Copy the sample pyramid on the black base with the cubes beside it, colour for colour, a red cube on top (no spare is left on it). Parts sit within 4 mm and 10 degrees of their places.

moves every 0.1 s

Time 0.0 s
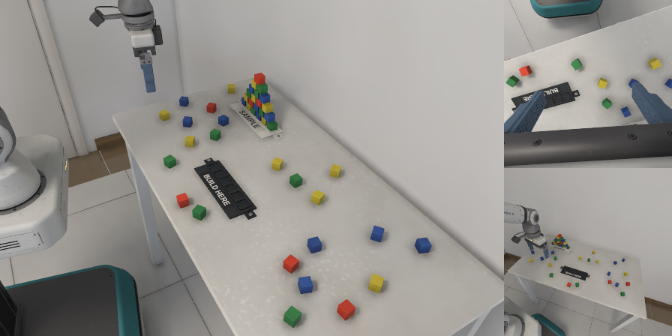C540 R438622478502600498471502596110e368524431

hold
B504500504
B514500515
B526501531
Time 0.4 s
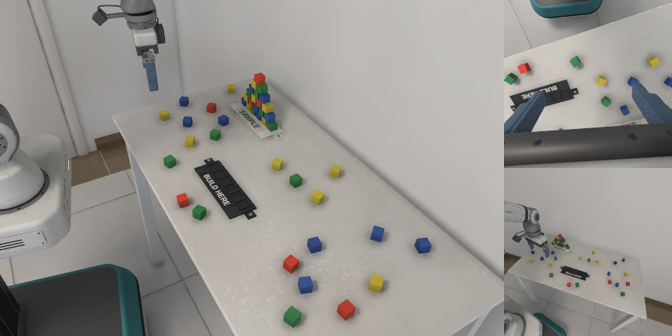C540 R440622481502600498470502595110e370524431

B535501546
R500500501 B540502556
B540502559
B533502555
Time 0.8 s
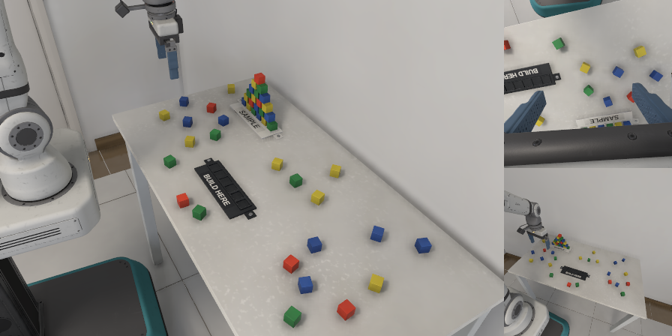C540 R448622496502600498460502592110e383524439

B521502540
hold
hold
R500500499
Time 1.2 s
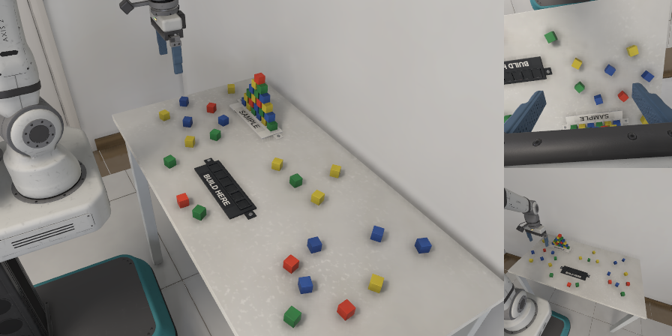C540 R448622500502600498455502589110e388524441

hold
hold
hold
R506506504500499500460 B500500500
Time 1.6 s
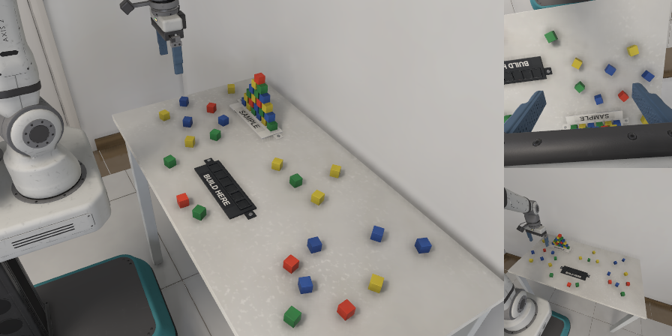C540 R448622500502600498455502589110e388524441

R514514509500498500460
R523525517500496500460
R528532522500495500500
R531537525500494500460
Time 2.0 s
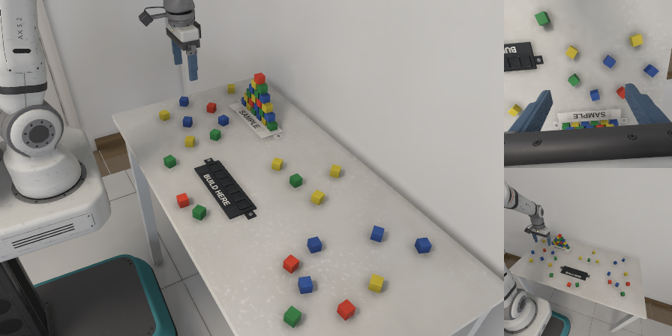C540 R458633507501600498450502587088e398527450

R532540524500493500460
R531541522501491499460
R529542519501491499468
R527544518500492499500
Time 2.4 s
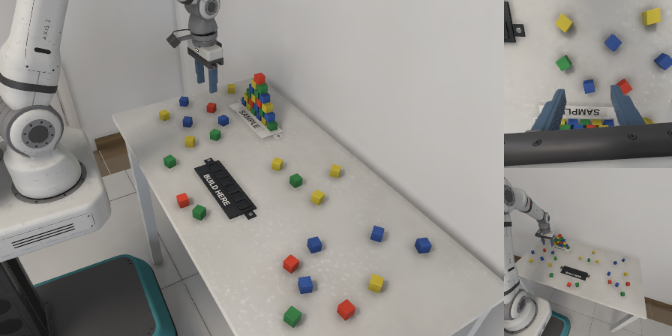C540 R470650516502600499441502580052e414534464

R526545517500493500500
R522544515501493500500
R518540510501495499500
R511530507500497499500
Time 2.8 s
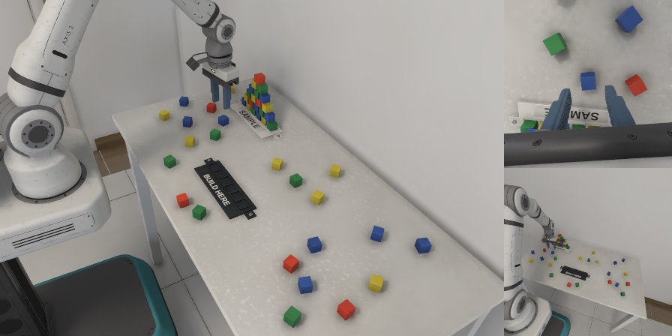C540 R479667521502600499434502575042e427544475

R507520505500498499500
R503509503
hold
hold
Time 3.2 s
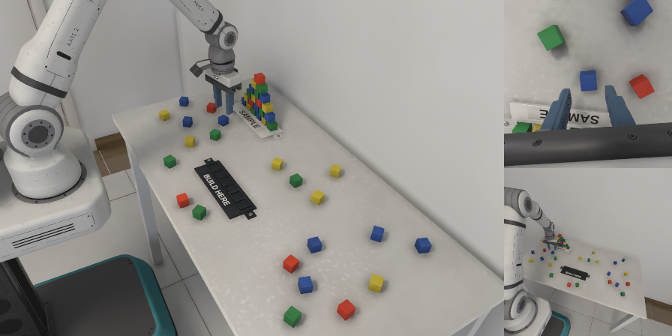C540 R480671522502600499433503574042e430547478

hold
R499508500
R499516500
R499521499
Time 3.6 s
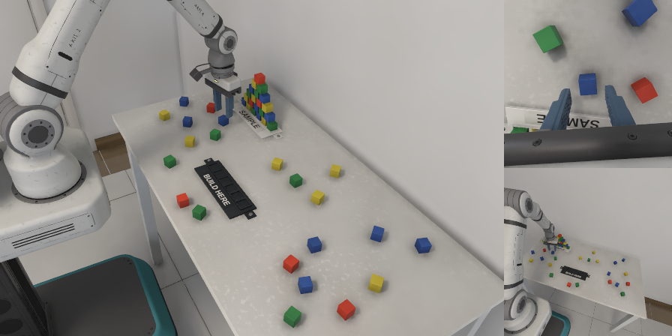C540 R480675522502600499433503574042e431549479

R500520499
R499516499
R499512500
hold
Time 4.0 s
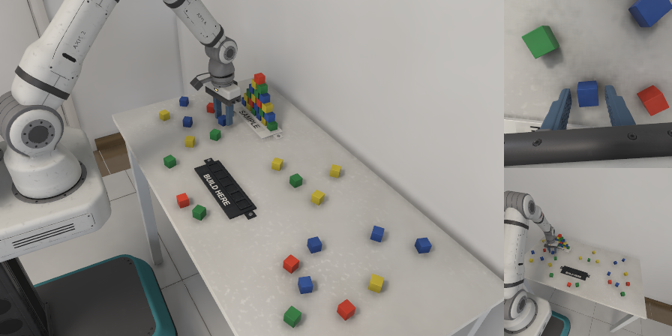C540 R479681522502600499433503574042e434552481

hold
R500500500
R500500500500499500476
hold
hold
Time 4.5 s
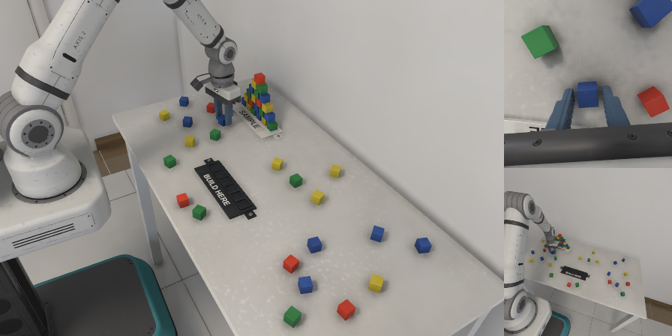C540 R479681522502600499432503574030e434552482

hold
hold
hold
R500493500
R500482500
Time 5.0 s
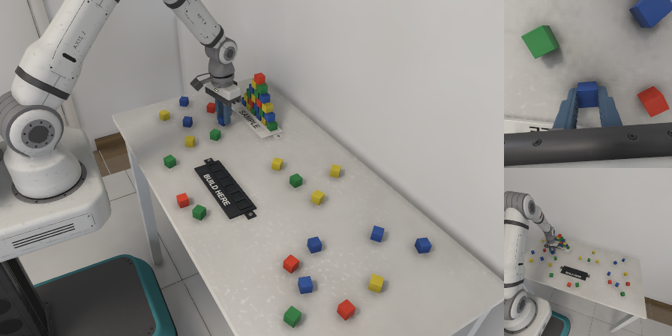C540 R479681522502600499432503574023e434552481

R499475500
R500475499
R500482499
hold
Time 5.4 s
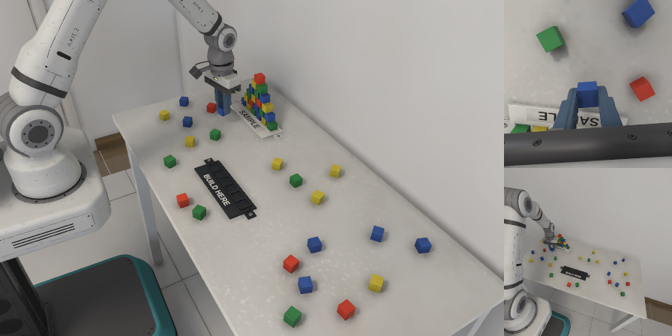C540 R479671522503600499432503574023e430547478

hold
R500500501
hold
hold
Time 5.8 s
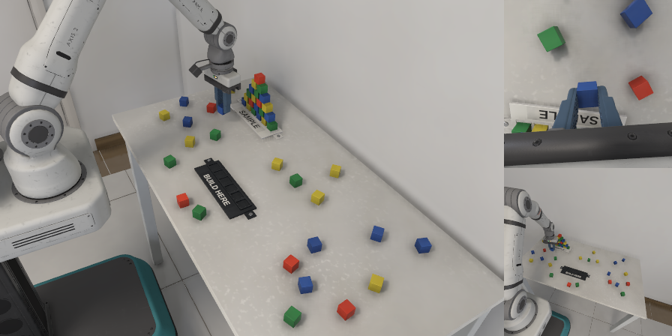C540 R479671522502600499432503574023e430547478

R500497489500495500500
R499494477500489500500
R498491467501484500500
R497491466500481500500
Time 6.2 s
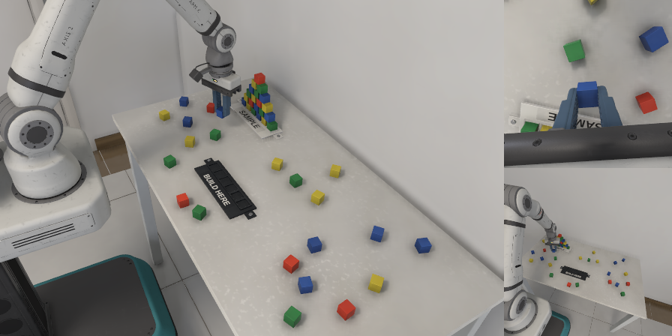C540 R479668512503600500421502562023e428544473

R497493467499479500500
R497496470499479500500
R497497472500479500500
R498497473500479500500
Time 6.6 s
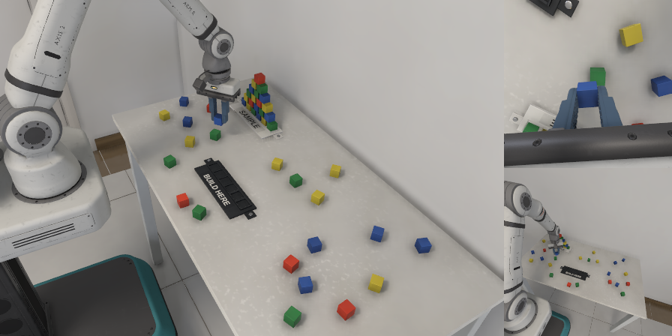C540 R478667500503600501407502536023e426540466

R498498474500479500500
R498499475499480500500
R499499476499480500500
R499499475500479500500
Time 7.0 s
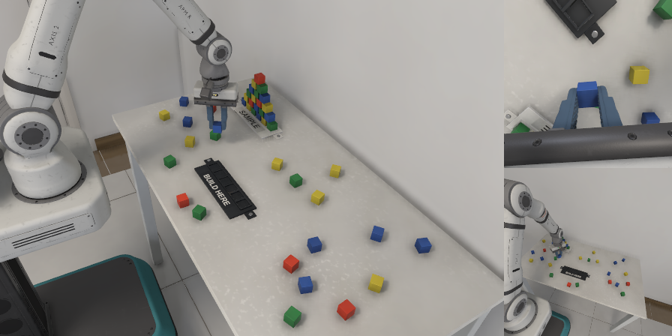C540 R477666490502600501400502507023e425537460

R499501474500479500500
R498502473500479500500
R498503472499479500500
R498506470499479500500
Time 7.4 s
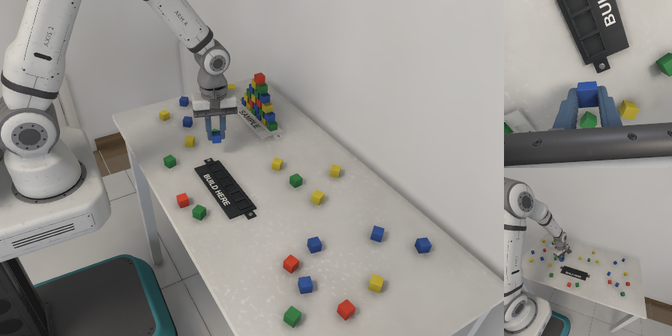C540 R477667479502600502403502477023e424536455

R498510468500480500500
R497514469500481500500
R498518477500485500500
R499519487499488500500
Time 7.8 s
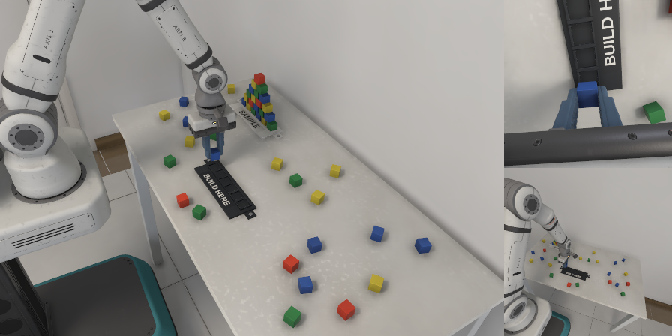C540 R476673468501600502411502455023e427536451

R500517495
R500512498
R500506500
hold
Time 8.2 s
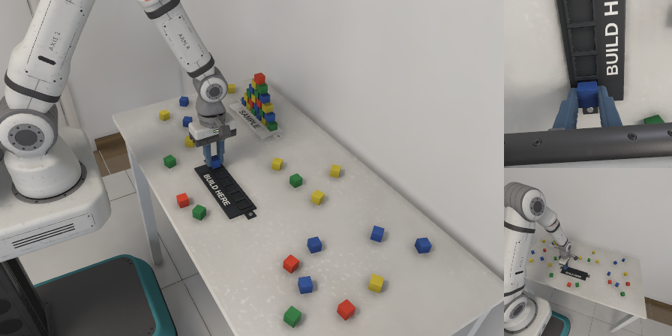C540 R476678467501600502413502451023e431539452

hold
hold
R500503500
R500505500
R500506500
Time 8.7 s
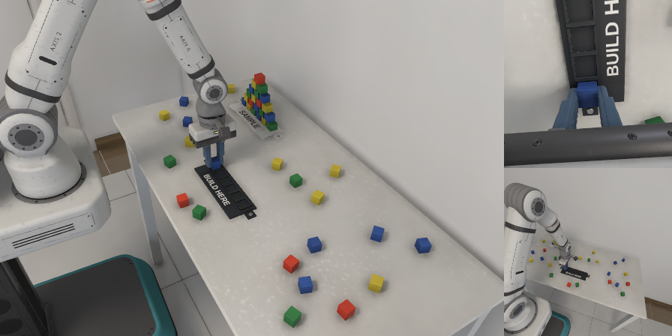C540 R476679467501600502413502452023e432539453

R500505500
hold
hold
R500500500
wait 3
R500500500500500500514
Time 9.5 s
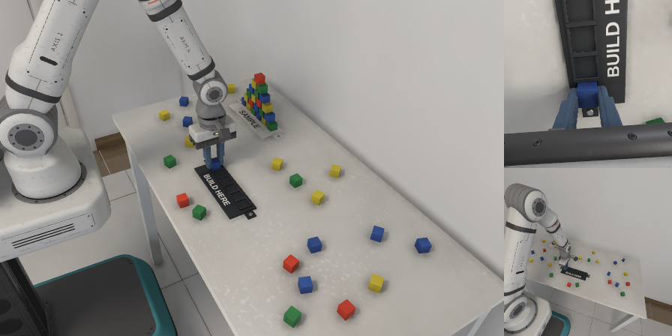C540 R476680467501600502413502452023e433540453

R500500500500500500509
hold
hold
R500499500500500500510
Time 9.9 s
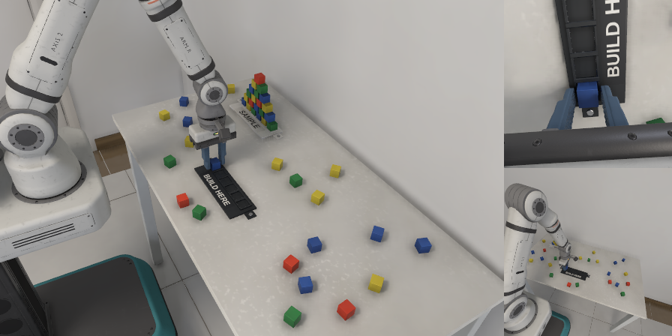C540 R476680467501600502413502452032e433540453

R500492501
R501482502501499500500
R507474501501495500500
R515473500500491500500
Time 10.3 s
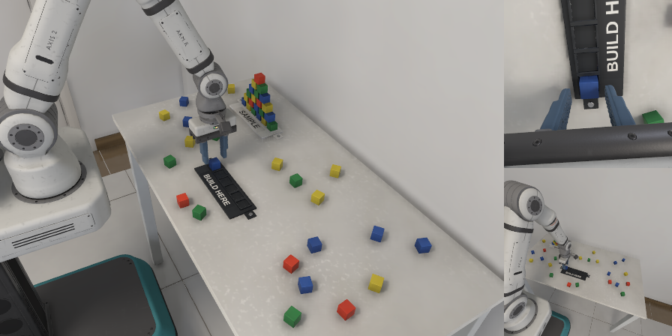C540 R477674467501600503414502449042e429537451

R528478501500487500500
R539485502500483500500
R543492502500481500500
R541497502500481500500
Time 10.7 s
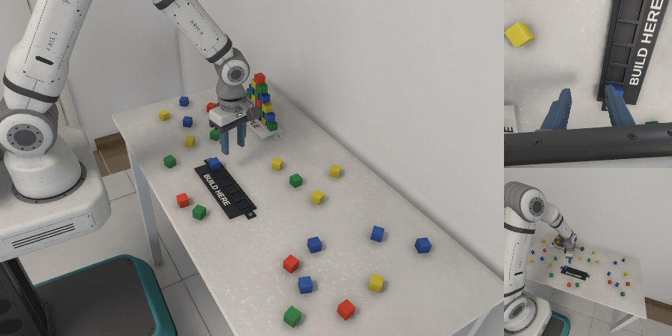C540 R491667468501600503427502432042e432539450

R540500503500481500500
R541503502500481500500
R542506502500482499500
R540508502500484499500
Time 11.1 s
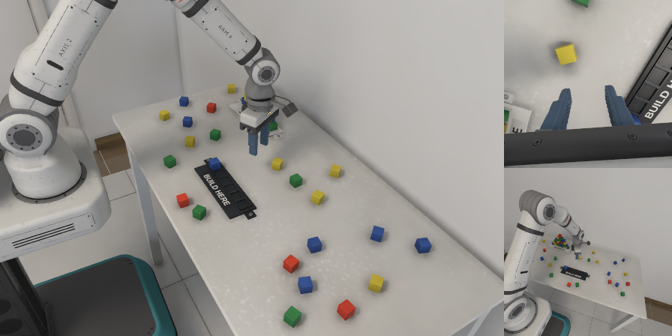C540 R508668469500600503448502415042e442546451

R533508501500488499500
R524508500500492500500
R513504500
R505502500500499499500
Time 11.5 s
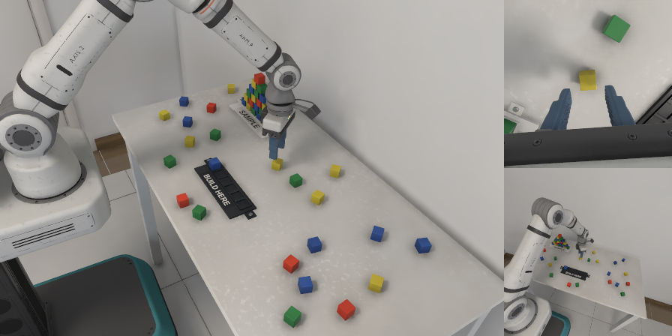C540 R518671469499600503459502409042e449552452

hold
hold
R500508499
R499516499
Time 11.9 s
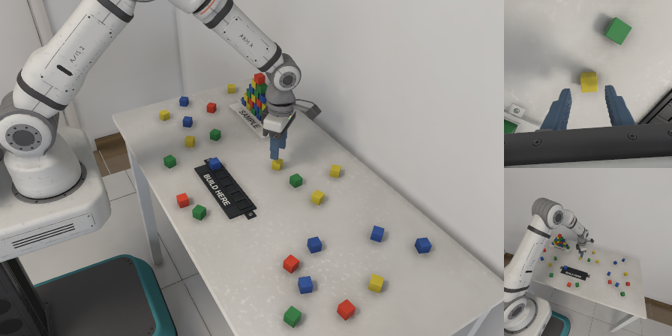C540 R518672469500600503459502409042e450552452

R499521499
R500519499500499500500
R500516499
R500512500
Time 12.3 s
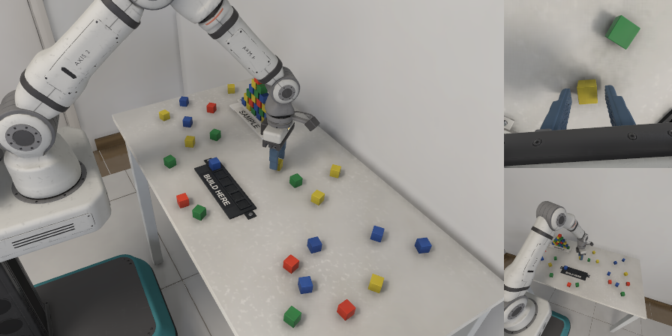C540 R518680469500600502460502408042e453556453

R499506501
hold
hold
R500500500500500500476
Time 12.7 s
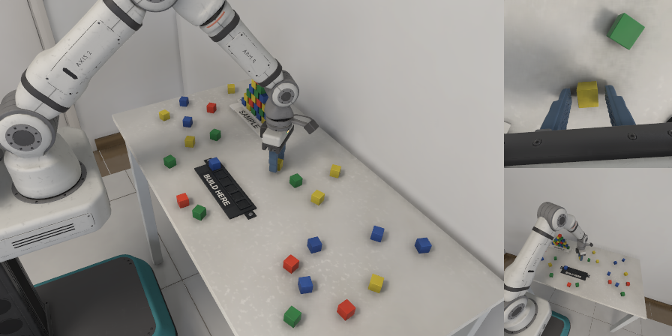C540 R518681469500600502460502408042e454557453

hold
hold
hold
hold
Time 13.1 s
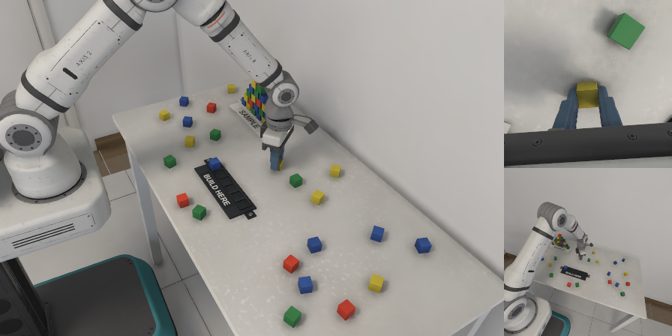C540 R518681469500600502460502408023e454557453

hold
R500497499
R500488499
R500477499
R500474500
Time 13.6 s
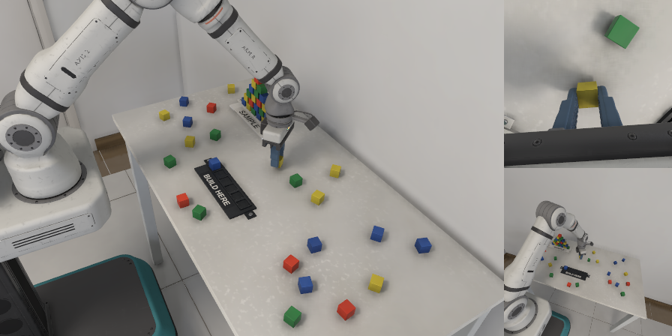C540 R518677469500600502460502408023e452555453

R500477500
R500487500
hold
hold
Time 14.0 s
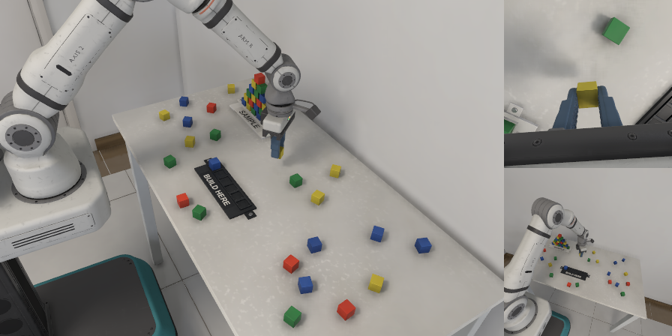C540 R518671469500600502460502408023e449552452

hold
R491496498500504500500
R480493496500507500500
R468491493500512500500
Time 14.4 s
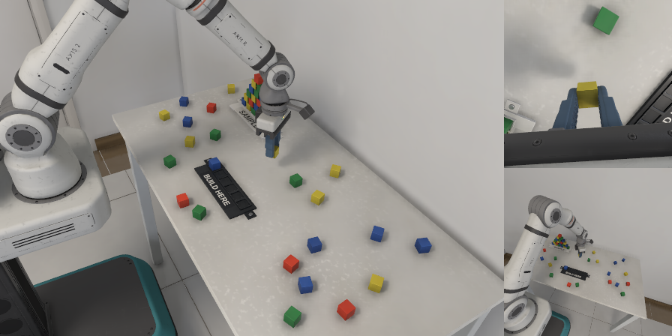C540 R513669468500600502454502411023e446549451

R461492492500516500500
R461494491500518500500
R463495492500518501500
R466498492500518501500
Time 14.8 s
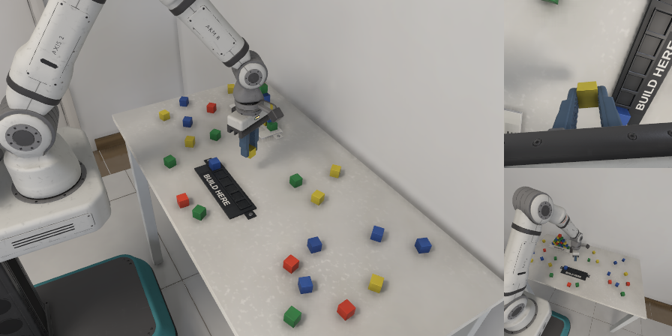C540 R497667464501600503433502426023e436541449

R467500493500519501500
R466503493500518500500
R466505493500516500500
R472510494500513500500
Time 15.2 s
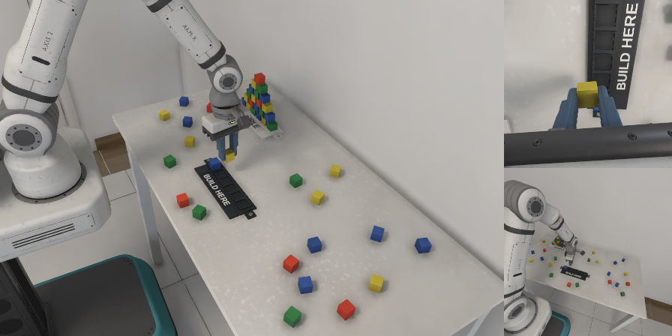C540 R484669461502600502417503444023e429537447

R480515495500510501500
R490518497500506501500
R496518498500503500500
R499514499
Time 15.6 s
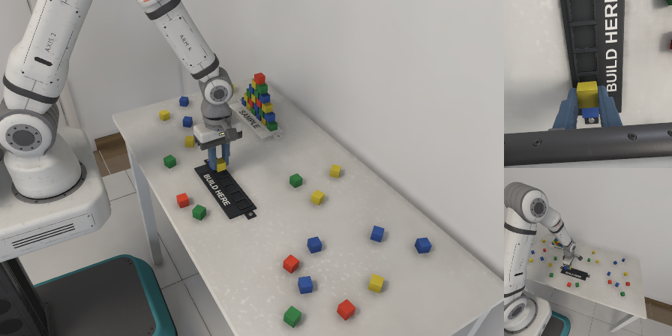C540 R480676460501600502413502451023e431538448

R500511500500501500500
hold
hold
hold
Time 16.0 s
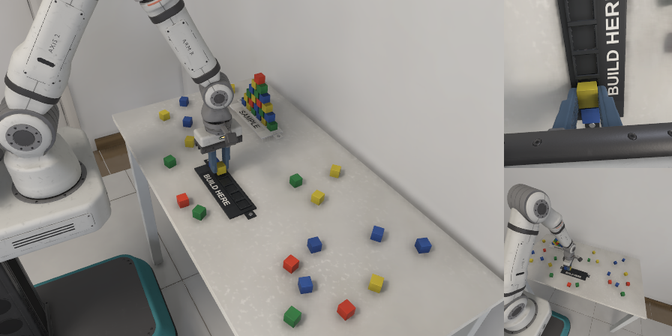C540 R480678460501600502413502451023e433539449

hold
R500503500
R500505499
R500506499
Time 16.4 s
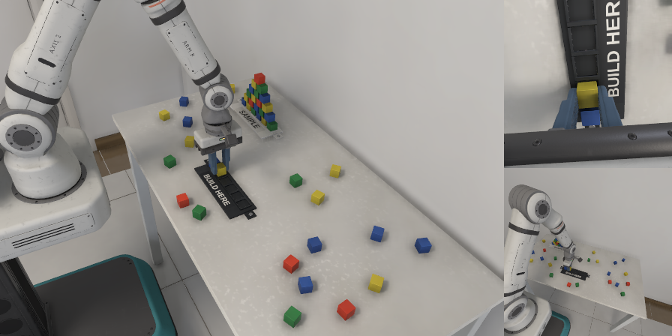C540 R480679460501600502413502451023e434540449

R500504500
hold
R500501500
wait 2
R500500500500500500515
R500500500500500500509
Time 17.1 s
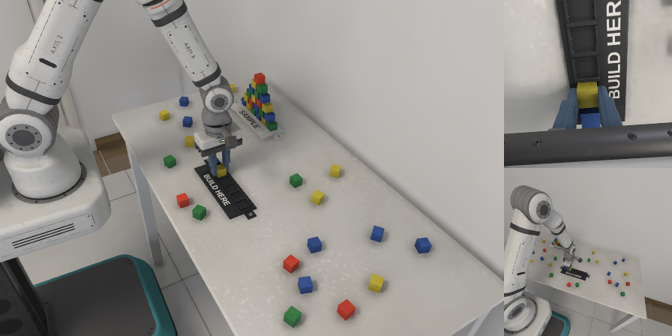C540 R480680460501600502413502451023e435541449

hold
hold
R500498500500500500510
R499488500500499500500
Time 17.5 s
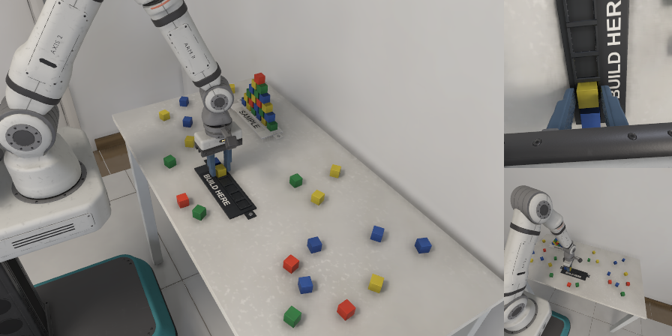C540 R480680460501600502413502451032e435540449

R498477498500498500500
R496471489500494500500
R495473477500490500500
R493481465500485500500
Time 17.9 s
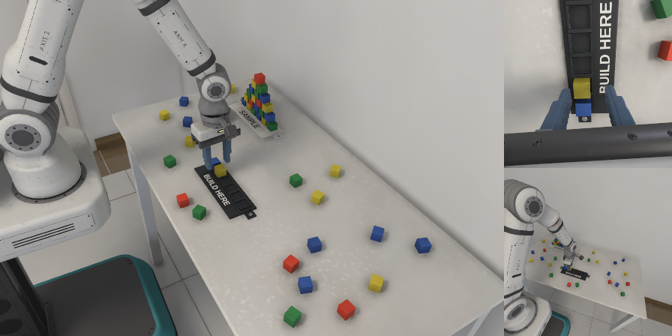C540 R479670456501600502417502444042e426535445

R490489457500481500500
R488497454500479500500
R488502455499479500500
R487506457499481500500
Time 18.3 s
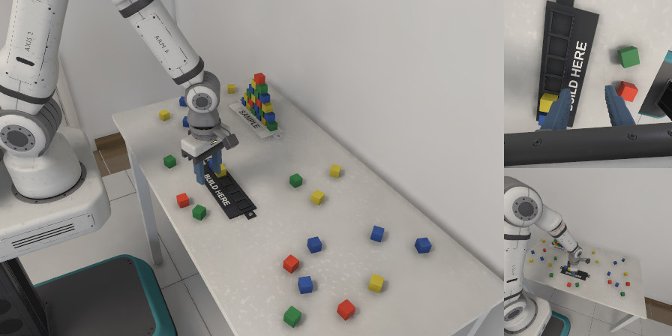C540 R474668438501600503435503424042e422532436

R487508459499483500500
R490508466500488500500
R493507477500492500500
R496504489
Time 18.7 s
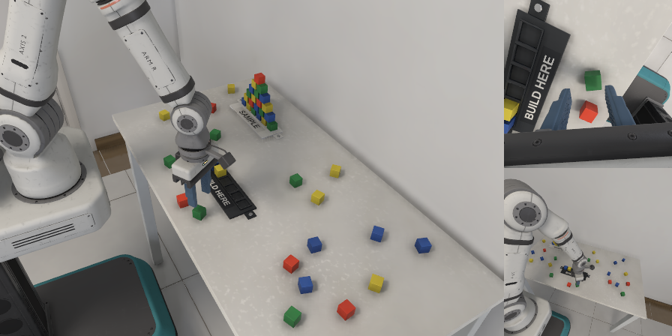C540 R470671424500600503450503413042e422533430

R498501496499499500500
hold
hold
R501508500
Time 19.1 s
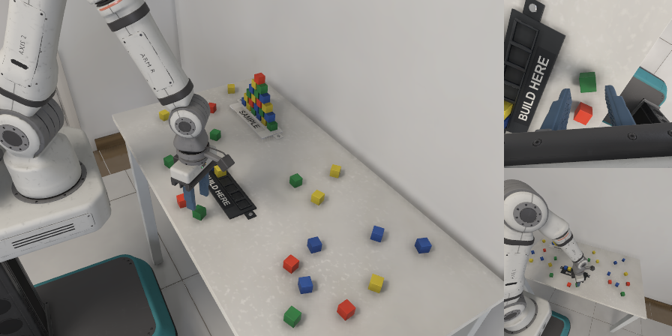C540 R470671423500600503451502413042e422533430

R501517500
R500522500
R500520500
R500516500
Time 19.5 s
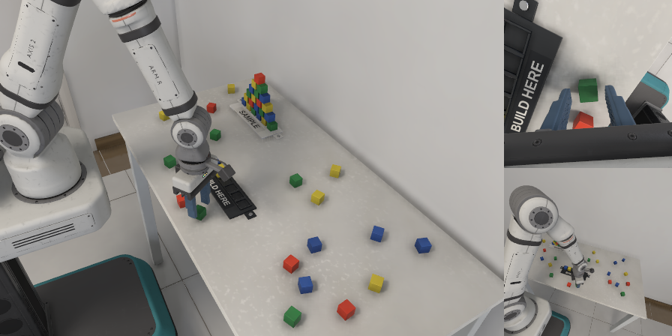C540 R470678423500600503451502413042e429536429

R500511500
R499505500500499500500
hold
R500500500
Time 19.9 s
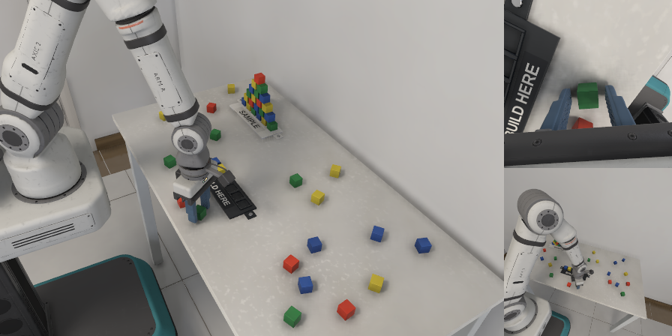C540 R470681423500600503452502412042e432538429

R500500500500500500476
hold
hold
hold
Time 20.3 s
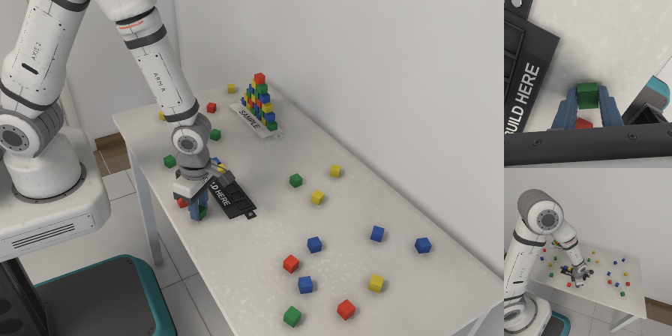C540 R470681423500600503452502412024e432538429

hold
hold
R500498500
R500488500
R500478500
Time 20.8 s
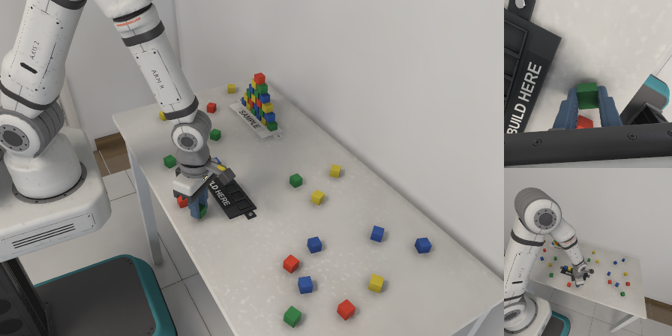C540 R470679423500600503452502412023e430537429

R499474500
R500478500
R500487500
hold
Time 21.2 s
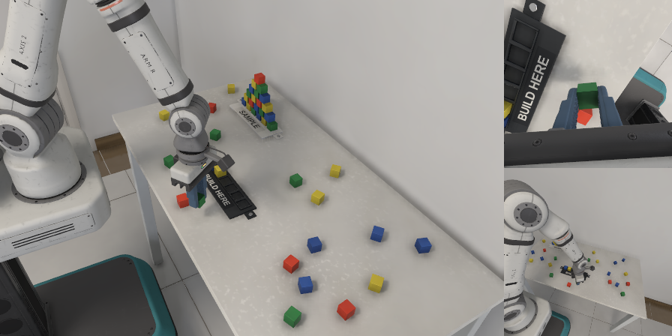C540 R470671423500600503452502412023e422533430

R500499500
hold
R501499502500501500500
R505497510500504500500
R510494519500507500500
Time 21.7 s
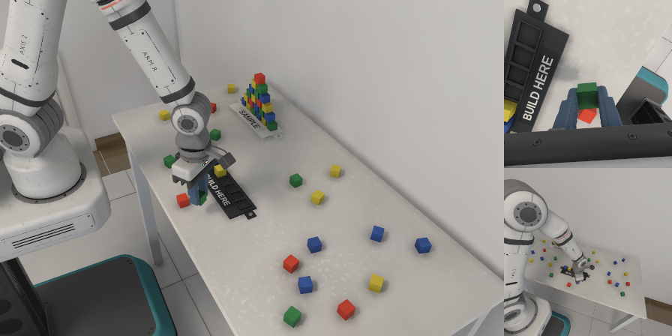C540 R471670426500600503449502414023e422533431

R514491528500512500500
R515491534500517500500
R517493535500519500500
R516497533500519500500
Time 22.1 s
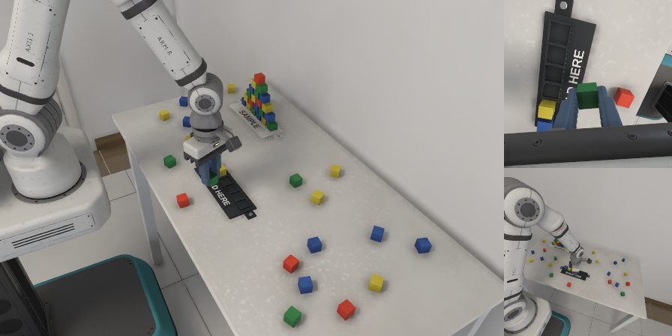C540 R477667439500600502430502428023e423533436

R517500532501519500500
R516503532501518500500
R513509527500515499500
R510515521500511499500
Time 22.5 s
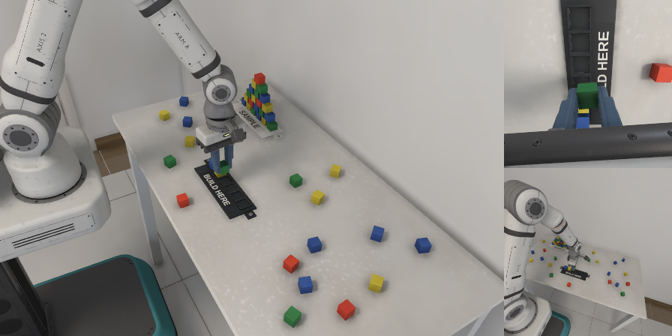C540 R483670451501600501416502446023e428535442

R506519512501507500500
R502520505501504500500
R500517500500502500500
R499512499
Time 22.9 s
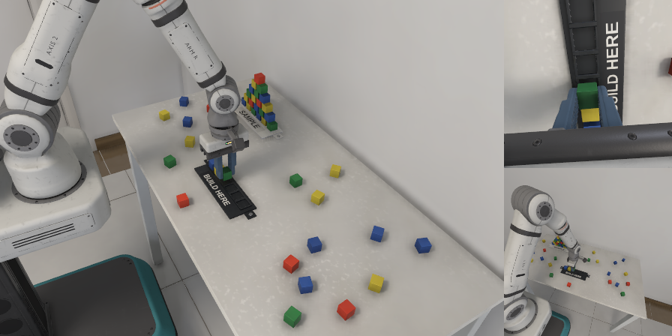C540 R484677453501600502413502451023e434539445

R500506499
hold
hold
R500502500
R499505500
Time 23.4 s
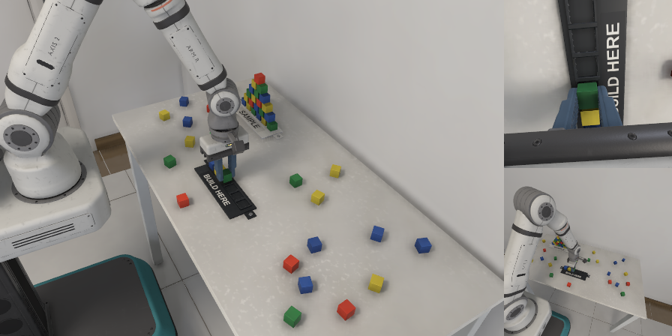C540 R484678453501600502413502451023e436540445

R499506501
R499505501
hold
hold
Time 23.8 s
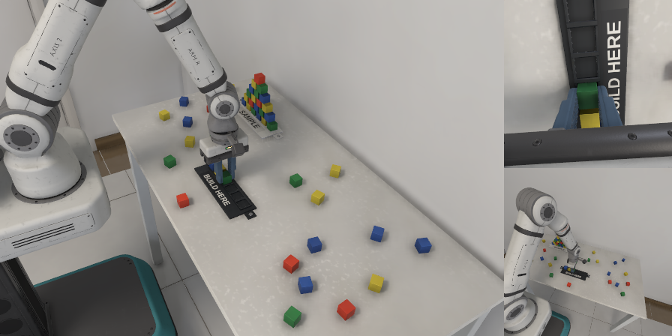C540 R484680453501600502413502451023e437541445

R500500500500500500514
R500500500500500500509
hold
hold
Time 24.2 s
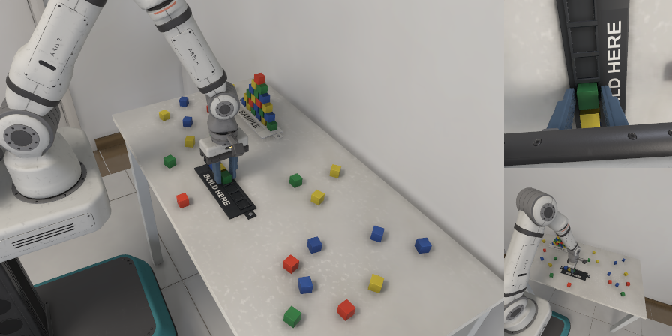C540 R484680453501600502413502451032e437541445

R500498500500500500510
R500490499
R501480498
R506473493500501500500
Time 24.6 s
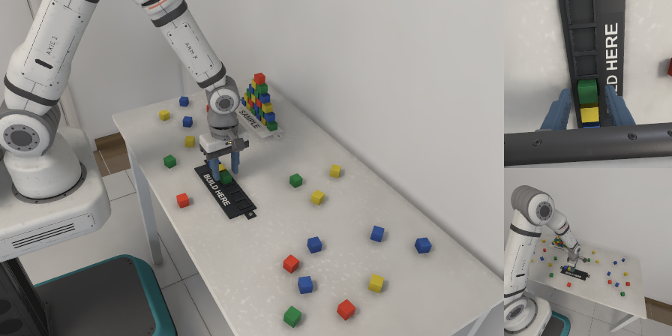C540 R484675453501600502413502451042e434539444

R513471486500502500500
R524476475500503500500
R532482467500504500500
R537490461500504500500
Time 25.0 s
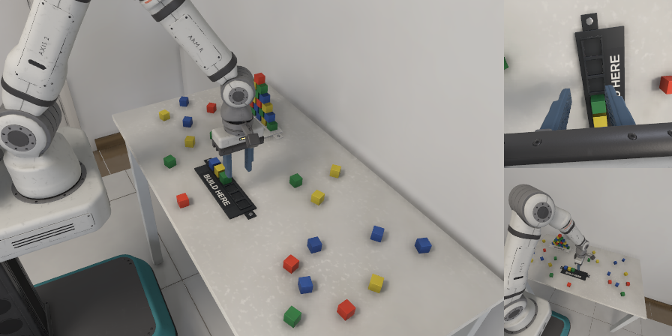C540 R495666442501600502411502455042e432537439

R539494459500504500500
R540497458500505500500
R540499458499505500500
R539502458499505500500
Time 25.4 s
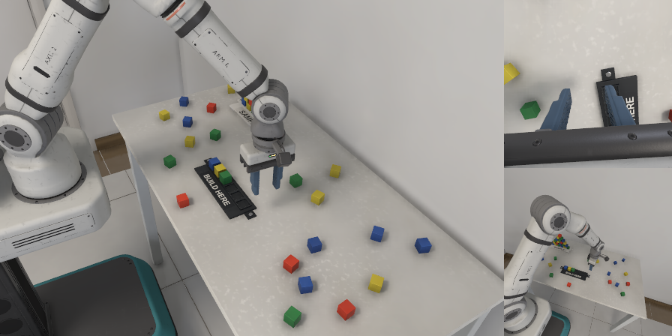C540 R511665425501600502408502461042e441543431

R539504458500505499500
R539507459500505499500
R538510460499504500500
R536511463499503500500
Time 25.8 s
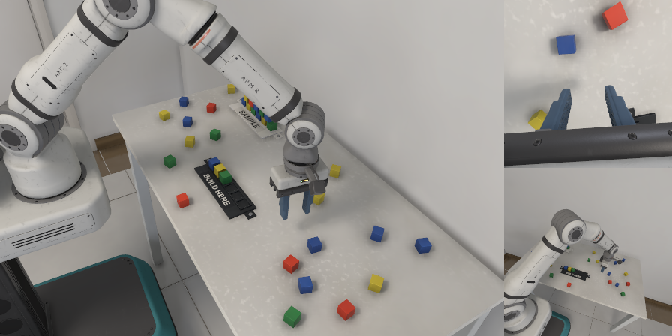C540 R526668408501600502406501467042e451553423

R532511468500502499500
R523508476500502499500
R514506485
R507504493
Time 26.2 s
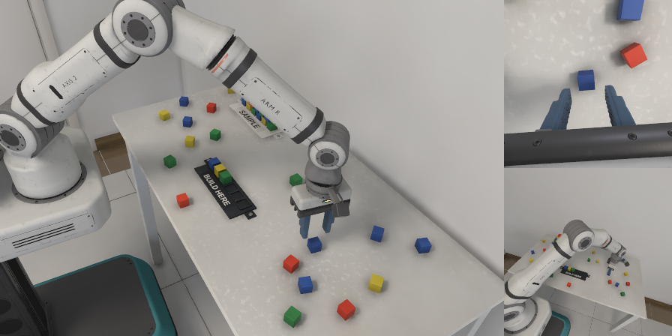C540 R535671399501600502405502469042e458562418

R502502498
hold
hold
hold
R500507500
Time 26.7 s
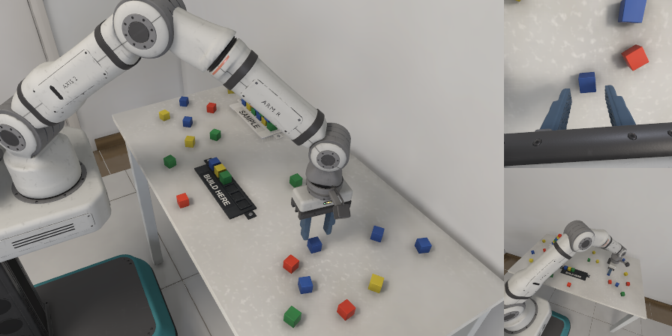C540 R535672399502600502405502469042e459563417

R500515501
R500521500
R500520500
R500516499
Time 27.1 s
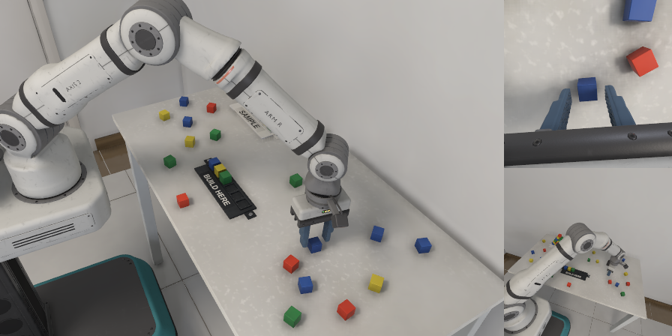C540 R535679399502600502405502469042e461566417

R500511500
hold
hold
hold
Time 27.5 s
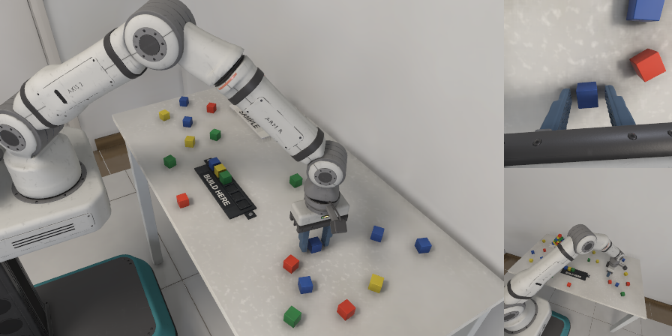C540 R535681399502600502405502469042e462567416

R500500500500501500476
hold
R500500500500500500500
hold
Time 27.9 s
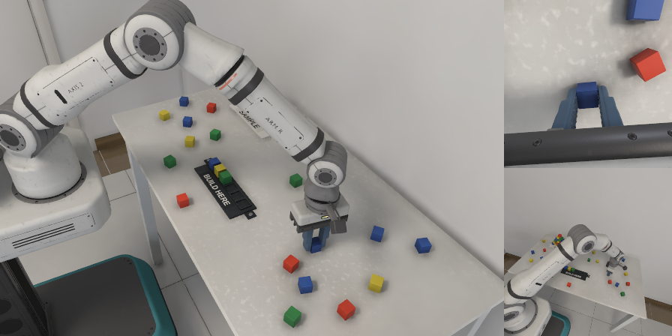C540 R535682399502600502405502469024e462567416

hold
hold
R500493500
R501482499
R501474499
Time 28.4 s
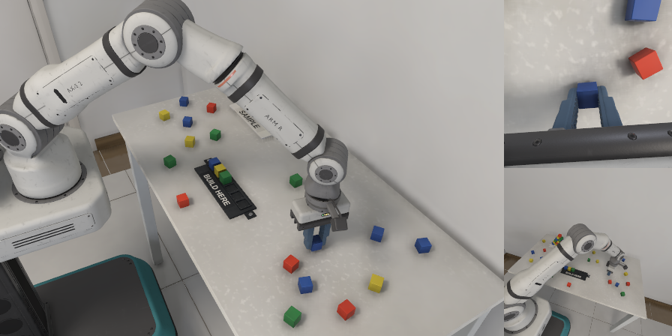C540 R535679399502600502405502469023e461566417

R500474499
R500481500
R500491500
hold
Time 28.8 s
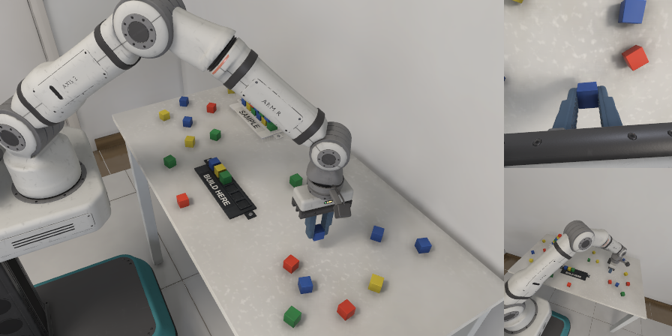C540 R535671399502600502405502469023e459562417

hold
R492496507
R484493516500499500500
R473489528500497500500
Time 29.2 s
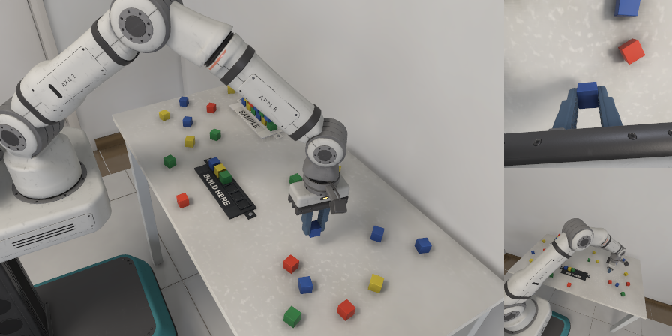C540 R532670402502600502405502469023e457559419

R465488535500496500500
R461489539500496500500
R460491538500495500500
R459494539500494501500
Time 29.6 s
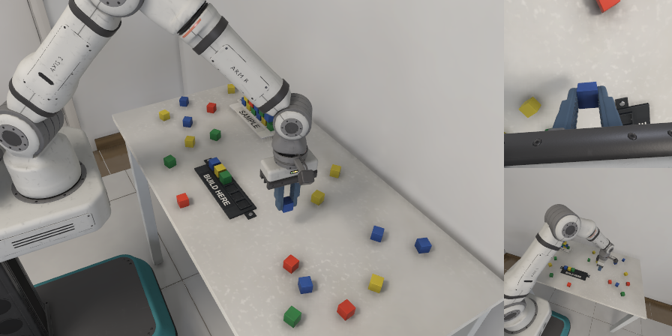C540 R518665417502600501407503463023e446548427

R458496541500494501500
R456499542500495501500
R457503541501495500500
R460507538501495500500
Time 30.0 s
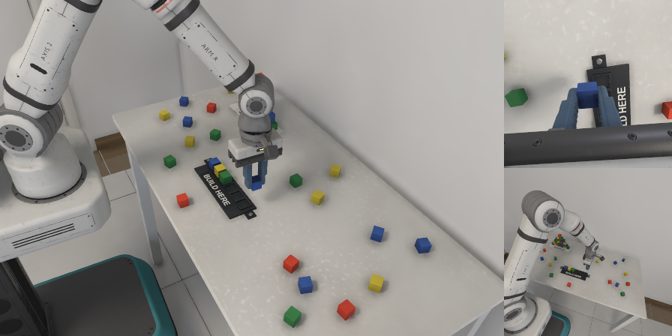C540 R500665433502600501410502456023e435539435

R465510534501496500500
R473514527500497501500
R482517519
R491519511
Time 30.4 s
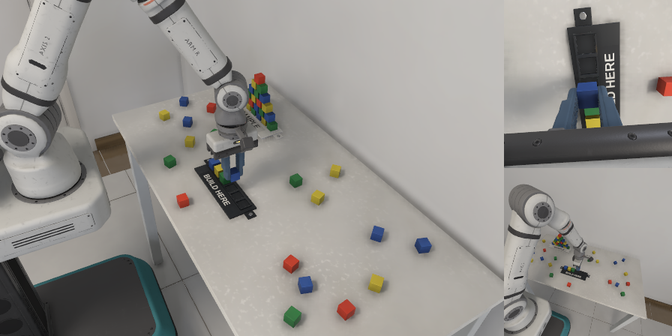C540 R489670445501600501412502452023e432538440

R496519504501499500500
R499515501
R500512500
R500506500
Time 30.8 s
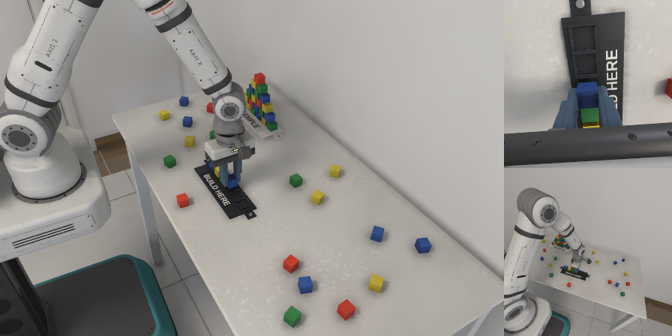C540 R488677446501600502413502451023e437541441

hold
hold
R500502500
R500506500
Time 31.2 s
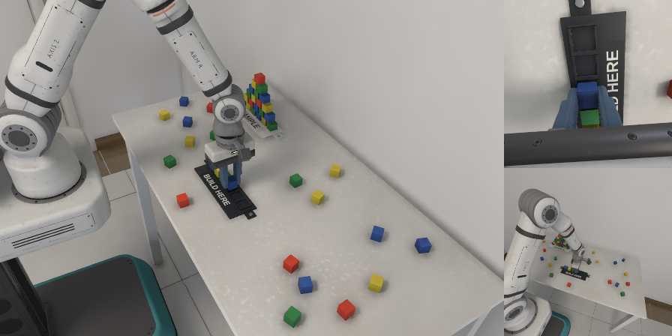C540 R488678446501600502413502451023e437541441

R500507500
R500505500
hold
hold
hold
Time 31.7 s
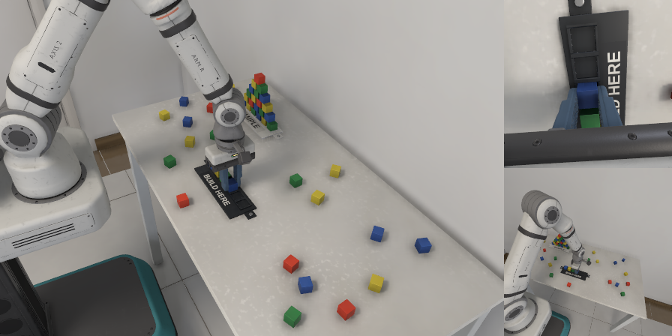C540 R488680446501600502413502451023e439542441

R500500499500500500515
R500500499500500500509
hold
hold
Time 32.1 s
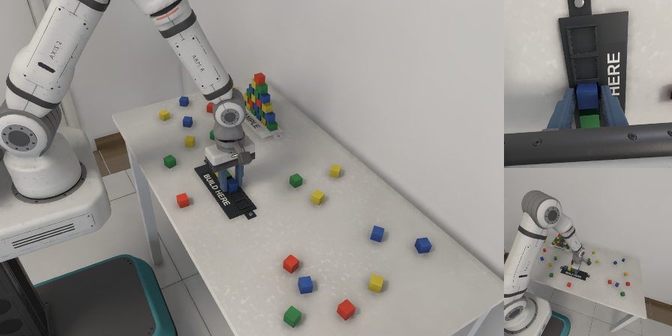C540 R488680446501600502413502451032e439542441

R499494501500500500510
R499483501
R505474500500498500500
R515471497500496500500
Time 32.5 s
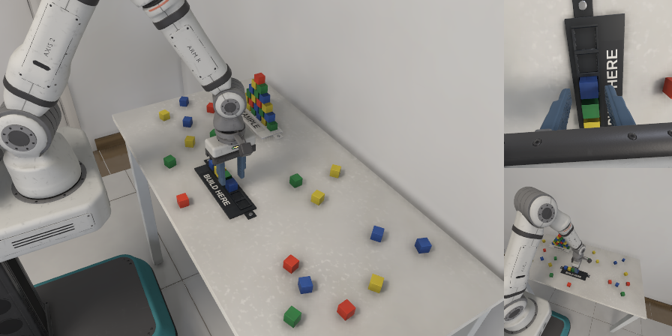C540 R489673446502600502414502450042e435539441

R530475494500494500500
R544483490500492500500
R554491489500489500500
R559497490500487500500
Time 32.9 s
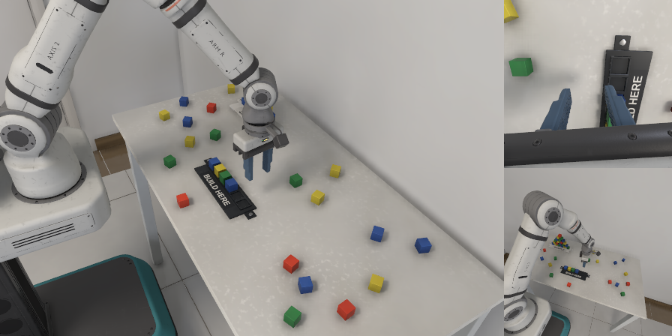C540 R507667442501600503421502439042e439542439

R559500490500487500500
R558503489499487500500
R555506489500489499500
R552509491500491499500
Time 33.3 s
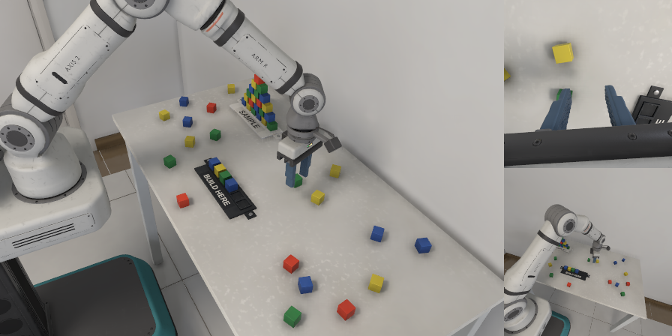C540 R531668438500600503432502427042e453554437

R542509493500493499500
R529508496500495499500
R516504498
hold
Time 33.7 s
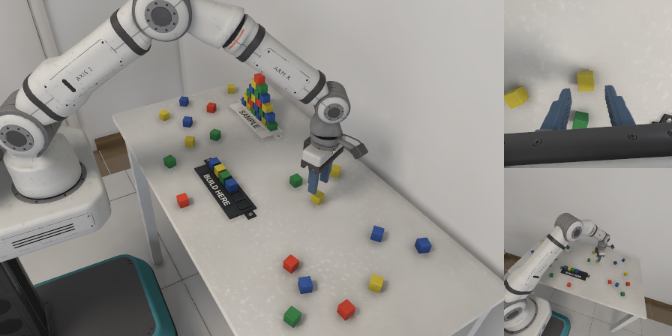C540 R541671436501600503437502423042e462563436

R502500500
hold
hold
R500508500
R500516500
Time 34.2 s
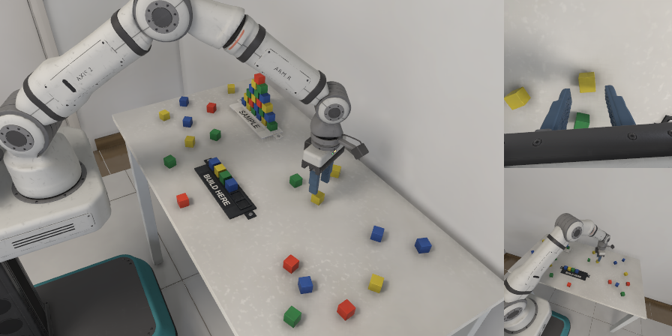C540 R542672436501600503437503423042e462564436

R499522500
R500520501
R500515501
R500511501
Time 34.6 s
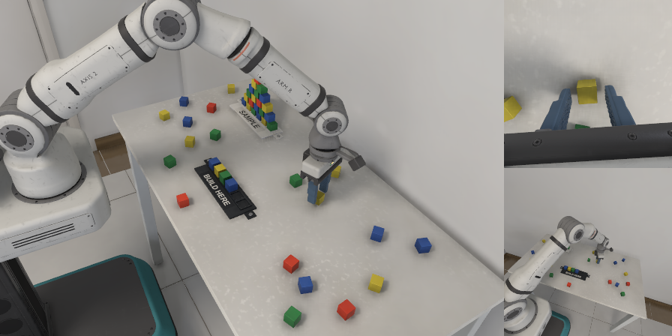C540 R541680437501600503436503423042e465568436

R500505500
hold
hold
R500500500500500500476
hold
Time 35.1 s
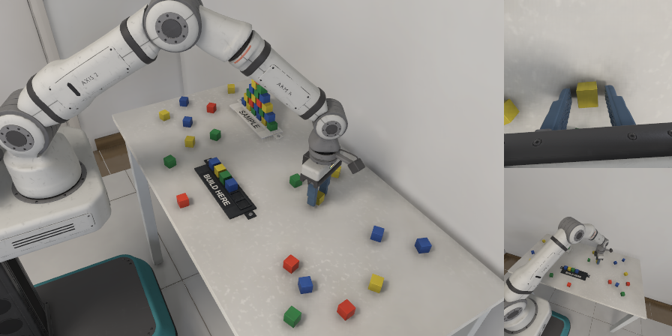C540 R542681437501600503436503423042e465569436

hold
hold
hold
hold
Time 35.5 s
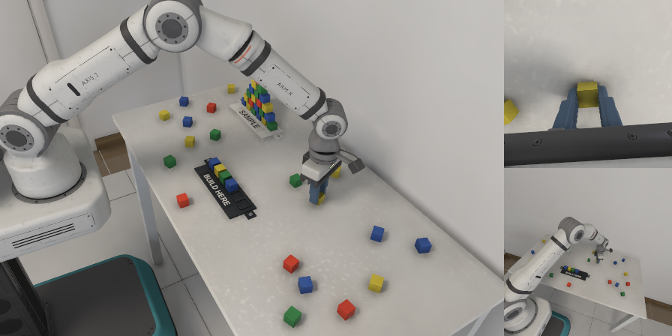C540 R542681437501600503436503423023e465569436

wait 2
R500493500
R500482500
R500475500
R500475499
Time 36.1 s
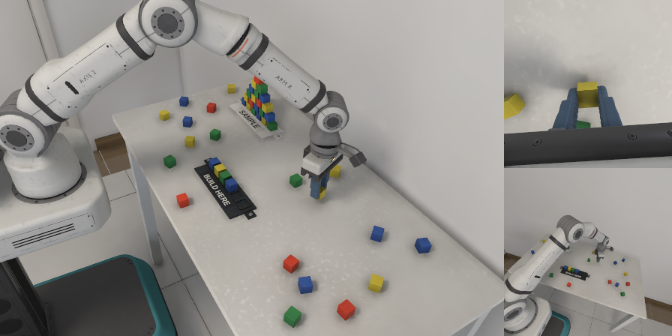C540 R542675437501600503437503423023e463566436

R499483499
R500491500
R499498500
hold
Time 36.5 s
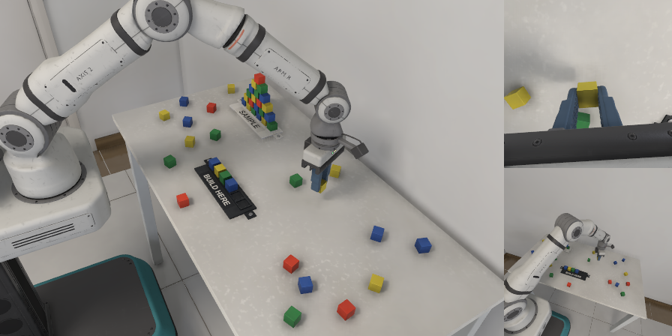C540 R542671437501600503436503423023e462564436

hold
R491496500500502500500
R480493501500503500500
R464490502500506500500
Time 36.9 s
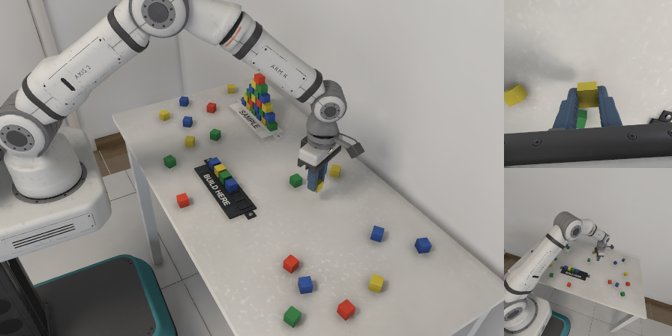C540 R538670437501600503435503424023e459560436

R453490502500508501500
R447491502500511501500
R446493503500513501500
R445497503500513500500
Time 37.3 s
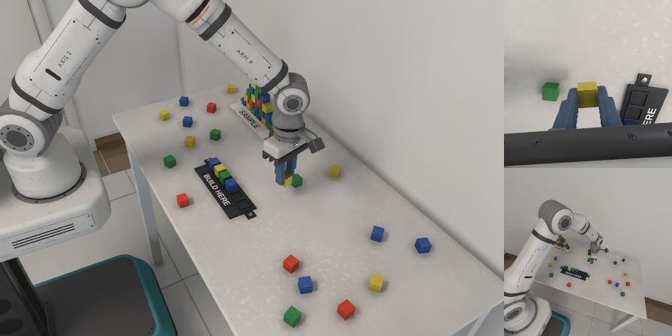C540 R518666438501600502425503434023e446548436

R446500503500513500500
R451503502500511501500
R458507503500509501500
R469512502500506501500
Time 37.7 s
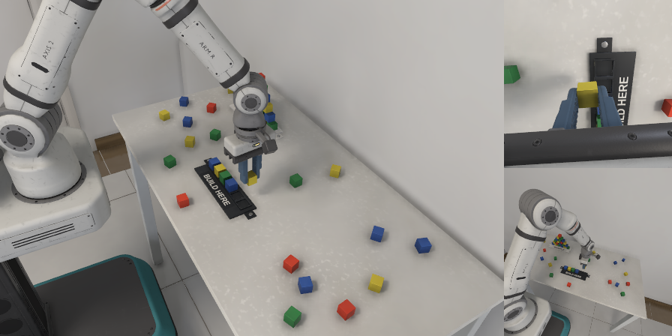C540 R498668439502600502415503447023e435540437

R478516501500504500500
R488518501500503500500
R495519501
R499515501
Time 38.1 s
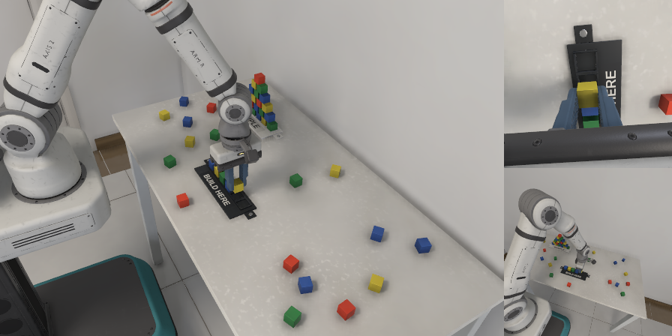C540 R491675439502600502413503451023e437540437

R500511500
R500505500500500500500
hold
hold
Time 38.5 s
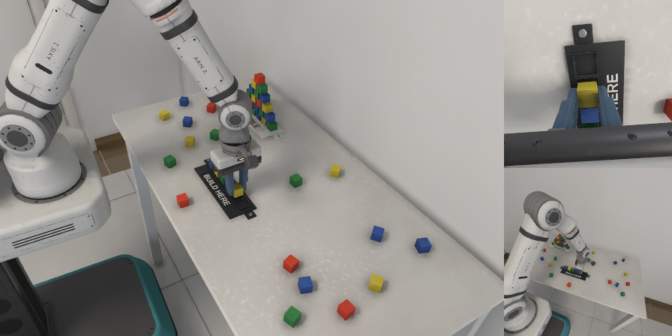C540 R491678439502600502413502451023e439542438

R500503500
R501505500
R501506500
R501505500
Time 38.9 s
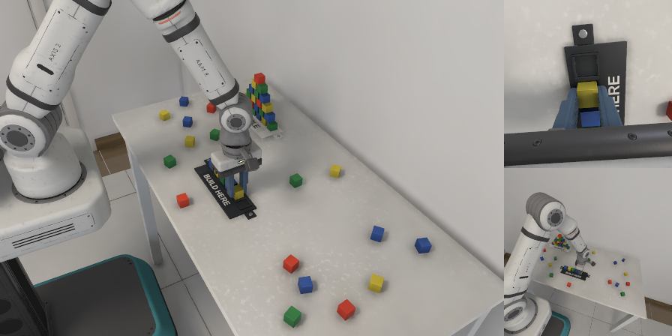C540 R492679439501600502413502451023e440543438

hold
hold
R500501500500500500514
R500501500500500500509
hold
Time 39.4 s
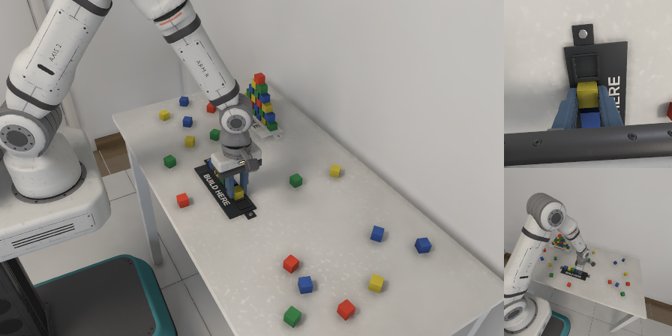C540 R492680439501600502413502451029e441543438

hold
R500497499500500500510
R500488499
R501479500
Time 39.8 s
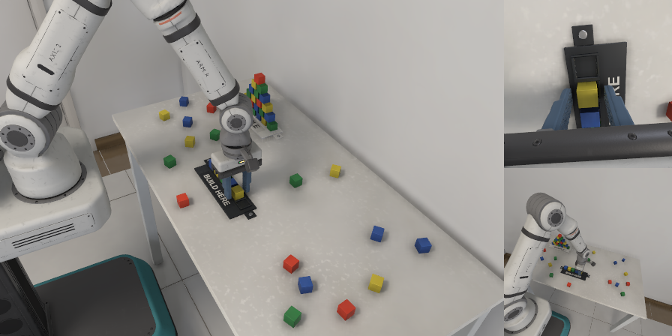C540 R492678439501600502413502451042e440543438

R508473504
R518473507500499500500
R532479512
R544486515500498500500
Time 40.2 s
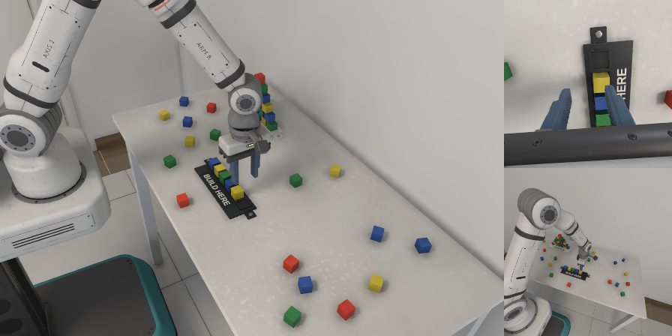C540 R499668442502600502413502450042e436540438

R552495517
R554502518500498500500
R549507517
R542509514
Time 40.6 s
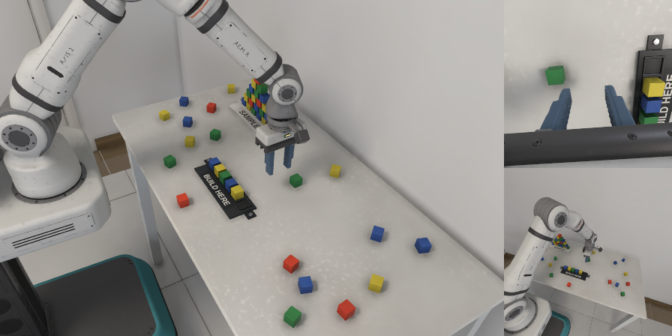C540 R519668449501600502414502448042e449550442

R531509510
R521507507500499499500
R510504504
R504501501
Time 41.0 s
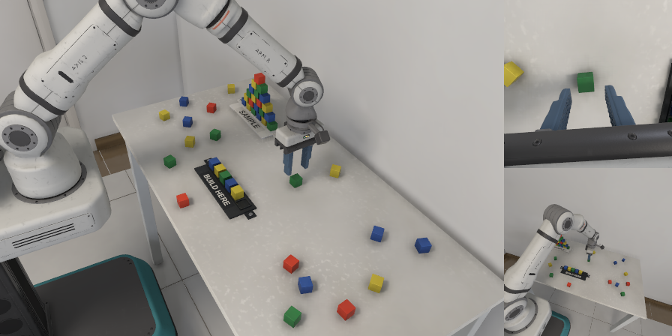C540 R529671452501600501415502448042e455556444

hold
R500500500
R499501500
R500508500
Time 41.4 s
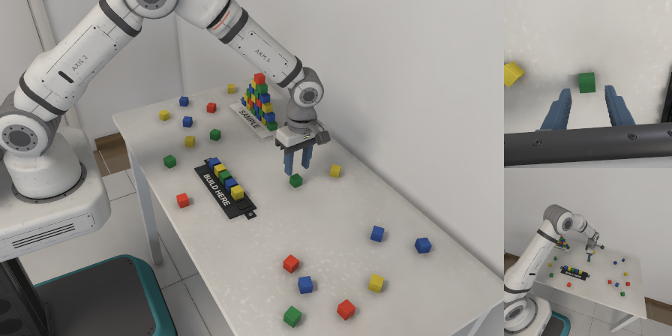C540 R529671452502600502415502448042e455556444

R500516500
R500521501
R500520501
R500516500
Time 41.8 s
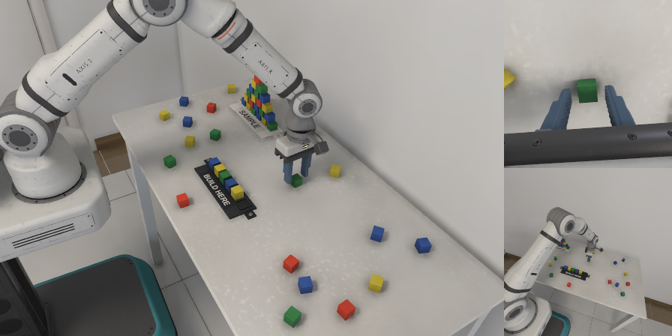C540 R529679452501600502415502448042e458560444

R500511499
R500505500
R500502500
hold
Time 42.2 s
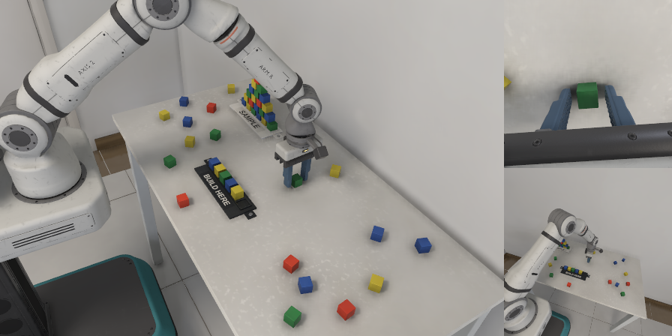C540 R529682452502600502415502448042e460562445

R500500500501500500476
hold
hold
hold
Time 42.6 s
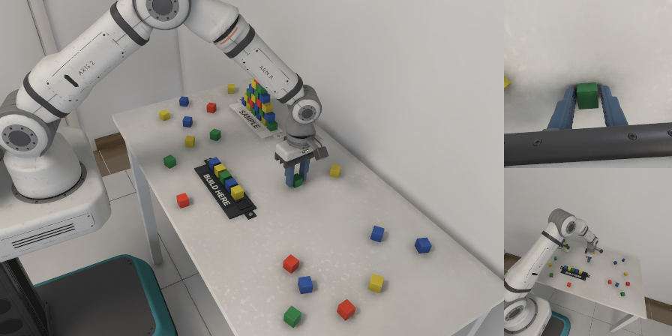C540 R529682452502600502415503448027e460562444

hold
hold
R500497500
R500487499
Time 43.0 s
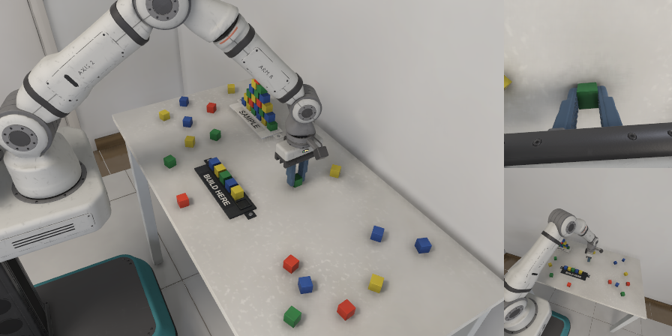C540 R529681452501600502415502448023e460562444

R500477499
R500473499
R500477500
R500486500
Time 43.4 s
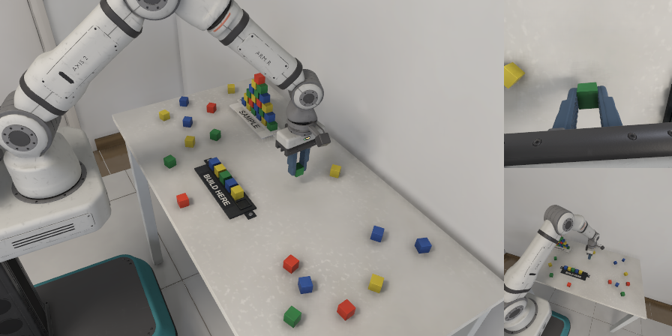C540 R530671452502600502415503448023e456557444

hold
hold
hold
R492497496500501500500
R482494490
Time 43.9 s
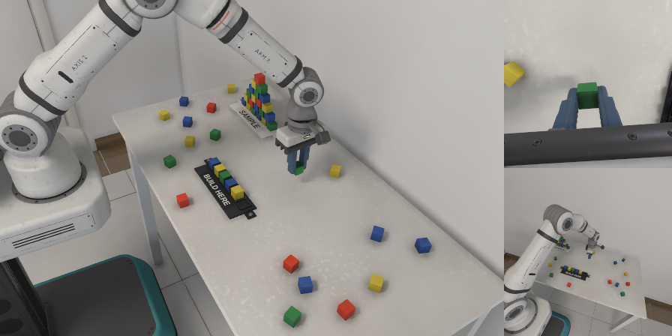C540 R528671452501600502415502448023e455556443

R469490481
R459490476500501500500
R452493473499502501500
R451496474499502501500
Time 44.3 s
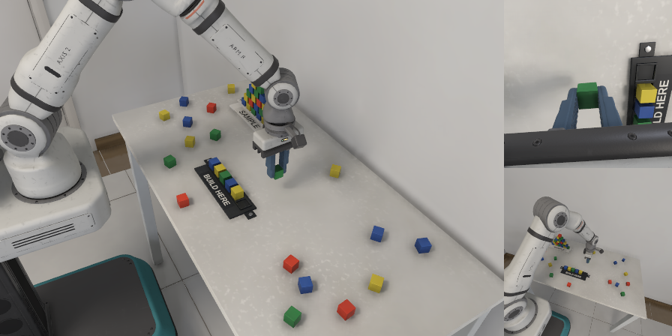C540 R513667443502600502414503449023e444546439

R456501475
R463505478500501500500
R472511483
R482516489
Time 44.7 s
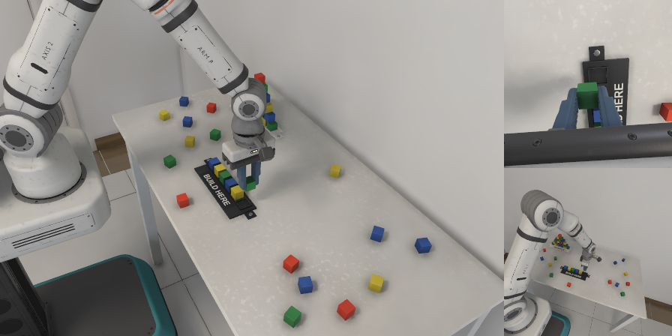C540 R498669434502600502413503451023e436540435

R491519494
R497519498
R499515499
R500511499500501500500
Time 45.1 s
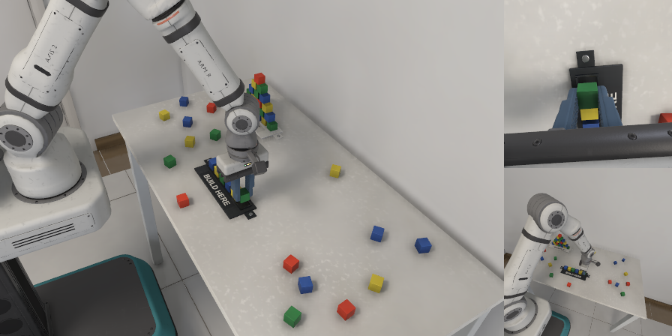C540 R495676432501600502413502451023e440543434

hold
hold
hold
R500500500
hold
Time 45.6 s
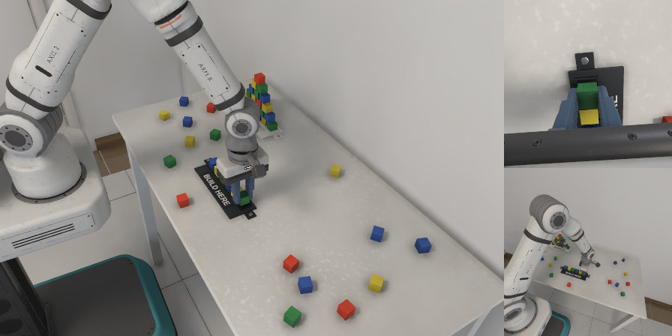C540 R495678432501600502413502452023e441543434

R501503500
R501505499
R501506499
R500505499
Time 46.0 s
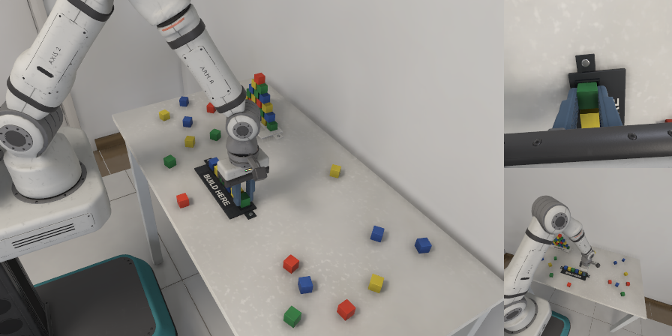C540 R496680432501600502413502451023e442544434

R500503500
hold
hold
R500501500500500500515
R500501500500500500509
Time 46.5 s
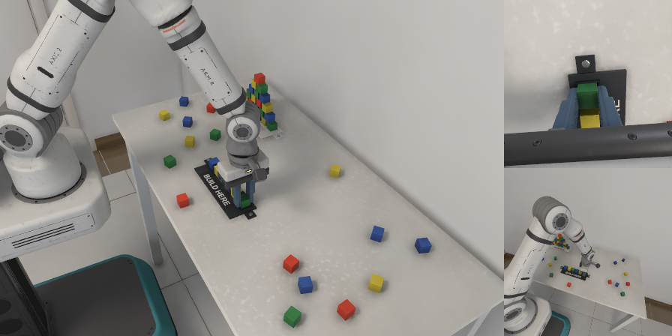C540 R496680432502600502413502451023e443545434

hold
hold
R500494500500500500510
R500484500
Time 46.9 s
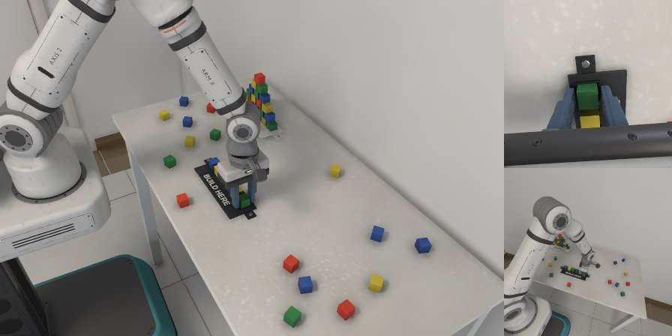C540 R496680432501600502413502451034e443545434

R498475504500501500500
R494470510500504500500
R487472522500507500500
R479478535500510500500
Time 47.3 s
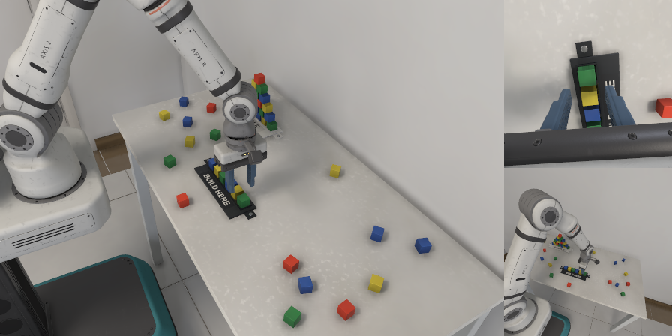C540 R493669436502600502410502456042e434539436

R472486544500512500500
R469492547500514500500
R469496547500515501500
R469499547501516501500
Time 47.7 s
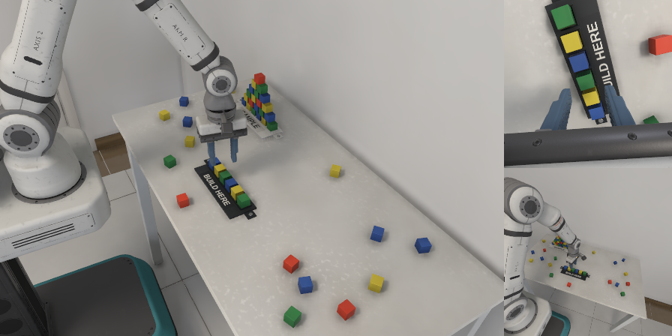C540 R481665454502600501404502474042e424534444

R469501548501517500500
R469502549501517500500
R469505549500516500500
R470508547500515501500
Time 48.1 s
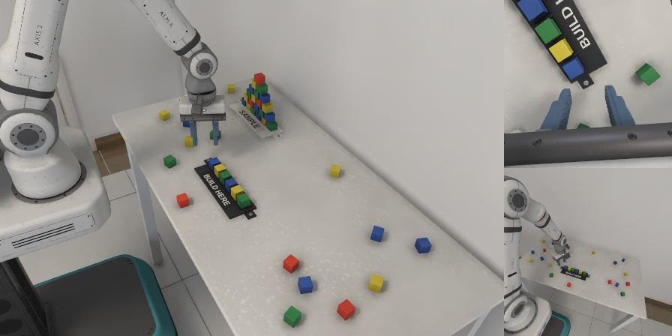C540 R469666474503600500400503497042e418532452

R472509544501512501500
R475510540501510500500
R480510532501508500500
R485509523501505500500
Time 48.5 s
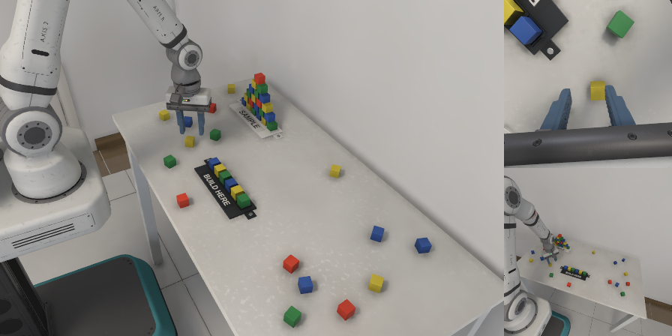C540 R459669490503600500401503512042e416534460

R492505513501503501500
R496502505
hold
hold
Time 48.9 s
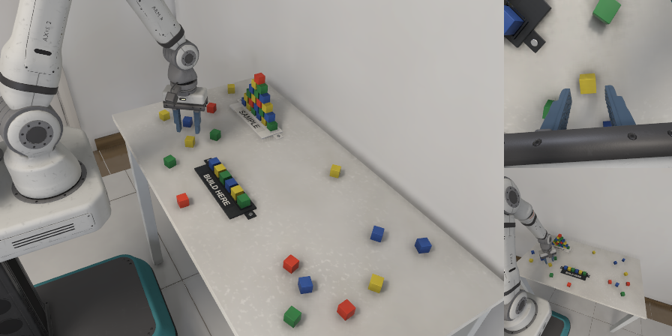C540 R456671493502600501401502514042e417534462

hold
R500509501
R500517501
R500522501
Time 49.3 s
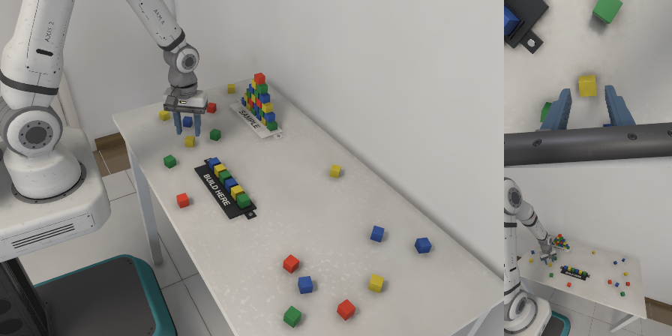C540 R456674494502600501401502514042e419536464

R500521500
R500517500
R500512500
hold
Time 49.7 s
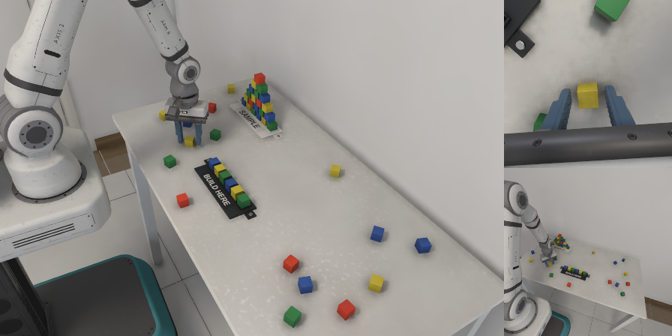C540 R456681494502600501401502514042e424539468

R500501500
hold
R500500500500500499476
hold
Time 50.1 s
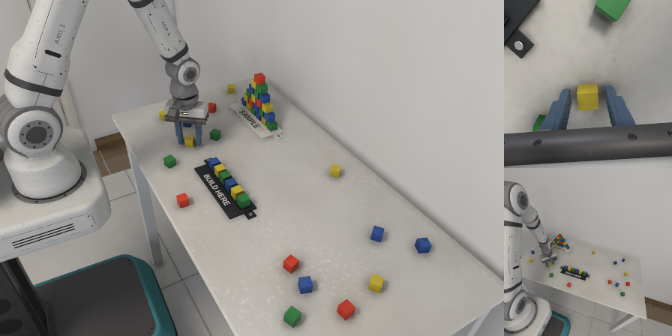C540 R456682494503600501401502514042e424540468

hold
hold
hold
hold
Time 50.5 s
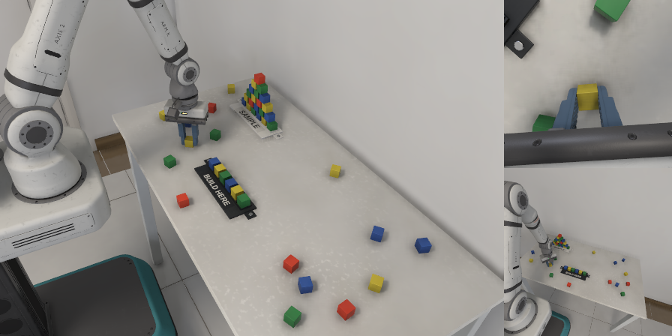C540 R456682494503600501401503514023e424540468

R500493500
R501482501
R501474501
R500475500
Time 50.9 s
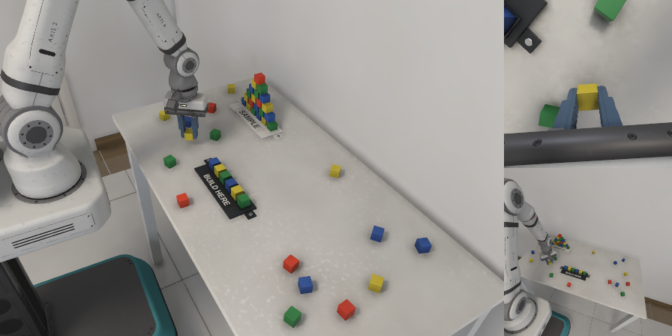C540 R457674494503600501401503514023e420537465

R499482499
hold
R500498500
hold
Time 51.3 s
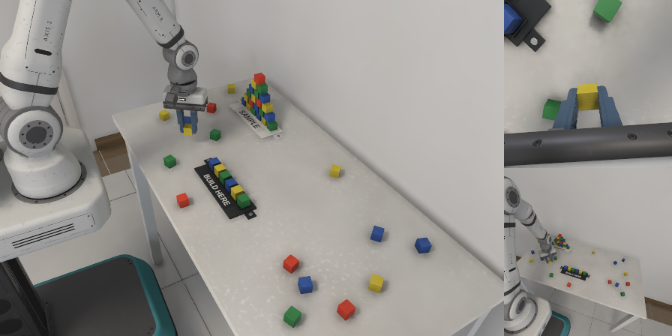C540 R456671494503600501401503514023e417534463

hold
R505495491500496500500
R512490482500492501500
R518487473500487501500
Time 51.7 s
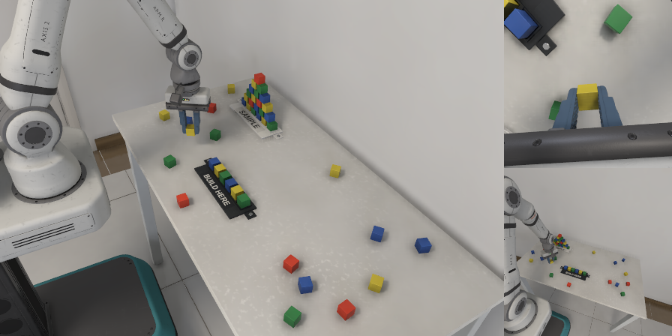C540 R460669489502600501400502507023e417534460

R522488470500483500500
R522491469499480499500
R521493469499479499500
R520495470499480500500
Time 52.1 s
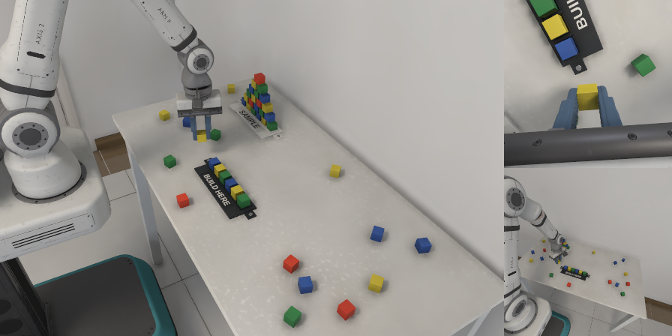C540 R468665477502600502402502479023e418532453

R521497470500481500500
R521501470500482500500
R520505472500484500500
R515512480499488499500
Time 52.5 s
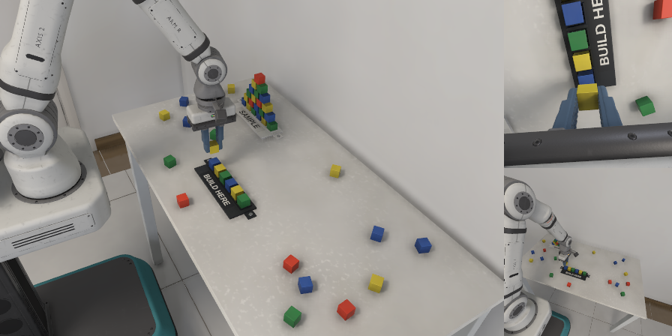C540 R477666465501600502410502457023e422533448

R509518489499491499500
R503518496
R501515499
R500510500
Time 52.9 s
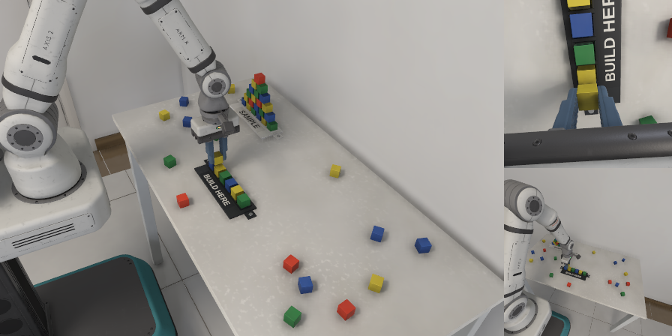C540 R478673463501600502413502451023e428537449

R499507500
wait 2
R500500500
hold
R500500500500500500514
R500500500500500500509
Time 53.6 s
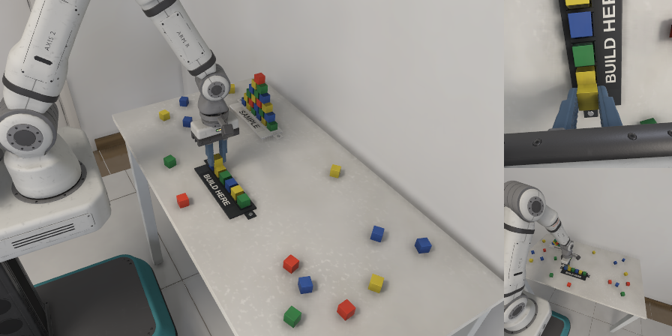C540 R478674463502600502413502452023e430537449

hold
hold
R500498500500500500510
R500490500
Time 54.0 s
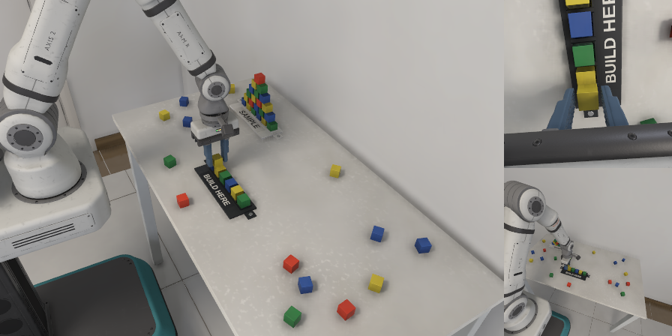C540 R478674463502600502413502452032e430537449

R499481499
R496476494
R491478486
R484486474500501500500
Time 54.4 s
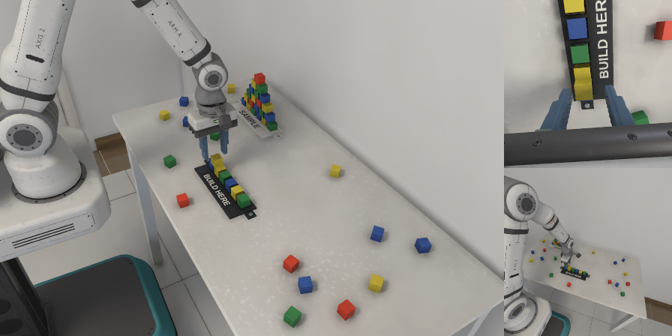C540 R476666461502600502413502452042e422533446

R477495463500502500500
R473503457500503500500
R472507456
R474511461500502501500
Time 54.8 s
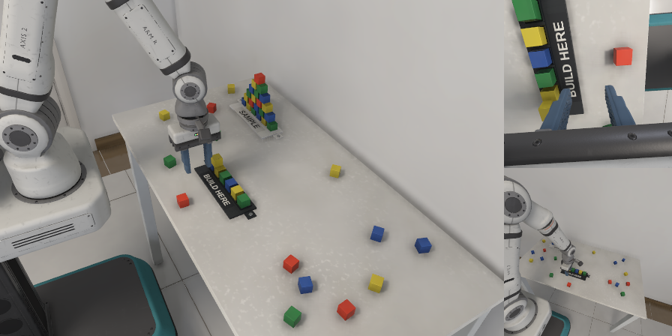C540 R466666445502600502411503454042e415530439

R478512467
R484512476499501500500
R490509483499501500500
R495505492
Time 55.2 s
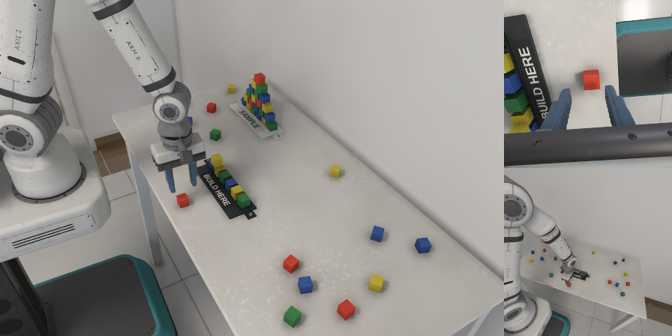C540 R459671434502600502410502456042e415530435

hold
R500500500
hold
R500501500
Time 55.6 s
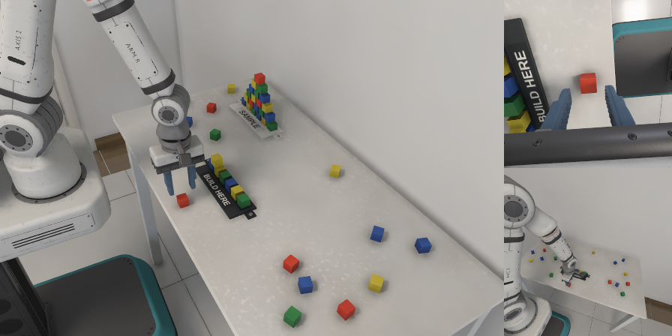C540 R459671433501600502410502456042e416530434

R500508500
R500515500
R500521499
R500521499
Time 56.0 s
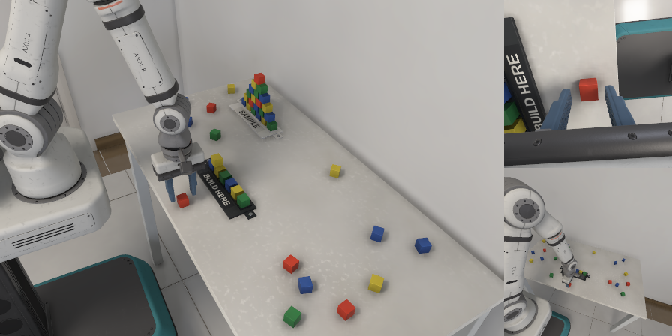C540 R459678433501600502410502456042e422532434

R499517500
R499511500
hold
R500501500
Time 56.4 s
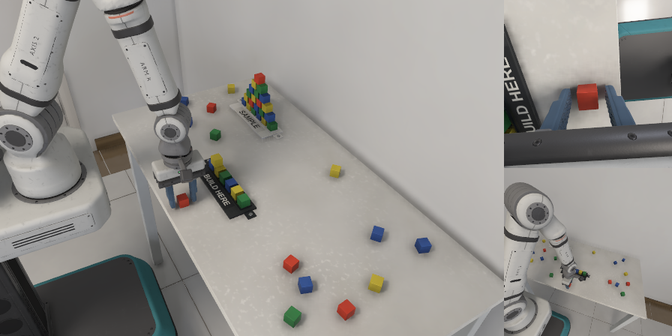C540 R459681433501600502410502456042e428535434

hold
R500500500500500500476
hold
hold
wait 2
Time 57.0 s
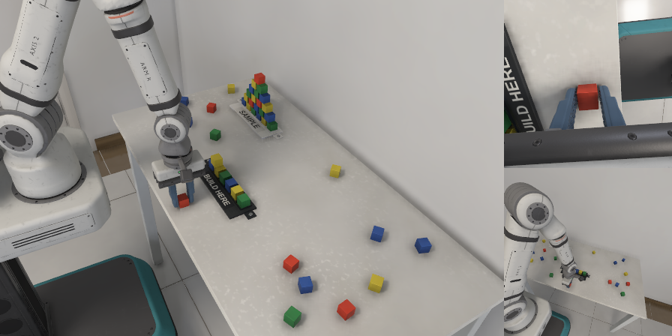C540 R459682433501600502410502456024e428535434

hold
hold
hold
R500493501
R499482501
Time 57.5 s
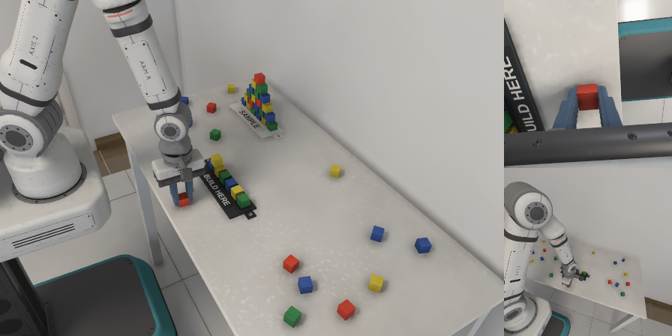C540 R459680433501600502410502456023e427535434

R499474501
R499474500
R500482500
R500492500
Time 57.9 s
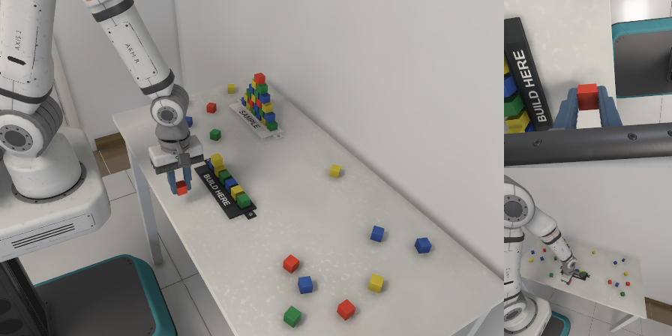C540 R458671433501600502410502456023e416530435

R500498500
hold
hold
R507494506
R516489515500499500500
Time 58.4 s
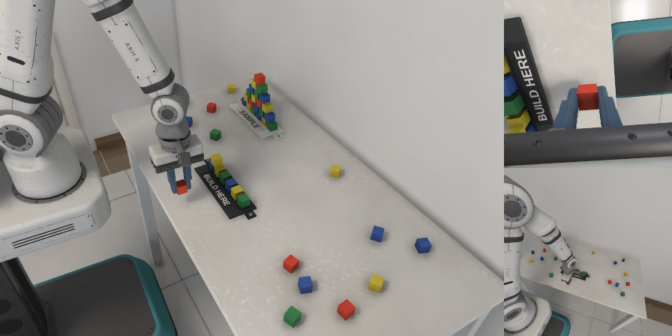C540 R459670434501600502410502456023e415530435

R527485527500498500500
R534486534500498500500
R537489537501497500500
R535494534501497500500
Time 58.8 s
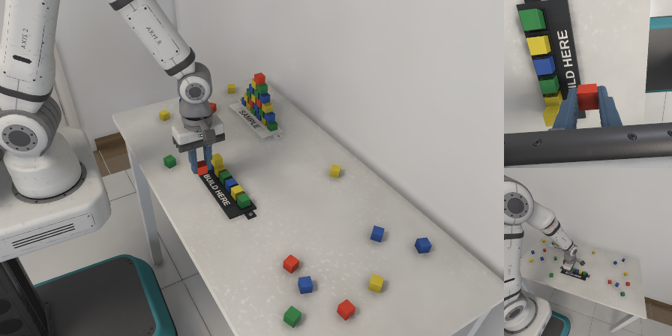C540 R472665446501600501412502453023e418531440

R528500527
R522506520
R513513512500499499500
R506519505
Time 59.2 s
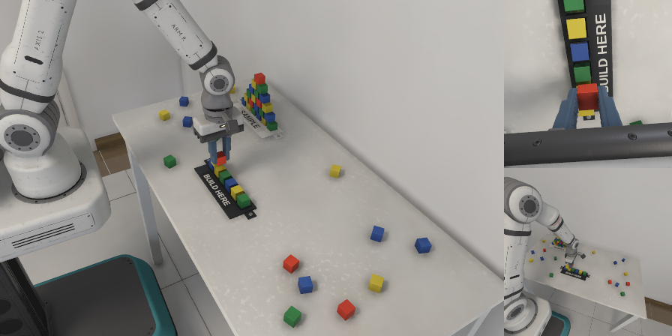C540 R481667455501600502412502452023e426535444

R502520502
R501516500
R501511500
R500507500
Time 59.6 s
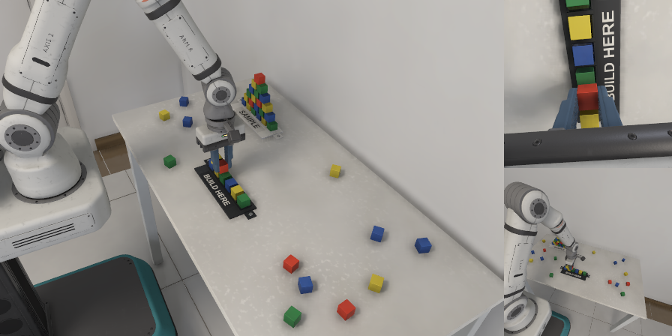C540 R482674456502600502413502451023e431538446

hold
hold
R500501500500500500515
R500501500500500500509
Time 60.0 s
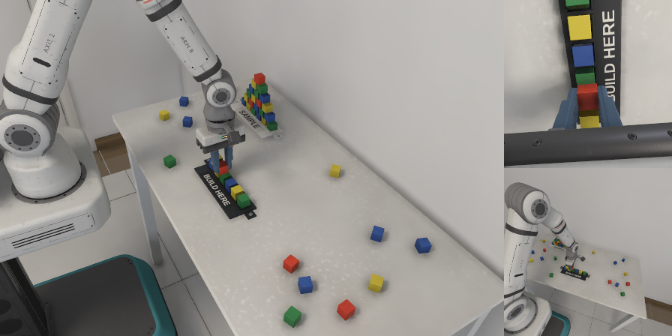C540 R482674456502600502413502451023e432538446

hold
R500501500
R500498500500500500510
R500490500
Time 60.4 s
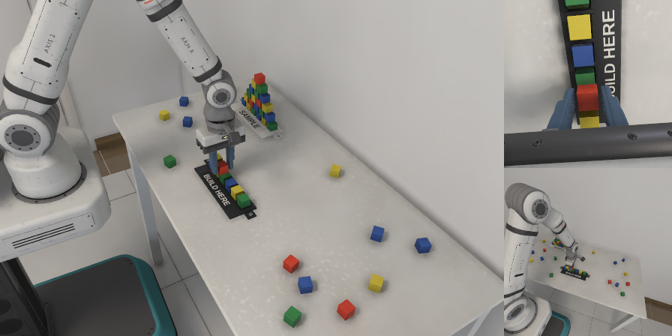C540 R482674456501600502413502451032e432538446

R500480501
R497474506500503500500
R493475515500506500500
R486481528500508500500
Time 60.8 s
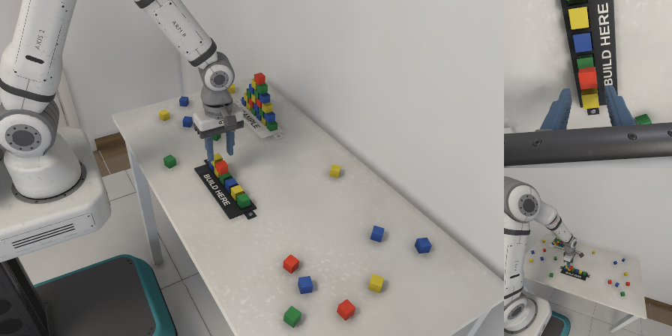C540 R480664460502600501410502456042e424534445

R480488539500511500500
R477493547501513500500
R476497549501515501500
R476501550501517501500
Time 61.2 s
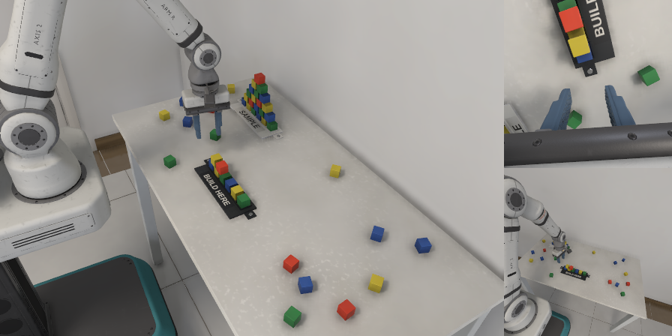C540 R471662478502600501404502474042e417532451

R476504551500518500500
R476507551500518500500
R477509551501518500500
R478511550501517501500
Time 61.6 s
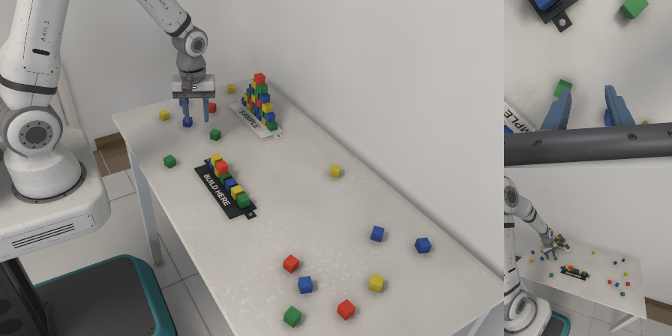C540 R461665499503600501400503499042e416534461

R479512548501515501500
R480513543501512500500
R482513537501509500500
R487511527500506500500
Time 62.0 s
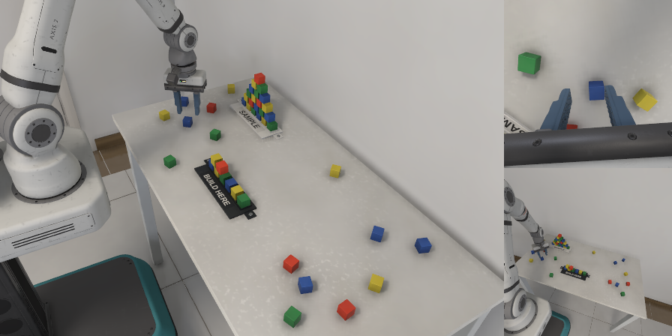C540 R454670516503600500401503515042e415537472

R492508518500504501500
R496504509
hold
hold
hold
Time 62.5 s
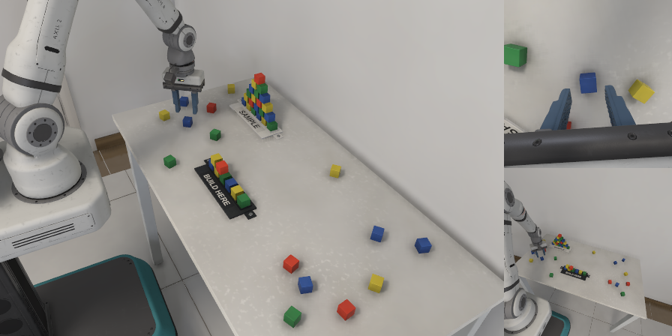C540 R452671519502600500401502517042e416539476

R500508500
R499517501
R499522500
R500520500
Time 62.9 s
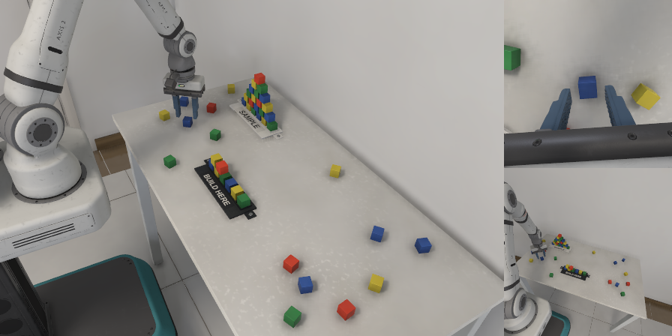C540 R452677519502600500401502517042e418542479

R500515499
R500511499
R500506500
R500502500
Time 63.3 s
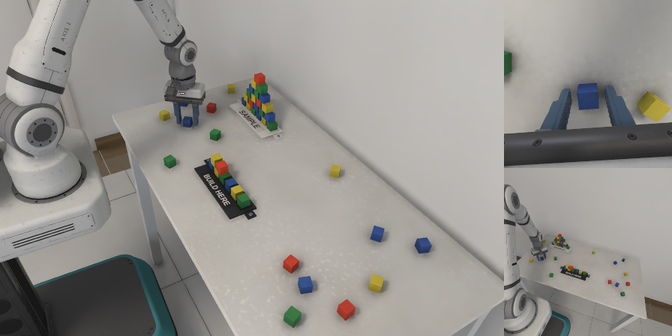C540 R452682519502600500401502517042e421544482

hold
R500499500500500500476
hold
hold
hold
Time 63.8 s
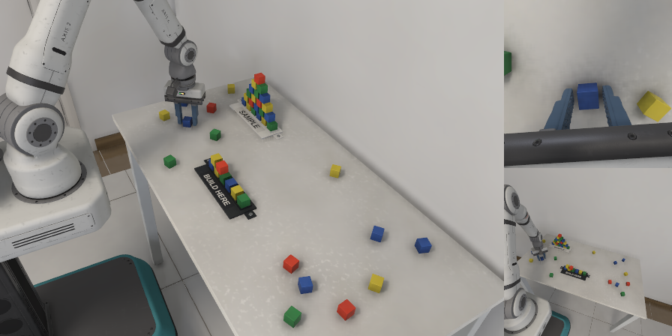C540 R452682519502600500401502517032e421544482

hold
hold
R500498500
R500488500
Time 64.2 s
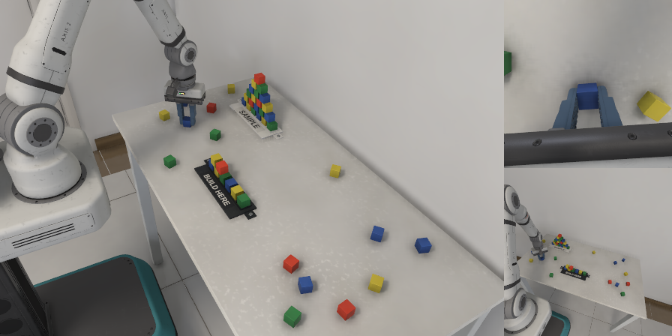C540 R452682519502600500401502517023e420544482

R500477500
R500473500
R500477500
R501487501
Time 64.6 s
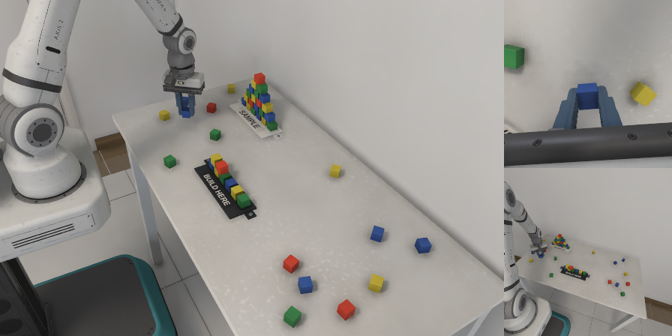C540 R452672519502600500401502517023e416540476

hold
R500500500
hold
R500499498
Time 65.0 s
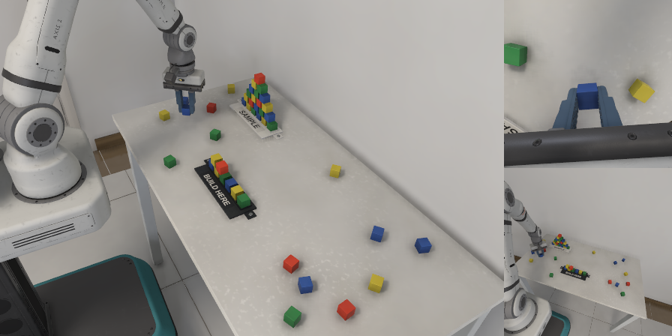C540 R452671519502600500401502517023e416539476

R504495491500499499500
R510490482500496500500
R517485468500493500500
R522484457500491500500
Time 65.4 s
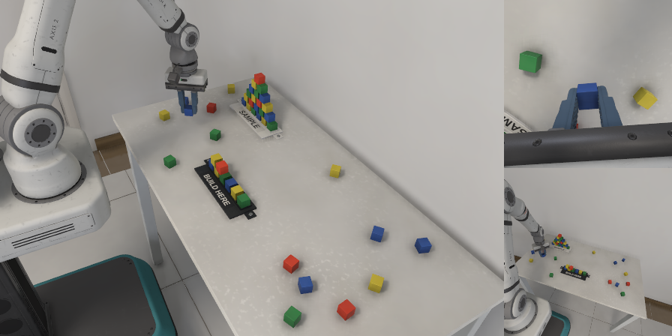C540 R456668513502600501401502512023e416537470

R524485451500488500500
R524487450500486500500
R524489449499485500500
R523491448499484499500
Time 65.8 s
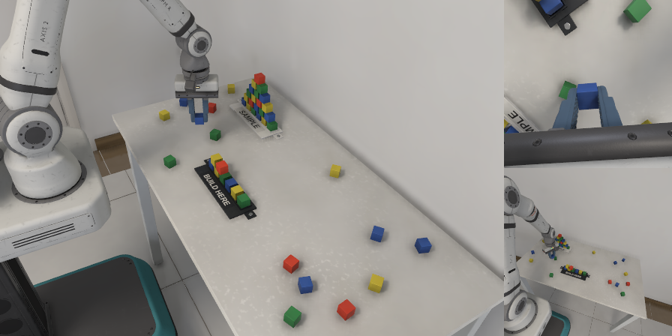C540 R466662492502600502400502494023e416533458

R523494447499483499500
R524496447499482499500
R525498447499483500500
R523499449499485500500
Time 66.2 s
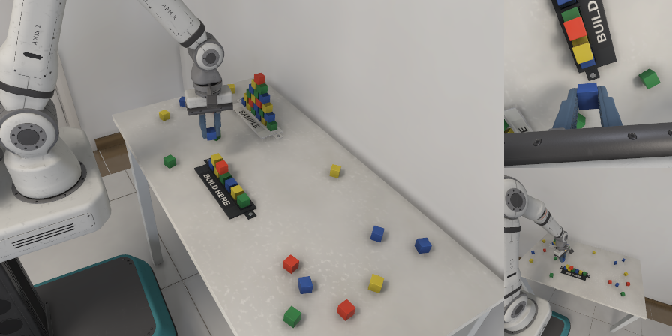C540 R475660471502600502405502470023e418532449

R522503451500487500500
R520506455500489500500
R518512463499491500500
R514516473499494499500
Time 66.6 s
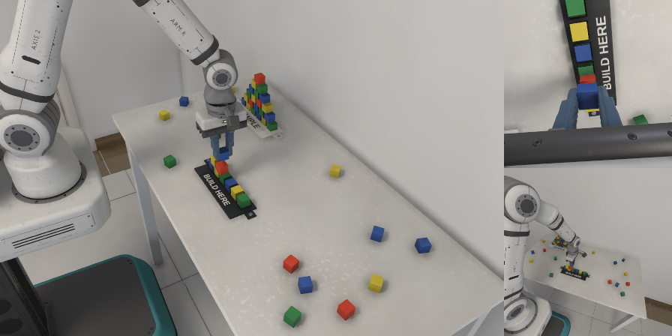C540 R483663453501600503411502455023e424534443

R509520486499496499500
R504522494499497500500
R501520500
R500516501
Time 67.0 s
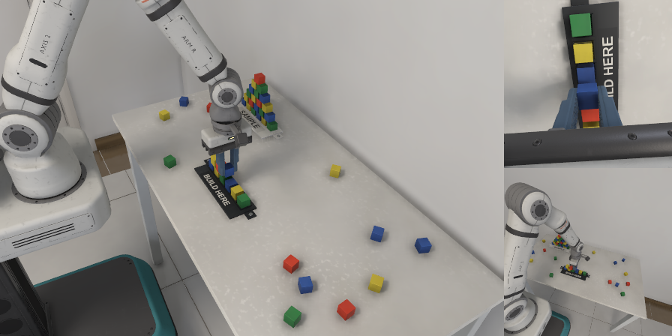C540 R486671449501600502413502451023e431537442

R500511500
R500507500
hold
hold
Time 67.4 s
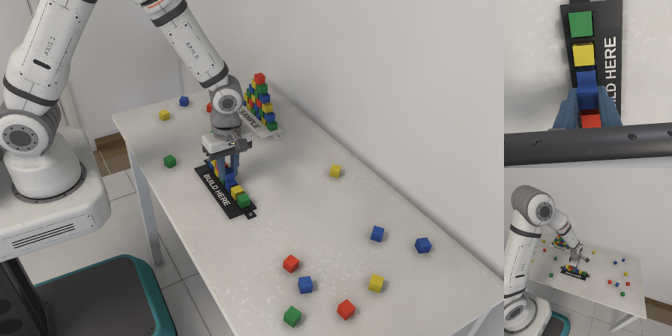C540 R486674449501600501413502451023e434539443

R500501500501500500515
R500501500501500500509
hold
hold
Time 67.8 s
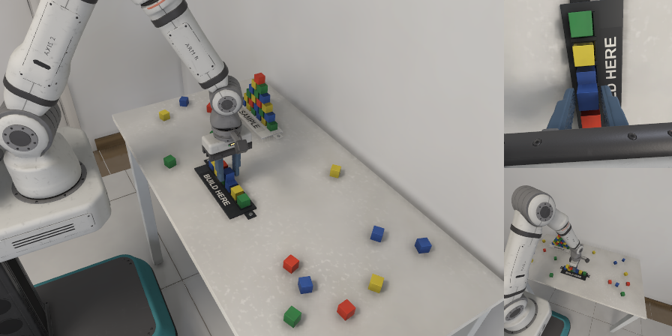C540 R486675449501600502413502451032e434539442

R500497500500500500510
R500488500
R499478502500499500500
R498474511500496500500
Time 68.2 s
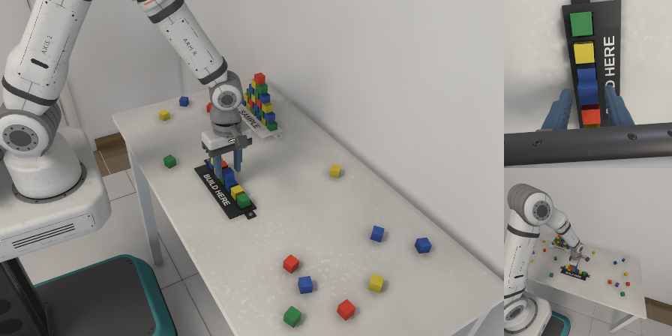C540 R486670450501600502413502451042e431537442

R495476522500493500500
R492484539500489500500
R490492551500485500500
R489499556500482500500
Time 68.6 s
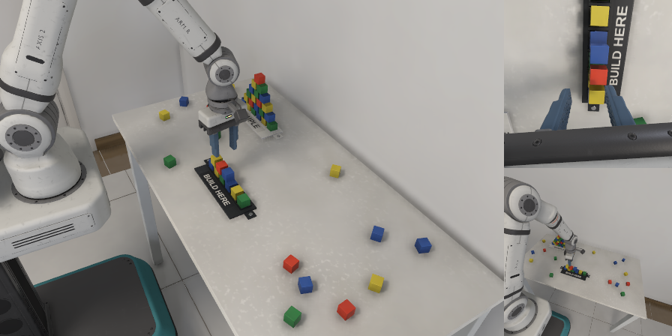C540 R483663464501600502421502439042e424534447

R489503556500481500500
R488507556500480500500
R488510556501481500500
R489513552501483500500
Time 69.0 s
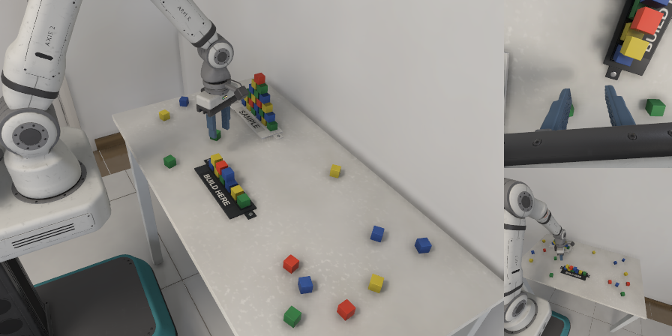C540 R478665486501600502440502420042e424536458

R491513545501487500500
R493512534500491500500
R495509523501495500500
R497505512
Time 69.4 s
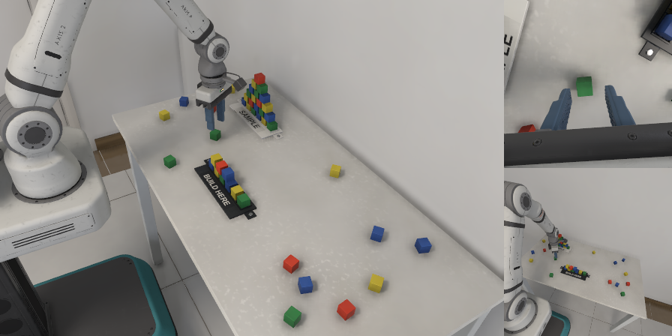C540 R475670501501600502452502412042e426540467

R499501504501499500500
hold
hold
R500500500
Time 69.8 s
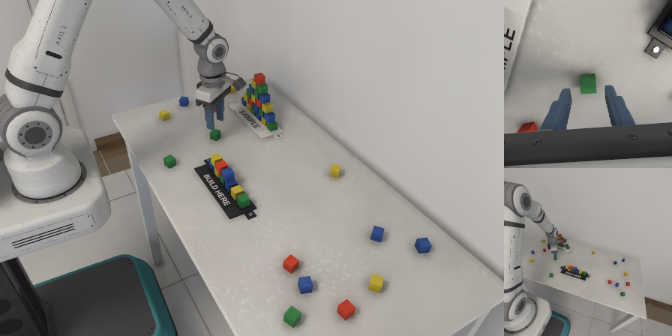C540 R475670502501600503453503412042e426540467

R500501500
R499508500
R499516500
R499521501
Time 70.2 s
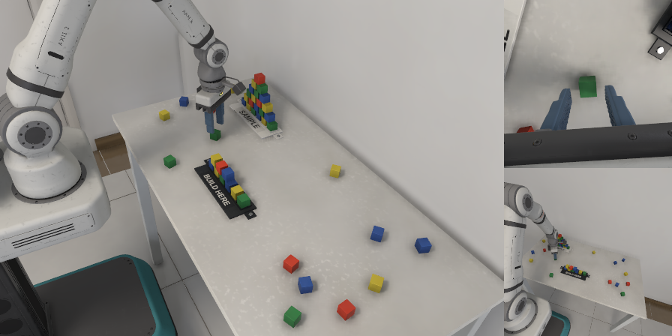C540 R475675502500600503453503412042e428542469

R500520500
R500516500
R500511500
R500506500
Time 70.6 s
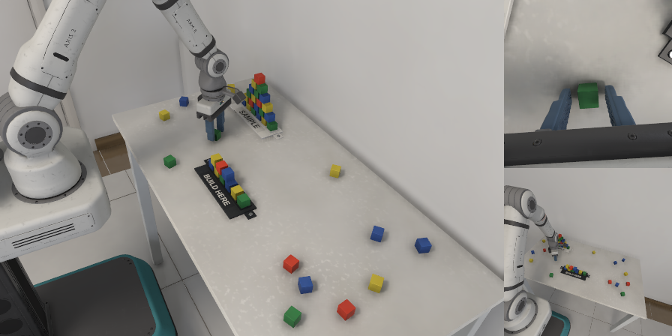C540 R475681502500600503453503412042e432545471

hold
hold
R499500500500500500476
hold
hold
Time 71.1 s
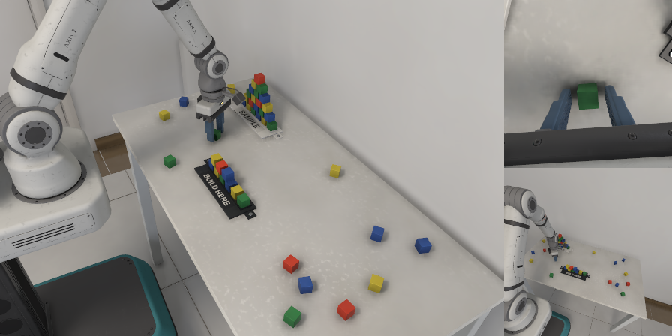C540 R475681502500600503453503412038e432545472

hold
hold
hold
R500497500
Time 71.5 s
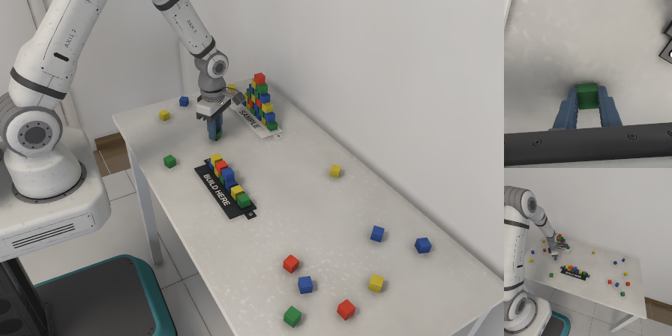C540 R475681502500600503453503412023e432545472

R500488500
R500478500
R500474500
R499477500
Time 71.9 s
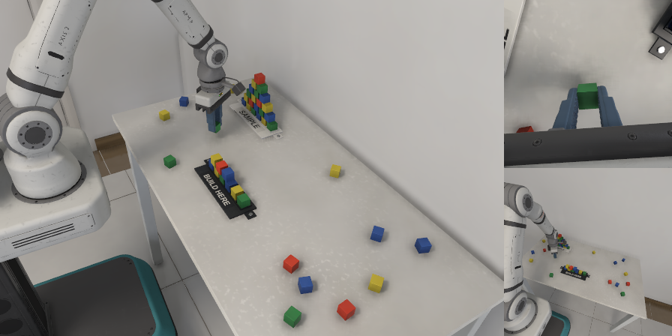C540 R475673502501600503453503412023e428542469

R499486500
hold
hold
hold
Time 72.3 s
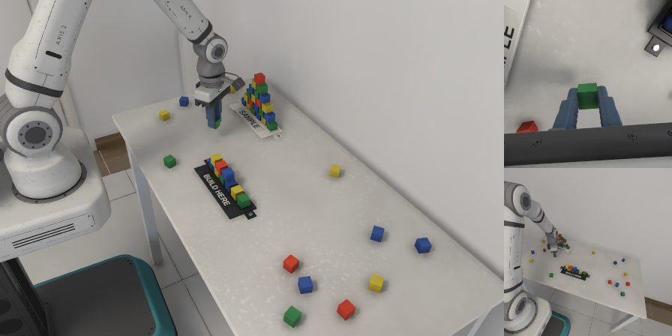C540 R474671502500600503453503412023e426540467

R502495492500502500500
R505490481500504500500
R509486467500507500500
R512485457499510500500
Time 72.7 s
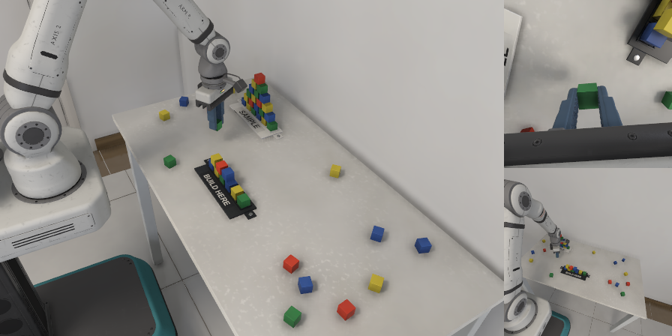C540 R477667493501600503447503415023e425538463

R514486451499513500500
R514488448500515500500
R513491447500516500500
R513493446499517500500
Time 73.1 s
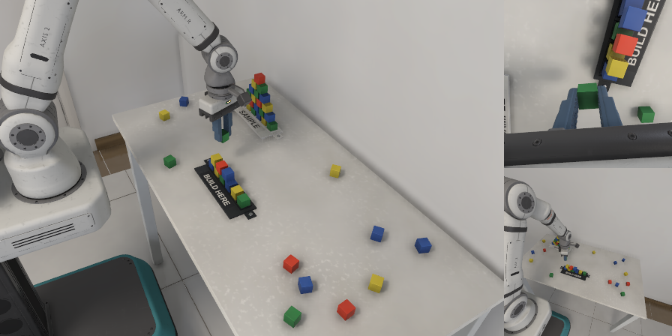C540 R483662472501600503430503429023e424535452

R514496446499516500500
R514499446499516500500
R513503450499513500500
R511506456499511500500
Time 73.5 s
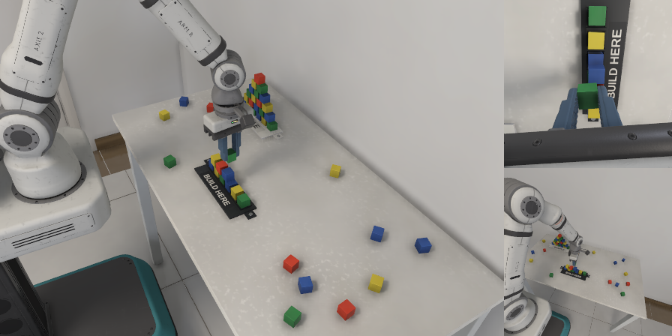C540 R488662451501600502417502444023e425534443

R508511466499508500500
R506514476500506500500
R503518488500503500500
R501520496500502500500
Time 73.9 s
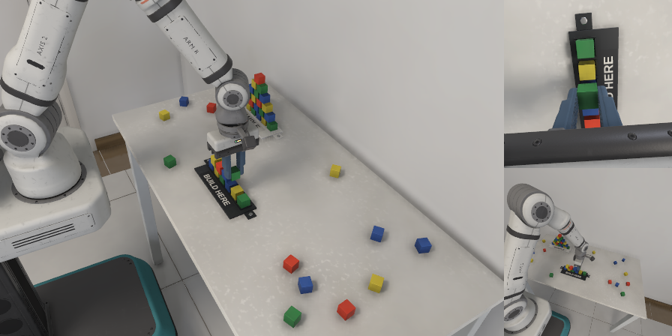C540 R490668443501600502413502451023e431537439

R500518500
R500514500
R500509499
R500507499
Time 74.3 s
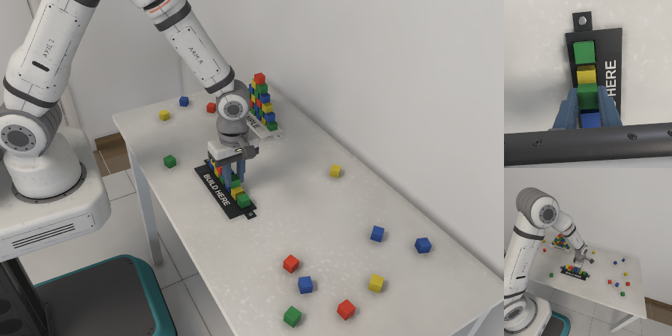C540 R490674442501600502413502451023e435540439

hold
hold
R500500500
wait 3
R500500500500500500515
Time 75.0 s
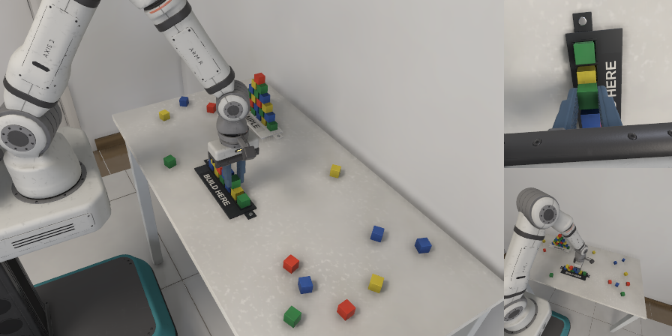C540 R490674442501600502413502451023e436540439

R500500500500500500509
hold
hold
R500499500500500500510
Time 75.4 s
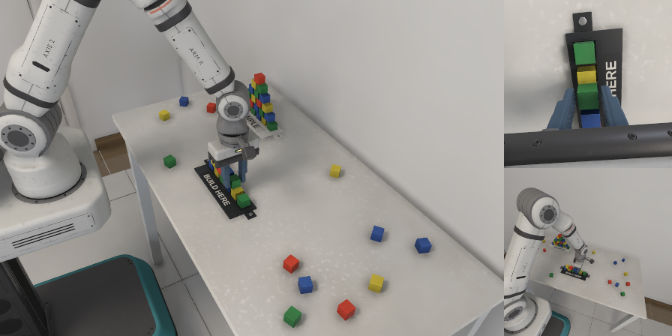C540 R490674442501600502413502451032e436540439

R499492500
R499482500
R503475492500502500500
R509473482500503500500
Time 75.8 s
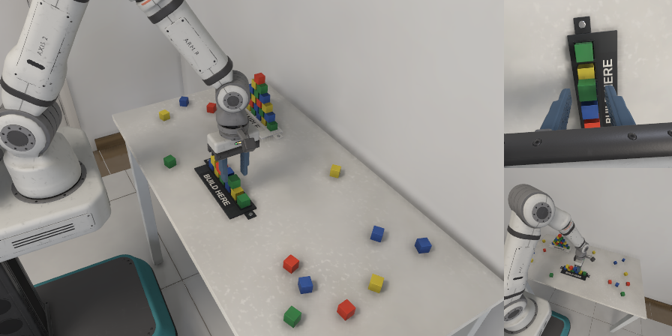C540 R491666440501600502412502453042e431537438

R517478467500504500500
R524485456500505500500
R528494449500507500500
R529499447499508500500
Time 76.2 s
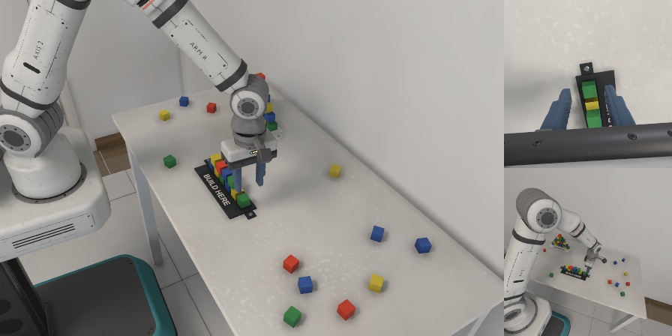C540 R500661423501600503408502460042e432538431

R528503447499508500500
R528505447499508500500
R529507447500509500500
R529508448500509500500
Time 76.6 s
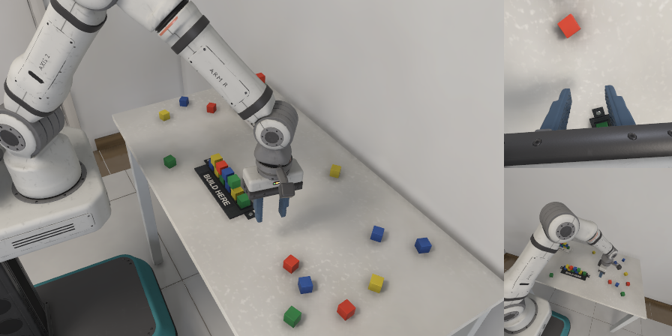C540 R512663401501600502404502471042e441545421

R529510449499508499500
R529512450499507499500
R526513453499506500500
R523513457500505500500
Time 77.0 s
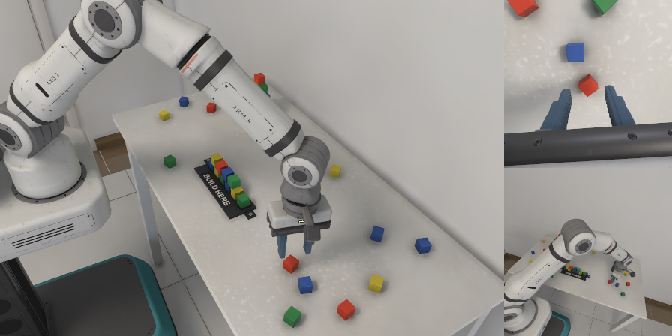C540 R523668381501600502402501481042e450556410

R517511467500504499500
R512508478
R506505489499501500500
R503502496
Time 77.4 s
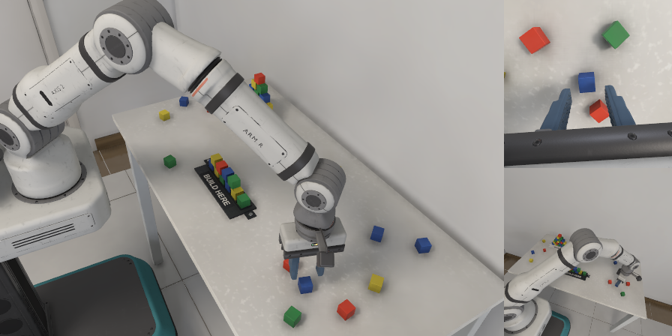C540 R527671373501600502401502483042e455563404

hold
hold
R500508500
R500517501
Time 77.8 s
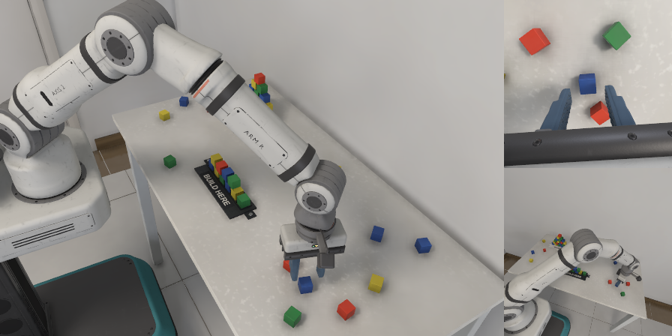C540 R527673373502600501401502483042e455564404

R500522501500501500500
R500521500
R500516500
R500511500
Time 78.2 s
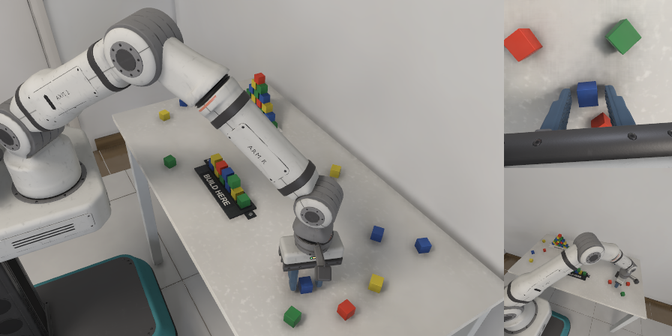C540 R527681373502600501401502484042e458568403

R500505500
hold
hold
R500500500500500500476
hold
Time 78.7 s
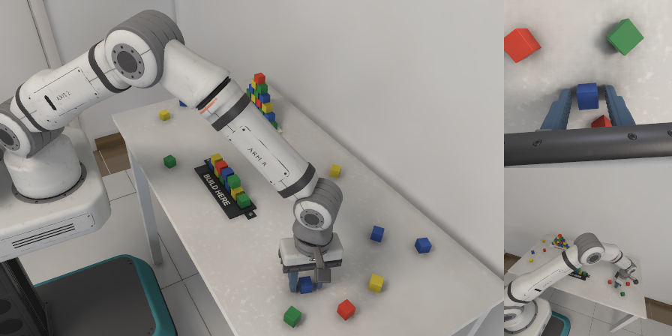C540 R527682373502600501401502484042e458568403

hold
hold
hold
hold
R500498500
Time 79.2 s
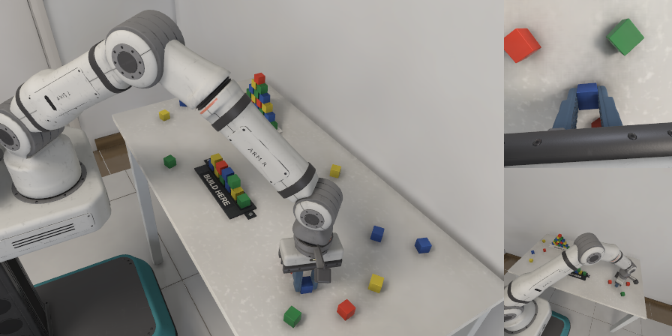C540 R527682373502600501401502484023e458568403

R500488500
R500477500
R500473500
R499478499
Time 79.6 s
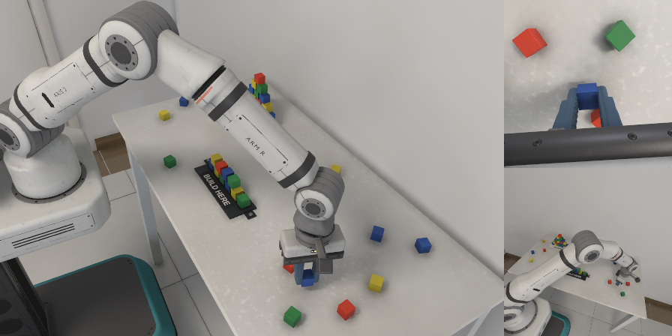C540 R527675373502600501401502484023e456565404

R500487499
hold
R500499500
hold
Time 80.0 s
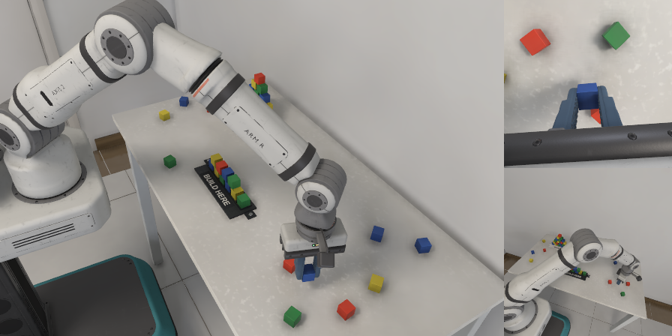C540 R527671373502600501401502484023e455563404

R499499502
R495495509500499500500
R489490519500497500500
R481485533500495500500
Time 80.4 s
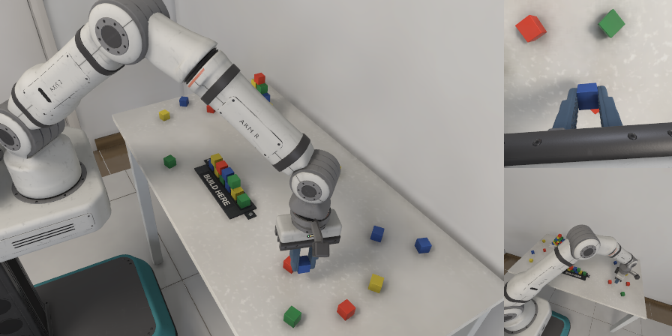C540 R524669378502600501402502482023e453560406

R475484544500494500500
R472484550500493500500
R472486551501492500500
R471489552501491500500
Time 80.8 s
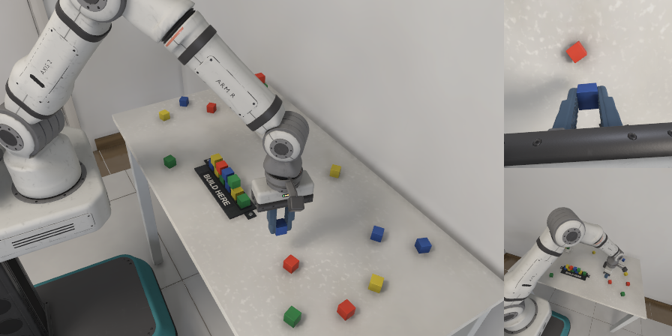C540 R513663398502600501404503472023e444548417

R471491554501490501500
R471494554500490501500
R472498553500490501500
R474502550501492500500
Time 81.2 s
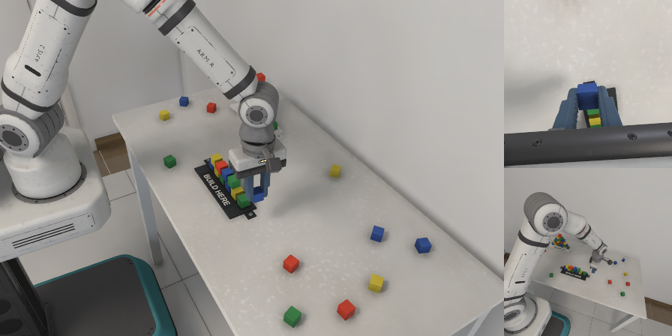C540 R502661420502600501409502458023e435540428

R476505547501493500500
R480510538501495500500
R485514529500496500500
R491519517500497500500
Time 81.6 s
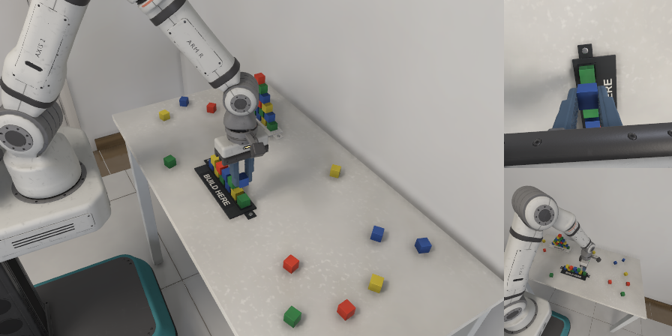C540 R494665434502600501412502452023e432537435

R495522508
R498520502
R499516500
R500511500
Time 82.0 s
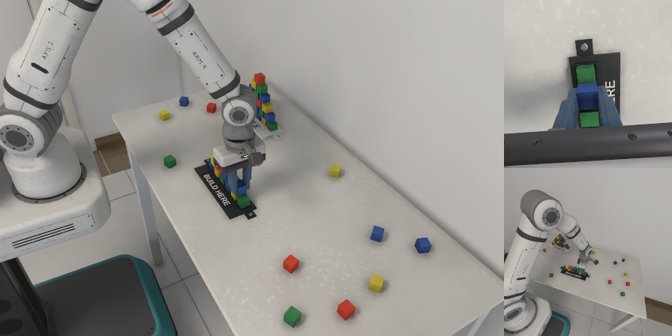C540 R493673435502600502413502451023e436540436

R500508500
hold
hold
hold
R500500500
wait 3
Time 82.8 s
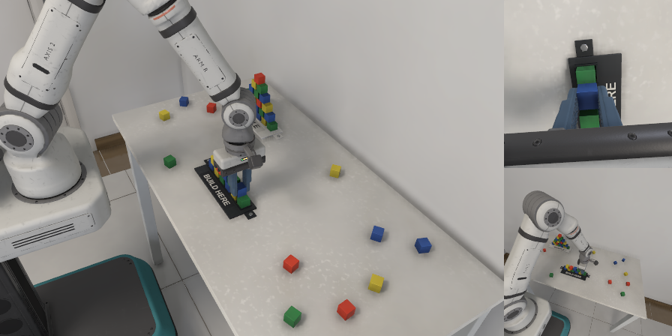C540 R494674435502600502413502452023e438541436

R500500500500500500514
R500500500500500500509
hold
hold
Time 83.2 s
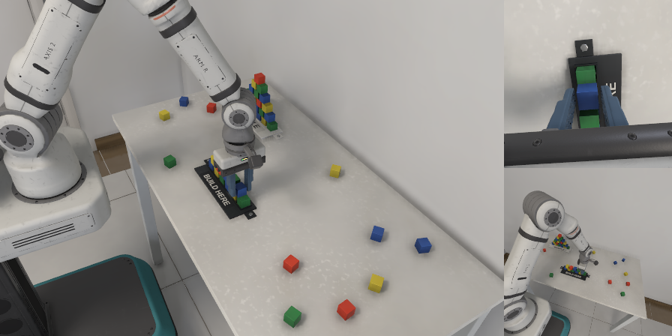C540 R494674435502600502413502452032e438541436

R500499500500500500510
R500492500
R500482501
R495475504501499500500
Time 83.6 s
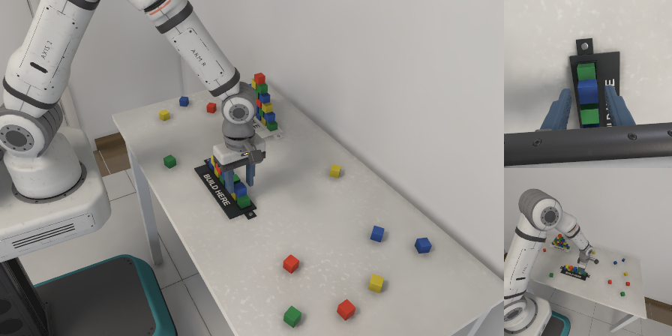C540 R494670436502600502413502451042e435540436

R488474508502497501500
R476480517502496502500
R466488526503495502500
R459495532504494502500
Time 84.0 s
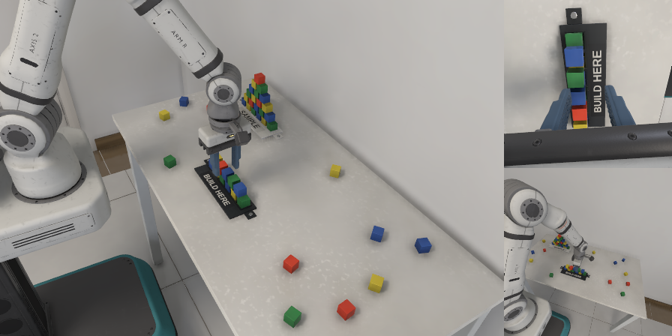C540 R483663444500600505416503446042e425534438

R456499532504493503500
R455503532504492504500
R455505533505492504500
R455508534505492504500
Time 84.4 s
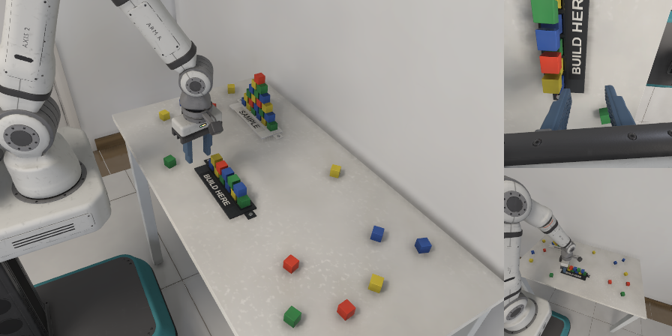C540 R465664457494599511422502438042e416530441

R455511534504492503500
R459513532503494503500
R463513528503495503500
R473511520
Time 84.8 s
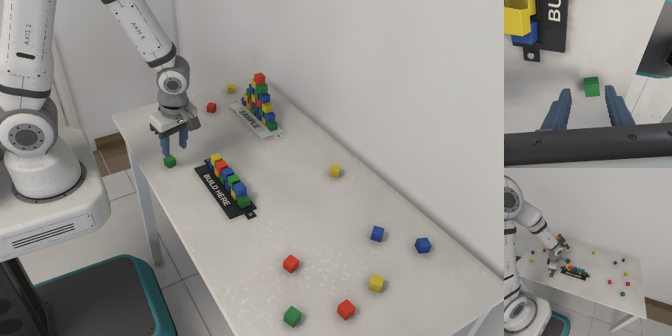C540 R449669469490599514427502431042e413530446

R482508513502498501500
R491505507
hold
hold
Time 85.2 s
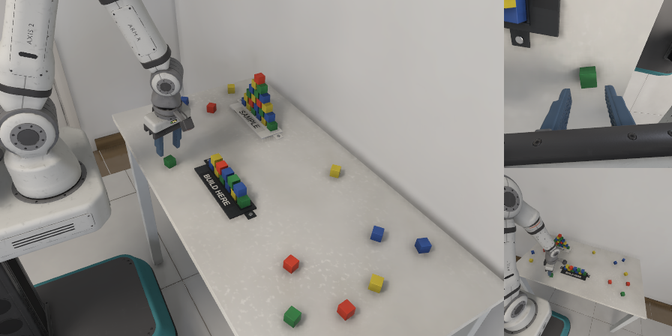C540 R445671472489598515428502431042e413530448

hold
R500508500
R500516500
R500521500
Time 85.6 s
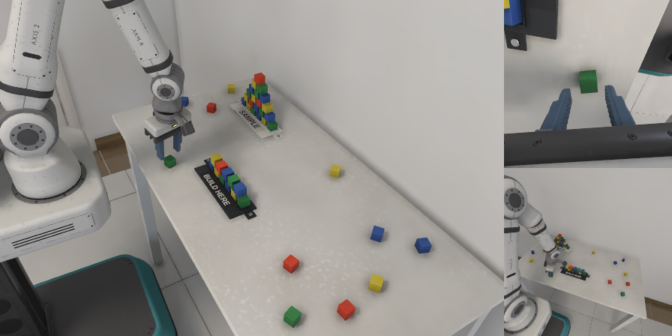C540 R446675472489598515428502430042e417531450

R500520500
R500516499500499500500
R500512500
R500506500
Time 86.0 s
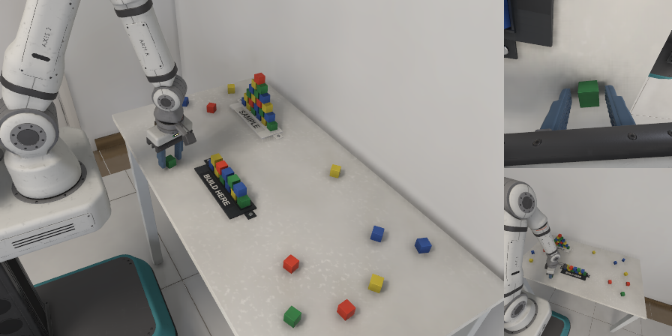C540 R445681471488598515429502430042e424535453

hold
hold
R500500500500500500476
R500500500
hold
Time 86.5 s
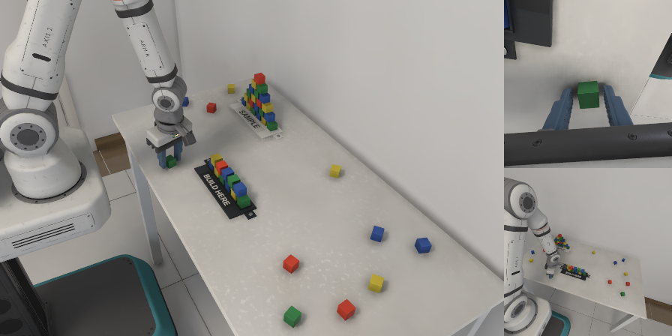C540 R445681471489598515429502430034e425535453

hold
hold
hold
R500498500
R500488500
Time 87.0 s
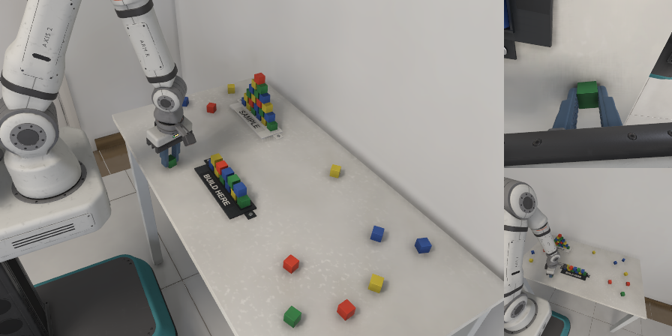C540 R445681471489598515429502430023e425535453

R500478500
R500474499
R500478499
R500487500
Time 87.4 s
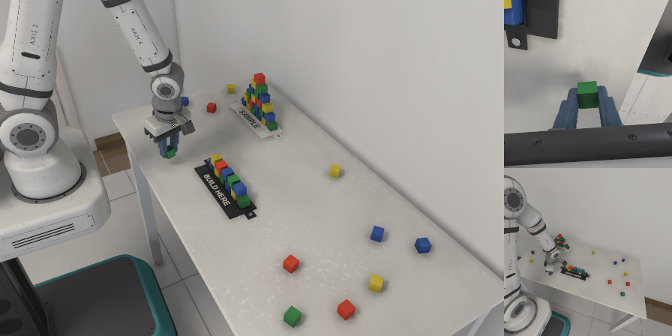C540 R445672471489598515429502430023e415531449

R500495500
hold
hold
R508492497500502500500
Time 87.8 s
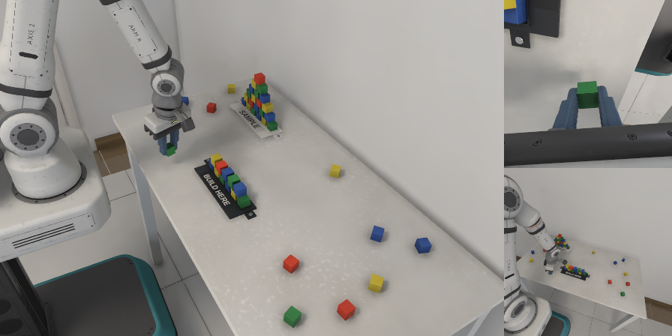C540 R446671471489598515429502430023e414530448

R519484494500504500500
R535478489500507500500
R545478485500510500500
R550481483500512500500
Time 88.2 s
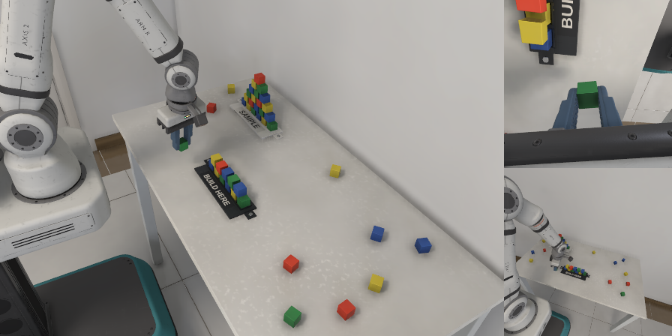C540 R458663467490598516422502437023e413529444

R548486484499512500500
R544493486499510500500
R538501489500508499500
R526510492500505499500
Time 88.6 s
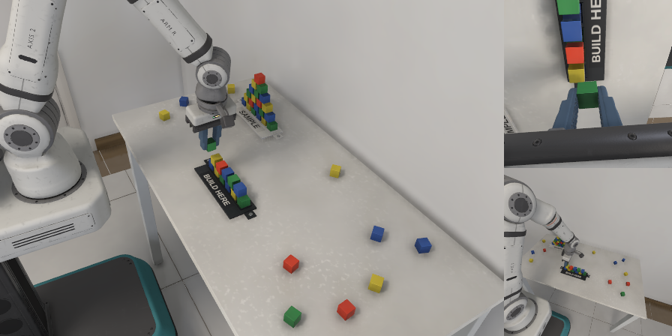C540 R476660461492598517414502449023e421532442

R515515495500504499500
R506516498
R502514499
R500511500
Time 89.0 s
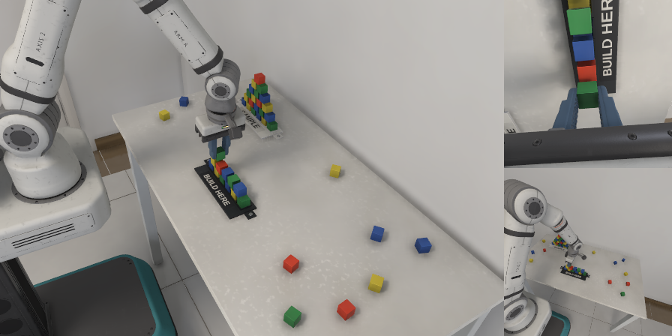C540 R480666460493598517412502452023e427535442

R500507500
hold
R500501500
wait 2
R500501500500500500515
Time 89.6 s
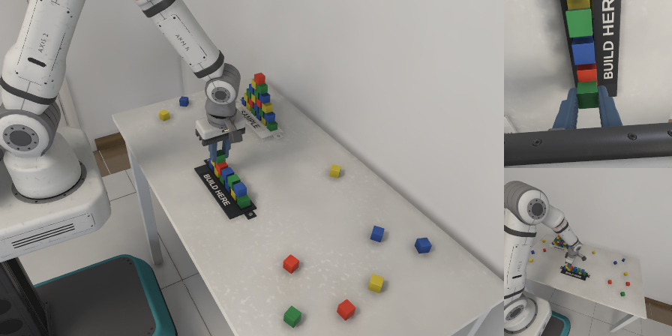C540 R480668460493598517412502452023e429536443

R500501500500500500509
hold
hold
R499493500500500500510
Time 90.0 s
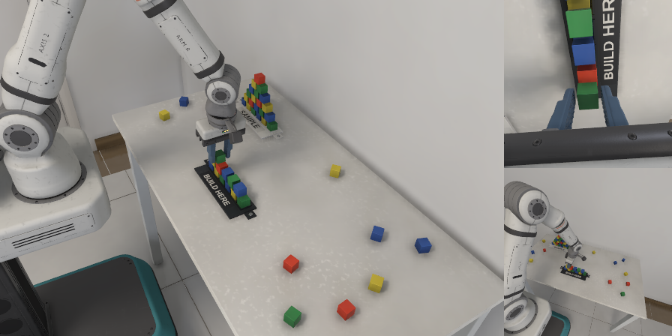C540 R480668460493598517412502452032e429536443

R499483500
R500474505
R502471515499502500500
R503474529499503500500
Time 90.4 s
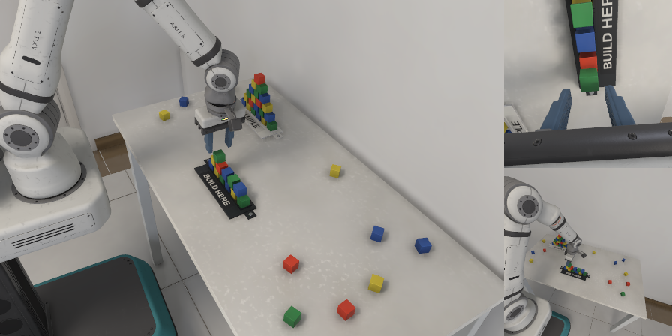C540 R480659462493598517412502453042e423533443

R502481544498504499500
R502488553498504499500
R502495558498505499500
R502499558499506499500
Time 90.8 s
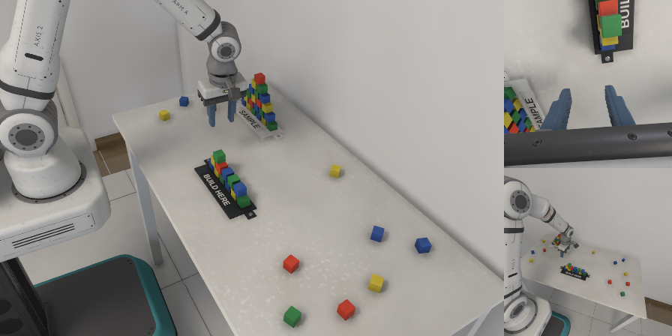C540 R481654482496599514409502458042e420533450

R501501558498506499500
R501502558498507499500
R501504558498507499500
R502506557498508499500
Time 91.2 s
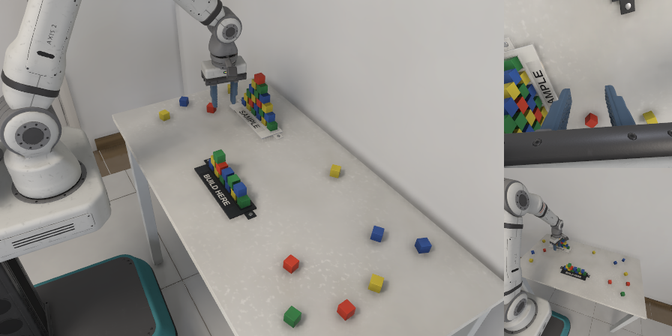C540 R481655506498599511406502467042e423537462

R502508557498508499500
R501509557498507499500
R501510558497507499500
R502510558498507499500
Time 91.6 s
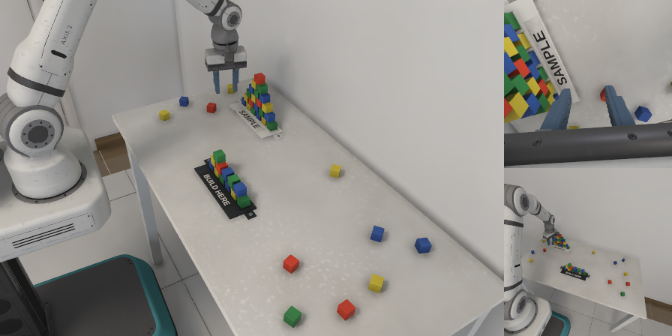C540 R482658529501600507403502477042e427545476

R503512557498506499500
R504513556498506500500
R503516556498506500500
R503518553499505500500
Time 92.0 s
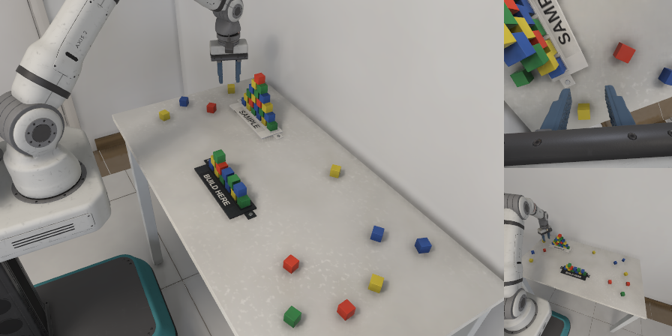C540 R483663553501600503401502486042e431558492

R502518547499504499500
R501515537
R500512526500502499500
R500508515
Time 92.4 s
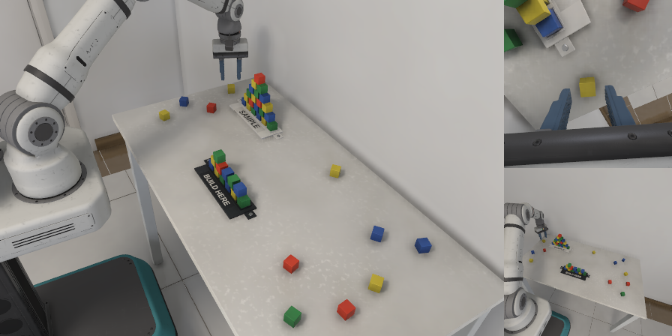C540 R484670569502600501401502490042e433570502

hold
hold
hold
hold
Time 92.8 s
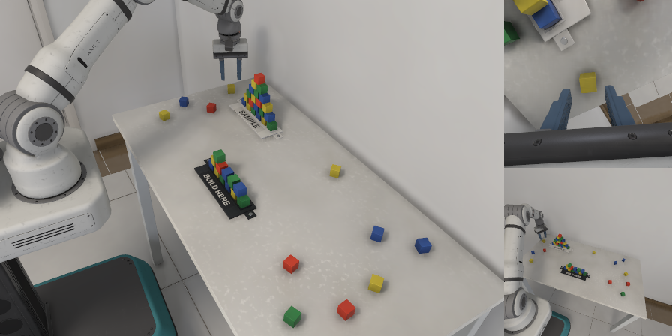C540 R484671570503600501401503490042e433572503

R500508500
R500517500500499500500
R500522500
R500520500
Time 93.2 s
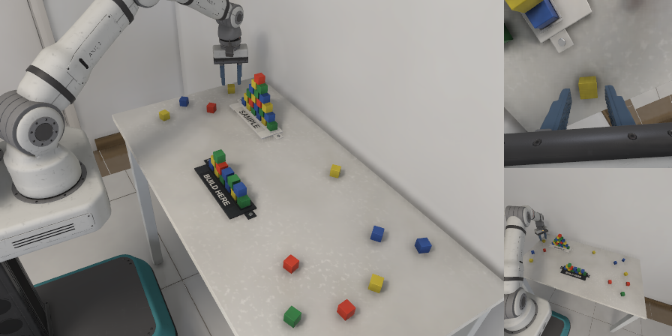C540 R484677570502600501401502489042e434574505

R500515500
R499511500
R500505500
hold
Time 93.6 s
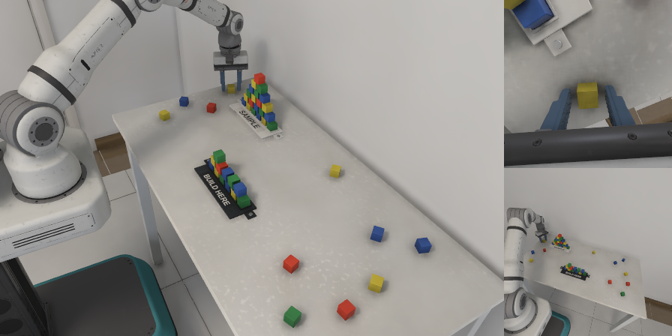C540 R484681570502600501401503489042e435577506

hold
R500499500500500500476
hold
hold
hold
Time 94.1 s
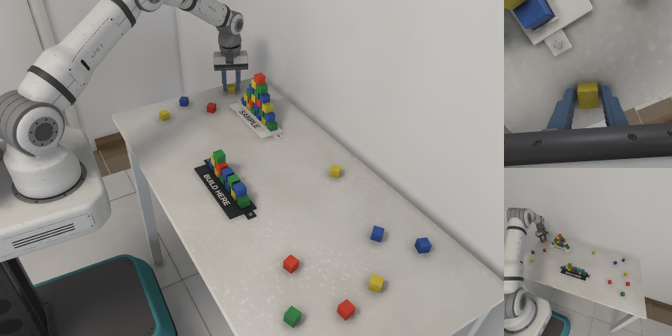C540 R484681570502600501401503489028e435577506

hold
hold
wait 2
R500494500
R500483500
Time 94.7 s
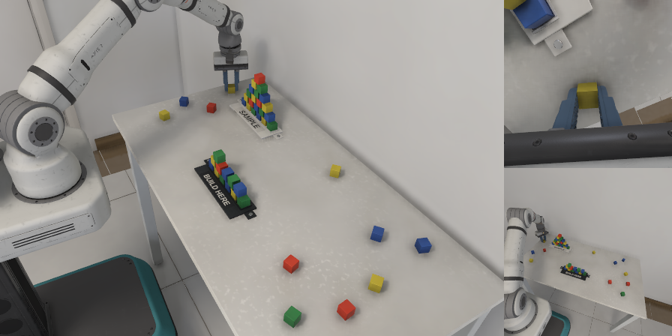C540 R484681570502600501401502489023e435576506

R500475500
R500474500
R500482500
hold
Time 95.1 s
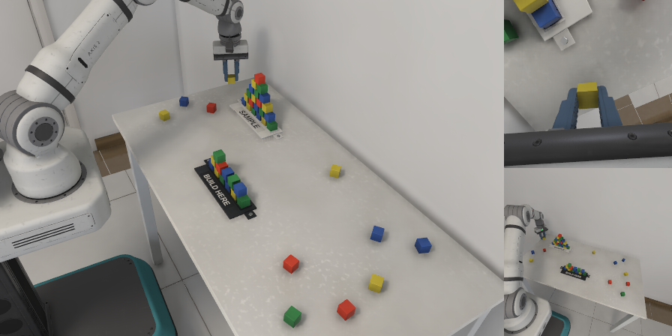C540 R484671570503600501401503489023e433572504

hold
hold
hold
R500494490500499500500
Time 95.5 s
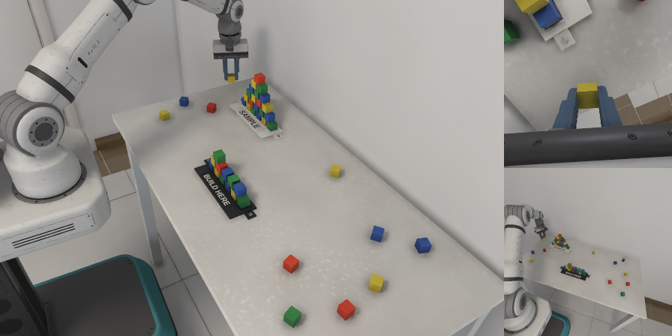C540 R484671570502600501401503489023e433572504

R500487478500498500500
R500481463500497500500
R500480452500497501500
R499481445500496501500
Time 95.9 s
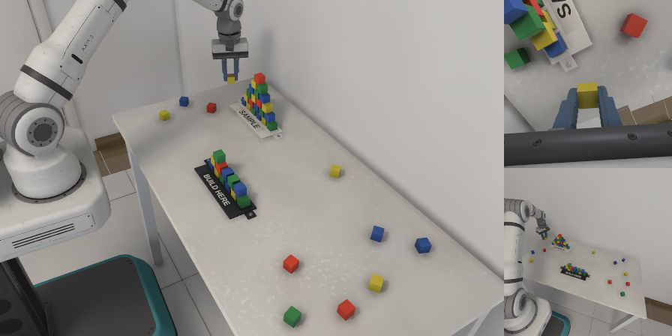C540 R484665557502600502401502486023e432561495

R499482442500495500500
R499484441499494500500
R500486441499494500500
R500487442499494500500
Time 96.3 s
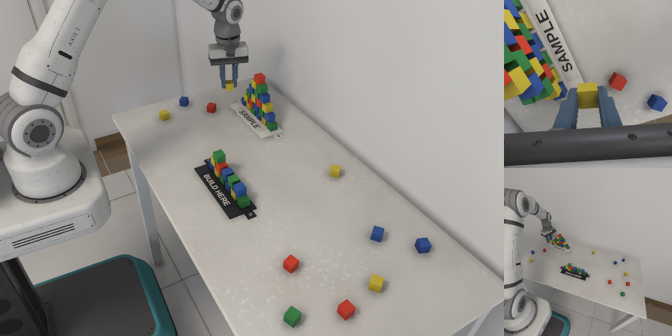C540 R484659533502600502402502478023e428548480

R500488444499494500500
R501489444499493500500
R501491442499493500500
R500492442500493500500
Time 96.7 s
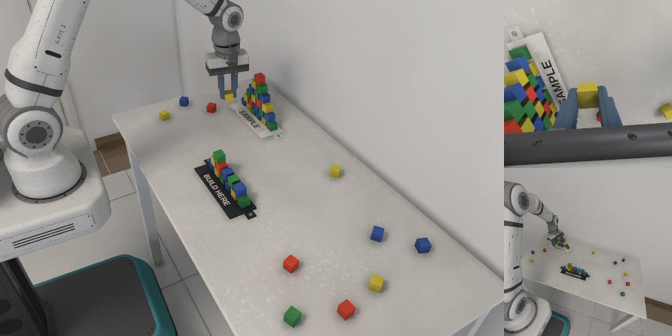C540 R484654510502600502405502469023e424539466

R498494442500493500500
R499496441499493500500
R500497440499494500500
R501500440499495500500
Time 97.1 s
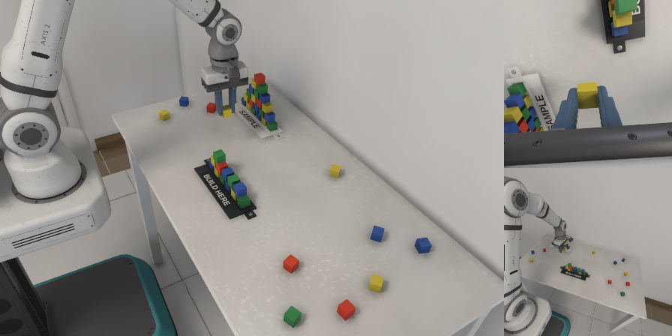C540 R484652486502600502408502460023e420534454

R501503440499495500500
R501506442499495500500
R501508445499496500500
R500513455499497500500
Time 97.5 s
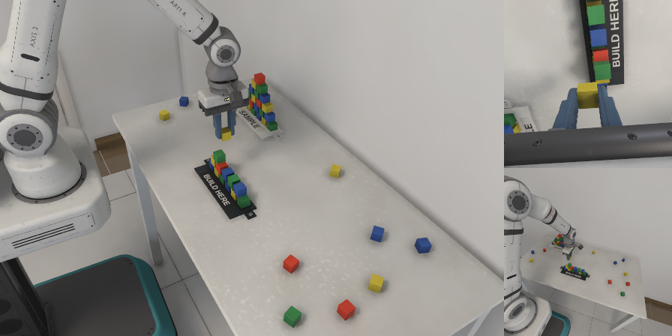C540 R484654463502600502411502454023e419532445

R500517467499497500500
R500522481
R501524491500499500500
R500522498
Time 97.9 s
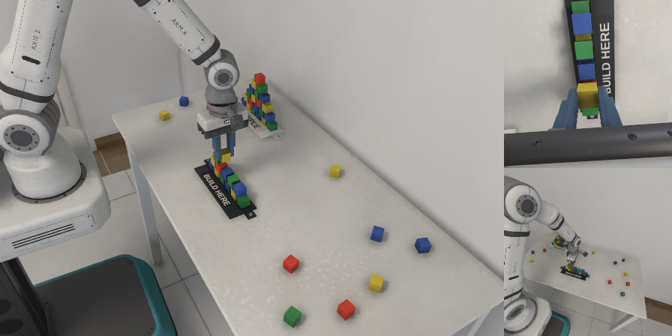C540 R484663453501600502413502452023e424534443

R500516500
R500511500
R501507500
hold
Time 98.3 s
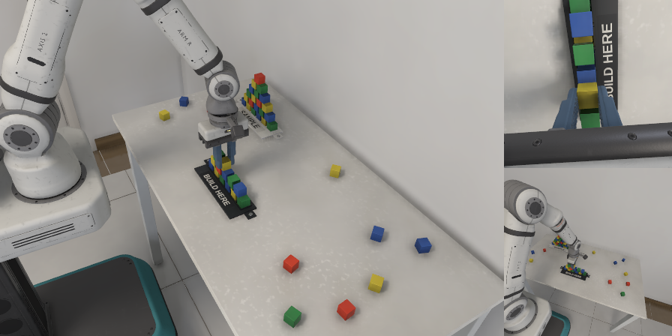C540 R484668453501600502413502451023e428536443

R500502500
hold
hold
R500500500
hold
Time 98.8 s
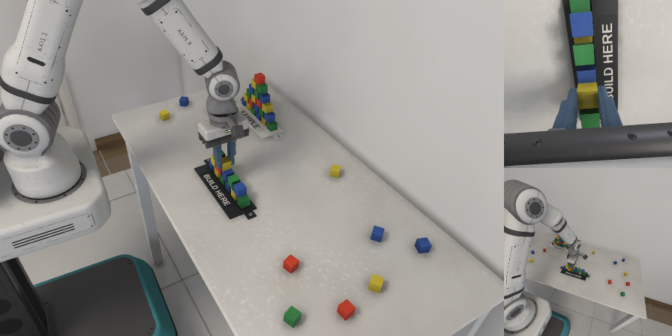C540 R484668453501600502413502451023e428536443

hold
hold
R500500500500500500514
R500500500500500500509
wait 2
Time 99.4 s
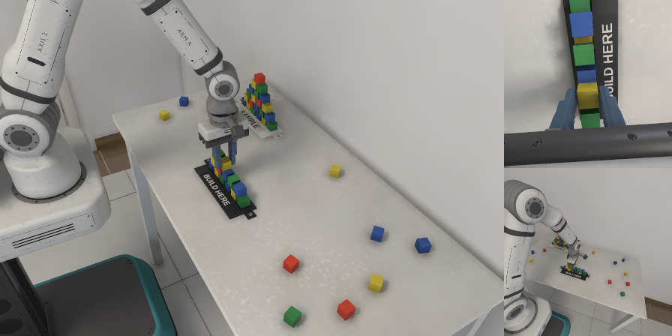C540 R484668453501600502413502451032e428536443

hold
hold
R500496500500500500510
R500486501
R503477498500499500500
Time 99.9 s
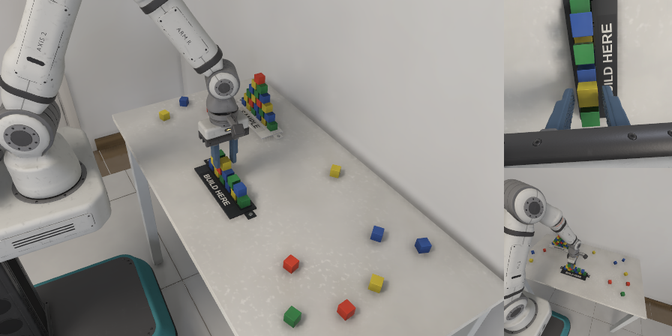C540 R484666453501600502413502451039e426535443

R507474489500498500500
R513477476500497500500
R520484463500496500500
R525491454500495500500
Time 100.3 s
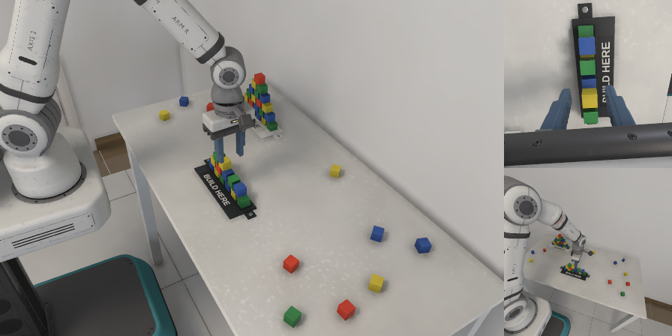C540 R489656444502600502415502448042e423533439

R528499449500494500500
R529504448499493500500
R529507447499493500500
R529509447499493500500
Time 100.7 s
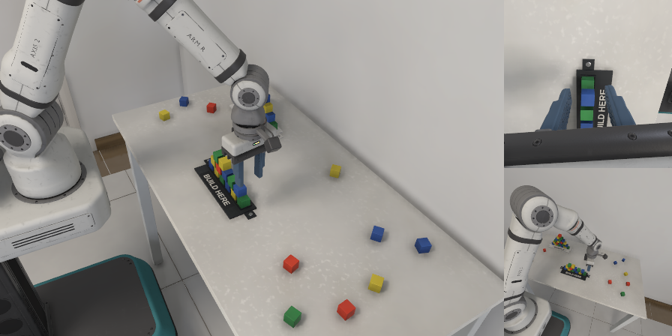C540 R500657424501600502420502440042e431537430

R528511448500493500500
R528514449500493499500
R527516451499493499500
R526517453499494499500
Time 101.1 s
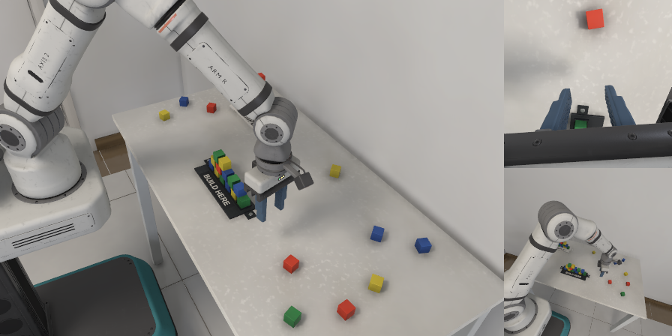C540 R512663403501600503426502433042e442545420

R525518457499495500500
R521518463500496500500
R515515474
R509510485499499499500
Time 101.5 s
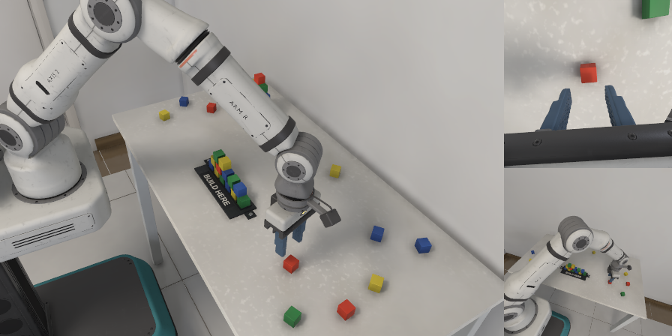C540 R520670388500600503430502429042e450555412

R504505494499499499500
hold
hold
R500499500
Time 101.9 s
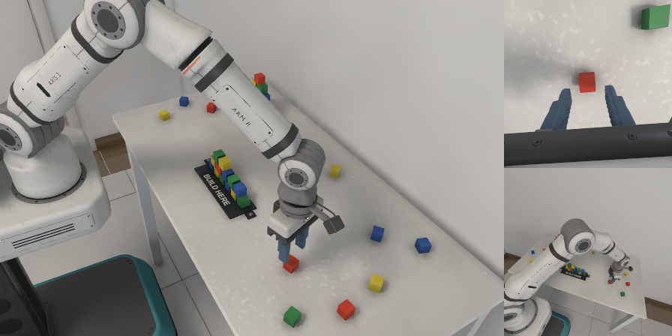C540 R521671386501600502431502428042e451556411

hold
R500500500
R500507500
R501515501
R500521501
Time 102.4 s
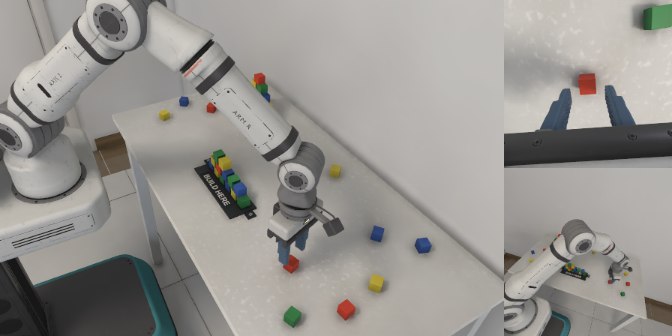C540 R521673386501600502431502428042e452557411

R500522500
R500517499
R500512500
R500506500
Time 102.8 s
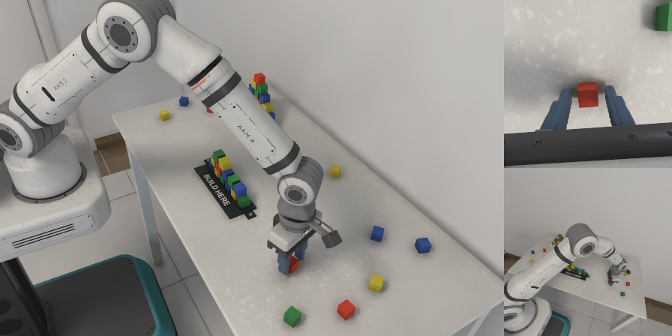C540 R522681386501600502431502428042e455561410

hold
hold
R499500500500500500476
hold
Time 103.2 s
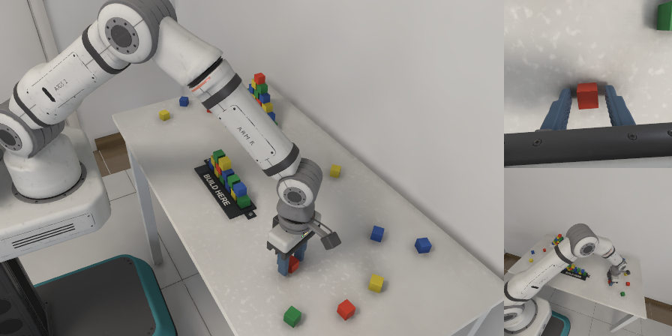C540 R521681386501600502431502428042e455561409

R500499500
hold
hold
hold
hold
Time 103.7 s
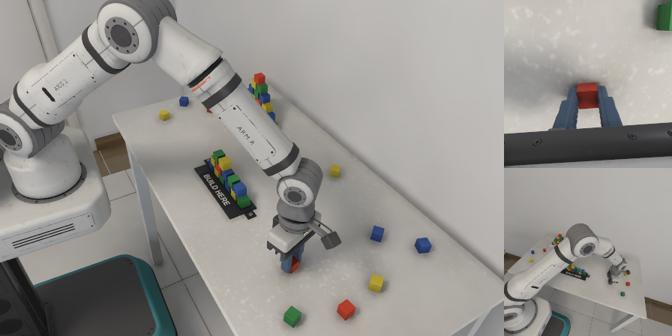C540 R521681386501600502431502428023e455561410

R500490500
R500479500
R500473501
R500477501
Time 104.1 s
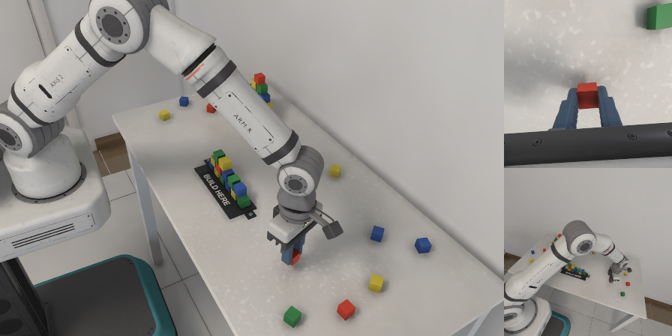C540 R521673386501600502431502428023e453558411

R501486500
hold
R500499500
hold
hold
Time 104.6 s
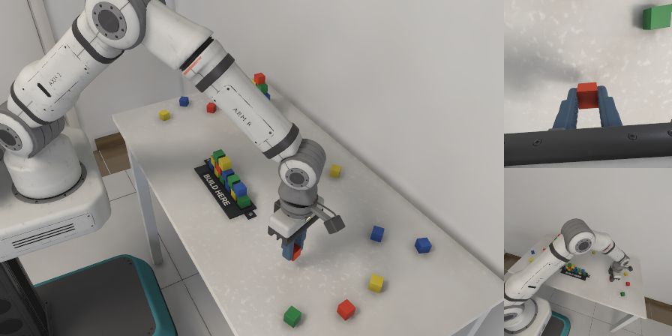C540 R522671386501600502431502428023e451556411

R496495506500501500500
R491488515500502500500
R484481528500503500500
R479479539500505500500
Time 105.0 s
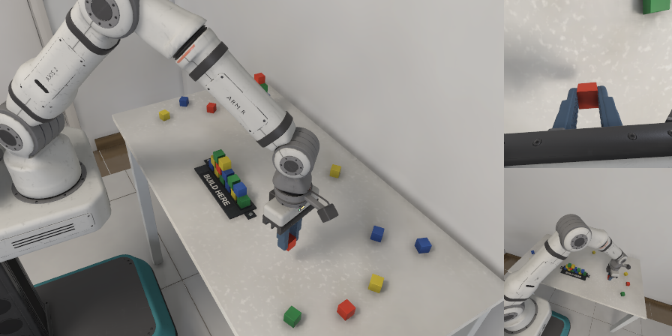C540 R518667392501600502429502430023e448551415

R475480546500506501500
R473481549500507501500
R471484550501508500500
R470486550501508500500
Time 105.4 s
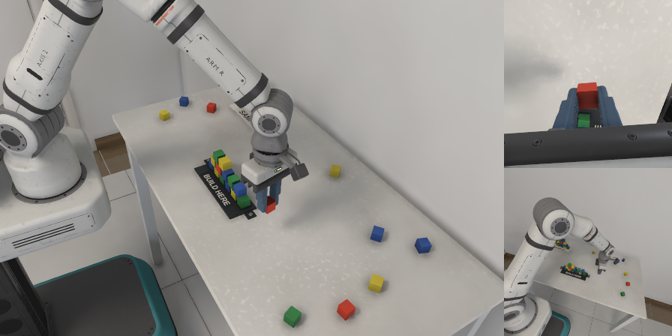C540 R508659411501600502422502437023e437541425

R470489551501508501500
R471491552500508501500
R471495551500507500500
R472499548501506500500
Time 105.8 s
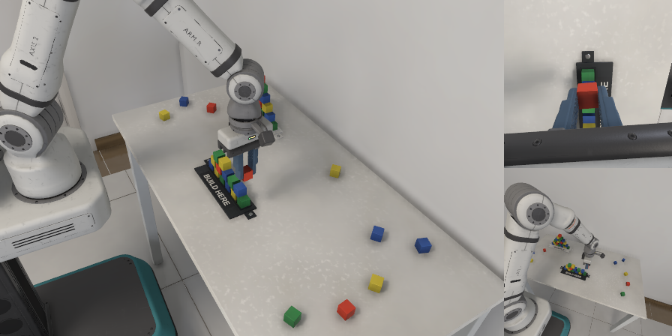C540 R495656432502600501416502446023e426534434

R478505540501505500500
R484511531501504501500
R490517519
R495522509
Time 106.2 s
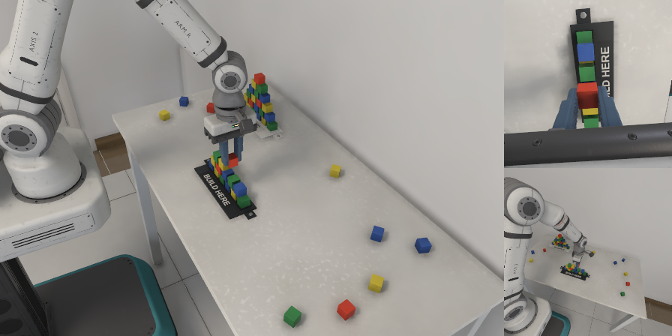C540 R488660445501600502413502451023e424534439

R499521502500501500500
R500517500
R500512499
R500509499
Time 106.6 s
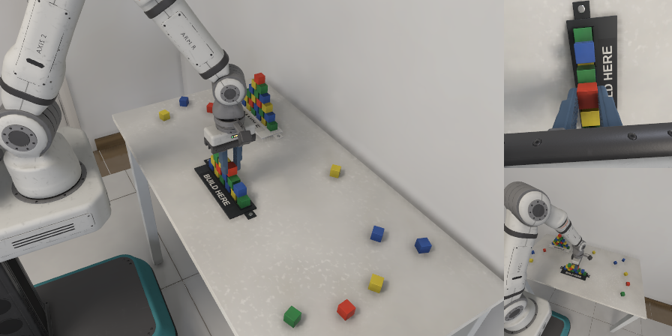C540 R488667446501600502413502451023e429536440

hold
hold
hold
R501501500500500500514
R501501500500500500509
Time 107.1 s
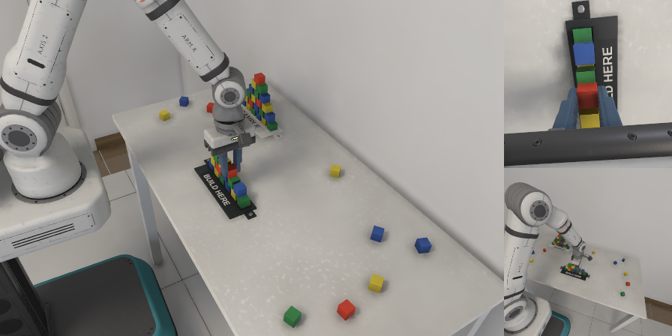C540 R488668446501600502413502451023e430537440

hold
R500501500
R500496500500500500505
R499486500
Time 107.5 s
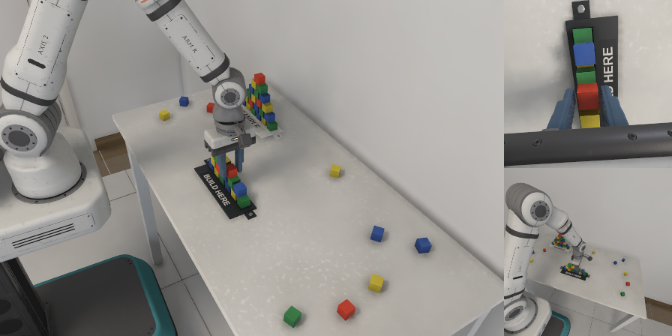C540 R488668446501600502413502451032e430537440

R502477501500499500500
R509474503500496500500
R522478505500493500500
R537485508500491500500
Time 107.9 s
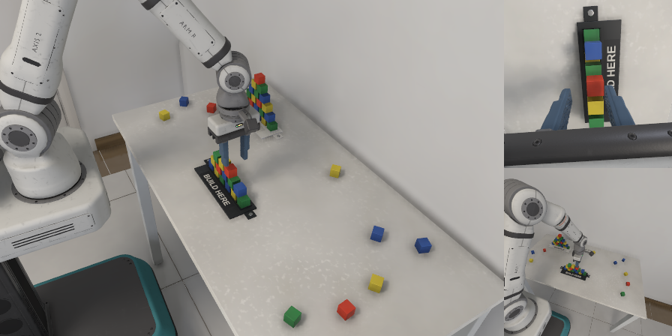C540 R492659447501600502415502447041e426535440

R547493511500489500500
R553499512500486500500
R554504513500484500500
R555508514500483500500
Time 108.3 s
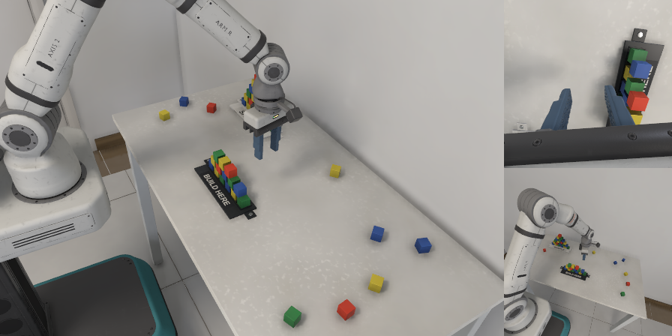C540 R512657452500600502427502432041e439542443

R555511515500482499500
R554513513501482499500
R553514512501483499500
R552516511500485500500
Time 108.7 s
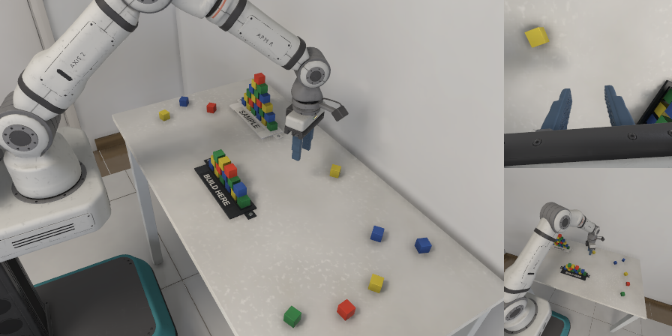C540 R535662457500600503445502416041e455557446

R549517511500487499500
R543518510500489499500
R535516508500491499500
R525513506500494499500
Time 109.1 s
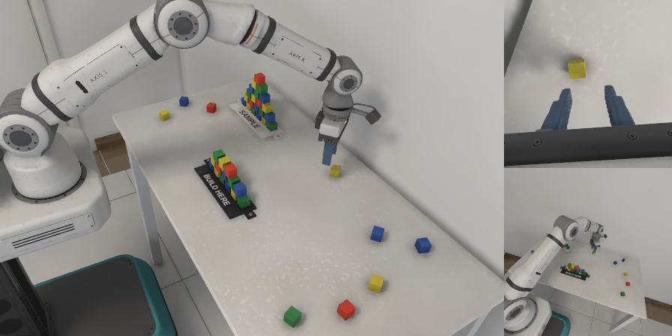C540 R552669461499600502460502408041e468574449

R516509503500497499500
hold
R502501500
hold
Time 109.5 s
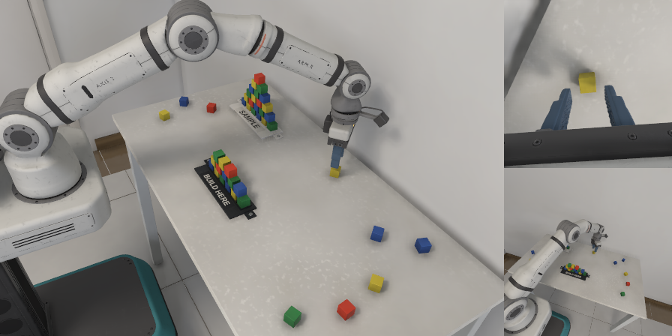C540 R556672462500600502463502407041e470579449

hold
R500508500
R500516500
R500521501
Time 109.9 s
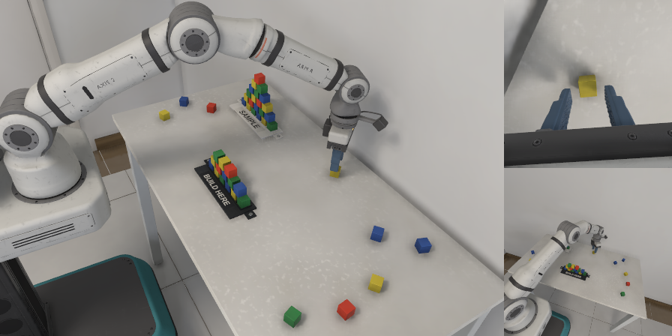C540 R557676462500600502462502407041e471581449

R500520501
R499515501
R499510500
R500505500
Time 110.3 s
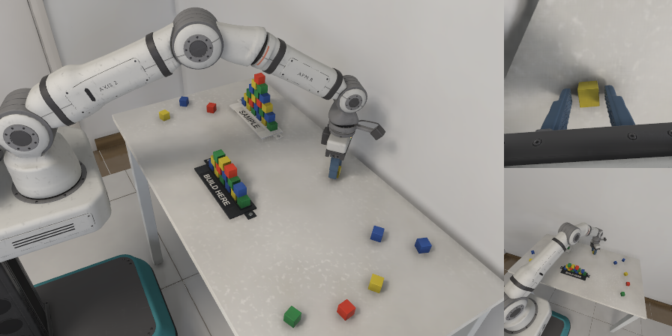C540 R556681462500600502462502407041e473584450

hold
hold
R500499499501500500477
hold
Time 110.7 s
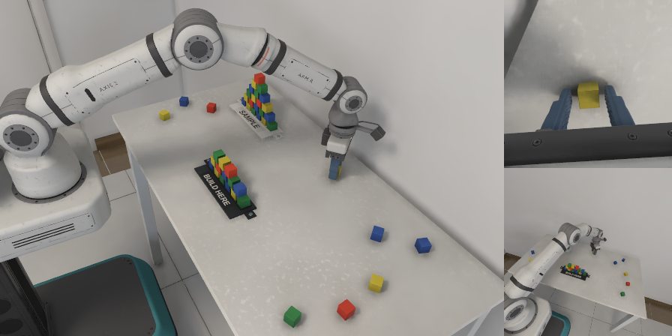C540 R557682462500600503462502407038e473584449

hold
hold
hold
hold
R499498500
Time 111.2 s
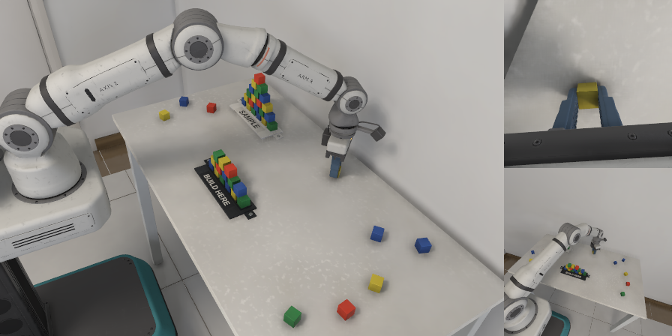C540 R557682462500600503462503407023e473584449

R499488500
R500477499
R501473499
R501478499
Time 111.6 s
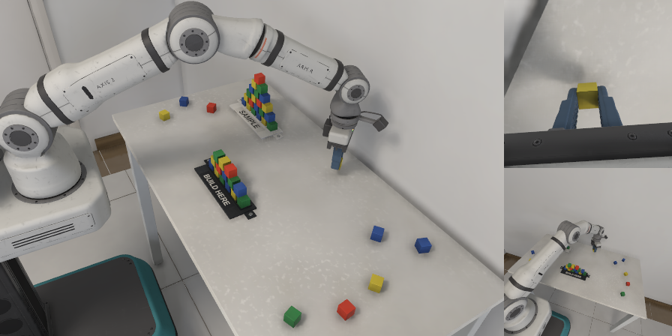C540 R557673462500600503462503407023e471581449

R500487500
hold
R500499500
hold
R499499499
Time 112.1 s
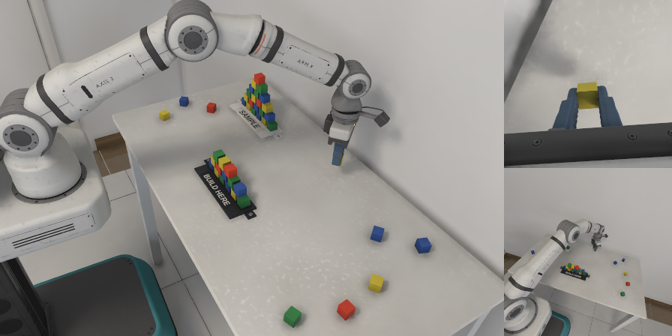C540 R557671462500600503462503407023e470579449

R490493497500502500500
R479486494500504500500
R465479489500508500500
R455478485500511500500
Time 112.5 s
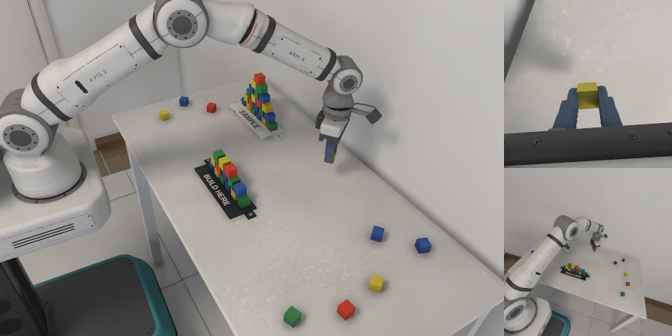C540 R549667460500600503457503410023e465569447

R448478483500515500500
R446480482499517501500
R445484481499518501500
R445487480500519501500
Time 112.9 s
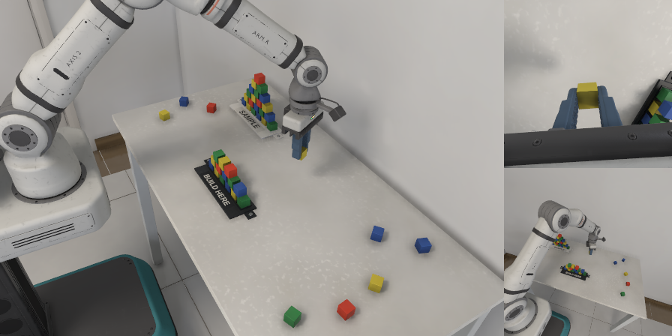C540 R528659452501600502438503422023e449550443

R443490480500520501500
R444492480500519501500
R447497481500516501500
R451500482500513501500
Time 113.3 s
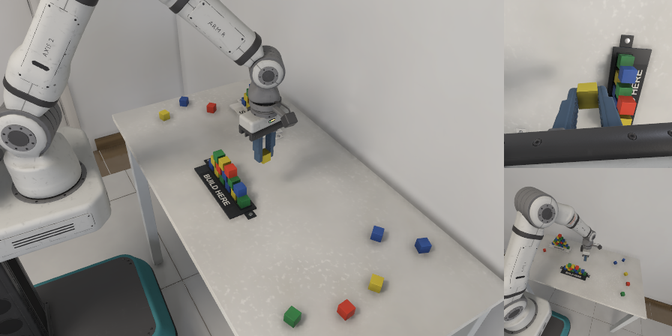C540 R505656444502600502420503440023e433538439

R460506485500510501500
R470512489500508501500
R483518494500505501500
R492521497499503500500
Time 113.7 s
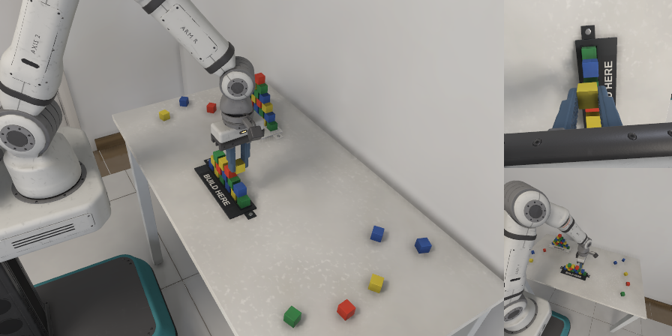C540 R492660440501600502413502450023e427535437

R497520499
R499517499500501500500
R500512500
R501507500
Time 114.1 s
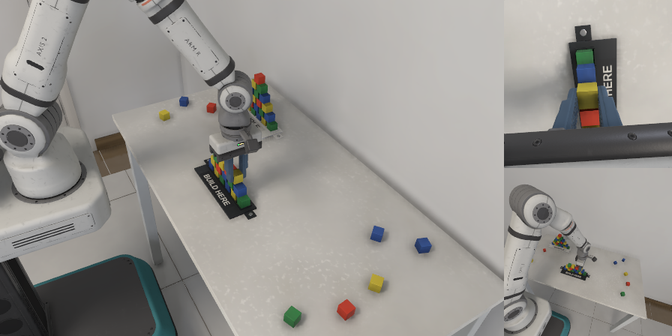C540 R491667439501600502413502451023e432537437

R500503500
hold
hold
hold
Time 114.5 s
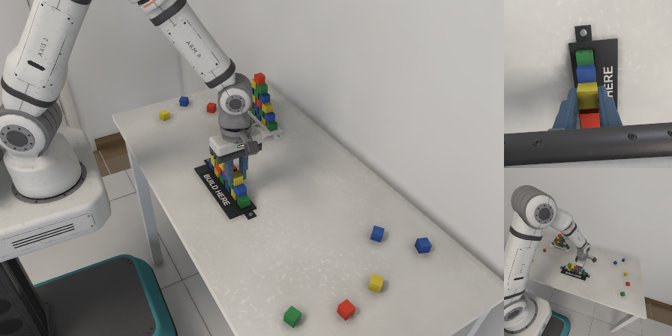C540 R491668439501600502413502451023e432538437

R500500500500500500514
R500500500500500500509
hold
hold
R500498500500500500510
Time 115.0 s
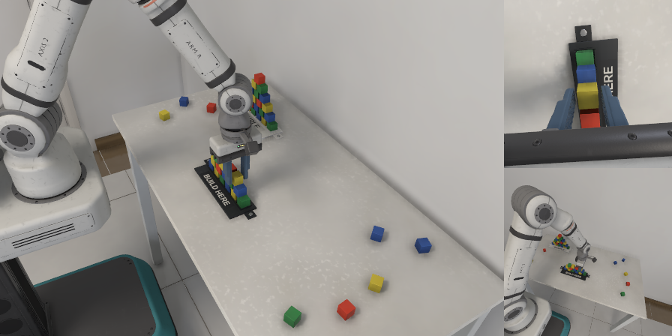C540 R491668439501600502413502451032e432538437

R500489500
R499479501
R496473508500502500500
R492473518500504500500
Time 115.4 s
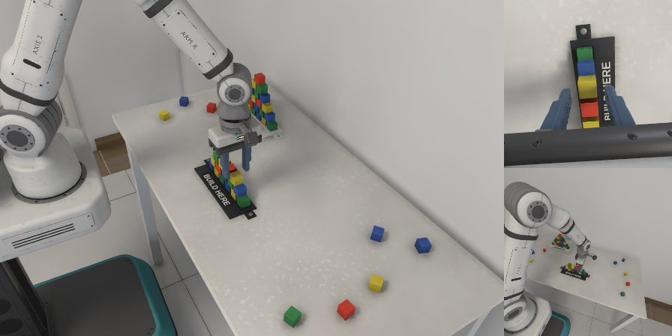C540 R491661440501600502412502452042e427535437

R486478532500505500500
R481484543500507500500
R479491550500508500500
R479495551500508500500
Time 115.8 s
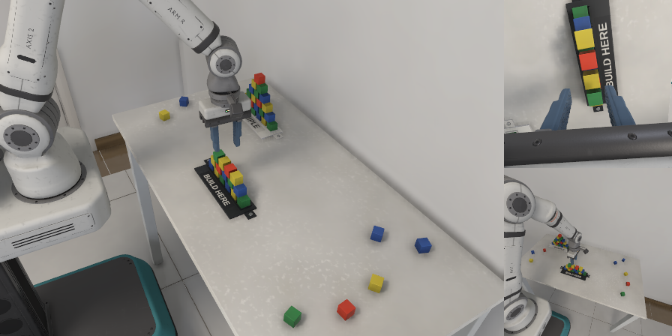C540 R484654456502600501408502460042e418531443

R478497551501509500500
R478498551501510500500
R479501552501511501500
R480504553500511501500
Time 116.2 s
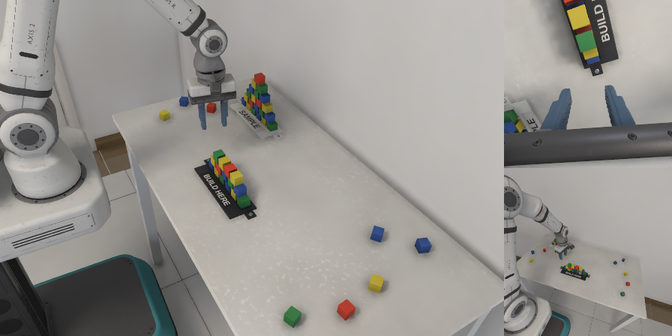C540 R475653477502600501404503473042e414530450

R479506553500512500500
R477508554501512500500
R477508554501512500500
R477509553501512500500
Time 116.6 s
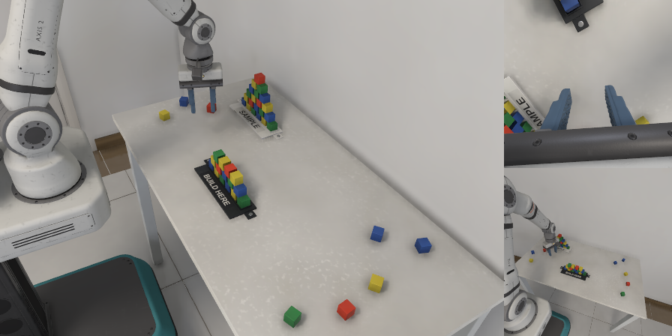C540 R466656498503600501401503490042e413532459

R477511552501511500500
R478512552501511500500
R479513552501510501500
R480513553501510501500
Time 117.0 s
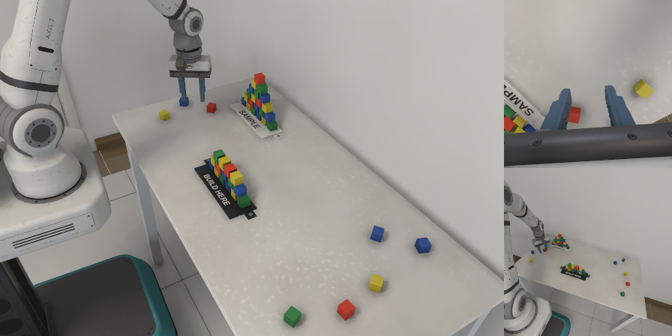C540 R457660519503600500400503505042e413536471

R480514553501509500500
R480516552500508500500
R482517547500506500500
R485517541501505500500
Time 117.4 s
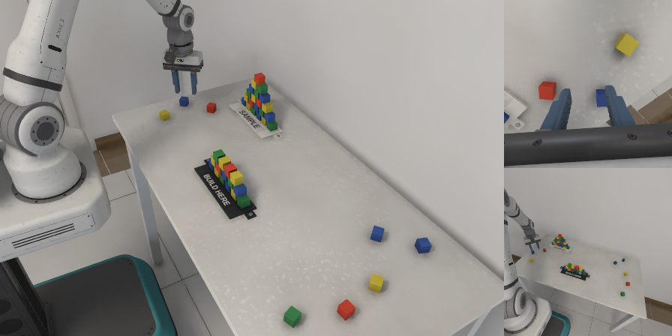C540 R449667540503600500401503516042e413543485

R489514530501504500500
R492511519501503501500
R496506509
R499502503
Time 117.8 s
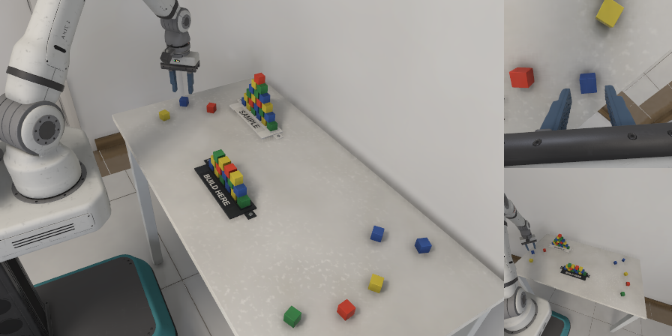C540 R446671549502600500402502521042e413547491

hold
hold
R500508500
R499516500
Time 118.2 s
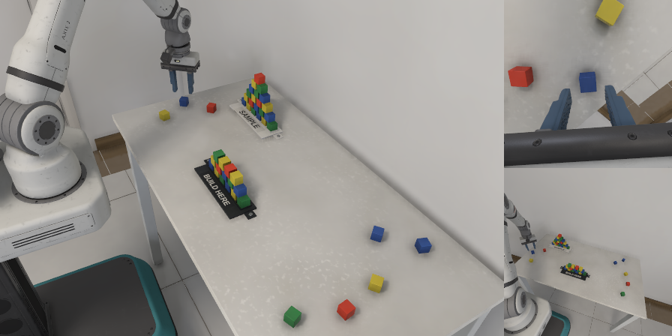C540 R446672549502600501402502520042e414548492

R500521499
R500520499
R500515498
R500511499
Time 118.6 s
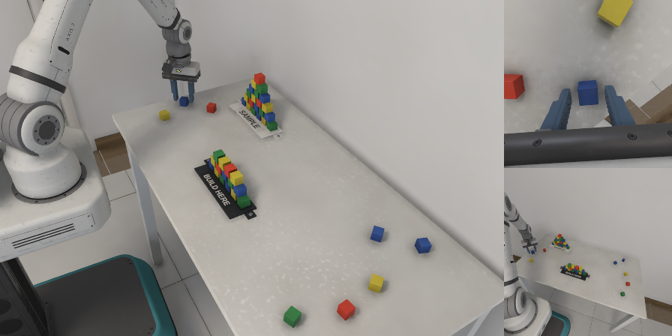C540 R446680549502600501402502520042e416552495

hold
R500502500
hold
R500500500500500499476
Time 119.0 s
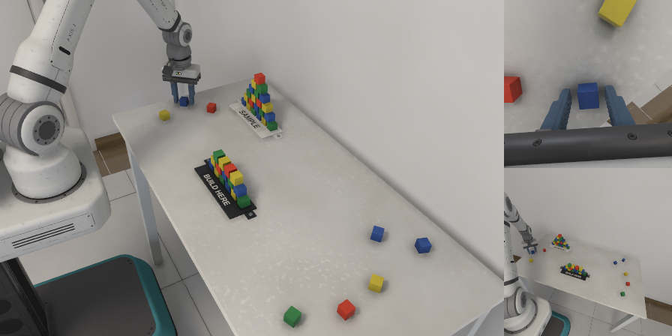C540 R446681549502600501402502520042e416552496

hold
R500499500500500500500
hold
R500500500
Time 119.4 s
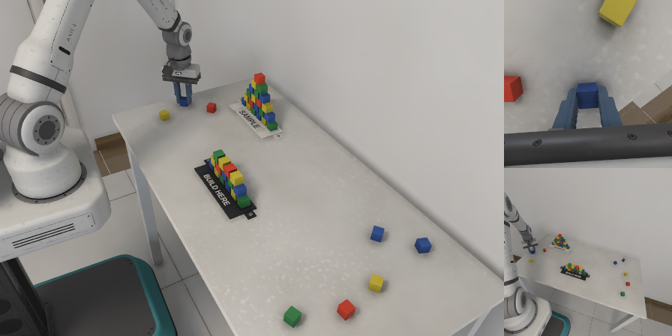C540 R446681549502600501402502520024e416552496

hold
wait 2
R500494500
R500482500
R500474500
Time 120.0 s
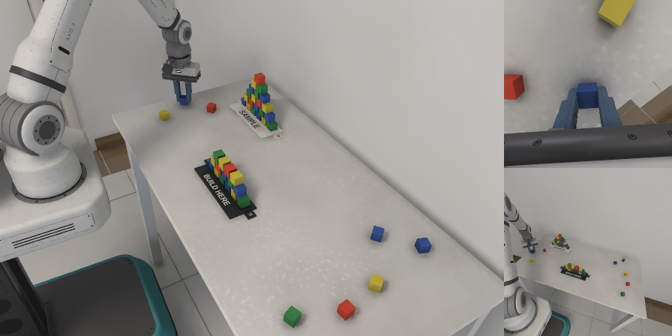C540 R446678549502600501402502520023e415551495

R500473500
R501482500
R501491501
hold
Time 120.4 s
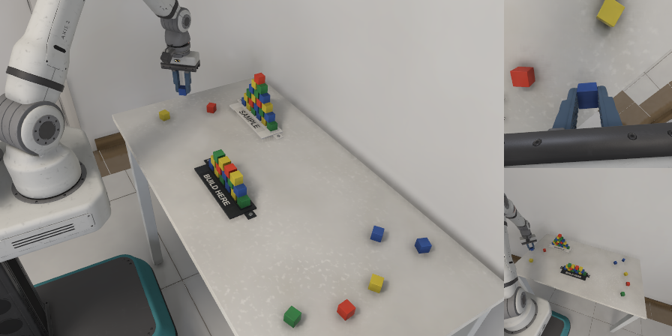C540 R446671549502600501402502520023e413547491

hold
hold
R504493490500498500500
R508486479500496500500
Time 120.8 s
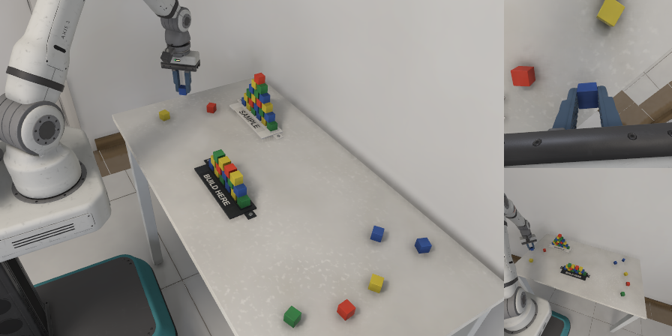C540 R447670548502600500402502519023e413547490

R513478464500494500500
R516476455500493500500
R519476449500491500500
R521478447499489500500
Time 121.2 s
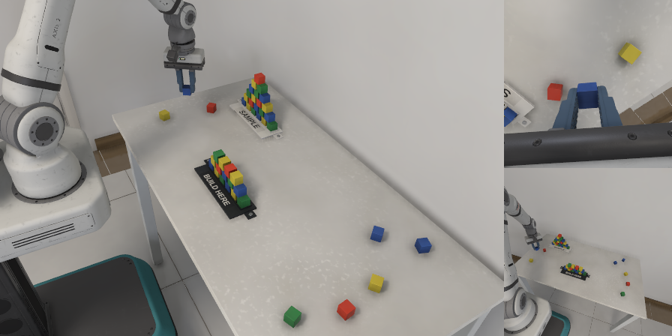C540 R453661531502600502400502510023e413538477

R522481446499487500500
R522483445499487500500
R522486444499486500500
R522488443499485499500
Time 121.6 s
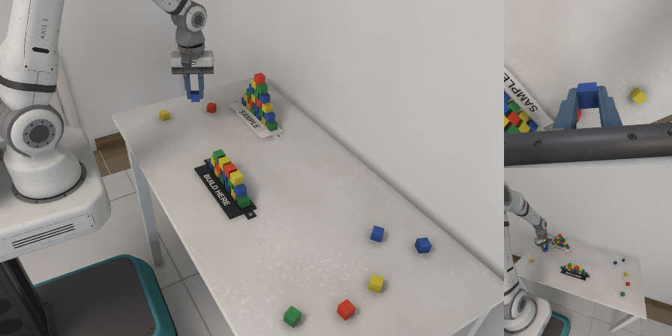C540 R462654509502600502400502491023e411532462

R522490443499485499500
R522491443499485500500
R522494445499486500500
R523497445499487500500
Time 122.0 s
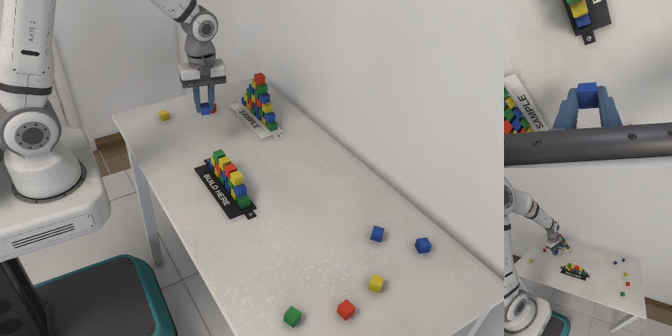C540 R471650486501600502404502471023e410530452

R522500445499488499500
R521503445499489500500
R518507451499491500500
R515512459500493500500
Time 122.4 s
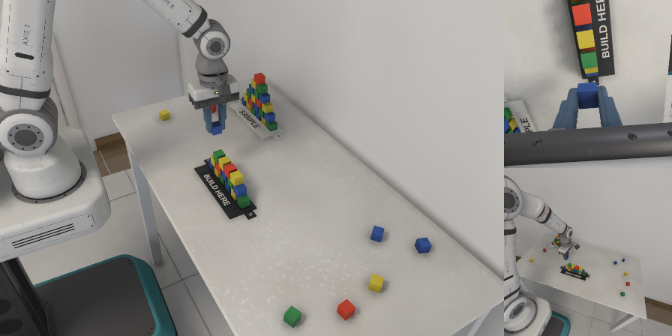C540 R479651465501600502410502457023e413530445

R510517472499495500500
R506520483499496500500
R503519493
R501516498
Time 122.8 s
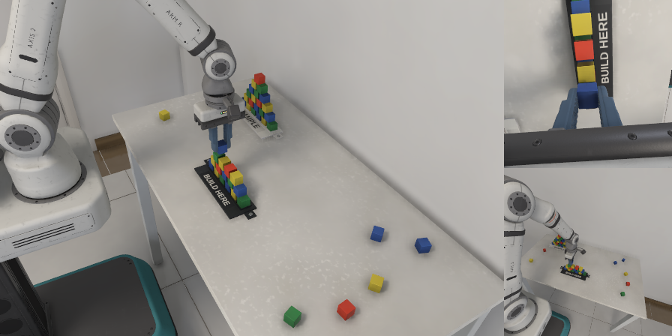C540 R482658456501600502413502451023e420532443

R500511500
R500508501
hold
hold
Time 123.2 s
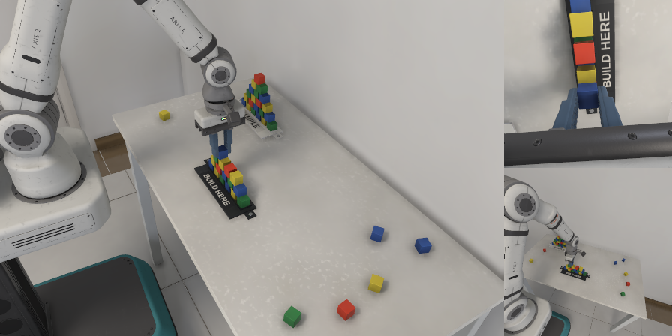C540 R482662456501600502413502451023e422533444

hold
R500501500500500500514
R500501500500500500509
hold
hold
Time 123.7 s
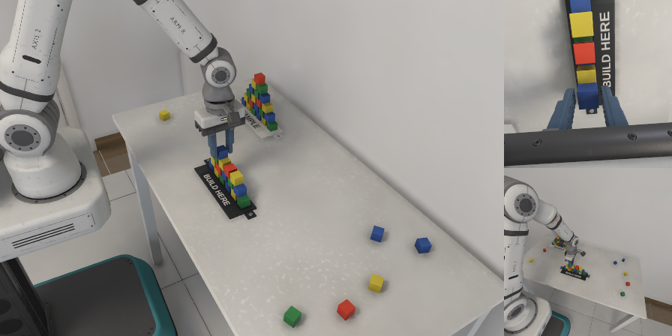C540 R482662457501600502413502451036e422533444

R500498500500500500505
R500489500
R501478501500501500500
R506466507500506500500
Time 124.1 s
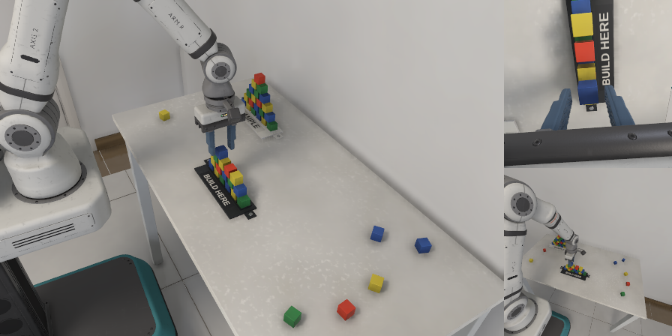C540 R482658457501600502412502452041e419532443

R513460516500511500500
R520460527500514500500
R522464535500516500500
R523468540500517500500
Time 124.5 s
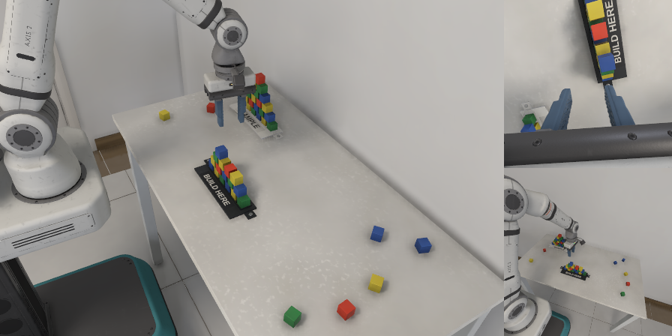C540 R489642466502600501405502468041e416530445

R523472541501518500500
R523477542501519500500
R523481541500520500500
R521484541500520500500
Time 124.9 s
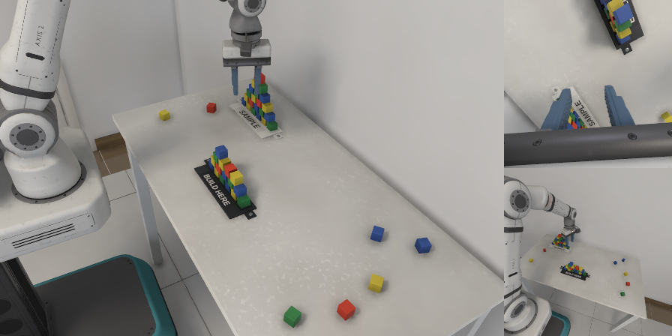C540 R498632483502600501400502495041e421533451

R518487540501520500500
R516490540501519500500
R515493540500519500500
R514496541500520500500
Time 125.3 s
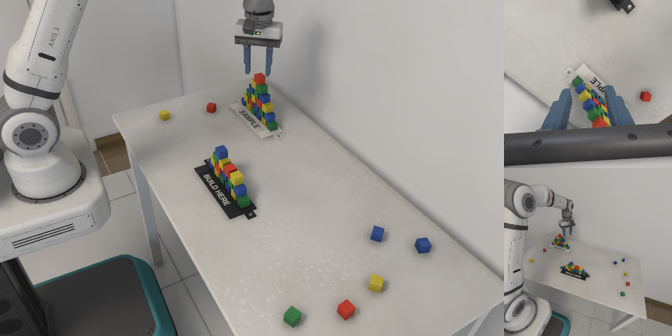C540 R505628500502600500403502522041e428538459

R512499541500520500500
R509504541501520499500
R508509541501519499500
R508514540501519500500
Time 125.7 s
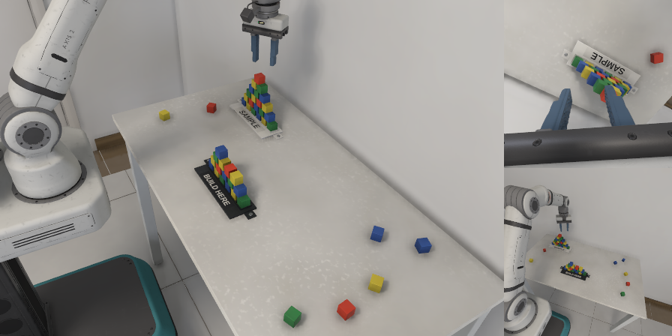C540 R509629517503600500413503549041e434545468

R508518540500520500500
R507524541500520500500
R505529540500519500500
R503536538501519500500
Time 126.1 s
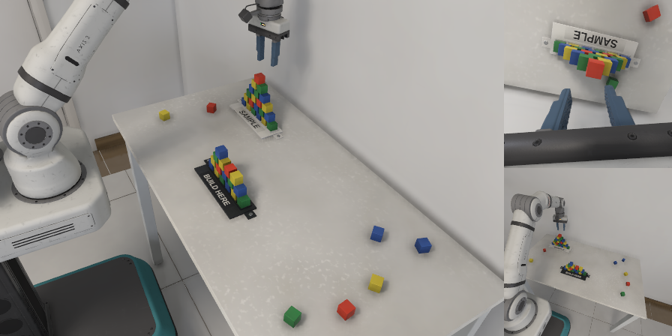C540 R512638533502600498429502571041e441556479

R501542536501519499500
R500546533501519499500
R501548530500517500500
R501546525500515500500
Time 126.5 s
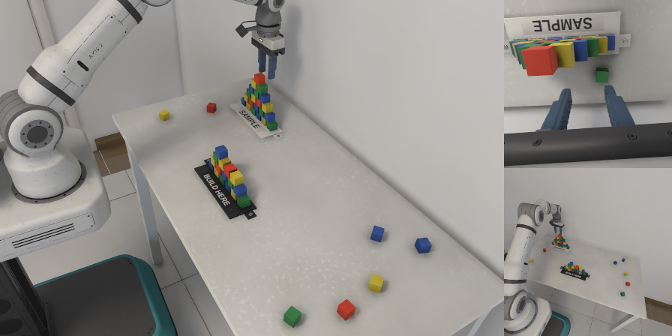C540 R512656547502600498450503587041e446569490

R499542519500512500500
R498531513501509499500
R499520507501506499500
R499509503501503500500
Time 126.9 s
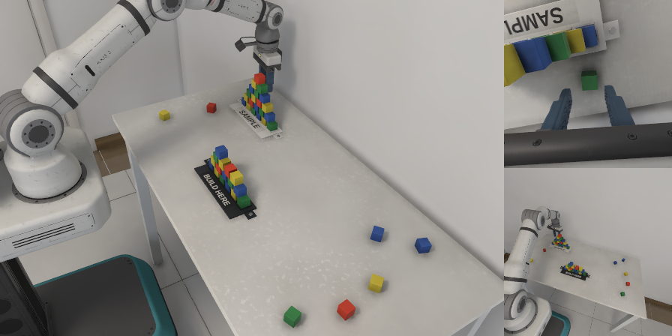C540 R512670553502600498463503593041e448578495

hold
R500500500500500500500
hold
R500501500
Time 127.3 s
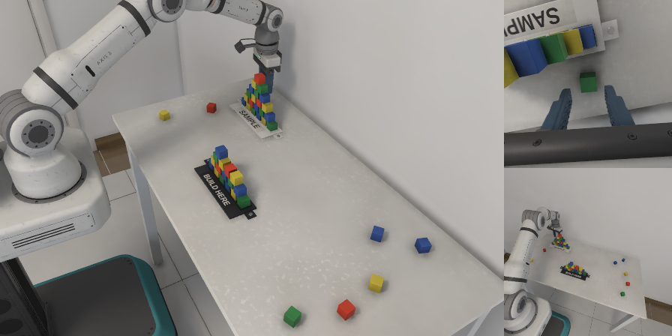C540 R512671553502600498464502593041e448578495

R500508500
R500516500
R499521501
R499521501
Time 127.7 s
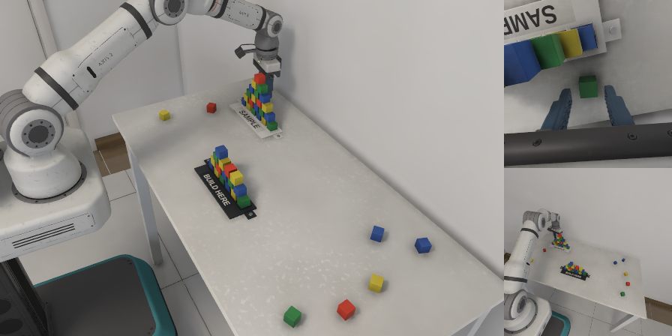C540 R512676553502600498464502593041e449581496

R499516500
R500511500
hold
R500502500
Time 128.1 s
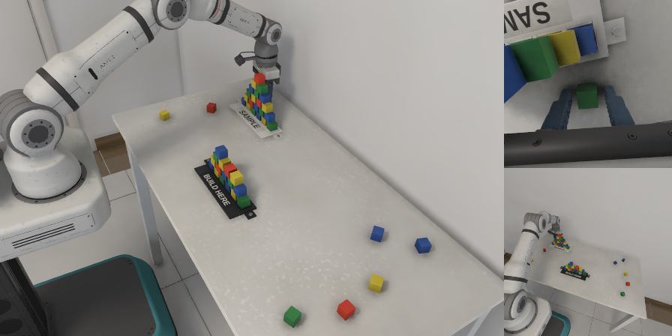C540 R512682554502600498464502593041e450583497

hold
R500500499500500500477
hold
hold
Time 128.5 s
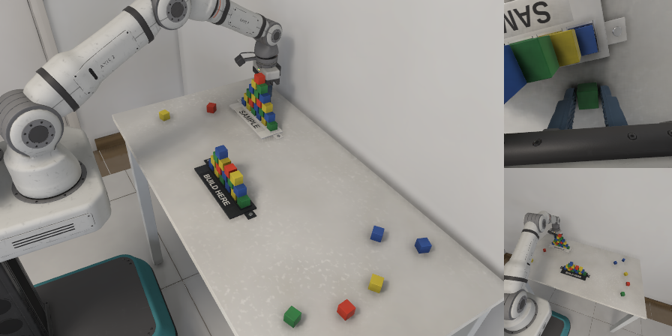C540 R512682553502600498464502593026e450583497

R500499500
hold
hold
R500493500
R500482500
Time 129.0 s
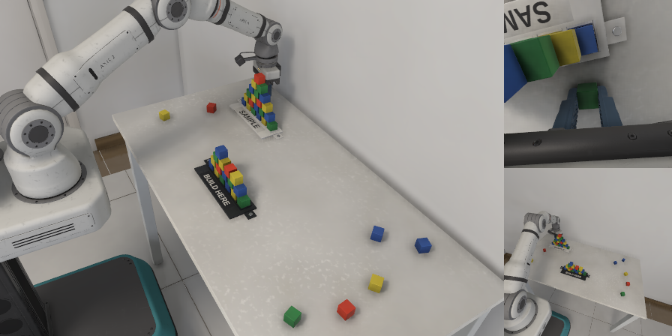C540 R512681553502600498464502593023e450583497

R500474500
R500474500
R500482499
hold
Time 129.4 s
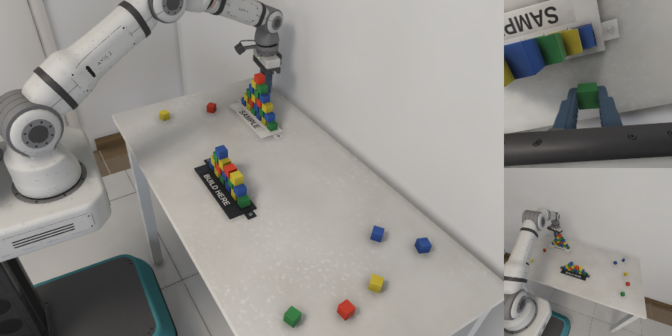C540 R512672553502600498464502593023e448579495

R500498500
hold
hold
R502489495500498500500
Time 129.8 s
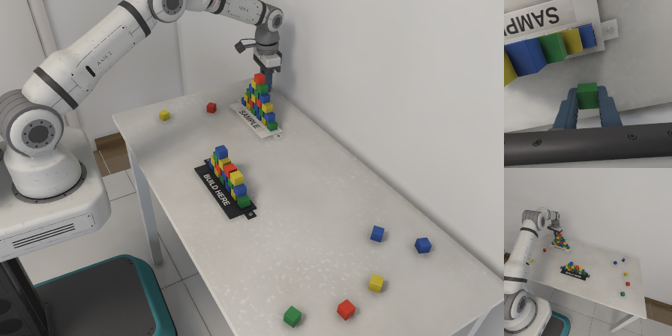C540 R512671553502600498464502593023e448579495

R504478490500494500500
R507464482500490500500
R508458475500487500500
R510454469500485500500
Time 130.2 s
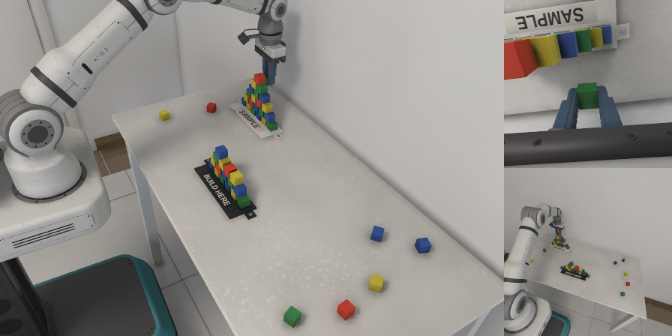C540 R515659547502600499452502588023e447571490

R510456464500484500500
R510461460500482500500
R509465458499481500500
R507469457499481500500
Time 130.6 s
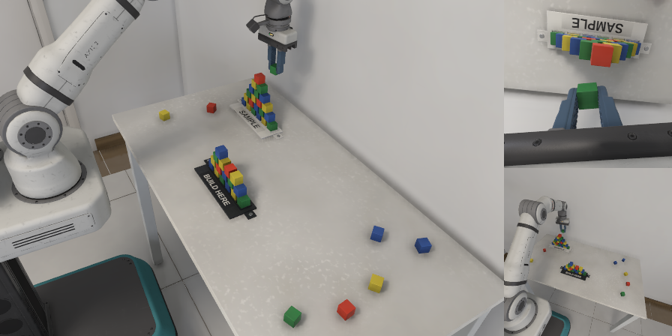C540 R519642531503600500432502573023e445560479

R505474456499481500500
R502479455500481501500
R500483456500480500500
R497488457500480500500
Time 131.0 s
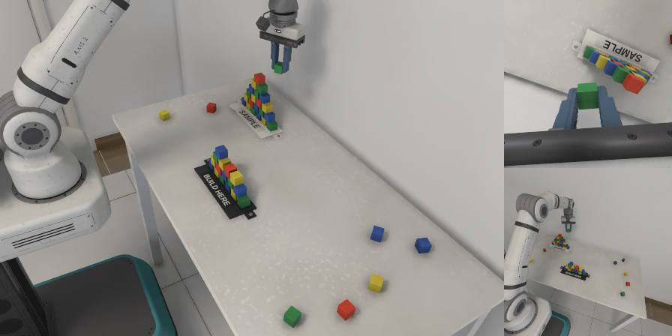C540 R520633513503600500415502552023e442551469

R495492458499481500500
R493495458499481500500
R491497458499481500500
R489500458500480500500
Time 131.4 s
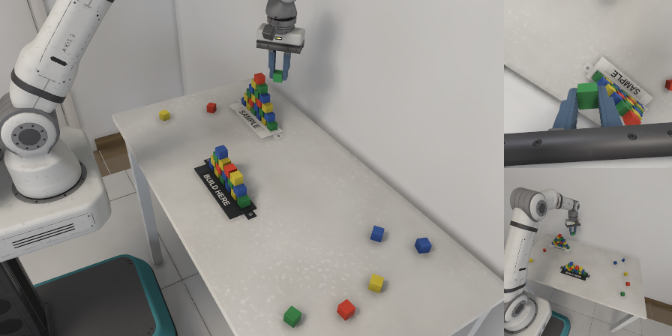C540 R517631496503600501404502527023e436544460

R487502458500480500500
R484505458500481500500
R479507457499481500500
R475511458499481500500
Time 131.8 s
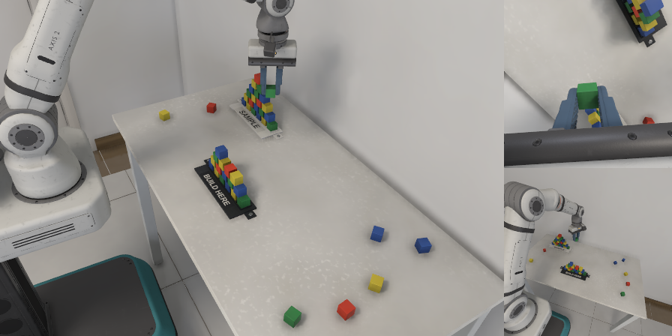C540 R511633479503600501400503500023e430538451

R472514459499480500500
R470518459500481501500
R468520459500482501500
R466524463500483500500
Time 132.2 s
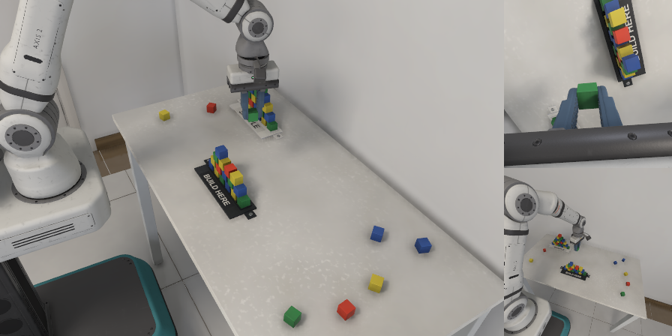C540 R499640462502600502404502473023e422533444

R466527467499484500500
R470528474499487500500
R478529480500490500500
R487527489500493500500
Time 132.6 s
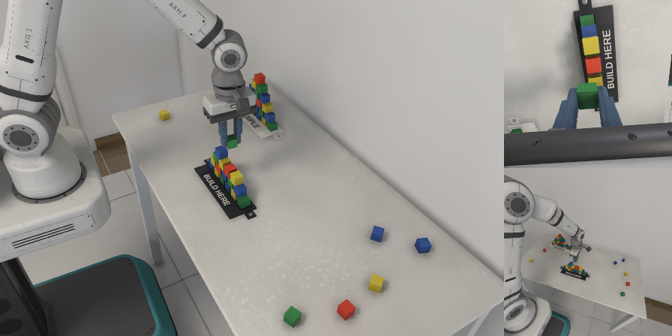C540 R487651451502600502411503455023e418531441

R494525495500495500500
R499520499
R500516500
R500510500
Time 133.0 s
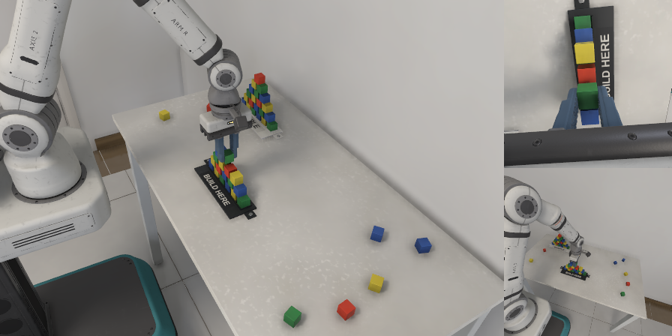C540 R486660449502600502413503451023e423533441

R500507500
R500503500
hold
hold
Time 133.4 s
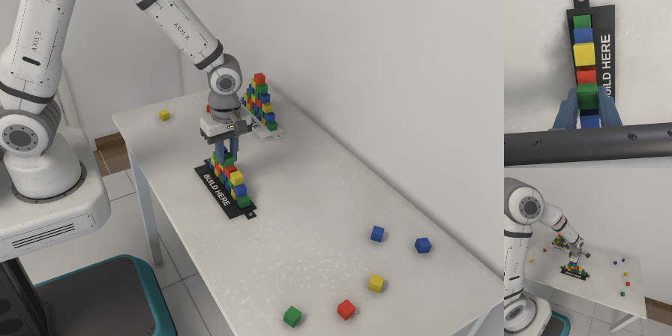C540 R486662449502600502413503451023e424534441

R500500500500500500515
R500500500500500500509
hold
hold
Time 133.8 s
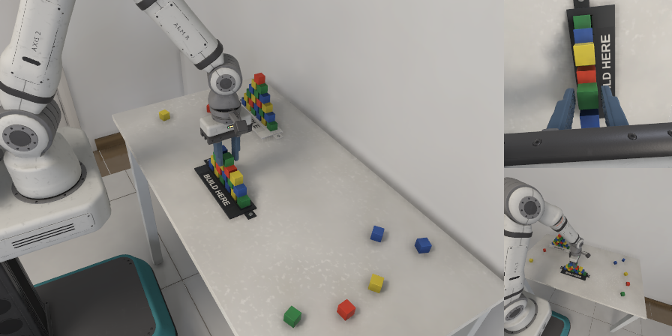C540 R486662449502600502413503451032e424534441

R500498500500500500510
R500489500
R501479499500501500500
R508474495500503500500
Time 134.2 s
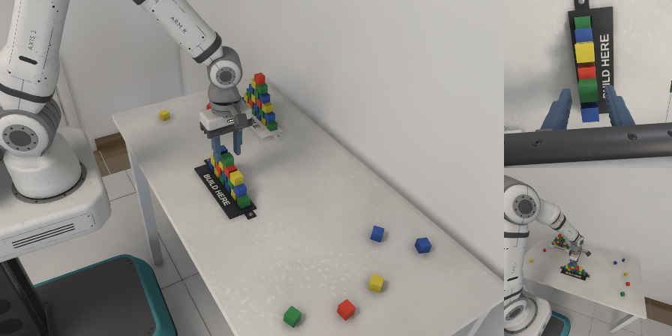C540 R486657449502600502412503452042e422532441

R518475490501506501500
R532482483501509501500
R543489479502511501500
R550496476502513501500
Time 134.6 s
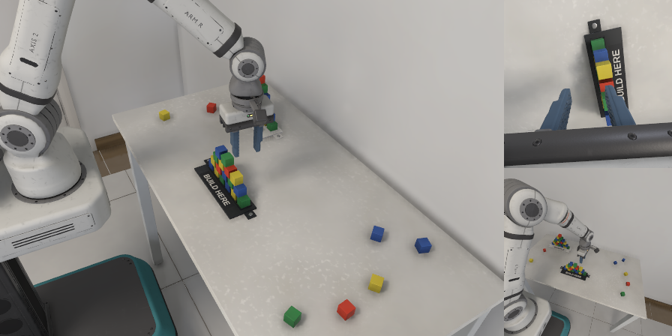C540 R500650442501600504407502464042e425534438

R552501475503514501500
R551505475503516501500
R551507475503517500500
R551509475503518500500
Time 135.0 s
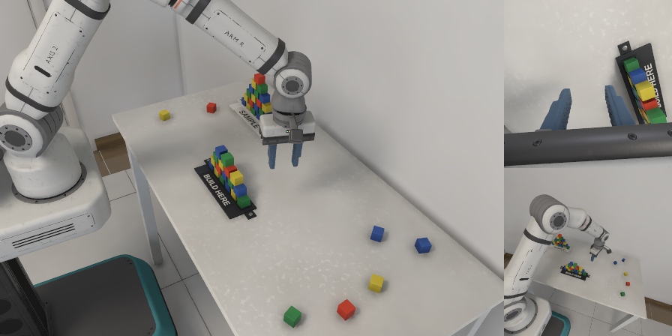C540 R521652432501600508401502486042e441543433

R551510475503519500500
R552512476503519499500
R552513477503519499500
R551514476503518499500
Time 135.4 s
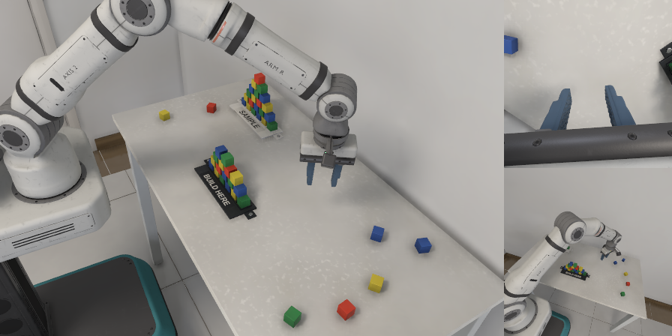C540 R542657422503599513401502513042e456557427

R550516476503517499500
R548518476503515498500
R546520478502514498500
R543520479502511499500
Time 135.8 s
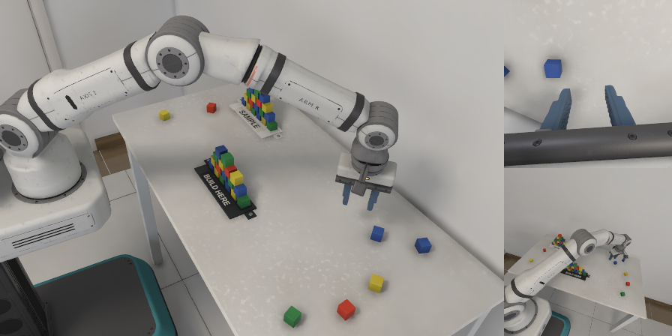C540 R561664413507599515406502533042e469577420

R538520482502509499500
R527517487501507499500
R517513491500505499500
R509506496
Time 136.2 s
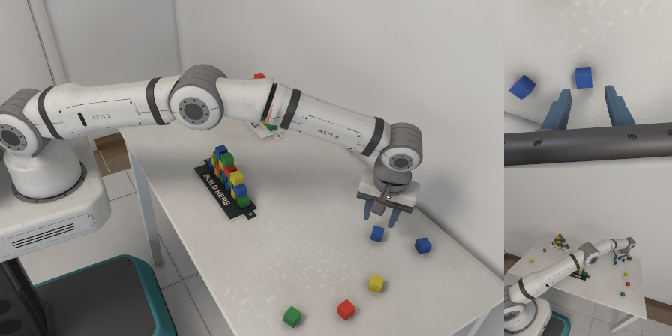C540 R571671408509598516409502542042e477598417

hold
R500499500500500499500
hold
R500500500
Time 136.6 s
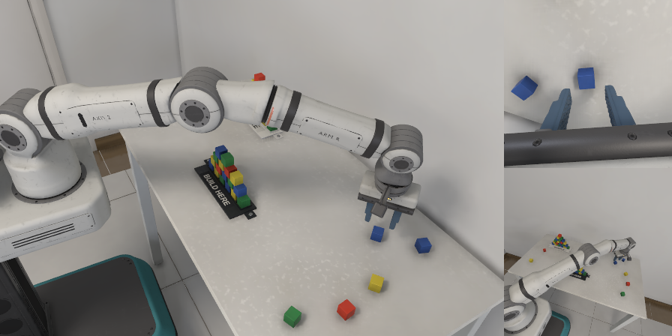C540 R571671407510598516409502542042e477599416

R500502500
R500509501
R500516500
R500521500
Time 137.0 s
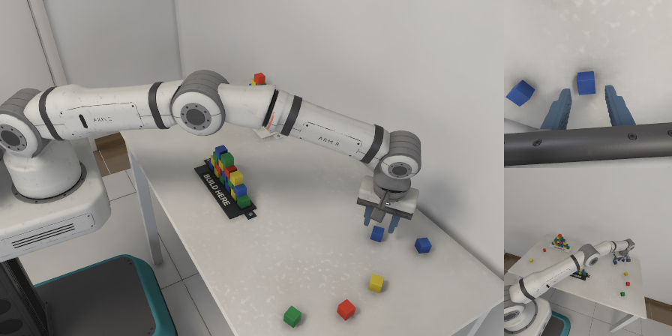C540 R571675408510598516409502542042e477600416

R500520500
R500516500
R501510500
R501505500
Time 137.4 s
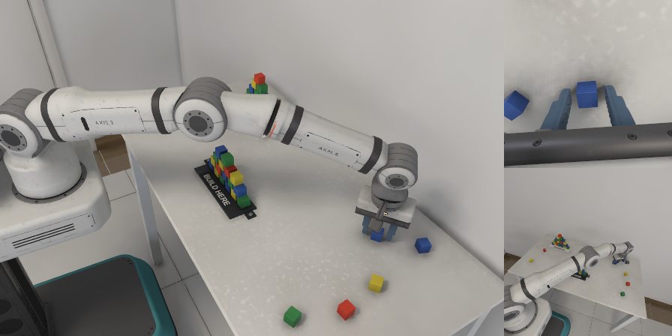C540 R572681408510598516409502542042e478604416

hold
hold
R499500500500500500476
hold
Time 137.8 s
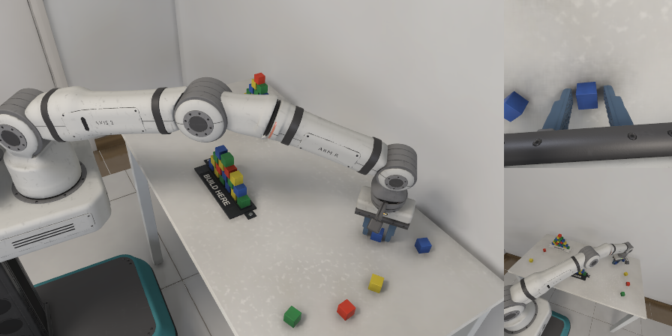C540 R571682408510598516409502542034e478604416

R500499500
hold
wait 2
R500498500
R500488500
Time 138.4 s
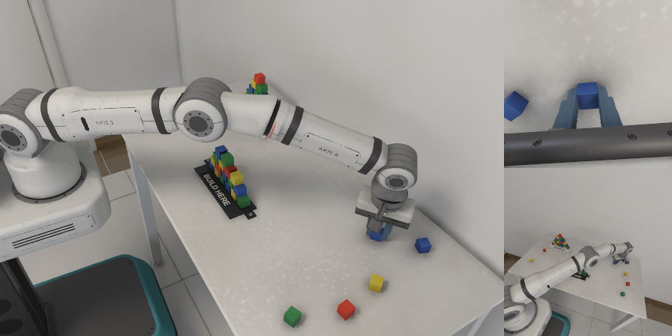C540 R572681408510598516409502542023e478604416

R500477500
R499472500
R499476500
R499486500
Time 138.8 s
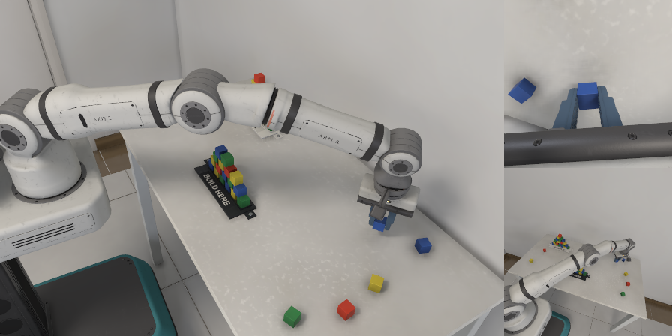C540 R571672408510598516409502542023e477599416

R500494500
hold
hold
R492493503500498500500
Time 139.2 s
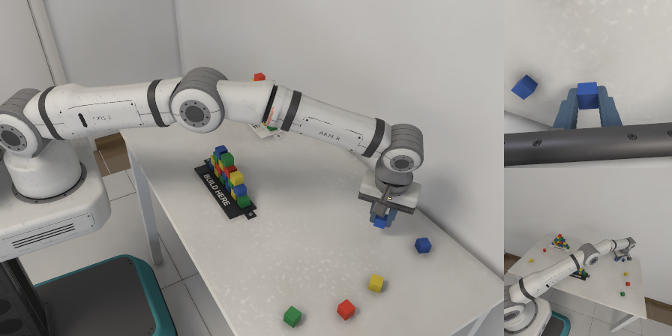C540 R571670408510598516409502542023e477599416

R483485506500495500500
R469475513500491500500
R459474518500488500500
R451474521500486500500
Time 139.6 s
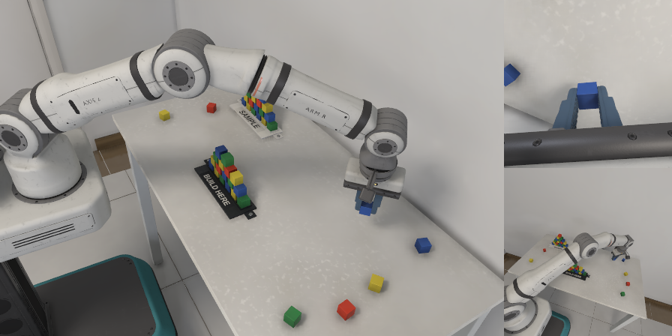C540 R561663412508598517405503531023e470578419

R448477521500485501500
R447480522500483501500
R447483523500481501500
R448484523500480501500
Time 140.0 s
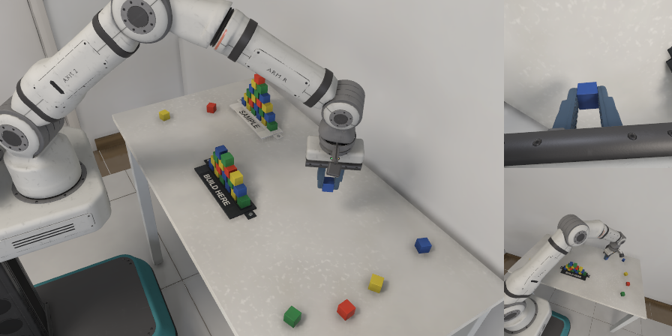C540 R539654421505598518400503508023e455557424

R449486522500480501500
R448488522500480501500
R447490523500480501500
R446493524500481501500
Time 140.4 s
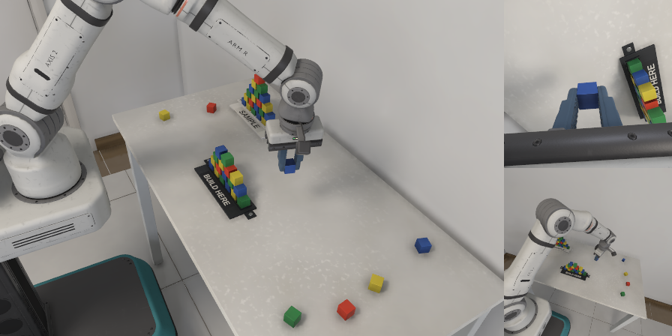C540 R518649430499598518402503481023e441543429

R446497524500482501500
R448500523500484501500
R453503521501487501500
R462509516501490501500
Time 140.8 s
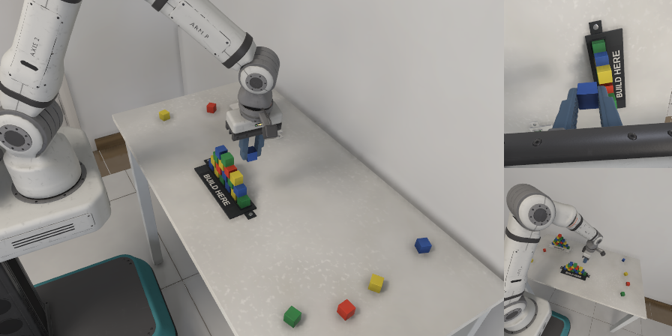C540 R497649440495598517409502459023e427535434

R471515511500493500500
R484521505500495500500
R493523502500497500500
R499521500
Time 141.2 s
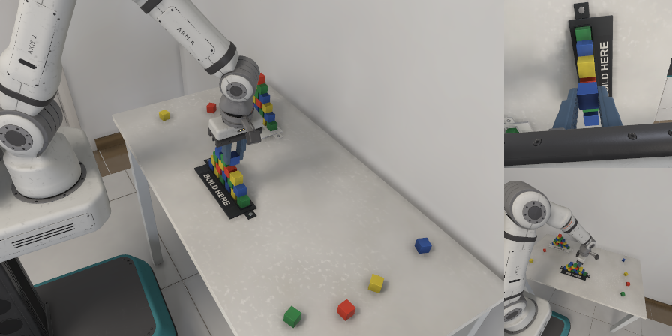C540 R489657442493598517412502452023e427535435

R500515500
R500510500
R500507499
hold
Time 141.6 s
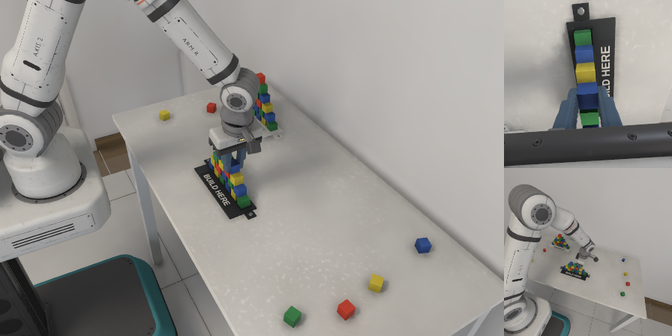C540 R489662442493598517412502452023e430536435

hold
hold
R500500500500499500515
R500500500500499500509
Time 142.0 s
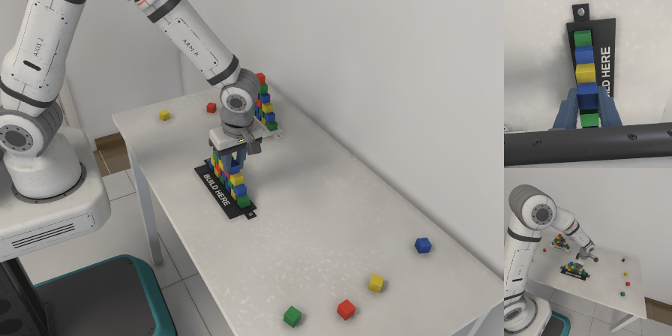C540 R489662442493598517413502451027e430537435

hold
hold
R500495500500500500510
R500485500
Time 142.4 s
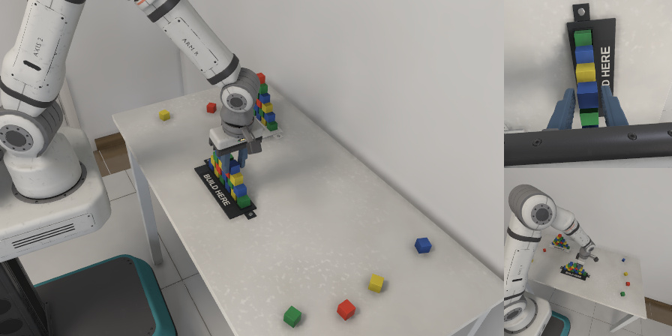C540 R489661442493598517413502451035e430536435

R498476503
R493472510499499500500
R487476521
R479483533499498499500
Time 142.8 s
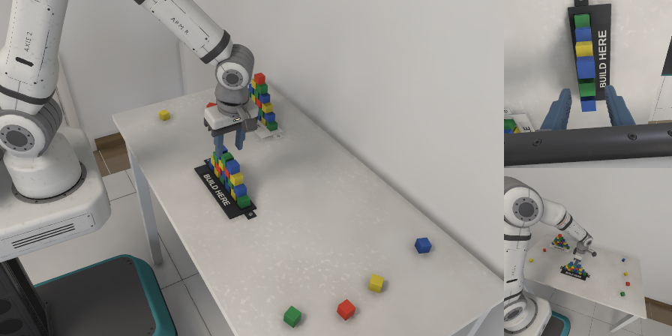C540 R486651448493598516413502450042e422532436

R473491542499497499500
R471496546498496499500
R471500547498496499500
R470503546498496499500
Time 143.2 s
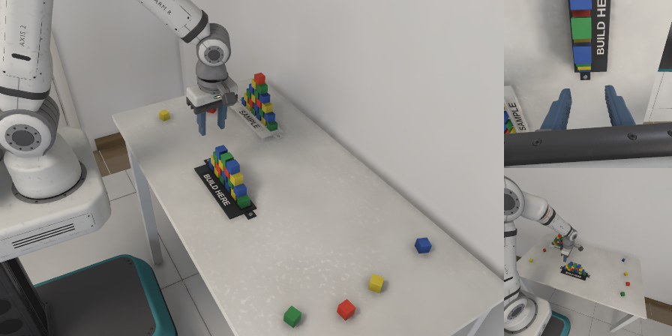C540 R474650467495599513416502446042e412529442

R469506546498496499500
R470508546498495499500
R472510546498495498500
R472511544498495498500
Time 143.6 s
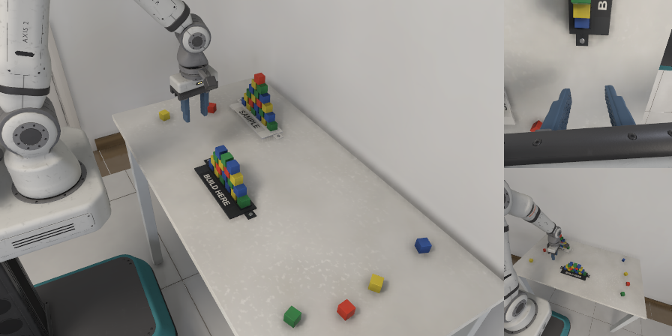C540 R462653485496600508420502440042e408528449

R470512544498495498500
R469512545498495499500
R469514546499496499500
R469516545499496499500
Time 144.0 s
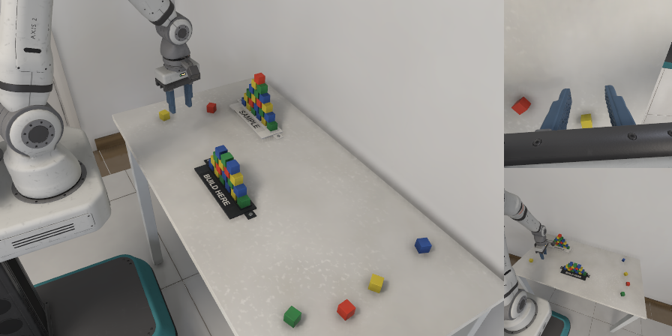C540 R450658503498600505424502435042e407530458

R469518545499496498500
R469519545499496498500
R472521543499497499500
R475522538499498500500
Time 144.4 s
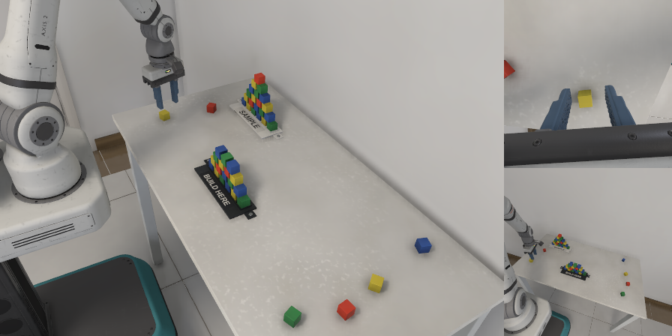C540 R438666521500600502427502431042e406534471

R481519530500498500500
R487514520
R493508511500499500500
R497504505
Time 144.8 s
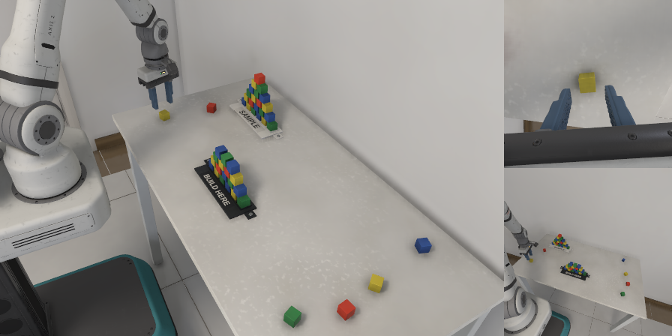C540 R433671528501600502429502430042e406538479

hold
hold
R501507499
R501516499
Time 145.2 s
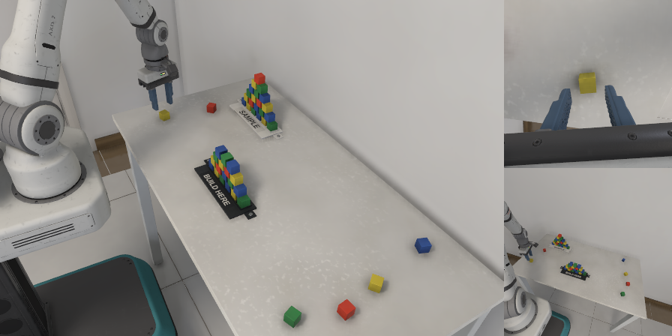C540 R433673528501600502429502430042e407538480

R501521500
R501520500
R501515500
R500511500
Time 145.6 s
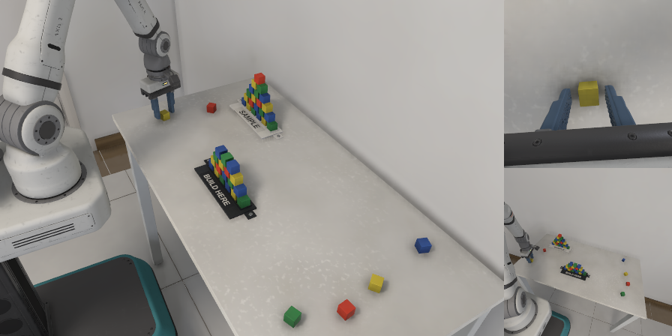C540 R433680528501600502429502430042e410542486

hold
R500502500
hold
R500500500500500500476
hold
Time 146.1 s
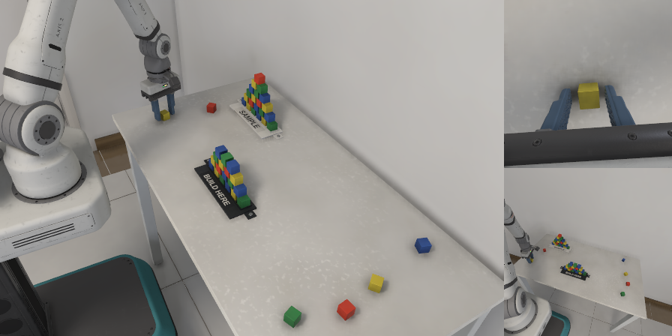C540 R433681528501600502429502430037e410543487

hold
hold
hold
hold
R500493500
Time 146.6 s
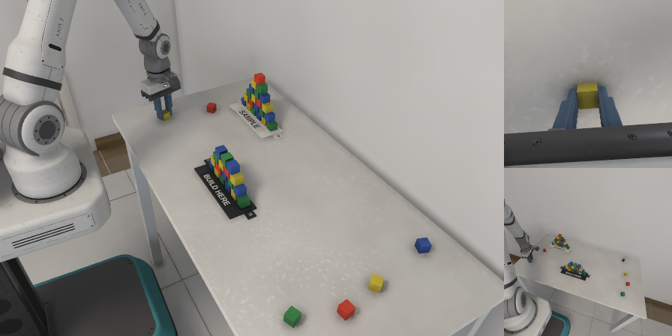C540 R433681528501600502429502430023e410543487

R500481500
R500474499
R500475499
R501482500500500500500
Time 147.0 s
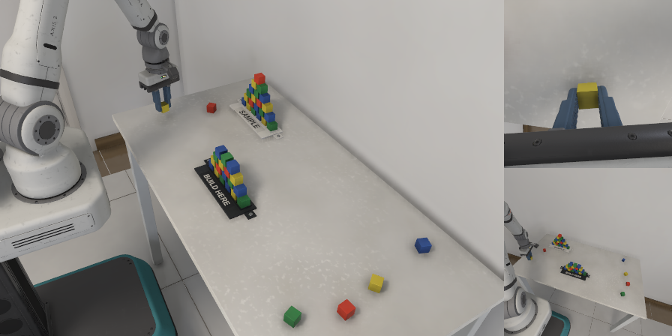C540 R433673528501600502429502430023e407539481

hold
hold
hold
hold
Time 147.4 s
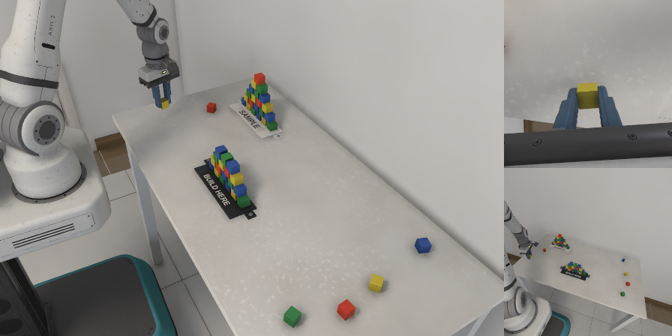C540 R434671528501600502429502430023e406538480

R504492493500501500500
R509484485
R516476473500502500500
R521473465500503500500
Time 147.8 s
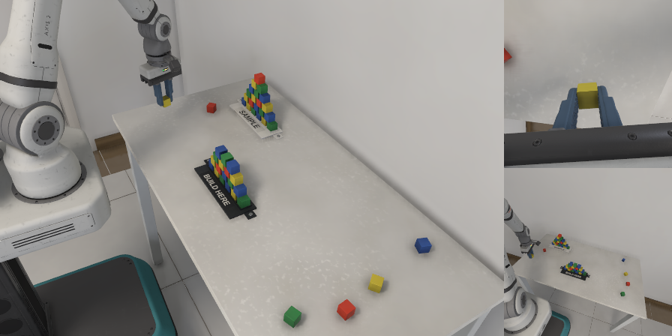C540 R437665523501600502428502431023e406535473

R526472459500504500500
R528475455499505500500
R531478455499505499500
R532480456499505499500
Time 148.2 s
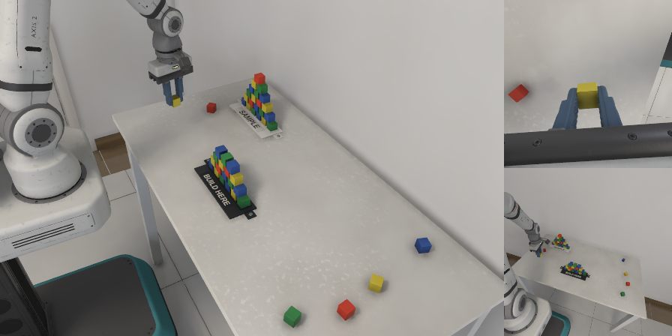C540 R448655505501600503423502436023e404529458

R532482454499505500500
R532484453499506500500
R532487452500506500500
R532488452499505499500
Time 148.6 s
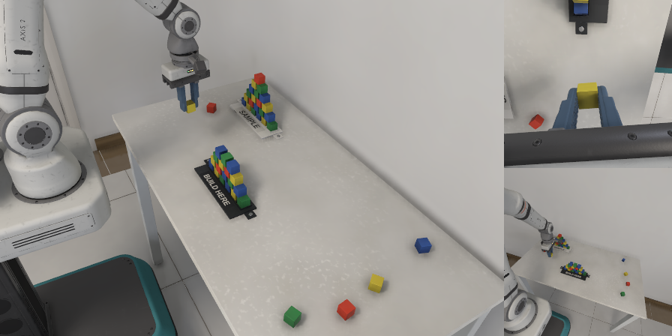C540 R461648487501600503419502442023e403527449

R533490452499505499500
R534492452499505500500
R533496452499505500500
R531500454499504500500
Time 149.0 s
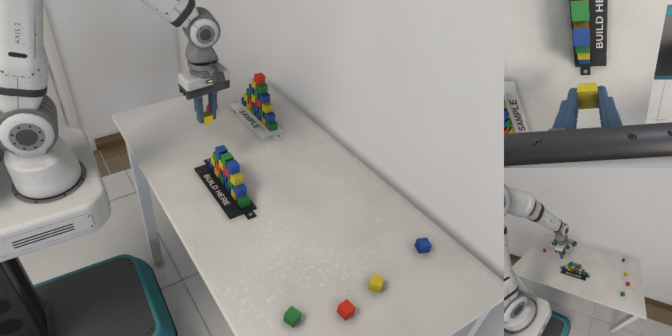C540 R474645467501600503415502448023e406527444

R526505460499503499500
R523510468
R516515479499501500500
R509519488499501500500
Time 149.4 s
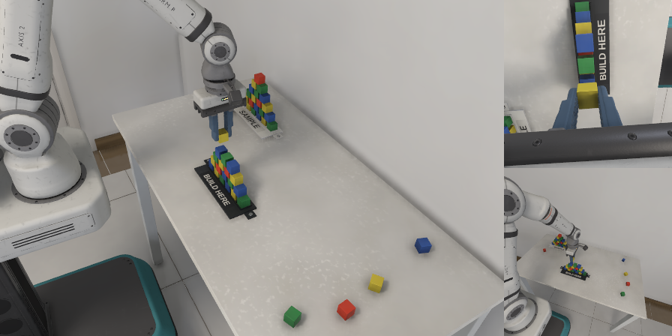C540 R483649454501600502413502450023e414529441

R504519495
R500515499
R500511501
R500507501
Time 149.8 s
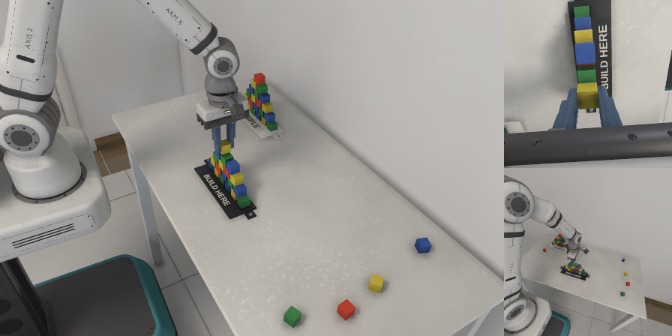C540 R484655453501600502413502451023e418531442

R500504500
hold
hold
hold
R500500500500500500514
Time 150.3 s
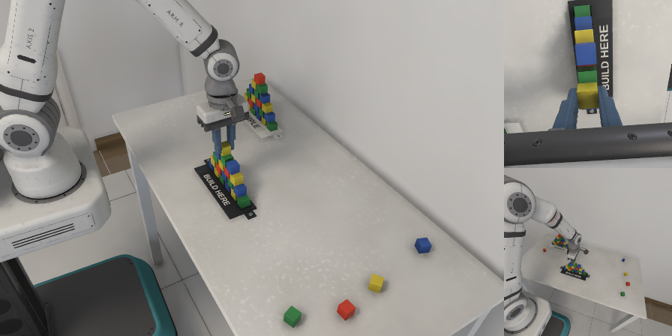C540 R484656453502600502413502451023e419531442

R500500500500500500509
hold
hold
hold
hold
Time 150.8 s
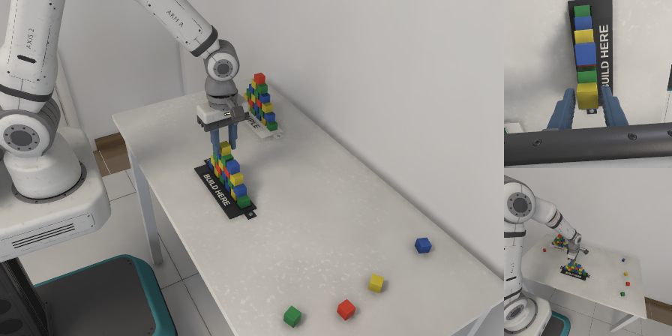C540 R484656453502600502413502451032e419531442

R500494500500501500510
R500483500
R501474495500502500500
R505472486500505500500
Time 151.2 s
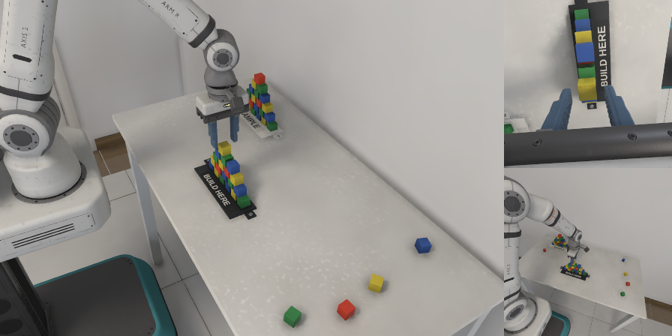C540 R484649451502600502412502453042e415530441

R510479472500509500500
R515487459500513500500
R517495450500515500500
R518500446500516500500
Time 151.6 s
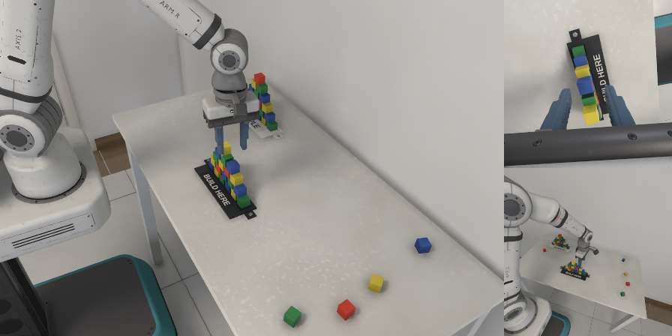C540 R490644435502600502405502470042e415530436

R519505445500518500500
R520508446500519500500
R519510448499520500500
R519511452499520500500
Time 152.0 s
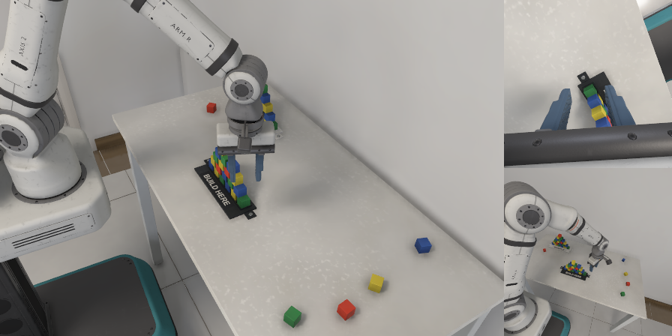C540 R498647413502600502400502496042e423533428

R518511454499520500500
R517513455499520500500
R516513454499520500500
R517514453500520500500
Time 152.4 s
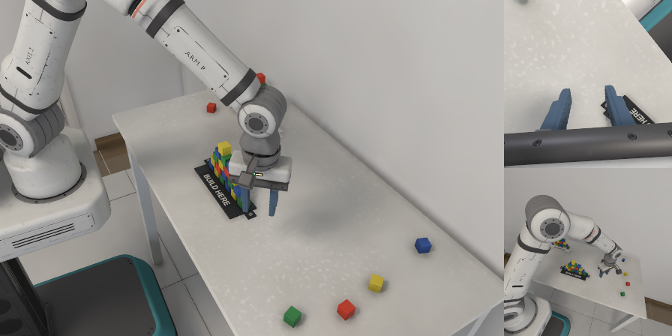C540 R505652395502600501403502524042e432539420

R519515452500520500500
R520517450499520499500
R519520449499519499500
R519524449500517500500
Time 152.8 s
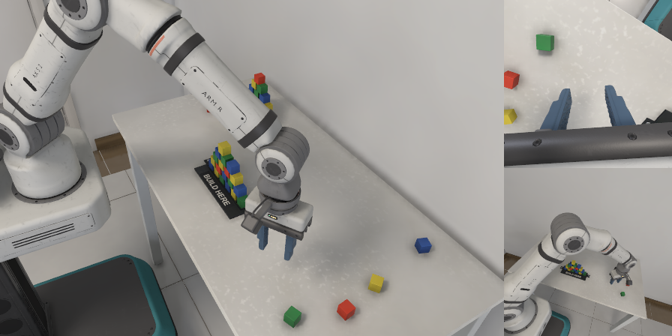C540 R512660374502600500413502550042e441548409

R517526451500515500500
R515526456499513500500
R511521465499510500500
R509516477499507499500
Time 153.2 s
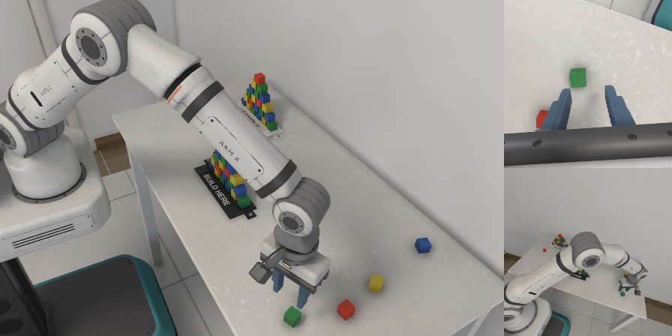C540 R518669358502600500423501564042e449561397

R506509488499504499500
R503504496
R501501499500500500500
hold
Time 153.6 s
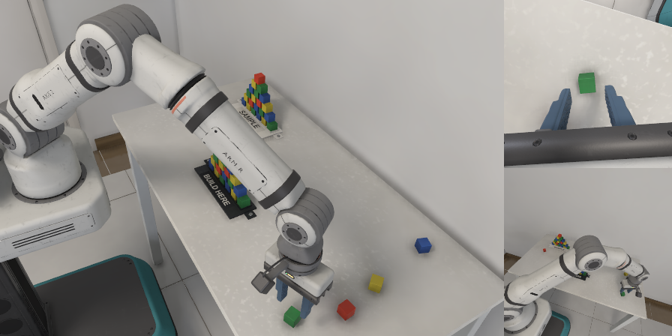C540 R519671356502600499425502566042e451563395

hold
R500507500
R500516500
R500522500
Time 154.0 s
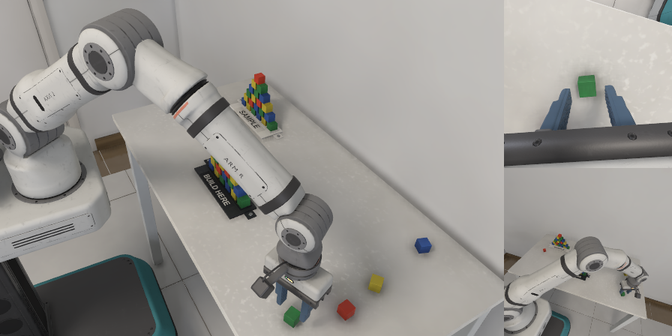C540 R519675356502600500425502566042e452565395

R500520500
R500515500
R500511500
R500506500
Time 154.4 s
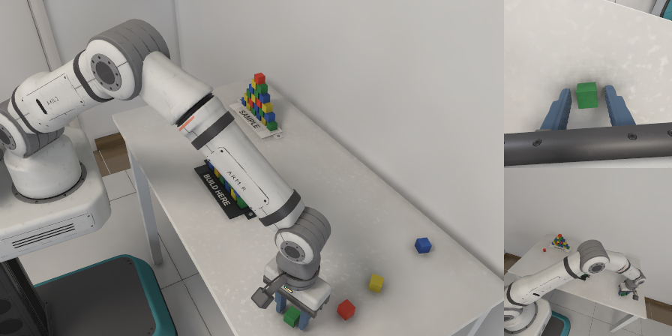C540 R519681356502600499425502566042e454568394

R500502500
hold
R500500500500500500476
hold
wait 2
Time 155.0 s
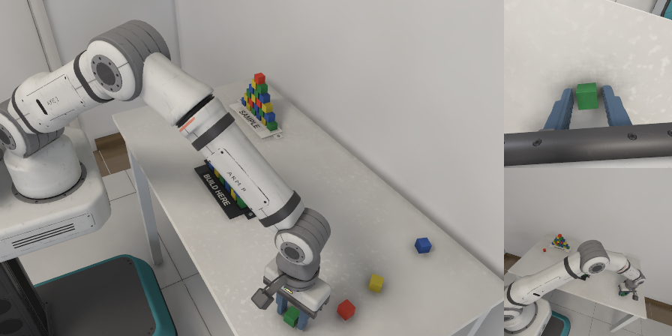C540 R519682356502600499425502566033e454569394

hold
hold
R500498500
R500488500
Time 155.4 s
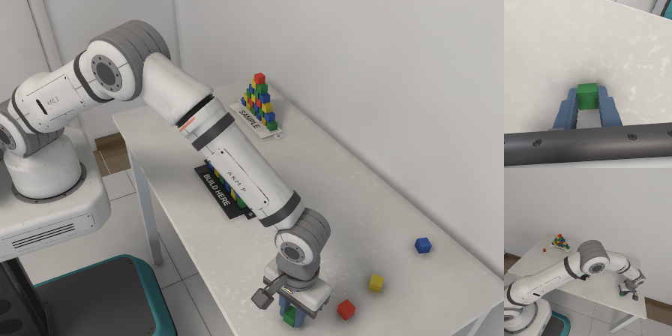C540 R519681356502600499425502566023e454568394

R500477500
R500472500
R500476500
R501486499
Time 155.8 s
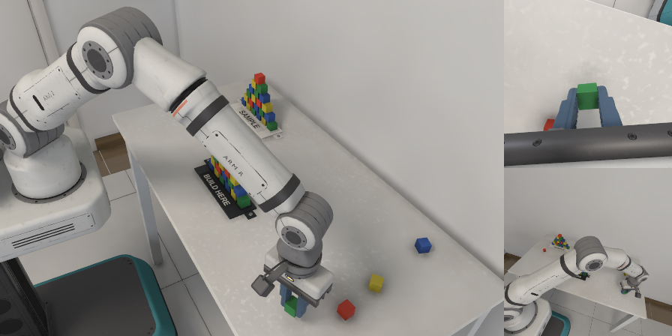C540 R519672356503600499425502566023e451564395

hold
R500500500
hold
R499498502500499500500
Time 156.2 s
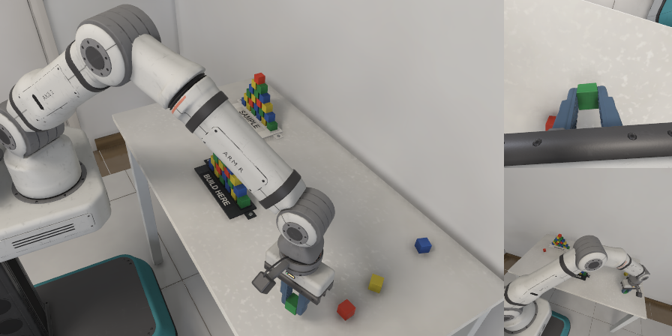C540 R519671356502600499425502566023e451563395

R497492508500497500500
R494484517500494500500
R489475531500490500500
R484471541500486500500
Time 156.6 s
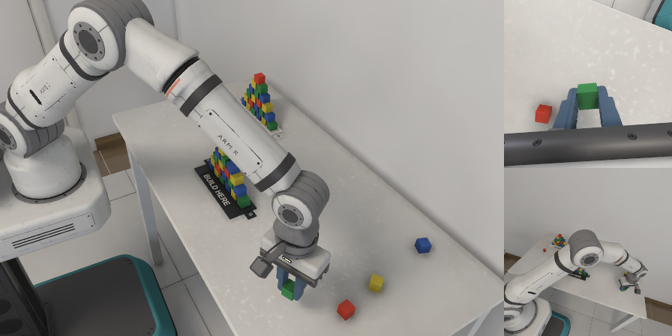C540 R517665362503600499419502559023e448557400

R481471547500483500500
R480474549500482500500
R482478550501480501500
R484480549501479501500
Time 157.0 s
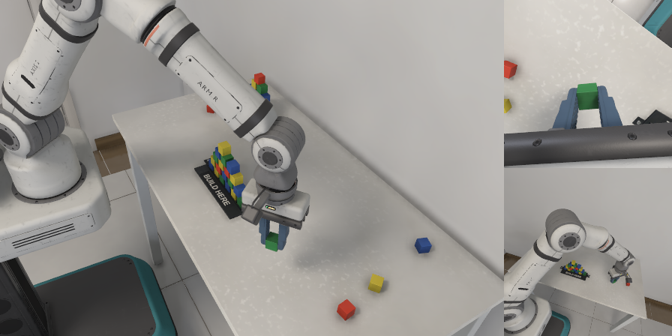C540 R509654382503600500407503537023e438544412

R485482547501479501500
R484484545500480500500
R484487545500480500500
R485489545500480500500
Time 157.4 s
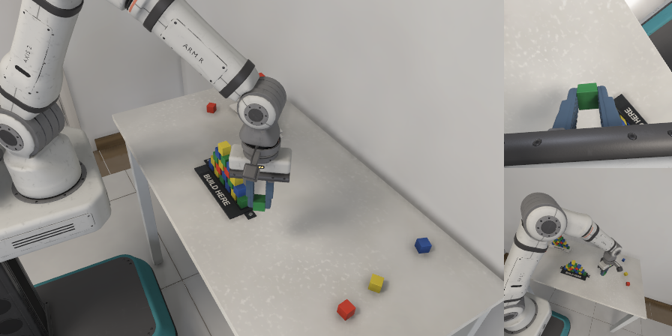C540 R503648401503600500400503509023e429537422

R485490545501479501500
R483491546501479501500
R481492549501480500500
R480493553500480500500
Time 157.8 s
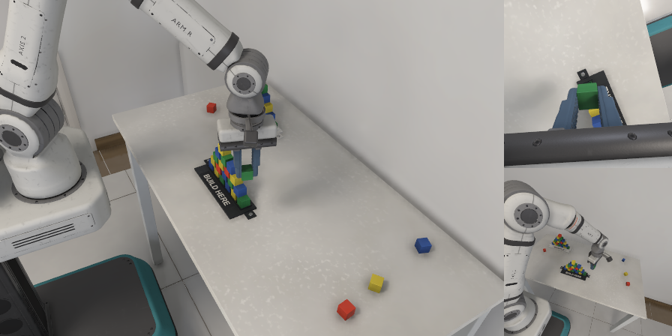C540 R496644420502600501402502480023e421532430

R481497554500482500500
R483501552501484500500
R486507543501487500500
R489512533501490500500
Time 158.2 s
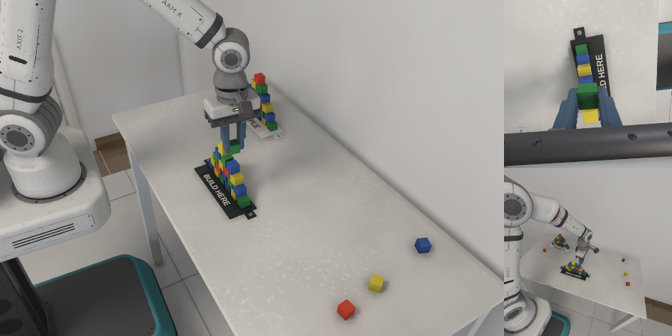C540 R489644440502600501410502457023e415530437

R493519520501494501500
R496523509500496501500
R499521502500498500500
R500517500
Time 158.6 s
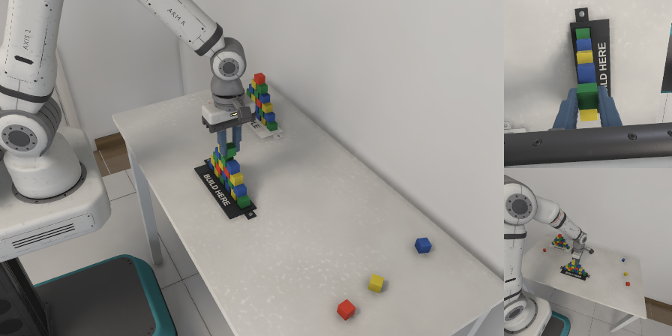C540 R487653446501600502413502451023e419531439

R500512499
R500508500
R500504500
hold
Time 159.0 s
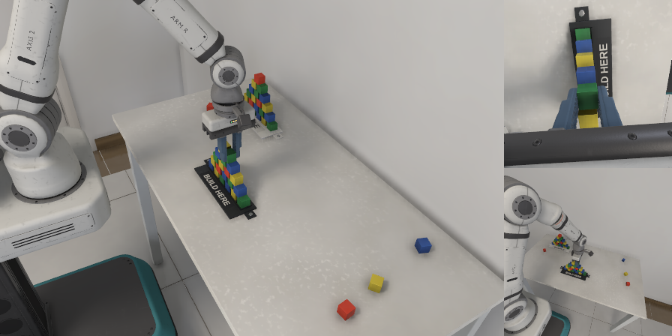C540 R488656445502600502413502451023e421532439

hold
R500500500
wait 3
R500500500500500500514
R500500500500500500509
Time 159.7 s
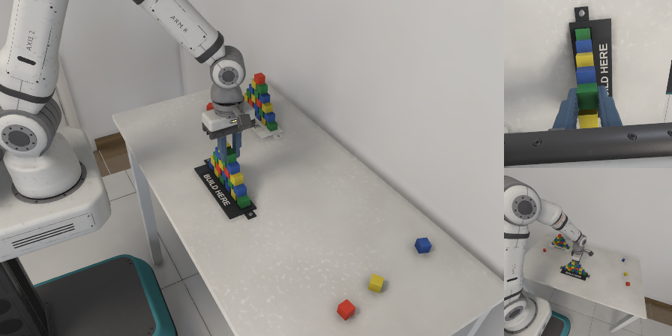C540 R488656445501600502413502451023e421532439

hold
hold
R500496500500500500510
R501486501
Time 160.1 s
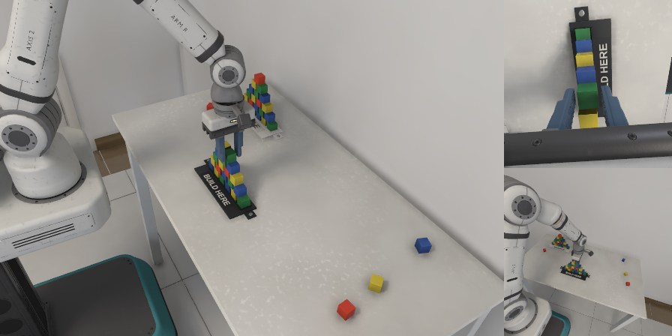C540 R488655446501600502413502451035e421532439

R501477504500499500500
R499474512500497500500
R495478524500495500500
R492486540500493500500
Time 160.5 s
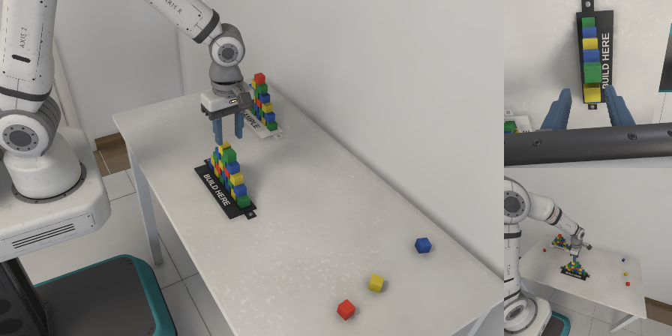C540 R487646452502600502415502447042e415530440

R490494551500491500500
R489501556500489500500
R488505557501488500500
R488510557501487500500
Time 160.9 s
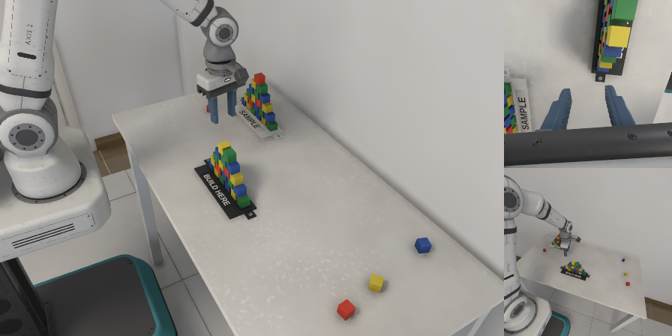C540 R482646475502600502424502435042e414530447

R488513557501487501500
R489514556500486501500
R490514556500485500500
R489515556501485500500
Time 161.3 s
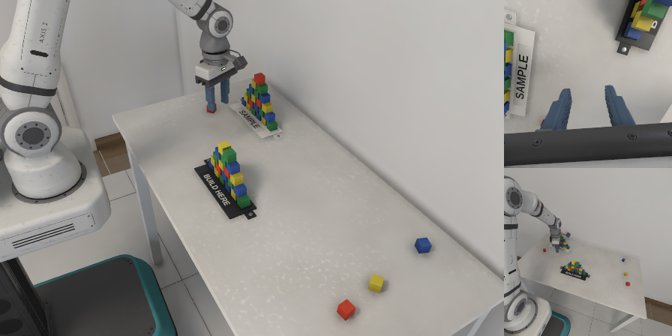C540 R478652498501600501439502421042e417533457

R488517556501486500500
R488518554501487500500
R488520553501487500500
R488522552501488500500
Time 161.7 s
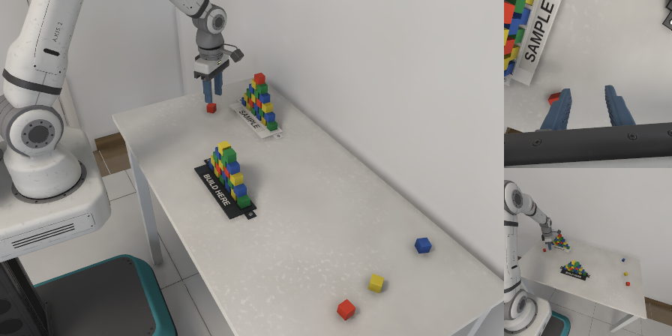C540 R473659520500600502455502411042e421539470

R489524550501490500500
R491525545501492500500
R494523536501493500500
R496518525500495500500
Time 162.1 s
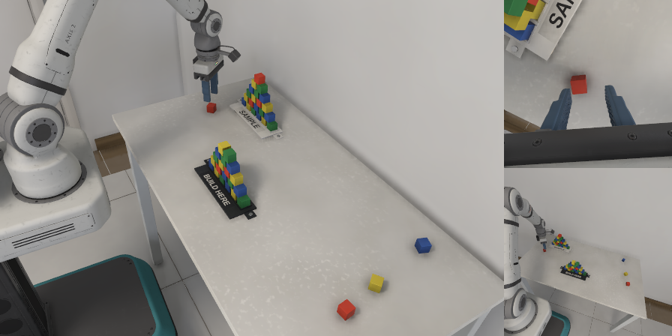C540 R469669536500600502465502406042e424547483

R498511515500497500500
R499505507
hold
R500500500
hold
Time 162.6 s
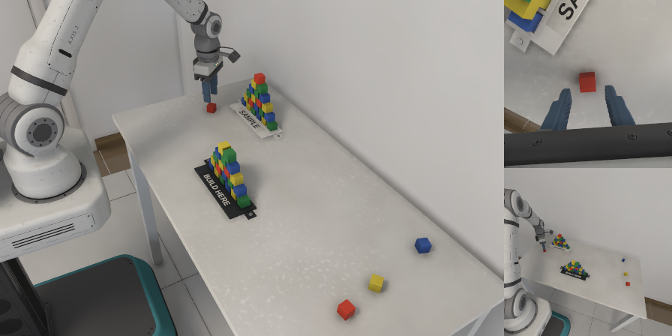C540 R469671539500600502467502406042e425550487

R500503500
R501511500
R501519500
R500522500
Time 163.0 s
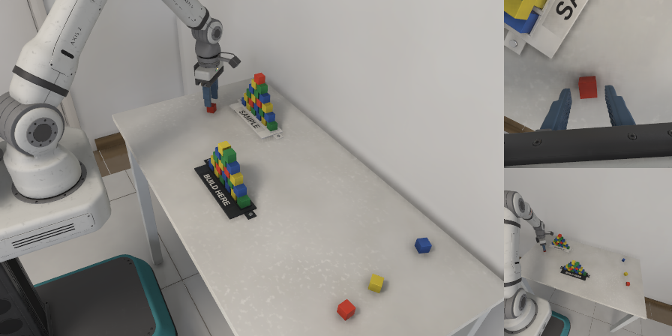C540 R469676539500600502467502406042e426552488

R499519500
R499515500
R500510500
hold
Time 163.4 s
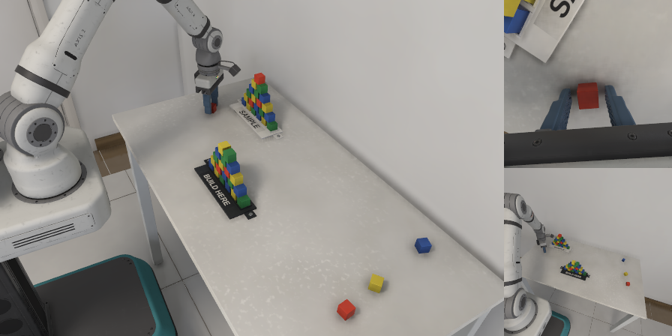C540 R469682539500600502467502406042e428555491

hold
R500499500500500500476
hold
hold
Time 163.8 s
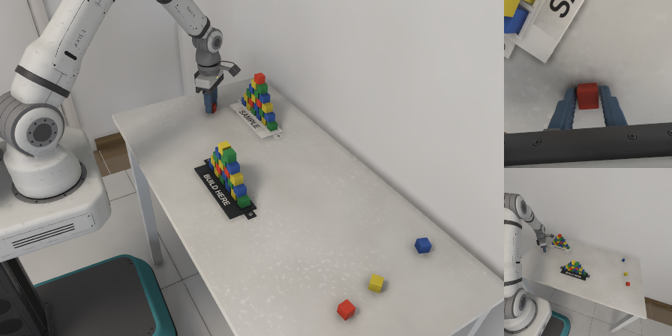C540 R469682539500600502467502406026e428555491

R500500500
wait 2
R500499500
R500490500
R501478500
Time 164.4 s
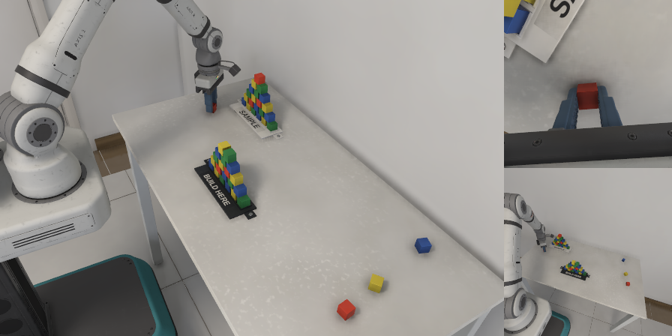C540 R469681539500600502467502406023e428554490

R500473500
R500476501
R499486501
hold
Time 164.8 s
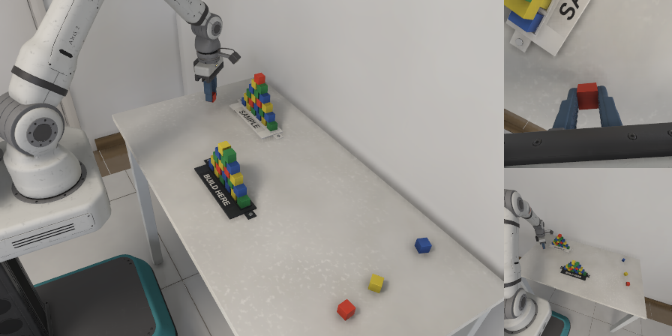C540 R469671540500600502467502406023e425550487

hold
hold
R502492492500502500500
R504482483500504500500
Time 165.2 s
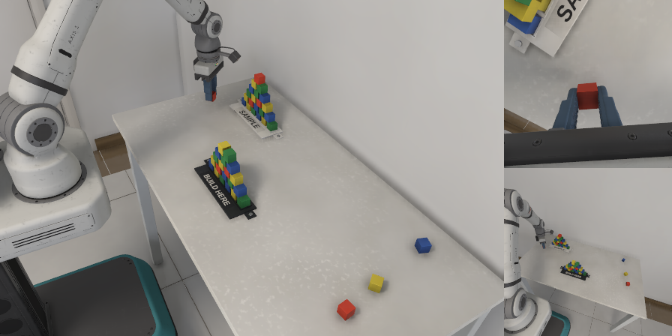C540 R470669538500600502465502406023e425549486

R506471470501506500500
R507466460500508500500
R508466453500510500500
R509469450499511500500
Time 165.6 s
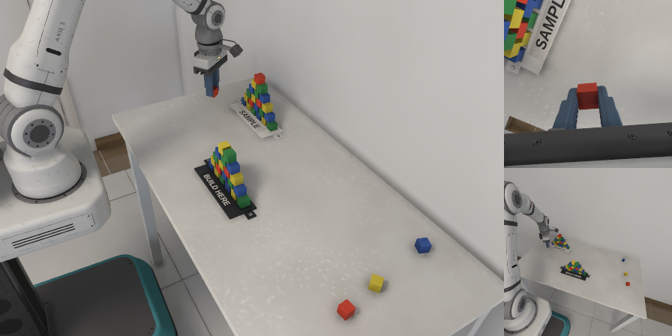C540 R473656521500600503454503411023e421540473

R509475448499512500500
R510478445499514500500
R510481444500515500500
R511482443500515500500
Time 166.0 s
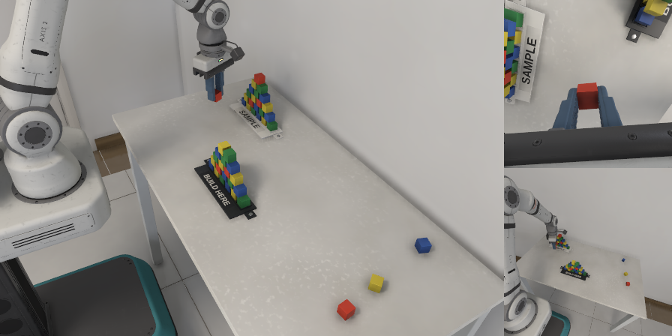C540 R476648499501600503438503422023e416533459

R511483444499515500500
R512483444499515500500
R512485444499514500500
R512488442499513500500
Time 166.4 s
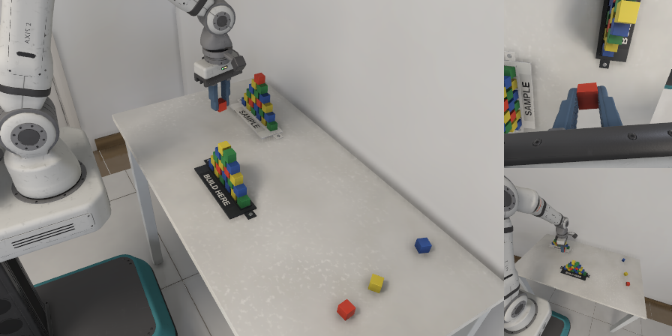C540 R481641476501600503423503436023e411529448

R511492442499512500500
R510496444499511500500
R508502451499509500500
R507508460499506500500
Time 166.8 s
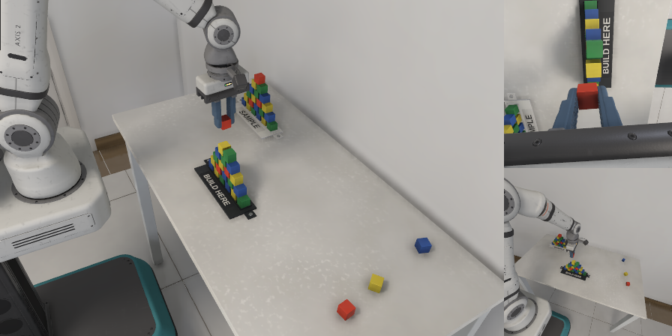C540 R485640455501600503415503448023e410528441

R506514473499504500500
R504519484499503500500
R502519494500502500500
R500515499500501500500
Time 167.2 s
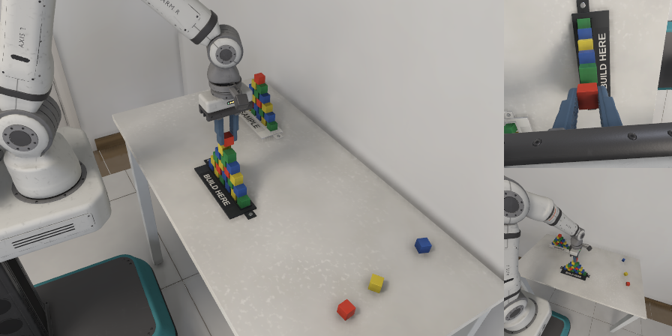C540 R486647449501600502413502451023e414530440

R500511500
R500508500
hold
R500501500
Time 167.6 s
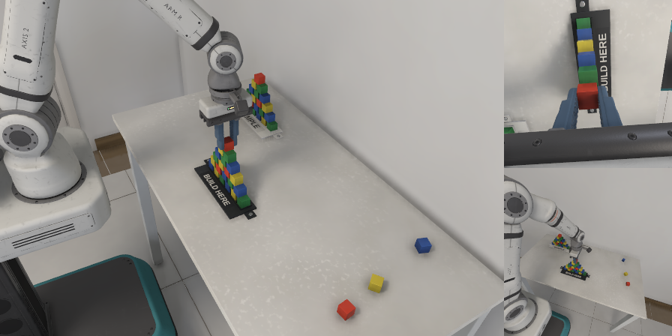C540 R486650449501600502413502451023e416530440

hold
hold
R500500500500500500515
R500500500500500500509
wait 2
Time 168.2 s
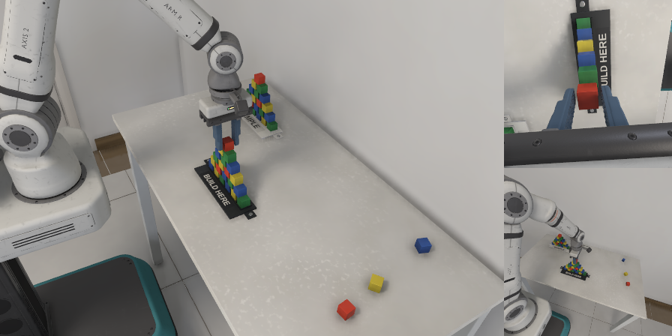C540 R486650449501600502413502451032e417530440

R500495500500500500540
R500485500500500500540
R499472499500500500540
R498460499500500500540
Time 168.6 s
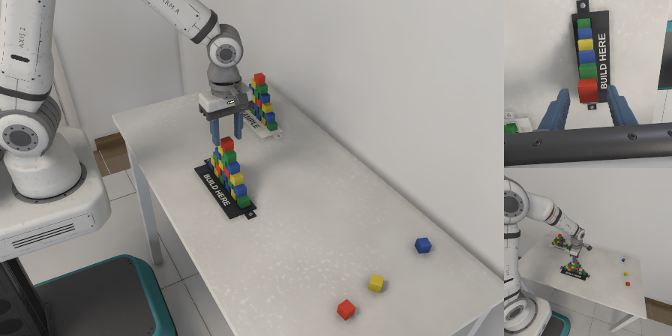C540 R486645449501600502413502451051e413529439

R491455495500500500540
R483455490500500500540
R474463485500500500540
R471473484500500500532
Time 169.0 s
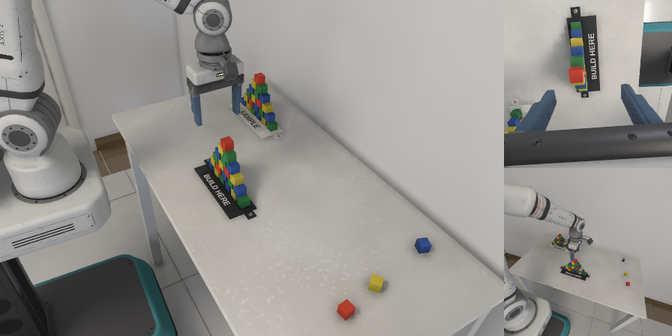C540 R480627446502600502413503451087e398525437

R473485486
R479493489
R488498494
R495499498
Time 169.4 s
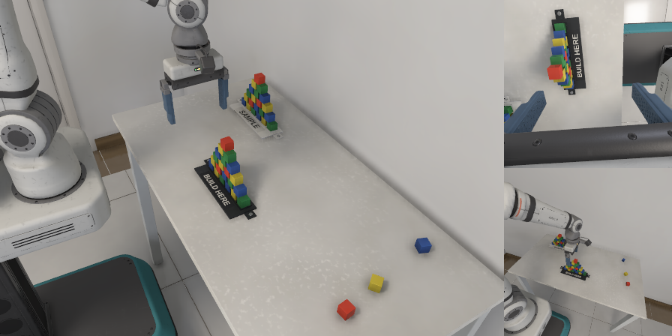C540 R471623441502600502413503451110e387524436

R499500499
hold
hold
hold
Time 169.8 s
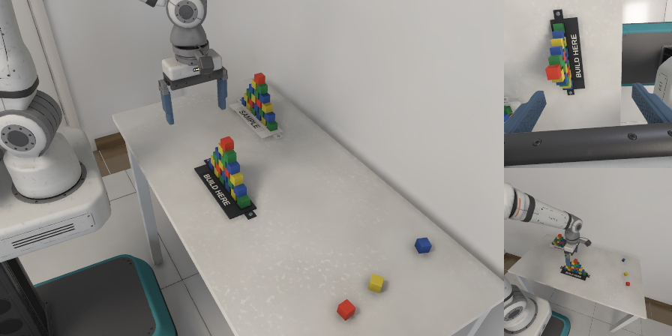C540 R471623441502600502413502451110e387524436

hold
hold
hold
hold
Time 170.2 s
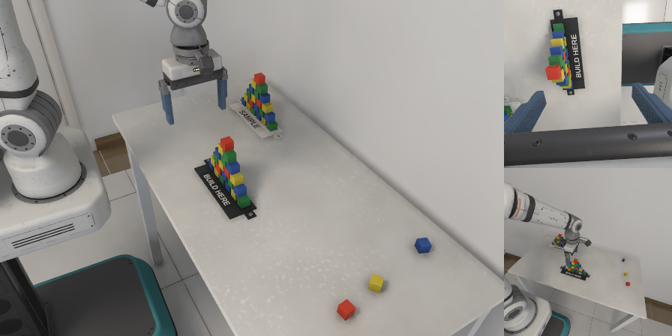C540 R471623441502600502413502451110e387524436

done
